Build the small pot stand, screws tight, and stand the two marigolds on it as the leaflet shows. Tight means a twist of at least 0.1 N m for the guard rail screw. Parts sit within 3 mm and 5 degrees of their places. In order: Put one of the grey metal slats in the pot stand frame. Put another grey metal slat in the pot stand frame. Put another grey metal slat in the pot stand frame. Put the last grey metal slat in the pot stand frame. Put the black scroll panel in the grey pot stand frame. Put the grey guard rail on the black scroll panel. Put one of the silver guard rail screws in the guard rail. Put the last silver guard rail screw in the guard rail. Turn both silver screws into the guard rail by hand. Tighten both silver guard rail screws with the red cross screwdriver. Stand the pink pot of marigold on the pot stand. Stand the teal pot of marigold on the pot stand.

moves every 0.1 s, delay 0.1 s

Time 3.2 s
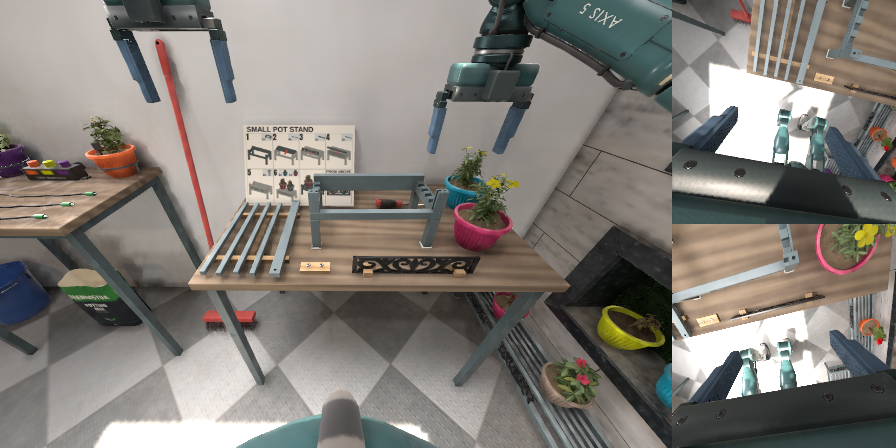C536 R557534350500600500600500498110e592512292 L443513346501600500600499498110e414492285 E501536

hold
R500498500 L500498500
R500493500e500493500 L500493500e500493500
R500486500e500485500 L500486500e499485500
R500479500e500479500 L500479500e500479500
R500474500e498476500 L500474500e503477500
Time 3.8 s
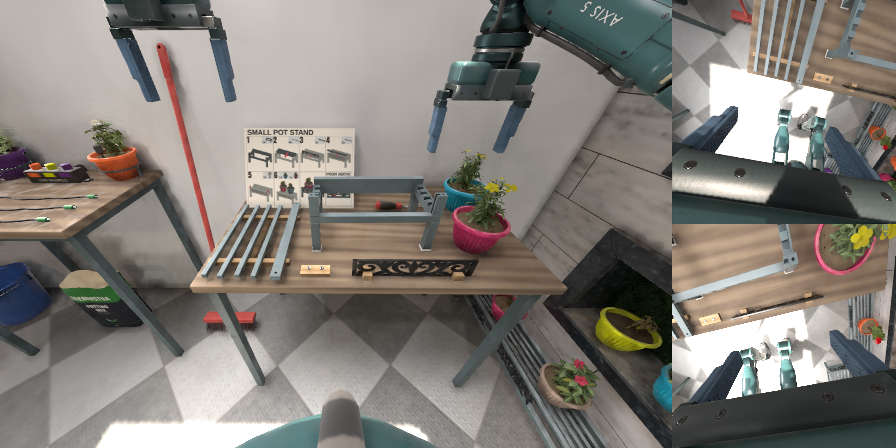C536 R557534350500600500600500498110e592513292 L443513346501600500600499498110e414493285 E501536

R500474500e498476500 L500474500e503477500
R500477500e499478500 L500476500e501478500
R500477500e500478500 L500477500e501478500
R500478500e500478500 L500478500e501478500
R500479500e500479500 L500479500e500479500
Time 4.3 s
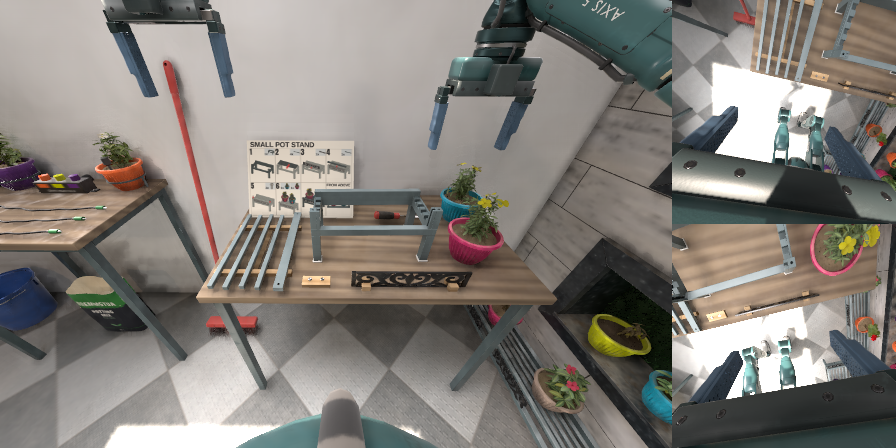C536 R557532350500600500600500498110e592512292 L443511346501600500600499498110e415493285 E501536

R500480500e500479500 L500480500e499479500
R500480500e501480500 L500481500e499480500
R500480500e501480500 L500481500e499480500
R500479500e500479500 L500479500e500479500
R500480500e500479500 L500479500e500479500
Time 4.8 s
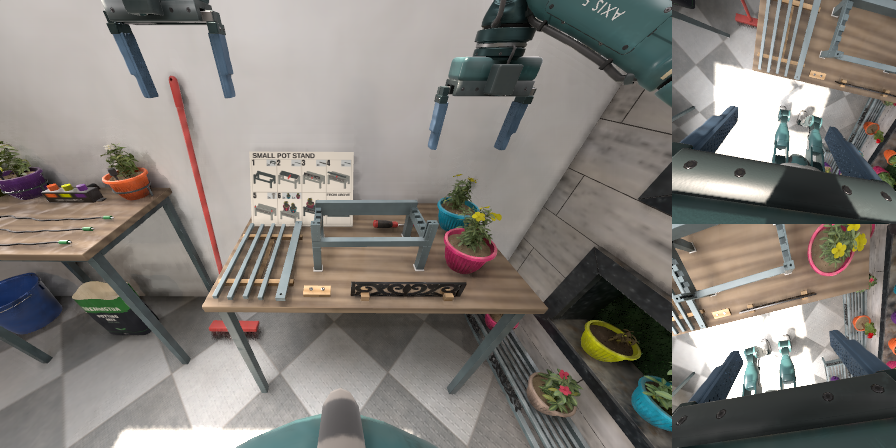C536 R557532350500600500600500498110e592512292 L443512346501600500600499498110e415493285 E501536

R500484500e502481500 L500483500e497480500
R500490500e503487500 L500490500e495485500
hold
hold
hold
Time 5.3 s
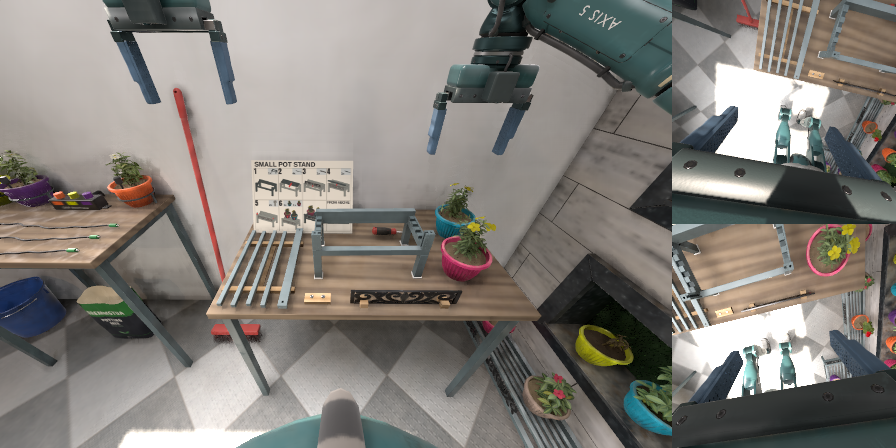C536 R557534350500600500600500498110e593512292 L443514346501600500600499498110e414493285 E501536

hold
hold
B503500499
B512498494
B526496487
B540493480
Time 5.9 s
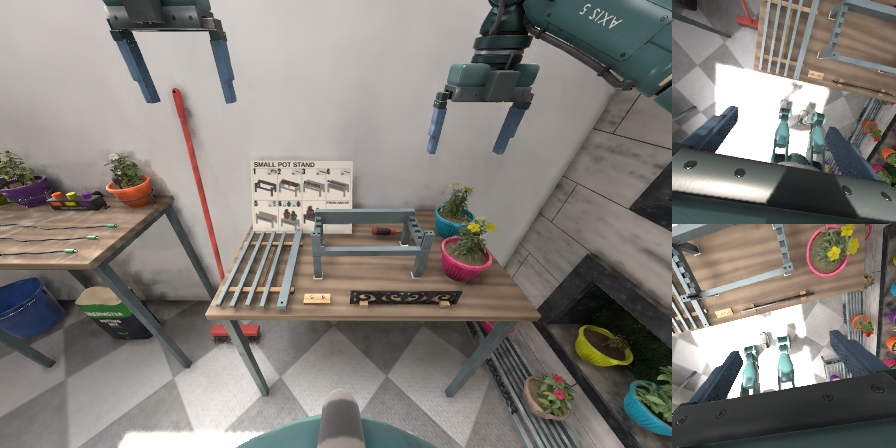C536 R557534350500600500600500498110e593512293 L443513346501600500600499498110e414493286 E501536

B551492474
B558490470
B562489468
B562489468
B558490471
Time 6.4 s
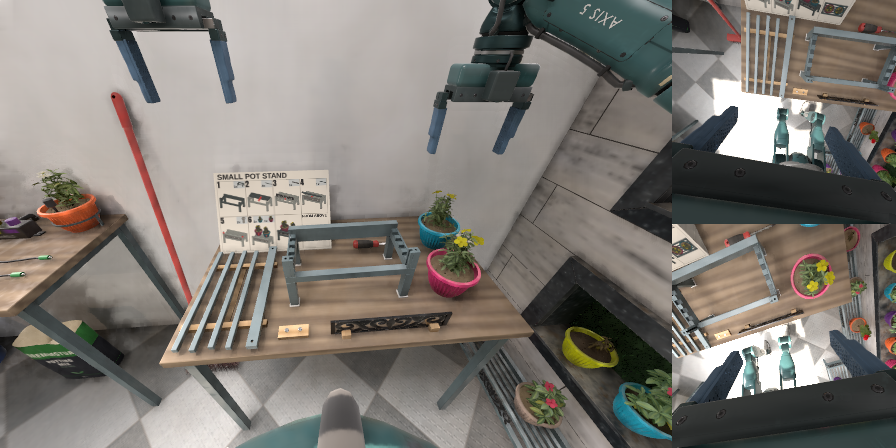C536 R557534350500600500600500498110e593512293 L443513346501600500600499498110e414493285 E501536

B550492475
B538494481
B524496487
hold
hold
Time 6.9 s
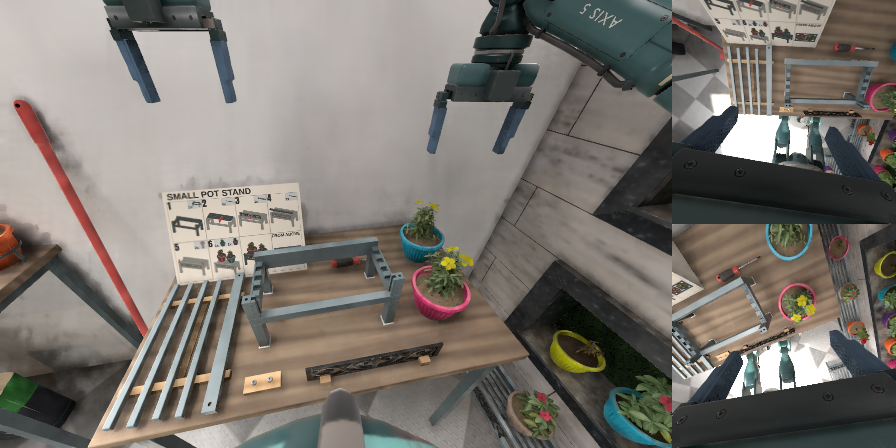C537 R557534350499600500600501498110e592512292 L443514346501600499600499498110e414492285 E501536

hold
hold
hold
hold
hold
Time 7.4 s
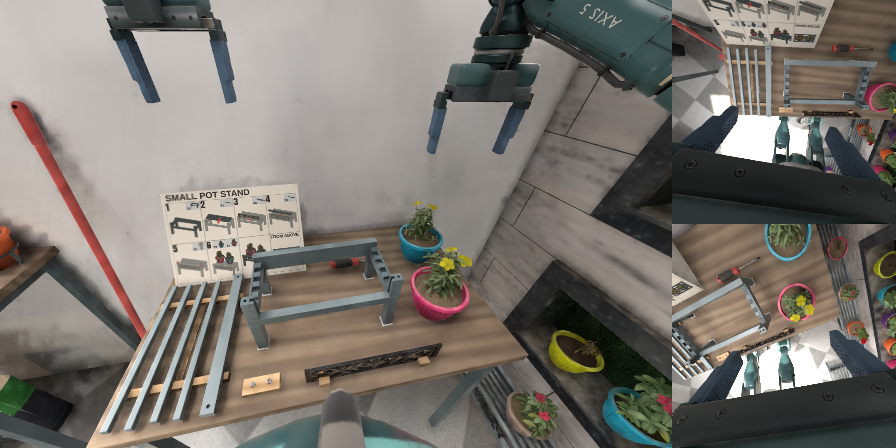C536 R557534350500600500600500498110e592512292 L443514346501600500600499498110e414492285 E501536

hold
E504508
E514527
E525549
E529557
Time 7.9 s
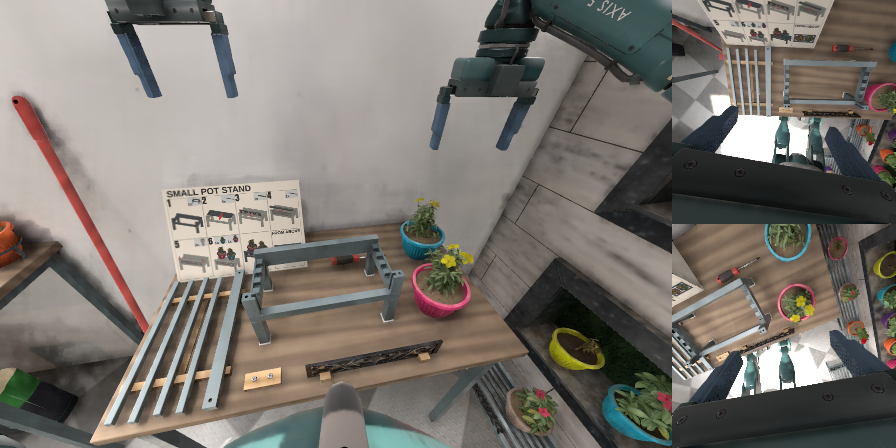C538 R559533349500600500600500497110e593511291 L445513347501600500600499496110e415492287 E502538

E523545
hold
hold
hold
hold
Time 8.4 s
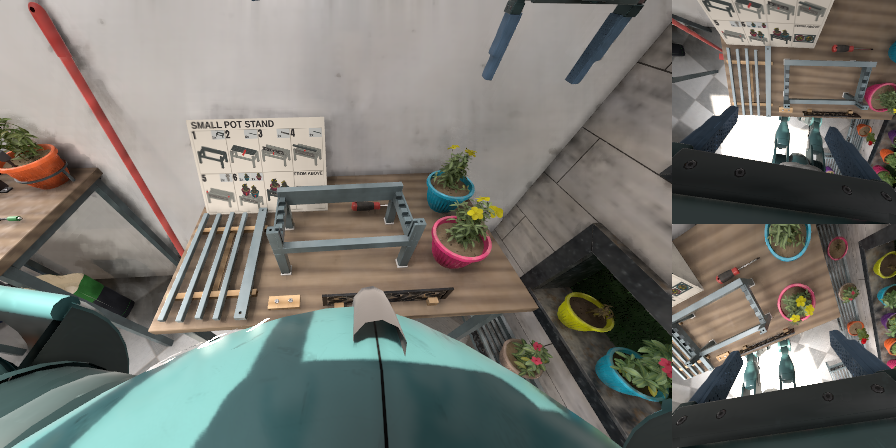C550 R572529345500600500599500486110e600507283 L458508354501600500599499486110e422487298 E508550

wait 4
L501501500500499499500
L502502500500498498500
L503504500499497497500
L505505501499495495500
L507506501498494494500
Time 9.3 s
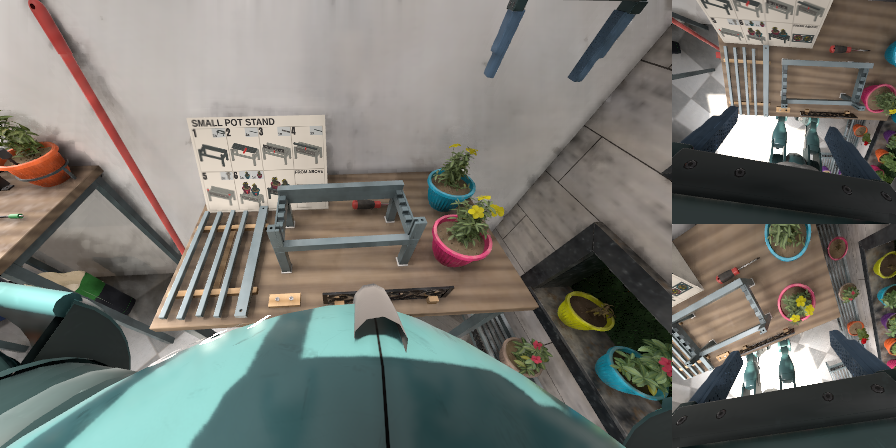C550 R572529344500600500599500486110e600507283 L459509354503600499599497488110e421488298 E508550

L507506500498493493500
L508507500497491492500
L510507500497490491500
L511507499495489490500
L512507499494487488500
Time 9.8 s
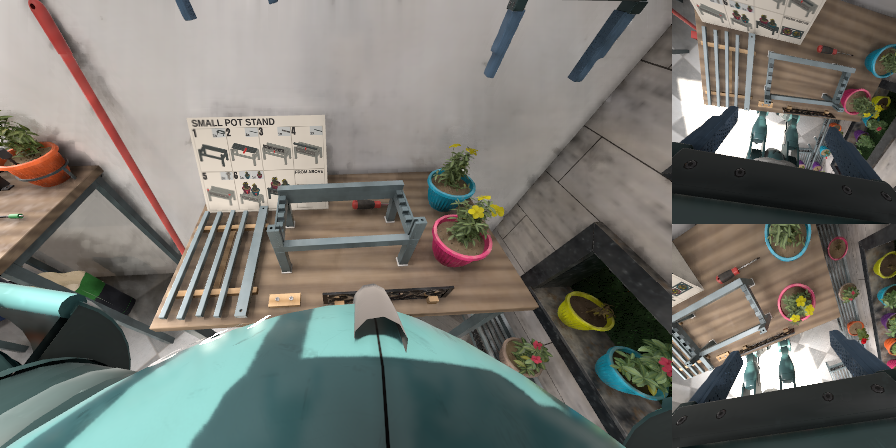C550 R572529344500600500599500486110e600507283 L463512354516599496599484503110e418490299 E508550

L513507498493486487500
L514506497492484487500
L515505496489483486500
L515502496487482485500
L515500496485481485500
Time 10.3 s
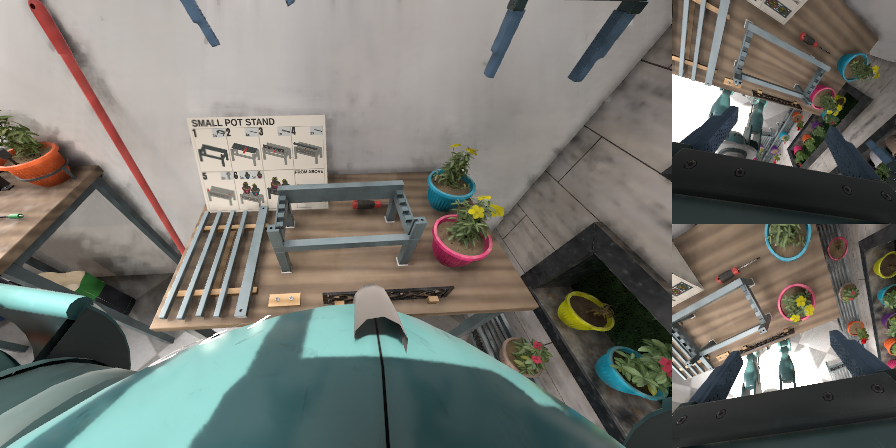C550 R572529344500600500599500486110e600507283 L470516353540591491588465532110e412495300 E508550

L515498495483480485500
L514496495481479484500
L513494494478479483500
L512490494474479483500
L510488495471479483500
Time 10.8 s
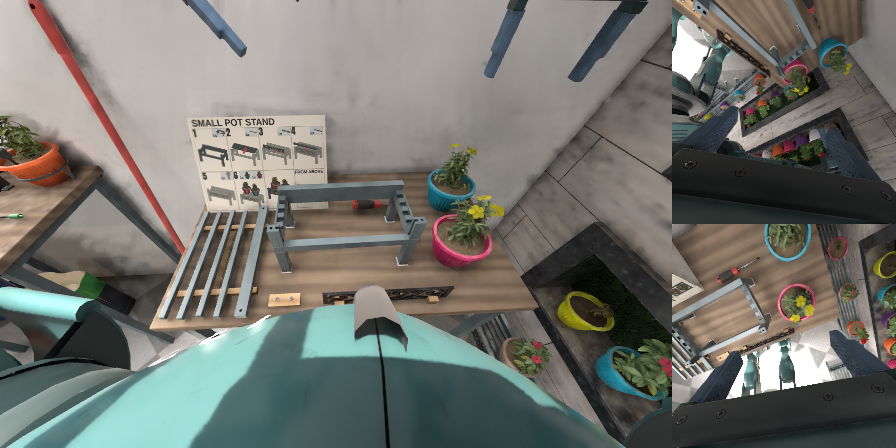C550 R572529344499600500599500486110e600507283 L478514350568572484558461572110e404502300 E508550

L508485496468479483500
L505483497465480484500e482519495
L501479498462481483500e482519495
L498478500460482483500e481519492
L494477501458484483500e481518490
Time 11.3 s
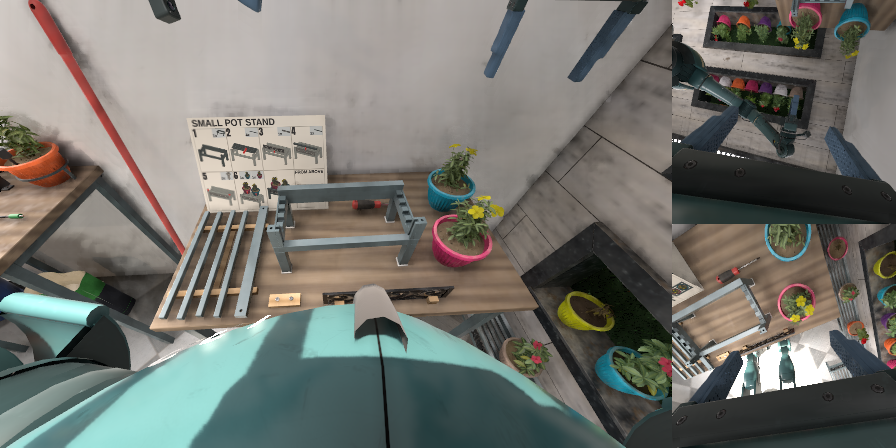C550 R572529344500600500599500486110e600507283 L482506348591536482518503598110e395511298 E508550

L490476503455487483500e483518491
L486475505452489482500e483518490
L482477507451491482500e483517488
L478478509448493481500e482517485
L475479511447496480500e483517485
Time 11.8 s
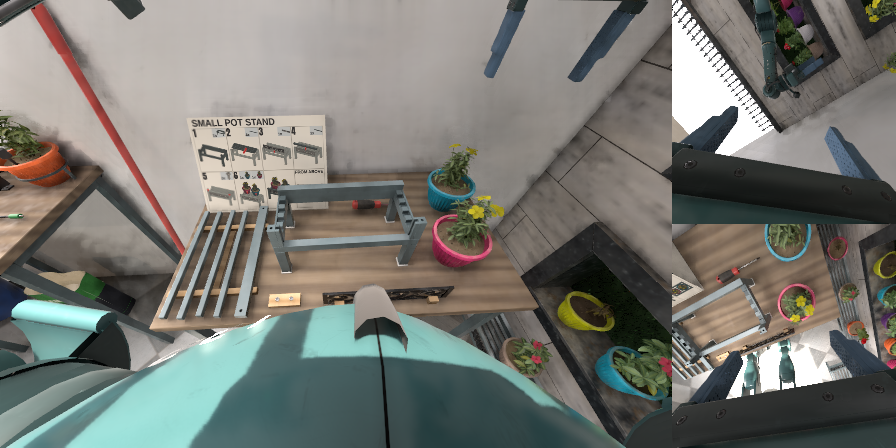C550 R572529344500600500599500486110e600507283 L476493350600494493509573568110e386520292 E508550

L472482512447499479500e484516484
L469486514447501478500e484516482
L467489515447503476500
L465493515447506475500
L464498514448508474500
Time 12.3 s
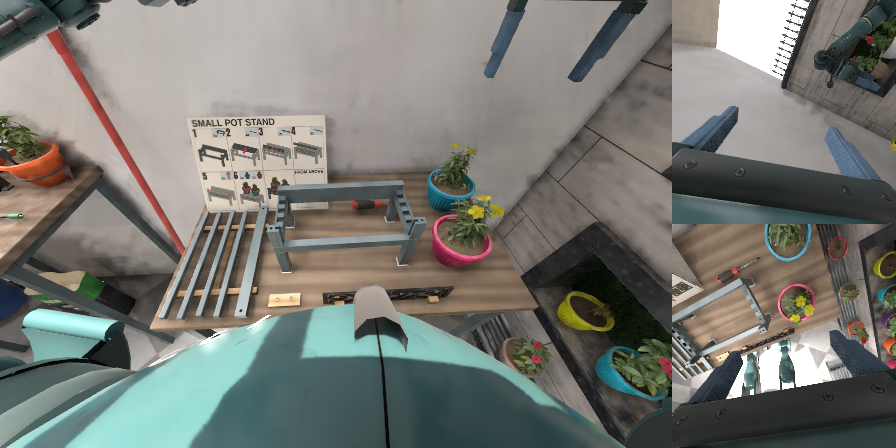C550 R572529344500600500599500486110e600507283 L461484357590460518542589482110e378528283 E508550

L464502514449508473500e487512478
L464506514449509471500e488512478
L465511513451510469500e489510478
L467514511453511468500e490507477
L469519509454511467500
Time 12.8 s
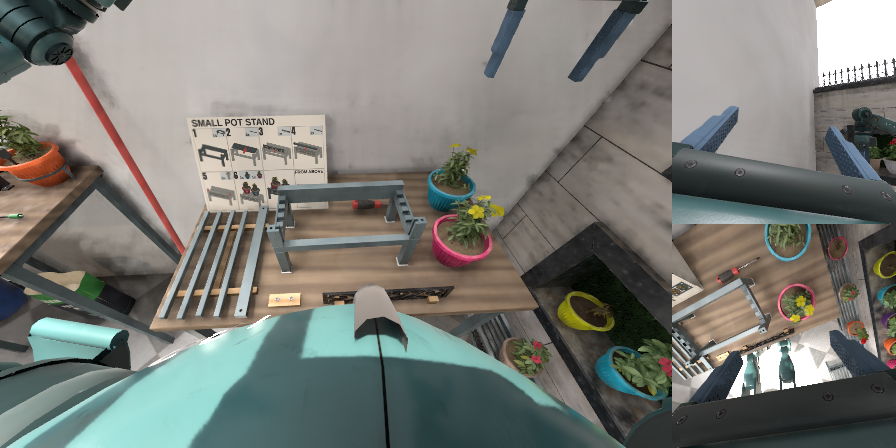C550 R572529344500600500599500486110e600507283 L442486365571450549561510422110e371533272 E508550

L470522507455511466500
L472526504456510464500
L475529502457509464500
L478534500458507464500
L478544498455503466500
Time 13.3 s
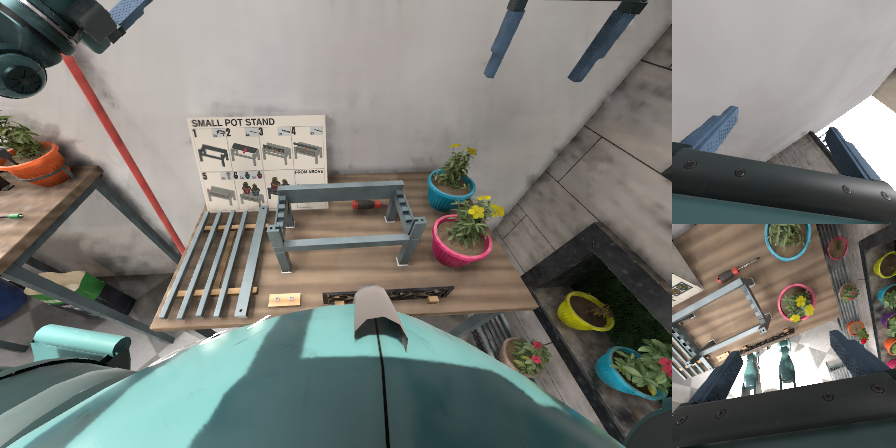C550 R572529344500600500599500486110e600507283 L427499368554462575523421443110e367535259 E508550

L480557496456497476500
L482565495463493495500
L483568495473492515500
L484566493480495530500
L484559490484499535500
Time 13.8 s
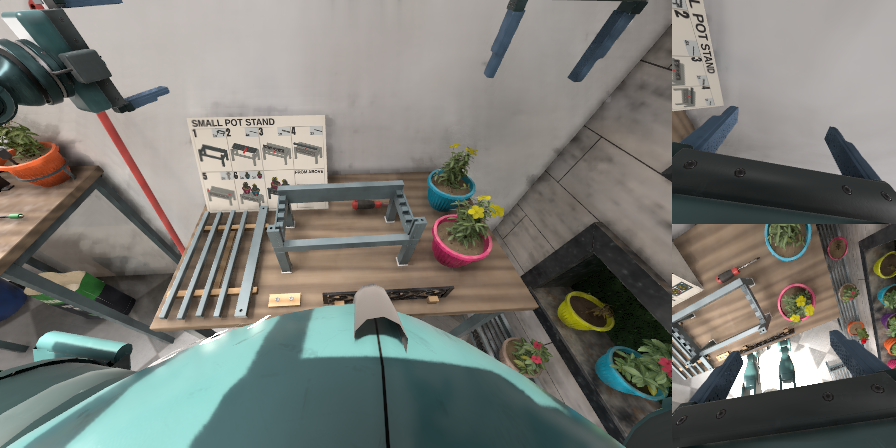C550 R572529344500600500599500486110e600507283 L416528366540507591501400508110e365535247 E508550

L484553487486503535500
L484548484486506534500
L484544482486508532500
L485539480486509529500
L485536478486510527500
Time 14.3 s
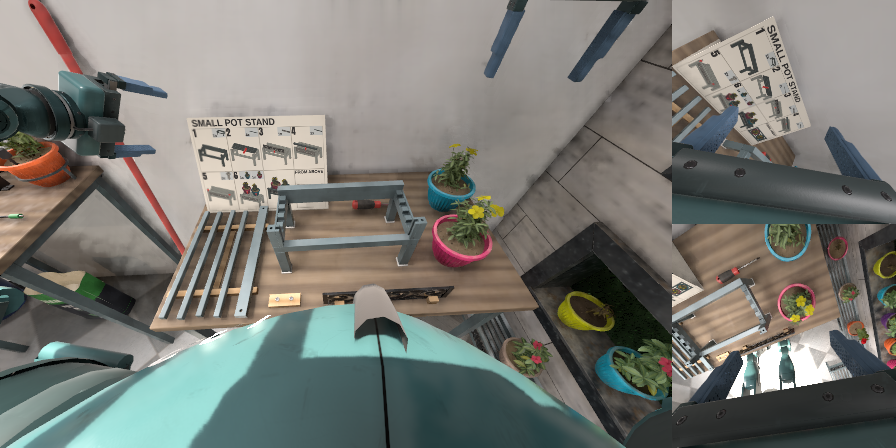C550 R572529344500600500599500486110e600507283 L408555358526551582558424529110e365534244 E508550

L485533477486511524500
L485529477487511521500
L486526476487512520500
L488521477487512518500
L489519478488511515500
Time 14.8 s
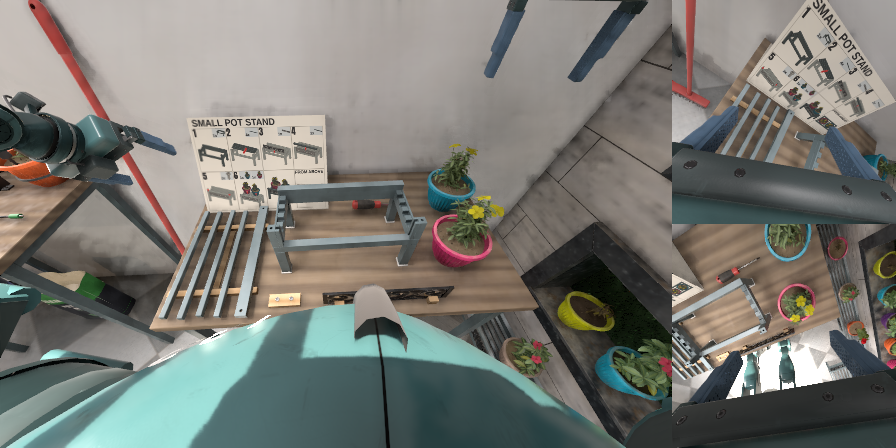C550 R572529344500600500599500486110e600507283 L400572346513577562588463528110e365533243 E508550

L490516480489510513500
L491514480489510511500
L492511482490509510500
L492509485492508508500
L493508487493507507500
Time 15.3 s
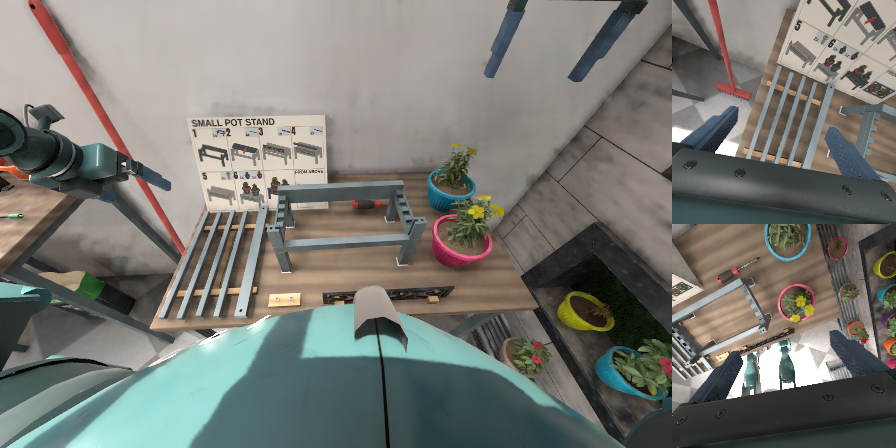C550 R572529344500600500599500486110e600507283 L395580336504590544598489515110e365532242 E508550

L494506489494506505500
L496504491495505504500
L498503494497503503500
L499502496498502502500
hold
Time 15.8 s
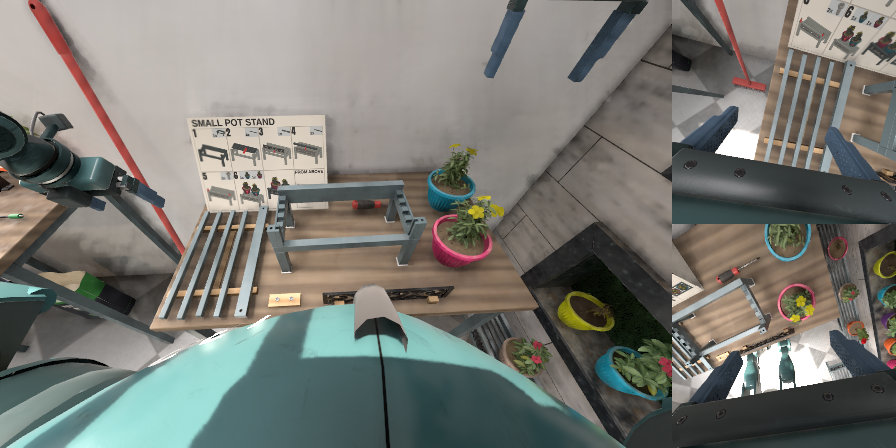C550 R572529344500600500599500486110e600507283 L393583330499594535600499505110e365531241 E508550

hold
hold
R498503502500504500496 L500509501500499500491
R496507504500508500489e498498500 L500518501500499500480
R494512506500513500500e498496500 L500524500
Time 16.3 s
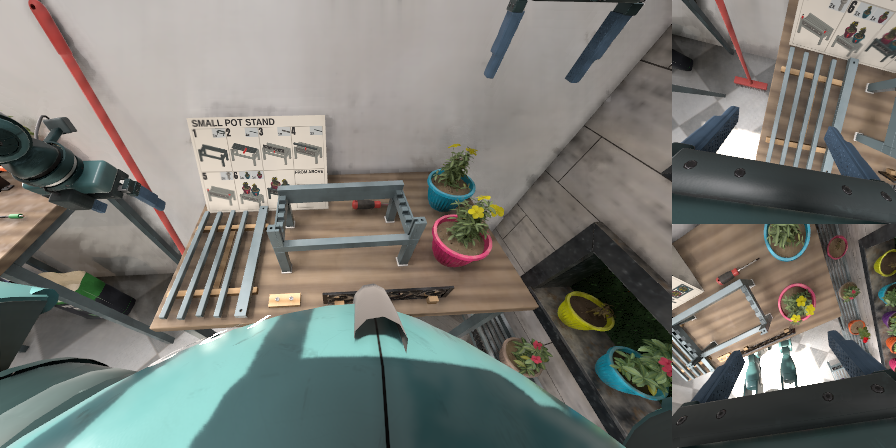C550 R571529345500600500598500482102e600507283 L392585330498594534600500505104e365531242 E508550

R492514507500516500492e497495500 L500525500500500500479
R491516507500518500500e496496501 L500526499
R491517508500519500492e495496501 L500526500500500500486
R491516508500520500500e494499503 L500526500
R491516508500520500493 L500527500500500500487
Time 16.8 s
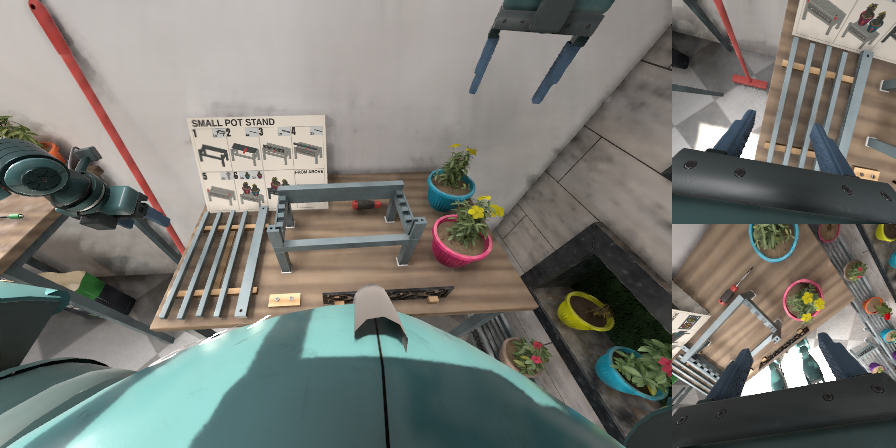C550 R567537349500600500589500454083e598505283 L392599330498594534600500505067e365532243 E508550

R491516508500519500500 L500526500
R491516508501518500492 L500526500500500500487
R491516508501519500500 L500526500
R491516508500519500492 L500526500500500500488
R491517509500519500500 L500526500
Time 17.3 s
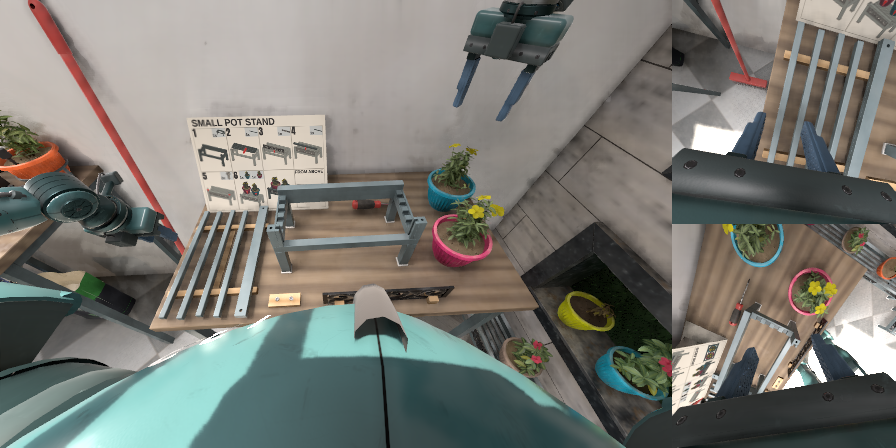C550 R562545353500600500567500426064e595507286 L393612330498594534600500505041e365533247 E508550

R490517509500519500493 L500527500500500500497
R491516508500518500500 L500528500
R491516508500519500492 L499530499
R491517508500519500500 L500527499
R491517508501519500493 L500523499
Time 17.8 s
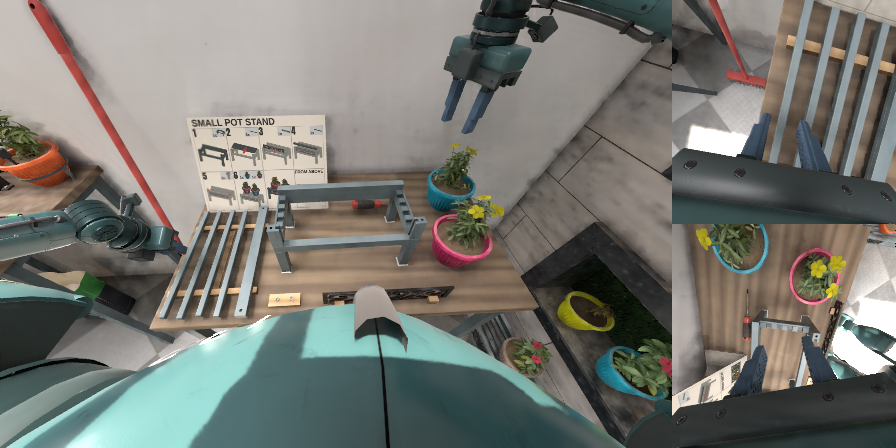C550 R557554357500600500538500408045e591510290 L392627330498594533600500505034e366536252 E508550

R492516508501518500500 L500513500
R492515507500517500496
R493513506500514500500
R495510504500510500500
R497505502
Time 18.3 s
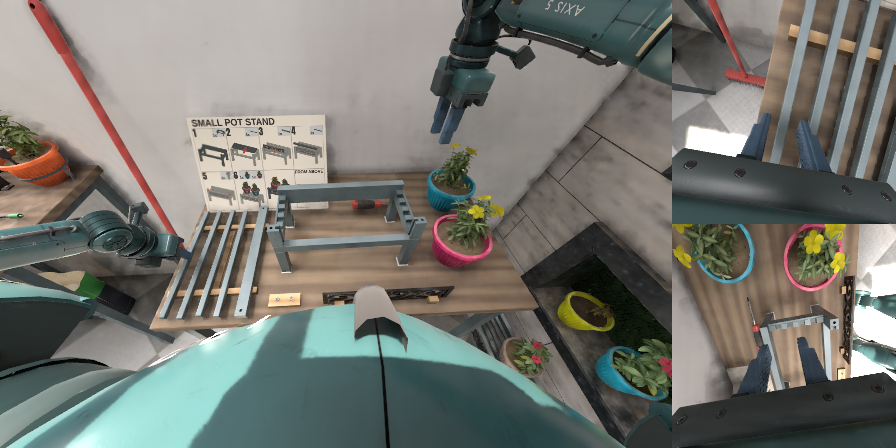C550 R554562361500600500509500400034e587513293 L392632330498594534600500505034e366538255 E508550

hold
R500500500500500501500
hold
L501501500
L501509500
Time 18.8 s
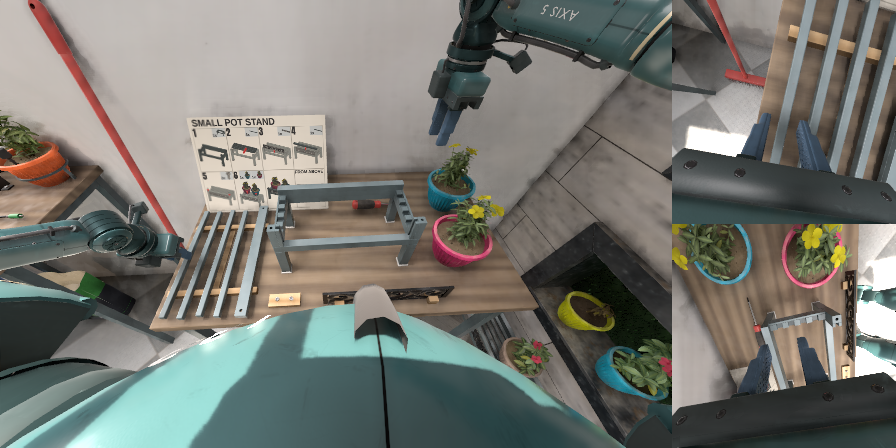C550 R553563361499600500507500400034e586514294 L392632330498594534600500505034e366538255 E508550

L501517500
L501520500501500499500
L501519500
L500512499500500500500
hold
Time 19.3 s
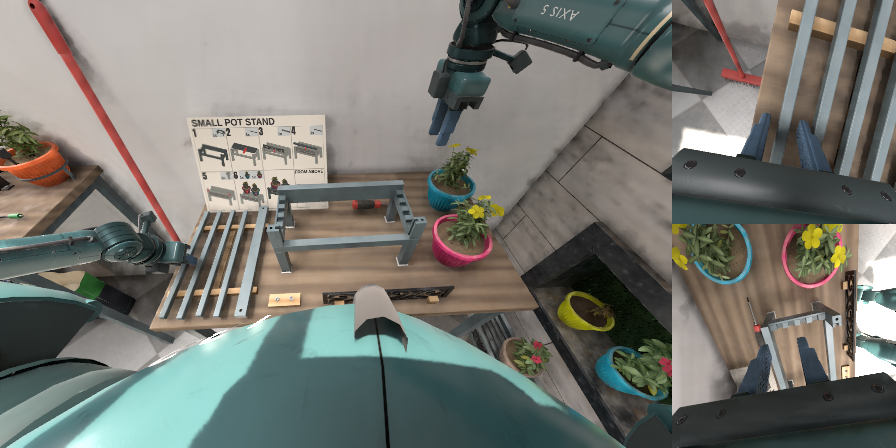C550 R553563361499600500507500400034e586514294 L393640330499594534600499505034e367541258 E508550

hold
L500500500500500500466
hold
hold
hold
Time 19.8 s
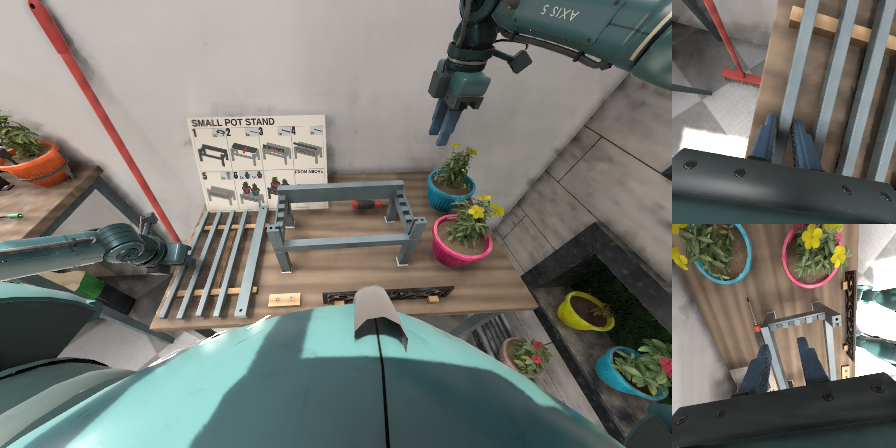C550 R553563361499600500507500400034e586514294 L393641330499594534600499505016e367542259 E508550

hold
hold
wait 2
L500489500
L502477501
L513466505500502500500
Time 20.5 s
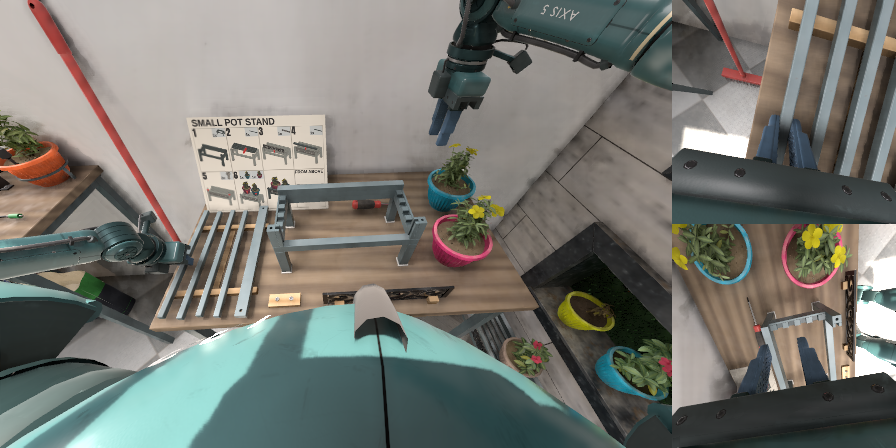C550 R553563361499600500507500400034e586514294 L393638330499594534600499505013e367541258 E508550

L526463509500504501500
L537463512501505501500
L542465514501505501500
L544468514500506500500
L545468514500506500500
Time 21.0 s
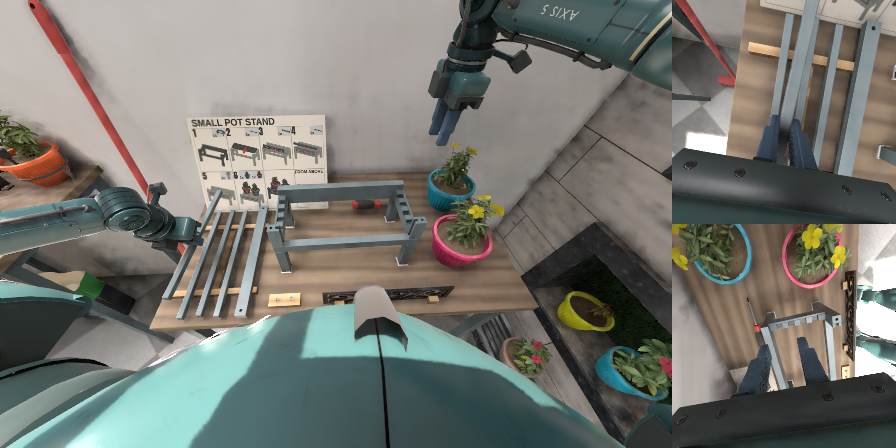C550 R553563361500600500507500400034e586514294 L409620335500594534600501498013e367540259 E508550

L545468514500506501500e508506528
L545467514501506501500
L545467515501506501500
L544469514500506500500
L545470515500508501500
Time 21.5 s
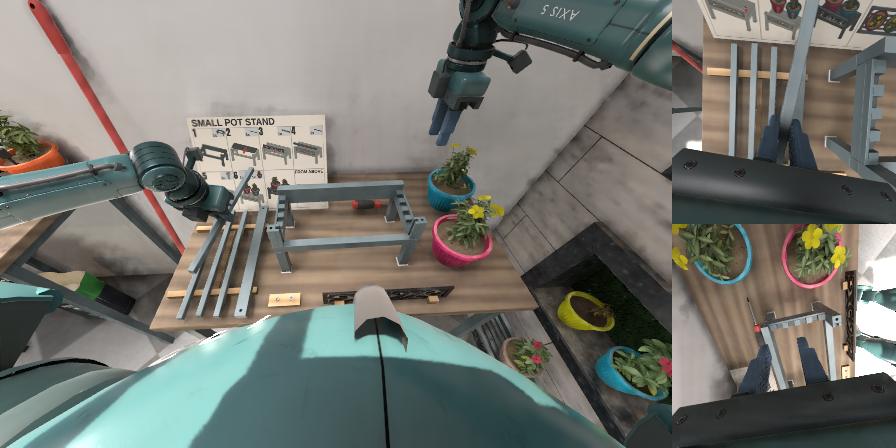C550 R553563361500600500507500400034e586514294 L432603342503594534599502487013e372543274 E508550

L544475515501511501500
L540483514501515502500
L535490512501518502500
L531496510502519502500e517500520
L529499509502519502500e515499517
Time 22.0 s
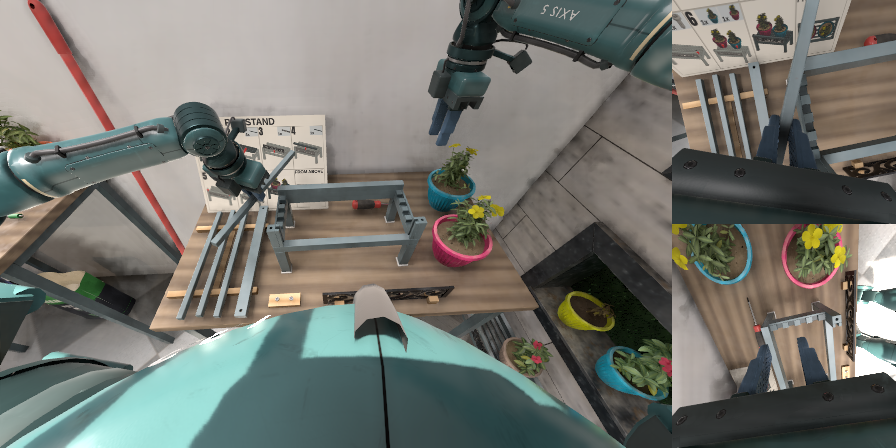C550 R553563361500600500507500400034e586514294 L453593349508594534593505463013e383545291 E508550

L528500509502519502500e515500516
L527502508502519502500e514502514
L527502508502519501500
L527503508503519501500
L527504508503518501500
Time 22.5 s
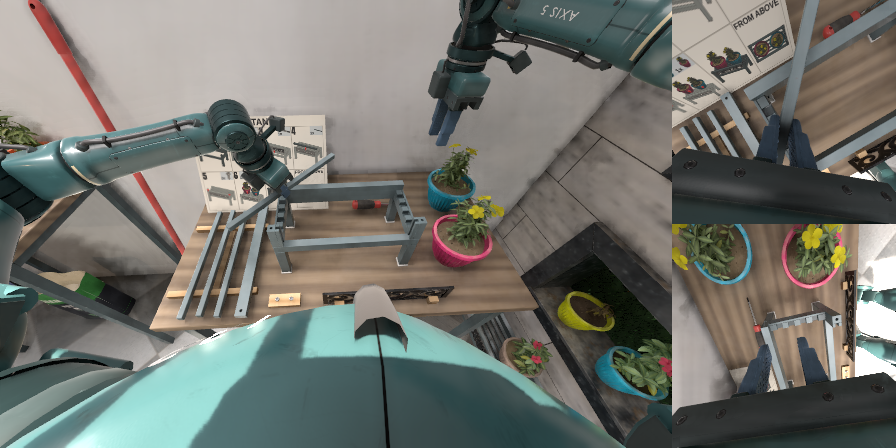C550 R553563361500600500507500400034e586514294 L467594354517593532574509434013e391546299 E508550

L528504508503519501500
L527504508502519501500
L527504508503519501500
L527504508503518501500
L528504508503519501500
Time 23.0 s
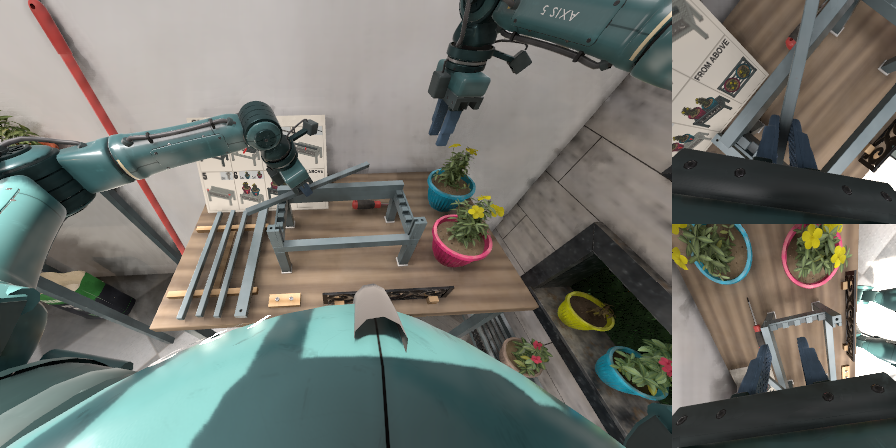C550 R553563361500600500507500400034e586514294 L482597358525592530547515413013e400548306 E508550

L528504507502519501500
L527505507503519501500
L526507507503518501500e521502510
L524511507502517501500e521503509
L518515505502512500500e516505506
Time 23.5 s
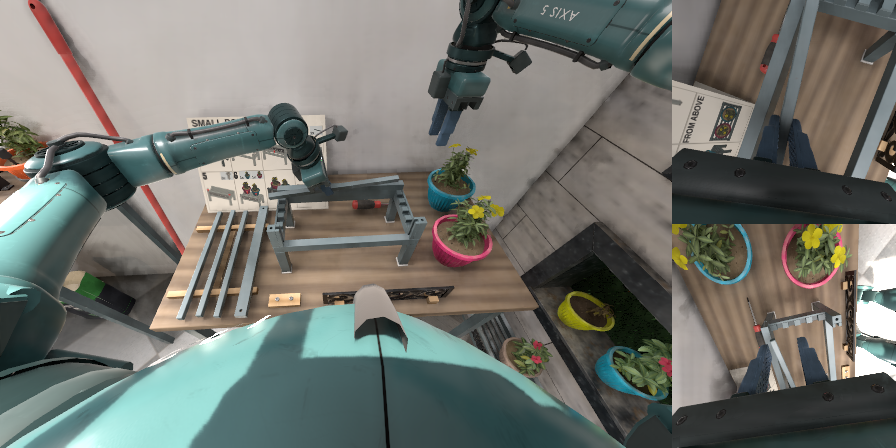C550 R553563361500600500507500400034e586514294 L496600362532592523516519403013e411550311 E508550

L510518502501507500500
L503512501
hold
hold
hold
hold
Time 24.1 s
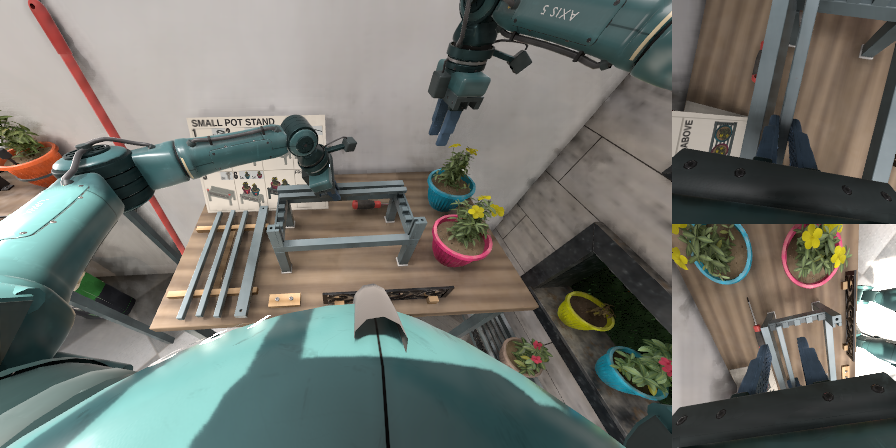C550 R553563361499600500507500400034e586514294 L500606363534592521506520402013e416552313 E508550

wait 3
L499504499
L499508499
L499508499
L499505499
L498502499
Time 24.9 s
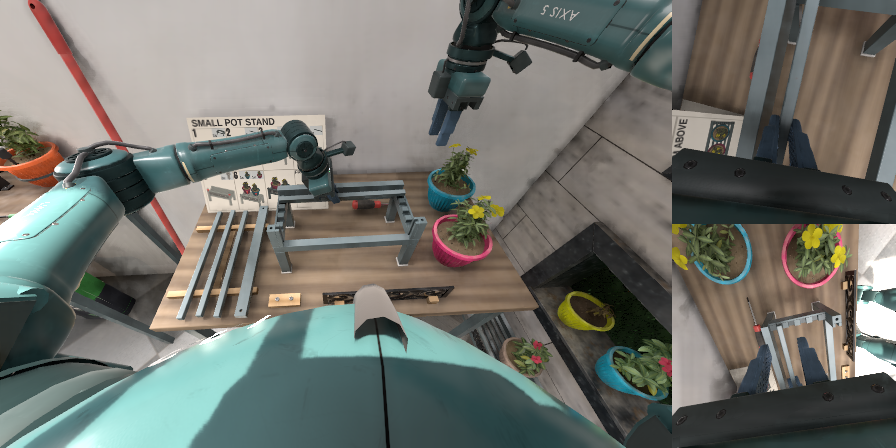C550 R553563361499600500507500400034e586514294 L499608363534592521507520402013e416553313 E508550

L496500500
L497500500500500501500
L498502500
L498502498499500501500
L499501496497500500500
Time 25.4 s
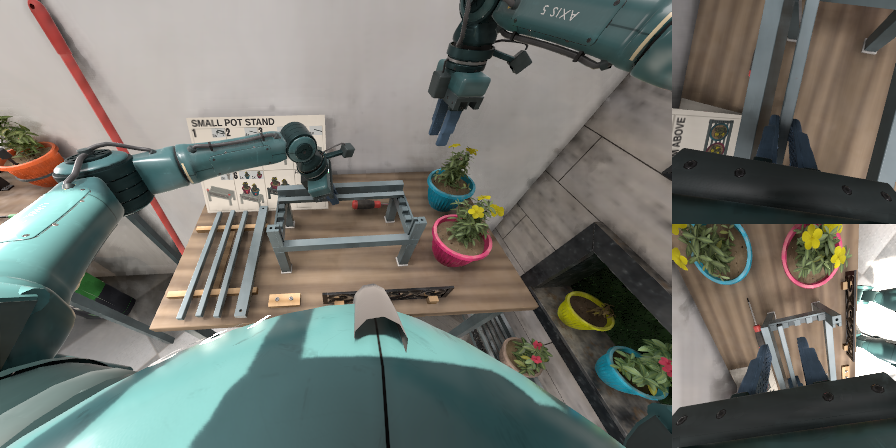C550 R553563361499600500507500400034e586514294 L499609362533592521506520402013e415553312 E508550

L499501497492500500500
L499502498487500500500
L500504498486500500500
L500505498489500500500
L500506499493500500500
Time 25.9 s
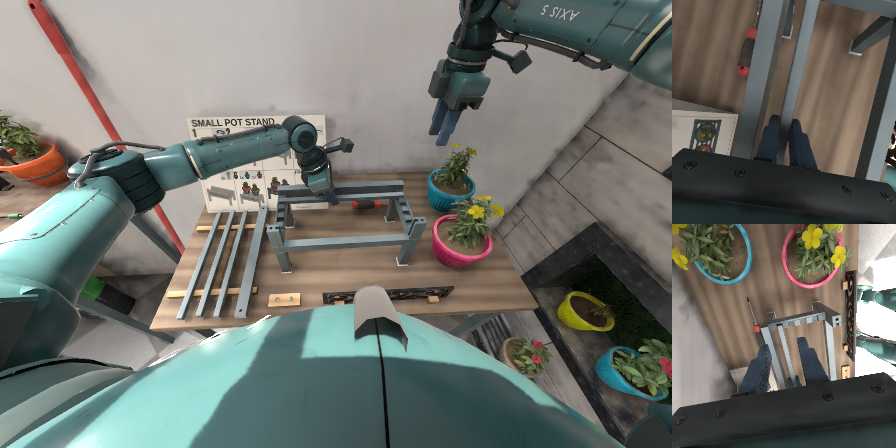C550 R553563361499600500507500400034e586514294 L499610362534594506506504400013e419554313 E508550

L500506499
hold
hold
hold
L501500499500500500515
L501500499500500500508
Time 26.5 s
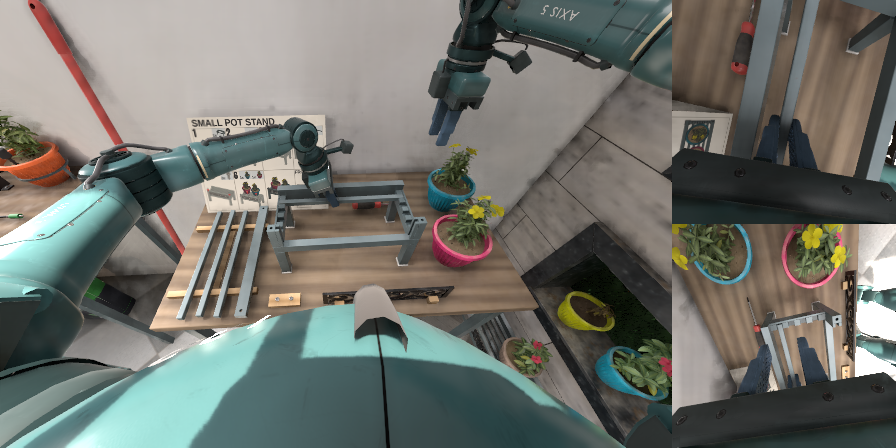C550 R553563361499600500507500400034e586514294 L499612362534594502506500400013e421555314 E508550

hold
hold
L499494501
L499484501
L491477498500496500500
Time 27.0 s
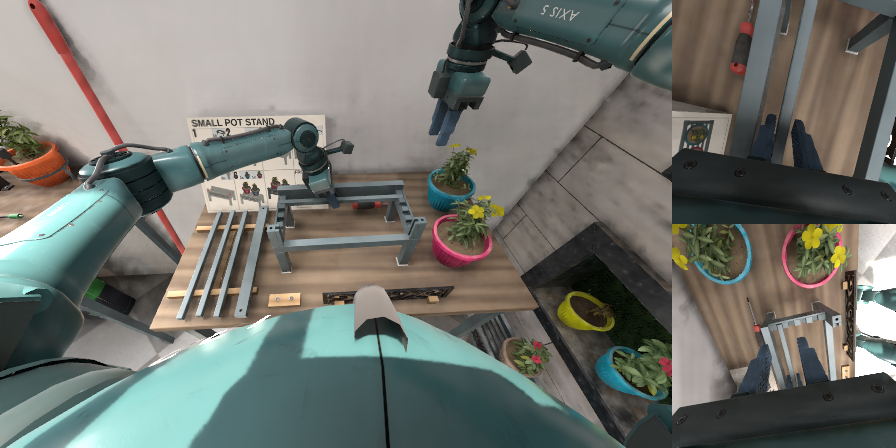C550 R553563361499600500507500400034e586514294 L499611362534594502506500400021e421555314 E508550

L477478492500489500505
L464486488500484500500e460489486
L458493486500481500500
L456497485499480500500
L456498485499480500500
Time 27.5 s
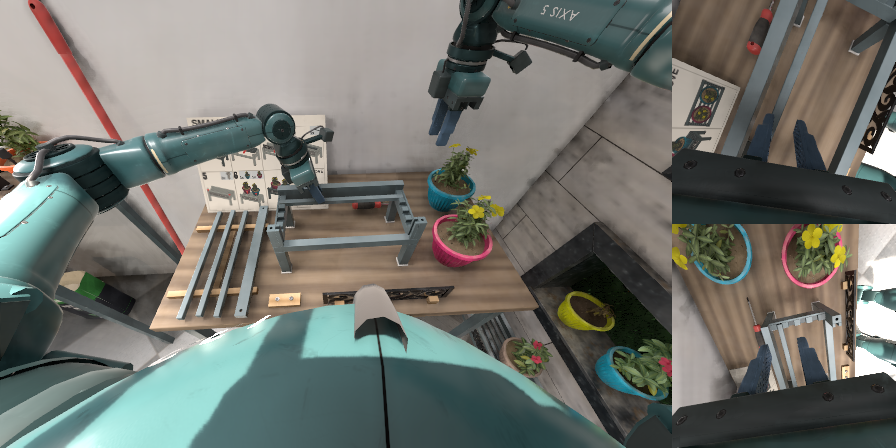C550 R553563361499600500507500400034e586514294 L486602358533594509527500404026e406550309 E508550

L456498485500481500505
L455498484500481500500
L455498484499481500500
L456498485499480500500
L456499485500480500503
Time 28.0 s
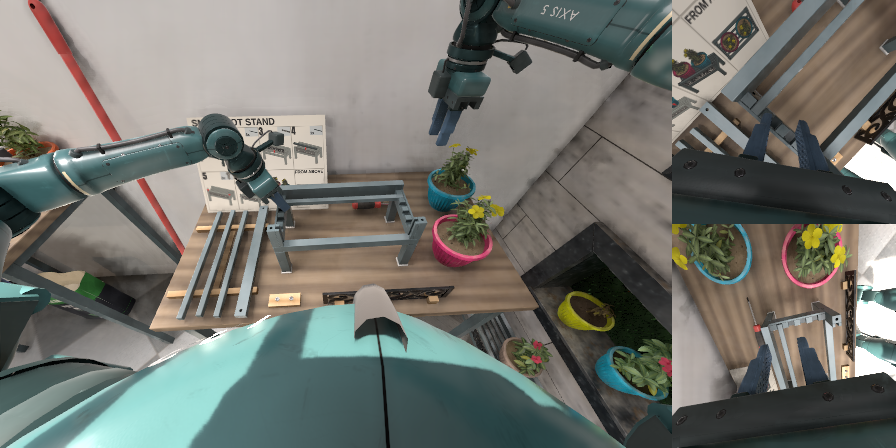C550 R553563361499600500507500400034e586514294 L463601350528594520559500419031e386548294 E508550

L455499485500480500500
L456502485500481500500
L457506485499481501500
L459513486499481501500
L460519487500480500500
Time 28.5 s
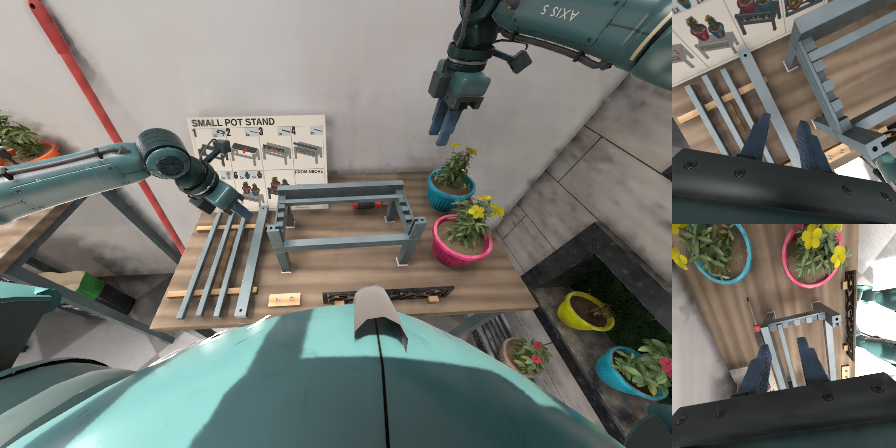C550 R553563361499600500507500400034e586514294 L440602342519594529583500445034e373544276 E508550

L461524487500480500500
L461525487500480500500
L462525487499480500500
L461526486499480500500
L463528487500481500500
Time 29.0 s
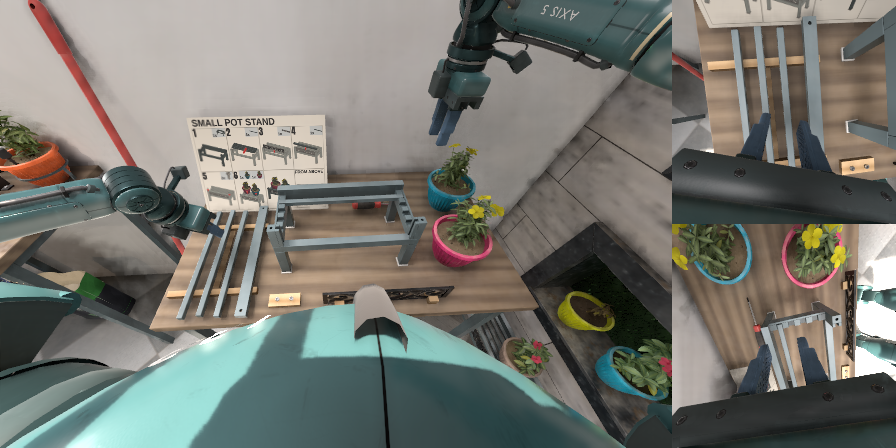C550 R553563361499600500507500400034e586514294 L419613335508594533598499478034e368541262 E508550

L465532487500482500500
L473532490500486500500
L485529494500492501500
L495521498
L499510499
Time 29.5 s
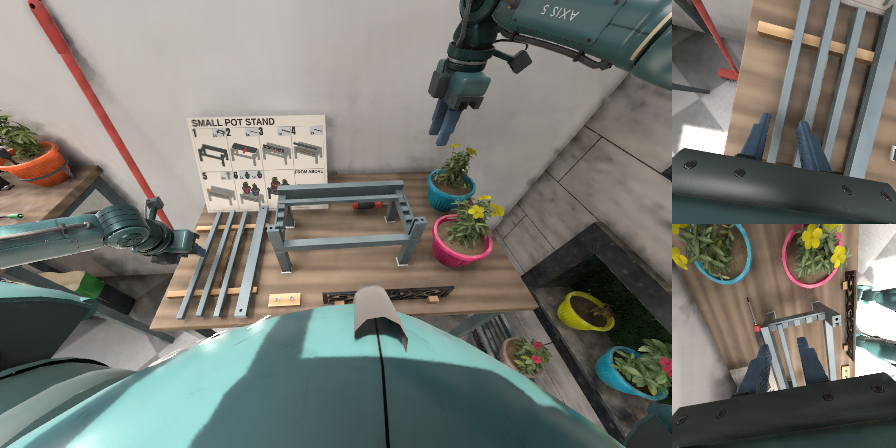C550 R553563361499600500507500400034e586514294 L404629329499594534600499505034e367540258 E508550

hold
hold
hold
L500509501
L500518502500500499500
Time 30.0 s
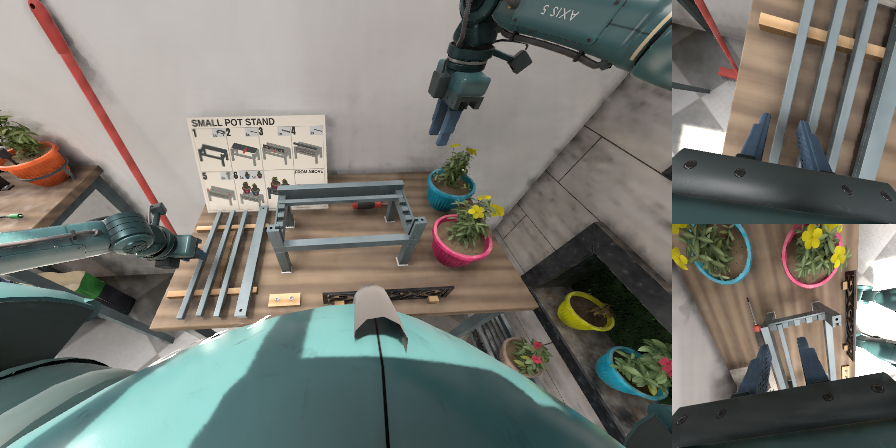C550 R553563361499600500507500400034e586514294 L404632329498594534600500505034e367541258 E508550

L500522501
L499519501
L500512501
hold
hold
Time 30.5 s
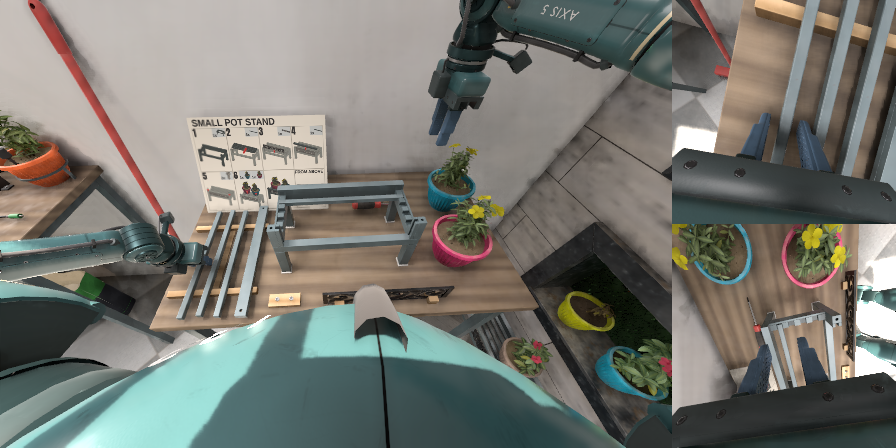C550 R553563361499600500507500400034e586514294 L403640330499594534600499505034e368544262 E508550

L500500499500500500466
hold
L500500500
hold
hold
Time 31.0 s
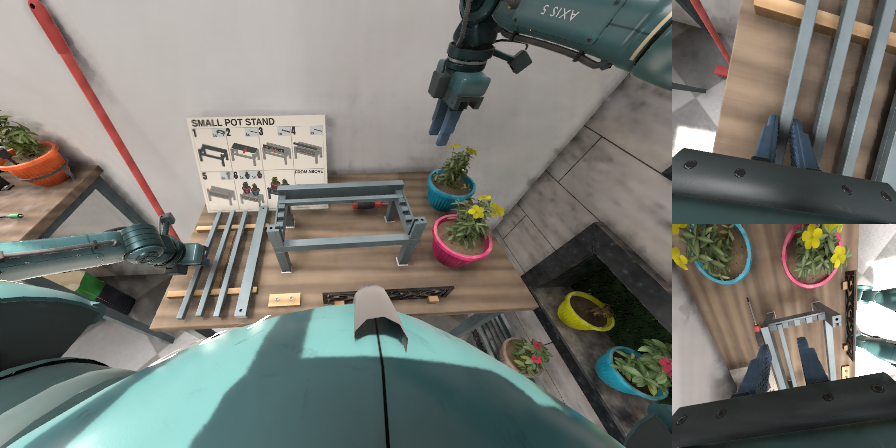C550 R553563361499600500507500400034e586514294 L404641330499594534600499505014e368544262 E508550

hold
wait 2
L500488500
L502476500500502500500
L510463503501507501500
L519457506501512502500
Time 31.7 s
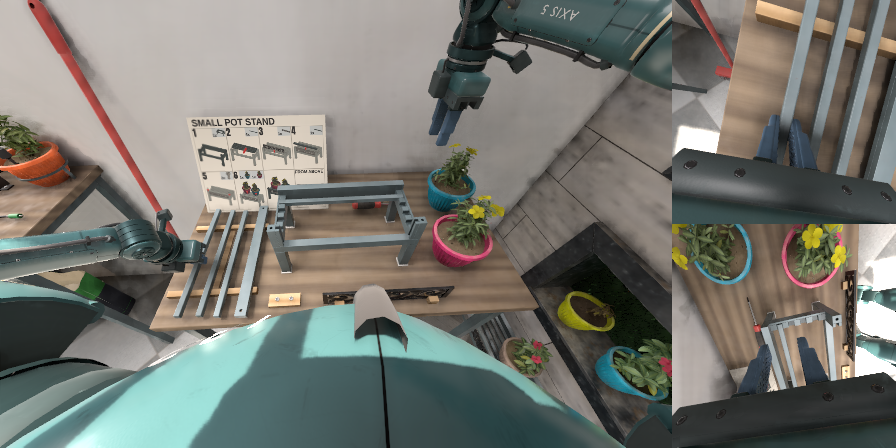C550 R553563361499600500507500400034e586514294 L404636330500594534600499504013e368542260 E508550

L526456508501516502500
L529458509501519502500
L530459509501520503500
L532460509501520503500
L534461509501520502500
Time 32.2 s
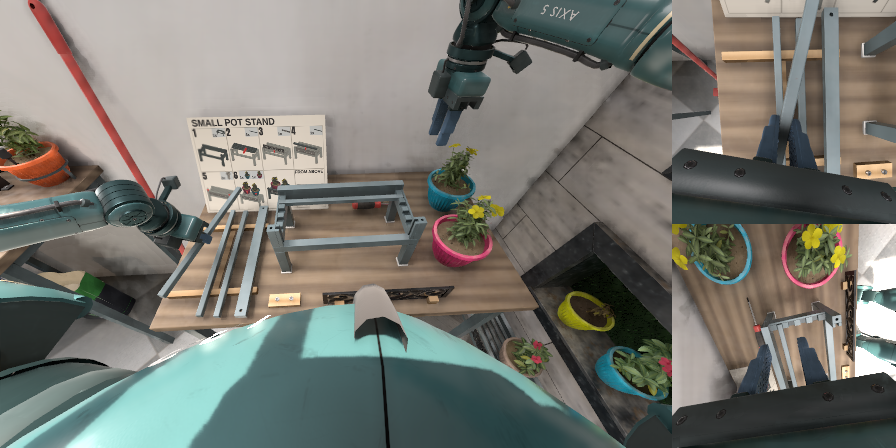C550 R553563361500600500507500400034e586514294 L416614333506594535597503476013e367540259 E508550

Re500500500 L535464509501519502500e506500519
L537469509502519502500
L539475511502520502500
L541483511502520502500
L544488513502519502500
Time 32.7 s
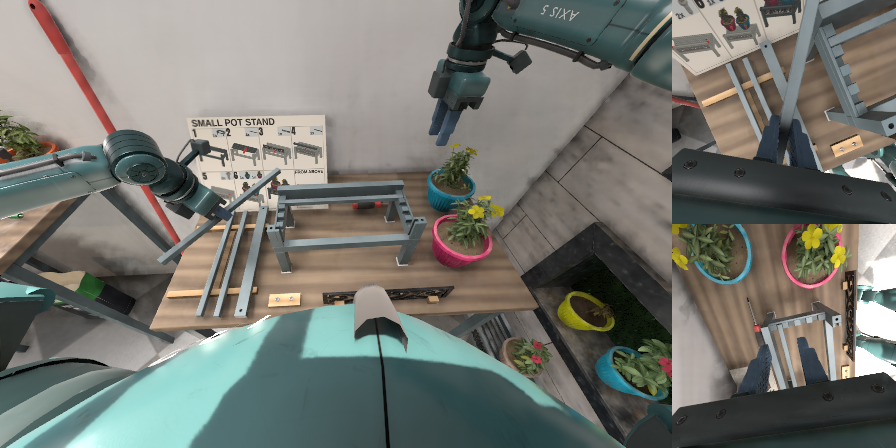C550 R553563361500600500507500400034e586514294 L435597338514593533582508443013e371541271 E508550

L548494513502519502500
L551498513503520501500
L551501513503520501500e529505538
L550502513503519501500
L551503513503519501500
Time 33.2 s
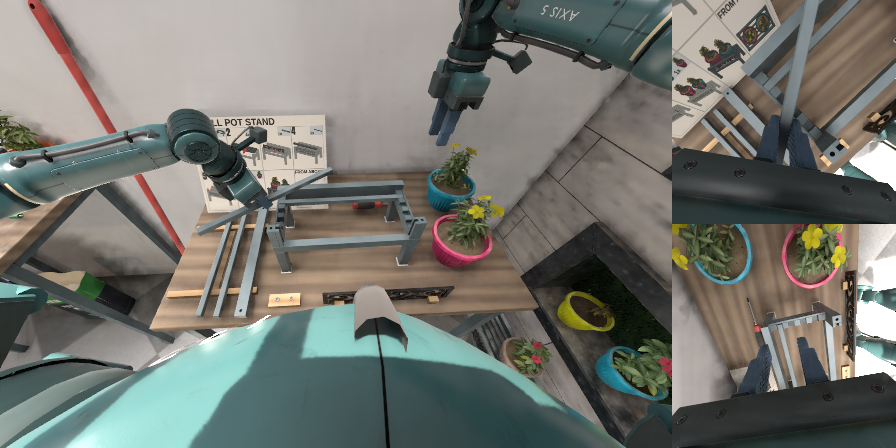C550 R553563361500600500507500400034e586514294 L460594345522593530557513419013e383545290 E508550

L551505513503520500500
L550507512503520500500
L550509512503519500500
L548512512503518501500
L545514511503517500500e537506519
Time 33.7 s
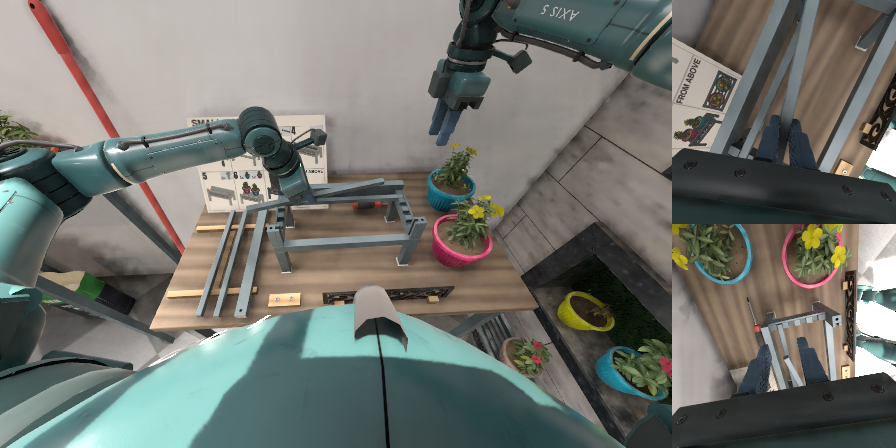C550 R553563361500600500507500400034e586514294 L487597351530592525524518405013e401549306 E508550

L531518508502512500500
L514519504501506500500
L502514501
L500506500
hold
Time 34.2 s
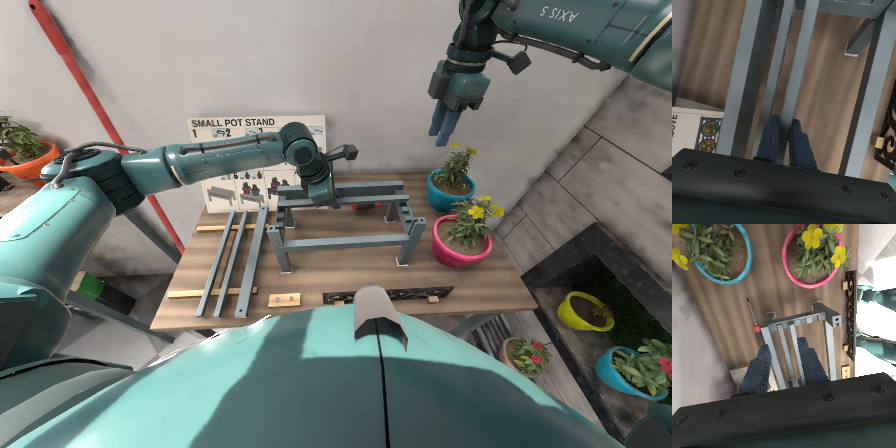C550 R553563361500600500507500400034e586514294 L500606355534592521507520402013e413553311 E508550

hold
hold
L500503500
L500506500501500500500
L500506499
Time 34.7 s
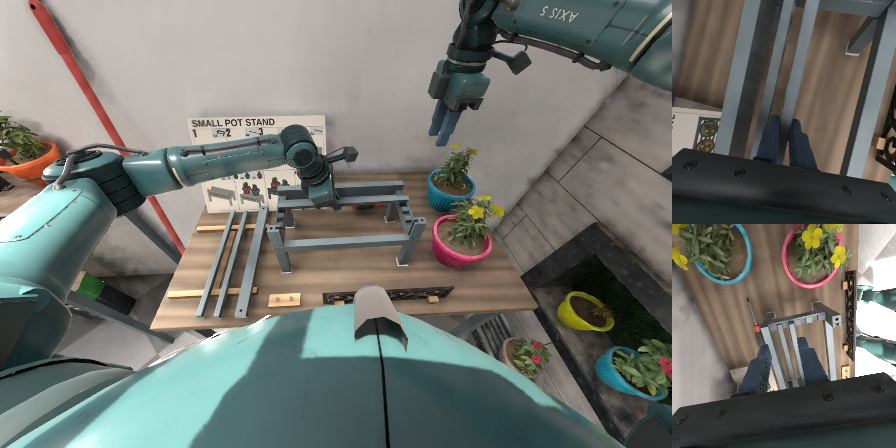C550 R553563361499600500507500400034e586514294 L500607355534592521507520402013e413553311 E508550

L500504499
L498502500
L496501500
L496501500
L498502499499500501500
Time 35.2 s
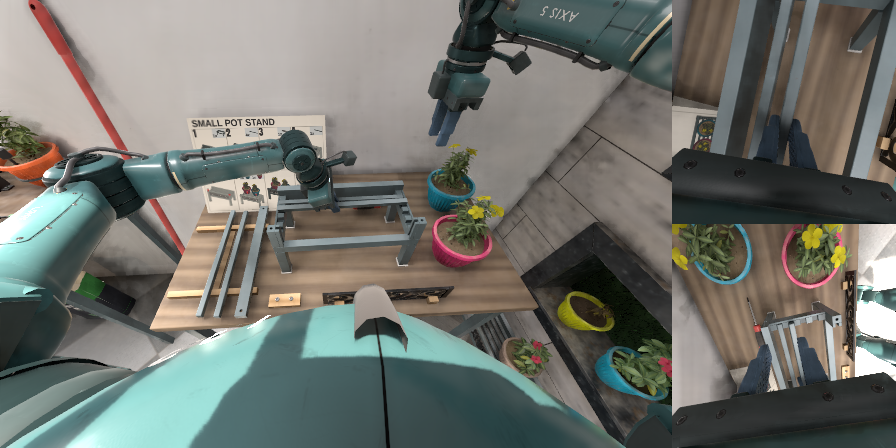C550 R553563361499600500507500400034e586514294 L499609355534591522507521403013e412554311 E508550

L499502498
L499501496497500501500
L499501497492500500500
L499502498487500499500
L500504499486500499500
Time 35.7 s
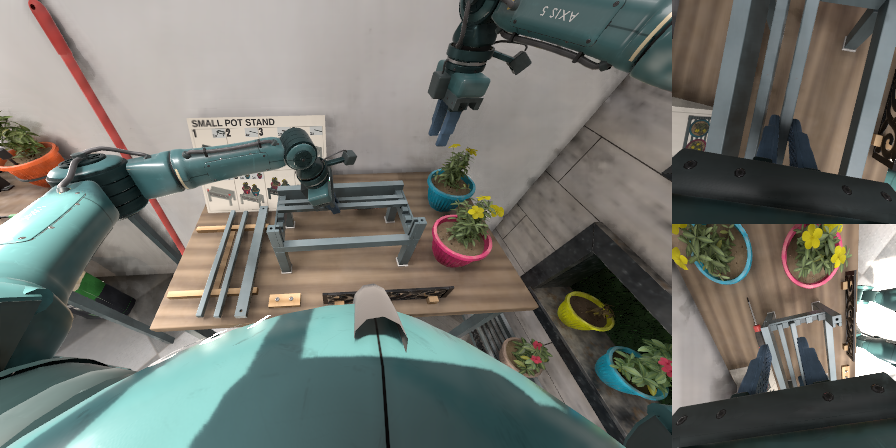C550 R553563361499600500507500400034e586514294 L499609354534593515506514401013e413554311 E508550

L500505499489500500500
L500505500493500500500
L500505500
hold
L500501500
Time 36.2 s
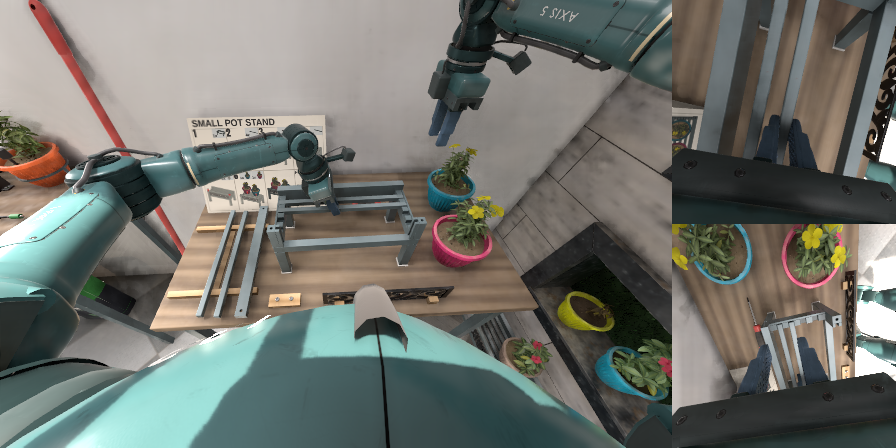C550 R553563361499600500507500400034e586514294 L499612354534594502506500400013e417556312 E508550

hold
hold
L500500500500500500514
L500500500500500500508
hold
hold
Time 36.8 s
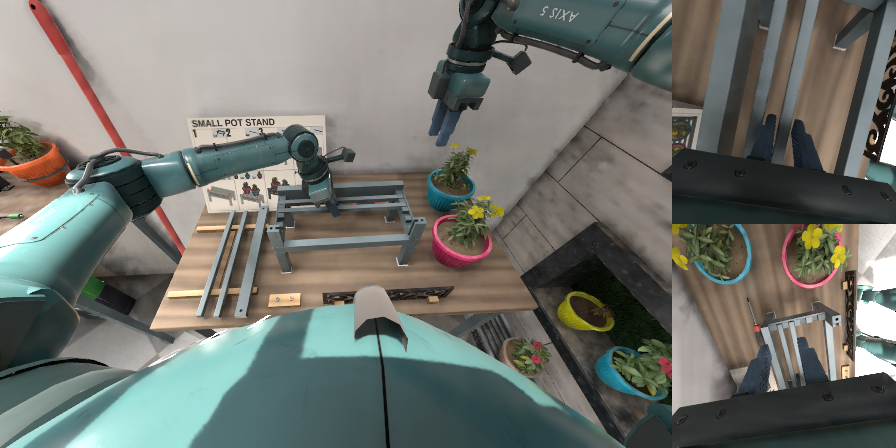C550 R553563361499600500507500400034e586514294 L499612354534594502506500400021e417556312 E508550

L500494500
L500484500
L492477498500496500500
L478479494500489500505e475487493
L466486491500484500500
L462493490500481499500
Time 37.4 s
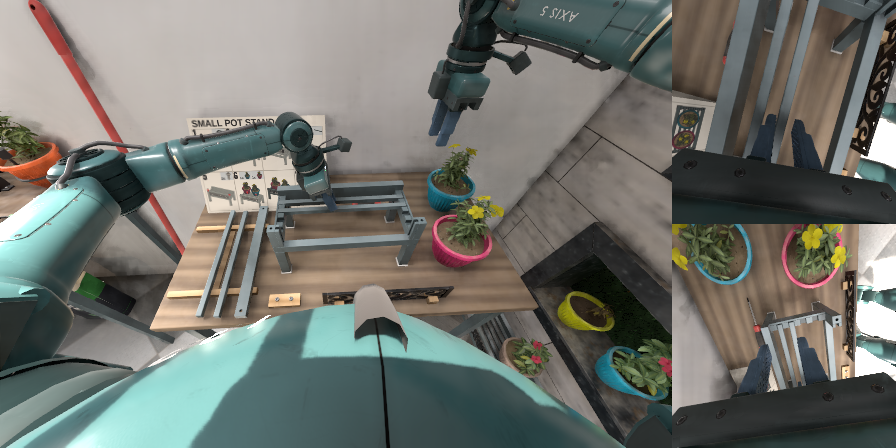C550 R553563361499600500507500400034e586514294 L495604353534594505513500401022e412552311 E508550

L461497490500480500500
L460498490499480500500
L460498490499481500505
L459499490500481500500
L460499489500481500500
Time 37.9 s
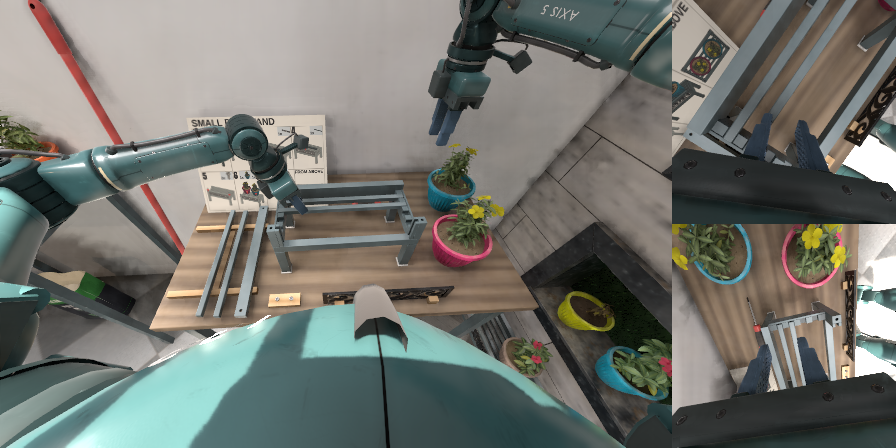C550 R553563361499600500507500400034e586514294 L475602348531594516547500412031e393550300 E508550

L460498489500480500500
L460498489499481500503
L459499489499481500500
L460503489500480500500
L461508490500480500500
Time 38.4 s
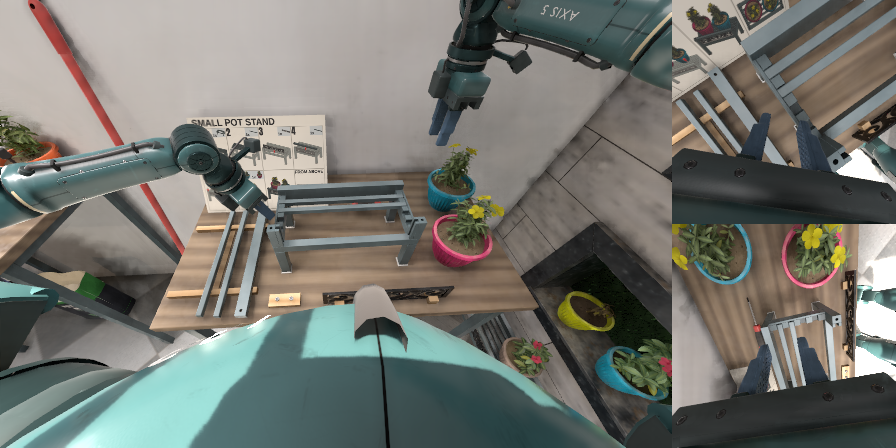C550 R553563361499600500507500400034e586514294 L454601342524594525574499433034e379547285 E508550

L464513491500481500500
L465519491499481500500
L466523491499480500500
L467525491500480500500
L467525491500481500500
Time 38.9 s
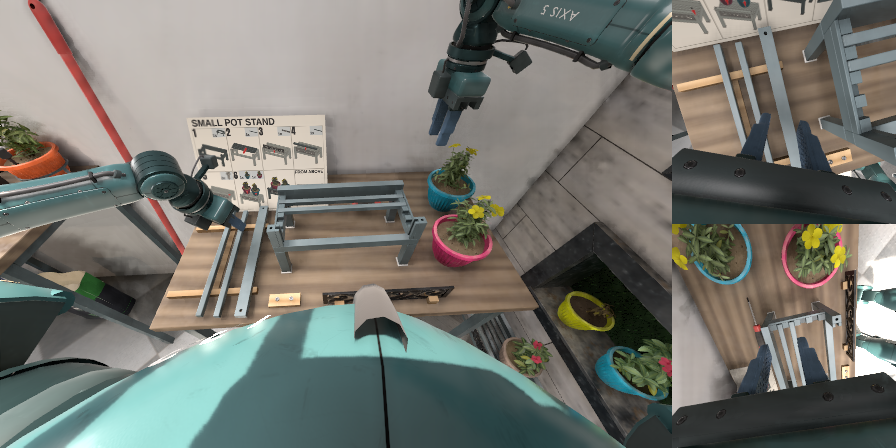C550 R553563361499600500507500400034e586514294 L435609337513594532593499464034e371544271 E508550

L467525491500481500500
L467528491500481500500
L470532491500482500500
L476534493500486500500
L486530496500492501500
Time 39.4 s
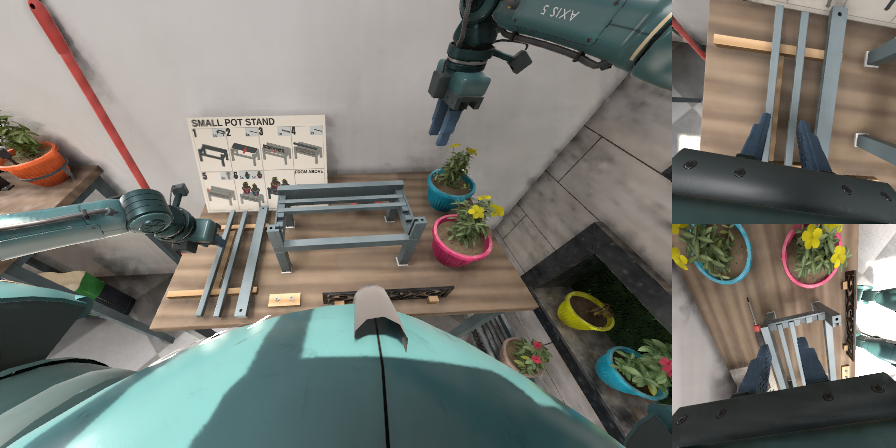C550 R553563361499600500507500400034e586514294 L418623332502594534600499497034e368543263 E508550

L495521498
L499510499500499500500
hold
hold
L501508500
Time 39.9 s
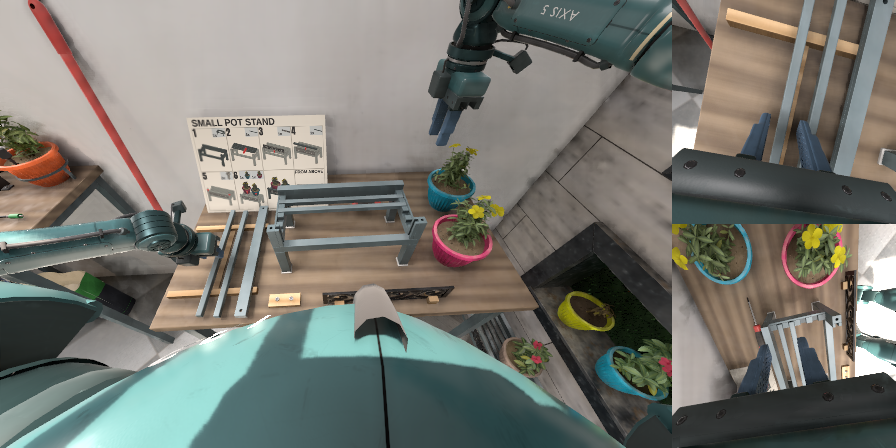C550 R553563361499600500507500400034e586514294 L414632331499594535600499505034e369545264 E508550

L501516501e504504510
L501520500499500501500e504506510
L500517501
L500512499
L500505500500499500500
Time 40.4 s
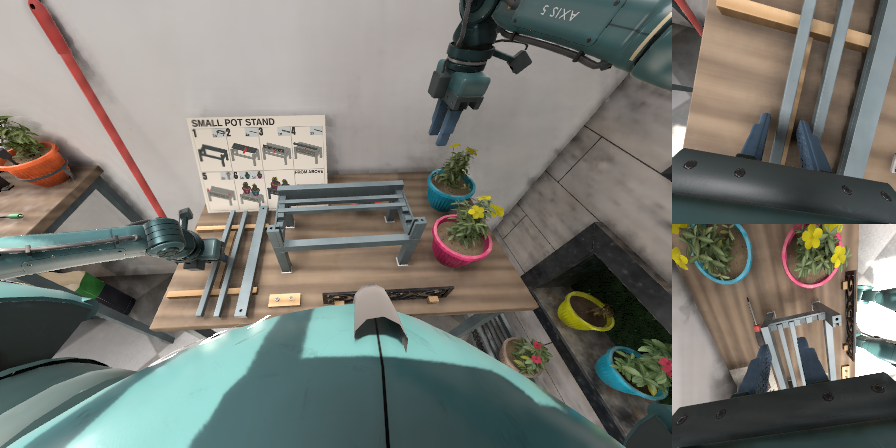C550 R553563361499600500507500400034e586514294 L414639331498594534600500505034e370548267 E508550

hold
L500499500500500500466
L500499500
hold
hold
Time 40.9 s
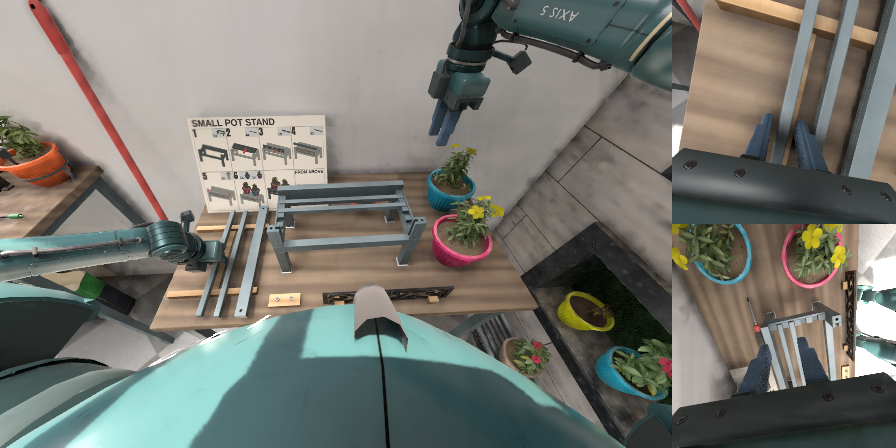C550 R553563361499600500507500400034e586514294 L414640331498594534600500505024e371548268 E508550

hold
hold
hold
hold
L500489500
L502477501
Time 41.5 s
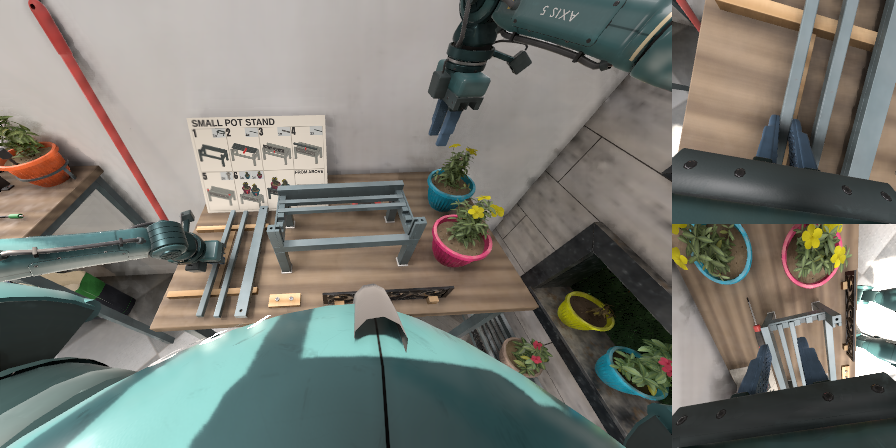C550 R553563361499600500507500400034e586514294 L414640331498594534600500505013e371548268 E508550

L511464503500502500500
L522458504500504500500
L532456506500506501500
L537458507500506501500
L540457508500507501500
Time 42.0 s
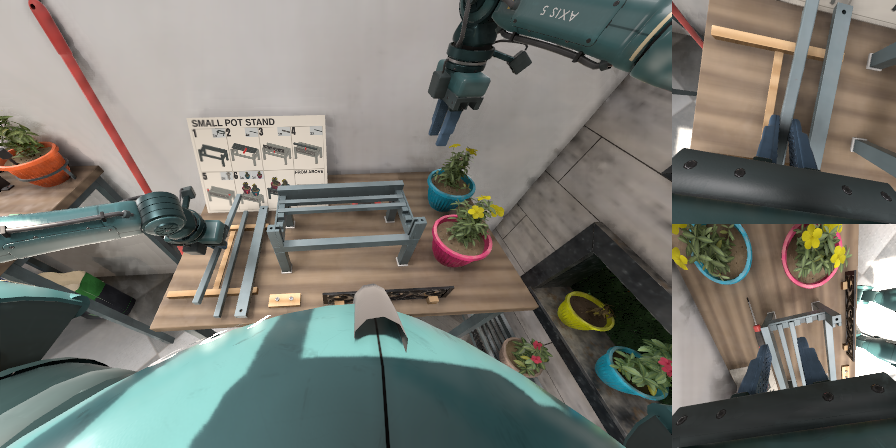C550 R553563361499600500507500400034e586514294 L424621333500594534600501499013e370545267 E508550

L540458508501507501500
L539459508501507501500e514499529
L540459508500507501500e517496533
L540460508500508501500
L541463509501511501500
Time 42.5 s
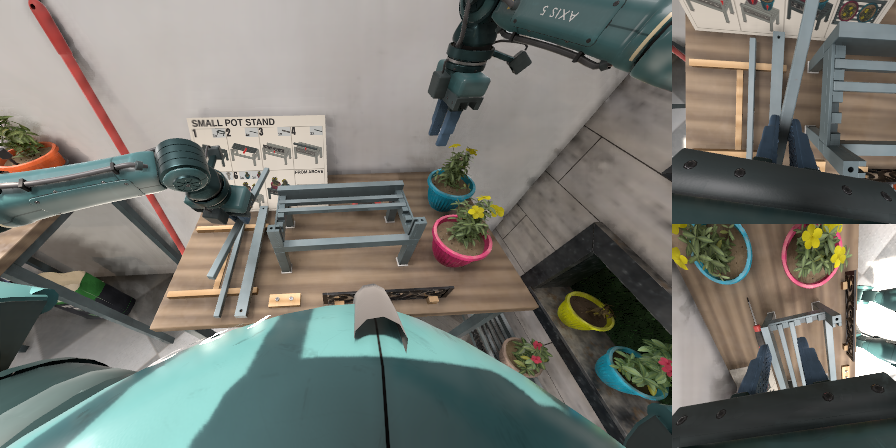C550 R553563361500600500507500400034e586514294 L445599337502594534599503486013e377545281 E508550

L541471509501514501500
L539479508501517502500
L535487508502519502500
L532491507502520502500
L529496505502519502500
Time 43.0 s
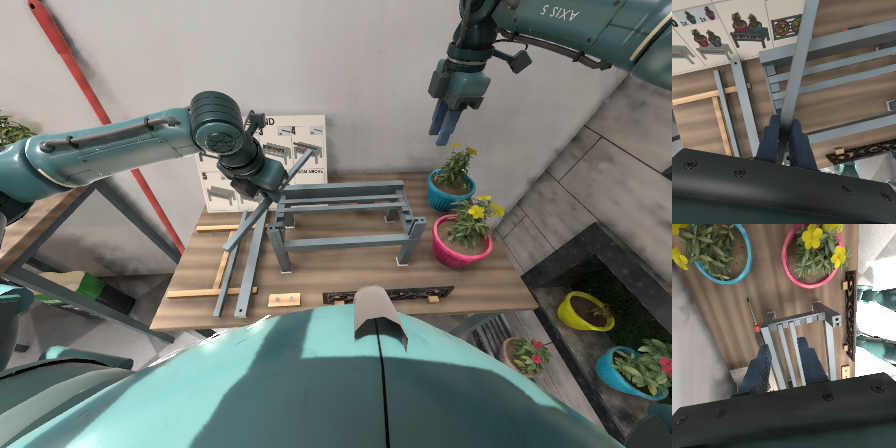C550 R553563361500600500507500400034e586514294 L465587342509594534591506459013e389544297 E508550

L528498505502519501500
L526499505502519501500
L525500505502520502500e514498511
L525501504502519502500e515498511
L524503504502519502500e515501510
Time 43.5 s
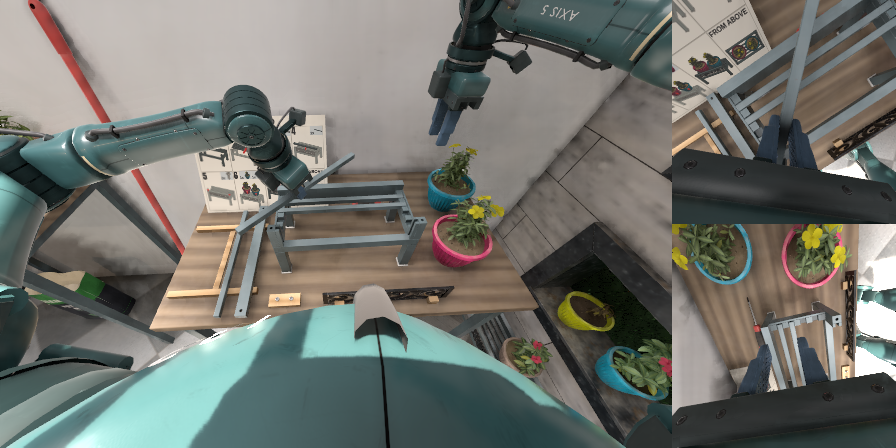C550 R553563361500600500507500400034e586514294 L479586344517593532570511430013e397544304 E508550

L523505504502519501500e512501508
Re499496499 L522508503502519501500e512503507
L521510503503519501500
L520513503503519501500
L519515503502519501500
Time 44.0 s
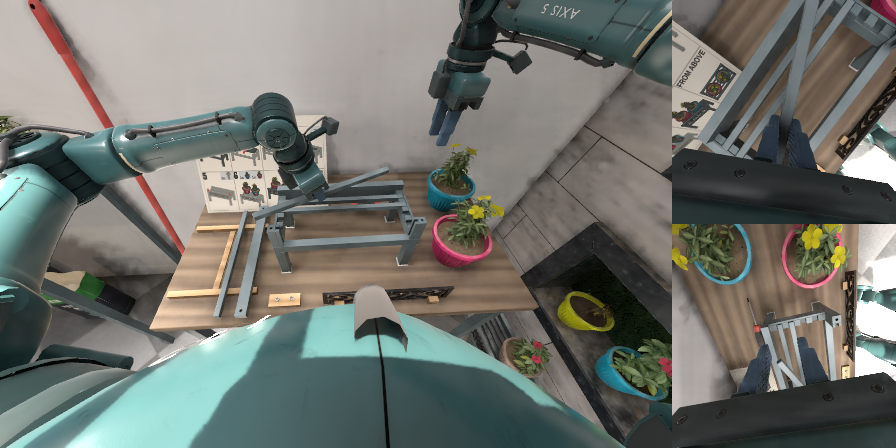C550 R553563361500600500507500400034e586513294 L491590346525593528542516411013e404545309 E508550

L518517503502519500500
L518521502503519500500
L516524502503518500500
L512525501502513500500
L506522501501507500500
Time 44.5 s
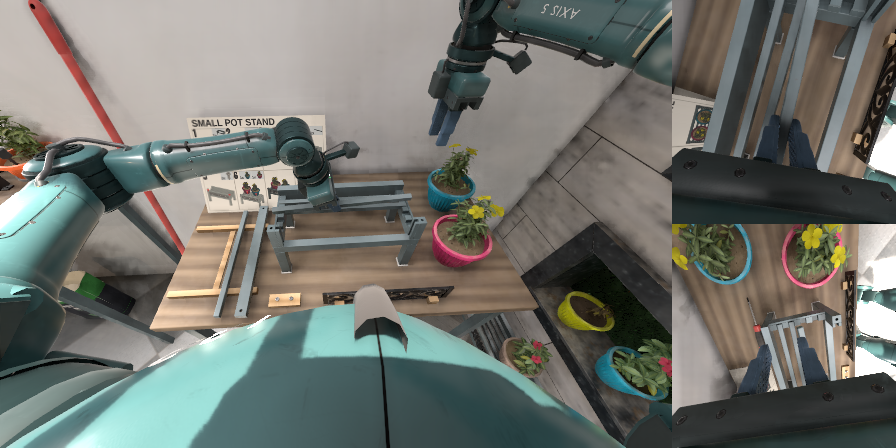C550 R553563361499600500507500400034e586513294 L500601347533592522510520402013e410551311 E508550

L503514500
L500505500
hold
hold
hold
L499502498
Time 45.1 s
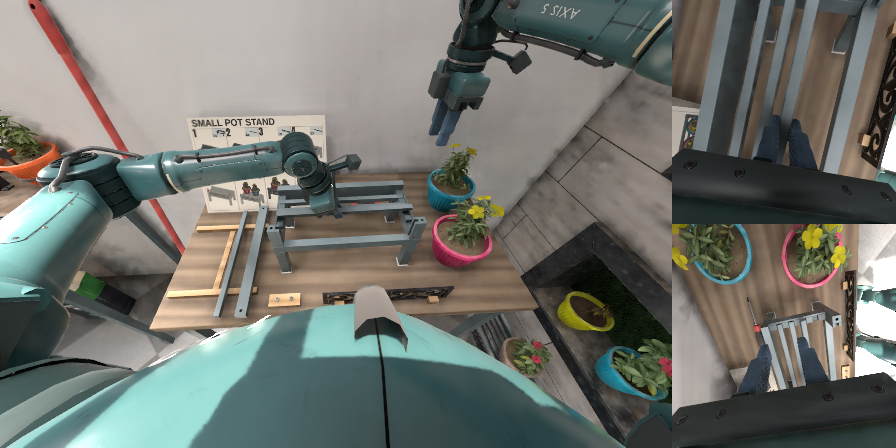C550 R553563361499600500507500400034e586513294 L501606347533592521507520402013e411554311 E508550

L499505497
L499506498
L499504499
L497502500
L496501500501500501500
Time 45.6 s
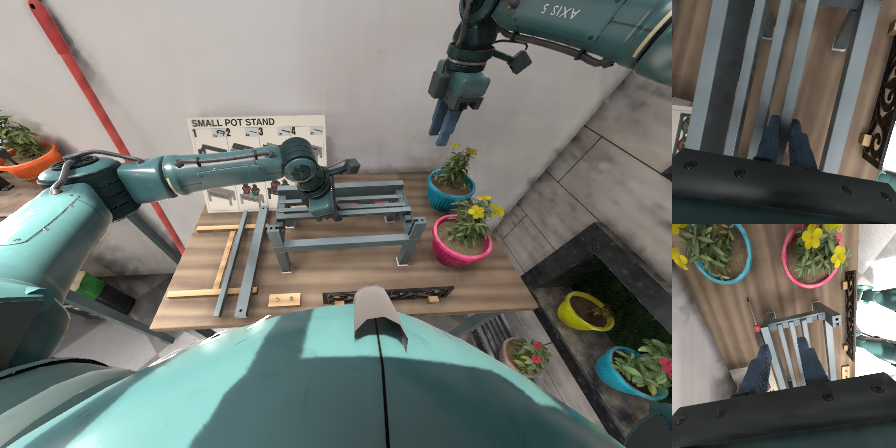C550 R553563361499600500507500400034e586513294 L500609347533592521507520402013e411555310 E508550

L497501500
hold
L498501498499500501500
L498501496497500501500
L499502497491499500500
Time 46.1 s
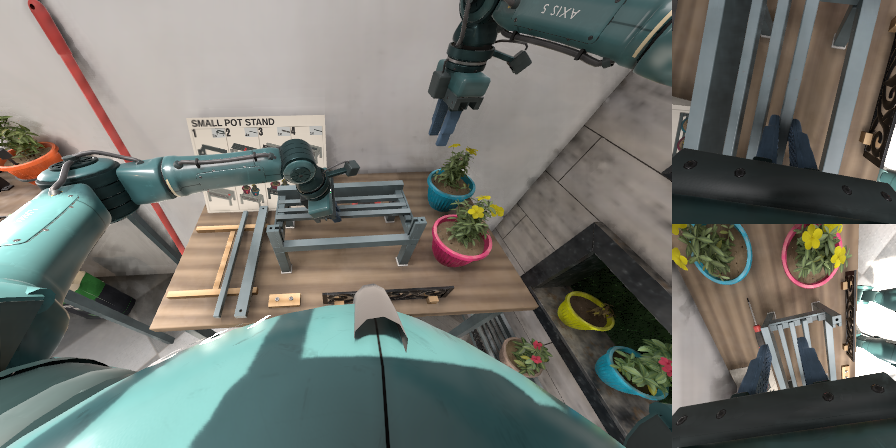C550 R553563361499600500507500400034e586513294 L500609346533592521506520402013e410555310 E508550

L499503498486499500500
L499504498486500500500
L499504499489500499500e506499503
L499505500493500499500
L500505500
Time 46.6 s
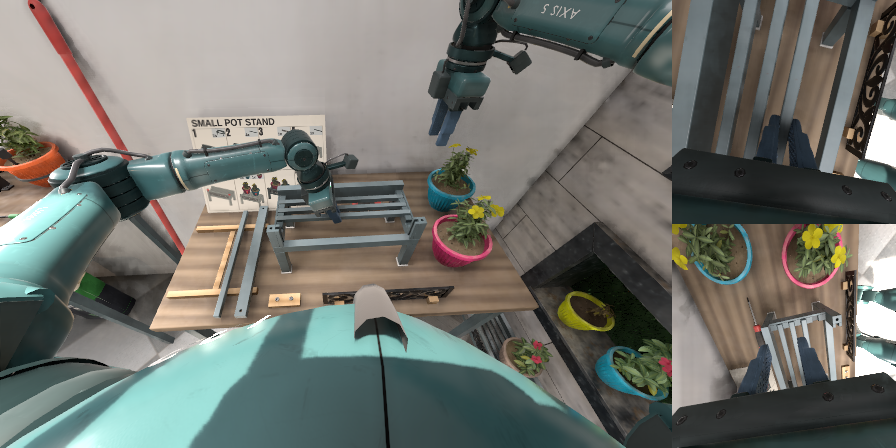C550 R553563361499600500507500400034e586513294 L500610346534594503506501400013e413555311 E508550

L499504500
hold
hold
L500501500500500500515
L500501500500500500508
hold
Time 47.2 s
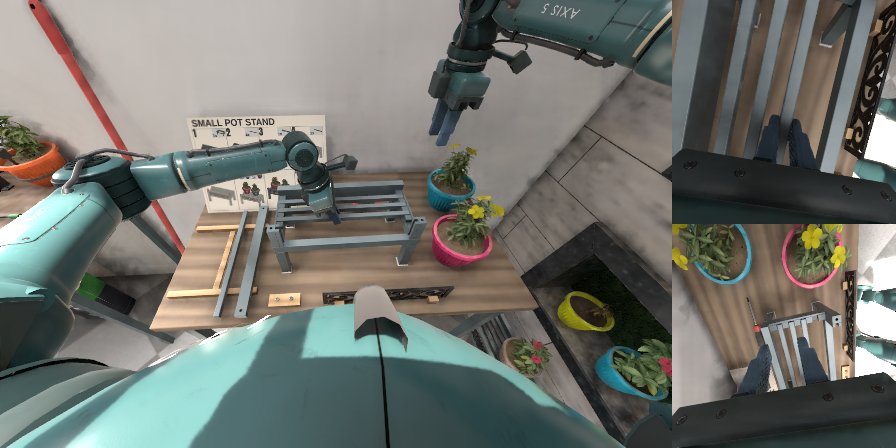C550 R553563361499600500507500400034e586513294 L500612346534594502506500400017e414555311 E508550

hold
L500498500
L500489500
L497478500500498500500
L486471498500493500500
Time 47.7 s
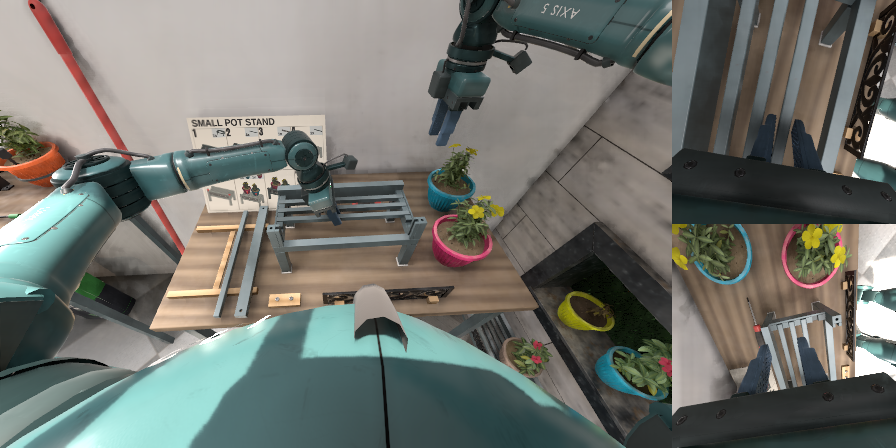C550 R553563361499600500507500400034e586513294 L500610346534594502507500400021e414555311 E508550

L474471495500487500505
L465475493500482500500
L462479492500480500503
L461482492500480500500
L461483492499481500503
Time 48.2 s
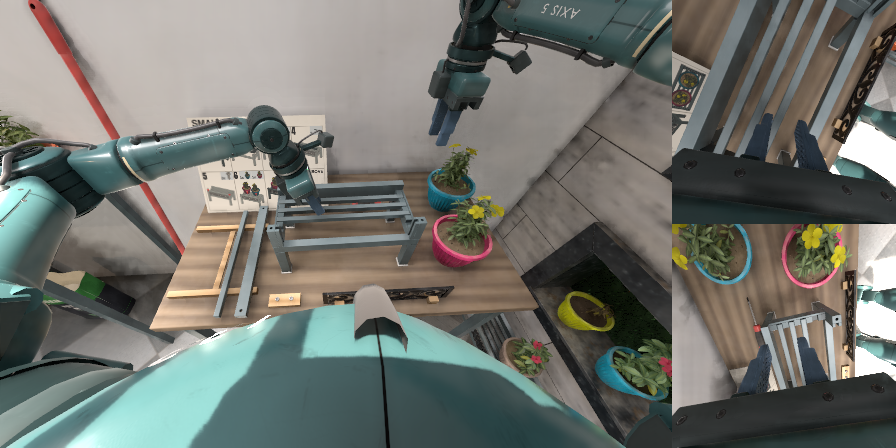C550 R553563361499600500507500400034e586513294 L487597344532594511530500405029e400549306 E508550

L460484492499480500500e471488477
L460484492499480501500e472486476
L460486491500480501500
L459489491500481500500
L460497492500481500500
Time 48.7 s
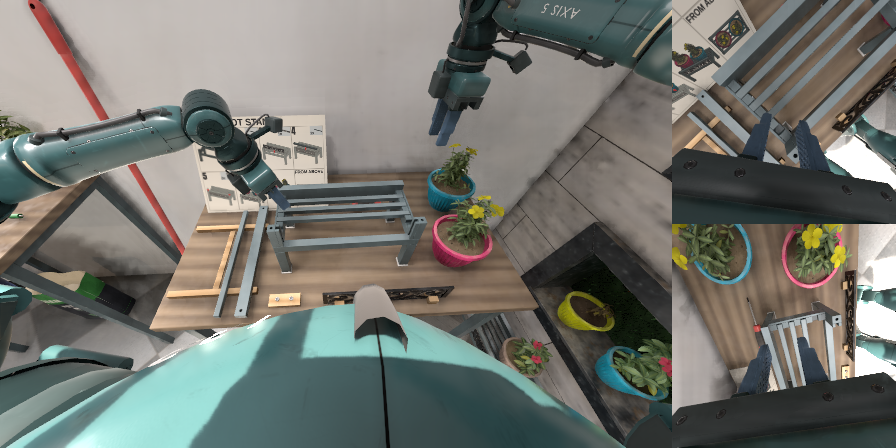C550 R553563361499600500507500400034e586513294 L466588339526594521562500422032e385543293 E508550

L461506492499480500505
L466518493499480500500
L472527494500481500497
L474534494500480500500
L475535495500480500500
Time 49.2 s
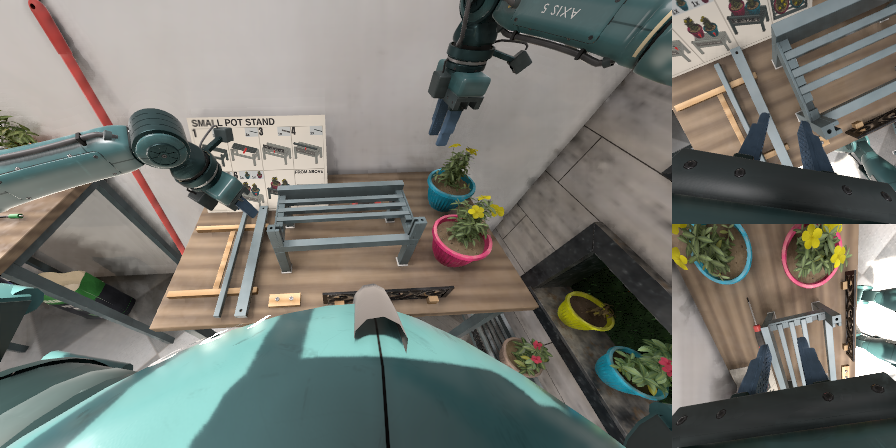C550 R553563361499600500507500400034e586513294 L447593335518594529585500448034e374542278 E508550

L475535495500481500500
L475535495500481500500
L474535495500480500500
L474536495500480500500
L476539495500481500500
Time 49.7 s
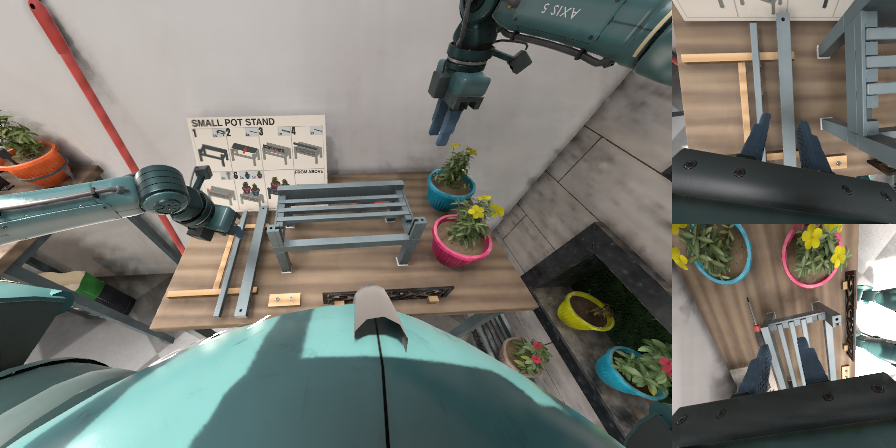C550 R553563361499600500507500400034e586513294 L434612333507594533598499481034e371544271 E508550

L480540495500484500500
L487536497500490500500
L494528498500495501500
L498515499
L500505499500500500500
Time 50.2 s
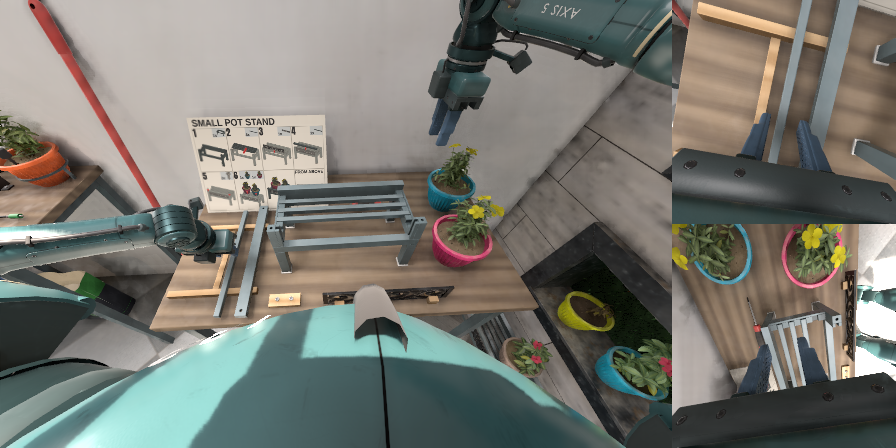C550 R553563361499600500507500400034e586513294 L425630331499594534600500505034e372549270 E508550

L500500500
hold
L500501500
L500508500e502499505
L500517500e502503505
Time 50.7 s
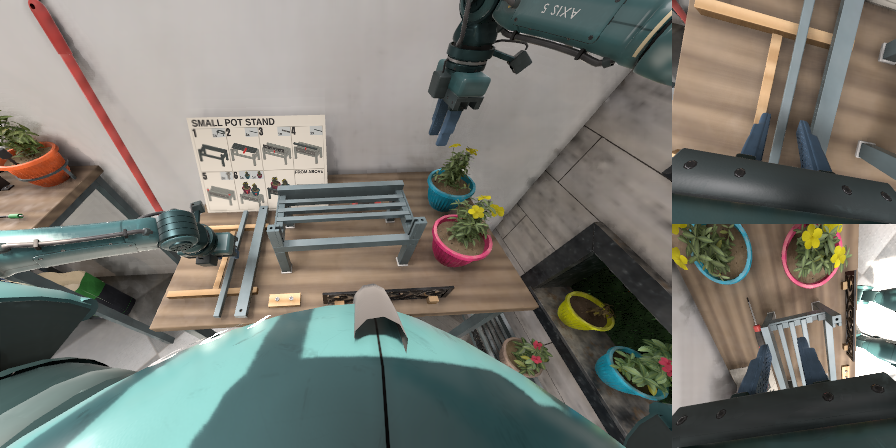C550 R553563361499600500507500400034e586513294 L425632331499594534600500505034e372549270 E508550

L499520500e504508505
L499520498e503508503
L499512499e502505502
Le501502501
hold
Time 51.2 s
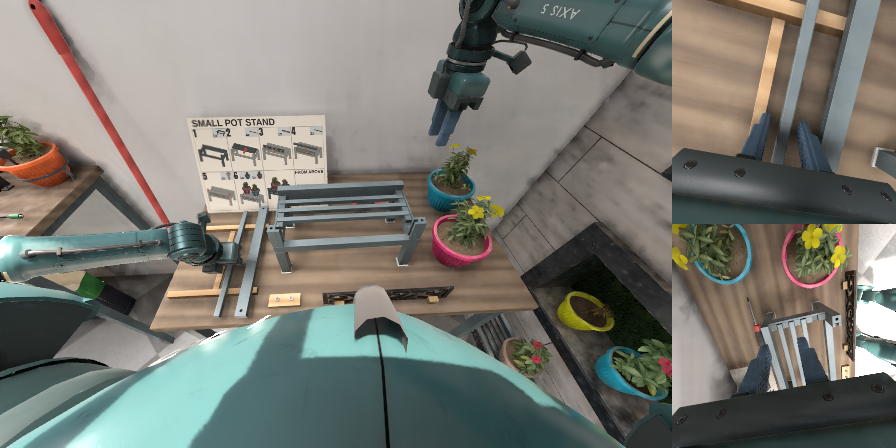C550 R553563361499600500507500400034e586513294 L425641330499594534600500505034e373552273 E508550

L500499501500500500466
hold
hold
hold
hold
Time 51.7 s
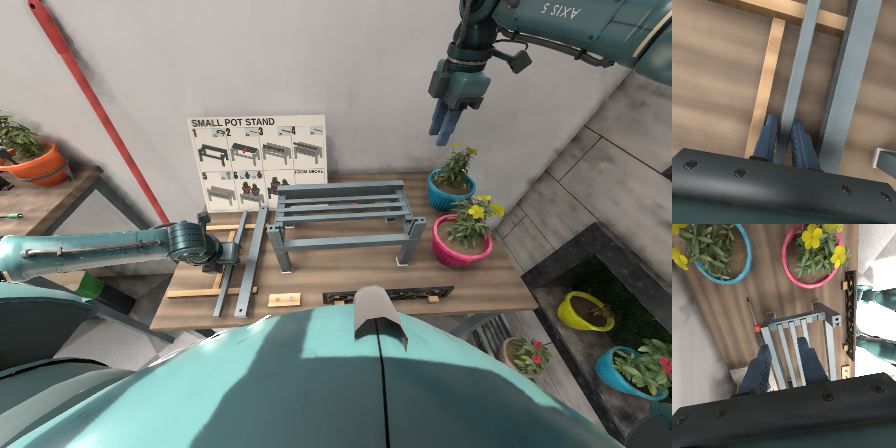C550 R553563361499600500507500400034e586513294 L425640330499594534600500505014e373552273 E508550

hold
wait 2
L500489500
L501476500
L507461501501502500500
L514453501501504500500
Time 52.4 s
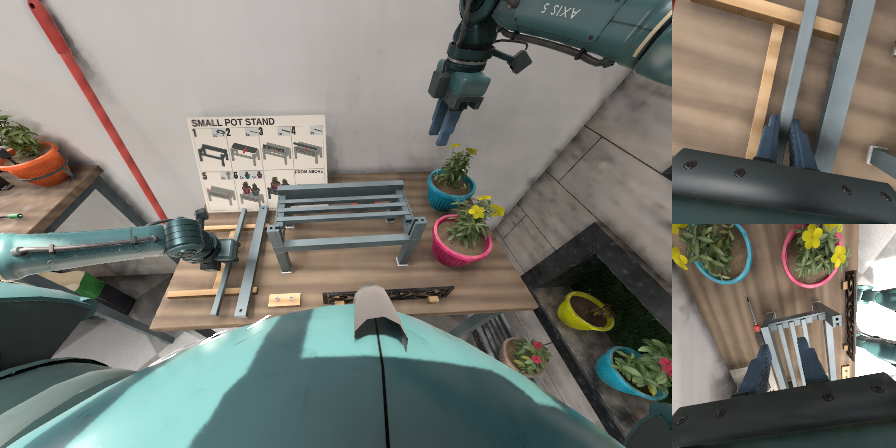C550 R553563361499600500507500400034e586513294 L425636330499594534600500505013e372550271 E508550

L520448502500505501500
L524449503500506501500
L527449504500507501500
L527450503500507501500e508493518
L529450504501509501500e511492522
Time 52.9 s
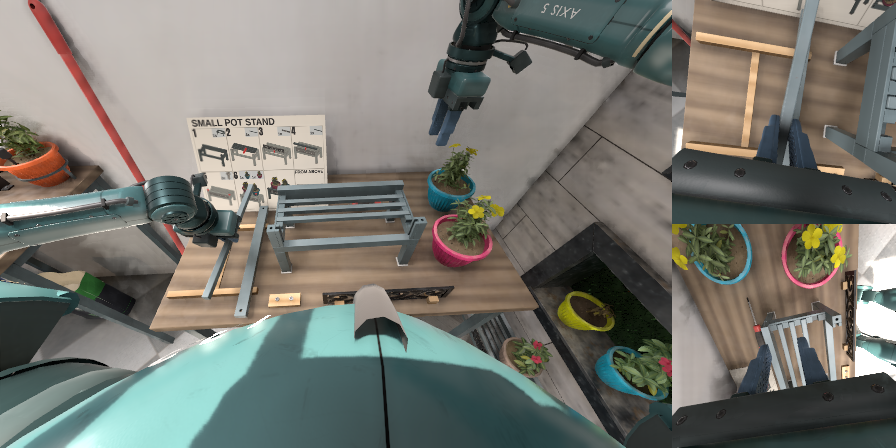C550 R553563361499600500507500400034e586513294 L435610331501594534600501496013e372545273 E508550

L532453504501512501500e513492525
L534463504501515502500
L534473504502518502500
L533483505502519502500
L531489504502519502500
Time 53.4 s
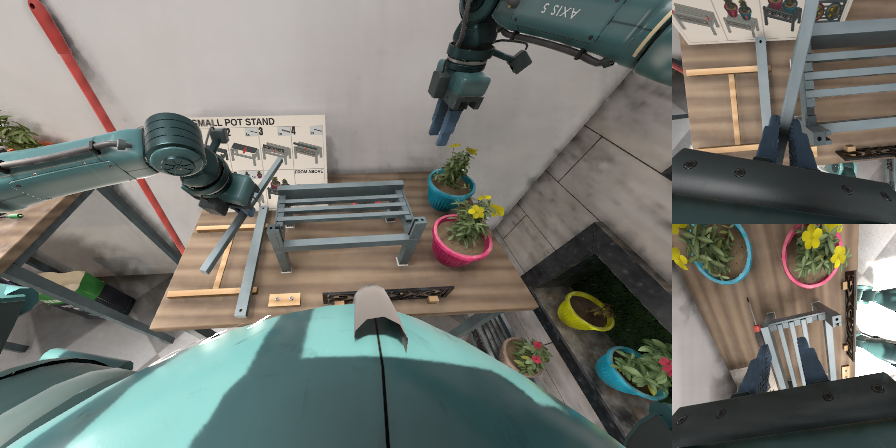C550 R553563361500600500507500400034e586513294 L451589333506594535596504473013e379542286 E508550

L529494504502519502500
L528496503502519502500
L528498503502519501500
L528499503502519501500
L527500503502520502500
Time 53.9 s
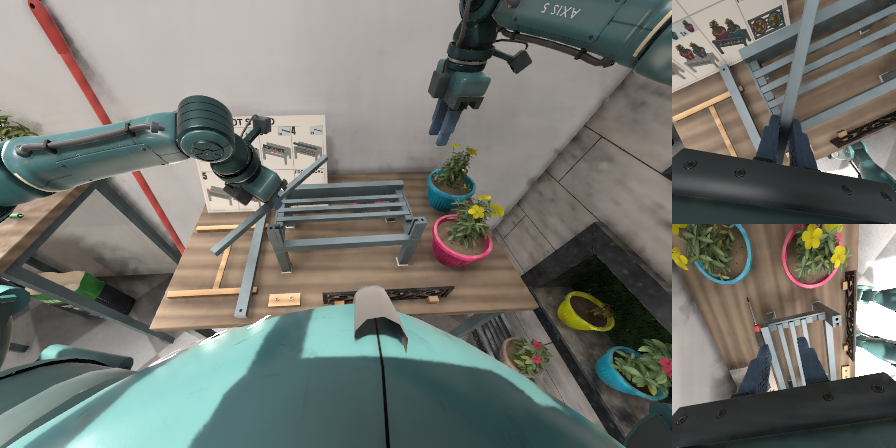C550 R553563361500600500507500400034e586513294 L467586335515593534581509441013e387543296 E508550

L527500503502520502500e517497515
L528500503502519502500
L528500503502519502500
L528500502502519501500
L526502502503519501500
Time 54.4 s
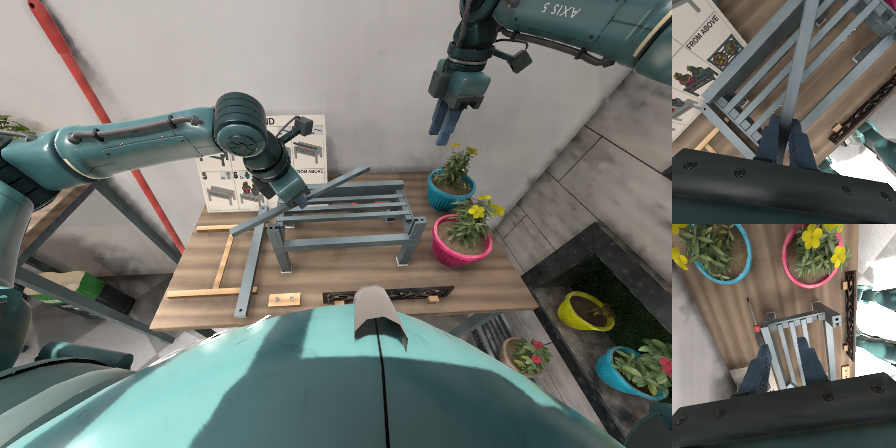C550 R553563361500600500507500400034e586513294 L481586337522593530555514417013e396543304 E508550

L526505502503519501500
L525507502503519501500
L524511502502519501500
L523516502502519501500
L518527501502515500500
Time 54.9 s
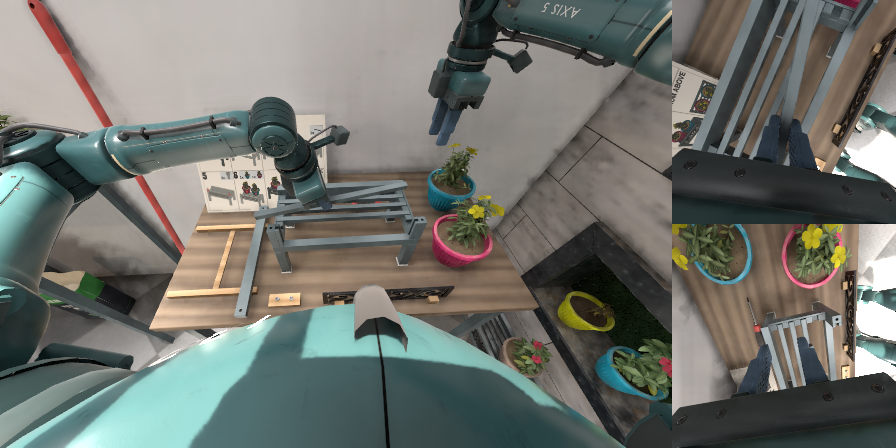C550 R553563361500600500507500400034e586513294 L495589338530592525523518404013e405545309 E508550

L513535501502511500500
L506534500
L502526500
L500515500500500499500
L500506500
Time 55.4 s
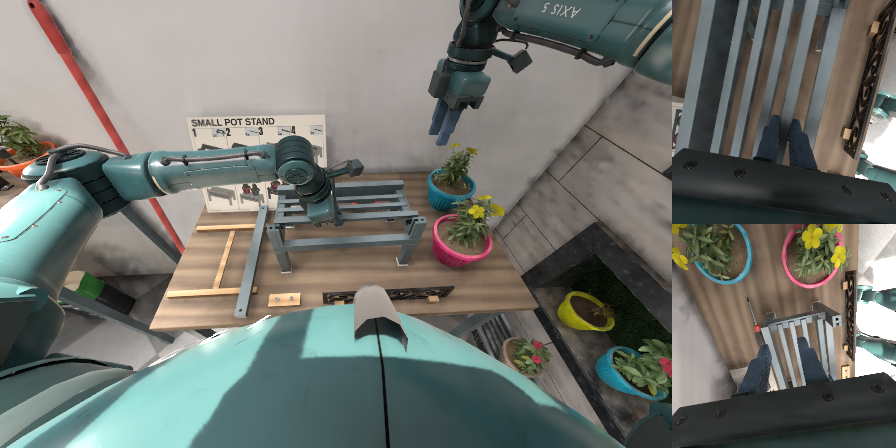C550 R553563361499600500507500400034e586513294 L501604338533592521506520402013e409553310 E508550

hold
hold
hold
L499502501500500501500
L499505502
L500506501
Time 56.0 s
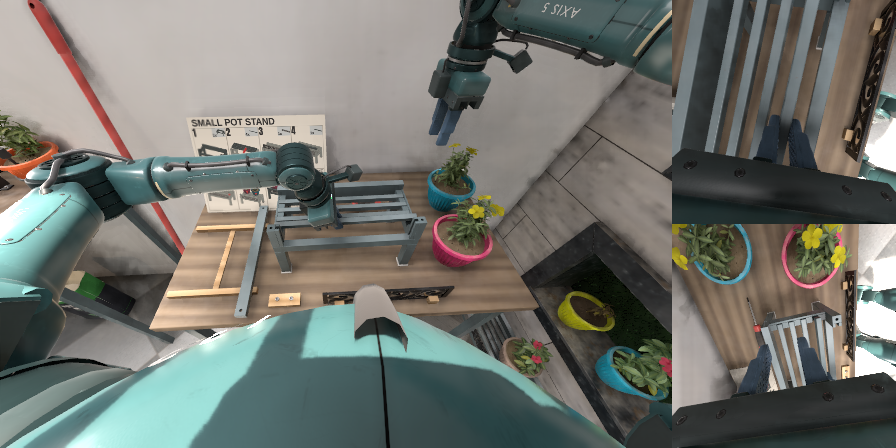C550 R553563361499600500507500400034e586513294 L501606339534592521506520402013e409554309 E508550

L500505500
L498502499e499497500
L496500499
L497500500500500501500
L498502499
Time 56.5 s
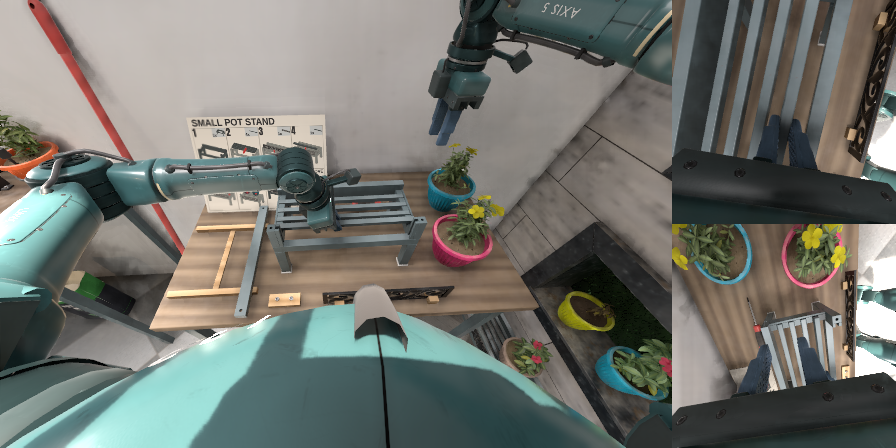C550 R553563361499600500507500400034e586513294 L500608339533592521506520402013e408554309 E508550

L499502498499500502500
L499501496497500501500
L499501497492499500500
L500502498487500499500
L500504499486500499500
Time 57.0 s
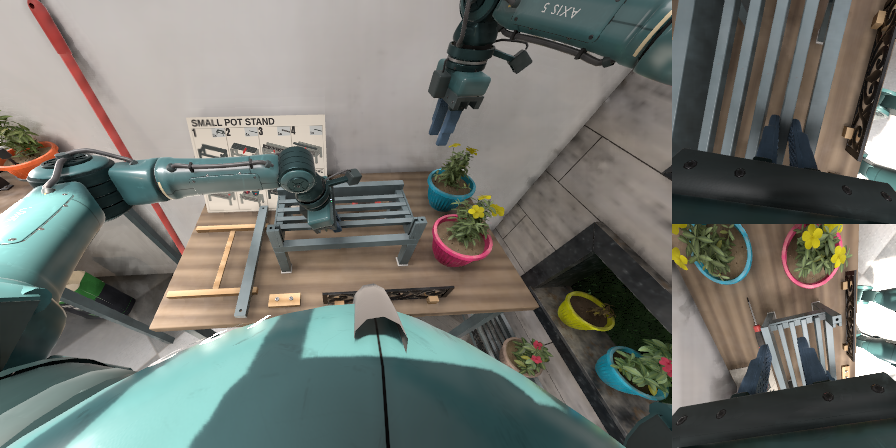C550 R553563361499600500507500400034e586513294 L500609338532593517506516401013e409554310 E508550

L500504499489500499500
L500505500493500500500
L500505500
hold
hold
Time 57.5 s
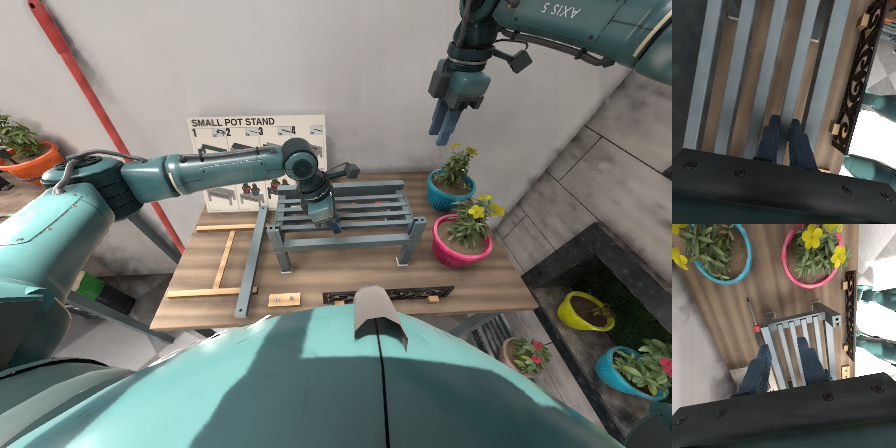C550 R553563361499600500507500400034e586513294 L500611338533594501506499400013e411555310 E508550

hold
L500501500500500500514
L500501500500500500508
hold
hold
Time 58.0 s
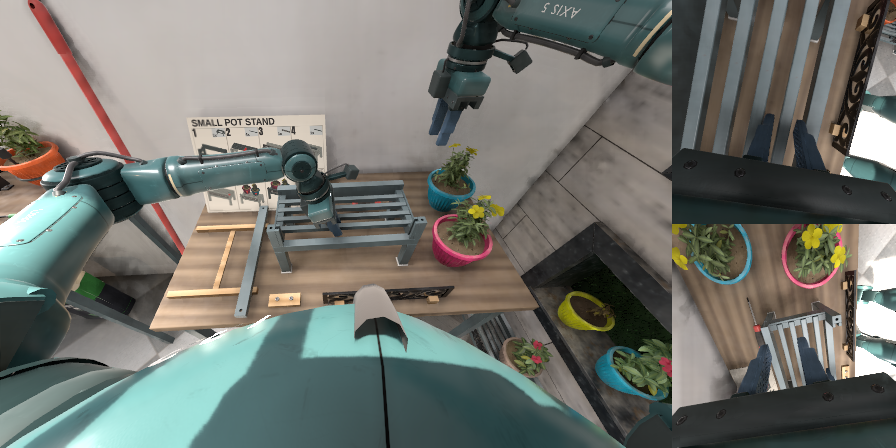C550 R553563361499600500507500400034e586513294 L500612338534594502506499400027e411555310 E508550

hold
hold
hold
hold
L500494500
L500483500
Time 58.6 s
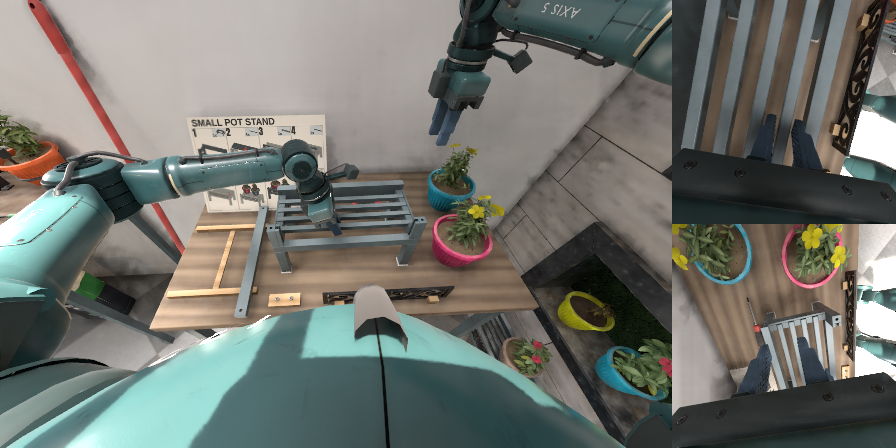C550 R553563361499600500507500400034e586513294 L500612338534594502506499400021e411555310 E508550

L493473500500496500506
L481469499500489501500
L471470498500484500512
L465475497500481500500
R498500494 L464479497500481500507e469486482
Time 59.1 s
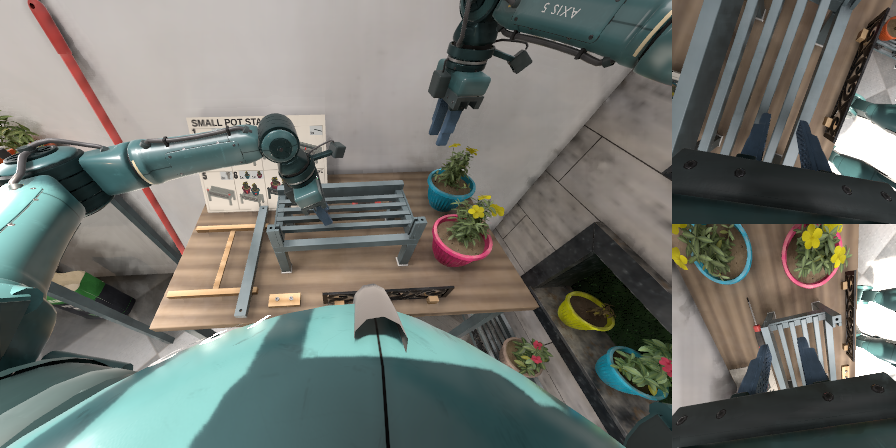C550 R553563361499600500507500400034e586513294 L492598338533594507523500403034e405550308 E508550

R494501485 L464481496500481500500e471484481
R489501472 L464482496500480500505e472488479
R484501459 L463484495500480500500e473491477
R482501452500501500500 L462487496500480500500
R480502448 L460490496499480500500
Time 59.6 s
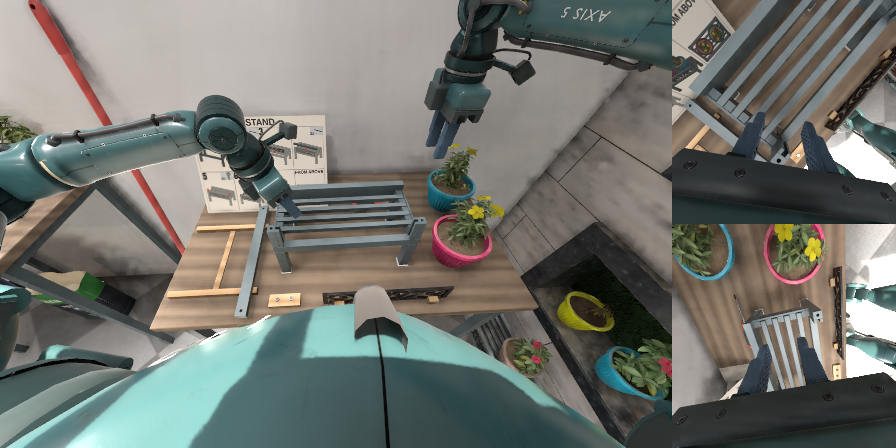C550 R548563348500600501507501400034e593511289 L472589336528594519556500417046e389543297 E508550

R480503449 L461496497499481500500
R479506450 L462501497500481500500
R482517456 L465508498500480500505
R487534468 L470515498500480501500
R491548477e503513504 L477525499500481501500
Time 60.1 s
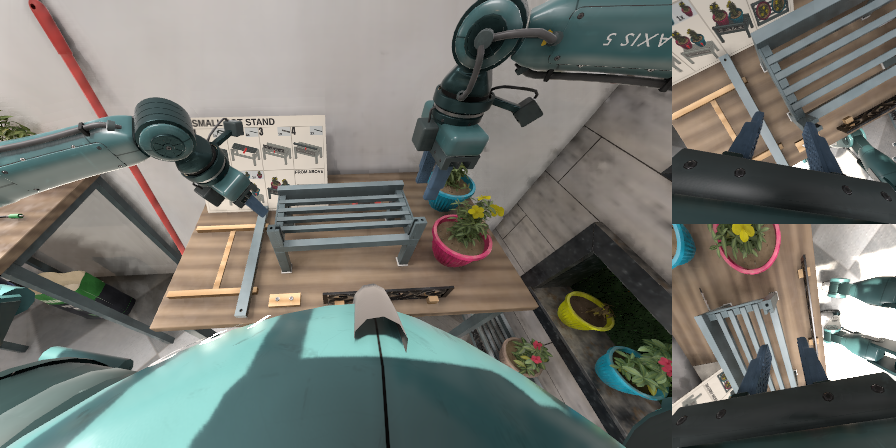C550 R538569324500600501506501400034e601509283 L453589334520594528581500442051e377541283 E508550

R492554480 L482532500500481500497
R492552481500500500500 L486536499500481500500
R492552481 L488539498500480500500
R492551482500501500500 L489540499500480500500
R492553480 L489540500500480500500
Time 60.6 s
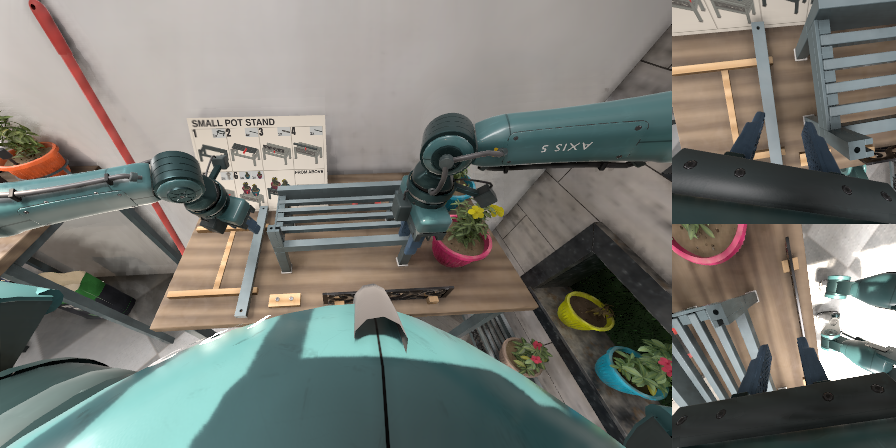C550 R534596313500600500506500400034e601518286 L444607333509594533596500474048e375545278 E508550

R493552481e491523511 L490541500500481500500
R494550484 L490543500501482500500e506513506
R495544488 L492542499500486500500
R497534494 L495534499500493500500
R499521498 L498522499500497500500
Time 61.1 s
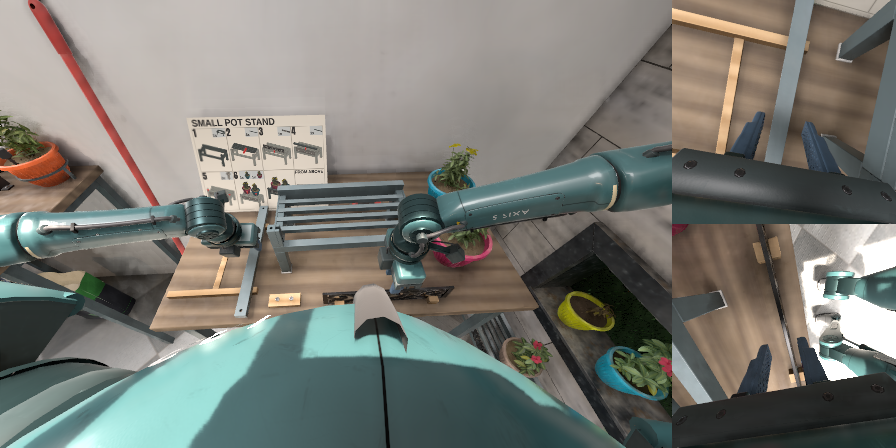C550 R531621305500600500505500400034e597531292 L439628333499594534600500504048e377552280 E508550

L499510500
R501502500 L500502500
hold
R500500500
R500504500 L500504500
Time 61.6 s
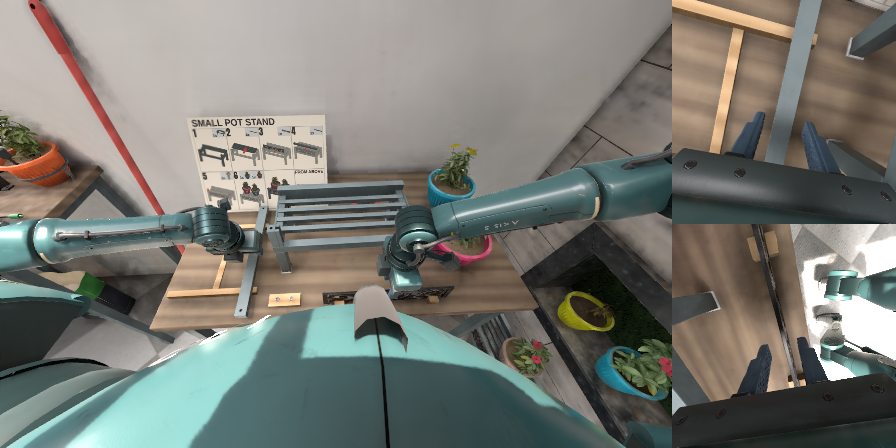C550 R531625305500600501505501400034e596534293 L439632333498594534600500505048e378554281 E508550

R500512501 L501512500
R500519500 L501519500
R500520500 L501520500
R500515500 L500515500500501500500
R500507500
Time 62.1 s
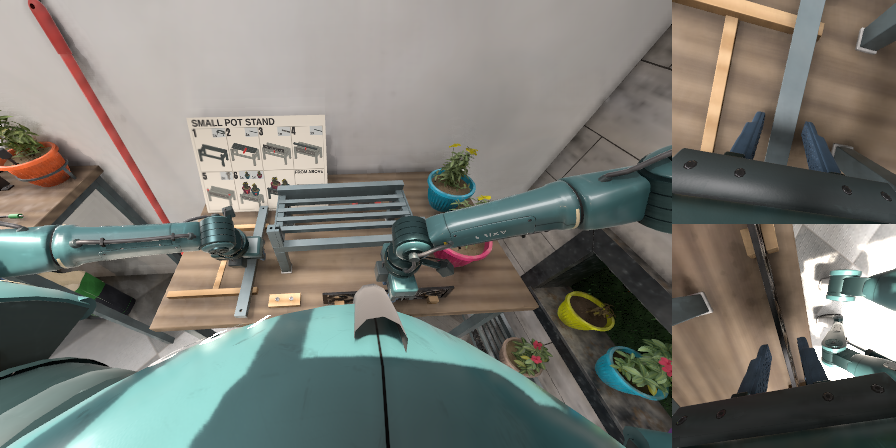C550 R531632305500600500505500400034e595539293 L439639333498594534600500505048e380557282 E508550

hold
hold
R500500500501500500466 L500500500500500500460
L500500500500500500460
L500500500500500500460
L500500500500500500462
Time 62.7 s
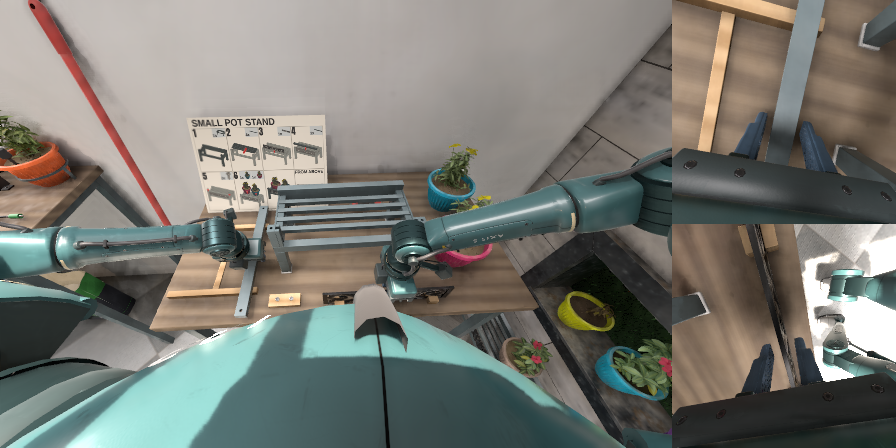C550 R531633305500600501505501400023e594540294 L439640333499594534600500504038e380558282 E508550

hold
hold
hold
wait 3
R500490500 L500490499
R499478501 L499479499
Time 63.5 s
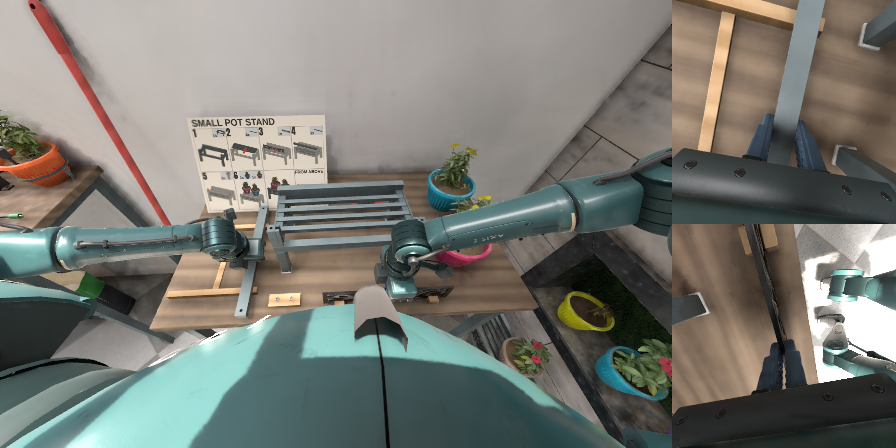C550 R531633305500600501505501400005e594540294 L439640333499594534600500504027e380558282 E508550

R496463504501499500500 L498464501500502499500
R493453508503499500500e501470498 L496454501500504500500
R489447511504500500500e496466499 L494448501501507500500
R487447513505500500500e494468499 L492448500501509500500
R486448513505499500500e494471498 L492449500501509500500
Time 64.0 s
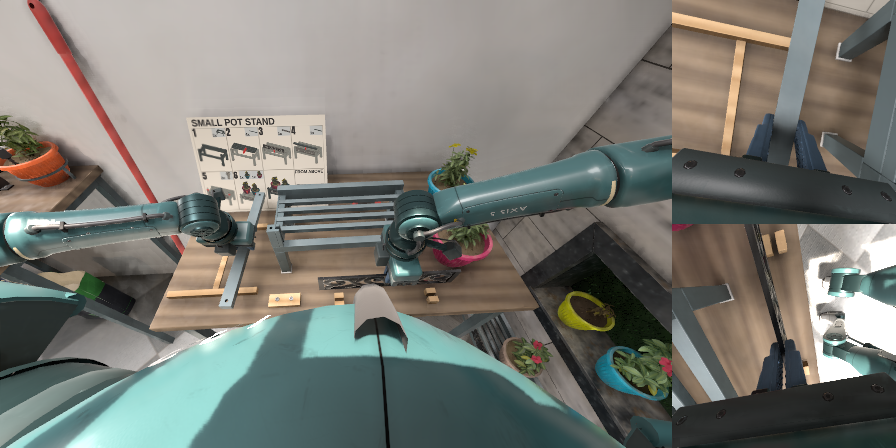C550 R528614308500600504506504400005e595528293 L438622333501594534600500498027e375550278 E508550

R486449513505499500500e494472497 L492448501500509500500
R486448513505500500500e493472496 L492448502500509500500
R486449513505500500500e491473496 L492448502500509500500
R481455517505500500500 L492449502501509500500
R476464522506499500500 L493452501501508500500
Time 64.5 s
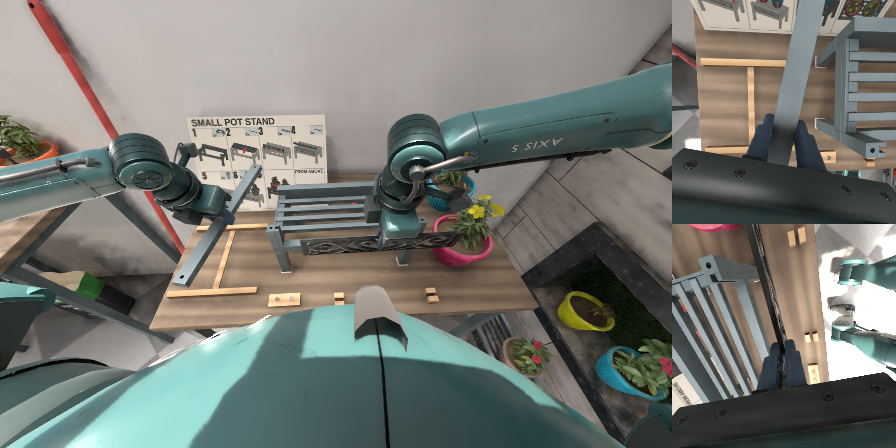C550 R521588314500599513506513401005e592513291 L434595333507594533598499481027e371540270 E508550

R470479528505500500500 L494464501500506500500
R467492529505500500500 L496475501500504500500
R476506521 L498487501
R488513511
R497512504501500501500
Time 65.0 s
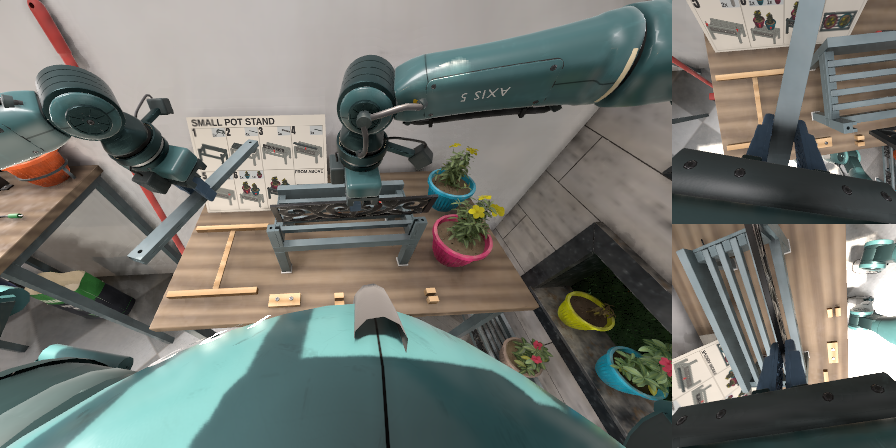C550 R507579327501598521507521402005e578510295 L431578334510594532596499472027e370537267 E508550

R500505501 L500499500
hold
hold
hold
R500504499
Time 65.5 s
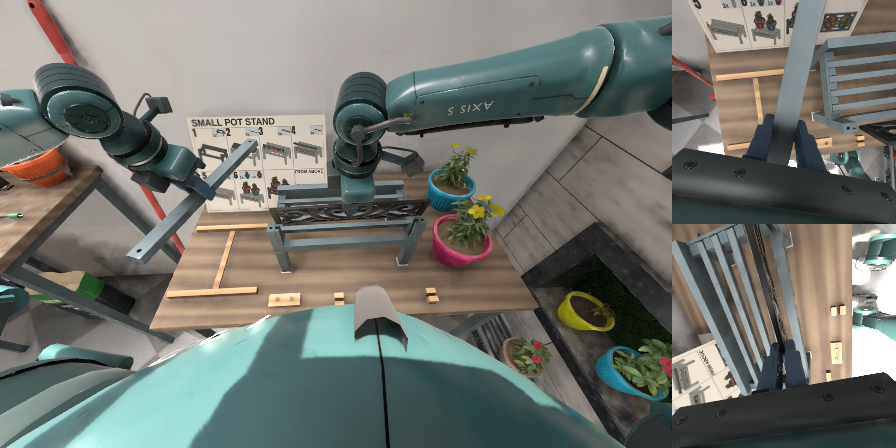C550 R506582328500598521507521403005e577512297 L431578334510594532596499472027e370537267 E508550

R499507498501500500500
R499508498
R499505499
R498502499
R497501499
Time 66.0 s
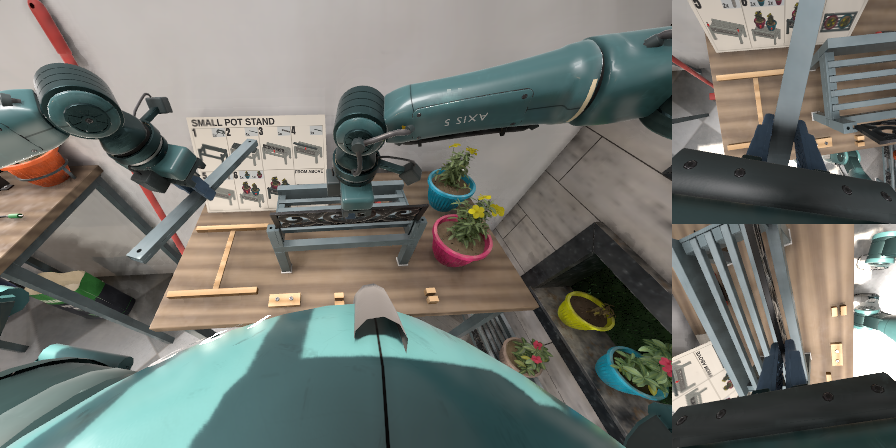C550 R506586327499598522507522403005e577513297 L431578334510594532596499472027e370537267 E508550

hold
R500501500500500501500
R501501499499500501500
R501501499497500501500
R500500501492500500500
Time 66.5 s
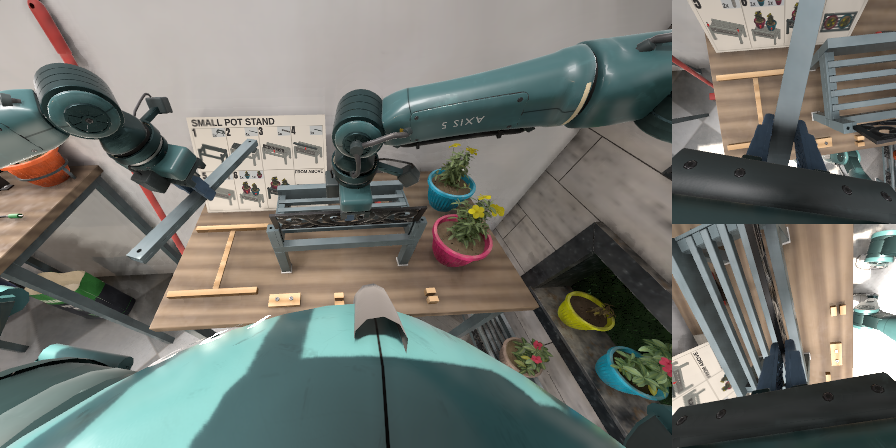C550 R505586327499598521507521402005e576514297 L431578334510594532596499472027e369537267 E508550

R500501504487500499500
R500502504487500499500
R500503503490500499500
R500502502494500500500
R499502501498500500500
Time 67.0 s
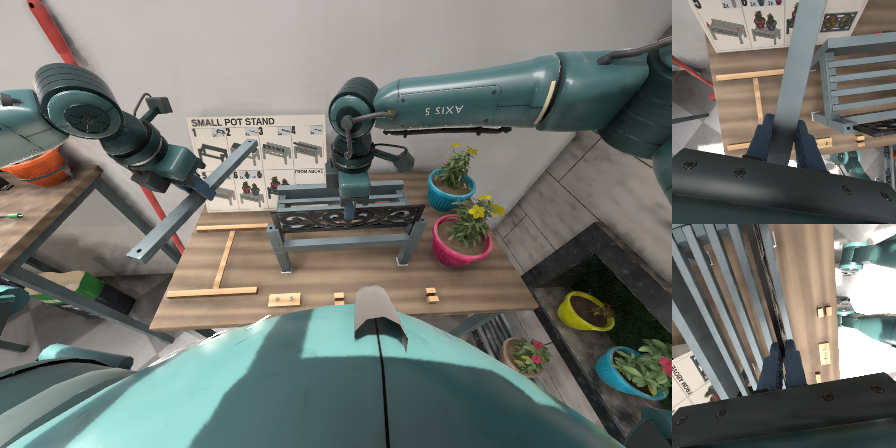C550 R505588329500600502507502400005e574518299 L431578334510594532596499472027e370537267 E508550

hold
R500500500
hold
hold
R500507500
R500517500e498506502
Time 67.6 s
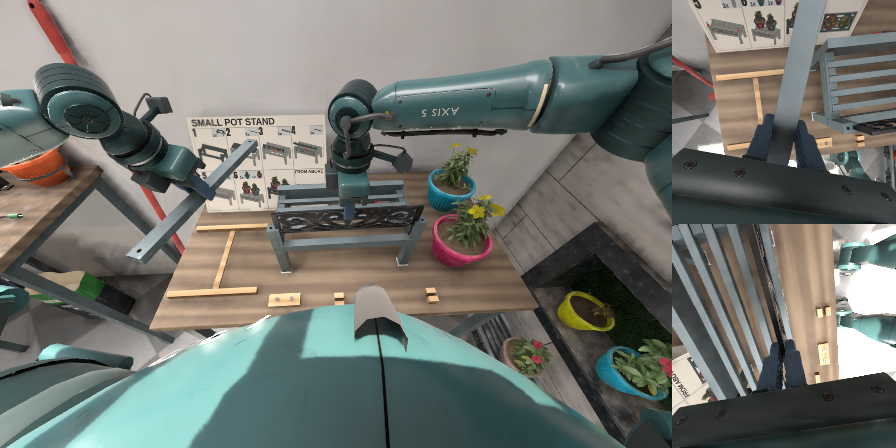C550 R505589329500600501507501400005e573519300 L431578334510594532596499472027e370537267 E508550

R501524500e497509503
R501524500e497511503
R500519500e498510502
R499513500e499506501
R500506500 L500499500501500500500
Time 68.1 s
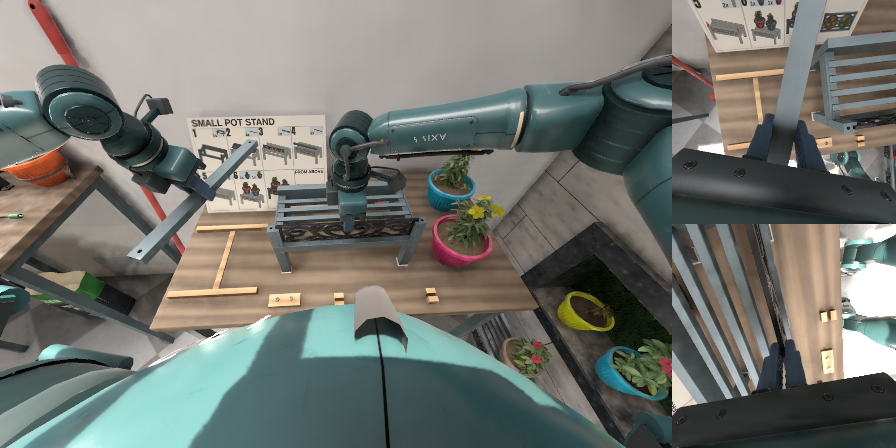C550 R505599329500600501507501400005e572524301 L431579334510594532596499472027e369537267 E508550

hold
hold
L500499500
R500499500
hold
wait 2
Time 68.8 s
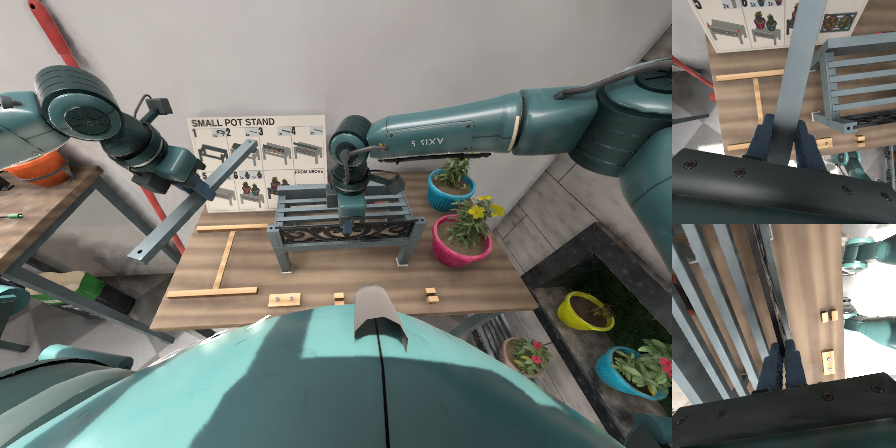C550 R505600329500600501507501400005e572525301 L431579334510594533596499472027e369537267 E508550

R500500500500500500514
R500500500500500500510
hold
hold
hold
hold
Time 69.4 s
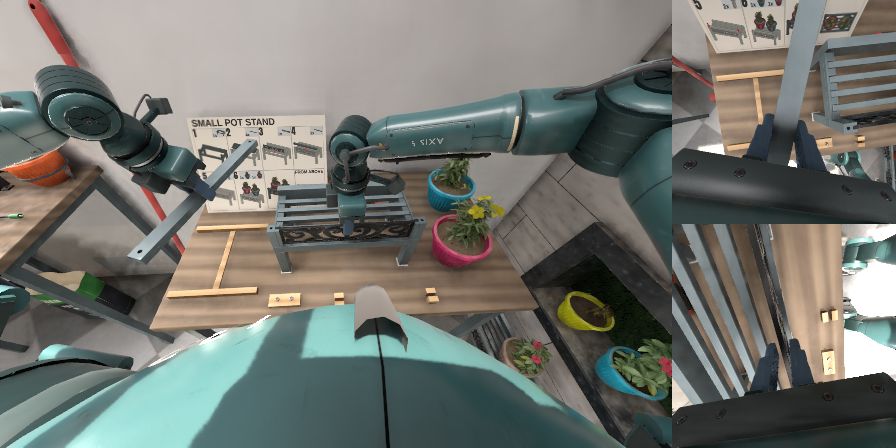C550 R505601329500600501507501400015e572525301 L431579334510594533596499472027e369537267 E508550

hold
R500492499
R502482499500500500505 L501499500
R512472507 L506500499501503500500
R525467516 L514501498501507501500
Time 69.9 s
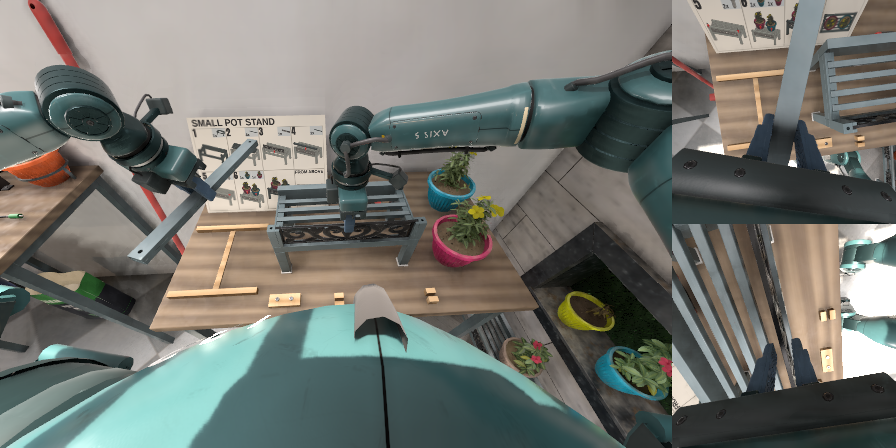C550 R506596329500600502507502400020e573523301 L431579334510594533596499472027e370537267 E508550

R537466524 L525502498501513501500
R542470526 L534503498502517501500
R545472527 L538504497503519501500
R546472527500500500504 L539504497503519502500
R545472527 L539504497502519502500
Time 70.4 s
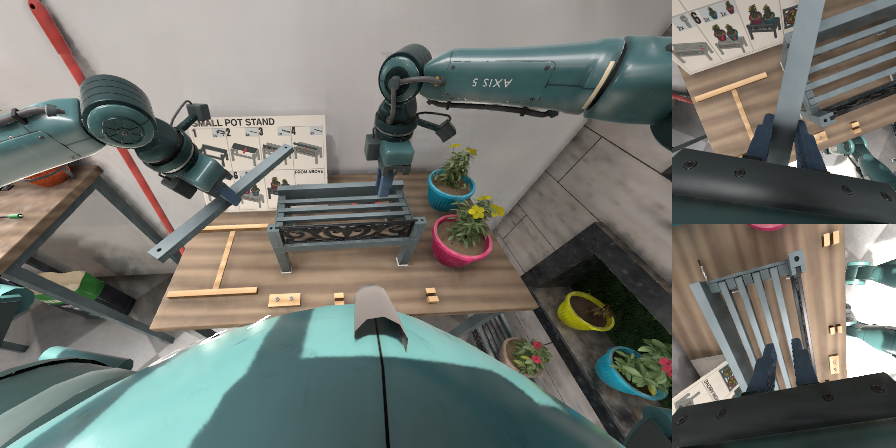C550 R526580342500600501507501400020e584517296 L447580333517593532585503447027e373539275 E508550

R543473527 L539504497502519501500
R543473527 L539504497502520501500
R542474526 L538504497503519501500e520503526
R535479522500500499500 L539504497503519501500e522503526
R525485515 L538504496503519501500e524504525
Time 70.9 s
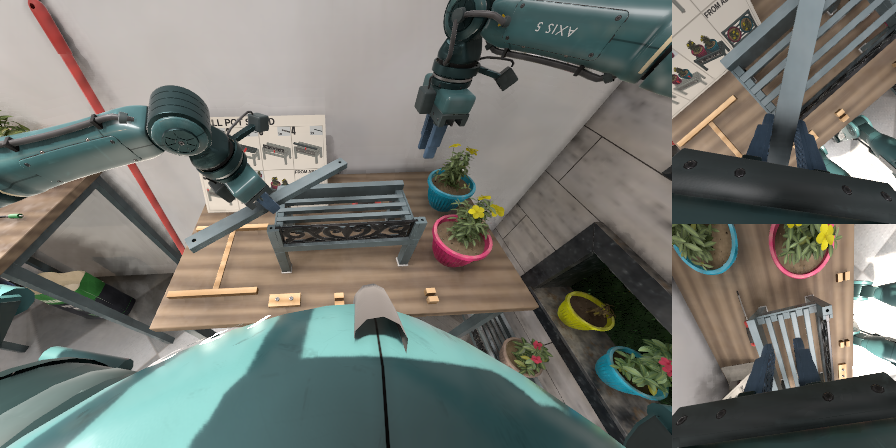C550 R548565356500600501507501400024e590514292 L467583331524593529561508422027e382542290 E508550

R513492508 L538504496502519501500e526504525
R505497503 L537504497502519501500e525504523
L538504497503519501500
R500500500 L539505497503519501500
L538507496503519501500
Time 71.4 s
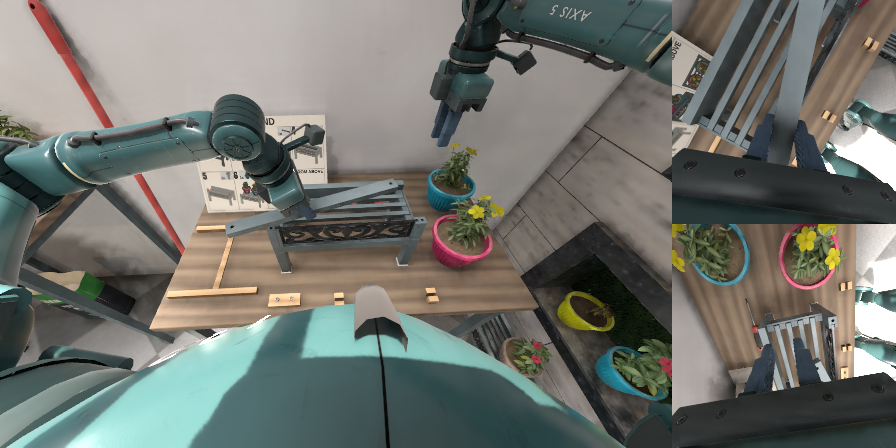C550 R553562359500600501507501400024e589514292 L487586330531592523530513406027e395545302 E508550

L536510496502518501500
L526514497502514501500
L514518499501507500500
L505514500500503500500
L501506500
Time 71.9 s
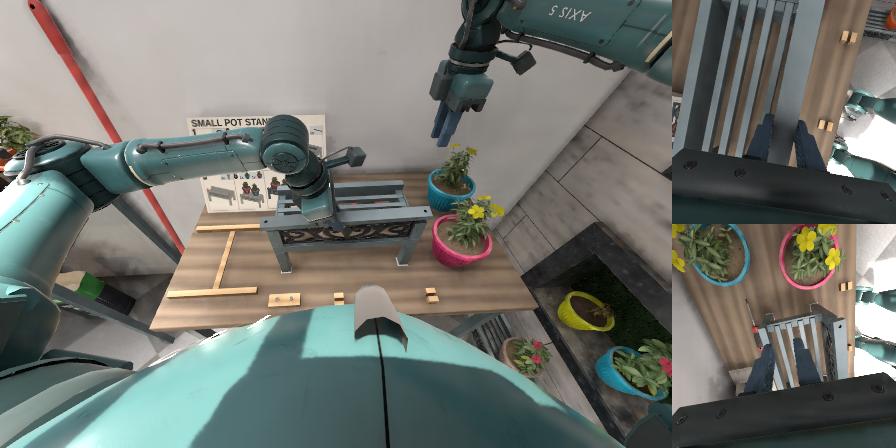C550 R553563359501600501507501400024e589514292 L501593328534593517507516401027e407549310 E508550

hold
hold
hold
L500501499500500499500
L500503499
L499505499
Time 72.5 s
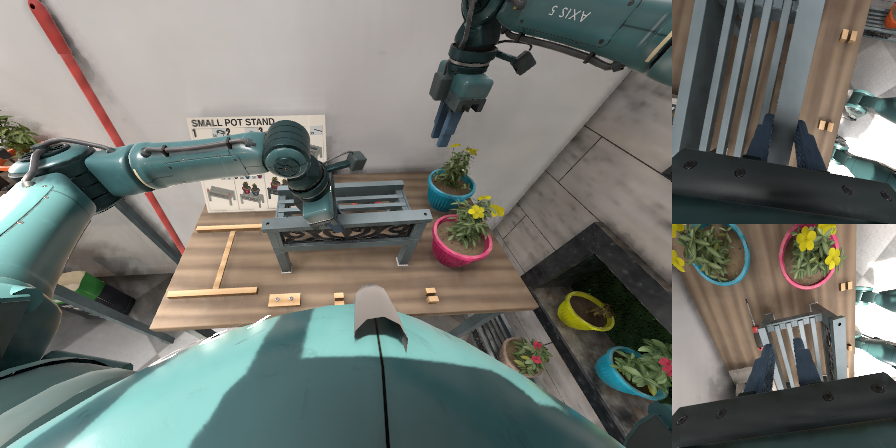C550 R553563359501600501507501400024e589514292 L501594328534593517506515401027e408550310 E508550

L500504499
L502502500
L504500500
L503500500
L502501501500500501500
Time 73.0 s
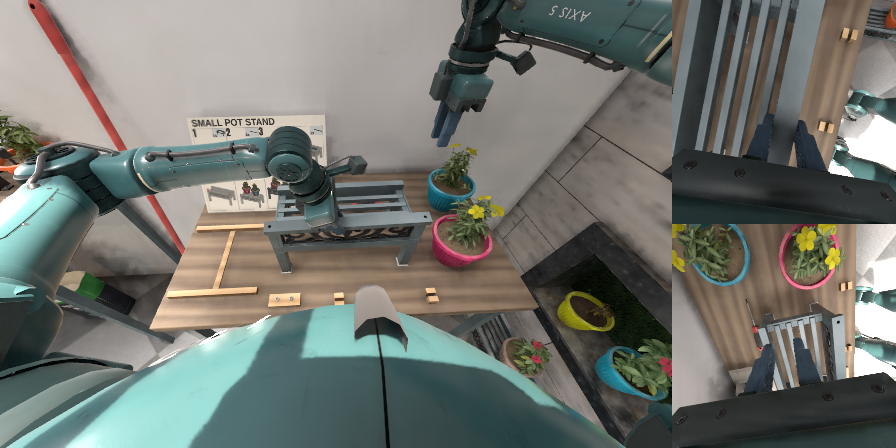C550 R553563359501600501507501400024e589514292 L501596328534593517506515401027e408551310 E508550

L501500502499500500500
L501500504497500499500
L500501504491500499500
L500502501486501498500
L500503499489500498500
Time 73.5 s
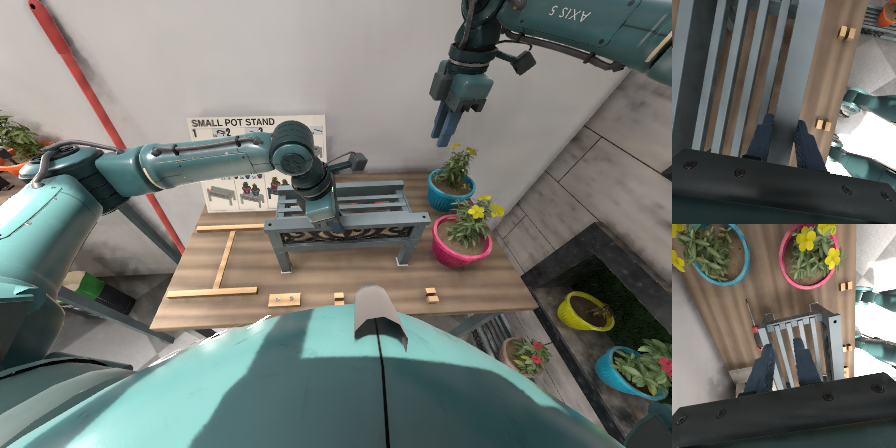C550 R553563359501600501507501400024e589514293 L501597329533594508506507400027e409551310 E508550

L500502498
hold
hold
L500501499500500500515
L500501499500500500510
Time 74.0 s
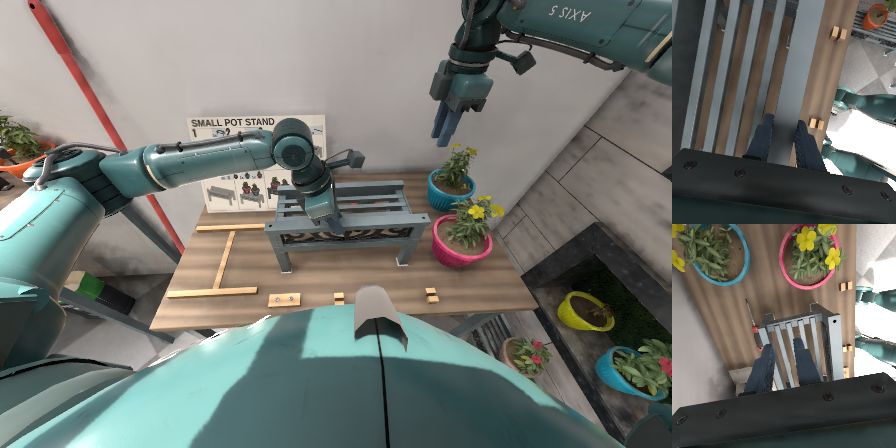C550 R553563359501600501507501400024e589514292 L501598329534594502506500400028e409552310 E508550

hold
hold
L499494500e500494501
L499484500e500489502
L498476499500495501500
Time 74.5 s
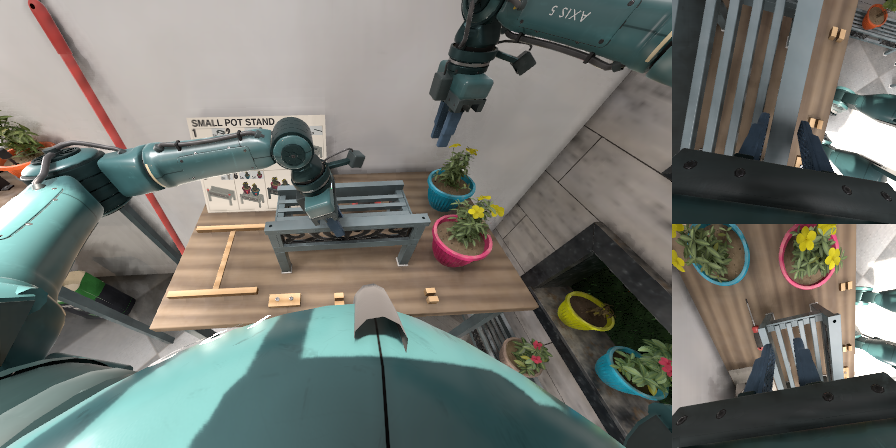C550 R553563359501600501507501400024e589514292 L501596329534594502506500400037e409552310 E508550

L494473497499488502500
L490475493498481504500
L486480491498475506500
L485485490498471506503
L484488489497470506500
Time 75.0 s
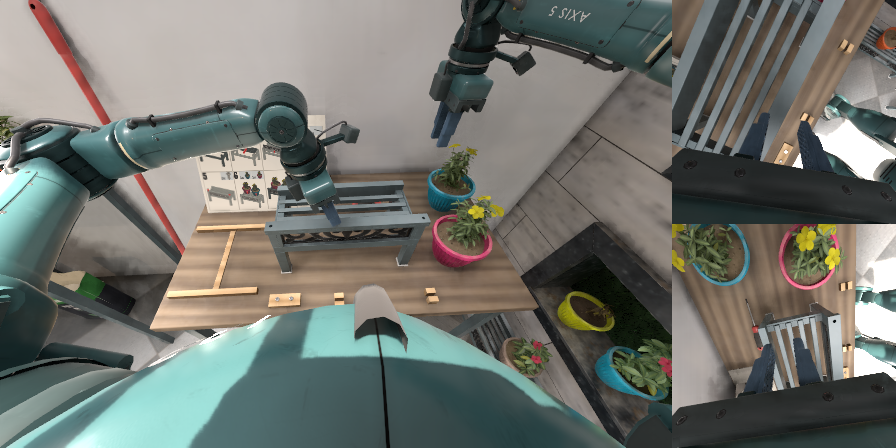C550 R553563359501600501507501400024e589514293 L496585326526596509536499407037e408544311 E508550

L483489488496469506495
L482491486495469505500e499487500
L482494485495469505491
L481498484494469505500
L482503485493469504500
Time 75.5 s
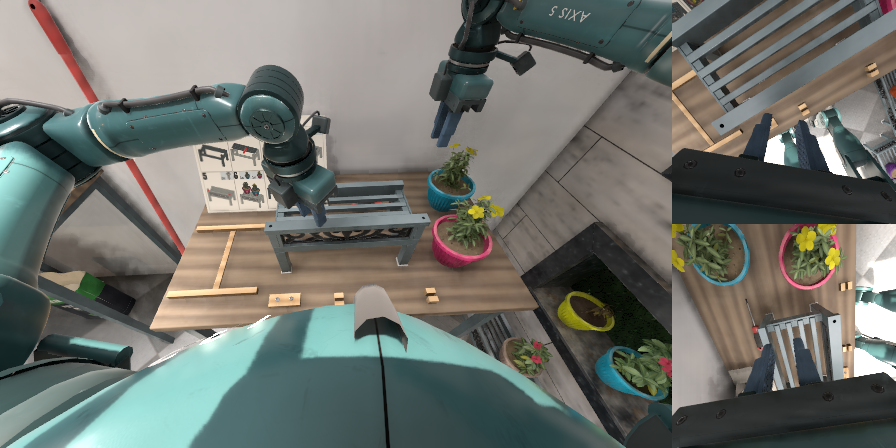C550 R553563359501600501507501400024e589514293 L487580319511599512580499439031e408538311 E508550

L482507486493469503500
L484513486493469502495
L487519487493471501500
L489528488494474501500
L490538490496480501500
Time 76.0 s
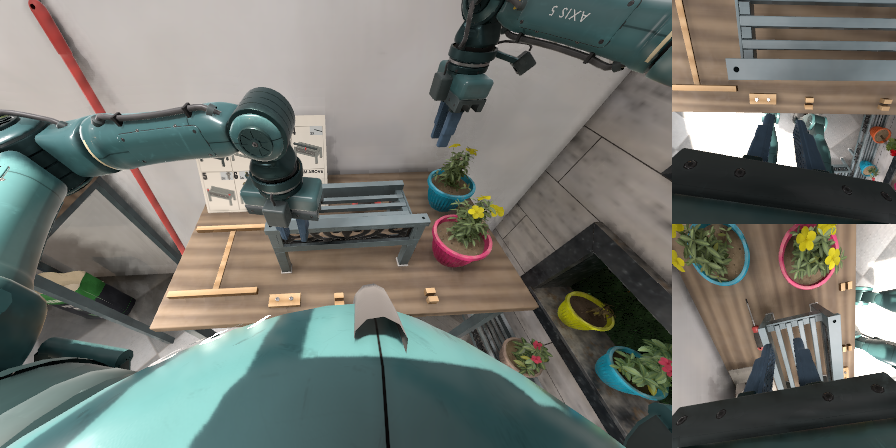C550 R553563359500600501507501400024e589514293 L479586312502600503599498489026e404541309 E508550

L490546491497487501500
L490551491e489520490
L490553491500499500503e488522488
L490552491e490521488
L491552490500500499495
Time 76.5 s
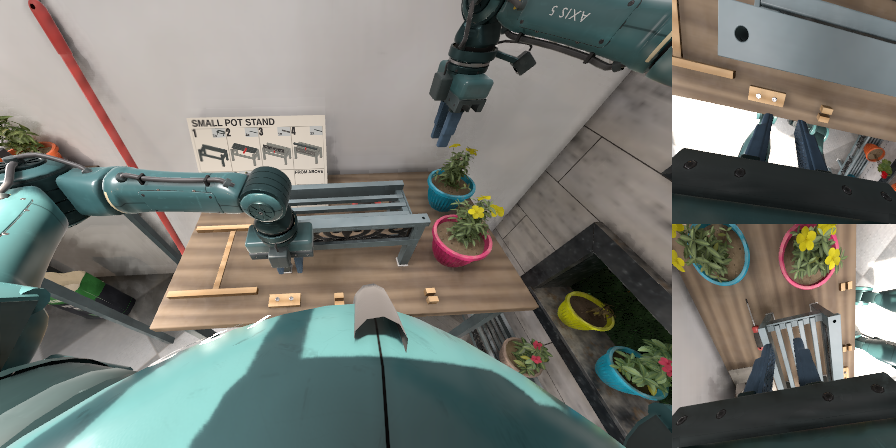C550 R553563359500600501507501400024e589514292 L474612307501600500600499505029e399551304 E508550

L491550491
L493543493500500500500
L496532496500500500505
L499520499
L500509500
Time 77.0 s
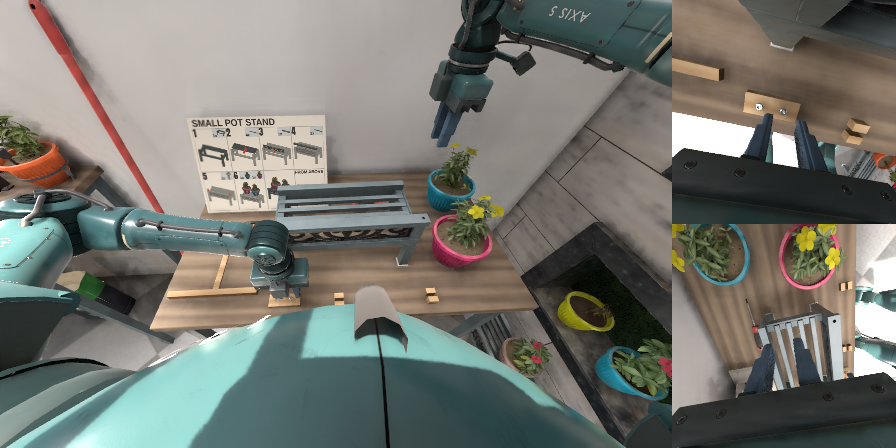C550 R553563359501600501507501400024e589514293 L470633303501600500600499506027e397562299 E508550

L500503500
hold
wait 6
L500500501
hold
hold
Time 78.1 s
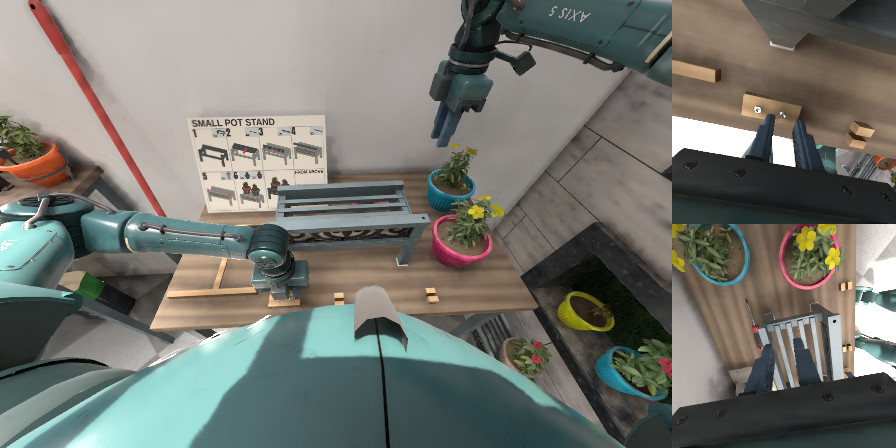C550 R553563359501600501507501400024e589514293 L470635303501600500600499506024e397563299 E508550

L501500500
hold
L500501500
L499507500500501501500
L498513500
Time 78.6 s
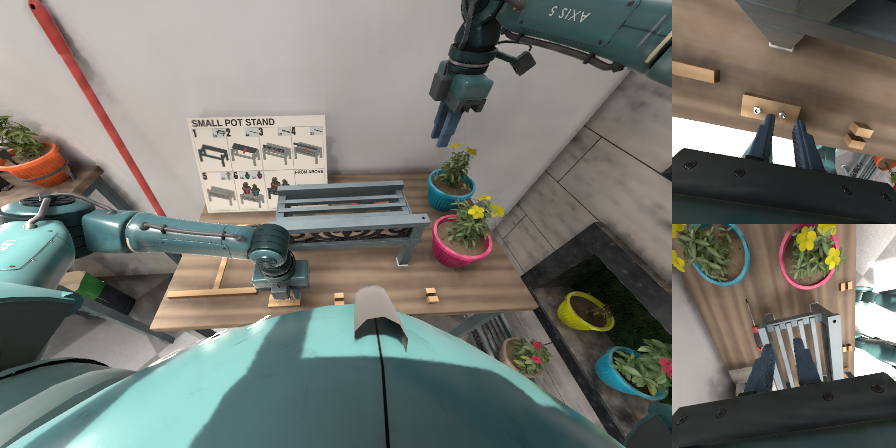C550 R553563359501600501507501400024e589514293 L470635303501600500600499505024e397563299 E508550

L499515500
L499513500
L500507500
hold
hold
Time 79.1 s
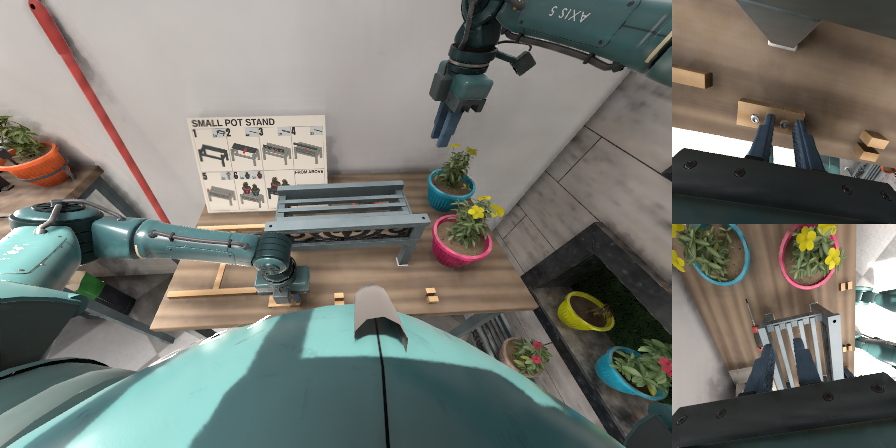C550 R553563359501600501507501400024e589514293 L470641303501600500600499505024e398566298 E508550

L500500500500500500476
hold
hold
hold
hold
hold
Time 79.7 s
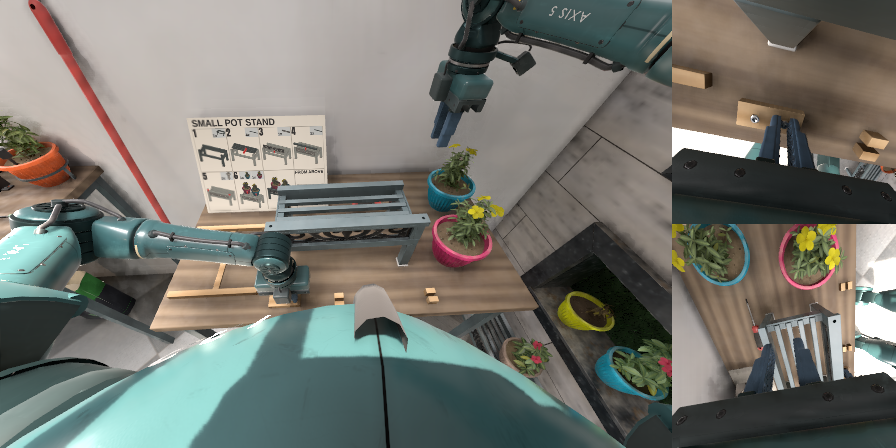C550 R553563359501600501507501400024e589514293 L470641303501600500600499505010e398566298 E508550

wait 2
R504500498500496500500 L500489501
R510500496500492500500 L502476501
R518499492500486500500 L510462504e505484511
R524499489500481500500 L518454506e512482517
R530499486500476500500 L524449509e519480521
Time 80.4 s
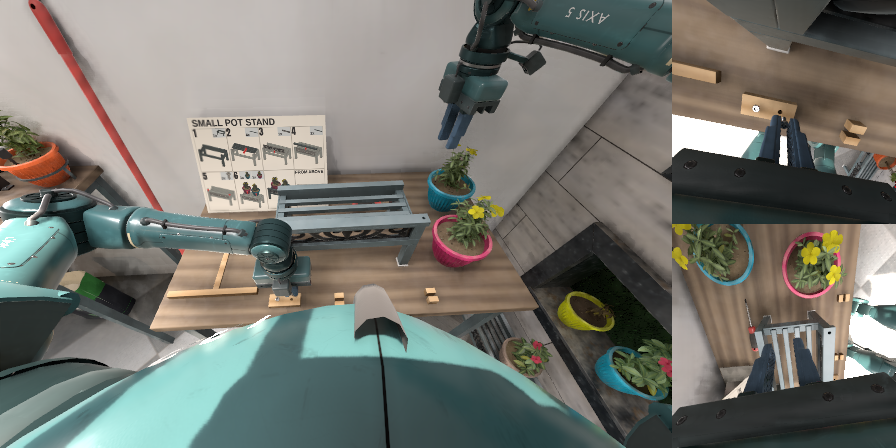C550 R558562356500600501521501402024e593514291 L473630305501600500600499505010e398562300 E508550

R534499484499474500500 L525449509
R536498484499473500500 L526449509
R535499484500472500500 L527450509
R535499484500472500500e524501478 L530452511500502501500
R535499484499472500500 L533455512500504500500
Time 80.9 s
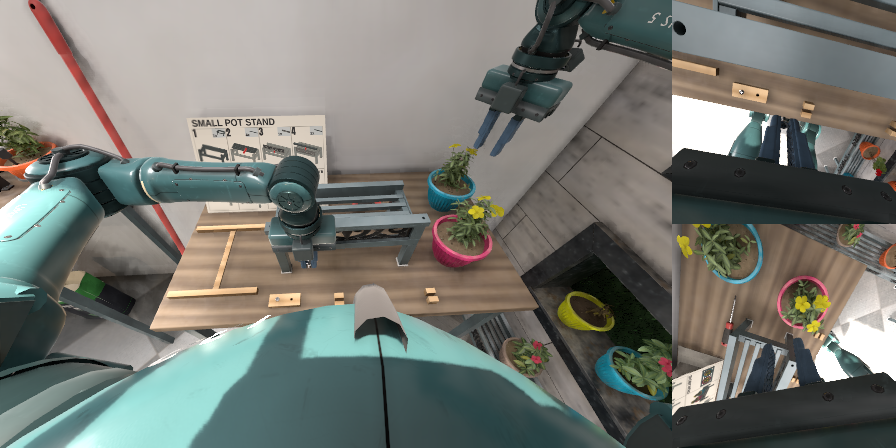C550 R576562348500600501564501423024e607516281 L486603309501600500600499504010e409552310 E508550

R536499484499472500500 L539462514500509500500
R536500484499472500500 L545472516500514500500
R536499484500472500500 L551482519500519500500
R535499484500472500500 L554490520500523500500
R530499486500475500500 L554495519500524499500
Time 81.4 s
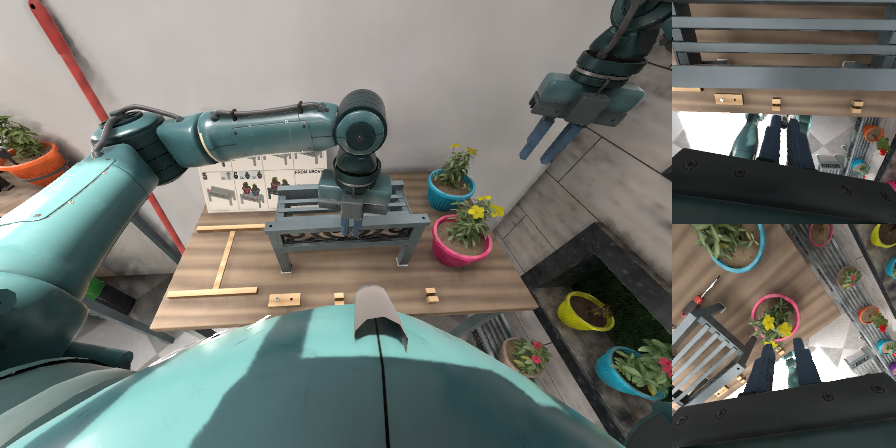C550 R594561340499600501593501463024e617518270 L508587318499600499598500481010e432543318 E508550

R526499488499479499500 L554497520500524499500e552489500
R519500491499485499500 L553496520501523499500e553488496
R513501494500490500500 L552494521501524499500
R506501497500495500500 L550493519501523499500
R502500499 L546495518501521499500
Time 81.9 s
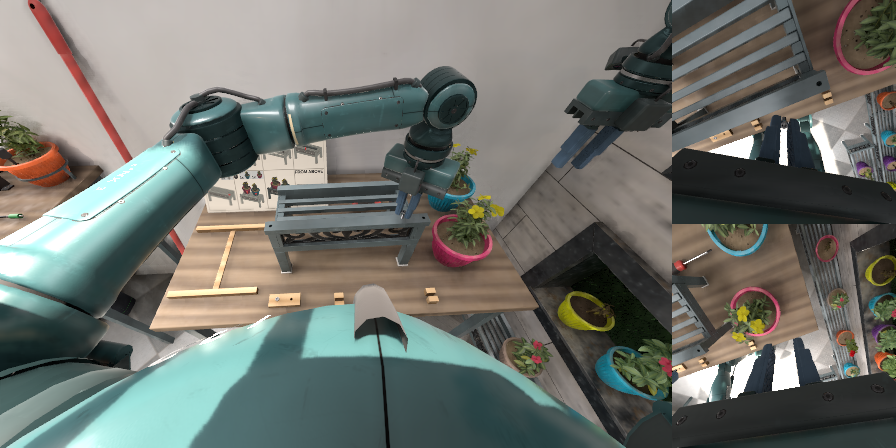C550 R605561335499600500600501492024e622520263 L536584328500600498581499442010e460538318 E508550

L533503513501515499500
R500500501500500500500 L519510508501509499500
L508510505
L503505503501501500500
hold
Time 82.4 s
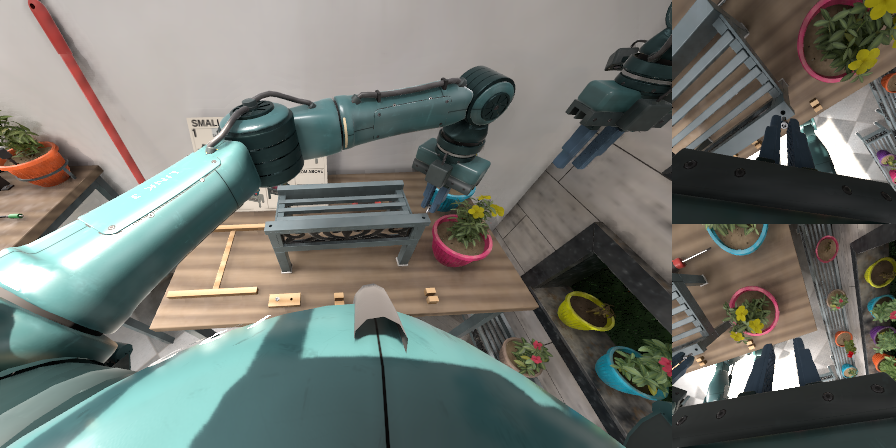C550 R605561335499600500600501493024e622520263 L549586332500600499569499427010e477537312 E508550

hold
hold
L498507500
L497513499
L498514499
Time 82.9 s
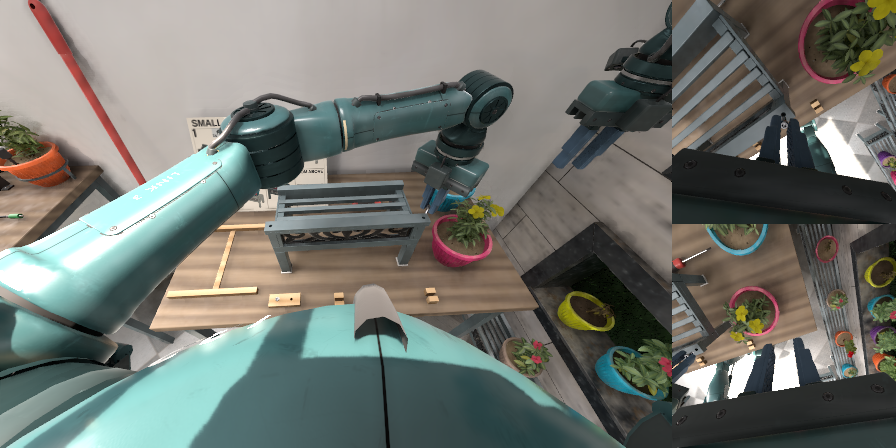C550 R605561335499600500600501493024e622520263 L548588332500600500569500427010e477538312 E508550

L499510500
L500505500
L500502500
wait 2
L500505500
L500508500
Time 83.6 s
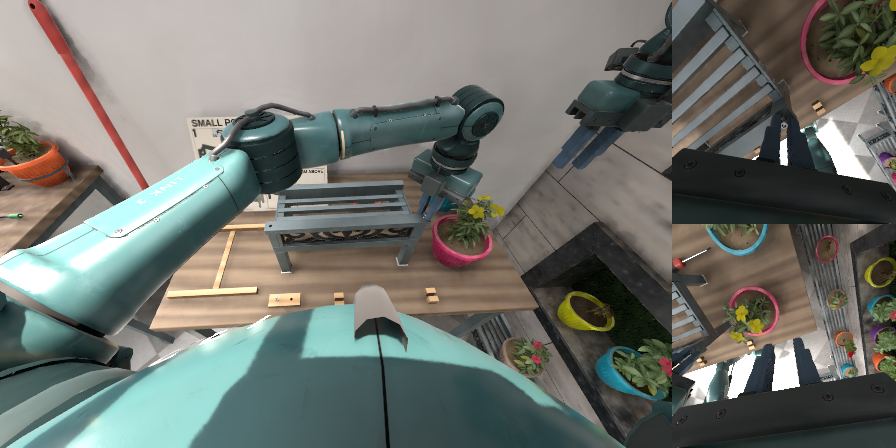C550 R605561335499600500600501493024e622520263 L548592332500600500569500427010e476540312 E508550

L500507500
hold
hold
hold
R500500500 L500500500
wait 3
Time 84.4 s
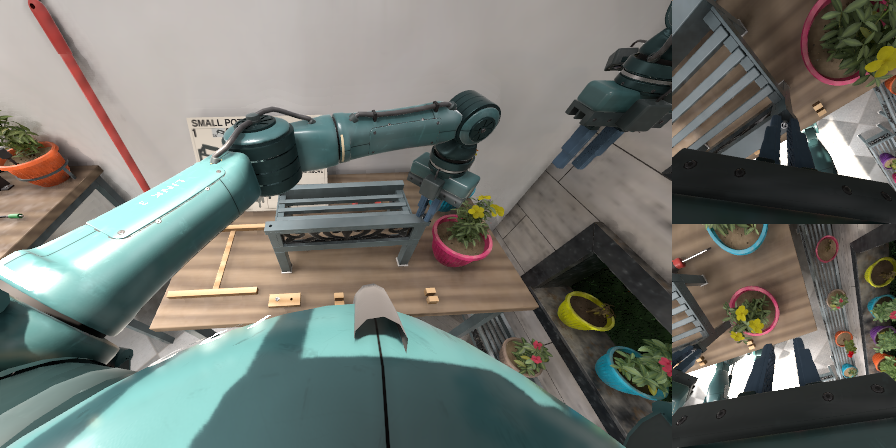C550 R605561335499600500600501493024e622520263 L548593332500600500569500427010e476542312 E508550

L500500500500500500514
hold
hold
hold
L500497500
L500487500
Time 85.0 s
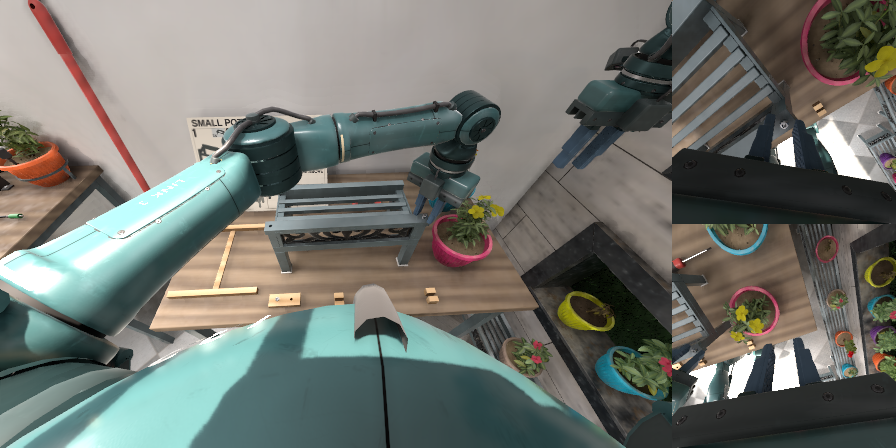C550 R605561335499600500600501493024e622520263 L548593332500600500569500427024e476542312 E508550

L494480497500498500500
L479480491500494500500
L462486487500490500500
L452493485500487500500
L447500483499486500500e444506512
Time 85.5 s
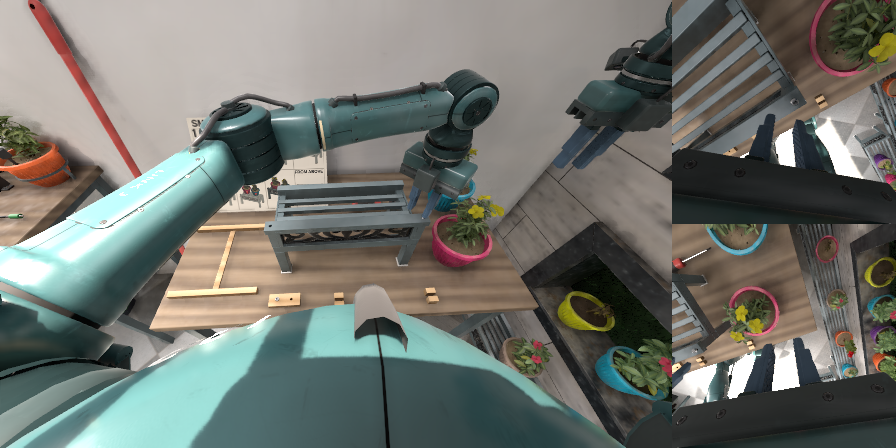C550 R605561335499600500600501493024e622520263 L540586329500600500574500433024e467539316 E508550

L447504482499486500500e445504508
L447504482499486501500e447507503
L446504483499485501500e448507500
R496501500500499500500 L447503483499485500500
R488505499500496500500 L447505482499486500500
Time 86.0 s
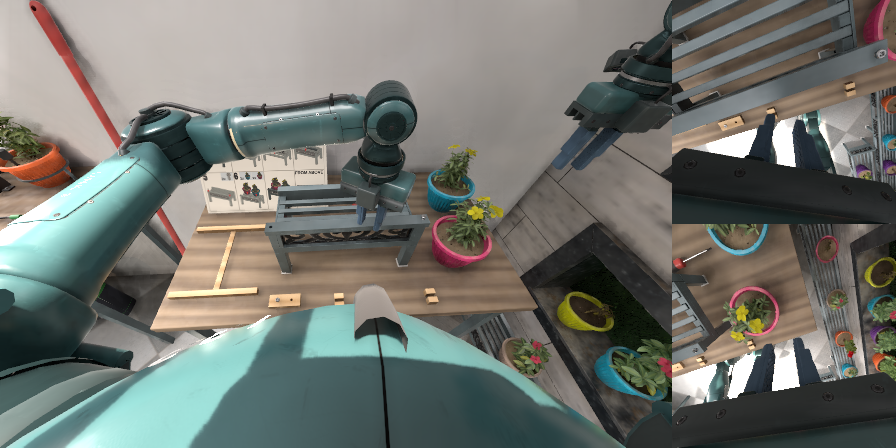C550 R605561335499600500600501493024e622520263 L513586320501600500589499454024e438542319 E508550

R475507499500492500500e499497503 L449508483499486501500
R462514498500488500500 L453520484499485501500
R453517498500484500500 L458530486500485501500
R450519497500483500500 L463539488500485500500
R449517497500483500500 L467542489499486500500
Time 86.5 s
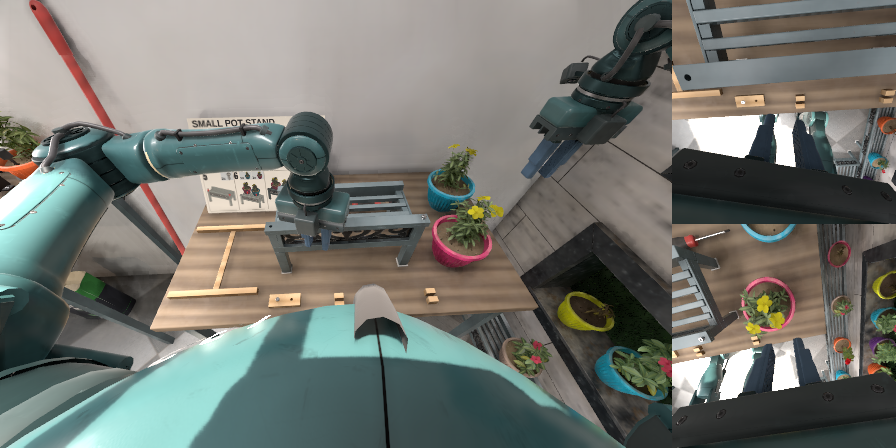C550 R590567334500600500600500510024e621521266 L488594312501600500598499478024e413547313 E508550

R448518497500483500500 L469544490499486500500
R448518498500484500500e483501522 L470544491500488500500
R449519498500485500500e481501523 L469544490500490500500
R449520497500487501500e480503523 L469544489500493500500
R452521497500493501500e479506523 L472543491
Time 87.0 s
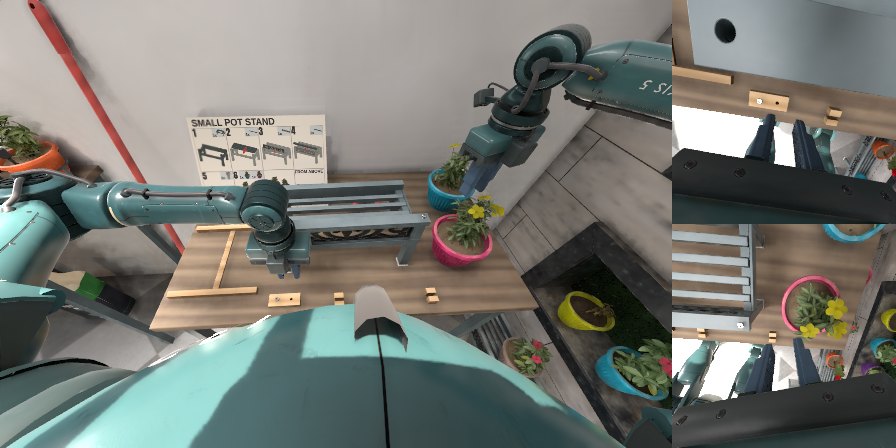C550 R564576333501600500592500538024e613522277 L471617306501600500600499501024e396557300 E508550

R461523498e481508520 L477541492500499500500
R478523499e489509512 L486532496
R493519500e497507504 L494521498
R500511500 L499510499
L500504500
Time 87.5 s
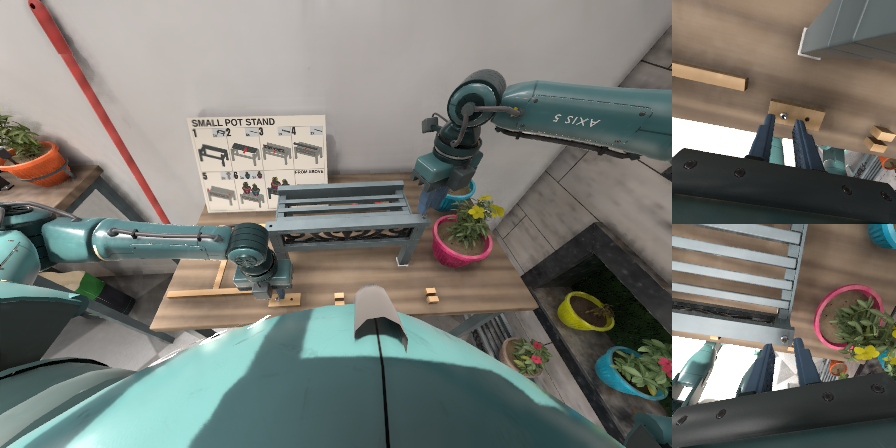C550 R548587332500600500590500544024e606526285 L461635303501600500600499504024e389562292 E508550

L500501500
hold
R501500500
hold
R500502499 L500501500
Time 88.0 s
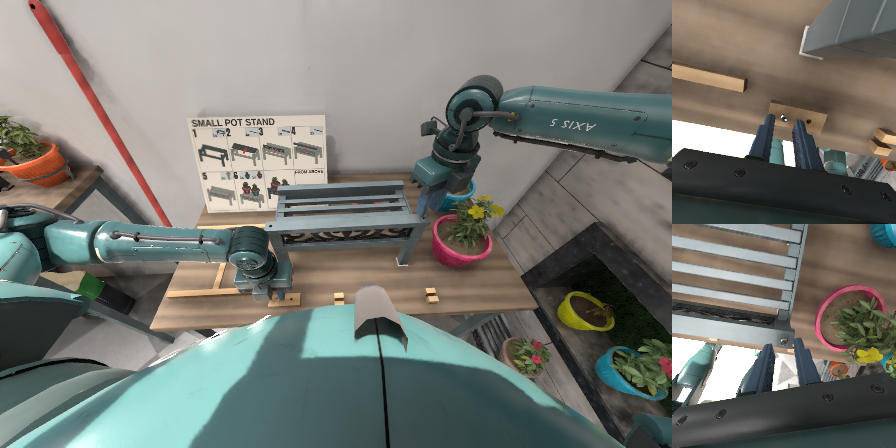C550 R548588332500600500590500544024e606526285 L461636303501600500600499504024e389562292 E508550

R501507499 L499506500
R501511499 L499510500501499501500
R501512500 L500511500
R500510500 L500509499
hold
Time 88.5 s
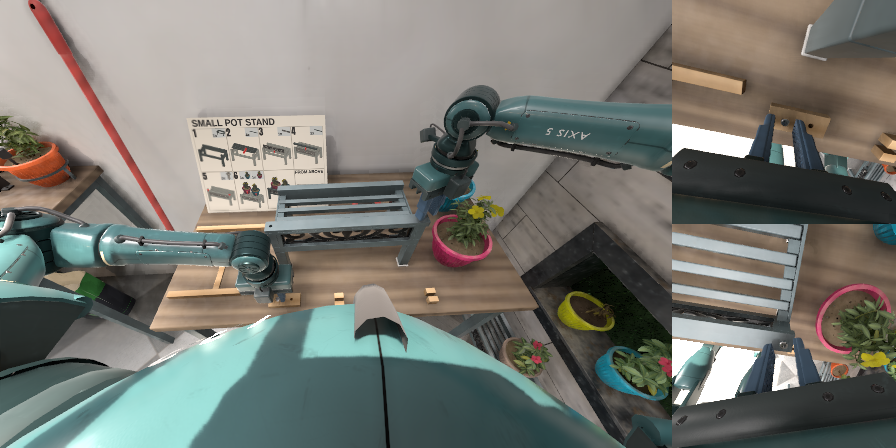C550 R548592331500600500590500544024e606528285 L461639303500600500600500505024e390564292 E508550

hold
R500500500500500500475 L500500500500500500476
hold
hold
hold
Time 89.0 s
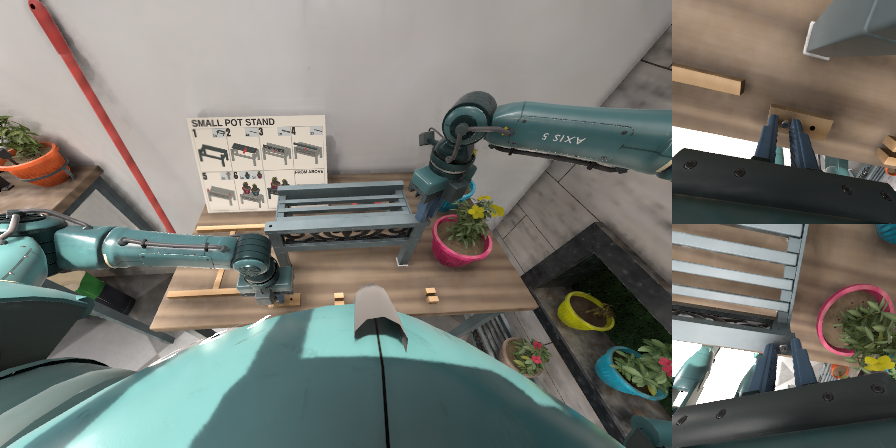C550 R548593331500600500590500544015e606529285 L461641303500600500600500505011e390564292 E508550

hold
hold
hold
hold
L500490500
L500477500
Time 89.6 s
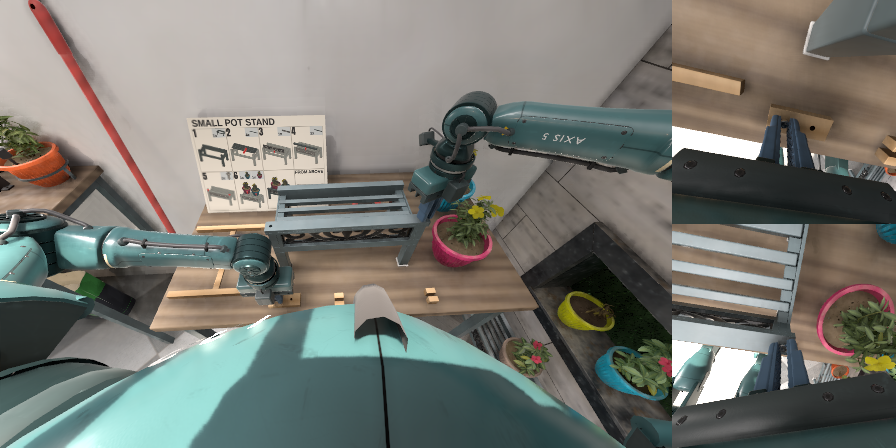C550 R548593331500600500590500544009e606529285 L461641303500600500600500505009e390564292 E508550

L501462503
L501453505
L501447507
L500446508500499500500e497475506
L500449507500494500500
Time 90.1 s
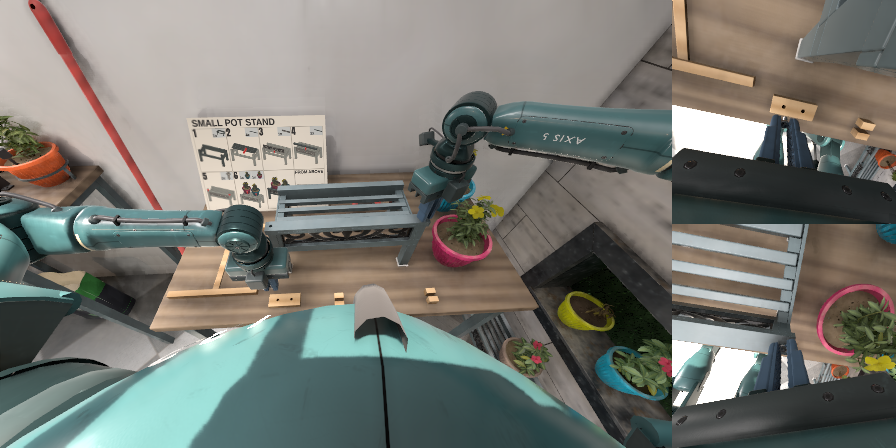C550 R548593331500600500590500544009e606529285 L461621305500600501600500505009e388557293 E508550

L500451507500487500500
L500459505499479500500
L501465506499473500500
L501469506500470500500
L501471509500468500500
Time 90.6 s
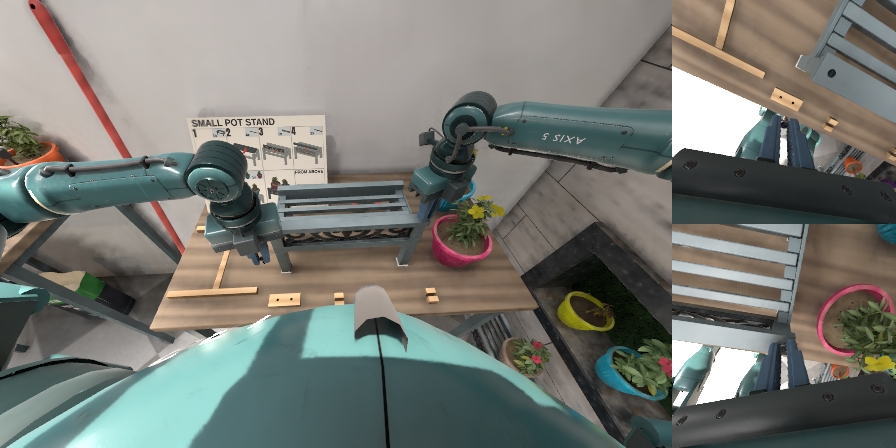C550 R548593331500600500590500544009e606529285 L461597308500600501595499533009e387547295 E508550

L501477514500468500500
L502483521500468499500e505490506
L502487525500469500500
L501489527500470500500
L501491524501474500500
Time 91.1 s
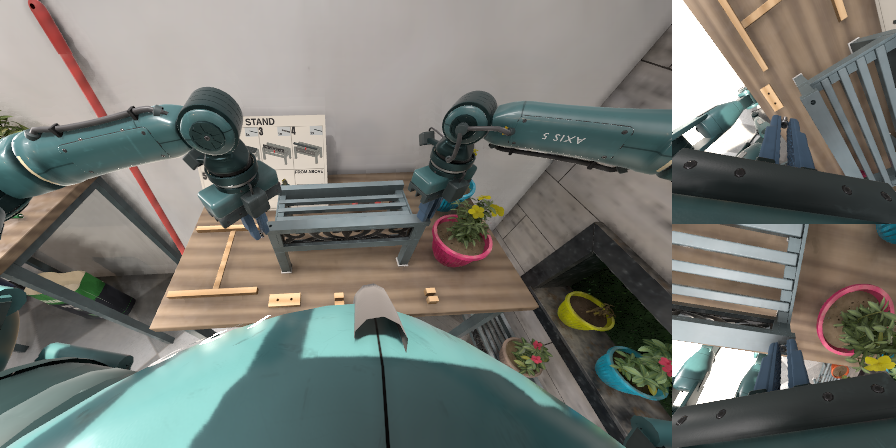C550 R548593331500600500590500544009e606529285 L462586316500600501562499579009e390542298 E508550

L501493520501478500500
L501501513501485500500
L501508508500491500500
L501508503
L500503501
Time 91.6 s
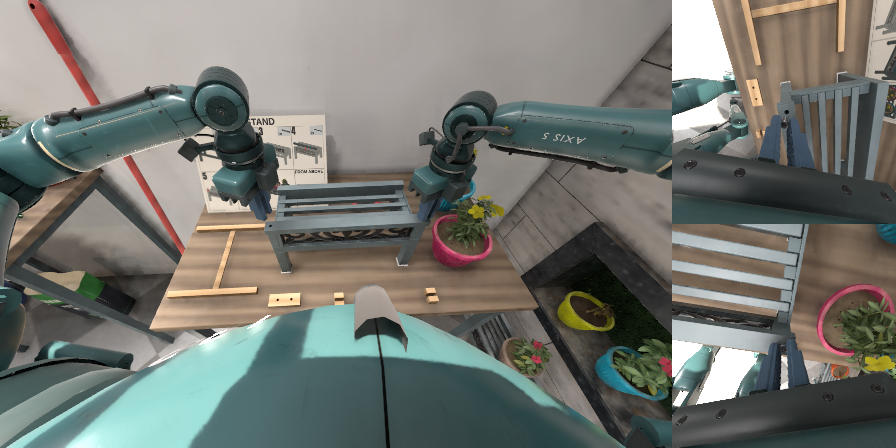C550 R548593331500600500590500544009e606529285 L462585325500600501532499595009e393542301 E508550

hold
hold
hold
L501505500
L502510501
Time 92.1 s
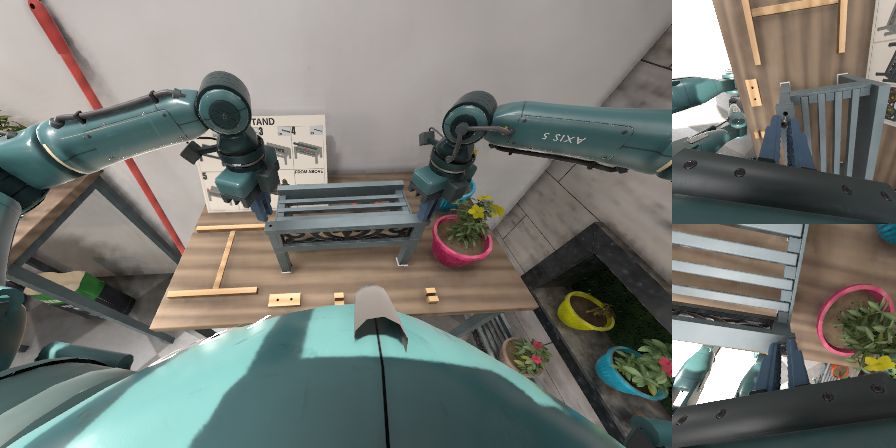C550 R548593331500600500590500544009e606529285 L462586325500600501531499595009e393542301 E508550

L502512501
L502510500
L501508500
L500506500
L500504500
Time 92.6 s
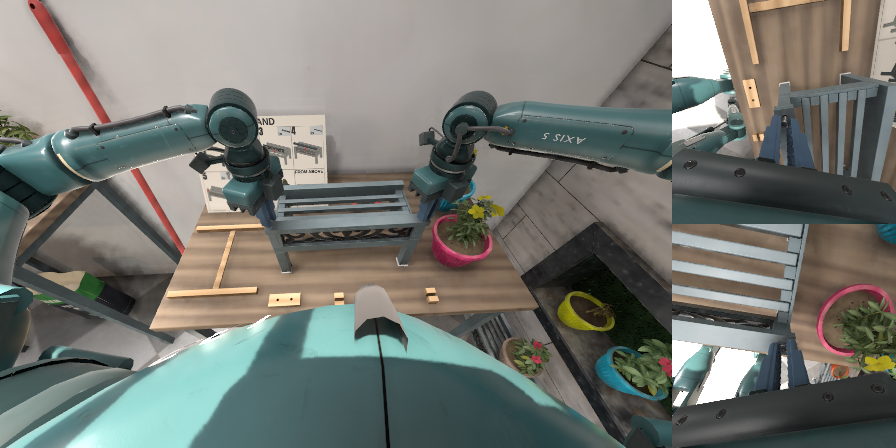C550 R548593331500600500590500544009e606529285 L463591325500600501531499595009e393544301 E508550

hold
hold
hold
L500504500
L500508500
hold
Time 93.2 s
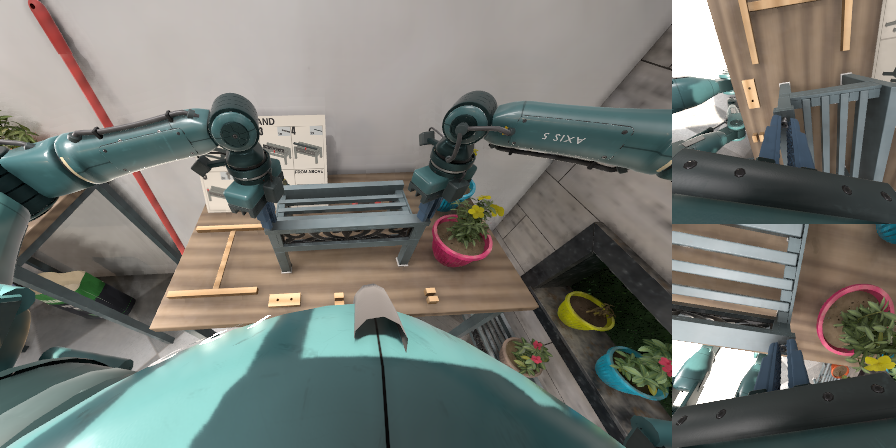C550 R548593331500600500590500544009e606529285 L463593325500600501531499595009e393545301 E508550

hold
hold
R500500500500522500500 L499501499500521500500
R500501500500544500500 L499501499500543500500
R500501500500554500500 L499501499500553500500e499497499
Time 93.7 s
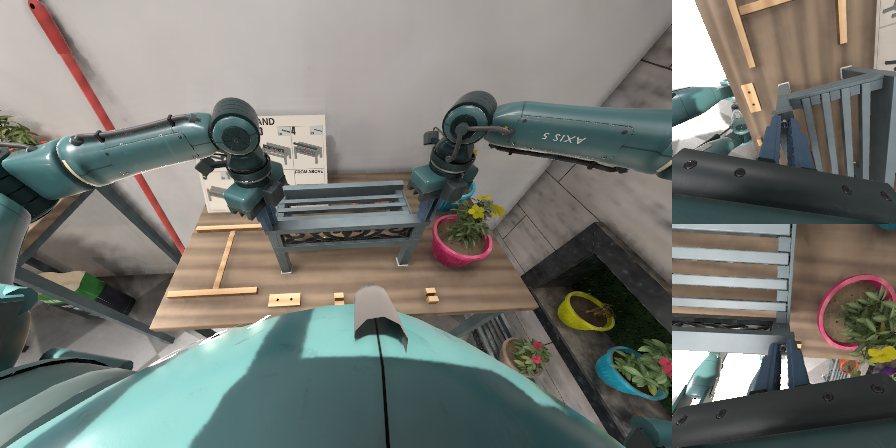C550 R548593331500600500597501525009e606529285 L463593326500600502549498587009e393546301 E508550

R501501500500555500500 L499501499500554501500
R501501500500554500500e499495500 L499501500500554501500
R501501500500554500500 L499501500499554501500
R502501500500555500500 L499501500499554501500
R502501500500556500500 L499501500500555501500e500496500
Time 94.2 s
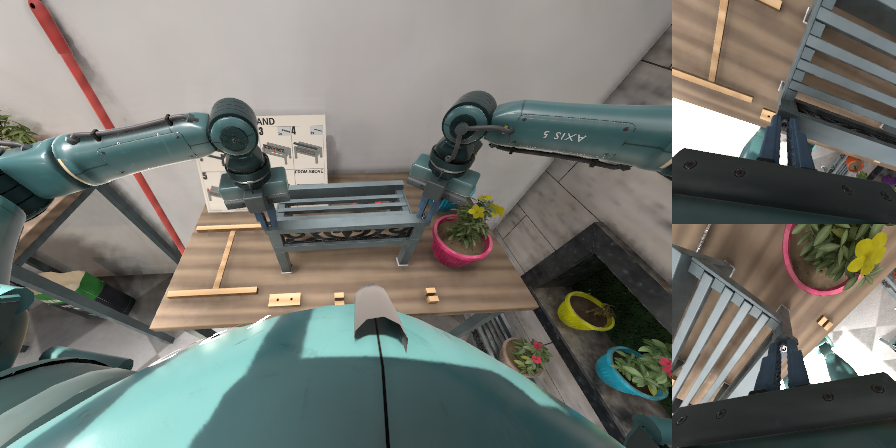C550 R548593332499600500575501434009e606527285 L463593326501600501600499510009e392545300 E508550

R502501500500556499500 L499501500500555501500
R502501499500554499500 L500501501500554501500
R502501499500555500500e500495499 L500501501500554501500
R503501499499555500500 L500501501500554501500
R503501499499556500500 L501501501500554501500
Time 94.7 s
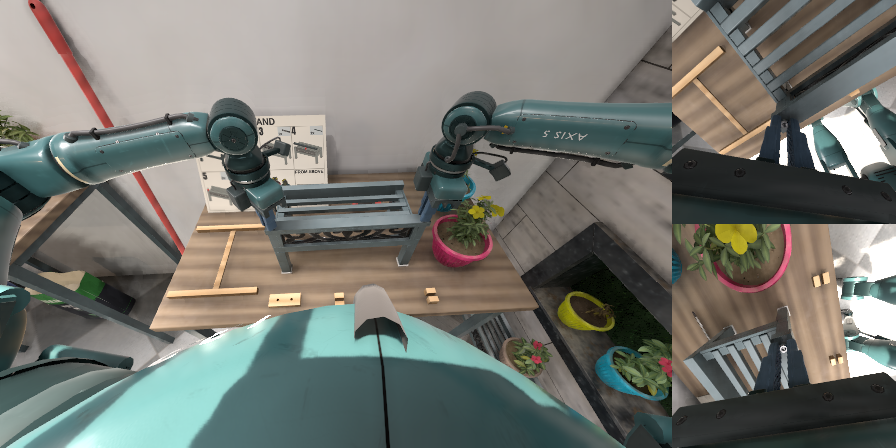C550 R548593332499600501486501401009e606526285 L463594326500600500564500423009e392544300 E508550

R503501498499555499500 L501501501500554501500e500496501
R503501498499555499500 L501501501500554501500
R502501498499555499500 L501501500500554500500
R502501497499555500500e499495500 L501501500500555500500
R502501497499555500500 L501501500500555500500
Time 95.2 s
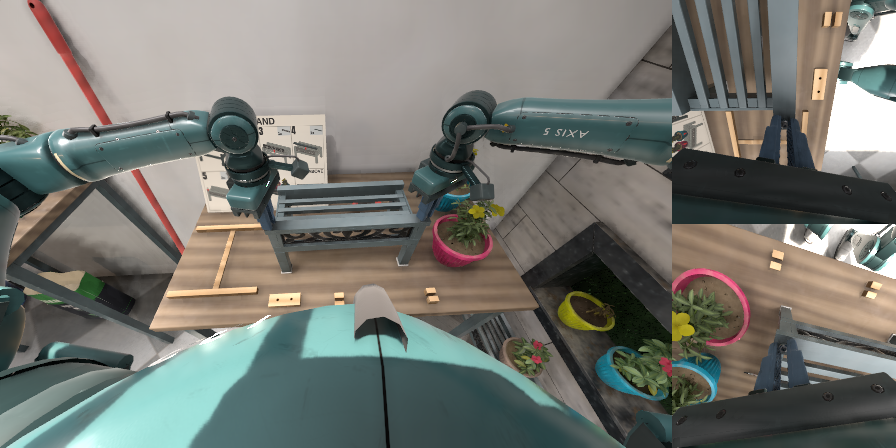C550 R548593332500600501410501457009e605525285 L463593326499600500473500404009e392543300 E508550

R502501497499555500500 L502501500500555500500
R502501497499556500500 L502501500500555500500
R501501497499556500500e498494500 L502501499500554500500
R501501497499556500500 L502501499500554501500e500497501
R501501497499554500500 L501501499500554501500
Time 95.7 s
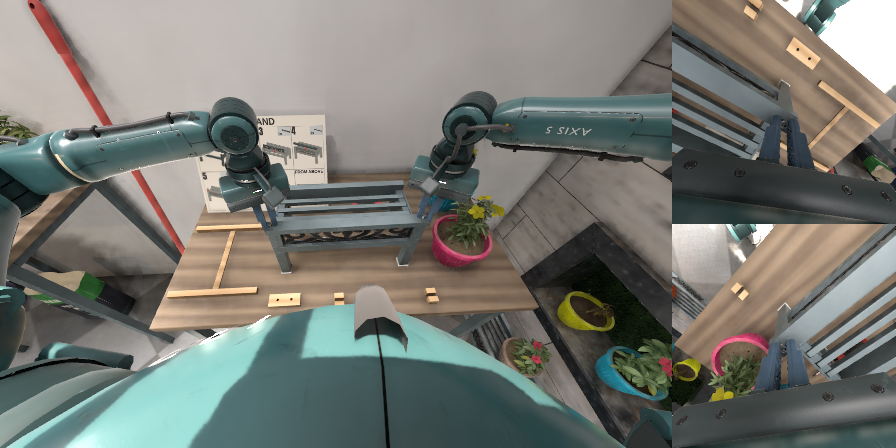C550 R549593332500600501414500552009e605522285 L463594326499600501405499468009e392543300 E508550

R501501497499555500500 L501501499500555501500
R500501498499555500500 L501501499500555500500
R500501498499555500500 L501501498500555500500
R500501498499554500500 L501501498500554501500e501496501
R500501498499551501500e497492500 L501501498499550501500
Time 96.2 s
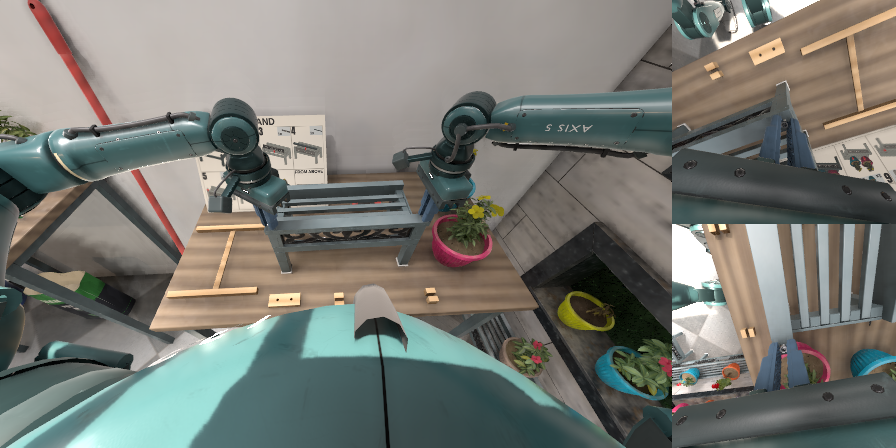C550 R549593332501600500496500600009e604520285 L463594326500600502421499561009e392542300 E508550

R500501499500533501500 L501501499499532501500
R500501499500513500500 L500501499499513500500
hold
L500501499500500500500
hold
hold
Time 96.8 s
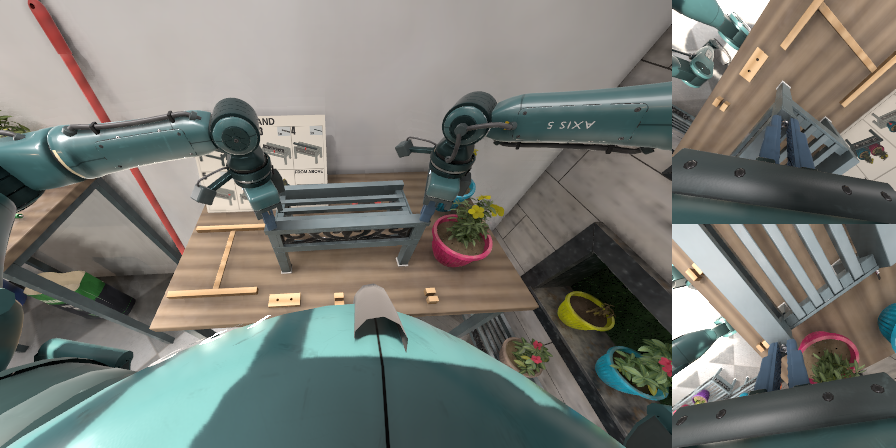C550 R549593332500600500535500594009e603518285 L463594326500600502450498586009e392541301 E508550

L500500500500500500500
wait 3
R500501499499477500515 L500501499500476500515
R500501499499454500508 L500501499500454500508
R500500501500444500500 L500501499500444499500
R500500501501442500500 L500500500500442499500
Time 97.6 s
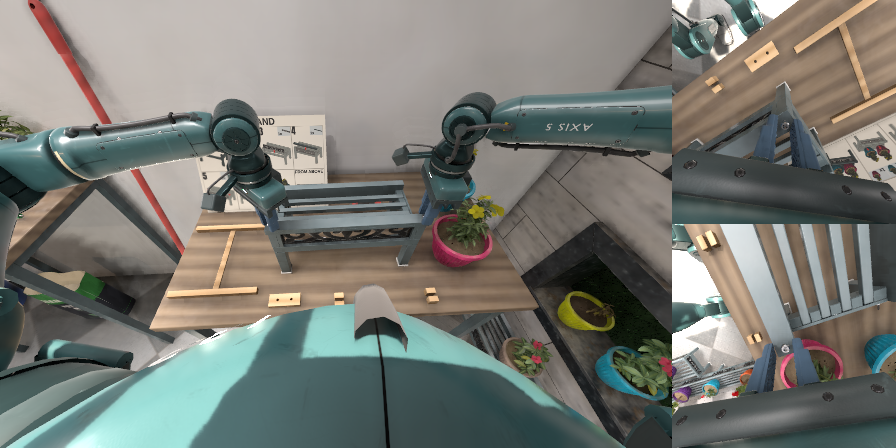C550 R549593331500600499494501600018e604519285 L463594326499600502419498559017e392542301 E508550

R500500501500442500500 L500500500500442500500e499499500
R500500500500443500500 L500500500500442500500
R499500500500443500500e501503500 L500500501500443500500
R499500500500443500500 L499501500500443499500
R499499500500443500500 L499500500500443499500
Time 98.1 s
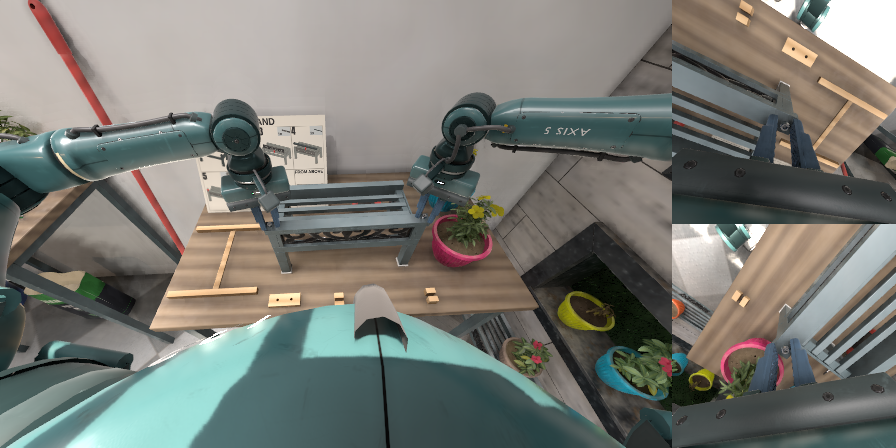C550 R549594332501600500411501546017e605522285 L463594326499600501408499461017e392542301 E508550

R500500500500443500500e501503500 L499500500500443500500
R500500500500443500500 L500500500500442500500
R500501500500442500500 L500501500500441500500e499498500
R500500500500443500500 L500501500500442500500
R500500500500442500500e500501500 L500500501500442500500
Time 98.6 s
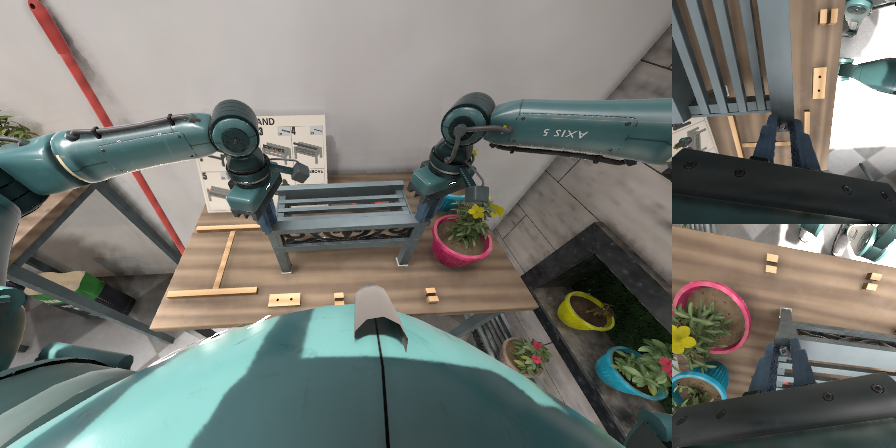C550 R548593332501600500414501448017e605524285 L463594326499600500487500401017e392543300 E508550

R500500500500443500500 L500500500500443499500
R500500500500443500500 L500500500501443499500
R500500500500443500500 L500500500501443500500
R500500500499443500500 L500500500500443500500
R500500500499443500500 L500501500500443499500e501501500
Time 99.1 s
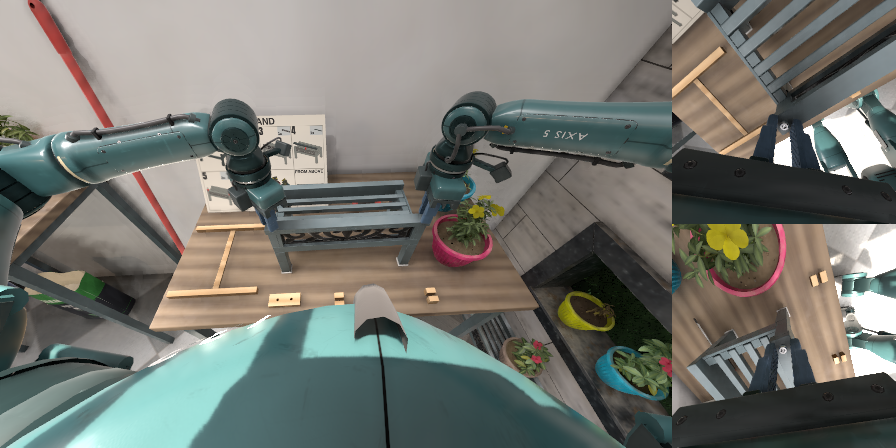C550 R548593332500600501500501400017e606526285 L463594326500600501578501437017e392544300 E508550

R500500501500442500500 L500500500500442499500
R500500500500443500500e500500500 L500500500500442499500
R500501500500443500500 L500500500500443499500
R500500500500443500500 L500500500500443500500e499499500
R500500500500443500500 L500500500500443500500
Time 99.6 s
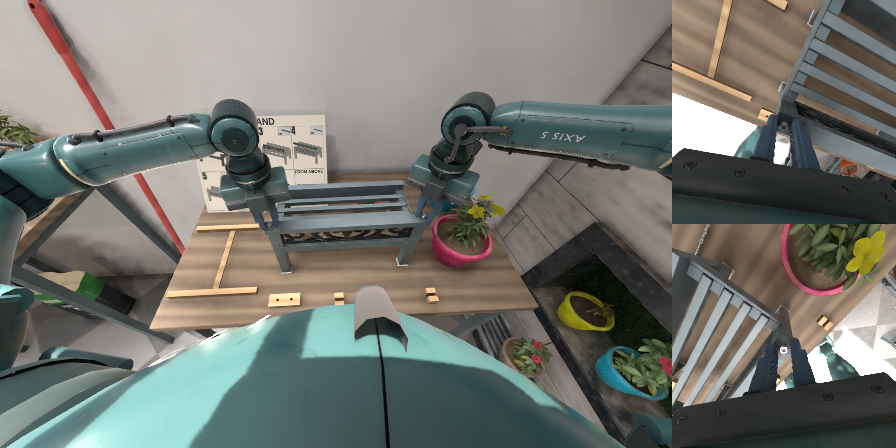C550 R548593332500600500586500448017e606527285 L463594326501600501594499534017e392545300 E508550

R500500500500442500500 L500500500500442499500
R500500500500443500500 L500500500500442499500
R500500500500443500500e500500500 L500500500500443500500
R500500500500450500483 L500500500500450500482
R500500500500489500500 L500500500500488500500
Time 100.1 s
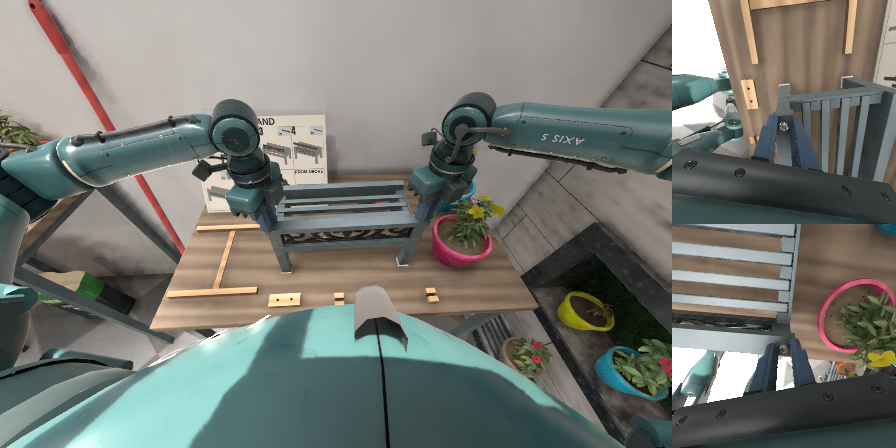C550 R548593332500600500589500546017e606529285 L463594326500600501519499598016e393546300 E508550

R500500500500531500500 L500500500500530500500e499496500
R500500500500553500500 L500500500500553500500
R500500500500558500500 L500500500500558500500
R500500500500558500500e498495501 L500500500500558501500
R500500500500558500500 L500500500500558501500
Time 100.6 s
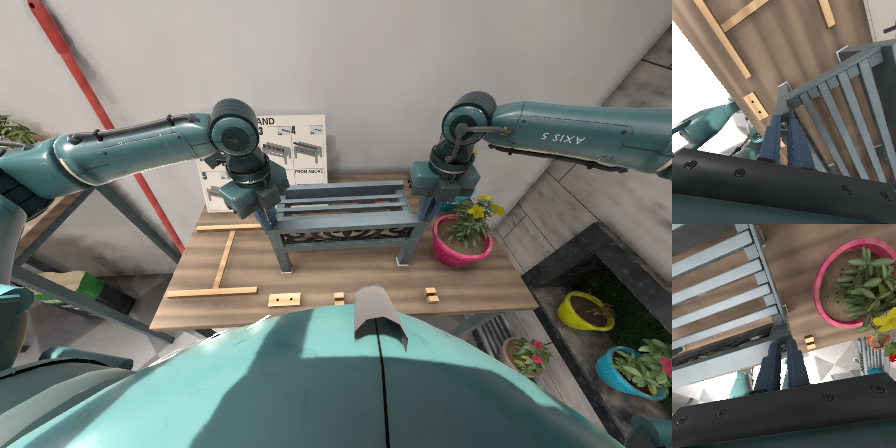C550 R548593332500600500599500486009e606528285 L463594326501600501572499570009e392545300 E508550

R500500500500557500500 L500500500500558501500
R500500500500557500500 L500500500500558500500
R500500500500558500500 L500500500500558501500e499496500
R500500500500558500500 L500500500500557501500
R500500499500557500500e499495500 L500500500500557501500
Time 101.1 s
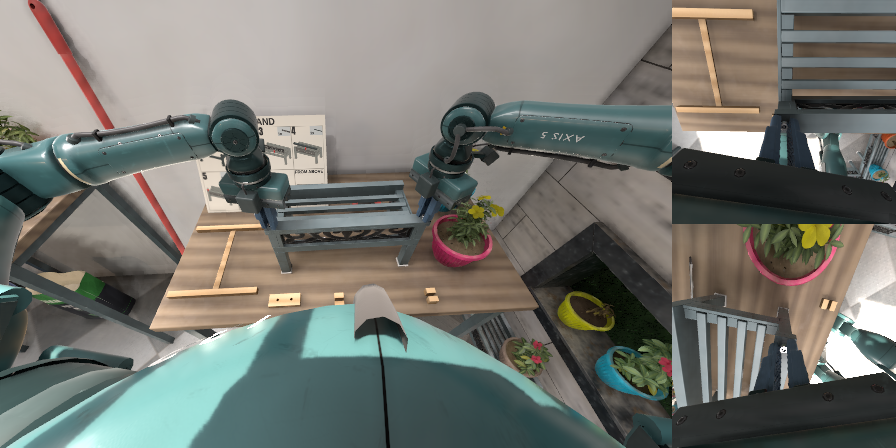C550 R548593332500600500539500408009e606527285 L463594326500600501597500474009e392544300 E508550

R500500499500558500500 L500500500500558501500
R500500499500557500500 L500500500500557501500
R500500499500557500500 L500500500500557501500
R500500499500557500500e499494500 L500500500500557501500e500496501
R500500499500557500500 L500500500500557501500
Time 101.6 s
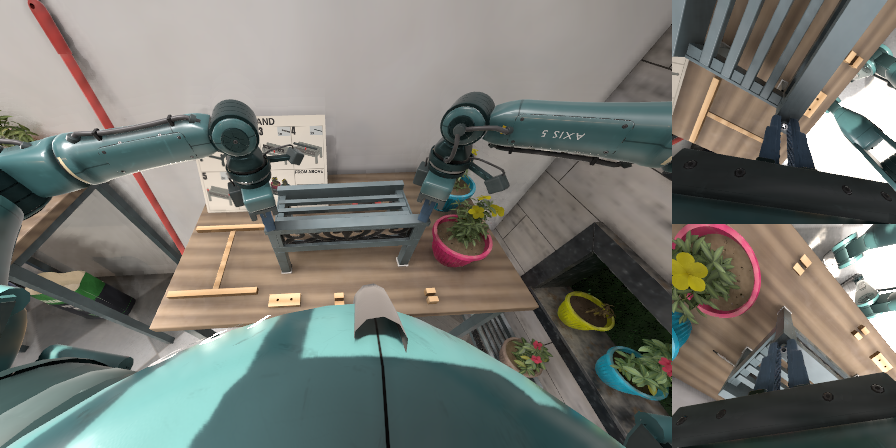C550 R548593332500600500441501419009e605526285 L463594326500600500527500404009e392544300 E508550

R500500499500557500500 L500500500500557501500
R500500499500557500500 L500500500500558501500
R500500499500557500500 L500500500500558500500
R500500499500558500500e498493500 L500500500500558500500e500497500
R500500498500558500500 L500500500500558501500
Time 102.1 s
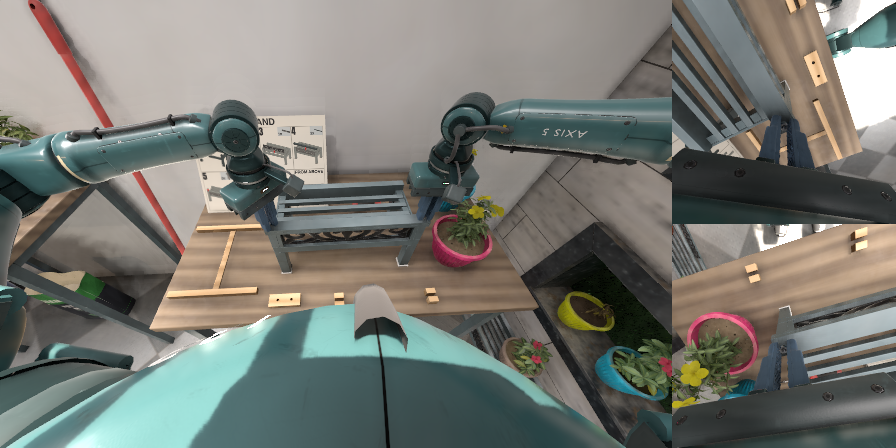C550 R548594332500600500400500509009e605524285 L463594326499600500432500427009e392543300 E508550

R500500498500557500500 L500500500500557501500
R500500499500558500500 L500500500500558501500
R499500499499557500500 L500500500500557500500
R499500499500557500500e497493500 L500500500500558500500e500496499
R499500499500557500500 L500500500500558500500
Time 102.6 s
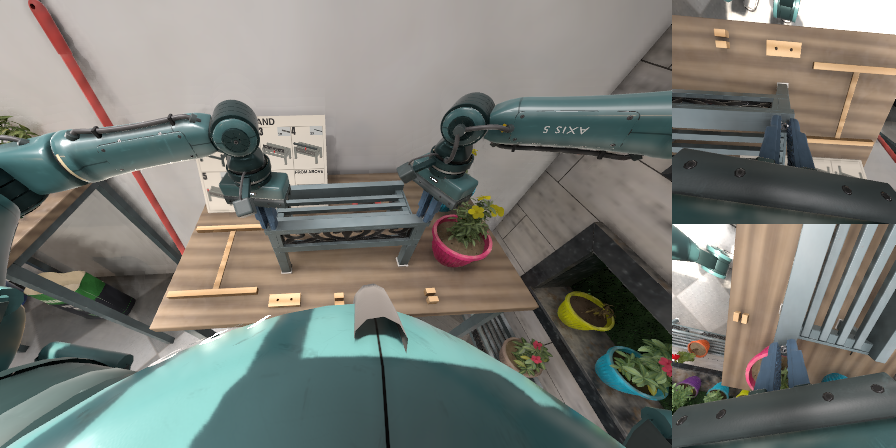C550 R548594332501600500457501590009e604521285 L463594326499600501402499521009e392543300 E508550

R499500499500558500500 L500500500500558500500
R499499499500554501500 L500500500500554501500
R499499499500534501500 L500500500500534501500
R499499499500513500500 L500500500500513500500
L500500500500503500500
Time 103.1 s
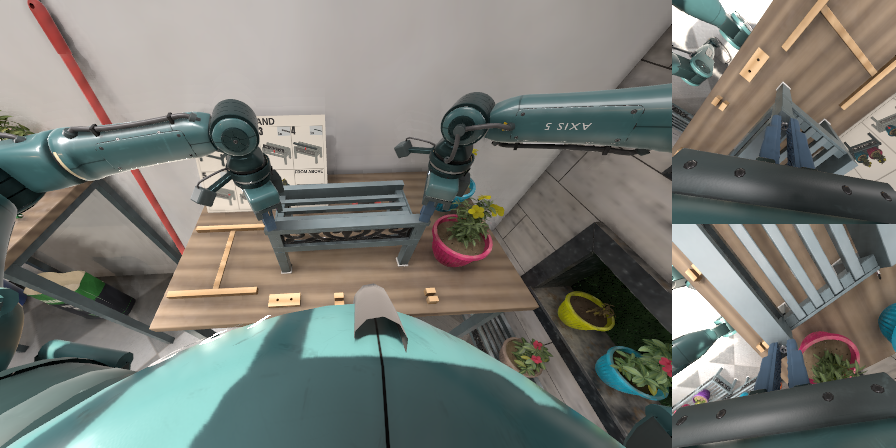C550 R548593332500600500536500593009e603519285 L463594326500600501449499586009e392542300 E508550

hold
hold
R500500500500500500500
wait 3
R500500499500476501514 L500500500500477500514
R499499499500453501508 L500500500500454500508
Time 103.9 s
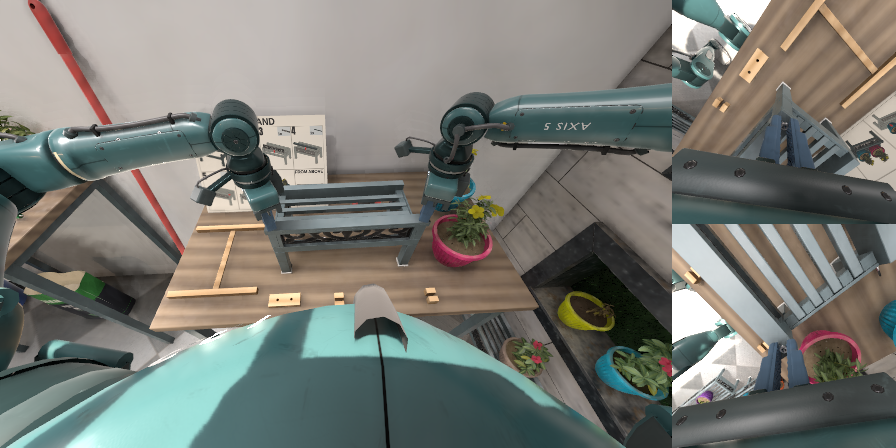C550 R548593332501600500537500593009e603519285 L463594326500600501450499586009e392542300 E508550

R500500500500443500500 L500500500500444500500
R500500501500443500500 L500500500501443500500
R500500500500443500500 L500500500501443499500e501499500
R500500500500442500500 L501500500500442499500
R500500500500443499500e500501500 L500500500500443499500
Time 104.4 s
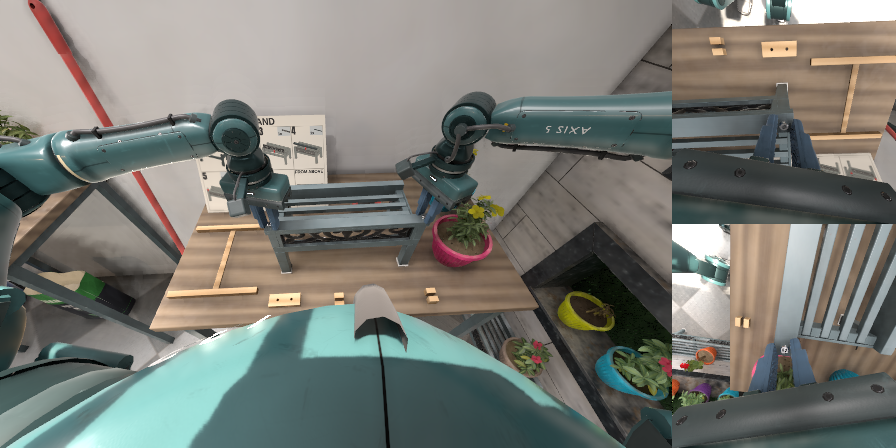C550 R548593332500600500447500585017e605522285 L463594326499600501401499511017e392543300 E508550

R500500500500442500500 L500500500500442500500
R500500500500443500500 L499500500500442500500
R500500500500442500500 L500500500500442500500e499498500
R500500500500442500500 L500500500500442499500
R500500500500442500500 L500500500500442499500
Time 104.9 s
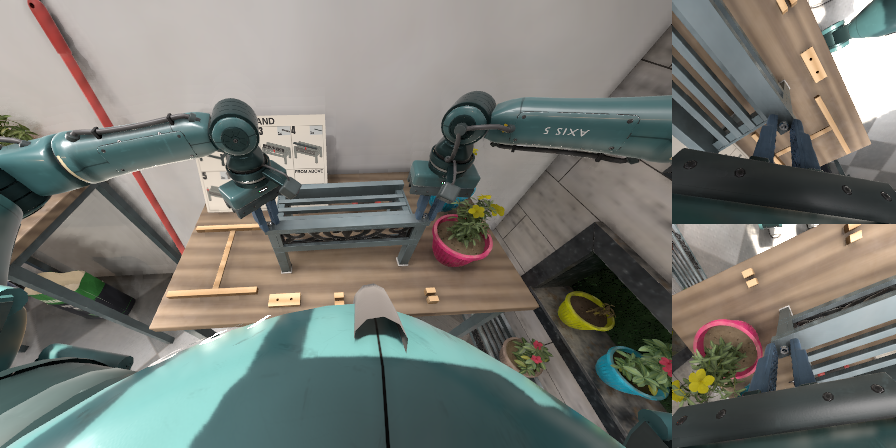C550 R548593332501600500400501499017e605524285 L463594326499600500439500421017e392543300 E508550

R500500500500442500500e501502500 L500500500500442500500
R500500500500442500500 L500500500500442500500
R500500500500443500500 L500500500500443500500
R500501500500443500500 L500501500500443499500
R500500500500443500500e500501500 L500500500500443499500
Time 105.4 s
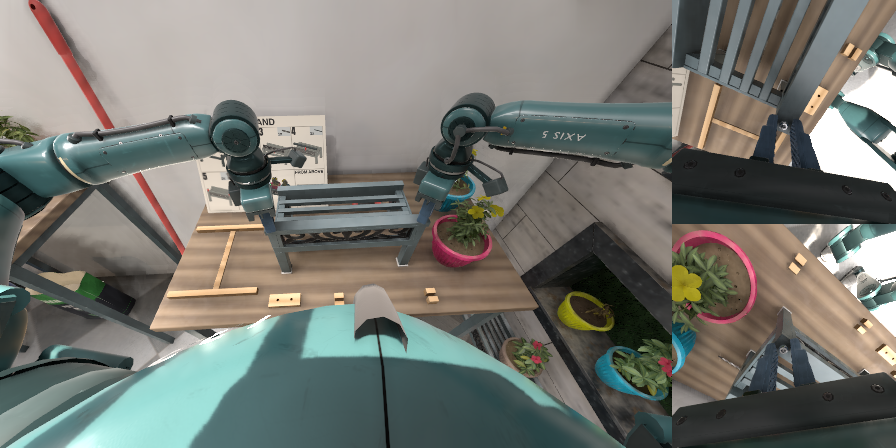C550 R548594332500600501450501413017e606526285 L463594326500600500537500407017e392544300 E508550

R500500500500442500500 L500500500500442500500
R500500500500442500500 L500500500500442500500e499499500
R501500500500442500500 L500500500500442500500
R501500500500442500500 L500500500500442499500
R500500500499442500500 L500500500500443499500
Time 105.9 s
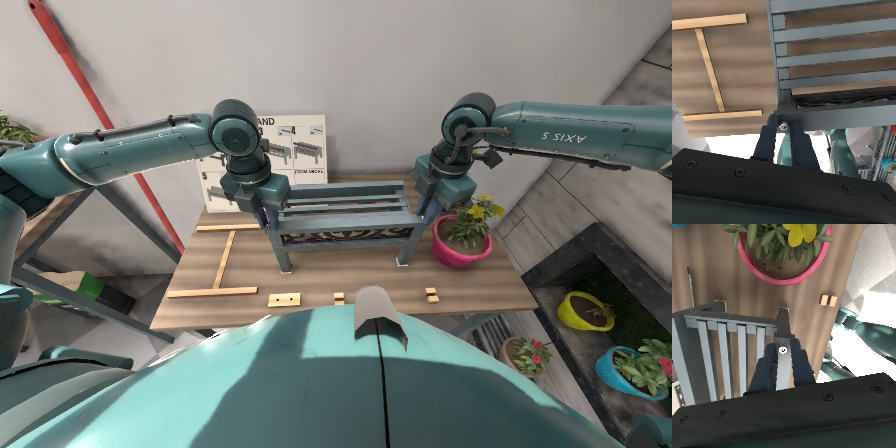C550 R548593332500600501549501413017e606527285 L463594326500600500599500484017e392545300 E508550

R499500500499442499500e499500501 L500500500501442500500
R499500501500443500500 L500500500501443500500
R500500500500442500500 L500500500500443499500
R500500500500442500500 L500500500500442499500e498500499
R500500500500442500500 L500500500500442500500
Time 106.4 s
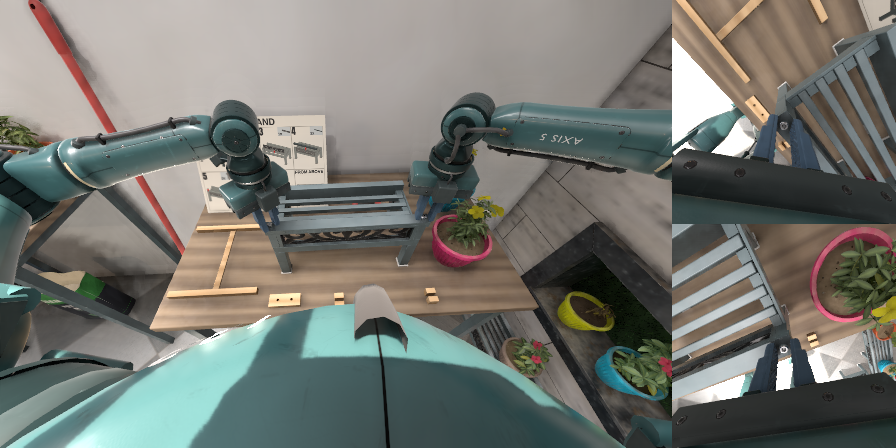C550 R548594332500600500600500497017e606529285 L463594326500600501565499576017e393547300 E508550

R500500500500450500483 L500500500500450500482
R500500500500488500500e501498499 L500500500500488500500
R500500500500530500500 L500500500500530500500
R499500500500553500500 L500500500500553500500
R500500500500557500500 L500500500500557500500
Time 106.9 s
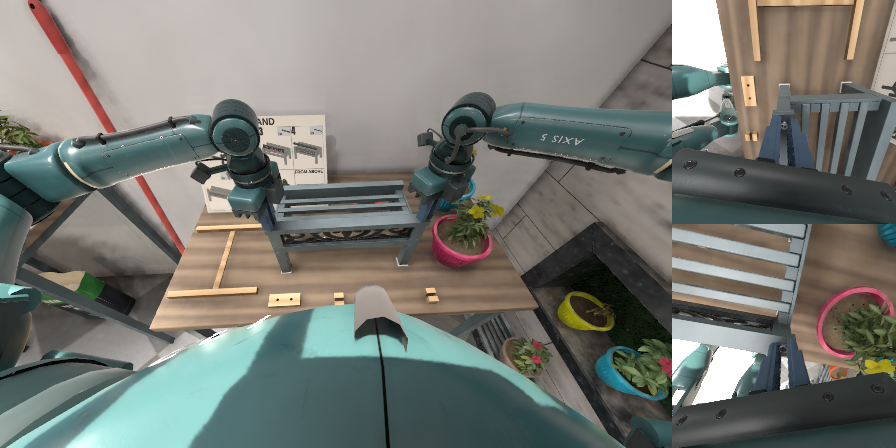C550 R548593332500600500593500538010e606529285 L463594326500600501529499596010e393547300 E508550

R500500500500558500500e499495500 L500500500500558501500e498494500
R500500500500558500500 L500500500500558501500
R500500500500557500500 L500500500500557501500
R500500500500558500500 L500500500500557501500
R500500500500558500500 L500500500500558501500
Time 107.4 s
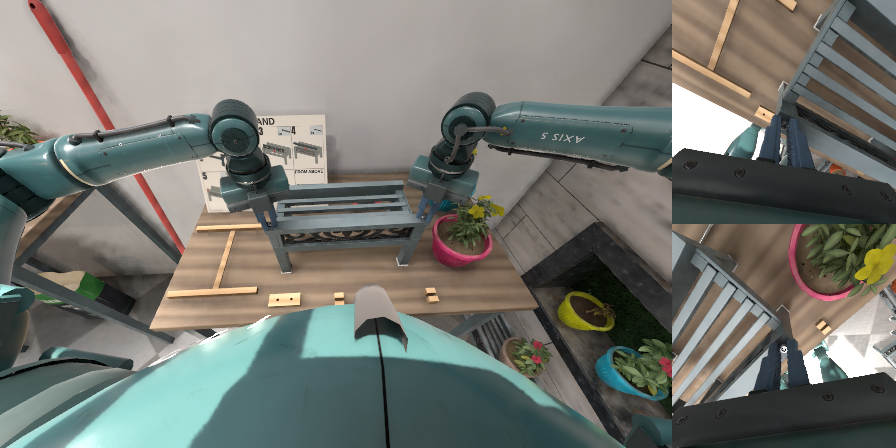C550 R548593332500600500580500441010e606528285 L463594326501600501597499526009e392545300 E508550

R501500500500557500500e499495500 L500500500500557501500
R501500499500557500500 L500500500500558501500
R501500499500558500500 L500500500500558501500
R501500499500558500500 L500500500500558501500e501495501
R501500499500557500500 L500500500500557501500
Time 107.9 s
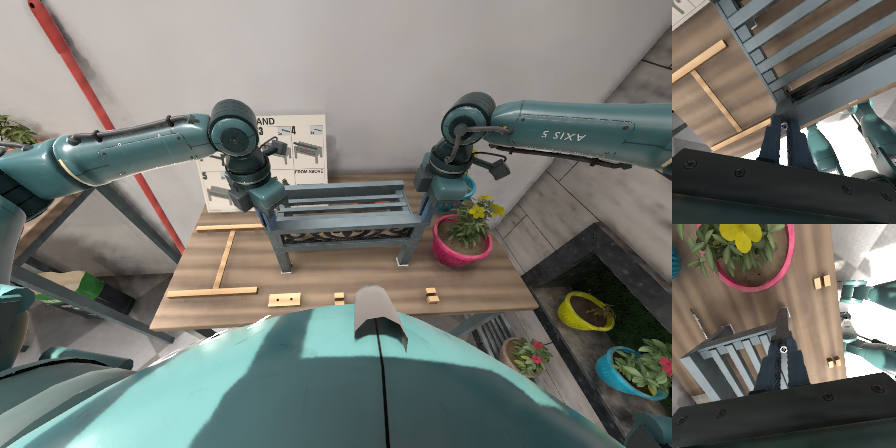C550 R548593332500600501490501401010e606526285 L463594326500600500571500430009e392545300 E508550

R501500499500558500500 L500500500500558501500
R501500499500558500500e499495500 L500500500500558501500
R501499499500558500500 L500500500500558501500
R500499498499557500500 L500500500500557501500
R500499498499558500500 L500500500500558501500
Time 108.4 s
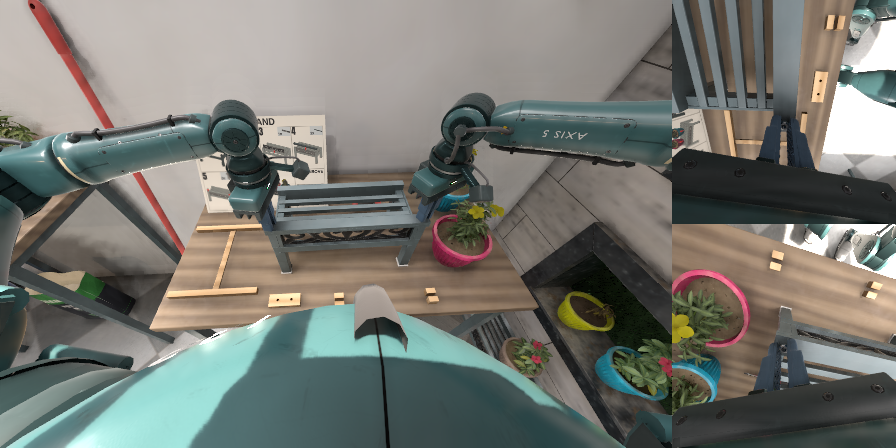C550 R548594332500600501409501458010e605525285 L463594326499600500477500403009e392544300 E508550

R500499498499557500500e498494500 L500500500500557500500
R500499498500557500500 L500500500500557500500e499495500
R500499498500557500500 L500500500500558500500
R500499498499557500500 L500500500500557500500
R500499498499558500500 L500500500501558501500
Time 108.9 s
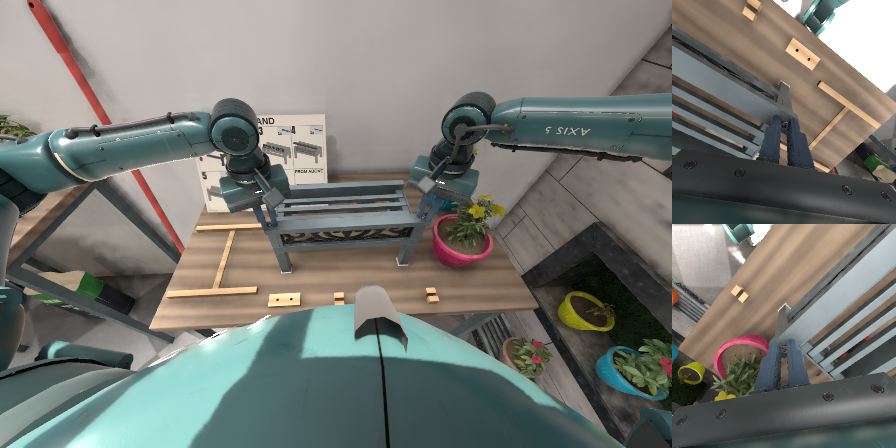C550 R548593332501600501417500556010e605522285 L463594326499600500405499470009e392542300 E508550

R499499499500558500500e498493500 L500500500501558501500
R499499499500557500500 L500500500500557501500
R499499499500557500500 L500500500500558501500
R499499499500554501500 L500500500500555500500
R499499499500535501500 L500500500500536500500e500497500
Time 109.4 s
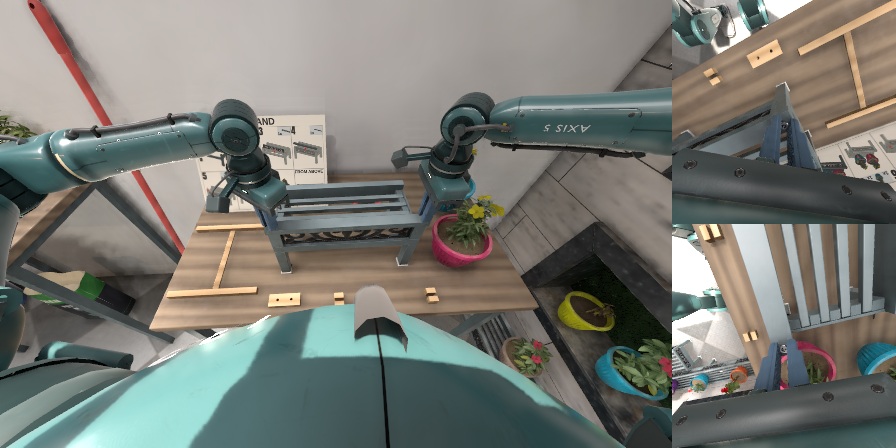C550 R548594332501600500505500600010e604520285 L463594326499600502425498566009e392543300 E508550

R499499499500514500500
hold
hold
R499499500500476501514 L499500500500477500515
R499499500500453500508 L499500500500454500508
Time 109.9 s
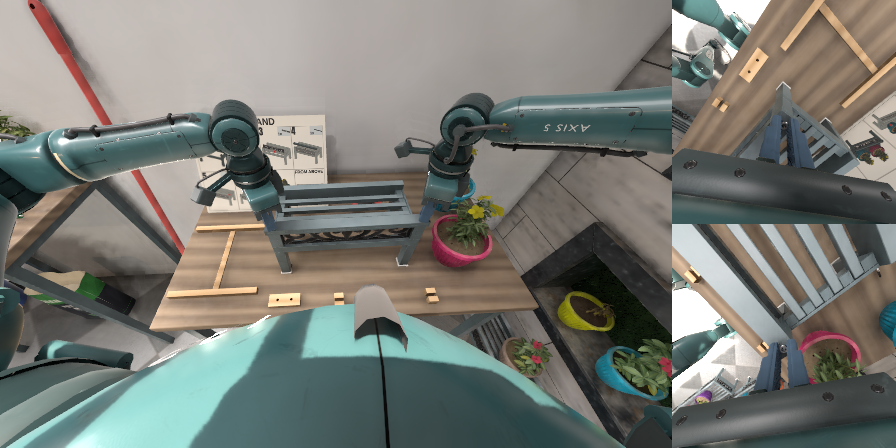C550 R548594332501600500536500593010e603519285 L463594326500600502449498586009e392542300 E508550

R500499499500442500500e501503500 L500500500500443500500
R500500499499443500500 L500500500500443499500
R501500500499442500500 L500500500500442499500e501500500
R500500501500442500500 L500500500500443500500
R500500501500443500500 L500500500500443500500
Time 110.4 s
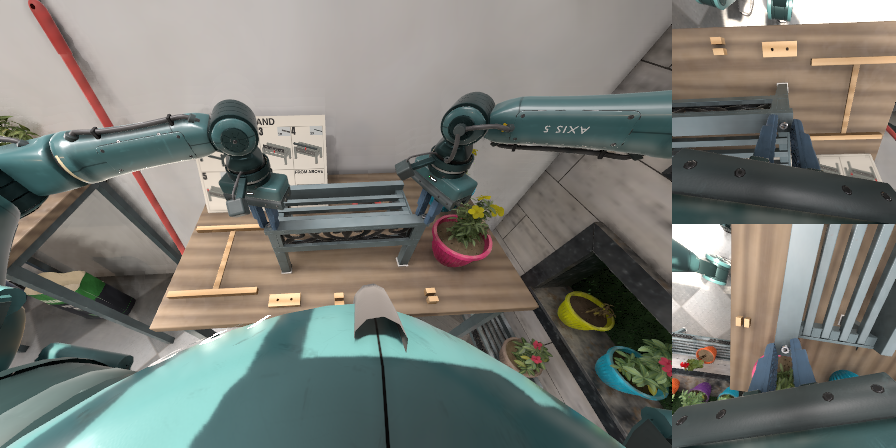C550 R548593332501600499446501584018e604522285 L463594326499600501401499511017e392543300 E508550

R500501500500443500500 L500500500500443500500
R500500500500443500500e501502499 L500500500501442500500e501499500
R500500499500443500500 L501500500501443500500
R500500500500442500500 L500500500500442499500
R500501500500442500500 L500500500500442499500
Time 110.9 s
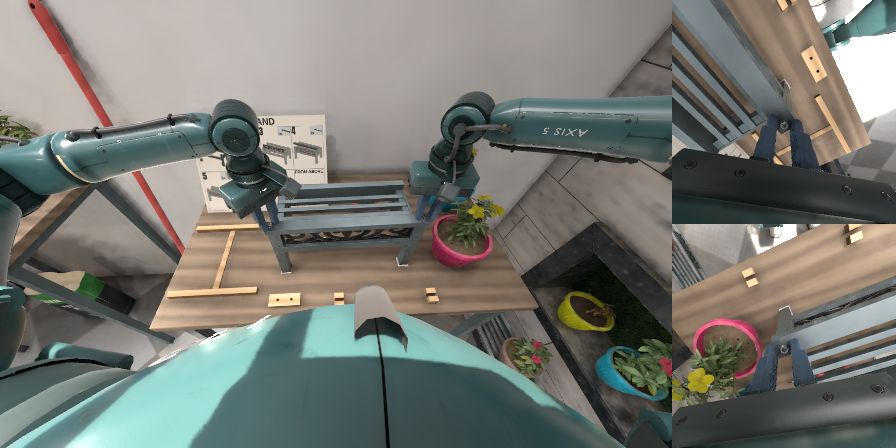C550 R548593332501600500400501498018e605523285 L463594326499600501439500421017e392543300 E508550

R500500501500442500500 L500500500500442499500
R500500500500442500500e501501500 L500500500500442500500e500500501
R500500500500443500500 L500500500500443500500
R500499500500442500500 L500500500500443499500
R500500500499442500500 L500501500500443499500
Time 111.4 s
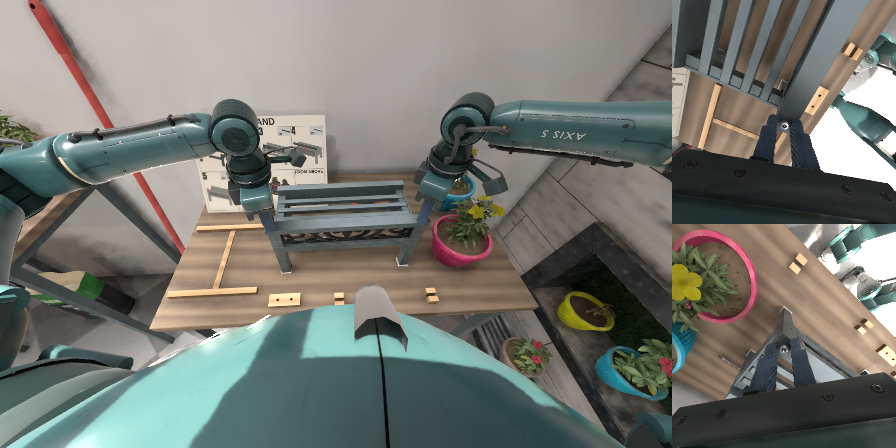C550 R548593332501600501451501413018e605525285 L463594326499600500537500407017e392544300 E508550

R500500500499442500500 L500500500500442499500e501501500
R500500500500443500500 L500500500500442500500
R500500500500443500500 L500500500500442500500
R500501500500443500500e500501500 L500500499500443499500e501501500
R500500500500443500500 L500500500500443499500
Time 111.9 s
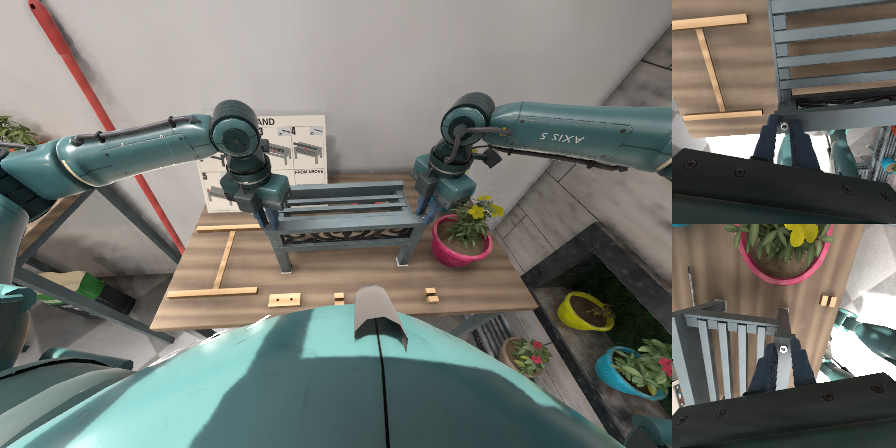C550 R548594332500600500550500413018e606528285 L463594326500600500599500485017e393546300 E508550

R500499500500442500500 L500500500500442499500
R500500500499442500500 L500500500500442500500
R500500500499442500500 L500500500500443500500e499498500
R500500500500443500500e500500500 L500500500500443500500
R500501500500443500500 L500500500501442499500
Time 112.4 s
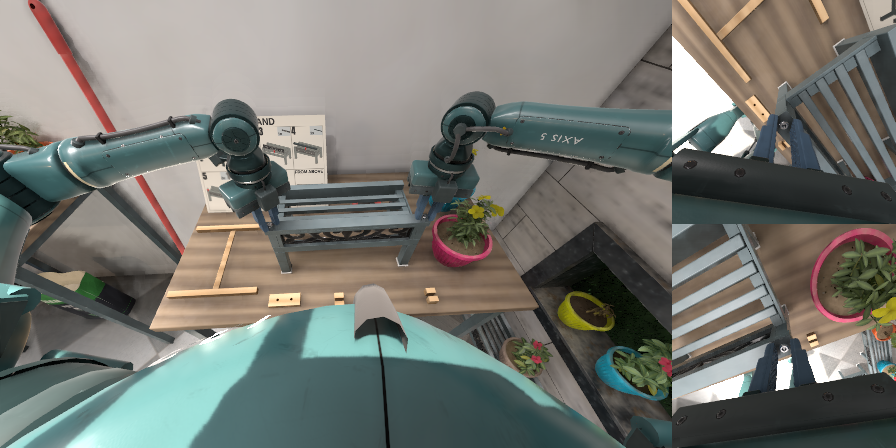C550 R548593332500600500600500498018e606529285 L463594326500600501564499576017e393546300 E508550

R500500500500450500482 L501500500501450499482
R500500500500488500500 L500500500500488500500
R500500500500530500500 L500500500500530501500
R500500499500552500500e498496501 L500500500500553501500
R500500499500557500500 L500500500500558500500
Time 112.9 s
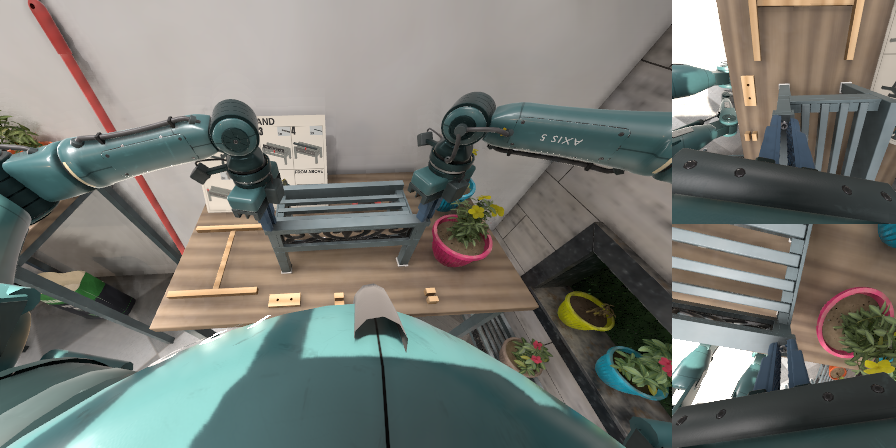C550 R548593332500600500592500538010e606530285 L463594326500600502528498596009e393546300 E508550

R500500499500558500500 L500500500499558500500
R500500499500558500500 L500500500500557501500e501495501
R500500499500558500500 L500500500500558501500
R500500499500558500500 L500500500500558501500
R500500499500558500500e499495500 L500500500500558501500
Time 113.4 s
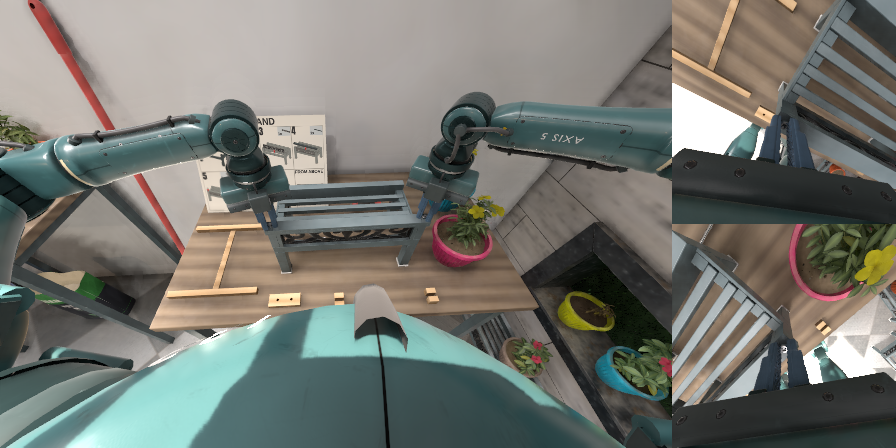C550 R548593332500600500581500441010e606528285 L463594326501600501597499526009e392545300 E508550

R500500499500557500500 L500500500500557501500
R500500499500558500500 L500500500500558501500
R500500499500558500500 L500500500500558501500
R500500499500557500500e500496499 L500500500500557501500e500497500
R500500499500557500500 L500500500500557501500
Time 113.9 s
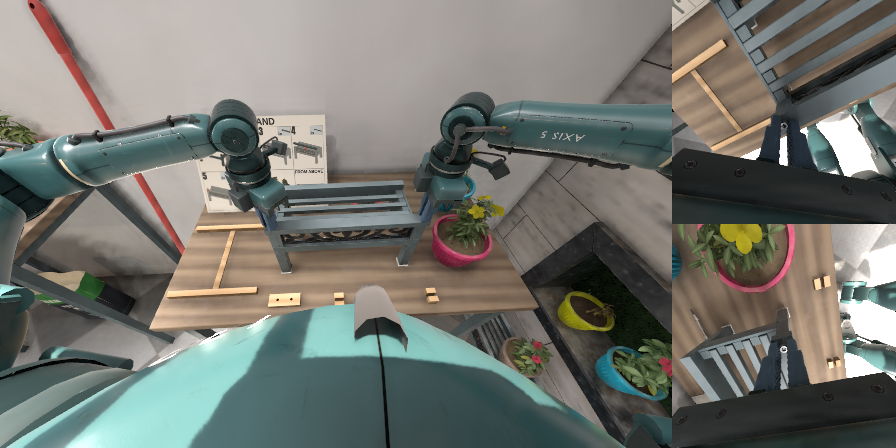C550 R548593332500600500490501401010e605527285 L463594326500600500571500430009e392545300 E508550

R500500499500557500500 L500500500500557501500
R500500499500557500500 L500500500500557501500
R500500499500557500500e500494499 L500500500500557501500e500496501
R500500499500558500500 L500500500500558500500
R500500499500558500500 L500500500500559500500
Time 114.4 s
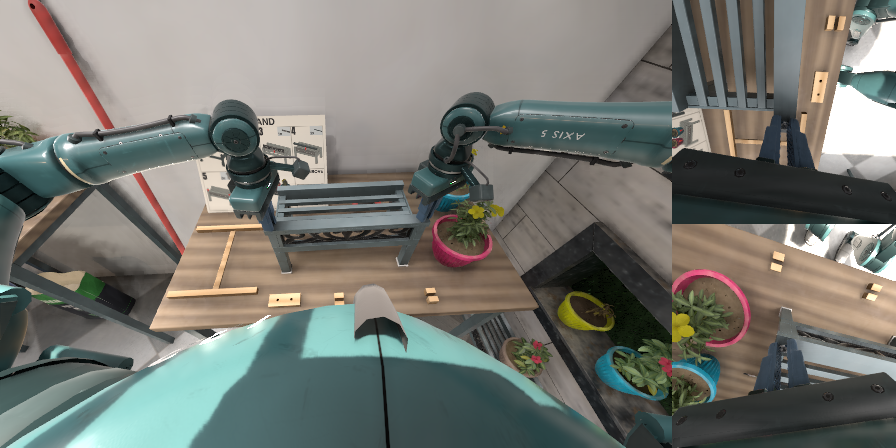C550 R548594332501600500410501457010e605525285 L463594326499600500477500403009e392544300 E508550

R500500499500557500500 L500500500500558501500
R500500499500557500500 L500500500500557501500
R500500499500558500500e498493500 L500500500500558500500
R500500499500558500500 L500500500500558500500
R500499499500558500500 L500500500500557500500e499494500
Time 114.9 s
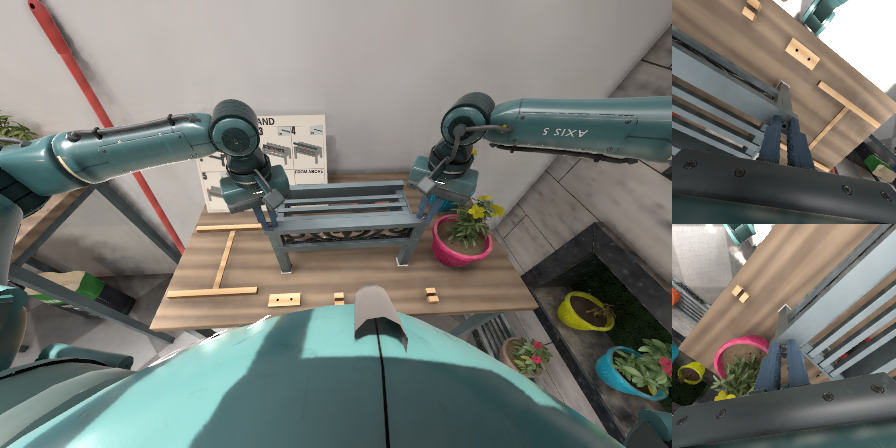C550 R548594332501600500417501556010e605523285 L463594326499600501404499471009e392543300 E508550

R500499499500557500500 L500500500500557501500
R500499499500557500500 L500500500500558501500
R500499499500557500500 L500500500500557500500
R500499499500555500500e498492500 L500500500500555500500
R500499499500535500500 L500500500500535500500
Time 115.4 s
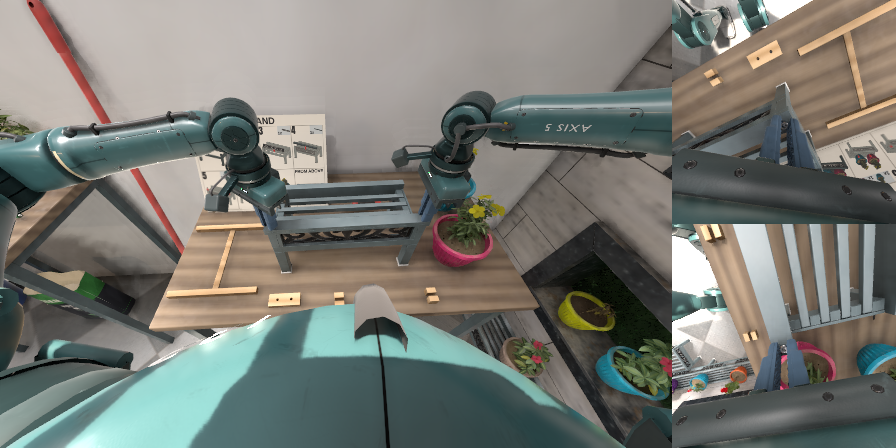C550 R548593332500600500505500600010e604520285 L463594325499600501425499567009e392542300 E508550

R500499499500513500500
L500500500500502500500
hold
R500499499500496500515 L500500500500496500514
R500499499500477500508 L500500500501477500508
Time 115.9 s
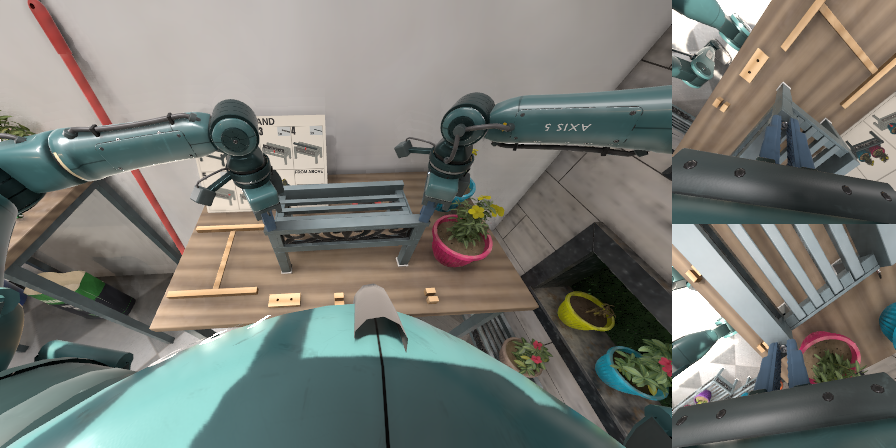C550 R548594332500600500536500593010e604519285 L463594325500600501449499586009e392542300 E508550

R500499499500455500500 L500500500501456500500
R500500500500444500500 L500500500500445500500
R500501501500443500500 L500500500500443499500
R500500501500443500500 L500500500500443499500e498499499
R500500500500443500500e500501500 L500500500500443500500
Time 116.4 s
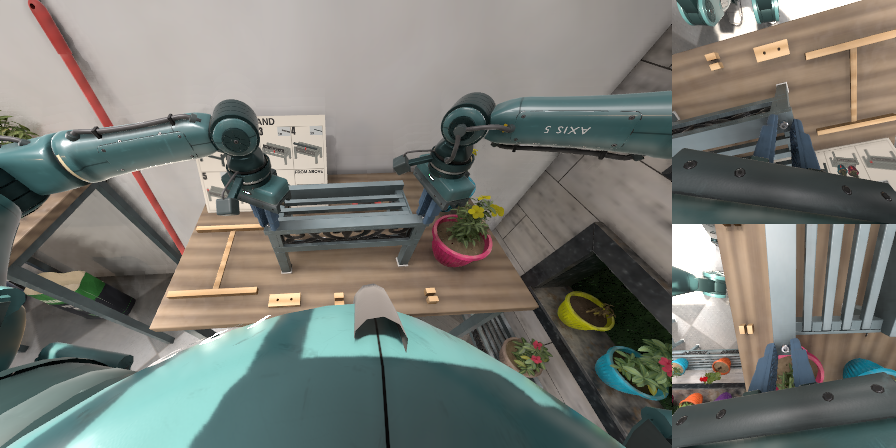C550 R548593332500600500464500593018e604522285 L463594326499600501405499531017e392543300 E508550

R500500500500443500500 L500501500500443500500
R500501500500442500500 L500501500500442500500
R500502500500442500500 L500501500500442499500
R500501500500442500500 L500501500500442499500
R500501500500443500500 L500502500500443500500e500501500
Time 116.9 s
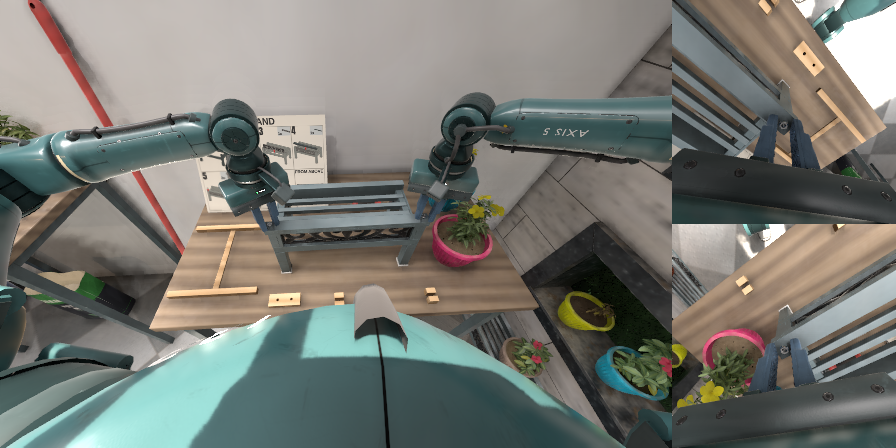C550 R548594332501600500401501517018e605524285 L463594326499600500425500434017e392543300 E508550

R500501500500442500500 L500502500500442500500
R500501500500443500500 L501502500500443500500
R501501500500442500500e500501500 L501502500500442499500
R501501500500442500500 L501502500501442499500e501501500
R500501500500443500500 L501502501500442500500
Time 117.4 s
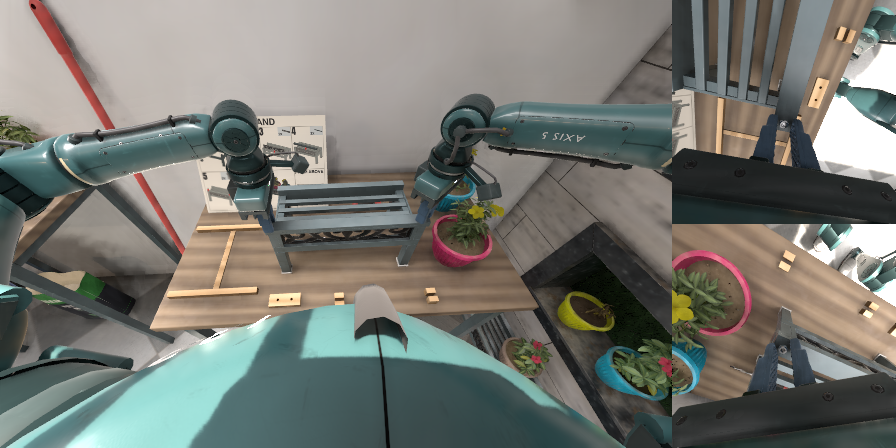C550 R548594332500600501434501425018e606526285 L463594326500600500517500401017e392545300 E508550

R500501500499443500500 L501502500500442500500
R501501501500443499500 L501502501500442499500
R501501502500443500500 L501502501500443499500e500500500
R500501500500442500500 L501502502500442500500
R501501500500442500500 L500502501501442500500
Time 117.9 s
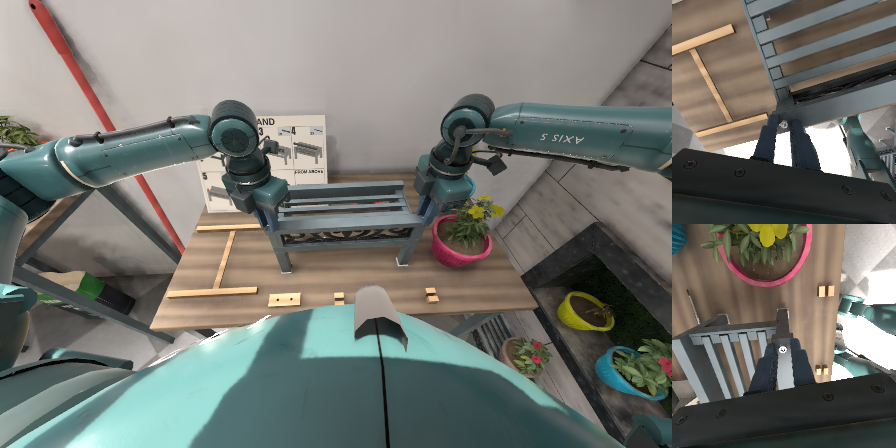C550 R548594332500600501530501405017e606527285 L463594326501600500593499464017e392545300 E508550

R500501501500442500500e499500501 L500502501501442500500
R500501502500442500500 L500502502500442499500
R500501501500443500500 L500502502500443499500
R501501500500443500500 L500502501500443500500
R500501500500442500500 L500502500500442500500e500501500
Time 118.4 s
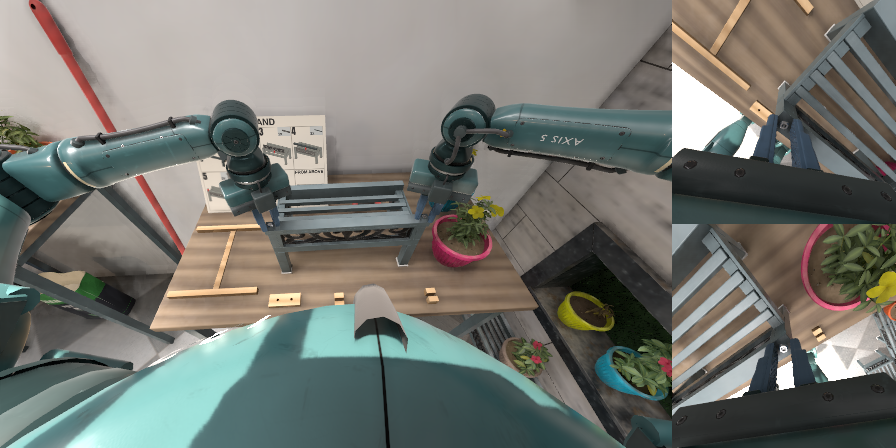C550 R548594332499600500597501477018e606529285 L463594326501600501579499561018e393546300 E508550

R500501501500443499500 L501502500500443500500
R500501501500450499482 L500502500501449500483
R500501501500488500500e500499500 L501502500501488500500
R500501500500529500500 L501502501501529500500
R500501500500553500500 L500502500500553500500
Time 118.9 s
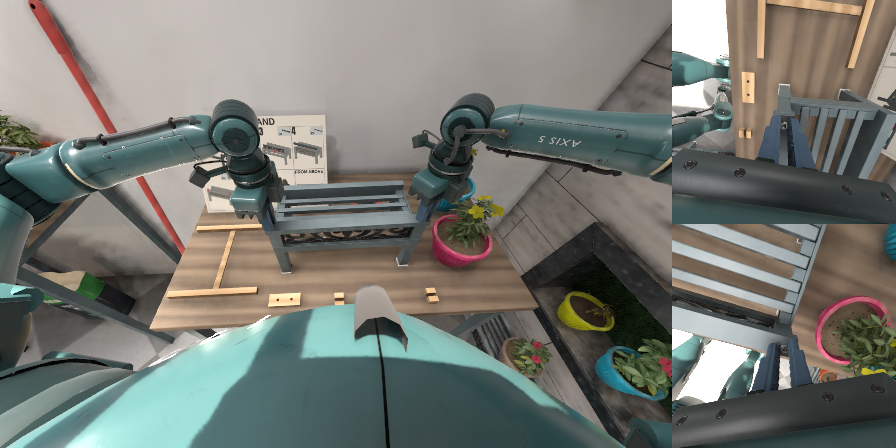C550 R548594332500600500585500552010e606530285 L463594326500600502512498599010e393547300 E508550

R500501500500558500500e498496501 L500502500499558500500
R500501500500558500500 L500502500500559501500e499497500
R500501500500558500500 L500502500500560501500
R500501500500557500500 L500502500500559501500
R500501499500558500500 L500502500499559501500
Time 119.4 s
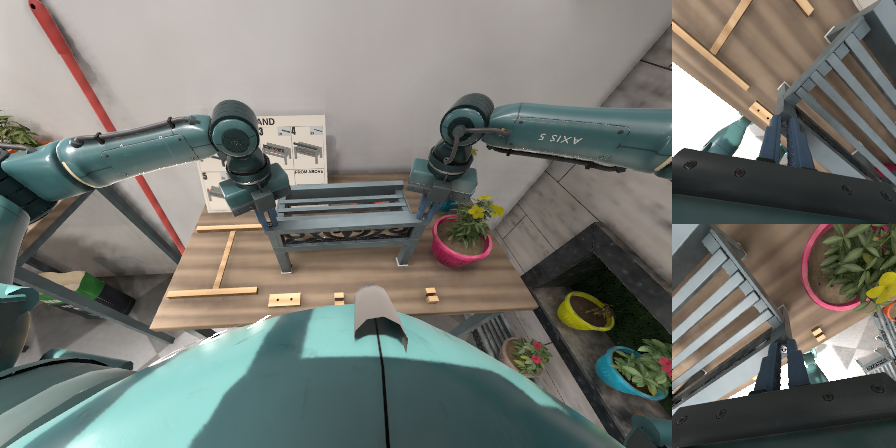C550 R548594332500600500591500457009e606528285 L463594326501600501589499545009e392546300 E508550

R500501499500558500500 L500502500499559501500e500495501
R500501499500558500500e500494499 L500502500500559501500
R500501499500558500500 L500502500500560501500
R500501499500557500500 L500502500500559501500
R501501499500557500500 L500502500500559501500
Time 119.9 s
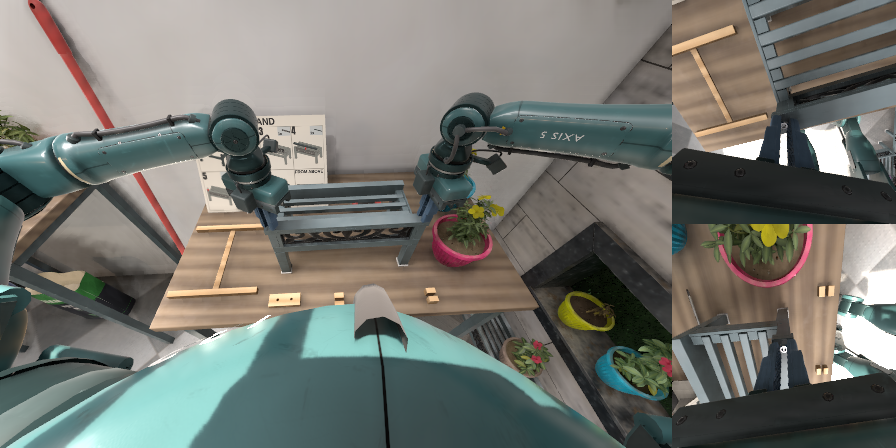C550 R548594332500600500510500400009e605526285 L463594326500600500585500447009e392544300 E508550

R501501499500557500500 L500502500500558501500
R500501499500558500500 L500502500500559501500
R500501499500558500500e499495500 L500502500500559501500
R500501499500557500500 L500502500500559501500
R500501499500557500500 L500502500500559501500e499496500
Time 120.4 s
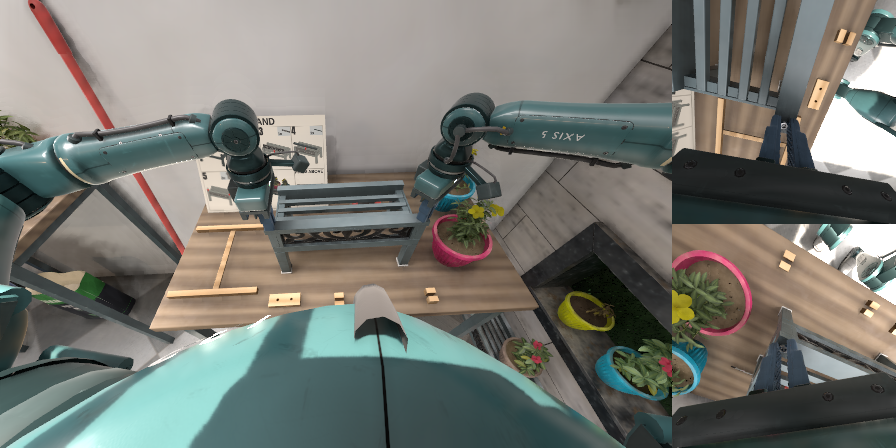C550 R548594332500600501420501440009e605525285 L463594326500600500498500400009e392544300 E508550

R500501499500558500500 L499502500500559501500
R500501499499559500500 L499502500500559501500
R500501499499558500500e498494500 L499502501500559501500
R500501499500557500500 L499502501500559501500
R500501499500557500500 L500502501500559501500
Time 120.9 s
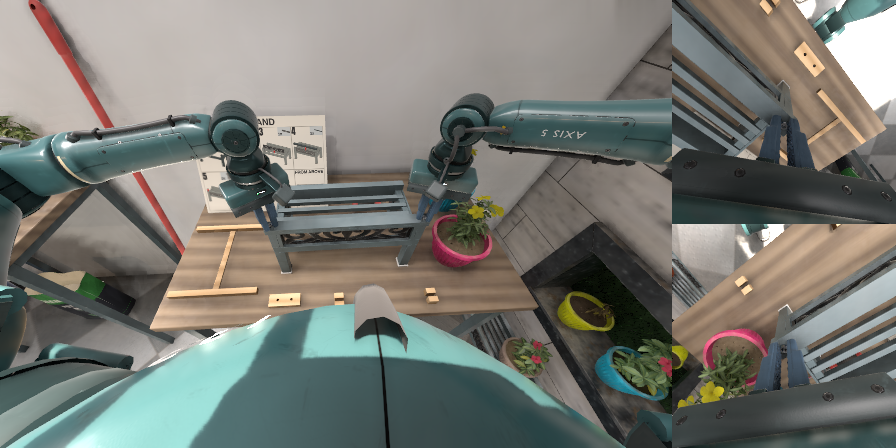C550 R548594332501600500408500538009e605523285 L463594326499600501413500450009e392543300 E508550

R500501499500558500500 L500502501500560501500e499496500
R500501499500558500500 L500502501500559501500
R500501499500558500500 L500502501500559501500
R500501499500558500500 L500502501500559501500
R499501499500554500500e498494500 L500502500500556500500
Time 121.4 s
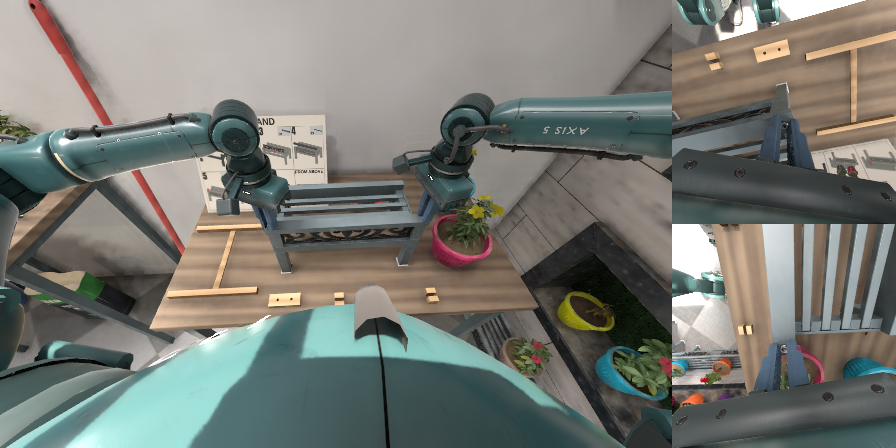C550 R548594332501600500485500599009e604521285 L463594326499600501413498549009e392542301 E508550

R499501499500535501500 L500502500500537500500
L500502500500515500500
R500501499499502500500
R500501499499500500500
hold
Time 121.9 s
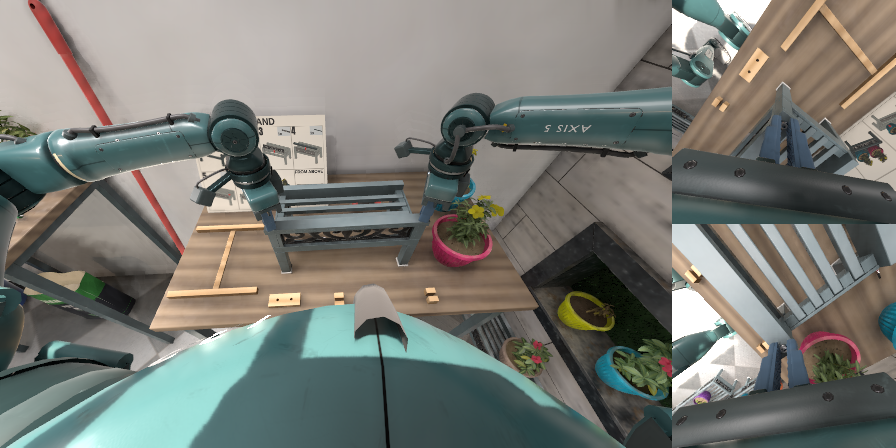C550 R548594332500600500536500593009e604520285 L463594326500600502449498586009e392542300 E508550

L500500500500500500500
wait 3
R500501499500477500515 L500501500500479500514
R500501499499455500508 L500502500500456500508
R500501500499445500500 L501502500500445500500
R500501501500444500500 L501502501500443499500
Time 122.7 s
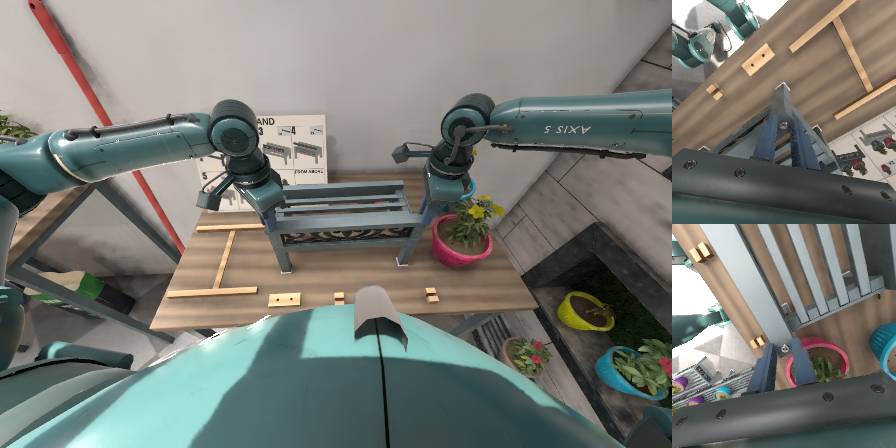C550 R548594331500600500506500600019e604521285 L463594325499600502426498567017e392543300 E508550

R499501501500443500500 L501502502500442499500e500500500
R499501500500444500500 L500502502501443500500
R500501501500443500500 L500502500500442500500
R500501500500443500500e500501500 L500502500500443500500
R501501501500444500500 L500502501500442500500
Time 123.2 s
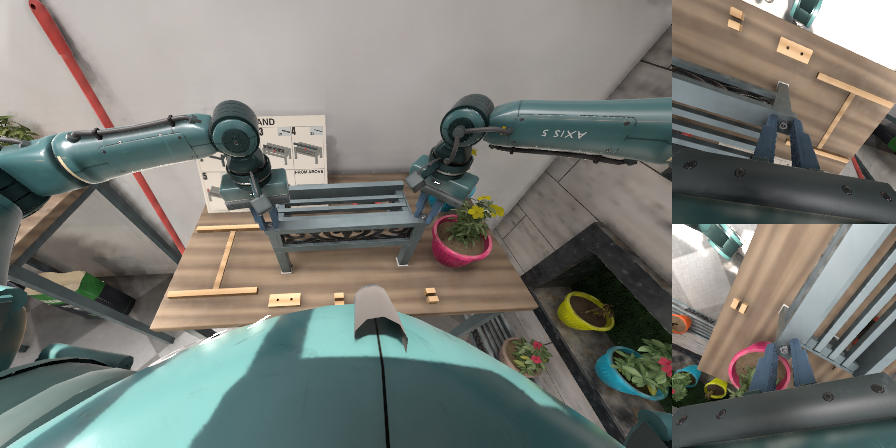C550 R548594332500600500419500559017e605524285 L463594326499600501404499472017e392544300 E508550

R500501500500443500500 L501502501500442499500
R501501500500443500500 L501502501500442499500e500499500
R500501500500444500500 L501502500500443500500
R501501501500444500500 L500502500500442500500
R500501501500443500500 L500502500501442499500
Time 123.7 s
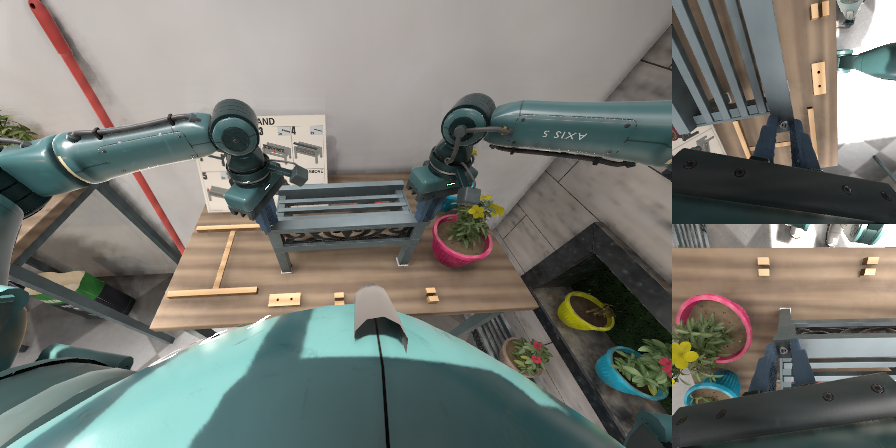C550 R548594332500600500407500463017e606525285 L463594326499600500474500403017e393544301 E508550

R500501501500443500500e499501501 L500502501501443499500
R500501501500444500500 L501502501500443500500
R500501501500443500500 L501502501500442500500
R501501500500444500500 L501502501500443499500e501502500
R501501500500444500500 L501502501501443499500
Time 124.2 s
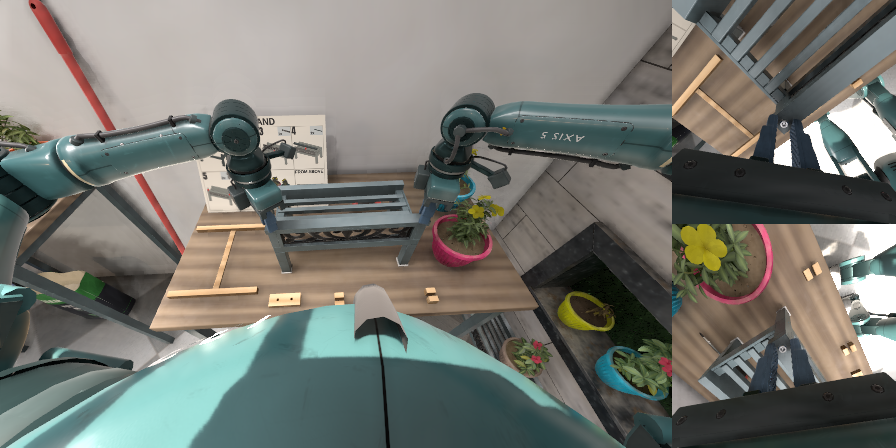C550 R548594332500600501482501402017e606527285 L463594326500600500570500428017e393546301 E508550

R500501500500443500500 L500502501501442500500
R500501501500443500500 L500502501501442500500e500501500
R500501501500451500482 L500502502500450500483
R501501501500488500500e498496501 L500502502500487500500
R500501502500529500500 L500502502500529500500
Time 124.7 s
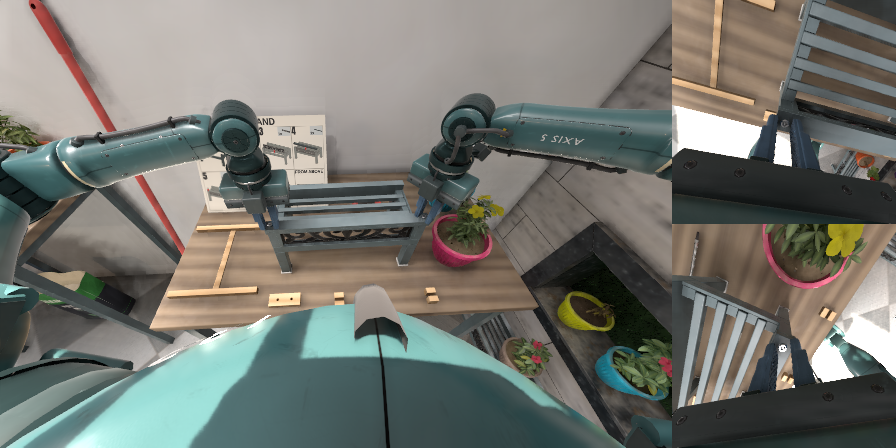C550 R548594332500600500572501430015e606529285 L463594326500600500598500518016e393546301 E508550

R501501500499552499500 L500502501501553500500
R501501500500557500500 L500502501500558500500
R501501500500557500500 L500502501500558501500e499497500
R501501500500558500500 L500502501500559501500
R501501499499557500500 L500502501500558501500
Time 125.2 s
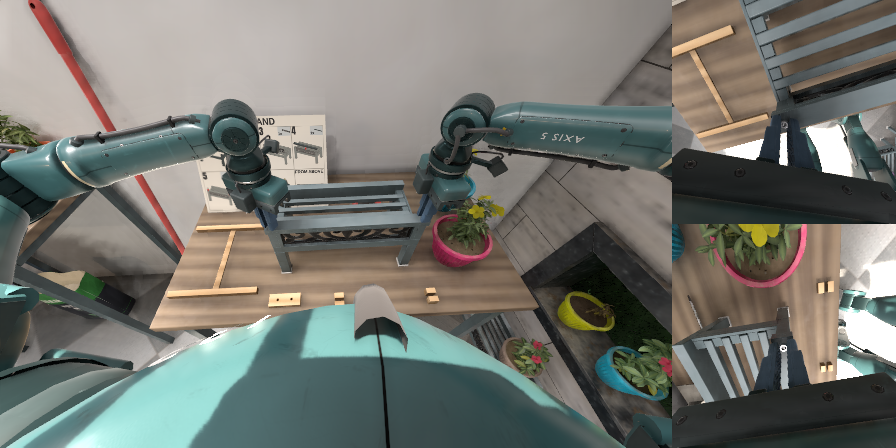C550 R548594332500600501503501400009e606527285 L463594326500600500583500445009e393546300 E508550

R501501499499558500500 L500502501500559500500
R501501499499557500500e499495500 L501502501500559500500e499497500
R501501498499557500500 L501502500501559500500
R501501498499557500500 L501502500501559501500
R501501498499557500500 L500502500500559501500
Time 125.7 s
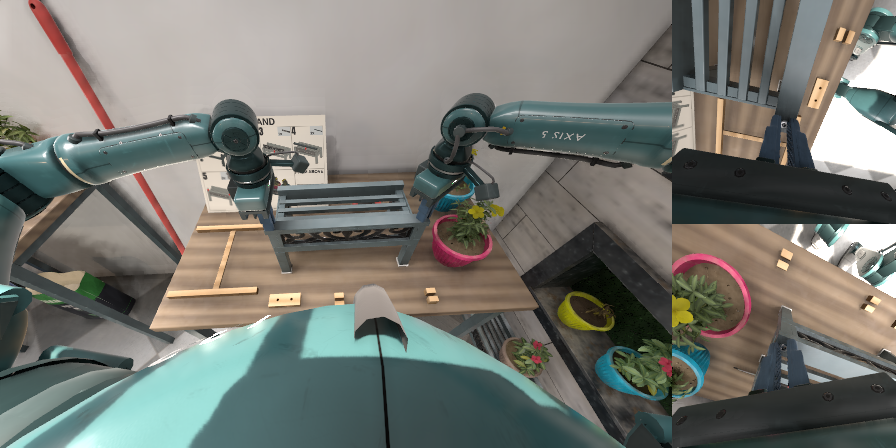C550 R548594333500600501417501444009e606525285 L463594326500600500497500400009e392544300 E508550

R500501498499557500500 L500502500500559500500
R500501498499557500500e498494500 L500502500500559500500e499497499
R500501498499558500500 L500502500500560501500
R500501498499557500500 L500502500500559501500
R499501498499557500500 L500502500500559501500
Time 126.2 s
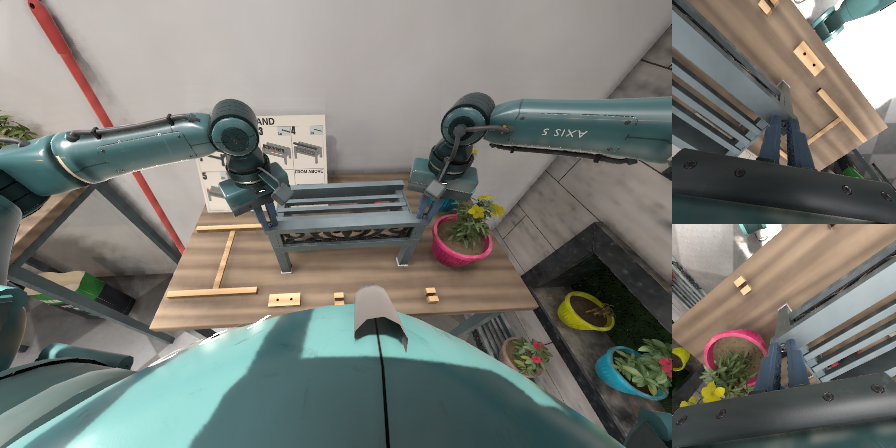C550 R548594332501600501409500541009e605523285 L463594326499600501412499452009e392543300 E508550

R499501498499557500500 L500502500500559500500
R499501498500558500500e498493500 L500502500500560500500e500497500
R499501498500557500500 L500502500500559501500
R499501499500556500500 L500502500500558501500
R499501499499553501500 L500502500500555501500
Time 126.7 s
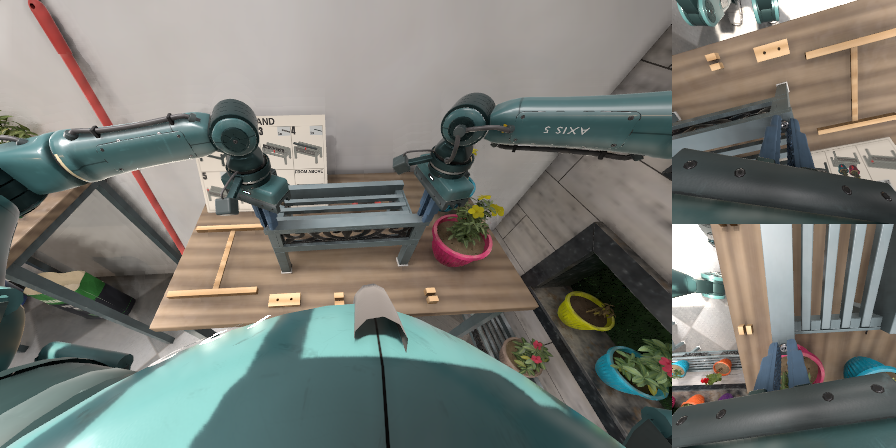C550 R549594332501600500486500599010e604521285 L463594326499600502413499550009e392543301 E508550

R500501499499535500500 L499502499499537500500
R500501499499514500500 L499502499500516500500
hold
R500501499500501500500
hold
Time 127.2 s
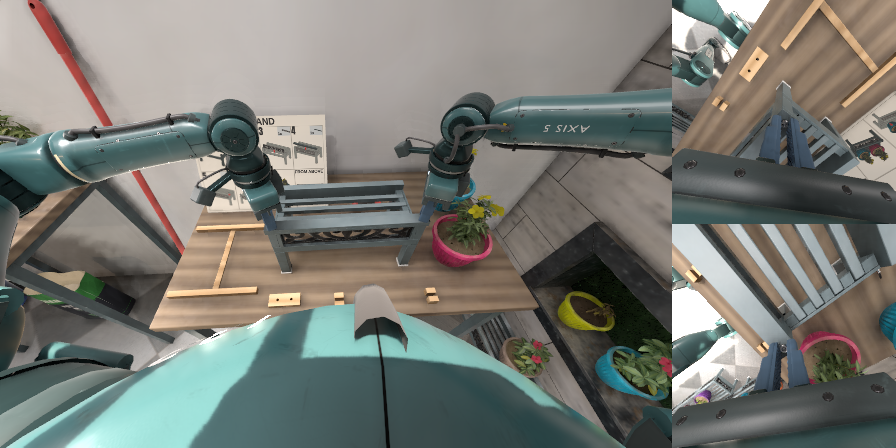C550 R548594332500600500536500593010e604520285 L463594326500600502449498586009e392543300 E508550

hold
R500500500 L500500500500500500500
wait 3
R500500500500500500515 L500500500500500500515
hold
hold
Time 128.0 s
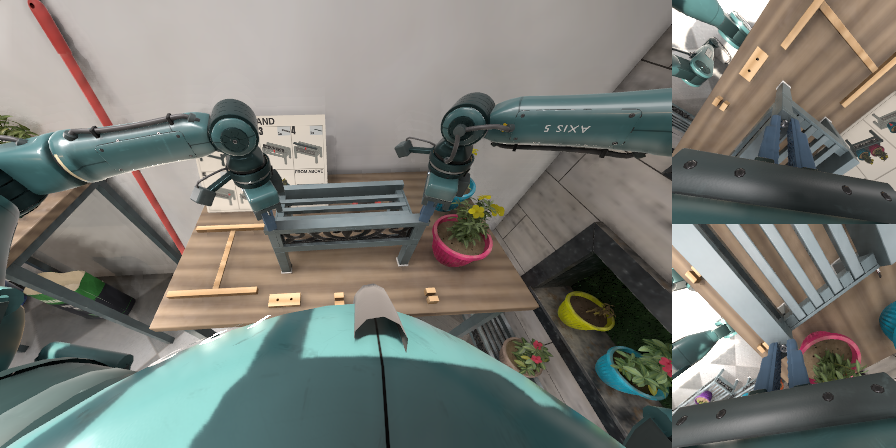C550 R548594332500600500536500593013e604520285 L463594326500600502449498586015e392543300 E508550

hold
hold
R500492500 L499492500500501501500
R500482500500499500500 L499481500
R503477501500492500500 L495476503499494501500
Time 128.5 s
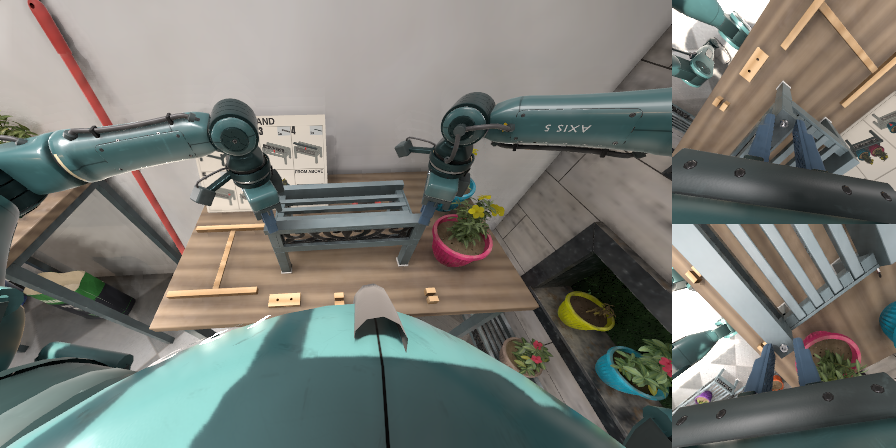C550 R548593332500600500536500593025e604520285 L463593326500600502450498586024e392542300 E508550

R507480504500485500504 L490477507498485501500
R511485507500477500500 L485481510497477502500
R514492509499471500515 L483487512497473502500
R517495511500465500500 L482490512497472502500
R518496512500462500519 L482491512497471502500
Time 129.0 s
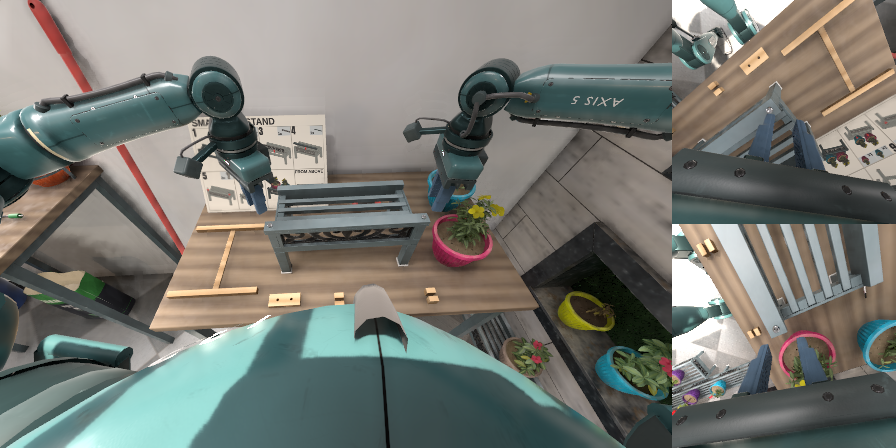C550 R552583334500600500506500600037e606518283 L457582329497600498427499569024e391538300 E508550

R518496512500461500500 L482491512497471502500
R518496511500463500514 L483491512497472502500e497494498
R517497510500467500500e503502498 L483490513496471501500e497493497
R514496509500471500510e502501498 L483490513496471501500
R512497507500474500500e501501499 L482491513496471501500
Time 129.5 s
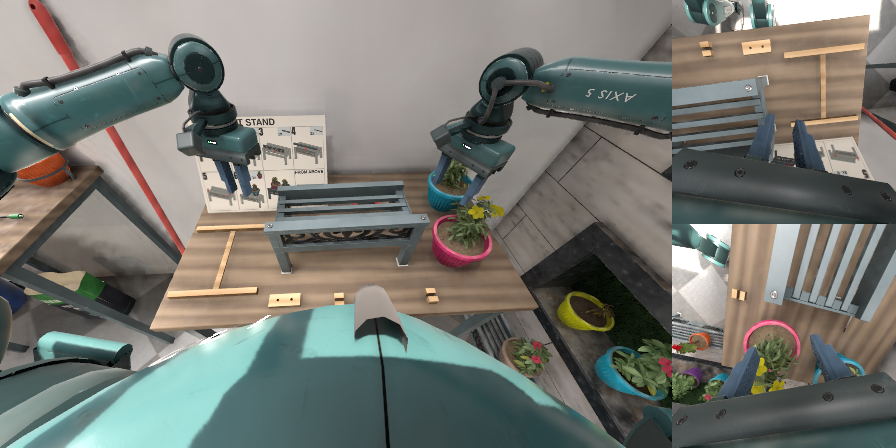C550 R562582340500600499444500583065e608520282 L449578336498600490403500523024e389536298 E508550

R512496508501474500513 L483491513497471500500
R514496509501470500500 L483490513497472499500
R517495510500466500505 L484490513496472499500
R519495511500463499500 L484491513496472499500
R519496512500461499500 L484491513497472499500
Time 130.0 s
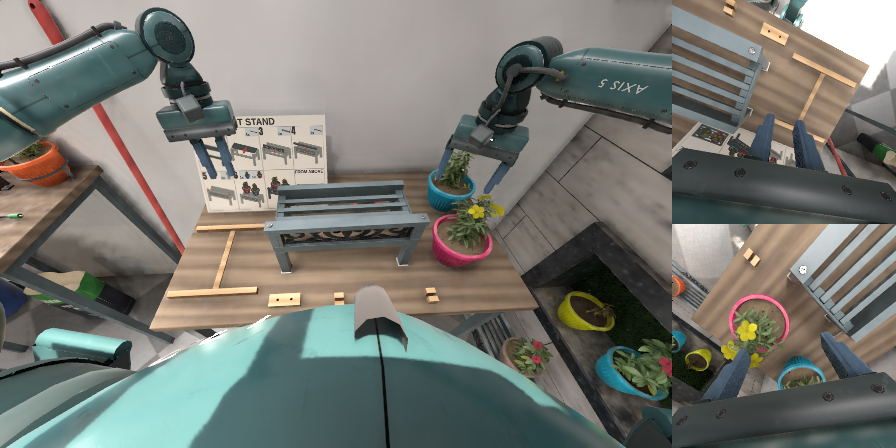C550 R569579345500600500410500543089e609521281 L440572343505599484404500471024e388535297 E508550

R519496512500460500500 L484490514497472498500
R519495511500459500500 L484490514497471498500
R520495512500460500500 L484491514497471498500e496495495
R519495512500460500500 L484490514498471497500
R519496512500460500500 L484490514498471497500
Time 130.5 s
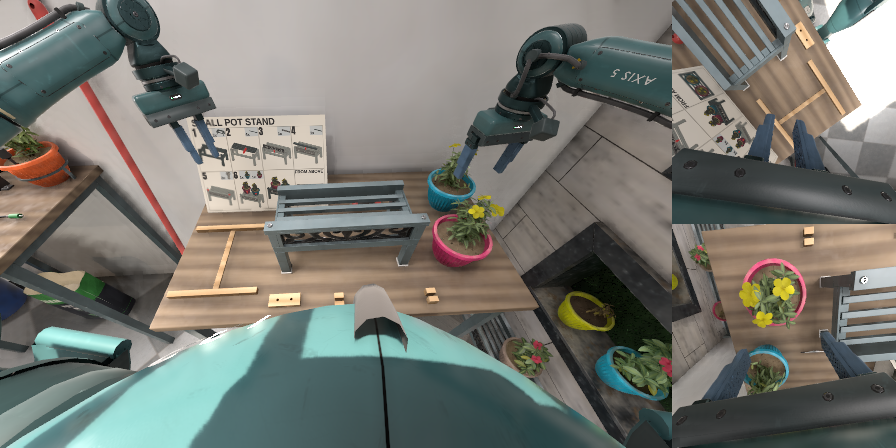C550 R579577351500600500403500474089e608523282 L431567350517597484431500428024e386533295 E508550

R519496512500460499500 L485490514498472497500
R519495512500462499500 L486490514499474497500
R517495511500466500500 L487491512499477497500
R514496509500471500500 L490494509500483498500
R511497507500476500500 L493497507500488499500
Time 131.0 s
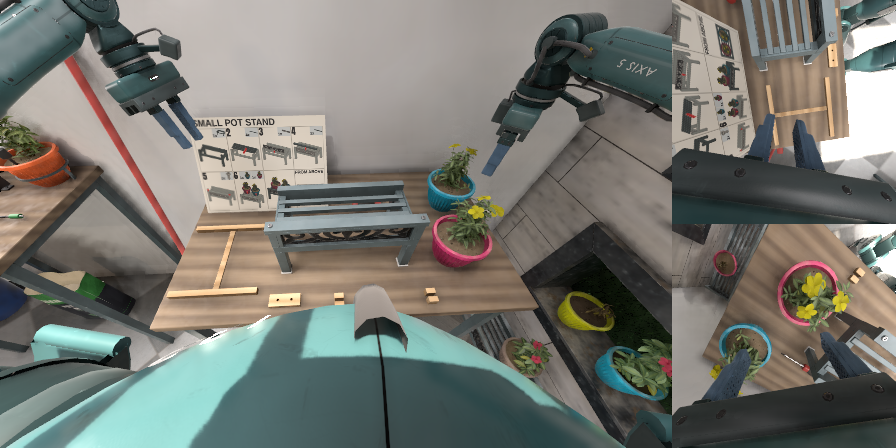C550 R589575357501600500441500419089e606524284 L424562357529595492473500404024e385532293 E508550

R508499505500482500500 L497499504500494499500
R505500503500488500500
R503500502 L500500500500500500500
hold
hold
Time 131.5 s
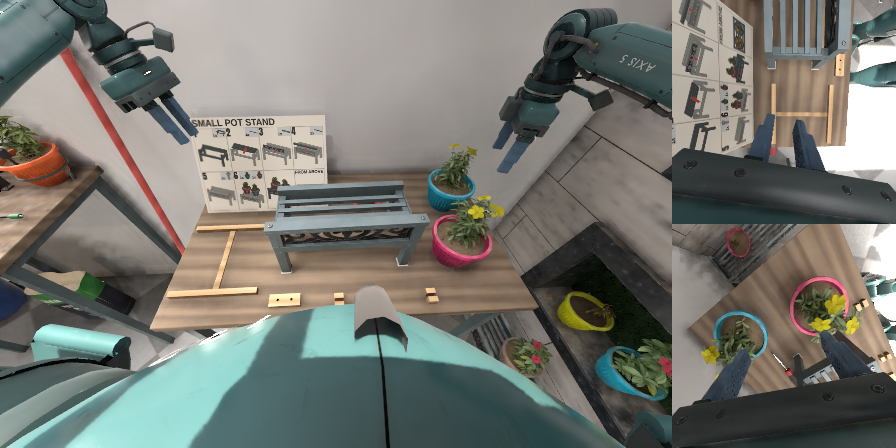C550 R592574359500600500467500406089e605524286 L422562359531595495484500401024e384532292 E508550

hold
B500500502
B502501512
B504502528
B507504545
R498500500500499499500 B508505559
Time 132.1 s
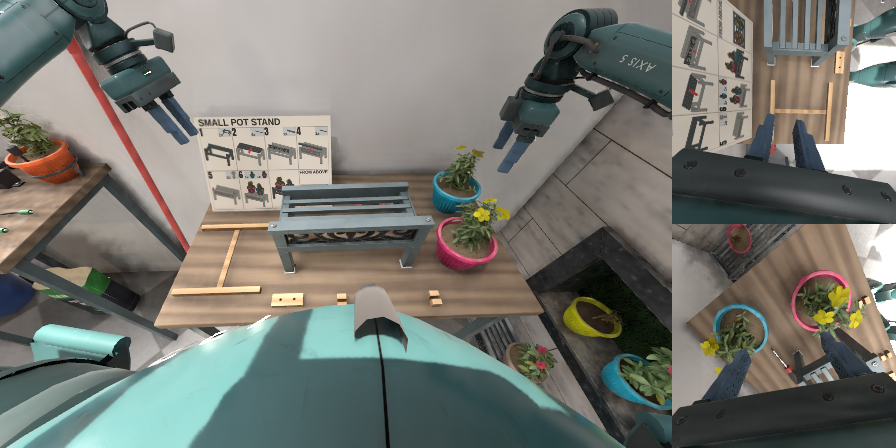C550 R592574360500600500467500406089e604525286 L422561359531595495484500401024e384532293 E508550

R499500500 B509506568
B510506571
B510506572
B510506568
B508505560
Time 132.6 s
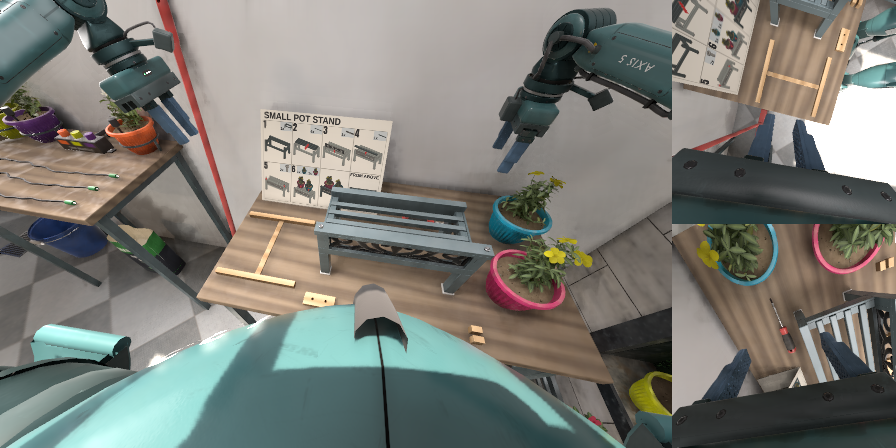C550 R592574359501600500468500405089e604524286 L422562359531595495484500401024e384532292 E508550

B507504547
B504503531
B502501514
hold
hold
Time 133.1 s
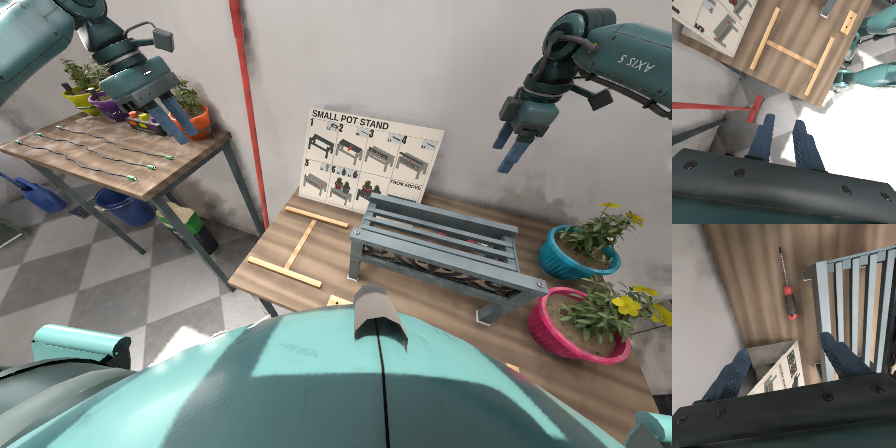C550 R593574359501600500467500405089e605524285 L422562359531595495484500401024e384532292 E508550

hold
hold
R500509500
R500520500
R501534499
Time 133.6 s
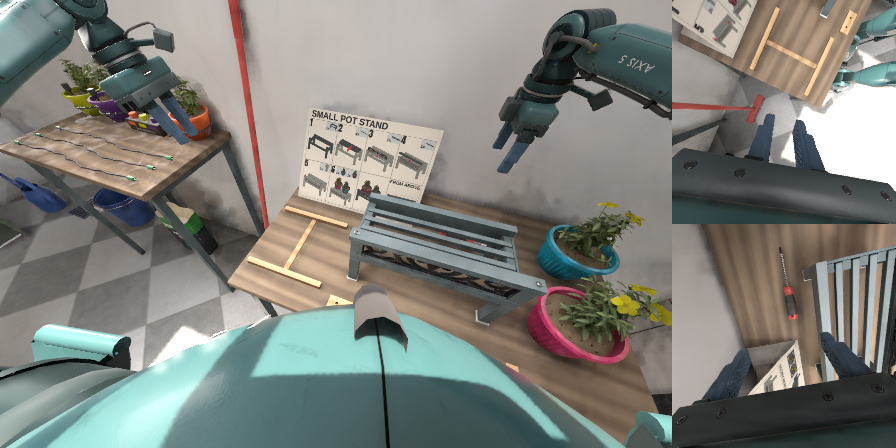C550 R593575360501600500468501405089e605525286 L422562359531595495484500401024e384532293 E508550

R500541500
R500547500
R500549501
R500551501
R500551500
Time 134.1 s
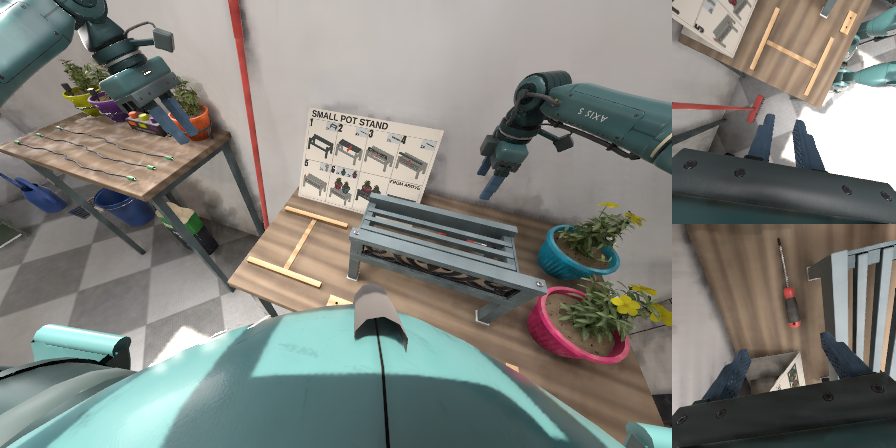C550 R593596360501600500467500405089e605535286 L422562359531595495484500401024e384532293 E508550

R500551500
R499551500
R499549500
R500546500500501500500
R500535500
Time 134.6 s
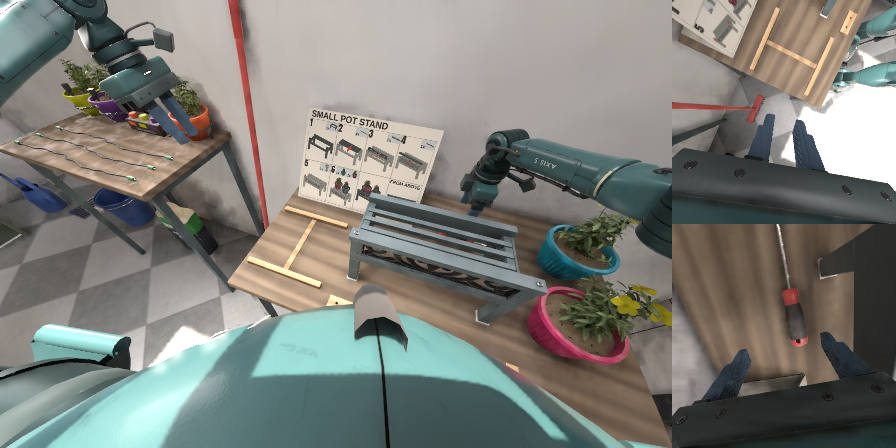C550 R592623360501600500467500405089e602548288 L422562359531595495484500401024e384532293 E508550

R500524500
R500511500501500500500
R500505500
hold
hold
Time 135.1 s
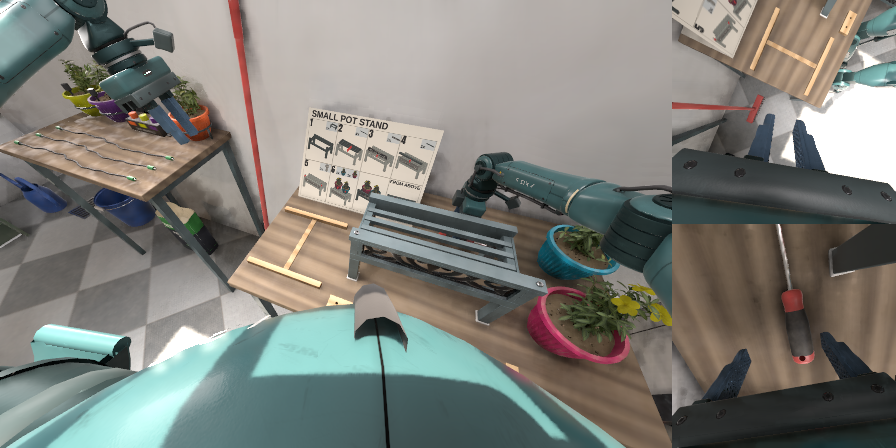C550 R592634359501600500467501406089e598554289 L422562359531595495484500401024e384532293 E508550

hold
R500508499
R499516499
R499521498
R499519499
R500512499
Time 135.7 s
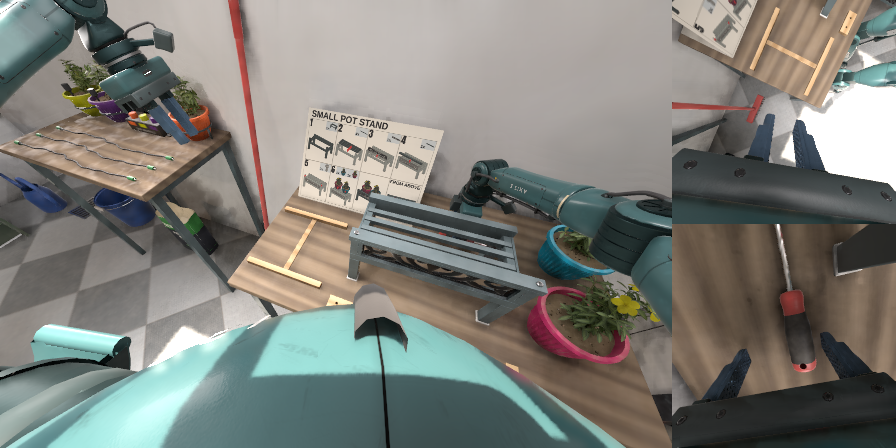C550 R592639359501600500467500406089e596557289 L422562359531595495484500401024e384532292 E508550

hold
hold
R500500500500500500460
R500500500500500500460
R500500500500500500460
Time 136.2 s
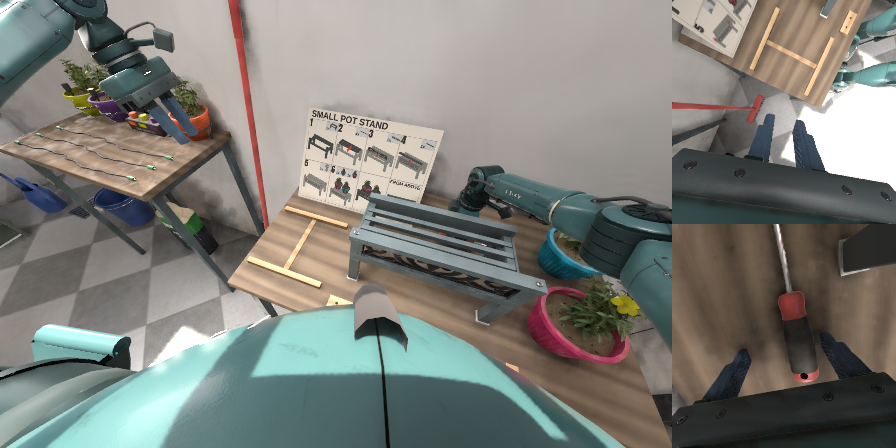C550 R592643359501600500467501406083e595559290 L422562359531595495484500401024e384532293 E508550

R500500500500500500460
R500500500500500500460
R500500500500500500460
R500500500500500500460
R501500500500500500460
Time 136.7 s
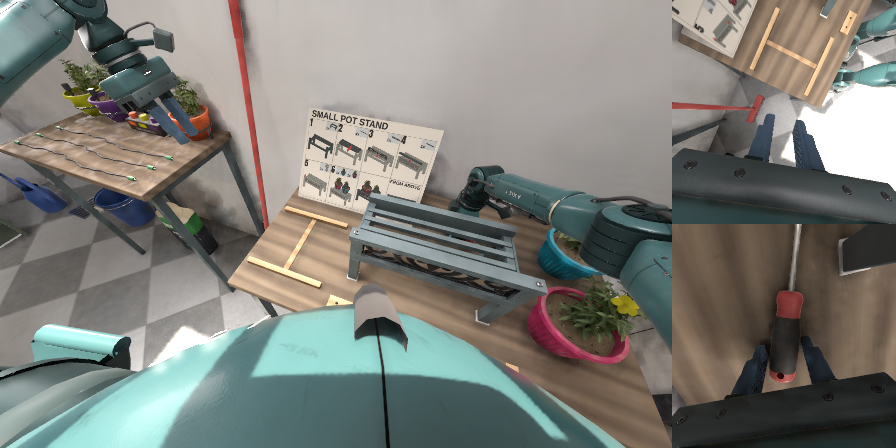C550 R592643359501600500467500406040e595559290 L422562359531595495484500401024e384532293 E508550

R500500501500500500490
R500500500500500500490
R500500500500500500490
R500500500
hold
hold
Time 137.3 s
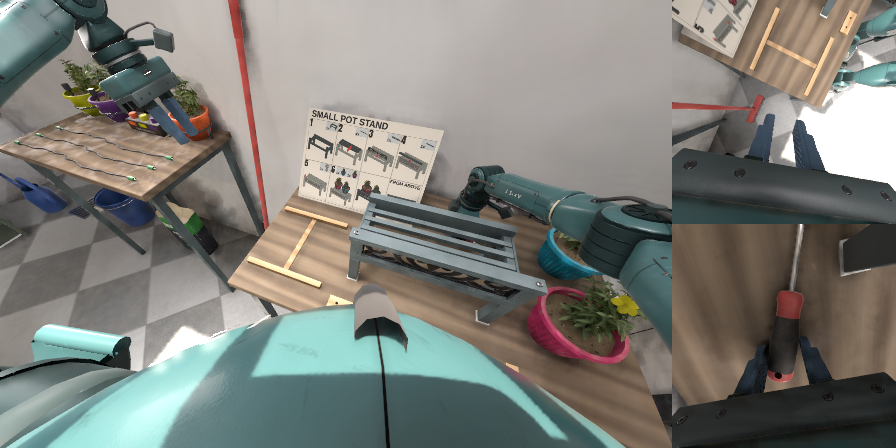C550 R592643359501600500467500406039e595559290 L422562359531595495484500401024e384532293 E508550

hold
hold
R500500500500500500514
R500500500500500500511
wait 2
R500500500500502500500
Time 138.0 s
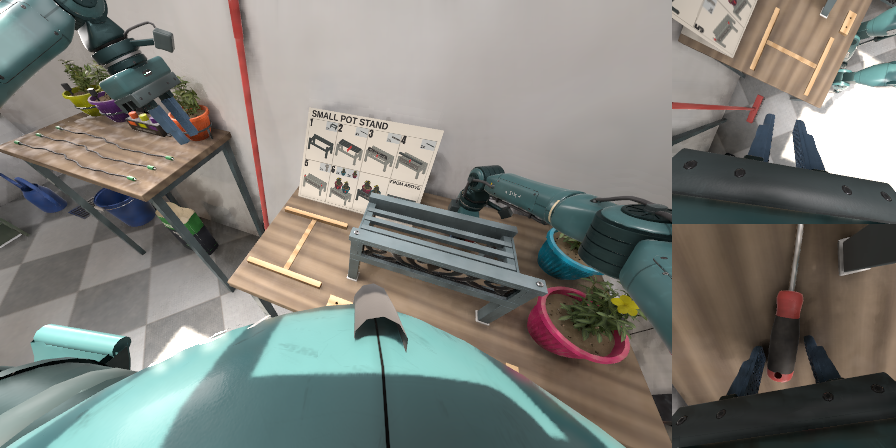C550 R592643359501600500467500406050e595559290 L422562359531595495484500401024e384532293 E508550

R501500500500505500500
R501500500500509500500
R501500499500513500500
R501500499500515501500
R502500499500516501500
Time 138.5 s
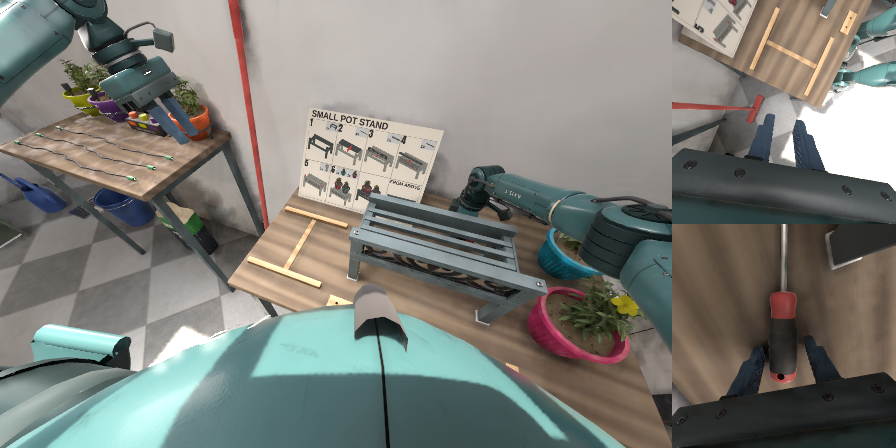C550 R592643359501600500453500412050e595559290 L422562359531595495484500401024e384532293 E508550

R502500500500515500500
R501500500500511500500
R501500500500506500500
hold
R500500500500501500500
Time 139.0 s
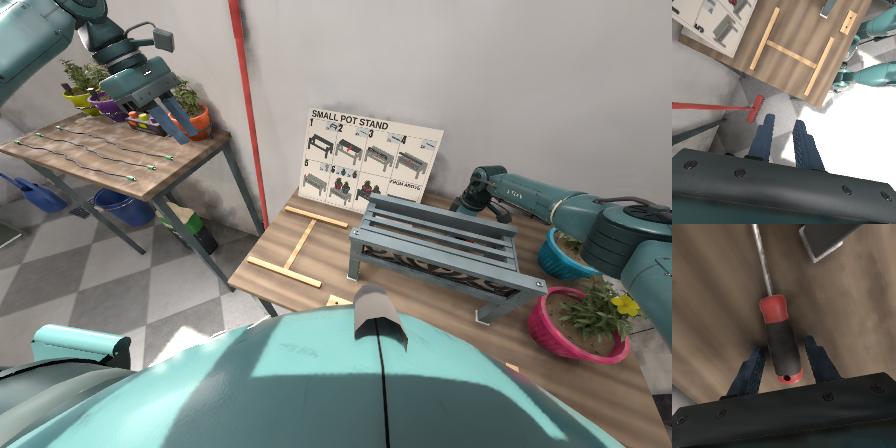C550 R593642359500600500437500422050e595559289 L422562359531595495484500401024e384532293 E508550

hold
hold
R500500499
R500501499500500500460
R500501499500500500460
R499501500500500500460
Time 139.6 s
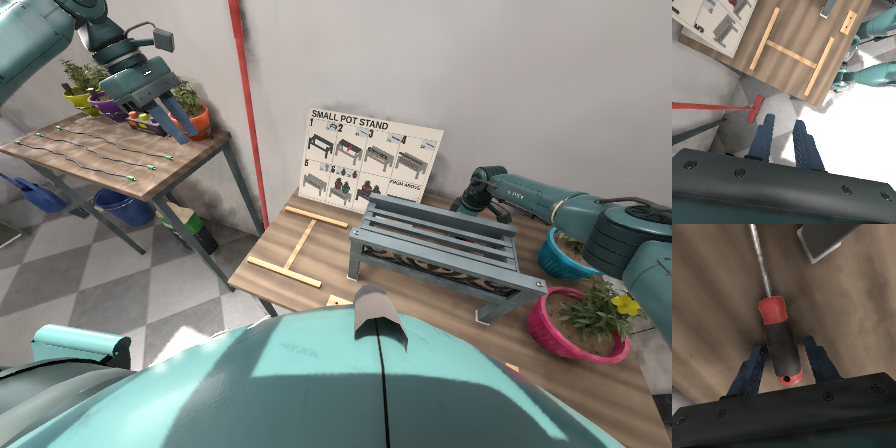C550 R593643358500600500436500423047e596559289 L422562359531595495484500401024e384532293 E508550

R500500500500500500462
R500500500
hold
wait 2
R500489500
R500476500
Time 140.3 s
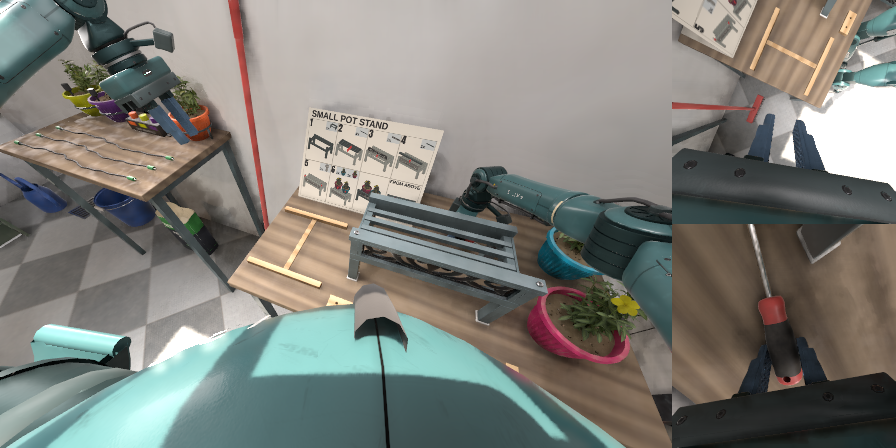C550 R593643358500600500436500423033e596559289 L422562359531595495484500401024e384532293 E508550

R500460501
R500450499e518470495
R499445499e516467495
R498444498499498500500
R493446495499493500500
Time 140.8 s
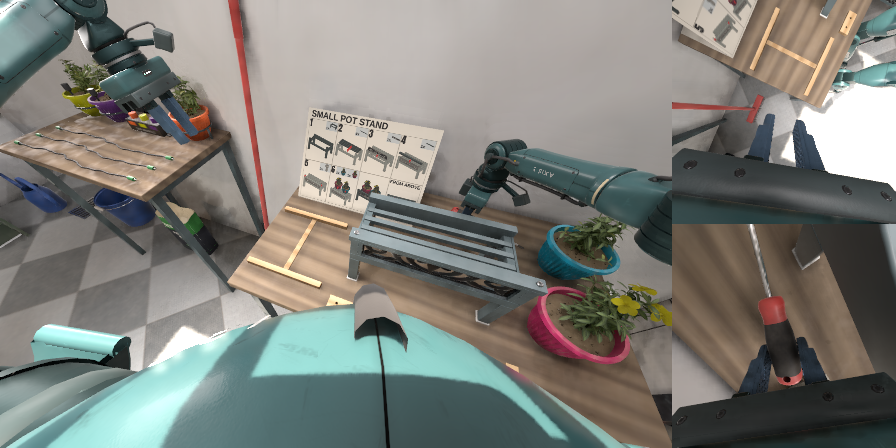C550 R593622358500600501436501423033e604546287 L422562359531595495484500401024e384532293 E508550

R489446493500488501500
R485450492503485505500
R483454493506485511500
R482459494508486518500
R482460495510486524500
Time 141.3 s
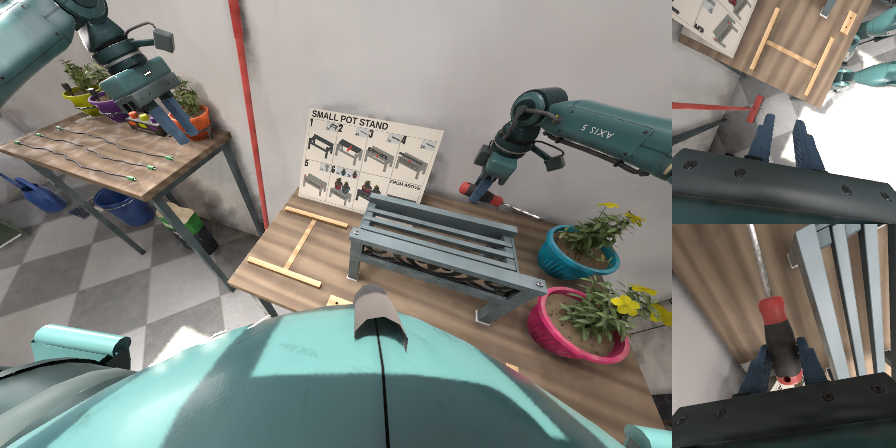C550 R587596355493600504453500412033e611535281 L422562359531595495484500401024e384532293 E508550

R481461495510487526500
R481461494509487527500
R481459493508487527500
R482458493506487528500
R483459492505487527500
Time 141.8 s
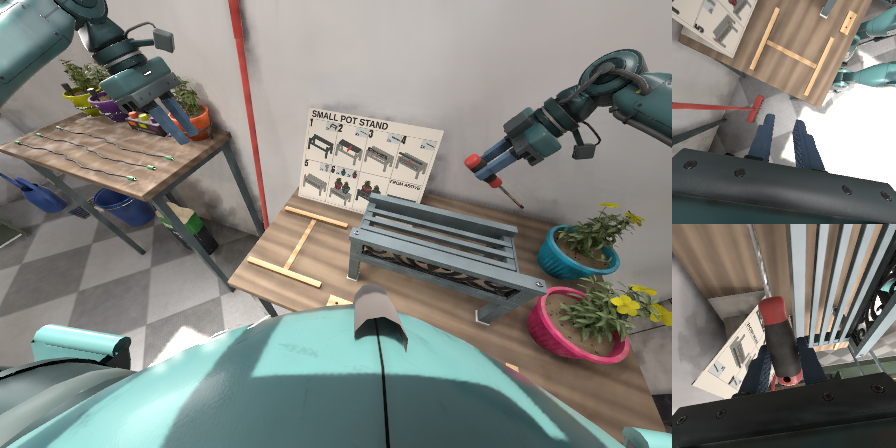C550 R577575352448585513476500403033e619536271 L422562359531595495484500401024e384532293 E508550

R483458492504487528500
R483457491502488528500
R483457491501487528500e492505511
R484457491500487528500e490505512
R485458491499488527500
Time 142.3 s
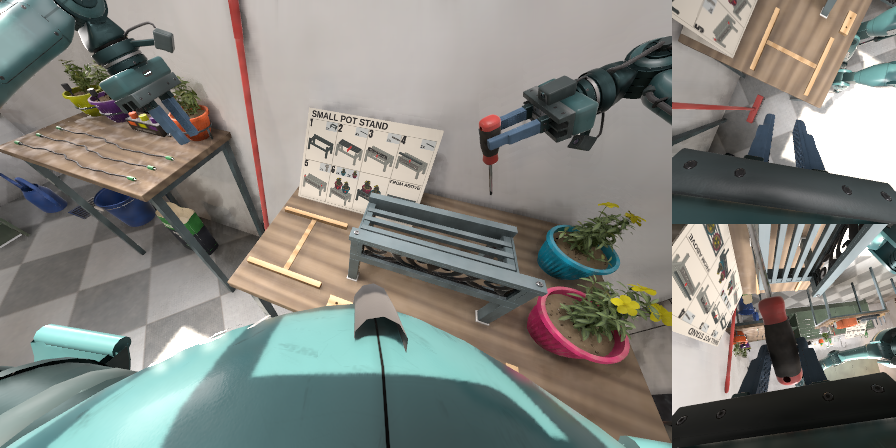C550 R569553348412548501498499400033e618540273 L422562359531595495484500401024e384532293 E508550

R488463491498489524500
R490468492498490520500
R493477494498493515500
R495485496498496510500
R498493498499498505500
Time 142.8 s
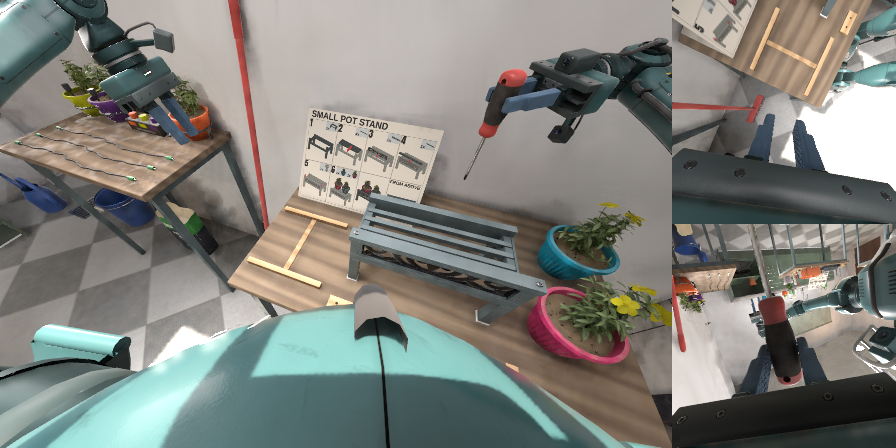C550 R563535343402511483517500401033e613543279 L422562359531595495484500401024e384532292 E508550

hold
R500500500
R500500500
B499500499
B492499490
B480498473
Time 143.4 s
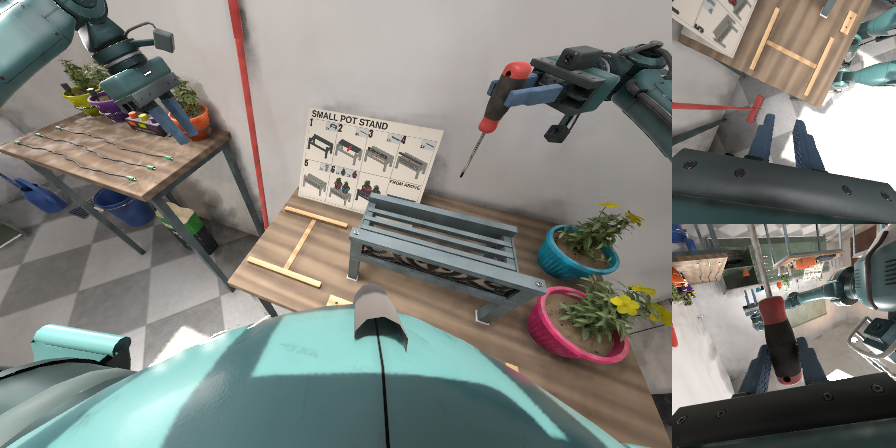C550 R562533343402506481519500402033e612544280 L422562359531595495484500401024e384532292 E508550

B467498455
B458498442
B453498436
B454498437
B461498447
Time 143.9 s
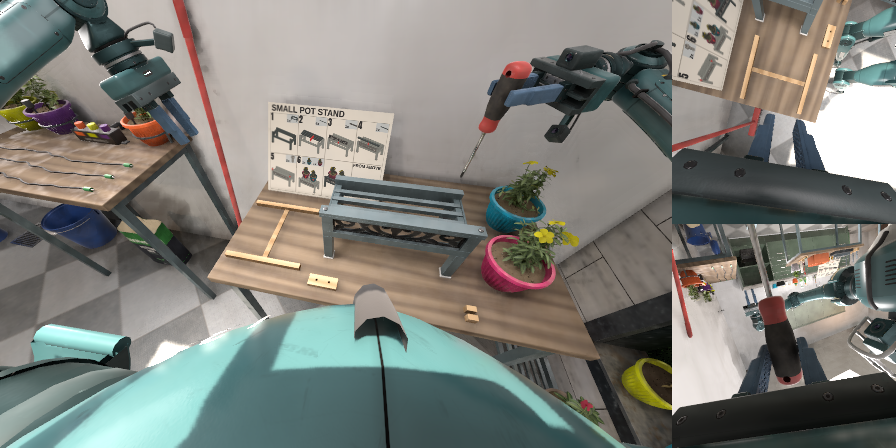C550 R562533343402506482519500402033e611544285 L422562359531595495484500401024e382532292 E508550

B473498463
B487499481
hold
hold
hold
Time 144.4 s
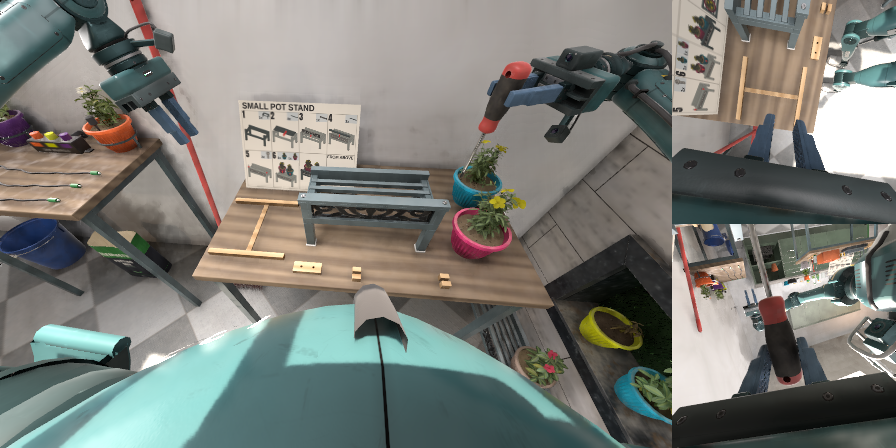C550 R562533343402506481519500402033e612544279 L422562359531595495484500401024e384532292 E508550

hold
hold
hold
R500510500
R501520500
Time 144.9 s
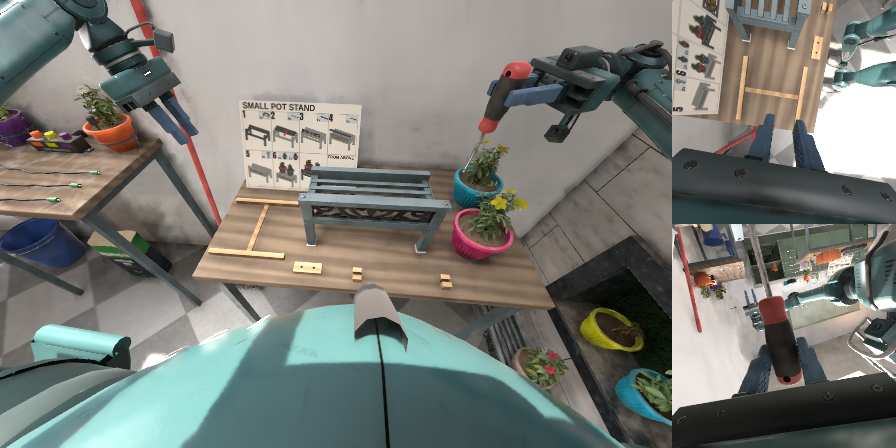C550 R562534343402506481519500402033e612544279 L422562359531595495484500401024e384532292 E508550

R501529500
R500530500
R499528500500500499500
R500522500
R500514500
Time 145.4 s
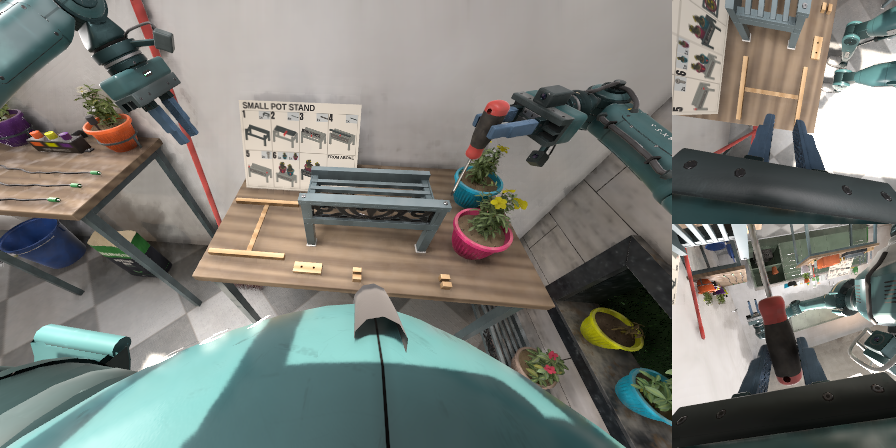C550 R562548343402507481519500402033e612549278 L422562359531595495484500401024e384532292 E508550

hold
hold
hold
hold
R498503500
R496506500
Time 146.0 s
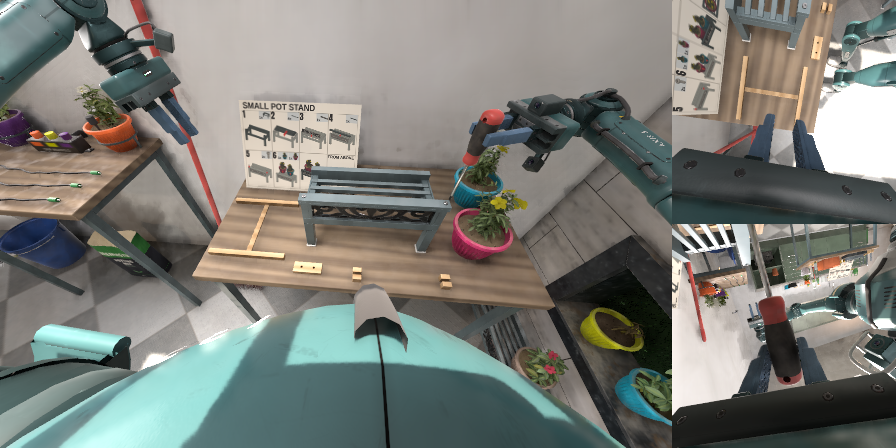C550 R562550343402507481519500402033e612551278 L422562359531595495484500401024e384532292 E508550

R497508500
R499507500500501500500
R500504501500508500500
R499502502500515501500
R500501502500519501500
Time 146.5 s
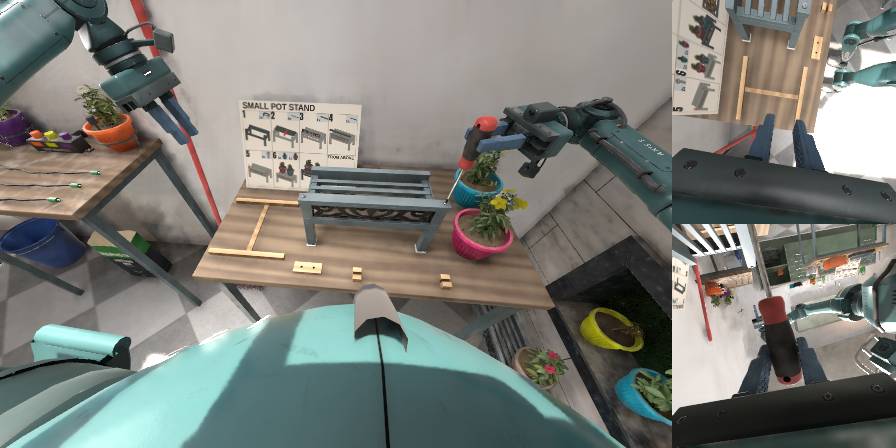C550 R561553343401507488512500401033e613553276 L422562359531595495484500401024e384532293 E508550

R501501502500520501500
R501501502499520501500e521499466
R501501502499520500500
R501501502499520500500
R502501502499519500500
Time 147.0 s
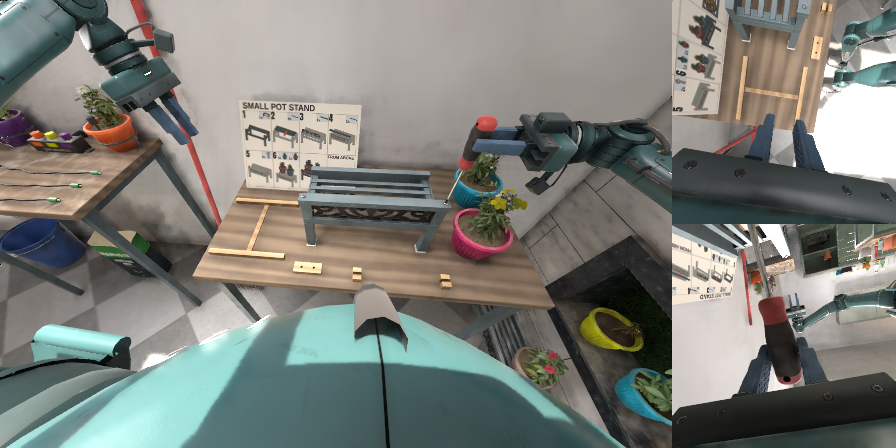C550 R561553344403505523477501403033e624554259 L422562359531595495484500401024e384532293 E508550

R500500500500496500500
hold
hold
hold
hold
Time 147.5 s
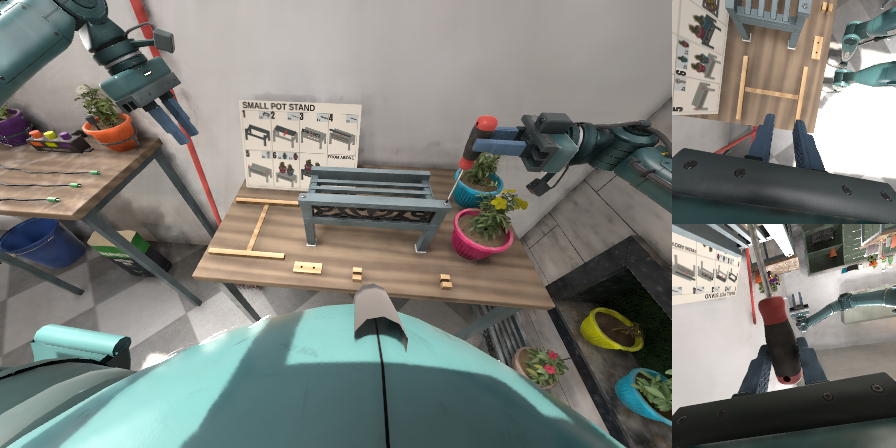C550 R561553344403505523477501403033e625554257 L422562359531595495484500401024e384532292 E508550

R502501500499507500500
R503502501499513500500
R503502500499514500500
R502502500499510499500
R501502500498507499500
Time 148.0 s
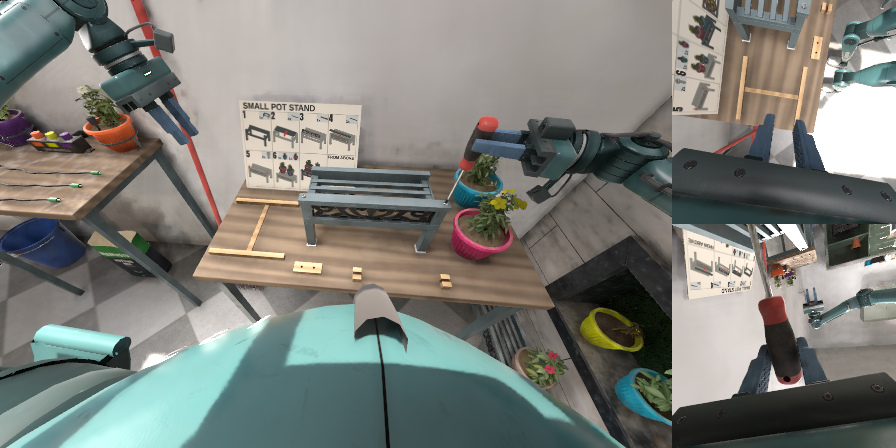C550 R562553344407504537463501407033e628554251 L422562359531595495484500401024e384532293 E508550

hold
hold
hold
R501502500498493499500
R501501499498487499500
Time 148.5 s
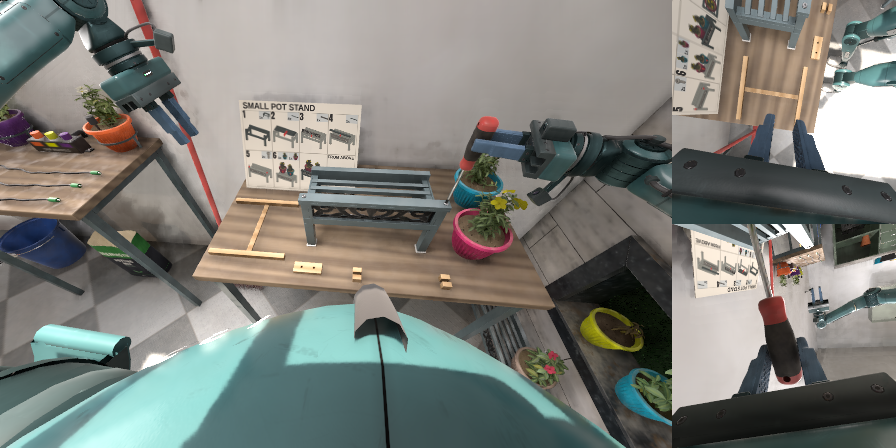C550 R562553344408504539461501408033e629553249 L422562359531595495484500401024e384532293 E508550

R500500499498489498500
R500497500
R500492499
R501488499
R501488500
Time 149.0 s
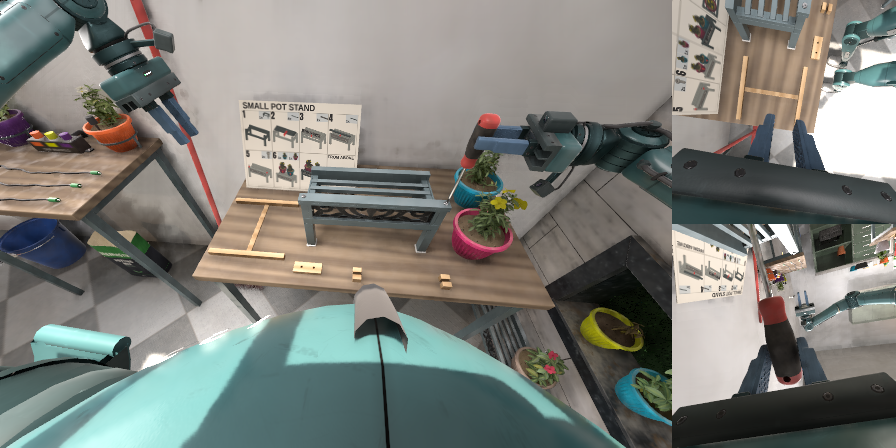C550 R562551344404506528472500404033e626553255 L422562359531595495484500401024e384532293 E508550

R500492500
R500495500
hold
hold
hold
R491498501500498501500
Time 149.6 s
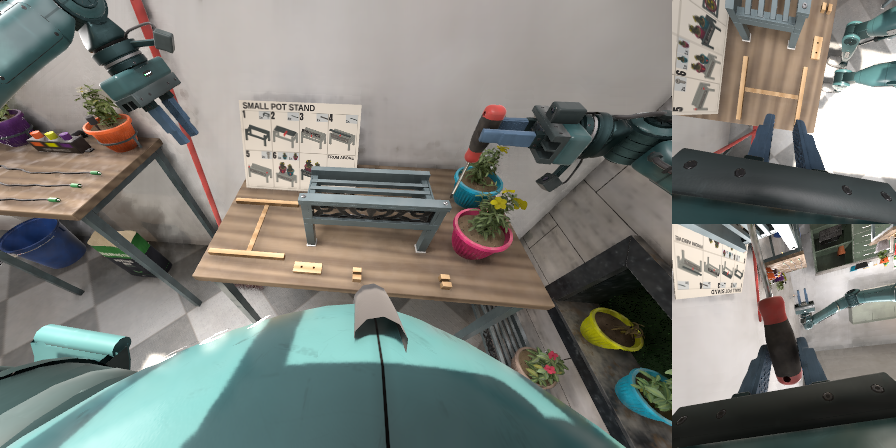C550 R562548344404507528472500404033e627552255 L422562359531595495484500401024e384532292 E508550

R481496502500495501500
R465496502500491500500e489501523
R455498503500489500500e484500531
R447498502500487500500
R445499503500486500500
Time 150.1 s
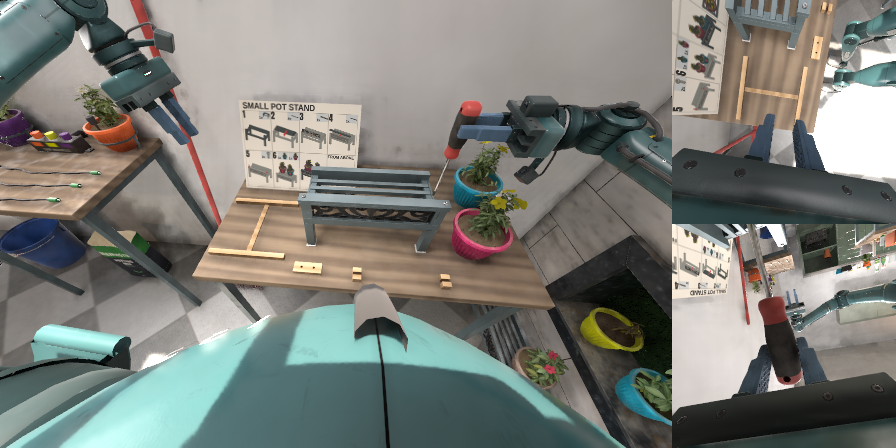C550 R550547345402506517483500401033e622553263 L422562359531595495484500401024e384532293 E508550

R445500503500486500500
R446500503500487500500
R446501503500487501500
R446501503500487501500
R446501503500487500500e455495535
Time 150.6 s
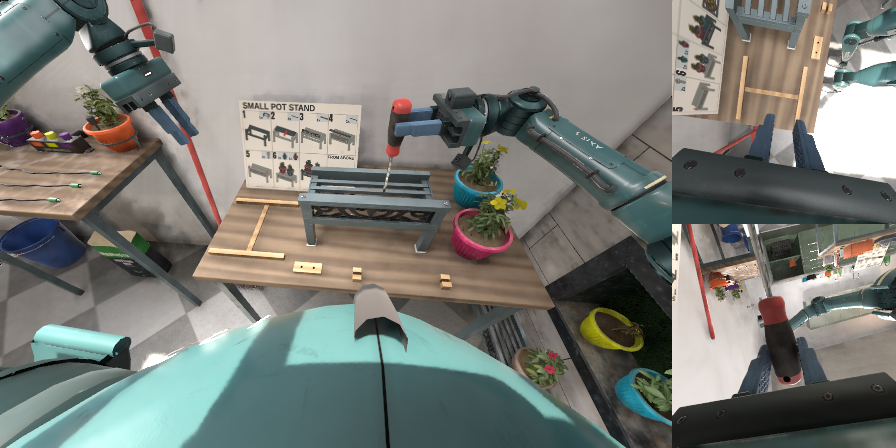C550 R521547346400505492508500400033e606555283 L422562359531595495484500401024e384533292 E508550

R445500503500486500500e451492531
R447500503500487500500
R447501503500487500500
R448500503500490500500
R451501503500493500500
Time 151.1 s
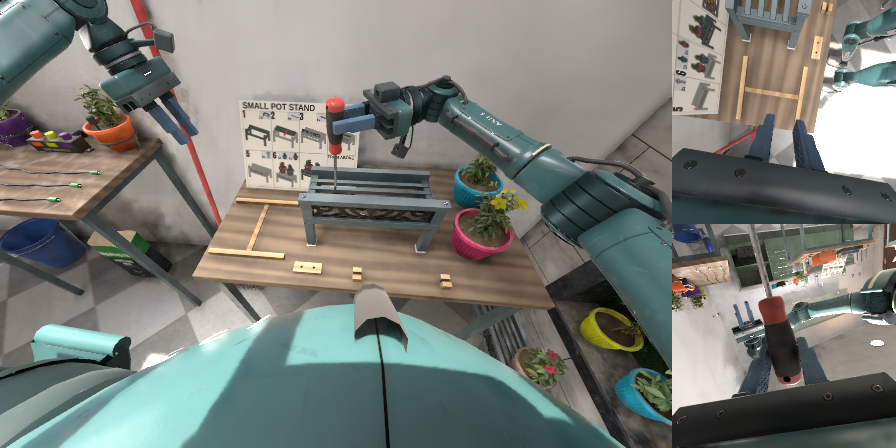C550 R493547348405505468532499405033e579551299 L422562359531595495484500401024e384532292 E508550

R465506503
R480509502
R493508502
R497504501
hold
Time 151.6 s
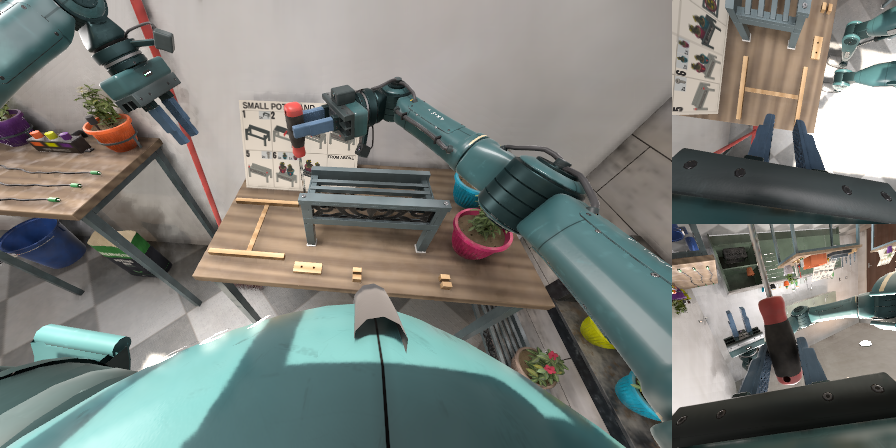C550 R477550349408505462538499408033e561550302 L422562359531595495484500401024e384532292 E508550

hold
hold
R499502499
R498505499
R498507499
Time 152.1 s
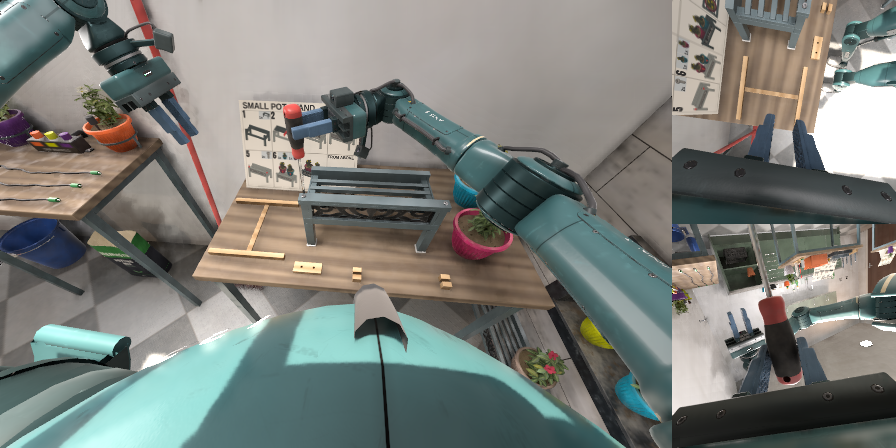C550 R477551349408505462538499408033e560550302 L422562359531595495484500401024e384532292 E508550

R499506500500501500500
R500504501500507500500
R500502501500515500500
R500502501500519500500
R500502501500519500500
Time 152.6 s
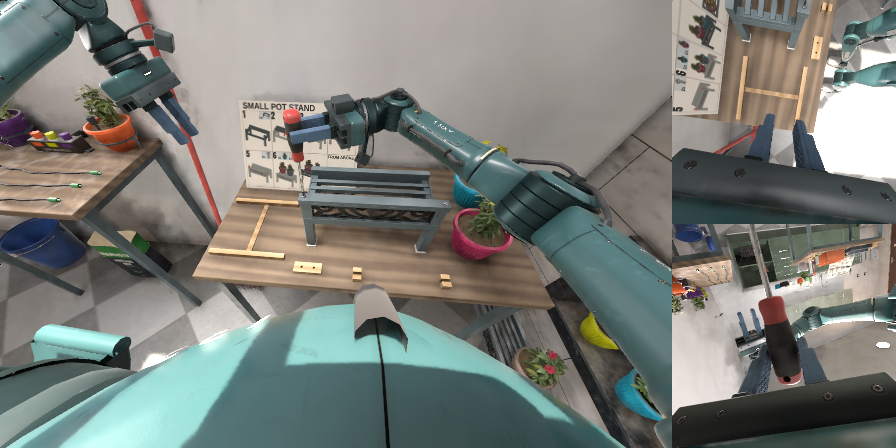C550 R477553349403505475525500403033e568554301 L422562359531595495484500401024e384532293 E508550

R500502501500519500500e535506488
R500502501500519500500
R500502502499520499500
R500503501499519499500
R500503501499519499500
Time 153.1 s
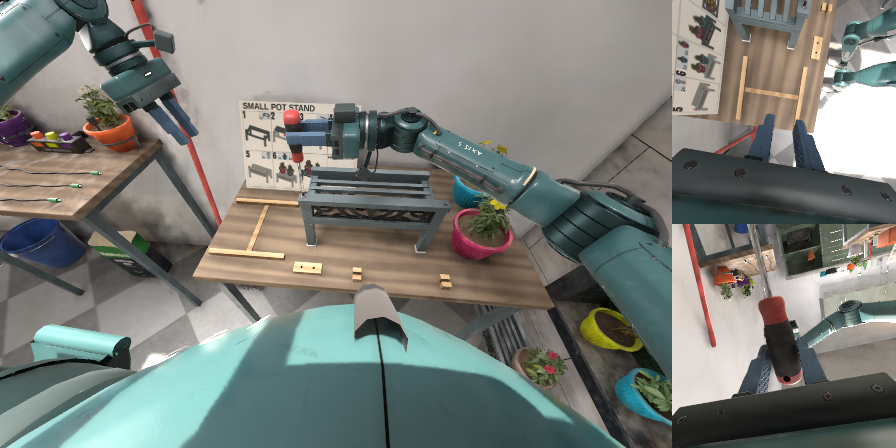C550 R476553350401504510490500401033e585558295 L422562359531595495484500401024e384533293 E508550

R500502501499519499500
R500502501499519499500
R500502500499519500500
R500502500498519500500
R500502501498519500500
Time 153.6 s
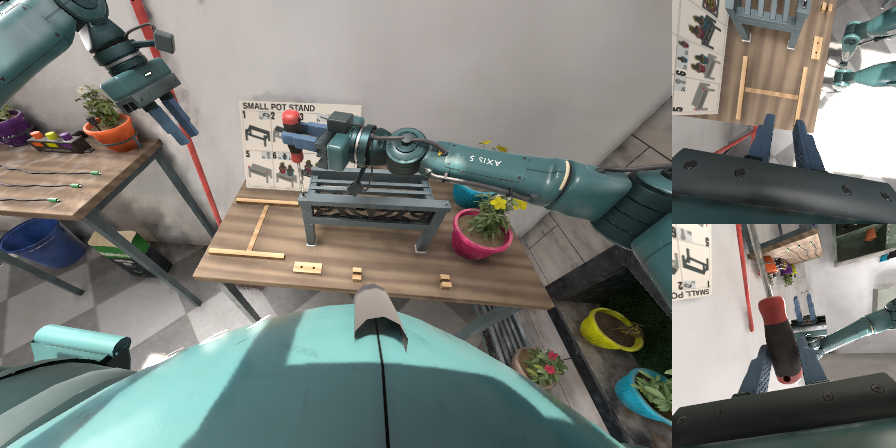C550 R477553350410503543457501410033e593548293 L422562359531595495484500401024e384533293 E508550

R500502501497519500500
R501502500498519500500
R501503500498519500500
R501503500498519500500
R500503500497520500500
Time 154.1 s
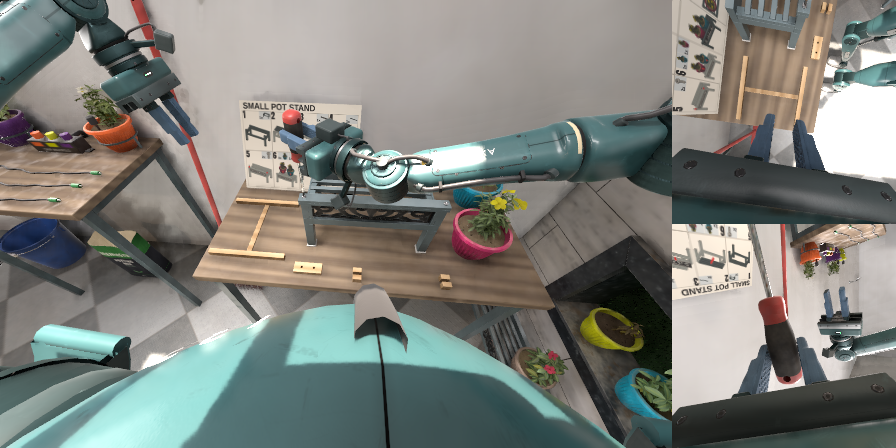C550 R477553351430503571429501430033e587528297 L422562359531595495484500401024e384533293 E508550

R500503500497520500500
R500503499498519500500
R501502499498519500500
R501502500498519501500
R500502500498519501500
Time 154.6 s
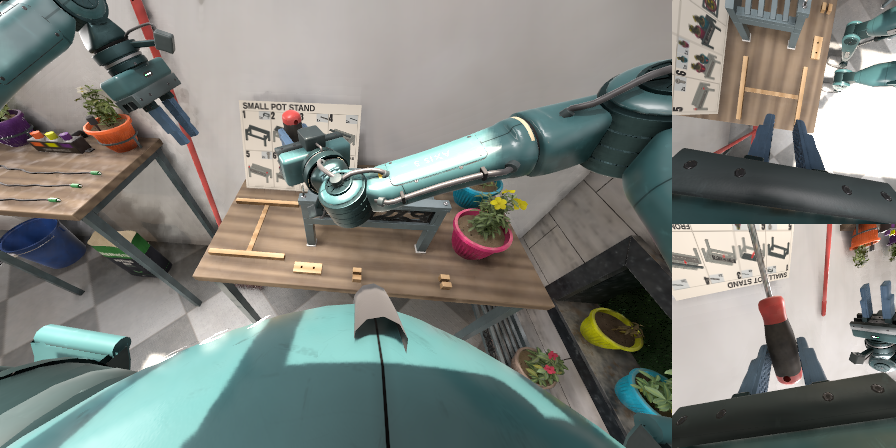C550 R478553351459503591409501459033e573525301 L422562359531595495484500401024e384533292 E508550

R500502500498520501500
R500503499498519501500
R500503499498515501500
R500500500500499500500
hold
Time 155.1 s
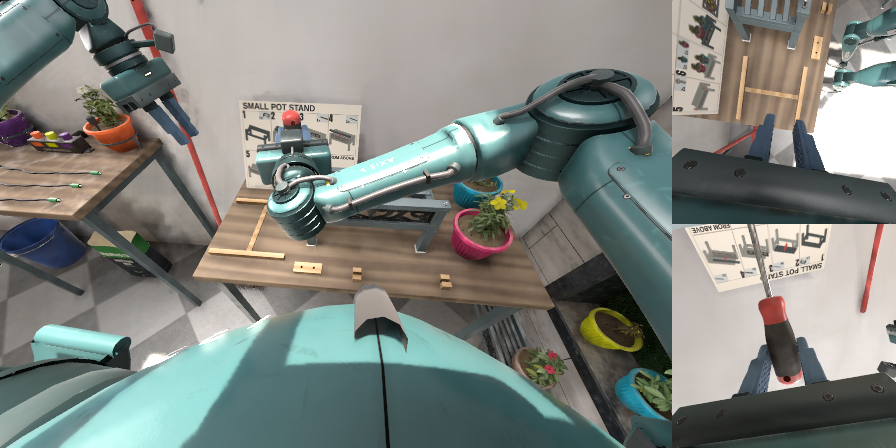C550 R478553351486503599401501485032e558527303 L422562359531595495484500401024e384533293 E508550

hold
hold
hold
R500501500499506501500
R501502499498513501500
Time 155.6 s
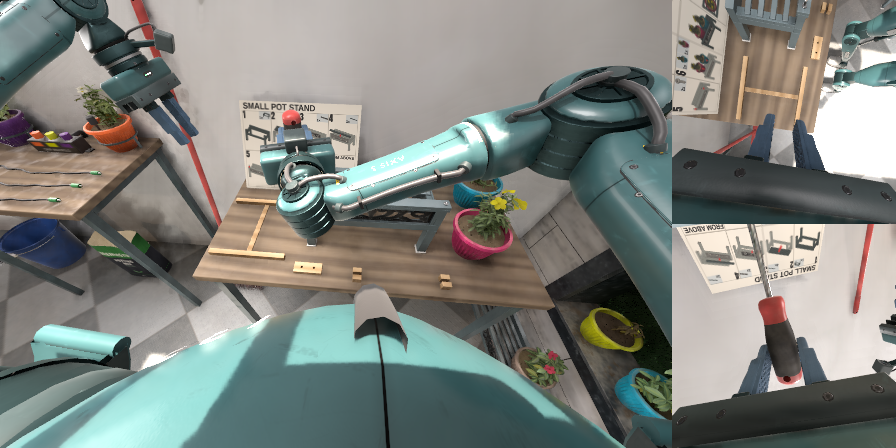C550 R478553351480504598402501480032e561527303 L422562359531595495484500401024e384533292 E508550

R500502498498514500500
R500502498498511501500
R501502498498507501500
hold
hold
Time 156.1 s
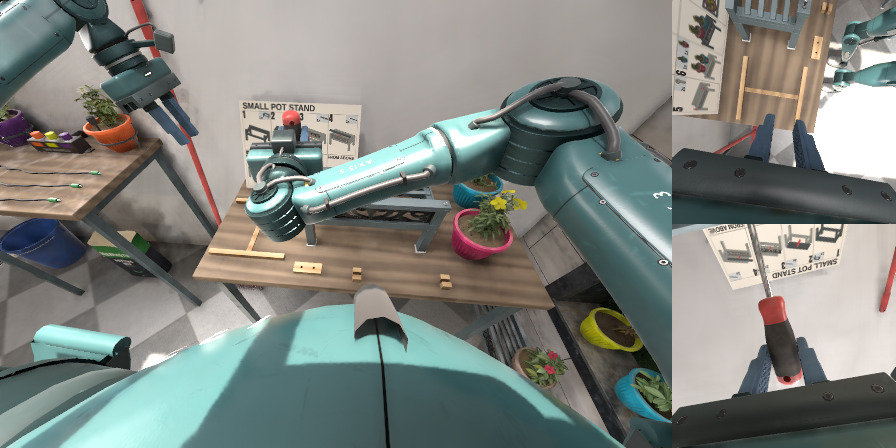C550 R479553351497504600400501497033e552529303 L422562359531595495484500401024e384533292 E508550

R499502499498494501500
R498501499498487501500
R499499499498488501500
R499497499
R498492498
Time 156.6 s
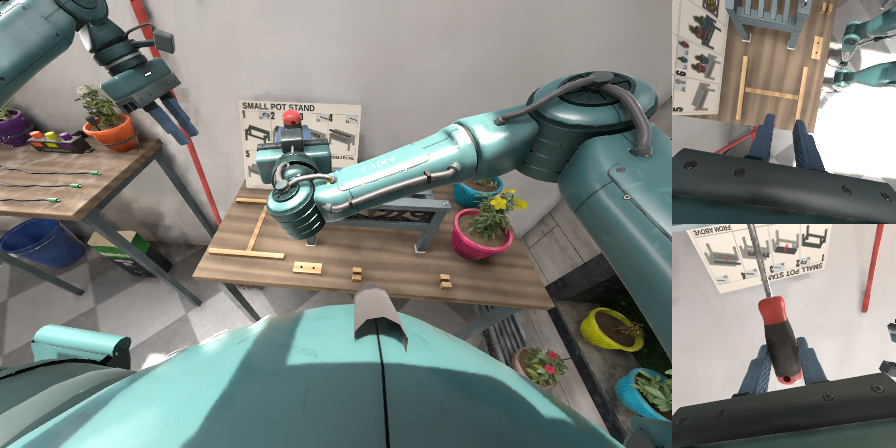C550 R479553351485504599401500485033e558528303 L422562359531595495484500401024e384532292 E508550

R499489498
R500489500
R501492501
R500495501
hold
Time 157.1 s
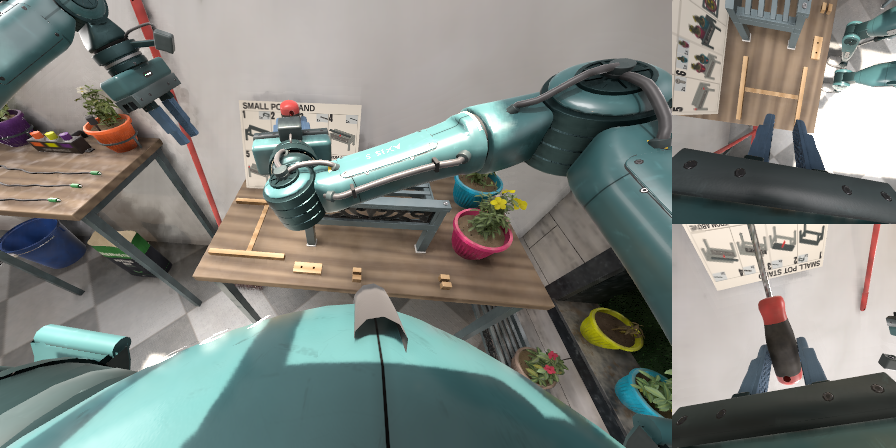C550 R478548351484506599401499484032e559526303 L422562359531595495484500401024e384533292 E508550

hold
hold
R500490500
R504480500500498500500
R519478502500492500500
R535482505501485500500
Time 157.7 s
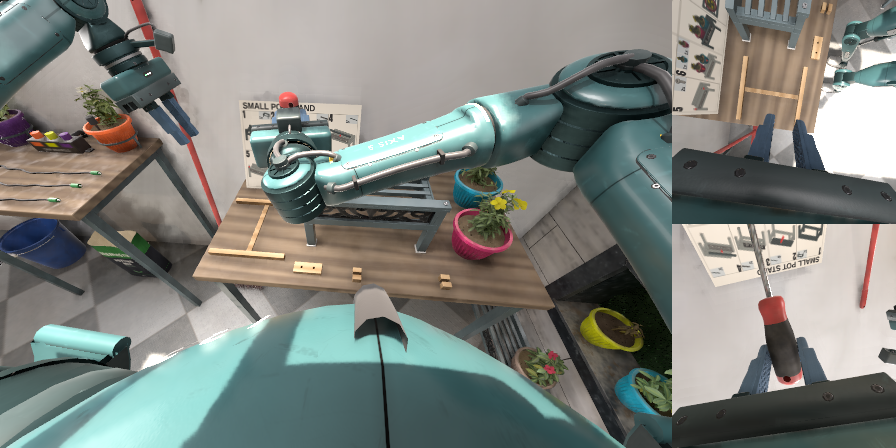C550 R479544351483506598401499483032e561523302 L422562359531595495484500401024e384533292 E508550

R546487507501480500500
R548490507500479500500
R550492506500478500500e578499458
R550492505500478500500e569503453
R550493505500479500500e558510453
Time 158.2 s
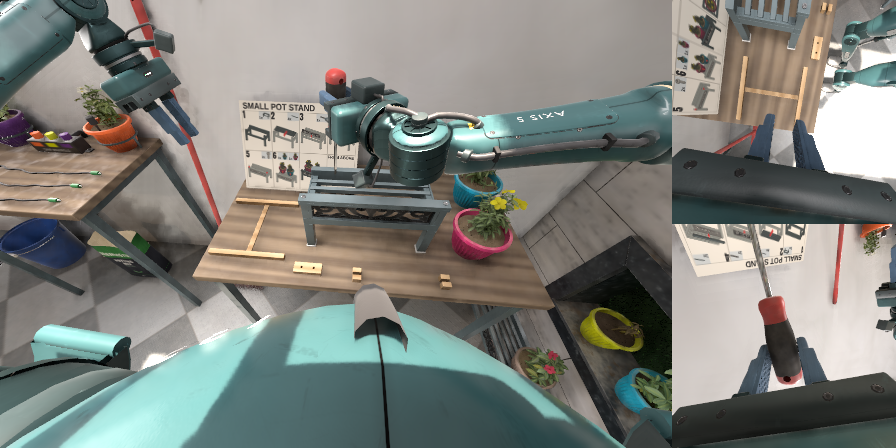C550 R500538354453505588412499453033e598520289 L422562359531595495484500401024e384533292 E508550

R551493505499479499500
R551496505497478496500
R551498504494478492500
R548502503490479487500
R545505502488481483500
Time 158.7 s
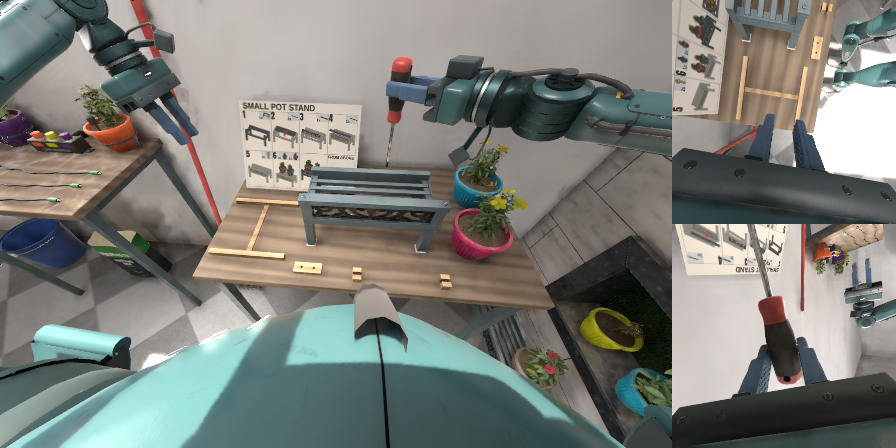C550 R527535357424512564436500423033e620522268 L422562359531595495484500401024e384533292 E508550

R541510502487483479500
R539515501487485476500
R538521502488488474500
R539526502489491473500
R539530503489494472500e483493517
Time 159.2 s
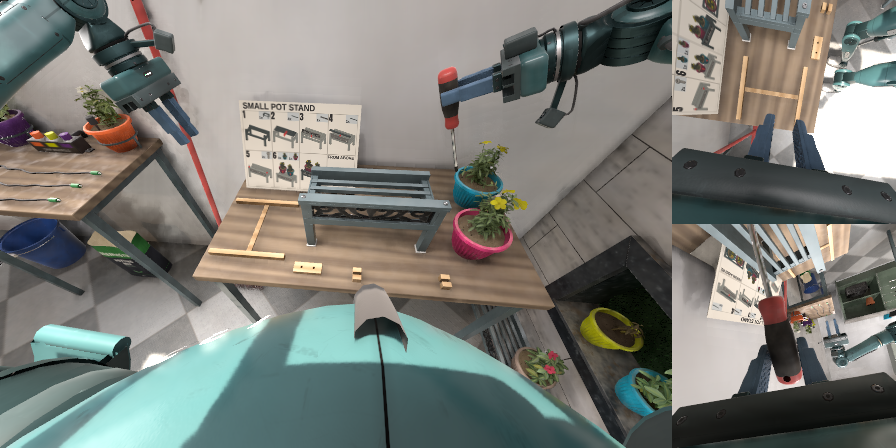C550 R549541358422552534461500408032e615508268 L422562359531595495484500401024e384533292 E508550

R540532503489497472500e485499518
R541534504489499471500e484501519
R541535504489499471500e483504520
R540533504490499471500e483506520
R540533504491500471500e484509520
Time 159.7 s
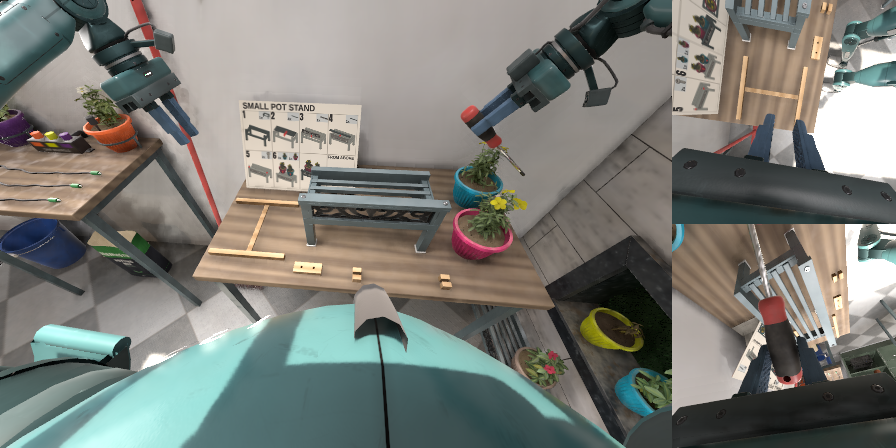C550 R571557359455588516466500406032e607507277 L422562359531595495484500401024e384533292 E508550

R535528503492500474500
R529523503493500478500
R520516503495499484500e488508513
R512512502497499490500
R506507501498500495500
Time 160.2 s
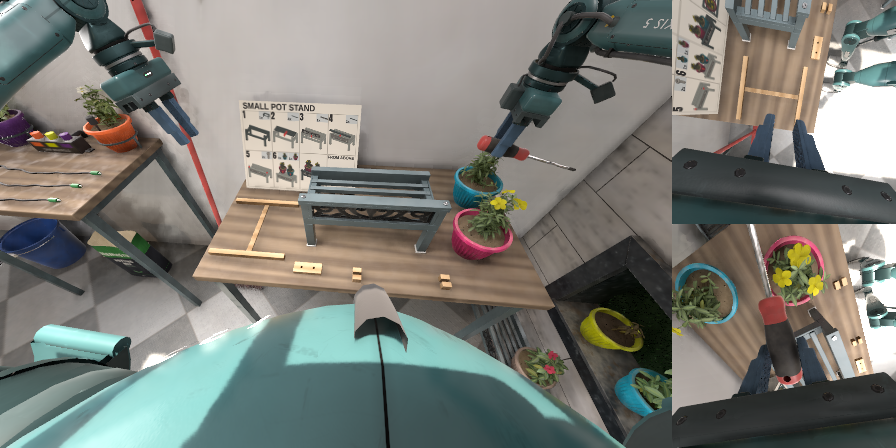C550 R588570361495600502466500406032e600511285 L422562359531595495484500401024e384533292 E508550

hold
hold
R499500500
B501500501
B507500510
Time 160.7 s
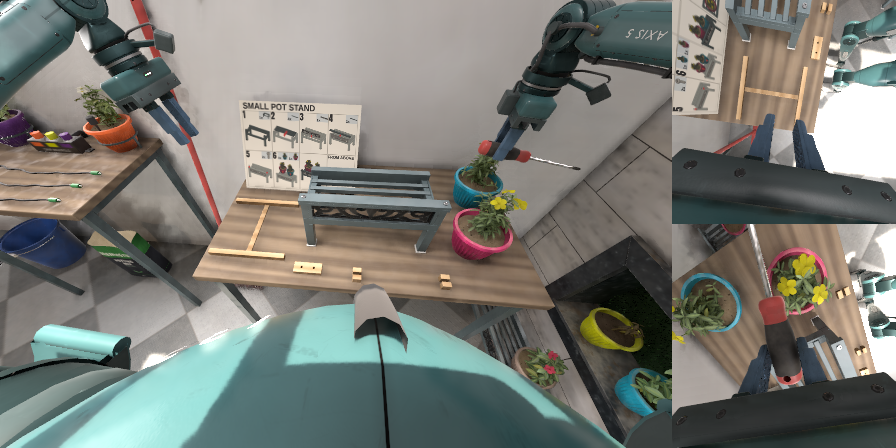C550 R590572361499600501466500406032e599512286 L422562359531595495484500401024e384533292 E508550

R500500500 B519501527
B532502546
B542503558
B546503564
B544503561
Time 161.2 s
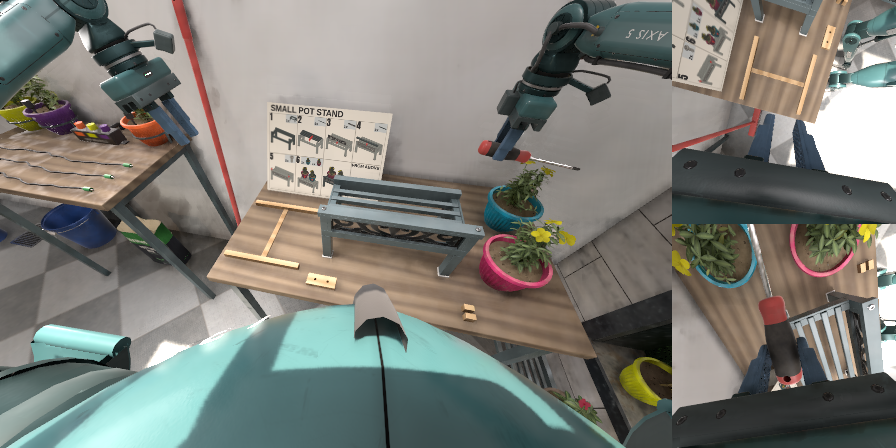C550 R590572361499600501466500406032e600512281 L422562359531595495484500401024e385533292 E508550

B538503553
B527502538
B513501519
hold
hold
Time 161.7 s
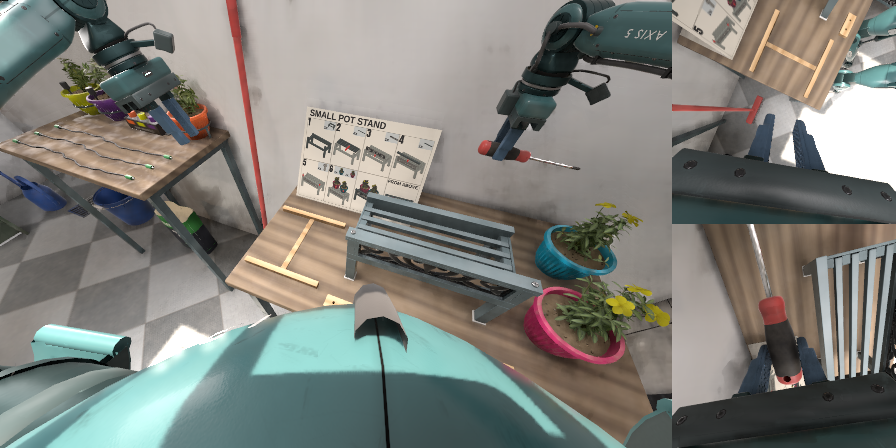C550 R590572361499600500467500406032e599512285 L422562359531595495484500401024e384532292 E508550

hold
hold
hold
hold
R500510500
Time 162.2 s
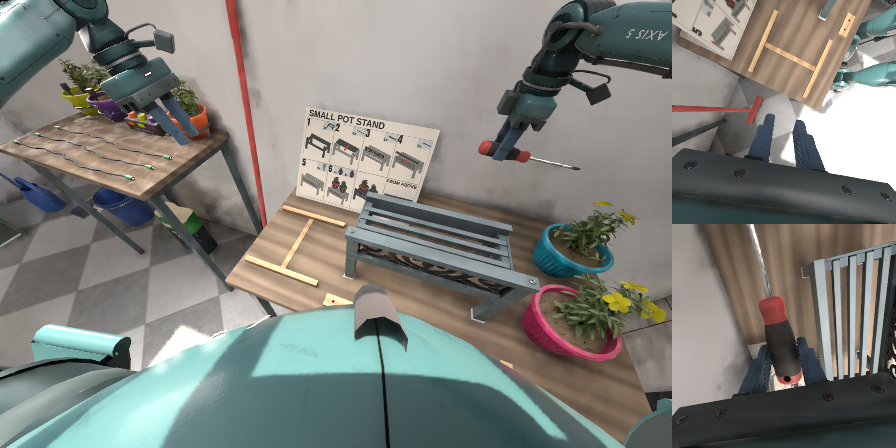C550 R590572361499600501466500406032e599512286 L422562359531595495484500401024e384533292 E508550

R500522500
R500537500
R501548499
R501553499e506529504
R501553500
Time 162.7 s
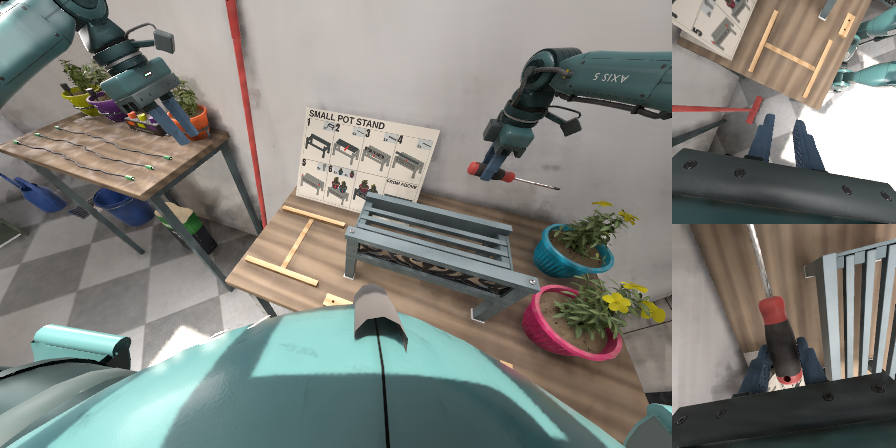C550 R590589361499600500467500406032e600518287 L422562359531595495484500401024e384533292 E508550

R501554500
R500554500
R500554500
R500553500
R500552500500501499500
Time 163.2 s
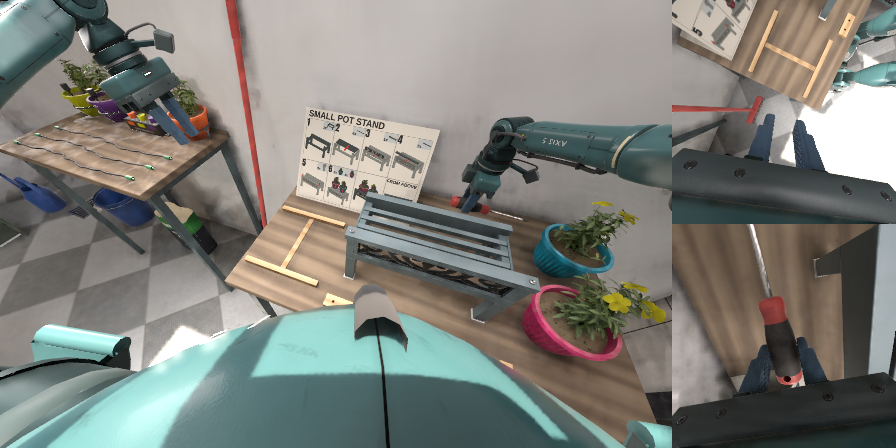C550 R590617361499600500466500406032e600534290 L422562359531595495484500401024e384532292 E508550

R499548500
R500540500
R500532500
R500525501
R499518500
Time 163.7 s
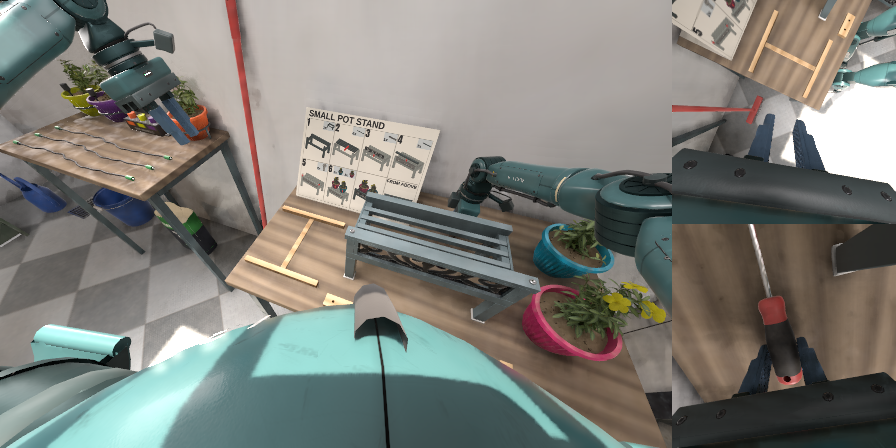C550 R590639361499600500466500406032e593549293 L422562359531595495484500401024e384532292 E508550

R499510500
hold
hold
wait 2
R501500500500500500514
hold
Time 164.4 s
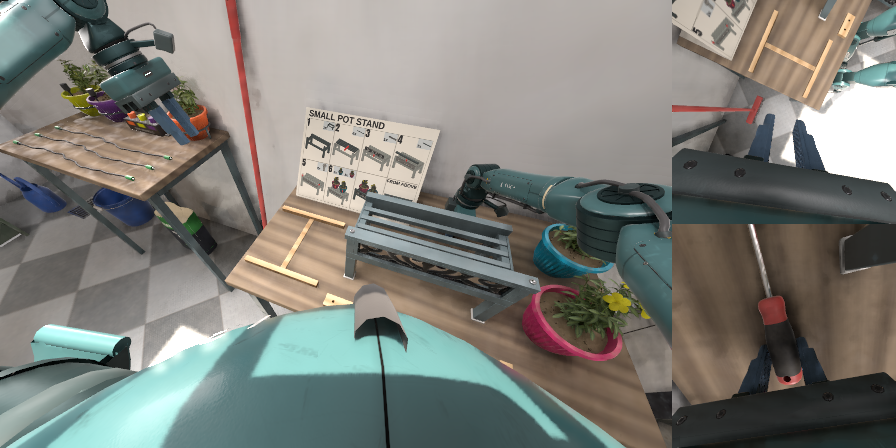C550 R590642361499600500466500406032e590553294 L422562359531595495484500401024e384532292 E508550

R500500500
hold
R499498500
R499489500
R500478500
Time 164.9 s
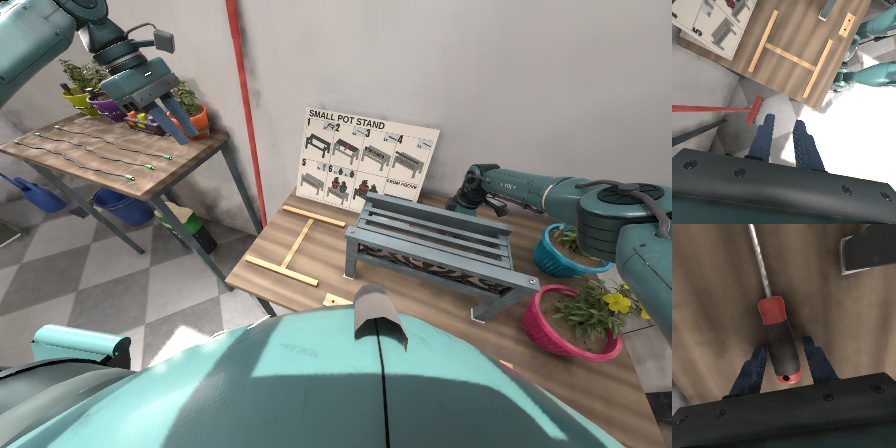C550 R590642361499600500466500406046e591553294 L422562359531595495484500401024e384533292 E508550

R500464500e514470497
R500453500e515464496
R500446499e516462493
R501445497500499500500e517465489
R505448488502497500500e524462482
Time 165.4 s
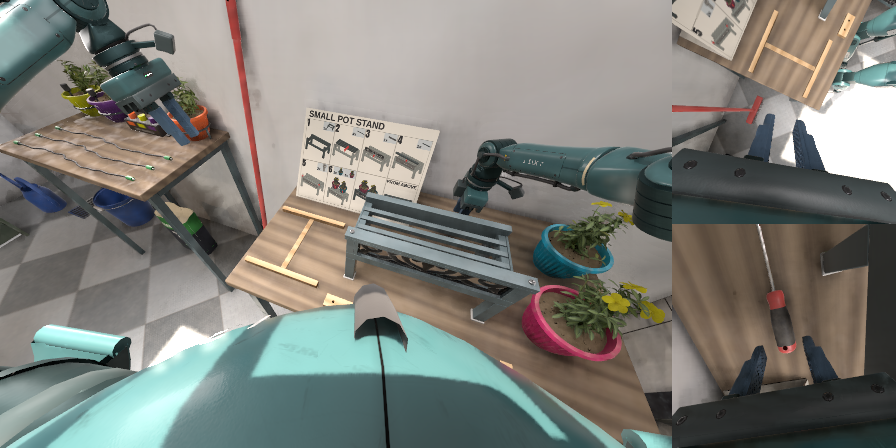C550 R590623361500600501466501406046e598539292 L422562359531595495484500401024e384533292 E508550

R510452479504495499503
R515458471505493498500e537471462
R517461467506491498490e540482454
R518463465507490498500e538486450
R518465463507490499487e533488448
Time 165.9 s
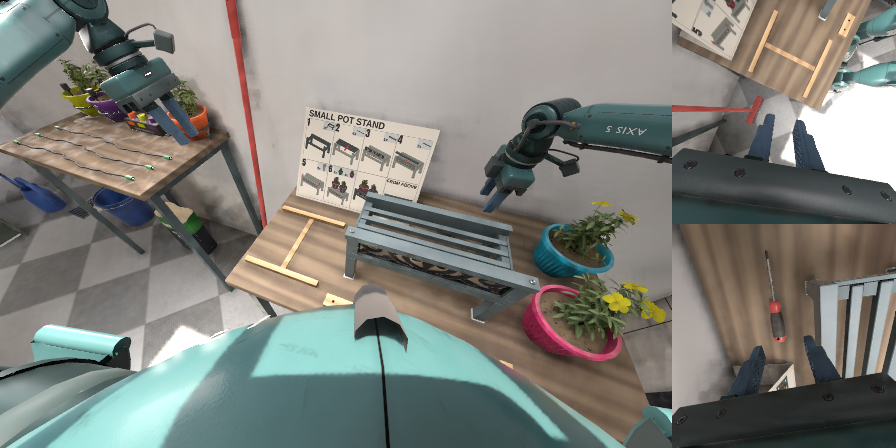C550 R595598350502600509476509403049e614522276 L422562359531595495484500401024e384533292 E508550

R519468460507491499500
R520472458507491499496
R520478456507490499500
R521484454507490499496
R522490452507491500500
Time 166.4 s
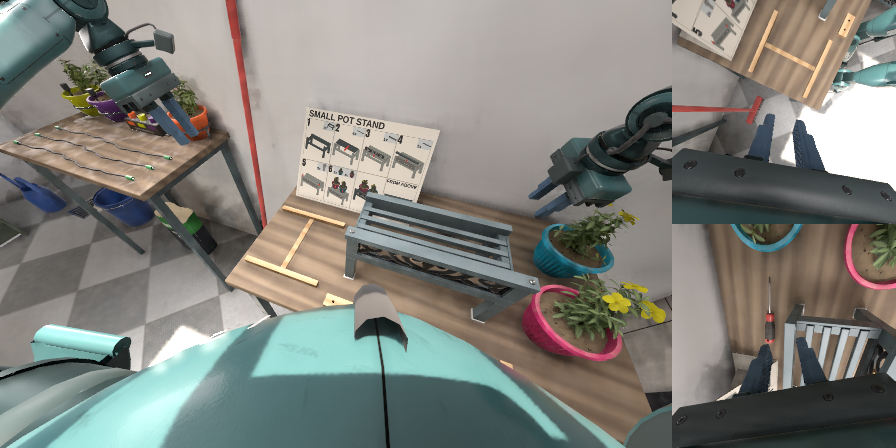C550 R605582329501597523493523403032e630522246 L422562359531595495484500401024e384533292 E508550

R523494451508491500497
R523498450507490500500
R523500451507490500500
R522501451507490501500e482554442
R523501450507491501500
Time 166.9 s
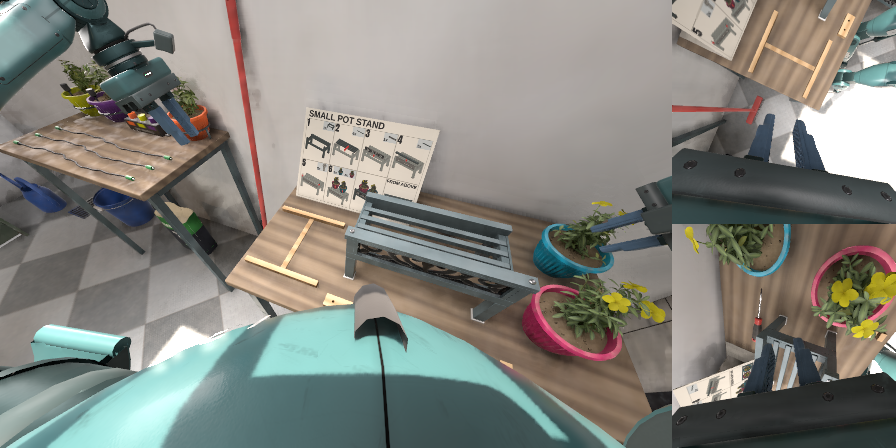C550 R616579304496593537509537407025e632543211 L422562359531595495484500401024e384533293 E508550

R522501449507491501500
R523502448507490501500
R523506449507490502500e466533464
R523514452506490502500e466530470
R519526459507490502500e466527475
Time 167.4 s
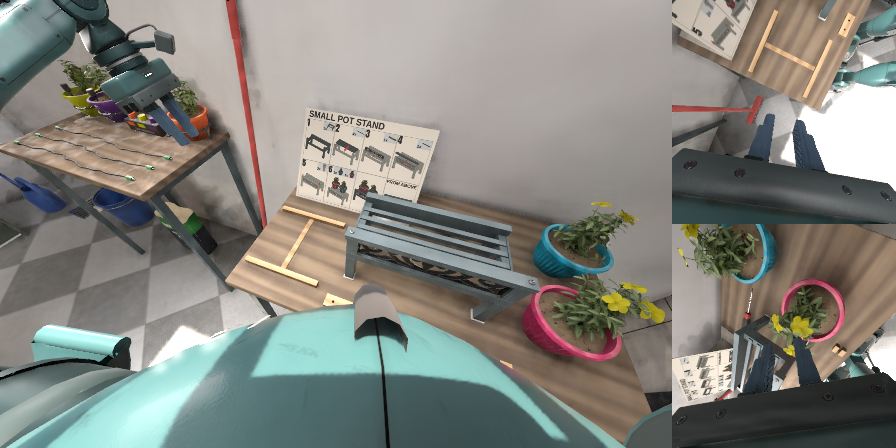C550 R627580278486587548523550416025e617566187 L422562359531595495484500401024e384533292 E508550

R514537467507490503500
R509547479506492503500e477506480
R505552489504494502500e486490479
R501553497502496501500e496480483
R499550502e504478489
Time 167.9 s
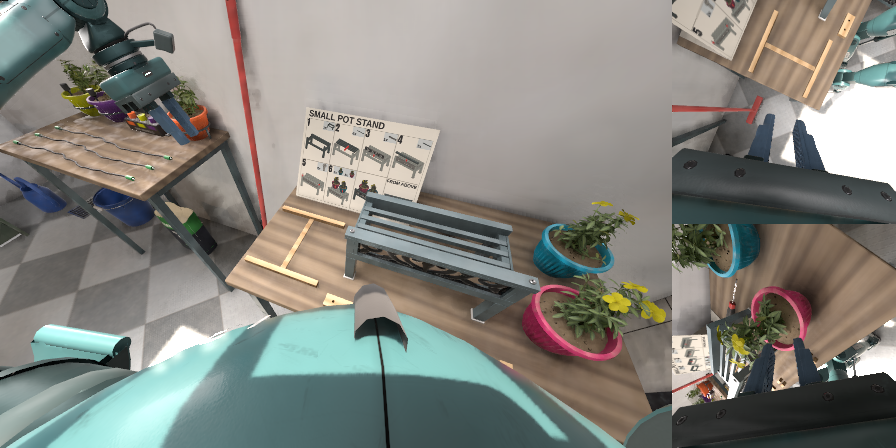C550 R633599264474580555533560427025e603572175 L422562359531595495484500401024e384533292 E508550

R498538507e508482496
R497526508e509485500
R497512507e506490500
hold
hold
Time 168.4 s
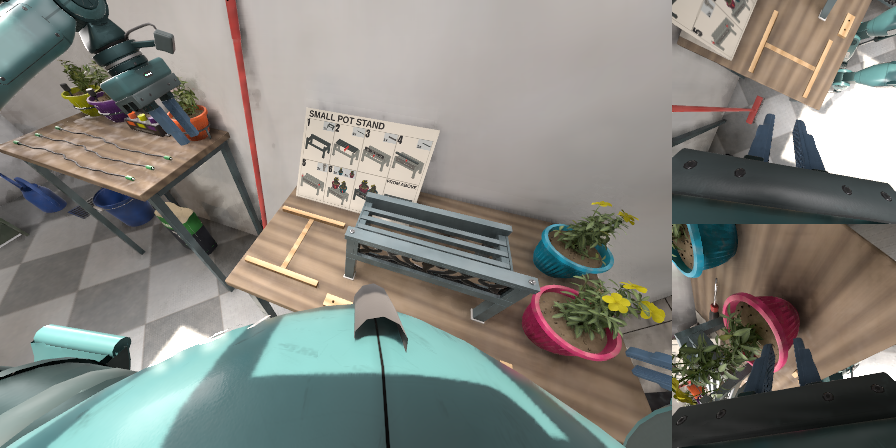C550 R632617266473579555534561428025e606564173 L422562359531595495484500401024e384533292 E508550

R500500500
hold
hold
R497505504500501499500
R495510507
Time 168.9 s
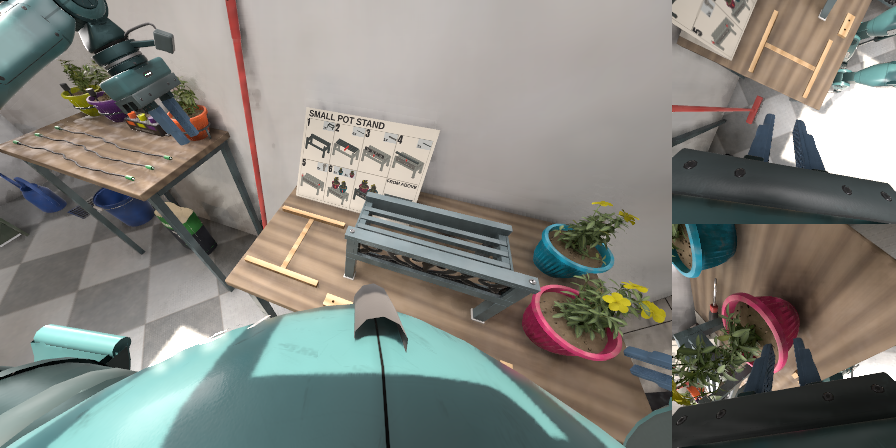C550 R632617266473579555534561428025e607564173 L422562359531595495484500401024e384533292 E508550

R494513509
R496513508
R497512507
R497511506
R498507504
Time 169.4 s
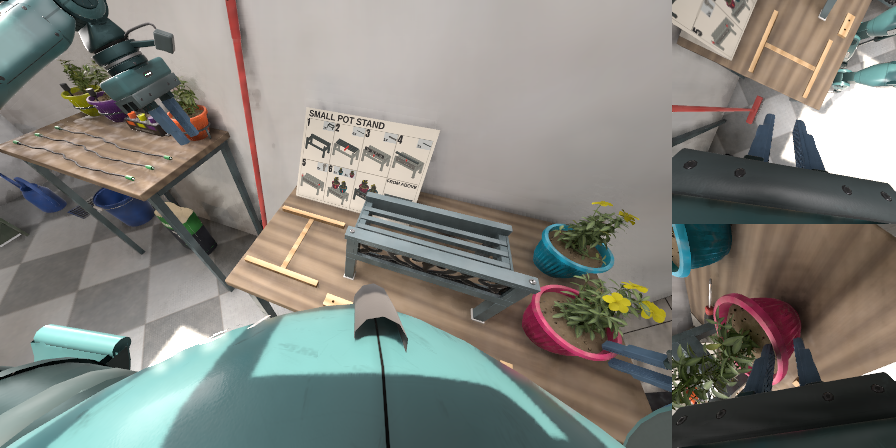C550 R630623270474580555534561428025e608565176 L422562359531595495484500401024e384533292 E508550

R499503502500500499475
R499500502
R498499502500500500500
R499501500
hold
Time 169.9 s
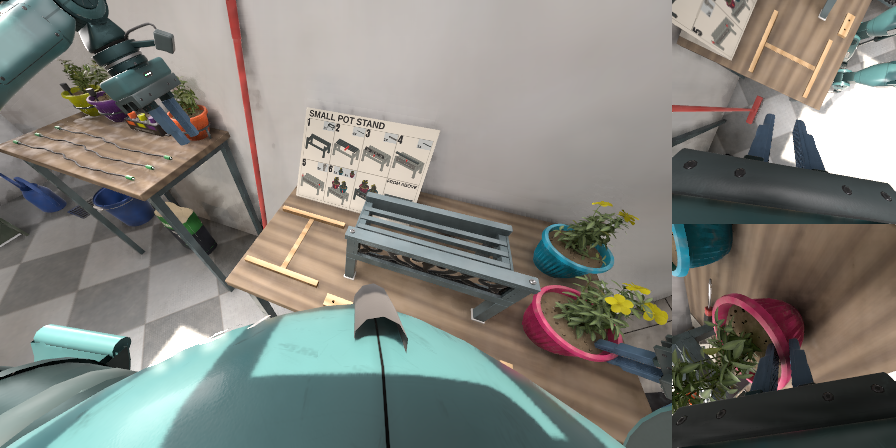C550 R629624272475580555534560428015e609565176 L422562359531595495484500401024e384533292 E508550

hold
R499493500e498501499
R499483500e498499497
R498467503e499494496
R495456503e500492496
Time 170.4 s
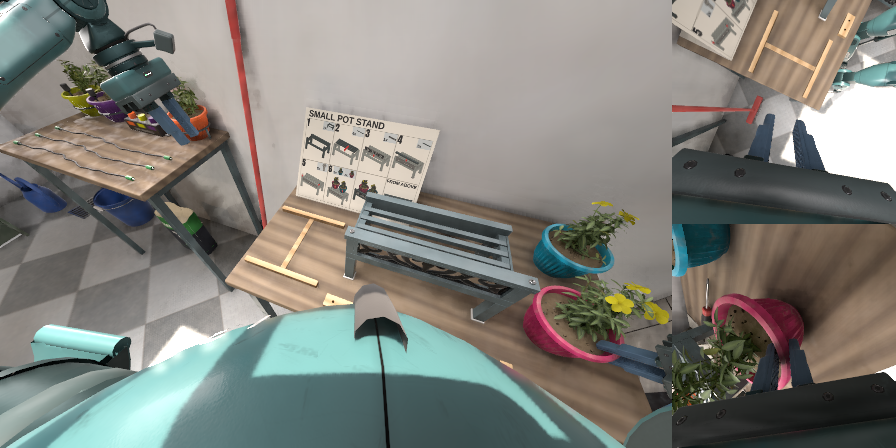C550 R629622271476581553534559427014e609564176 L422562359531595495484500401024e384533292 E508550

R491446505502498501500e502491498
R488443507502497501500e504492500
R486440510503497501500e507491504
R486441510502497501500e509492506
R485441510502497500500e512492512
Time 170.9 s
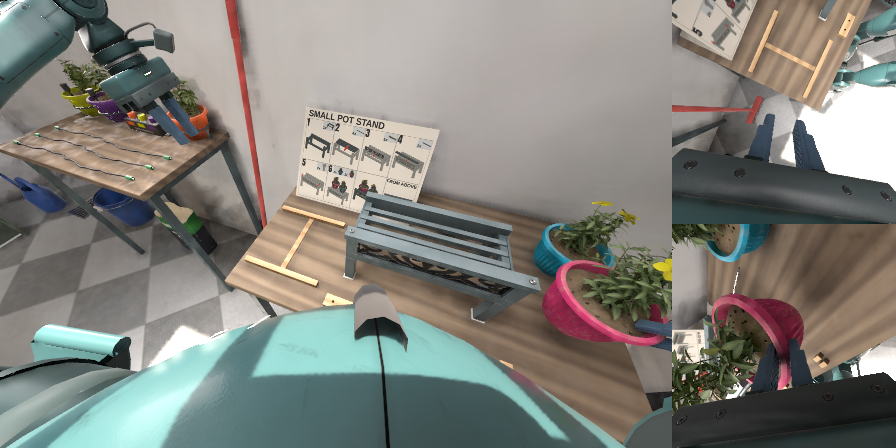C550 R624596274473581552536559428014e611559176 L422562359531595495484500401024e384532292 E508550

R484442511502497500500e514493514
R478445515503497501500
R471452520503496501500
R462465525502496501500
R455476529502496501500e520487530
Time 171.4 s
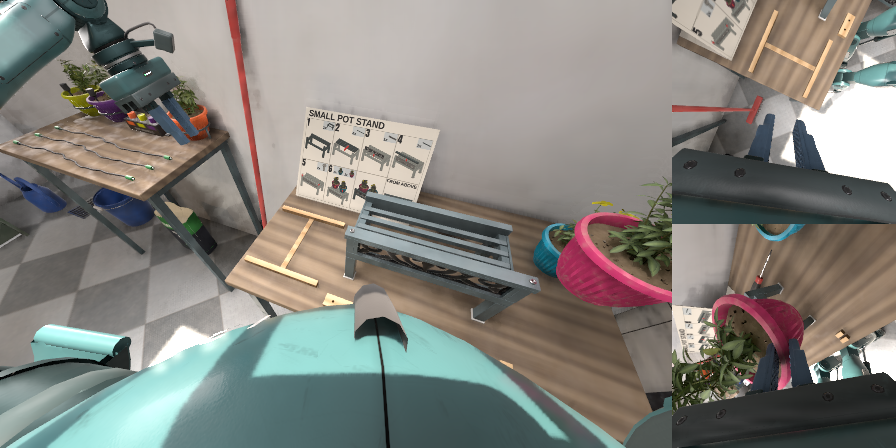C550 R614569281471581551541559430014e620553184 L422562359531595495484500401024e384532292 E508550

R453488531502497501500e518486531
R452494532502497501500e518484533
R450497531502497502500
R450499530502496502500
R450501531502496501500
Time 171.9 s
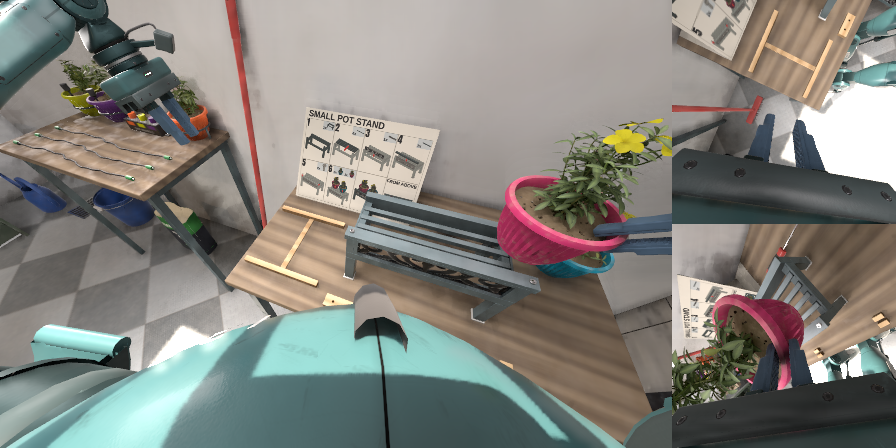C550 R590563297468581549545558432014e630543203 L422562359531595495484500401024e384532292 E508550

R451505531502497501500
R452509530502497502500
R453513530502496502500e499479554
R453517530502496501500
R455519529502497501500
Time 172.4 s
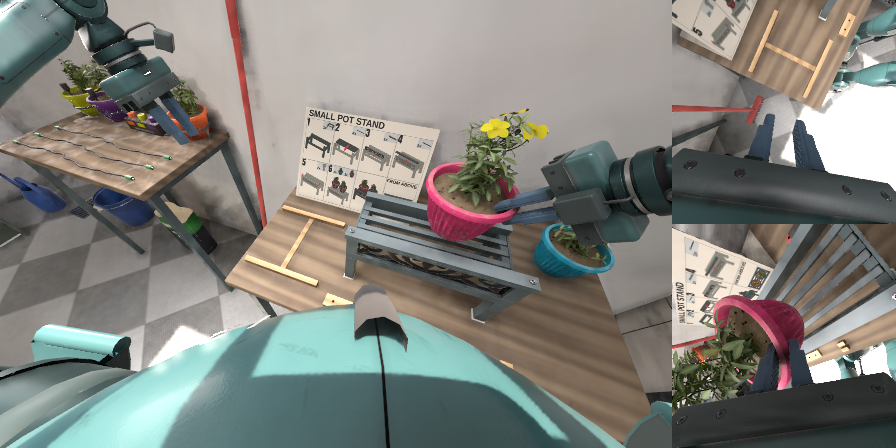C550 R564568312465581547549558435014e633531231 L422562359531595495484500401024e384532292 E508550

R459522526502497502500
R467523522502497502500
R480521514
R492517506
R500509502
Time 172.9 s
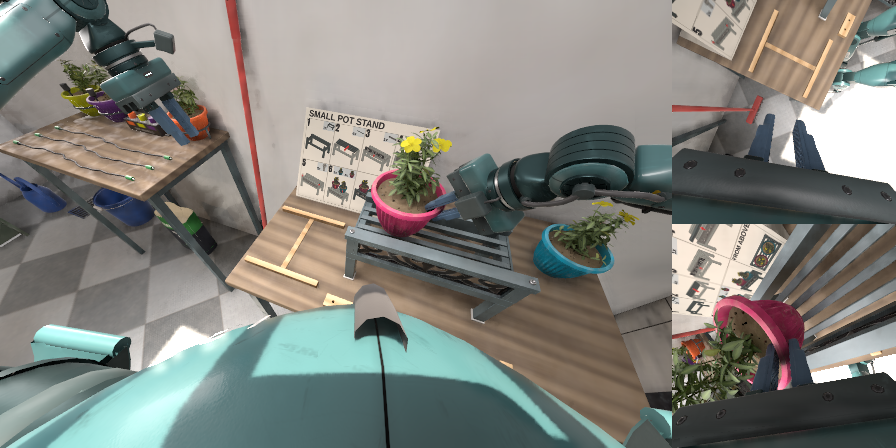C550 R545581324463581545552558438014e627528257 L422562359531595495484500401024e384533292 E508550

R502502501
R501498502502500501500
hold
R500498500502500502500
R500497500503500502500
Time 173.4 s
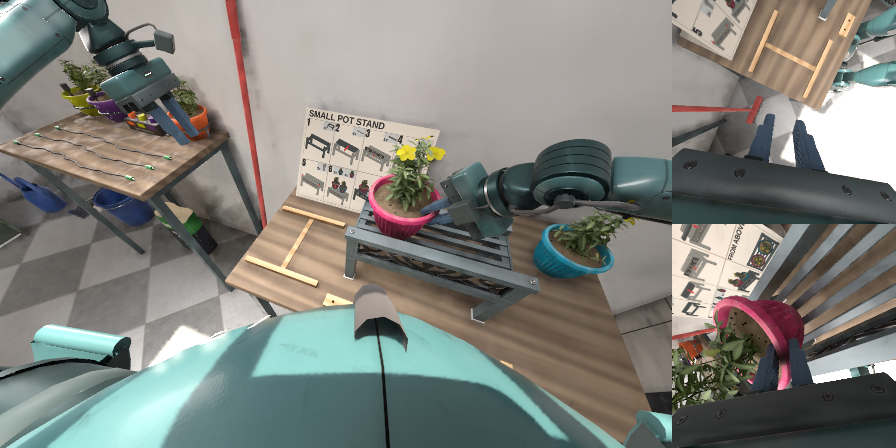C550 R545584324463581545552558438014e627529258 L422562359531595495484500401024e384533292 E508550

hold
hold
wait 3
R500497499
R500497499502500502500
hold
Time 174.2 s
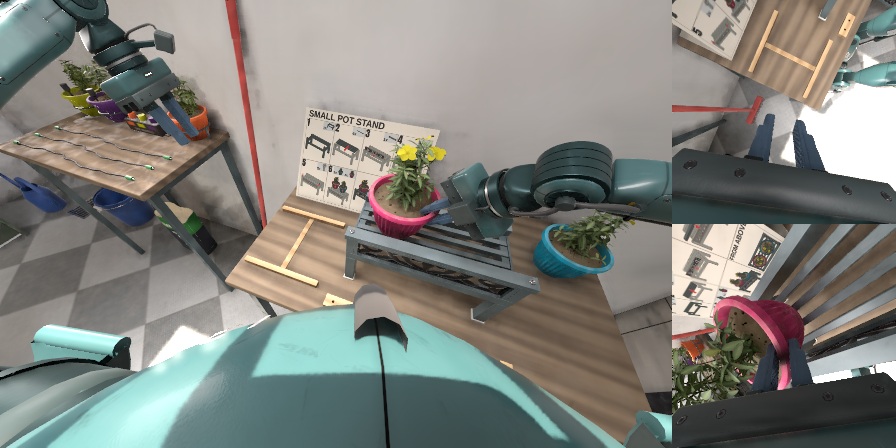C550 R545584324463581546552559438014e627530257 L422562359531595495484500401024e384533292 E508550

hold
R502500500502500501500
R503503501
R503505501
R501504501
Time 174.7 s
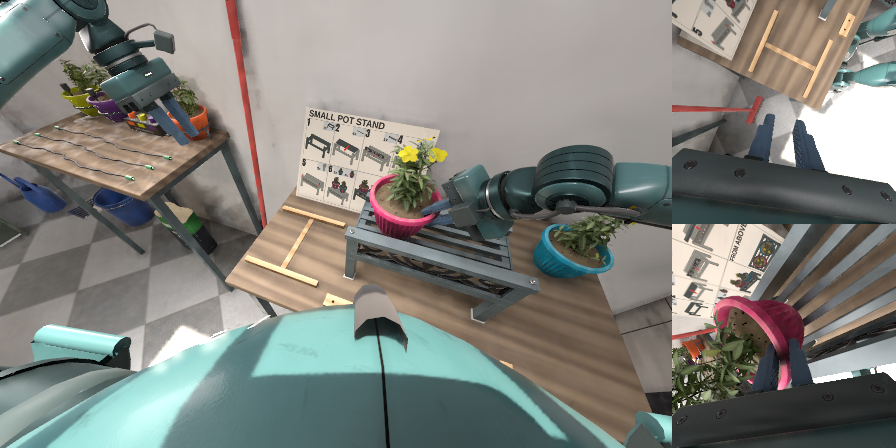C550 R545585325462580547552560439014e627530257 L422562359531595495484500401024e384533292 E508550

R500502500
R499501500501500500500
R499501500
R499500501500500500500
R500500500
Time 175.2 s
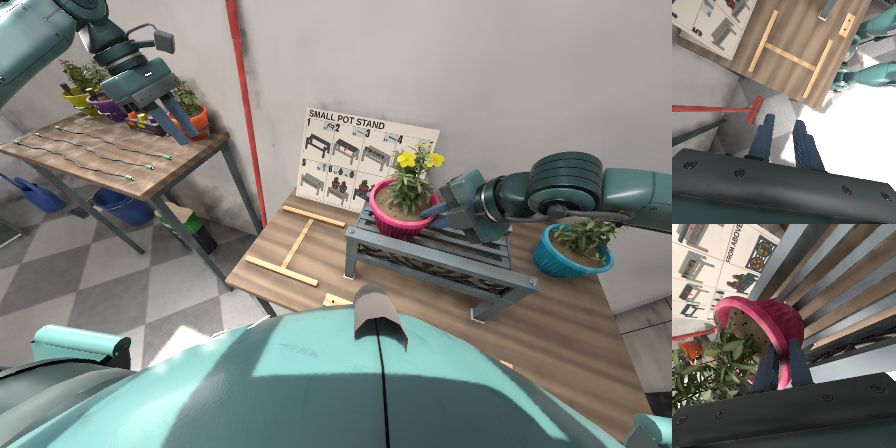C550 R546587325463580546552559439014e627531258 L422562359531595495484500401024e384533292 E508550

hold
hold
R500498500501500501500
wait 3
R500498499
hold
hold
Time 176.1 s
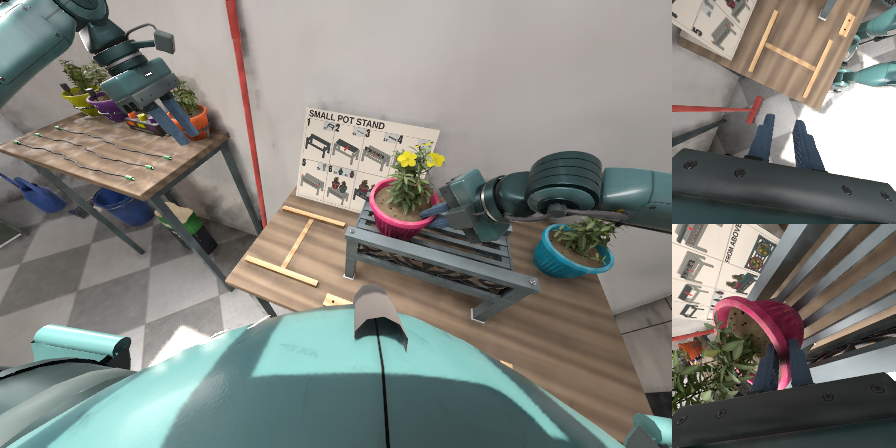C550 R546588325463581546552559438014e627531258 L422562359531595495484500401024e384533292 E508550

hold
R500500500500500500514
R500501500500500499509
R501502499499500498500
hold
hold
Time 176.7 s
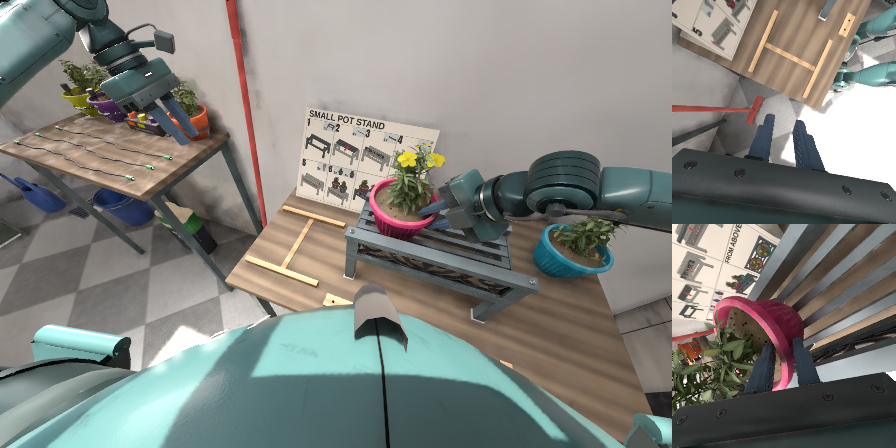C550 R546588325464581546553558438023e627531258 L422562359531595495484500401024e384533292 E508550

hold
R501499499
R504493495
R507485491
R508481489
R507483490
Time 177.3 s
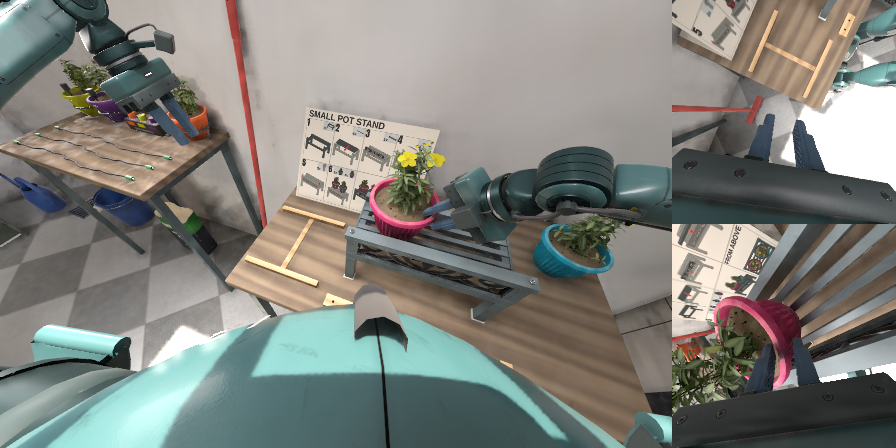C550 R547585323464582545553558438023e628530255 L422562359531595495484500401024e384533292 E508550

R504489494
hold
hold
hold
hold
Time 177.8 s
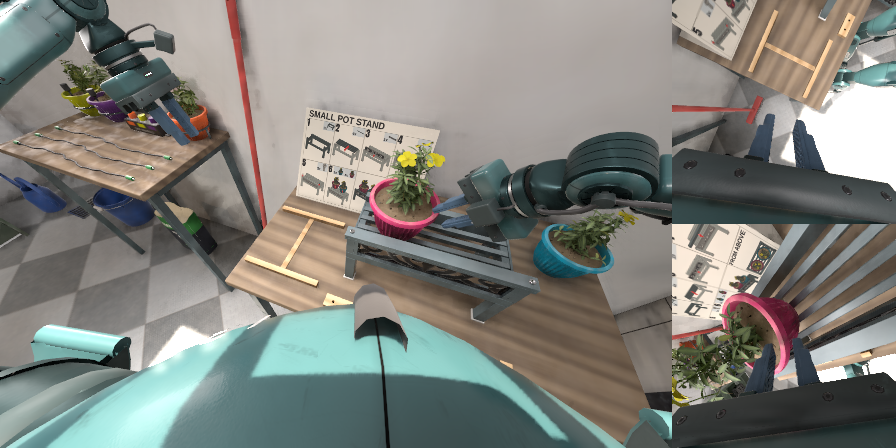C550 R549580320464582545553558438023e629529251 L422562359531595495484500401024e384533292 E508550

hold
R501501501
hold
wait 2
R511503498500502500500
R524506496500504500500
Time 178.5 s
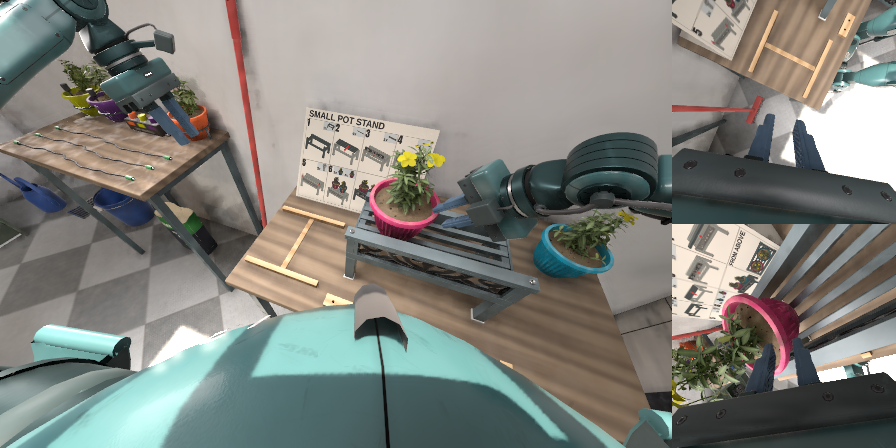C550 R550580321464582545553558438023e629529251 L422562359531595495484500401024e384533292 E508550

R539510494500507501500
R549512493501509501504
R554514492501510500500
R556515491500510500497
R556515491500510500500
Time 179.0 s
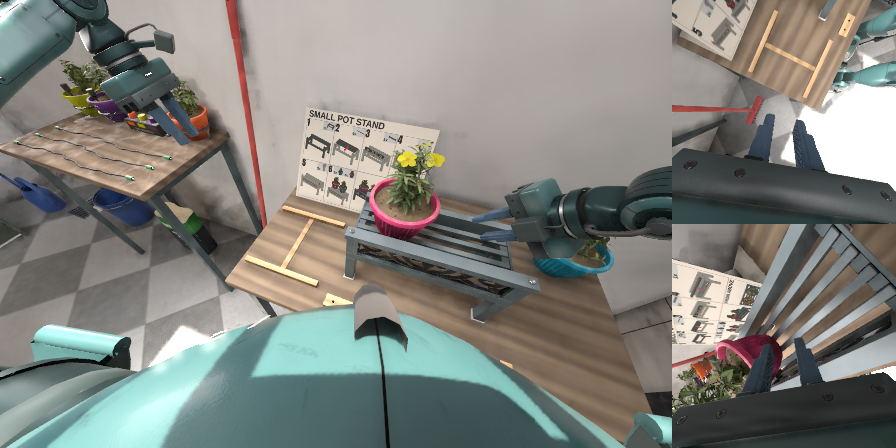C550 R572586317470581551543559432027e634535232 L422562359531595495484500401024e384533292 E508550

R557515491500510501500
R557514492500510501500
R557514492500510500500
R557514492500510500500e494506474
R558514492500511500500e494508478
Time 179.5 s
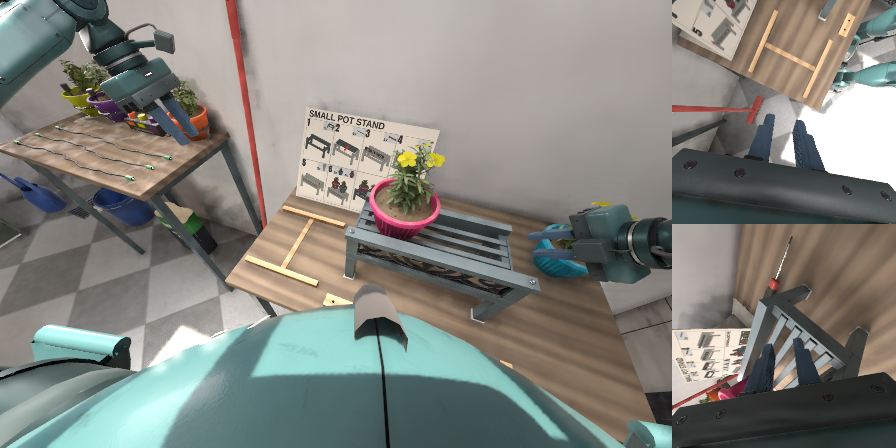C550 R602594313479580556530559425024e633538212 L422562359531595495484500401024e384533292 E508550

R558514492501511500500
R557514491501510500500
R556515490500510500500
R556514491500510500500
R558514492500510500500
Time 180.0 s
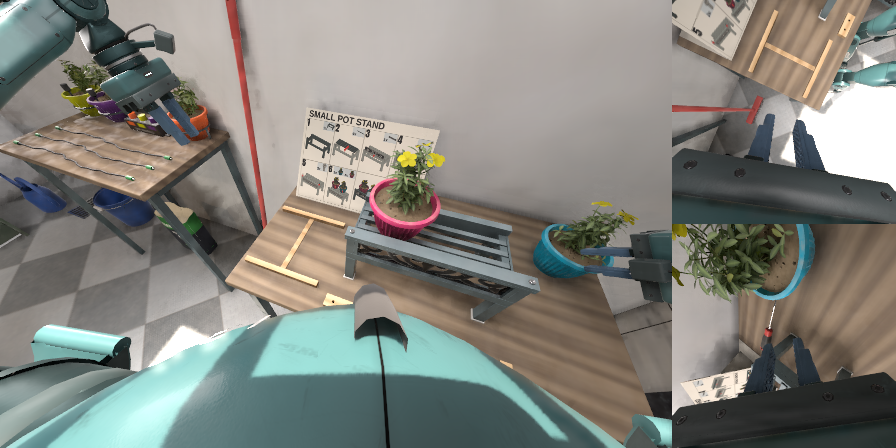C550 R632601308489580559515560422024e630540203 L422562359531595495484500401024e384533292 E508550

R556515493500508500500
R550520497500505500500
R539524503
R523523510
R508520512
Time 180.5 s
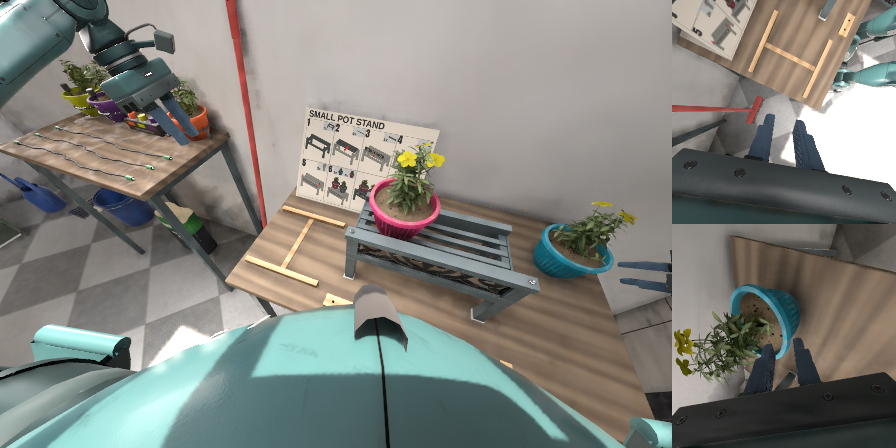C550 R657611307494580560507560421024e632540209 L422562359531595495484500401024e384533292 E508550

R500512509
R499506504
hold
hold
hold
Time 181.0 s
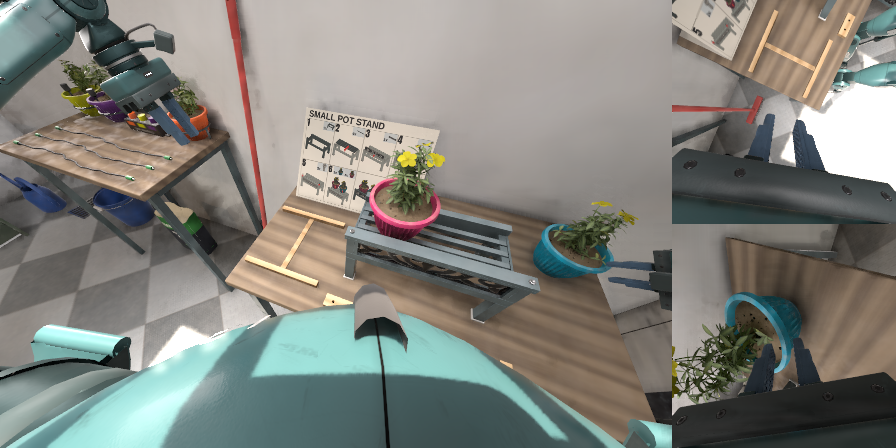C550 R657616310494580560507560421024e633539216 L422562359531595495484500401024e384533292 E508550

R495501498500505500500
R490502496500511500500
R487501497500515500500
R486500499500518500500
R486500502500519500500
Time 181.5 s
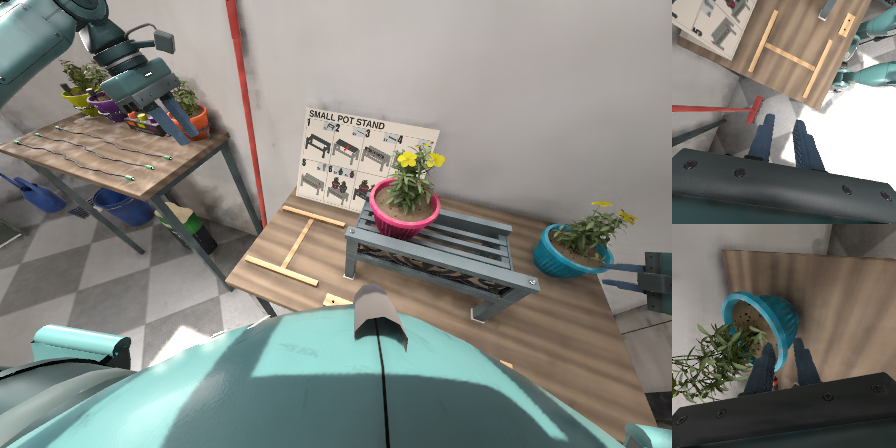C550 R653616309504580560494560420024e633539212 L422562359531595495484500401024e384533293 E508550

R486501503500519500500
R486501504500520500500
R487500505500520500500
R490499505500517500500
R493499505501514500500
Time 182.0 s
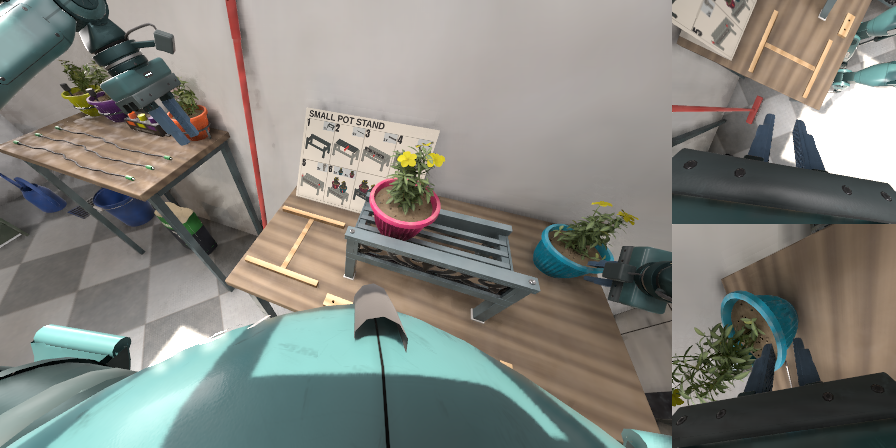C550 R646617311524580555468560427024e633539213 L422562359531595495484500401024e384533292 E508550

R495500503501509500500
R497500502500504500500
hold
R500500500500501500500
hold
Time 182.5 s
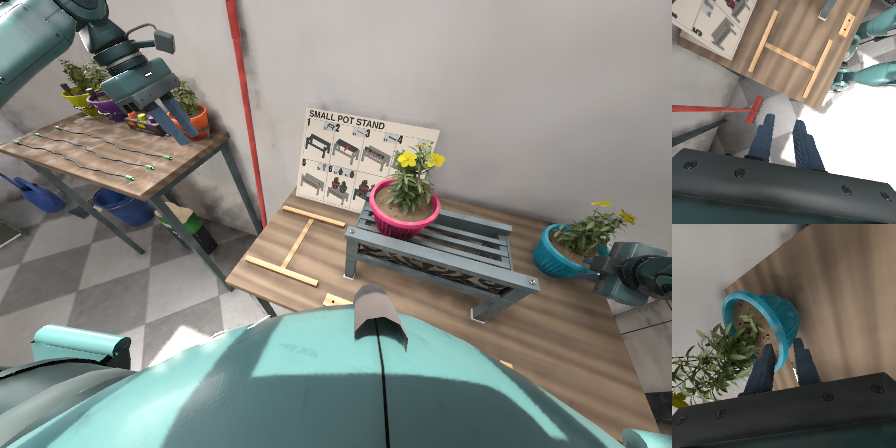C550 R644616312530580552460560431024e633539217 L422562359531595495484500401024e384533292 E508550

hold
R503506504
R506512508500499501500
R506516509
R505515507
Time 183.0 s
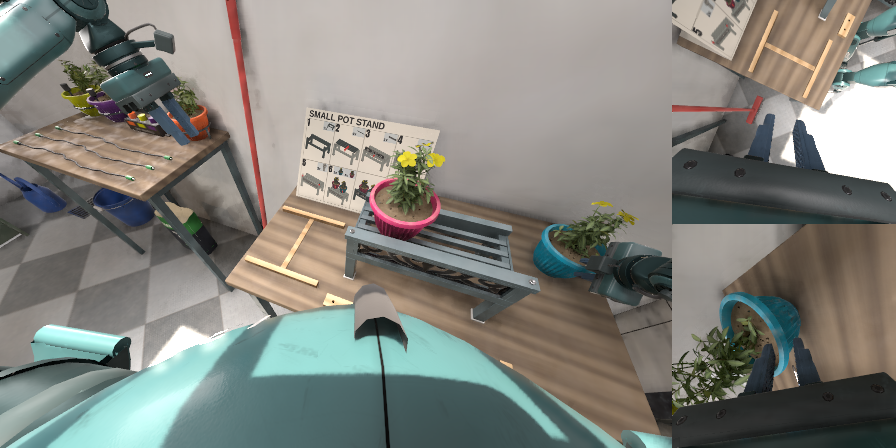C550 R646620314530580553460560431024e634539219 L422562359531595495484500401024e384533292 E508550

R504513507
R504514507
R503509504
R501504501499500500476
R501500500
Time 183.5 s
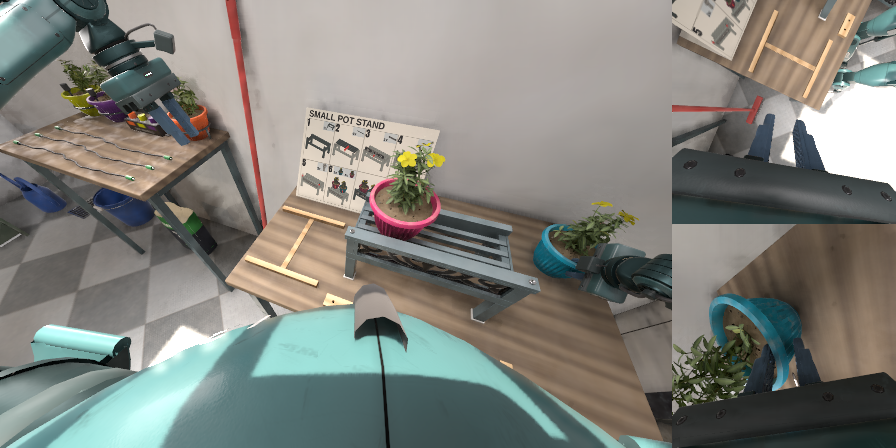C550 R647625317529580553460560431024e634540226 L422562359531595495484500401024e384533292 E508550

R501500501
R501502500
hold
R501502500
hold
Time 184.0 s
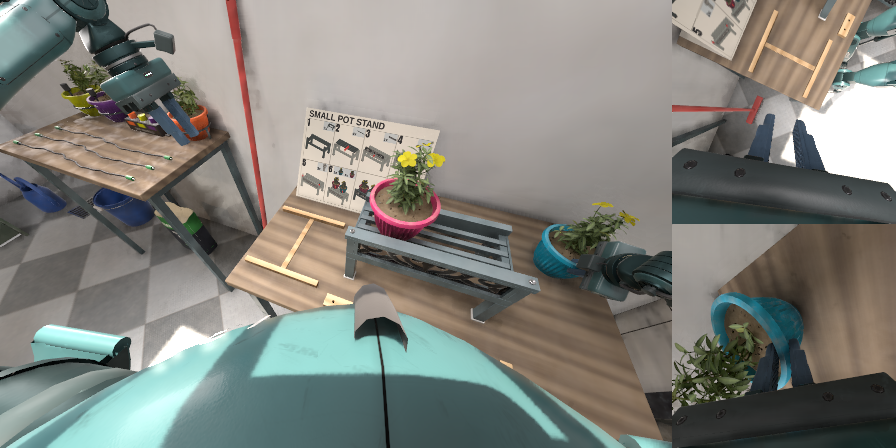C550 R648624318529580552460560430015e634540226 L422562359531595495484500401024e384533293 E508550

hold
R501494500
R500485499
R498471501501499500500
R494459502503495499500
R486451501503489498500
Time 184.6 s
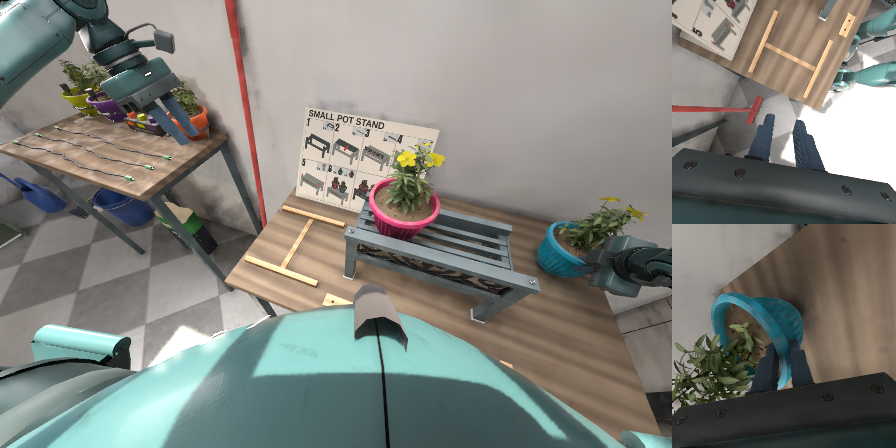C550 R647618317528582550460557429015e633539223 L422562359531595495484500401024e384533292 E508550

R480450499503484498500
R476450500503482499500
R476452499503481499500e495503479
R475453499503481499500e496505483
R474455499503482499500e497505487
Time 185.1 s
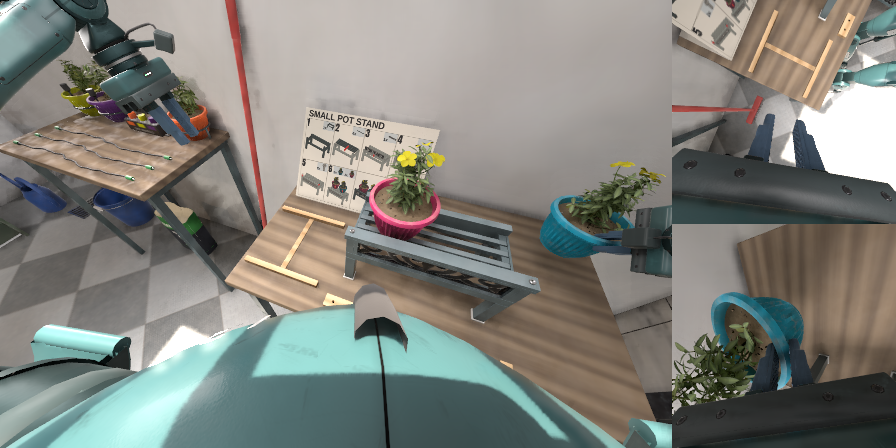C550 R636594316511582557483558420015e632538212 L422562359531595495484500401024e384532292 E508550

R471458498503482499500
R467462497503481499500
R464470496503481499500
R459475496503481500500
R455483496503481500500
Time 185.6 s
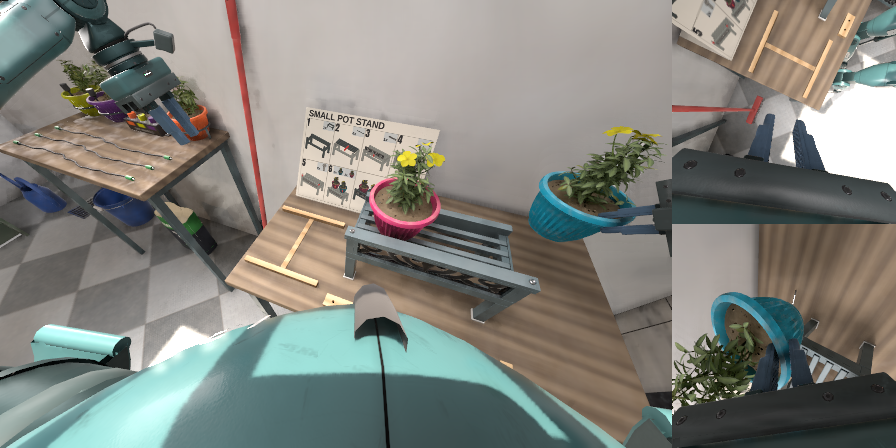C550 R619577314492581558511558419015e632539208 L422562359531595495484500401024e384532292 E508550

R452488496503481500500
R448494494502481500500
R448497493502482501500
R450502493502483501500
R456506494502484501500
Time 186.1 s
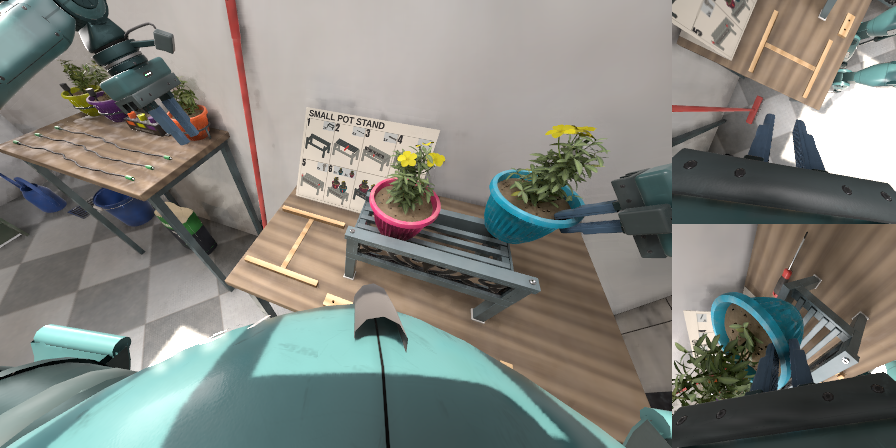C550 R594574311473581552537559428015e632538211 L422562359531595495484500401024e384533292 E508550

R470513495502489501500
R485518497502495501500
R496517499
R499513499
R499507499
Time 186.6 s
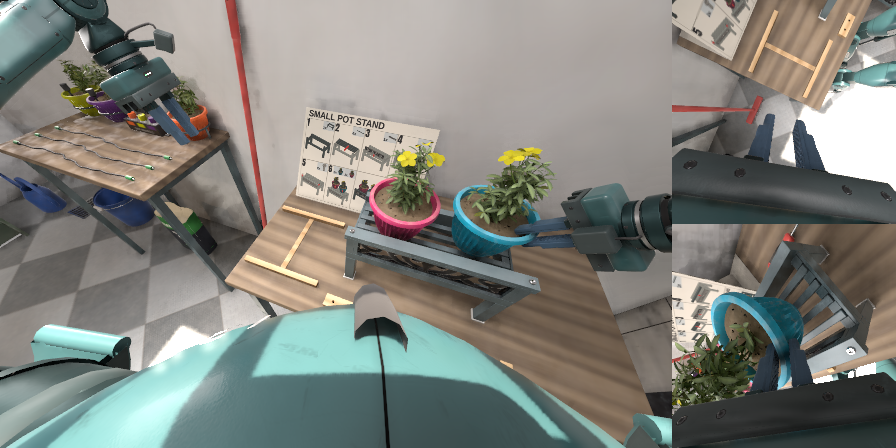C550 R583582310467581549546559434015e633537215 L422562359531595495484500401024e384533292 E508550

hold
R500498500
hold
R500497500502500502500
R499497500503499502500
hold
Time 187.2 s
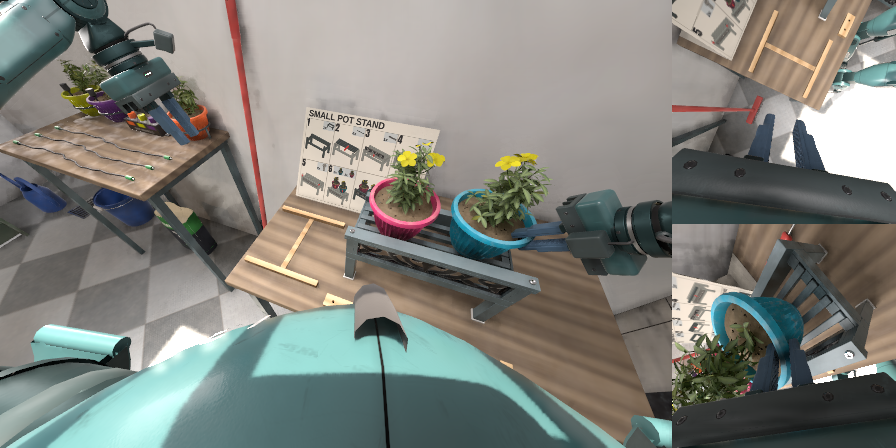C550 R583584310466580549546559434015e633537215 L422562359531595495484500401024e384533292 E508550

R500498499502500501500
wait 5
R499496500
hold
hold
hold
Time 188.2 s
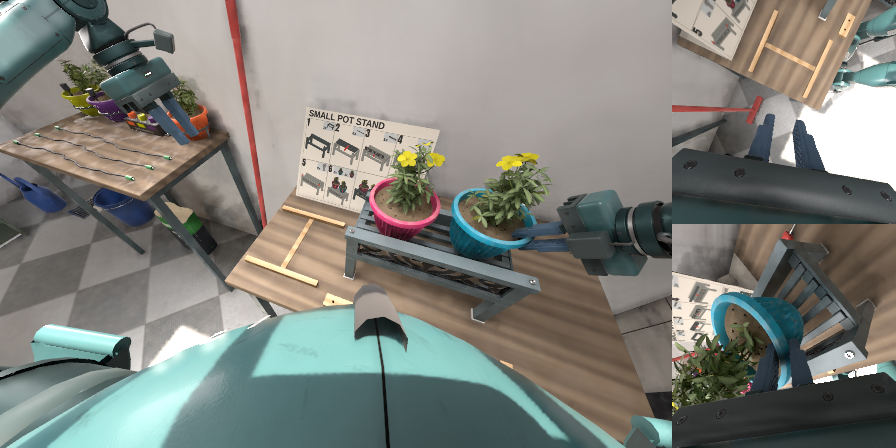C550 R583584310466580549546560434015e633538214 L422562359531595495484500401024e384533292 E508550

R499501500
R498504500503500500500
R498505499
R498503499
R499502500501500501500
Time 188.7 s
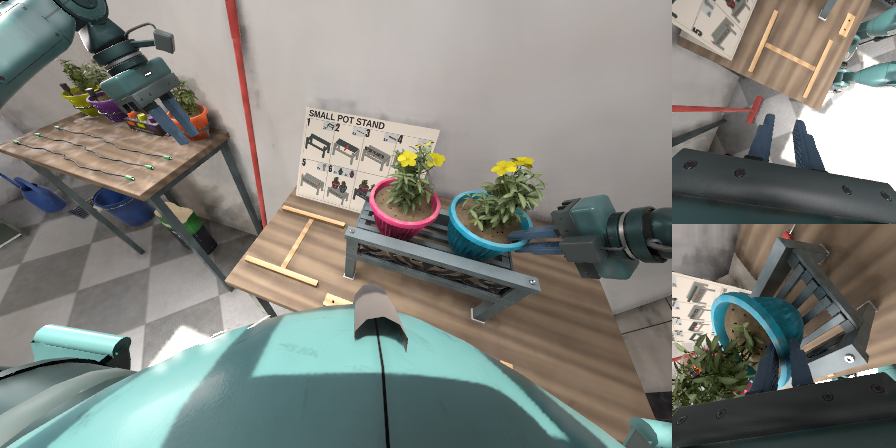C550 R583586310467580550547560435015e633538214 L422562359531595495484500401024e384533292 E508550

R499502500
R500501500500500500500
R499500500500500500500
hold
R500501500
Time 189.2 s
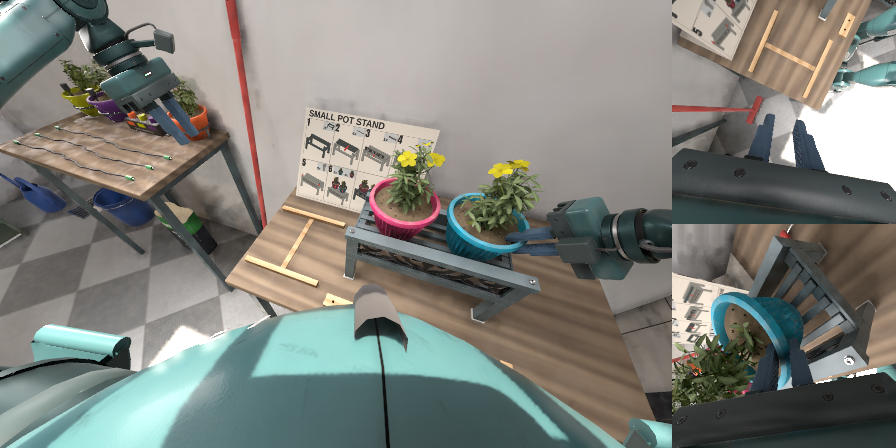C550 R582588310467581549547559434015e633537216 L422562359531595495484500401024e384533292 E508550

hold
hold
R500498500502500501500
hold
hold
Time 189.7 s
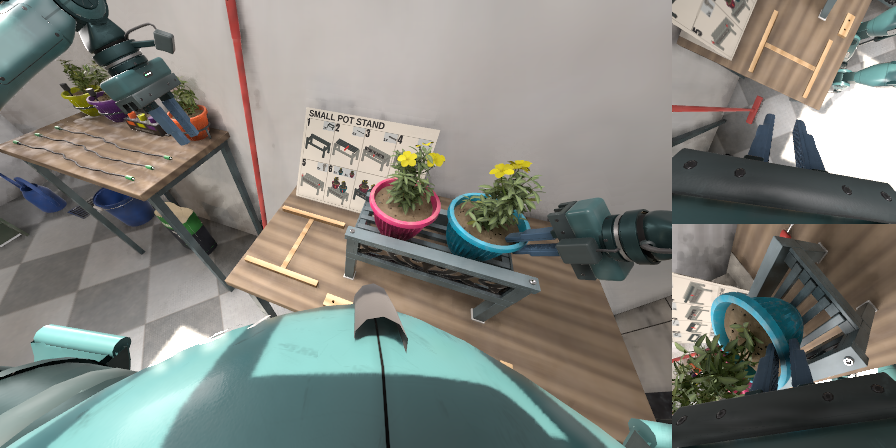C550 R583588310466580550546560435015e633538215 L422562359531595495484500401024e384533292 E508550

hold
R500498499
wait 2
R500498500
R500498499
R500498499502500501500
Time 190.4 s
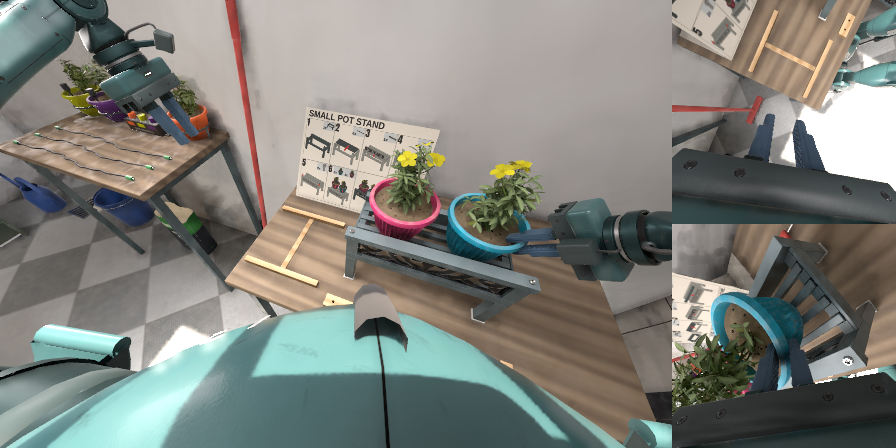C550 R583588310466580550546560435015e633538215 L422562359531595495484500401024e384533292 E508550

hold
hold
hold
R499500501499500499514
R499501501498500498509
R500503501498500499500
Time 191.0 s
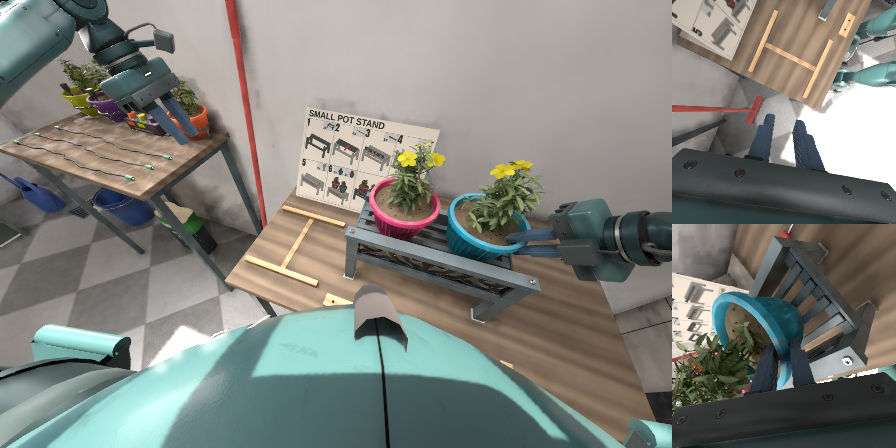C550 R582587310467580550547560435021e633538215 L422562359531595495484500401024e384533292 E508550

hold
R500502499499500500500
hold
R501497497
R504490494
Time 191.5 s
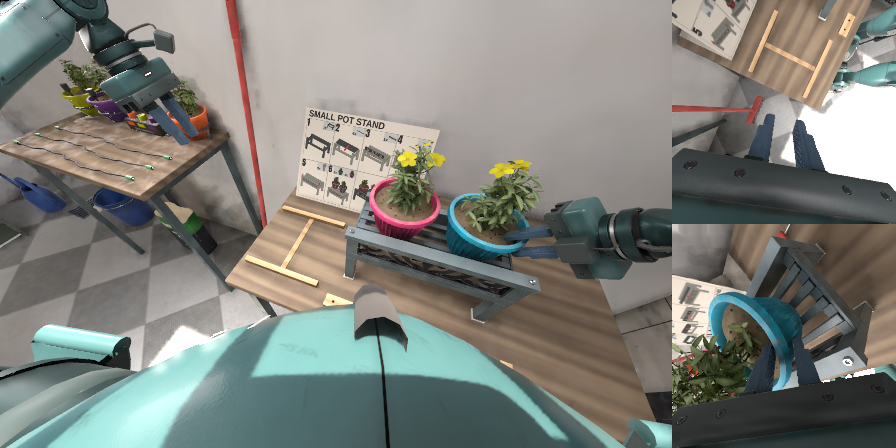C550 R582588310468582548547558434024e633537217 L422562359531595495484500401024e384533292 E508550

R510483490500500500504
R517479487
R528478486500500500517
R541481488
R548485491500500500518
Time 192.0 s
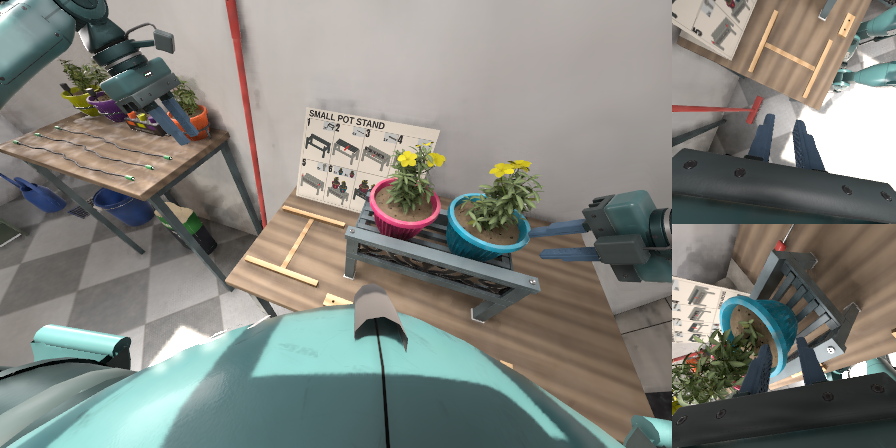C550 R590580305468582548547558433036e632538207 L422562359531595495484500401024e384533292 E508550

R550486492e495506485
R544488493500500500510
R533491495
R521495497
R510497499
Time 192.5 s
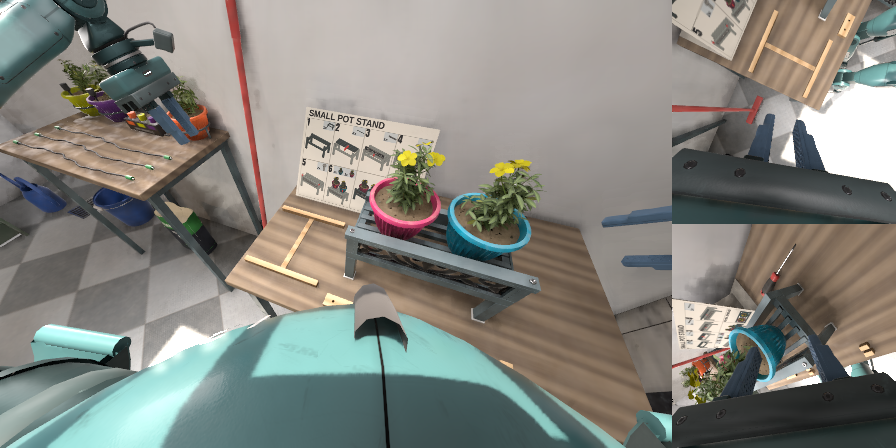C550 R612573300467581548547558434060e629540200 L422562359531595495484500401024e384532293 E508550

R503499499
hold
hold
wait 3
R500501500
hold
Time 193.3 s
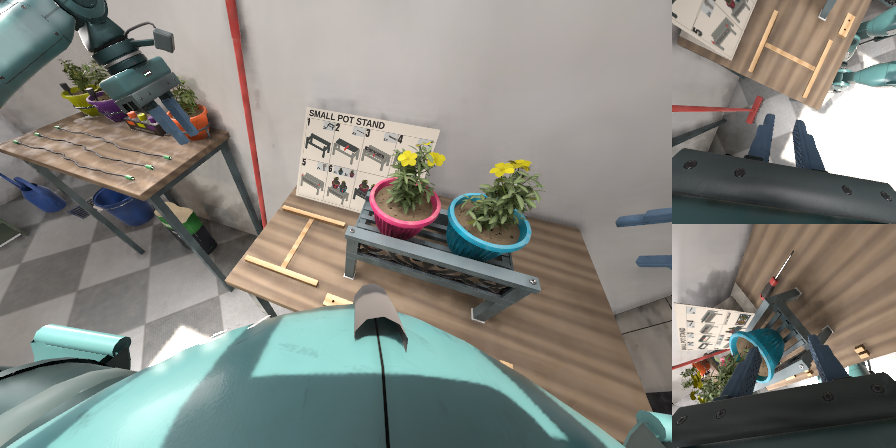C550 R615572300468582548547558434060e629540200 L422562359531595495484500401024e384532293 E508550

hold
hold
hold
hold
hold
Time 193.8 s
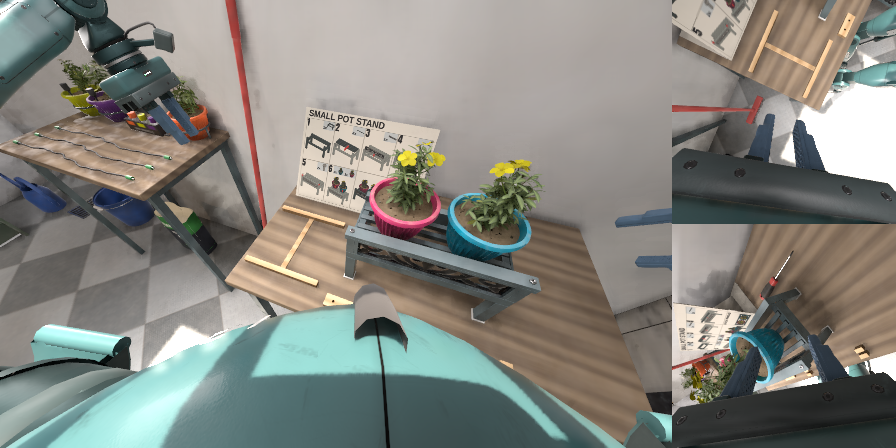C550 R615572300468582548547558434060e629540200 L422562359531595495484500401024e384532293 E508550

hold
hold
hold
hold
hold
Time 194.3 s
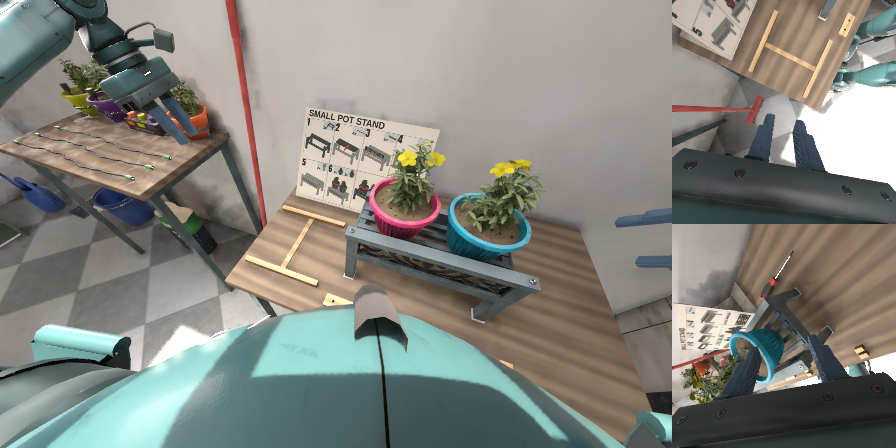C550 R615572300468582548547558433060e629540200 L422562359531595495484500401024e384532293 E508550

done
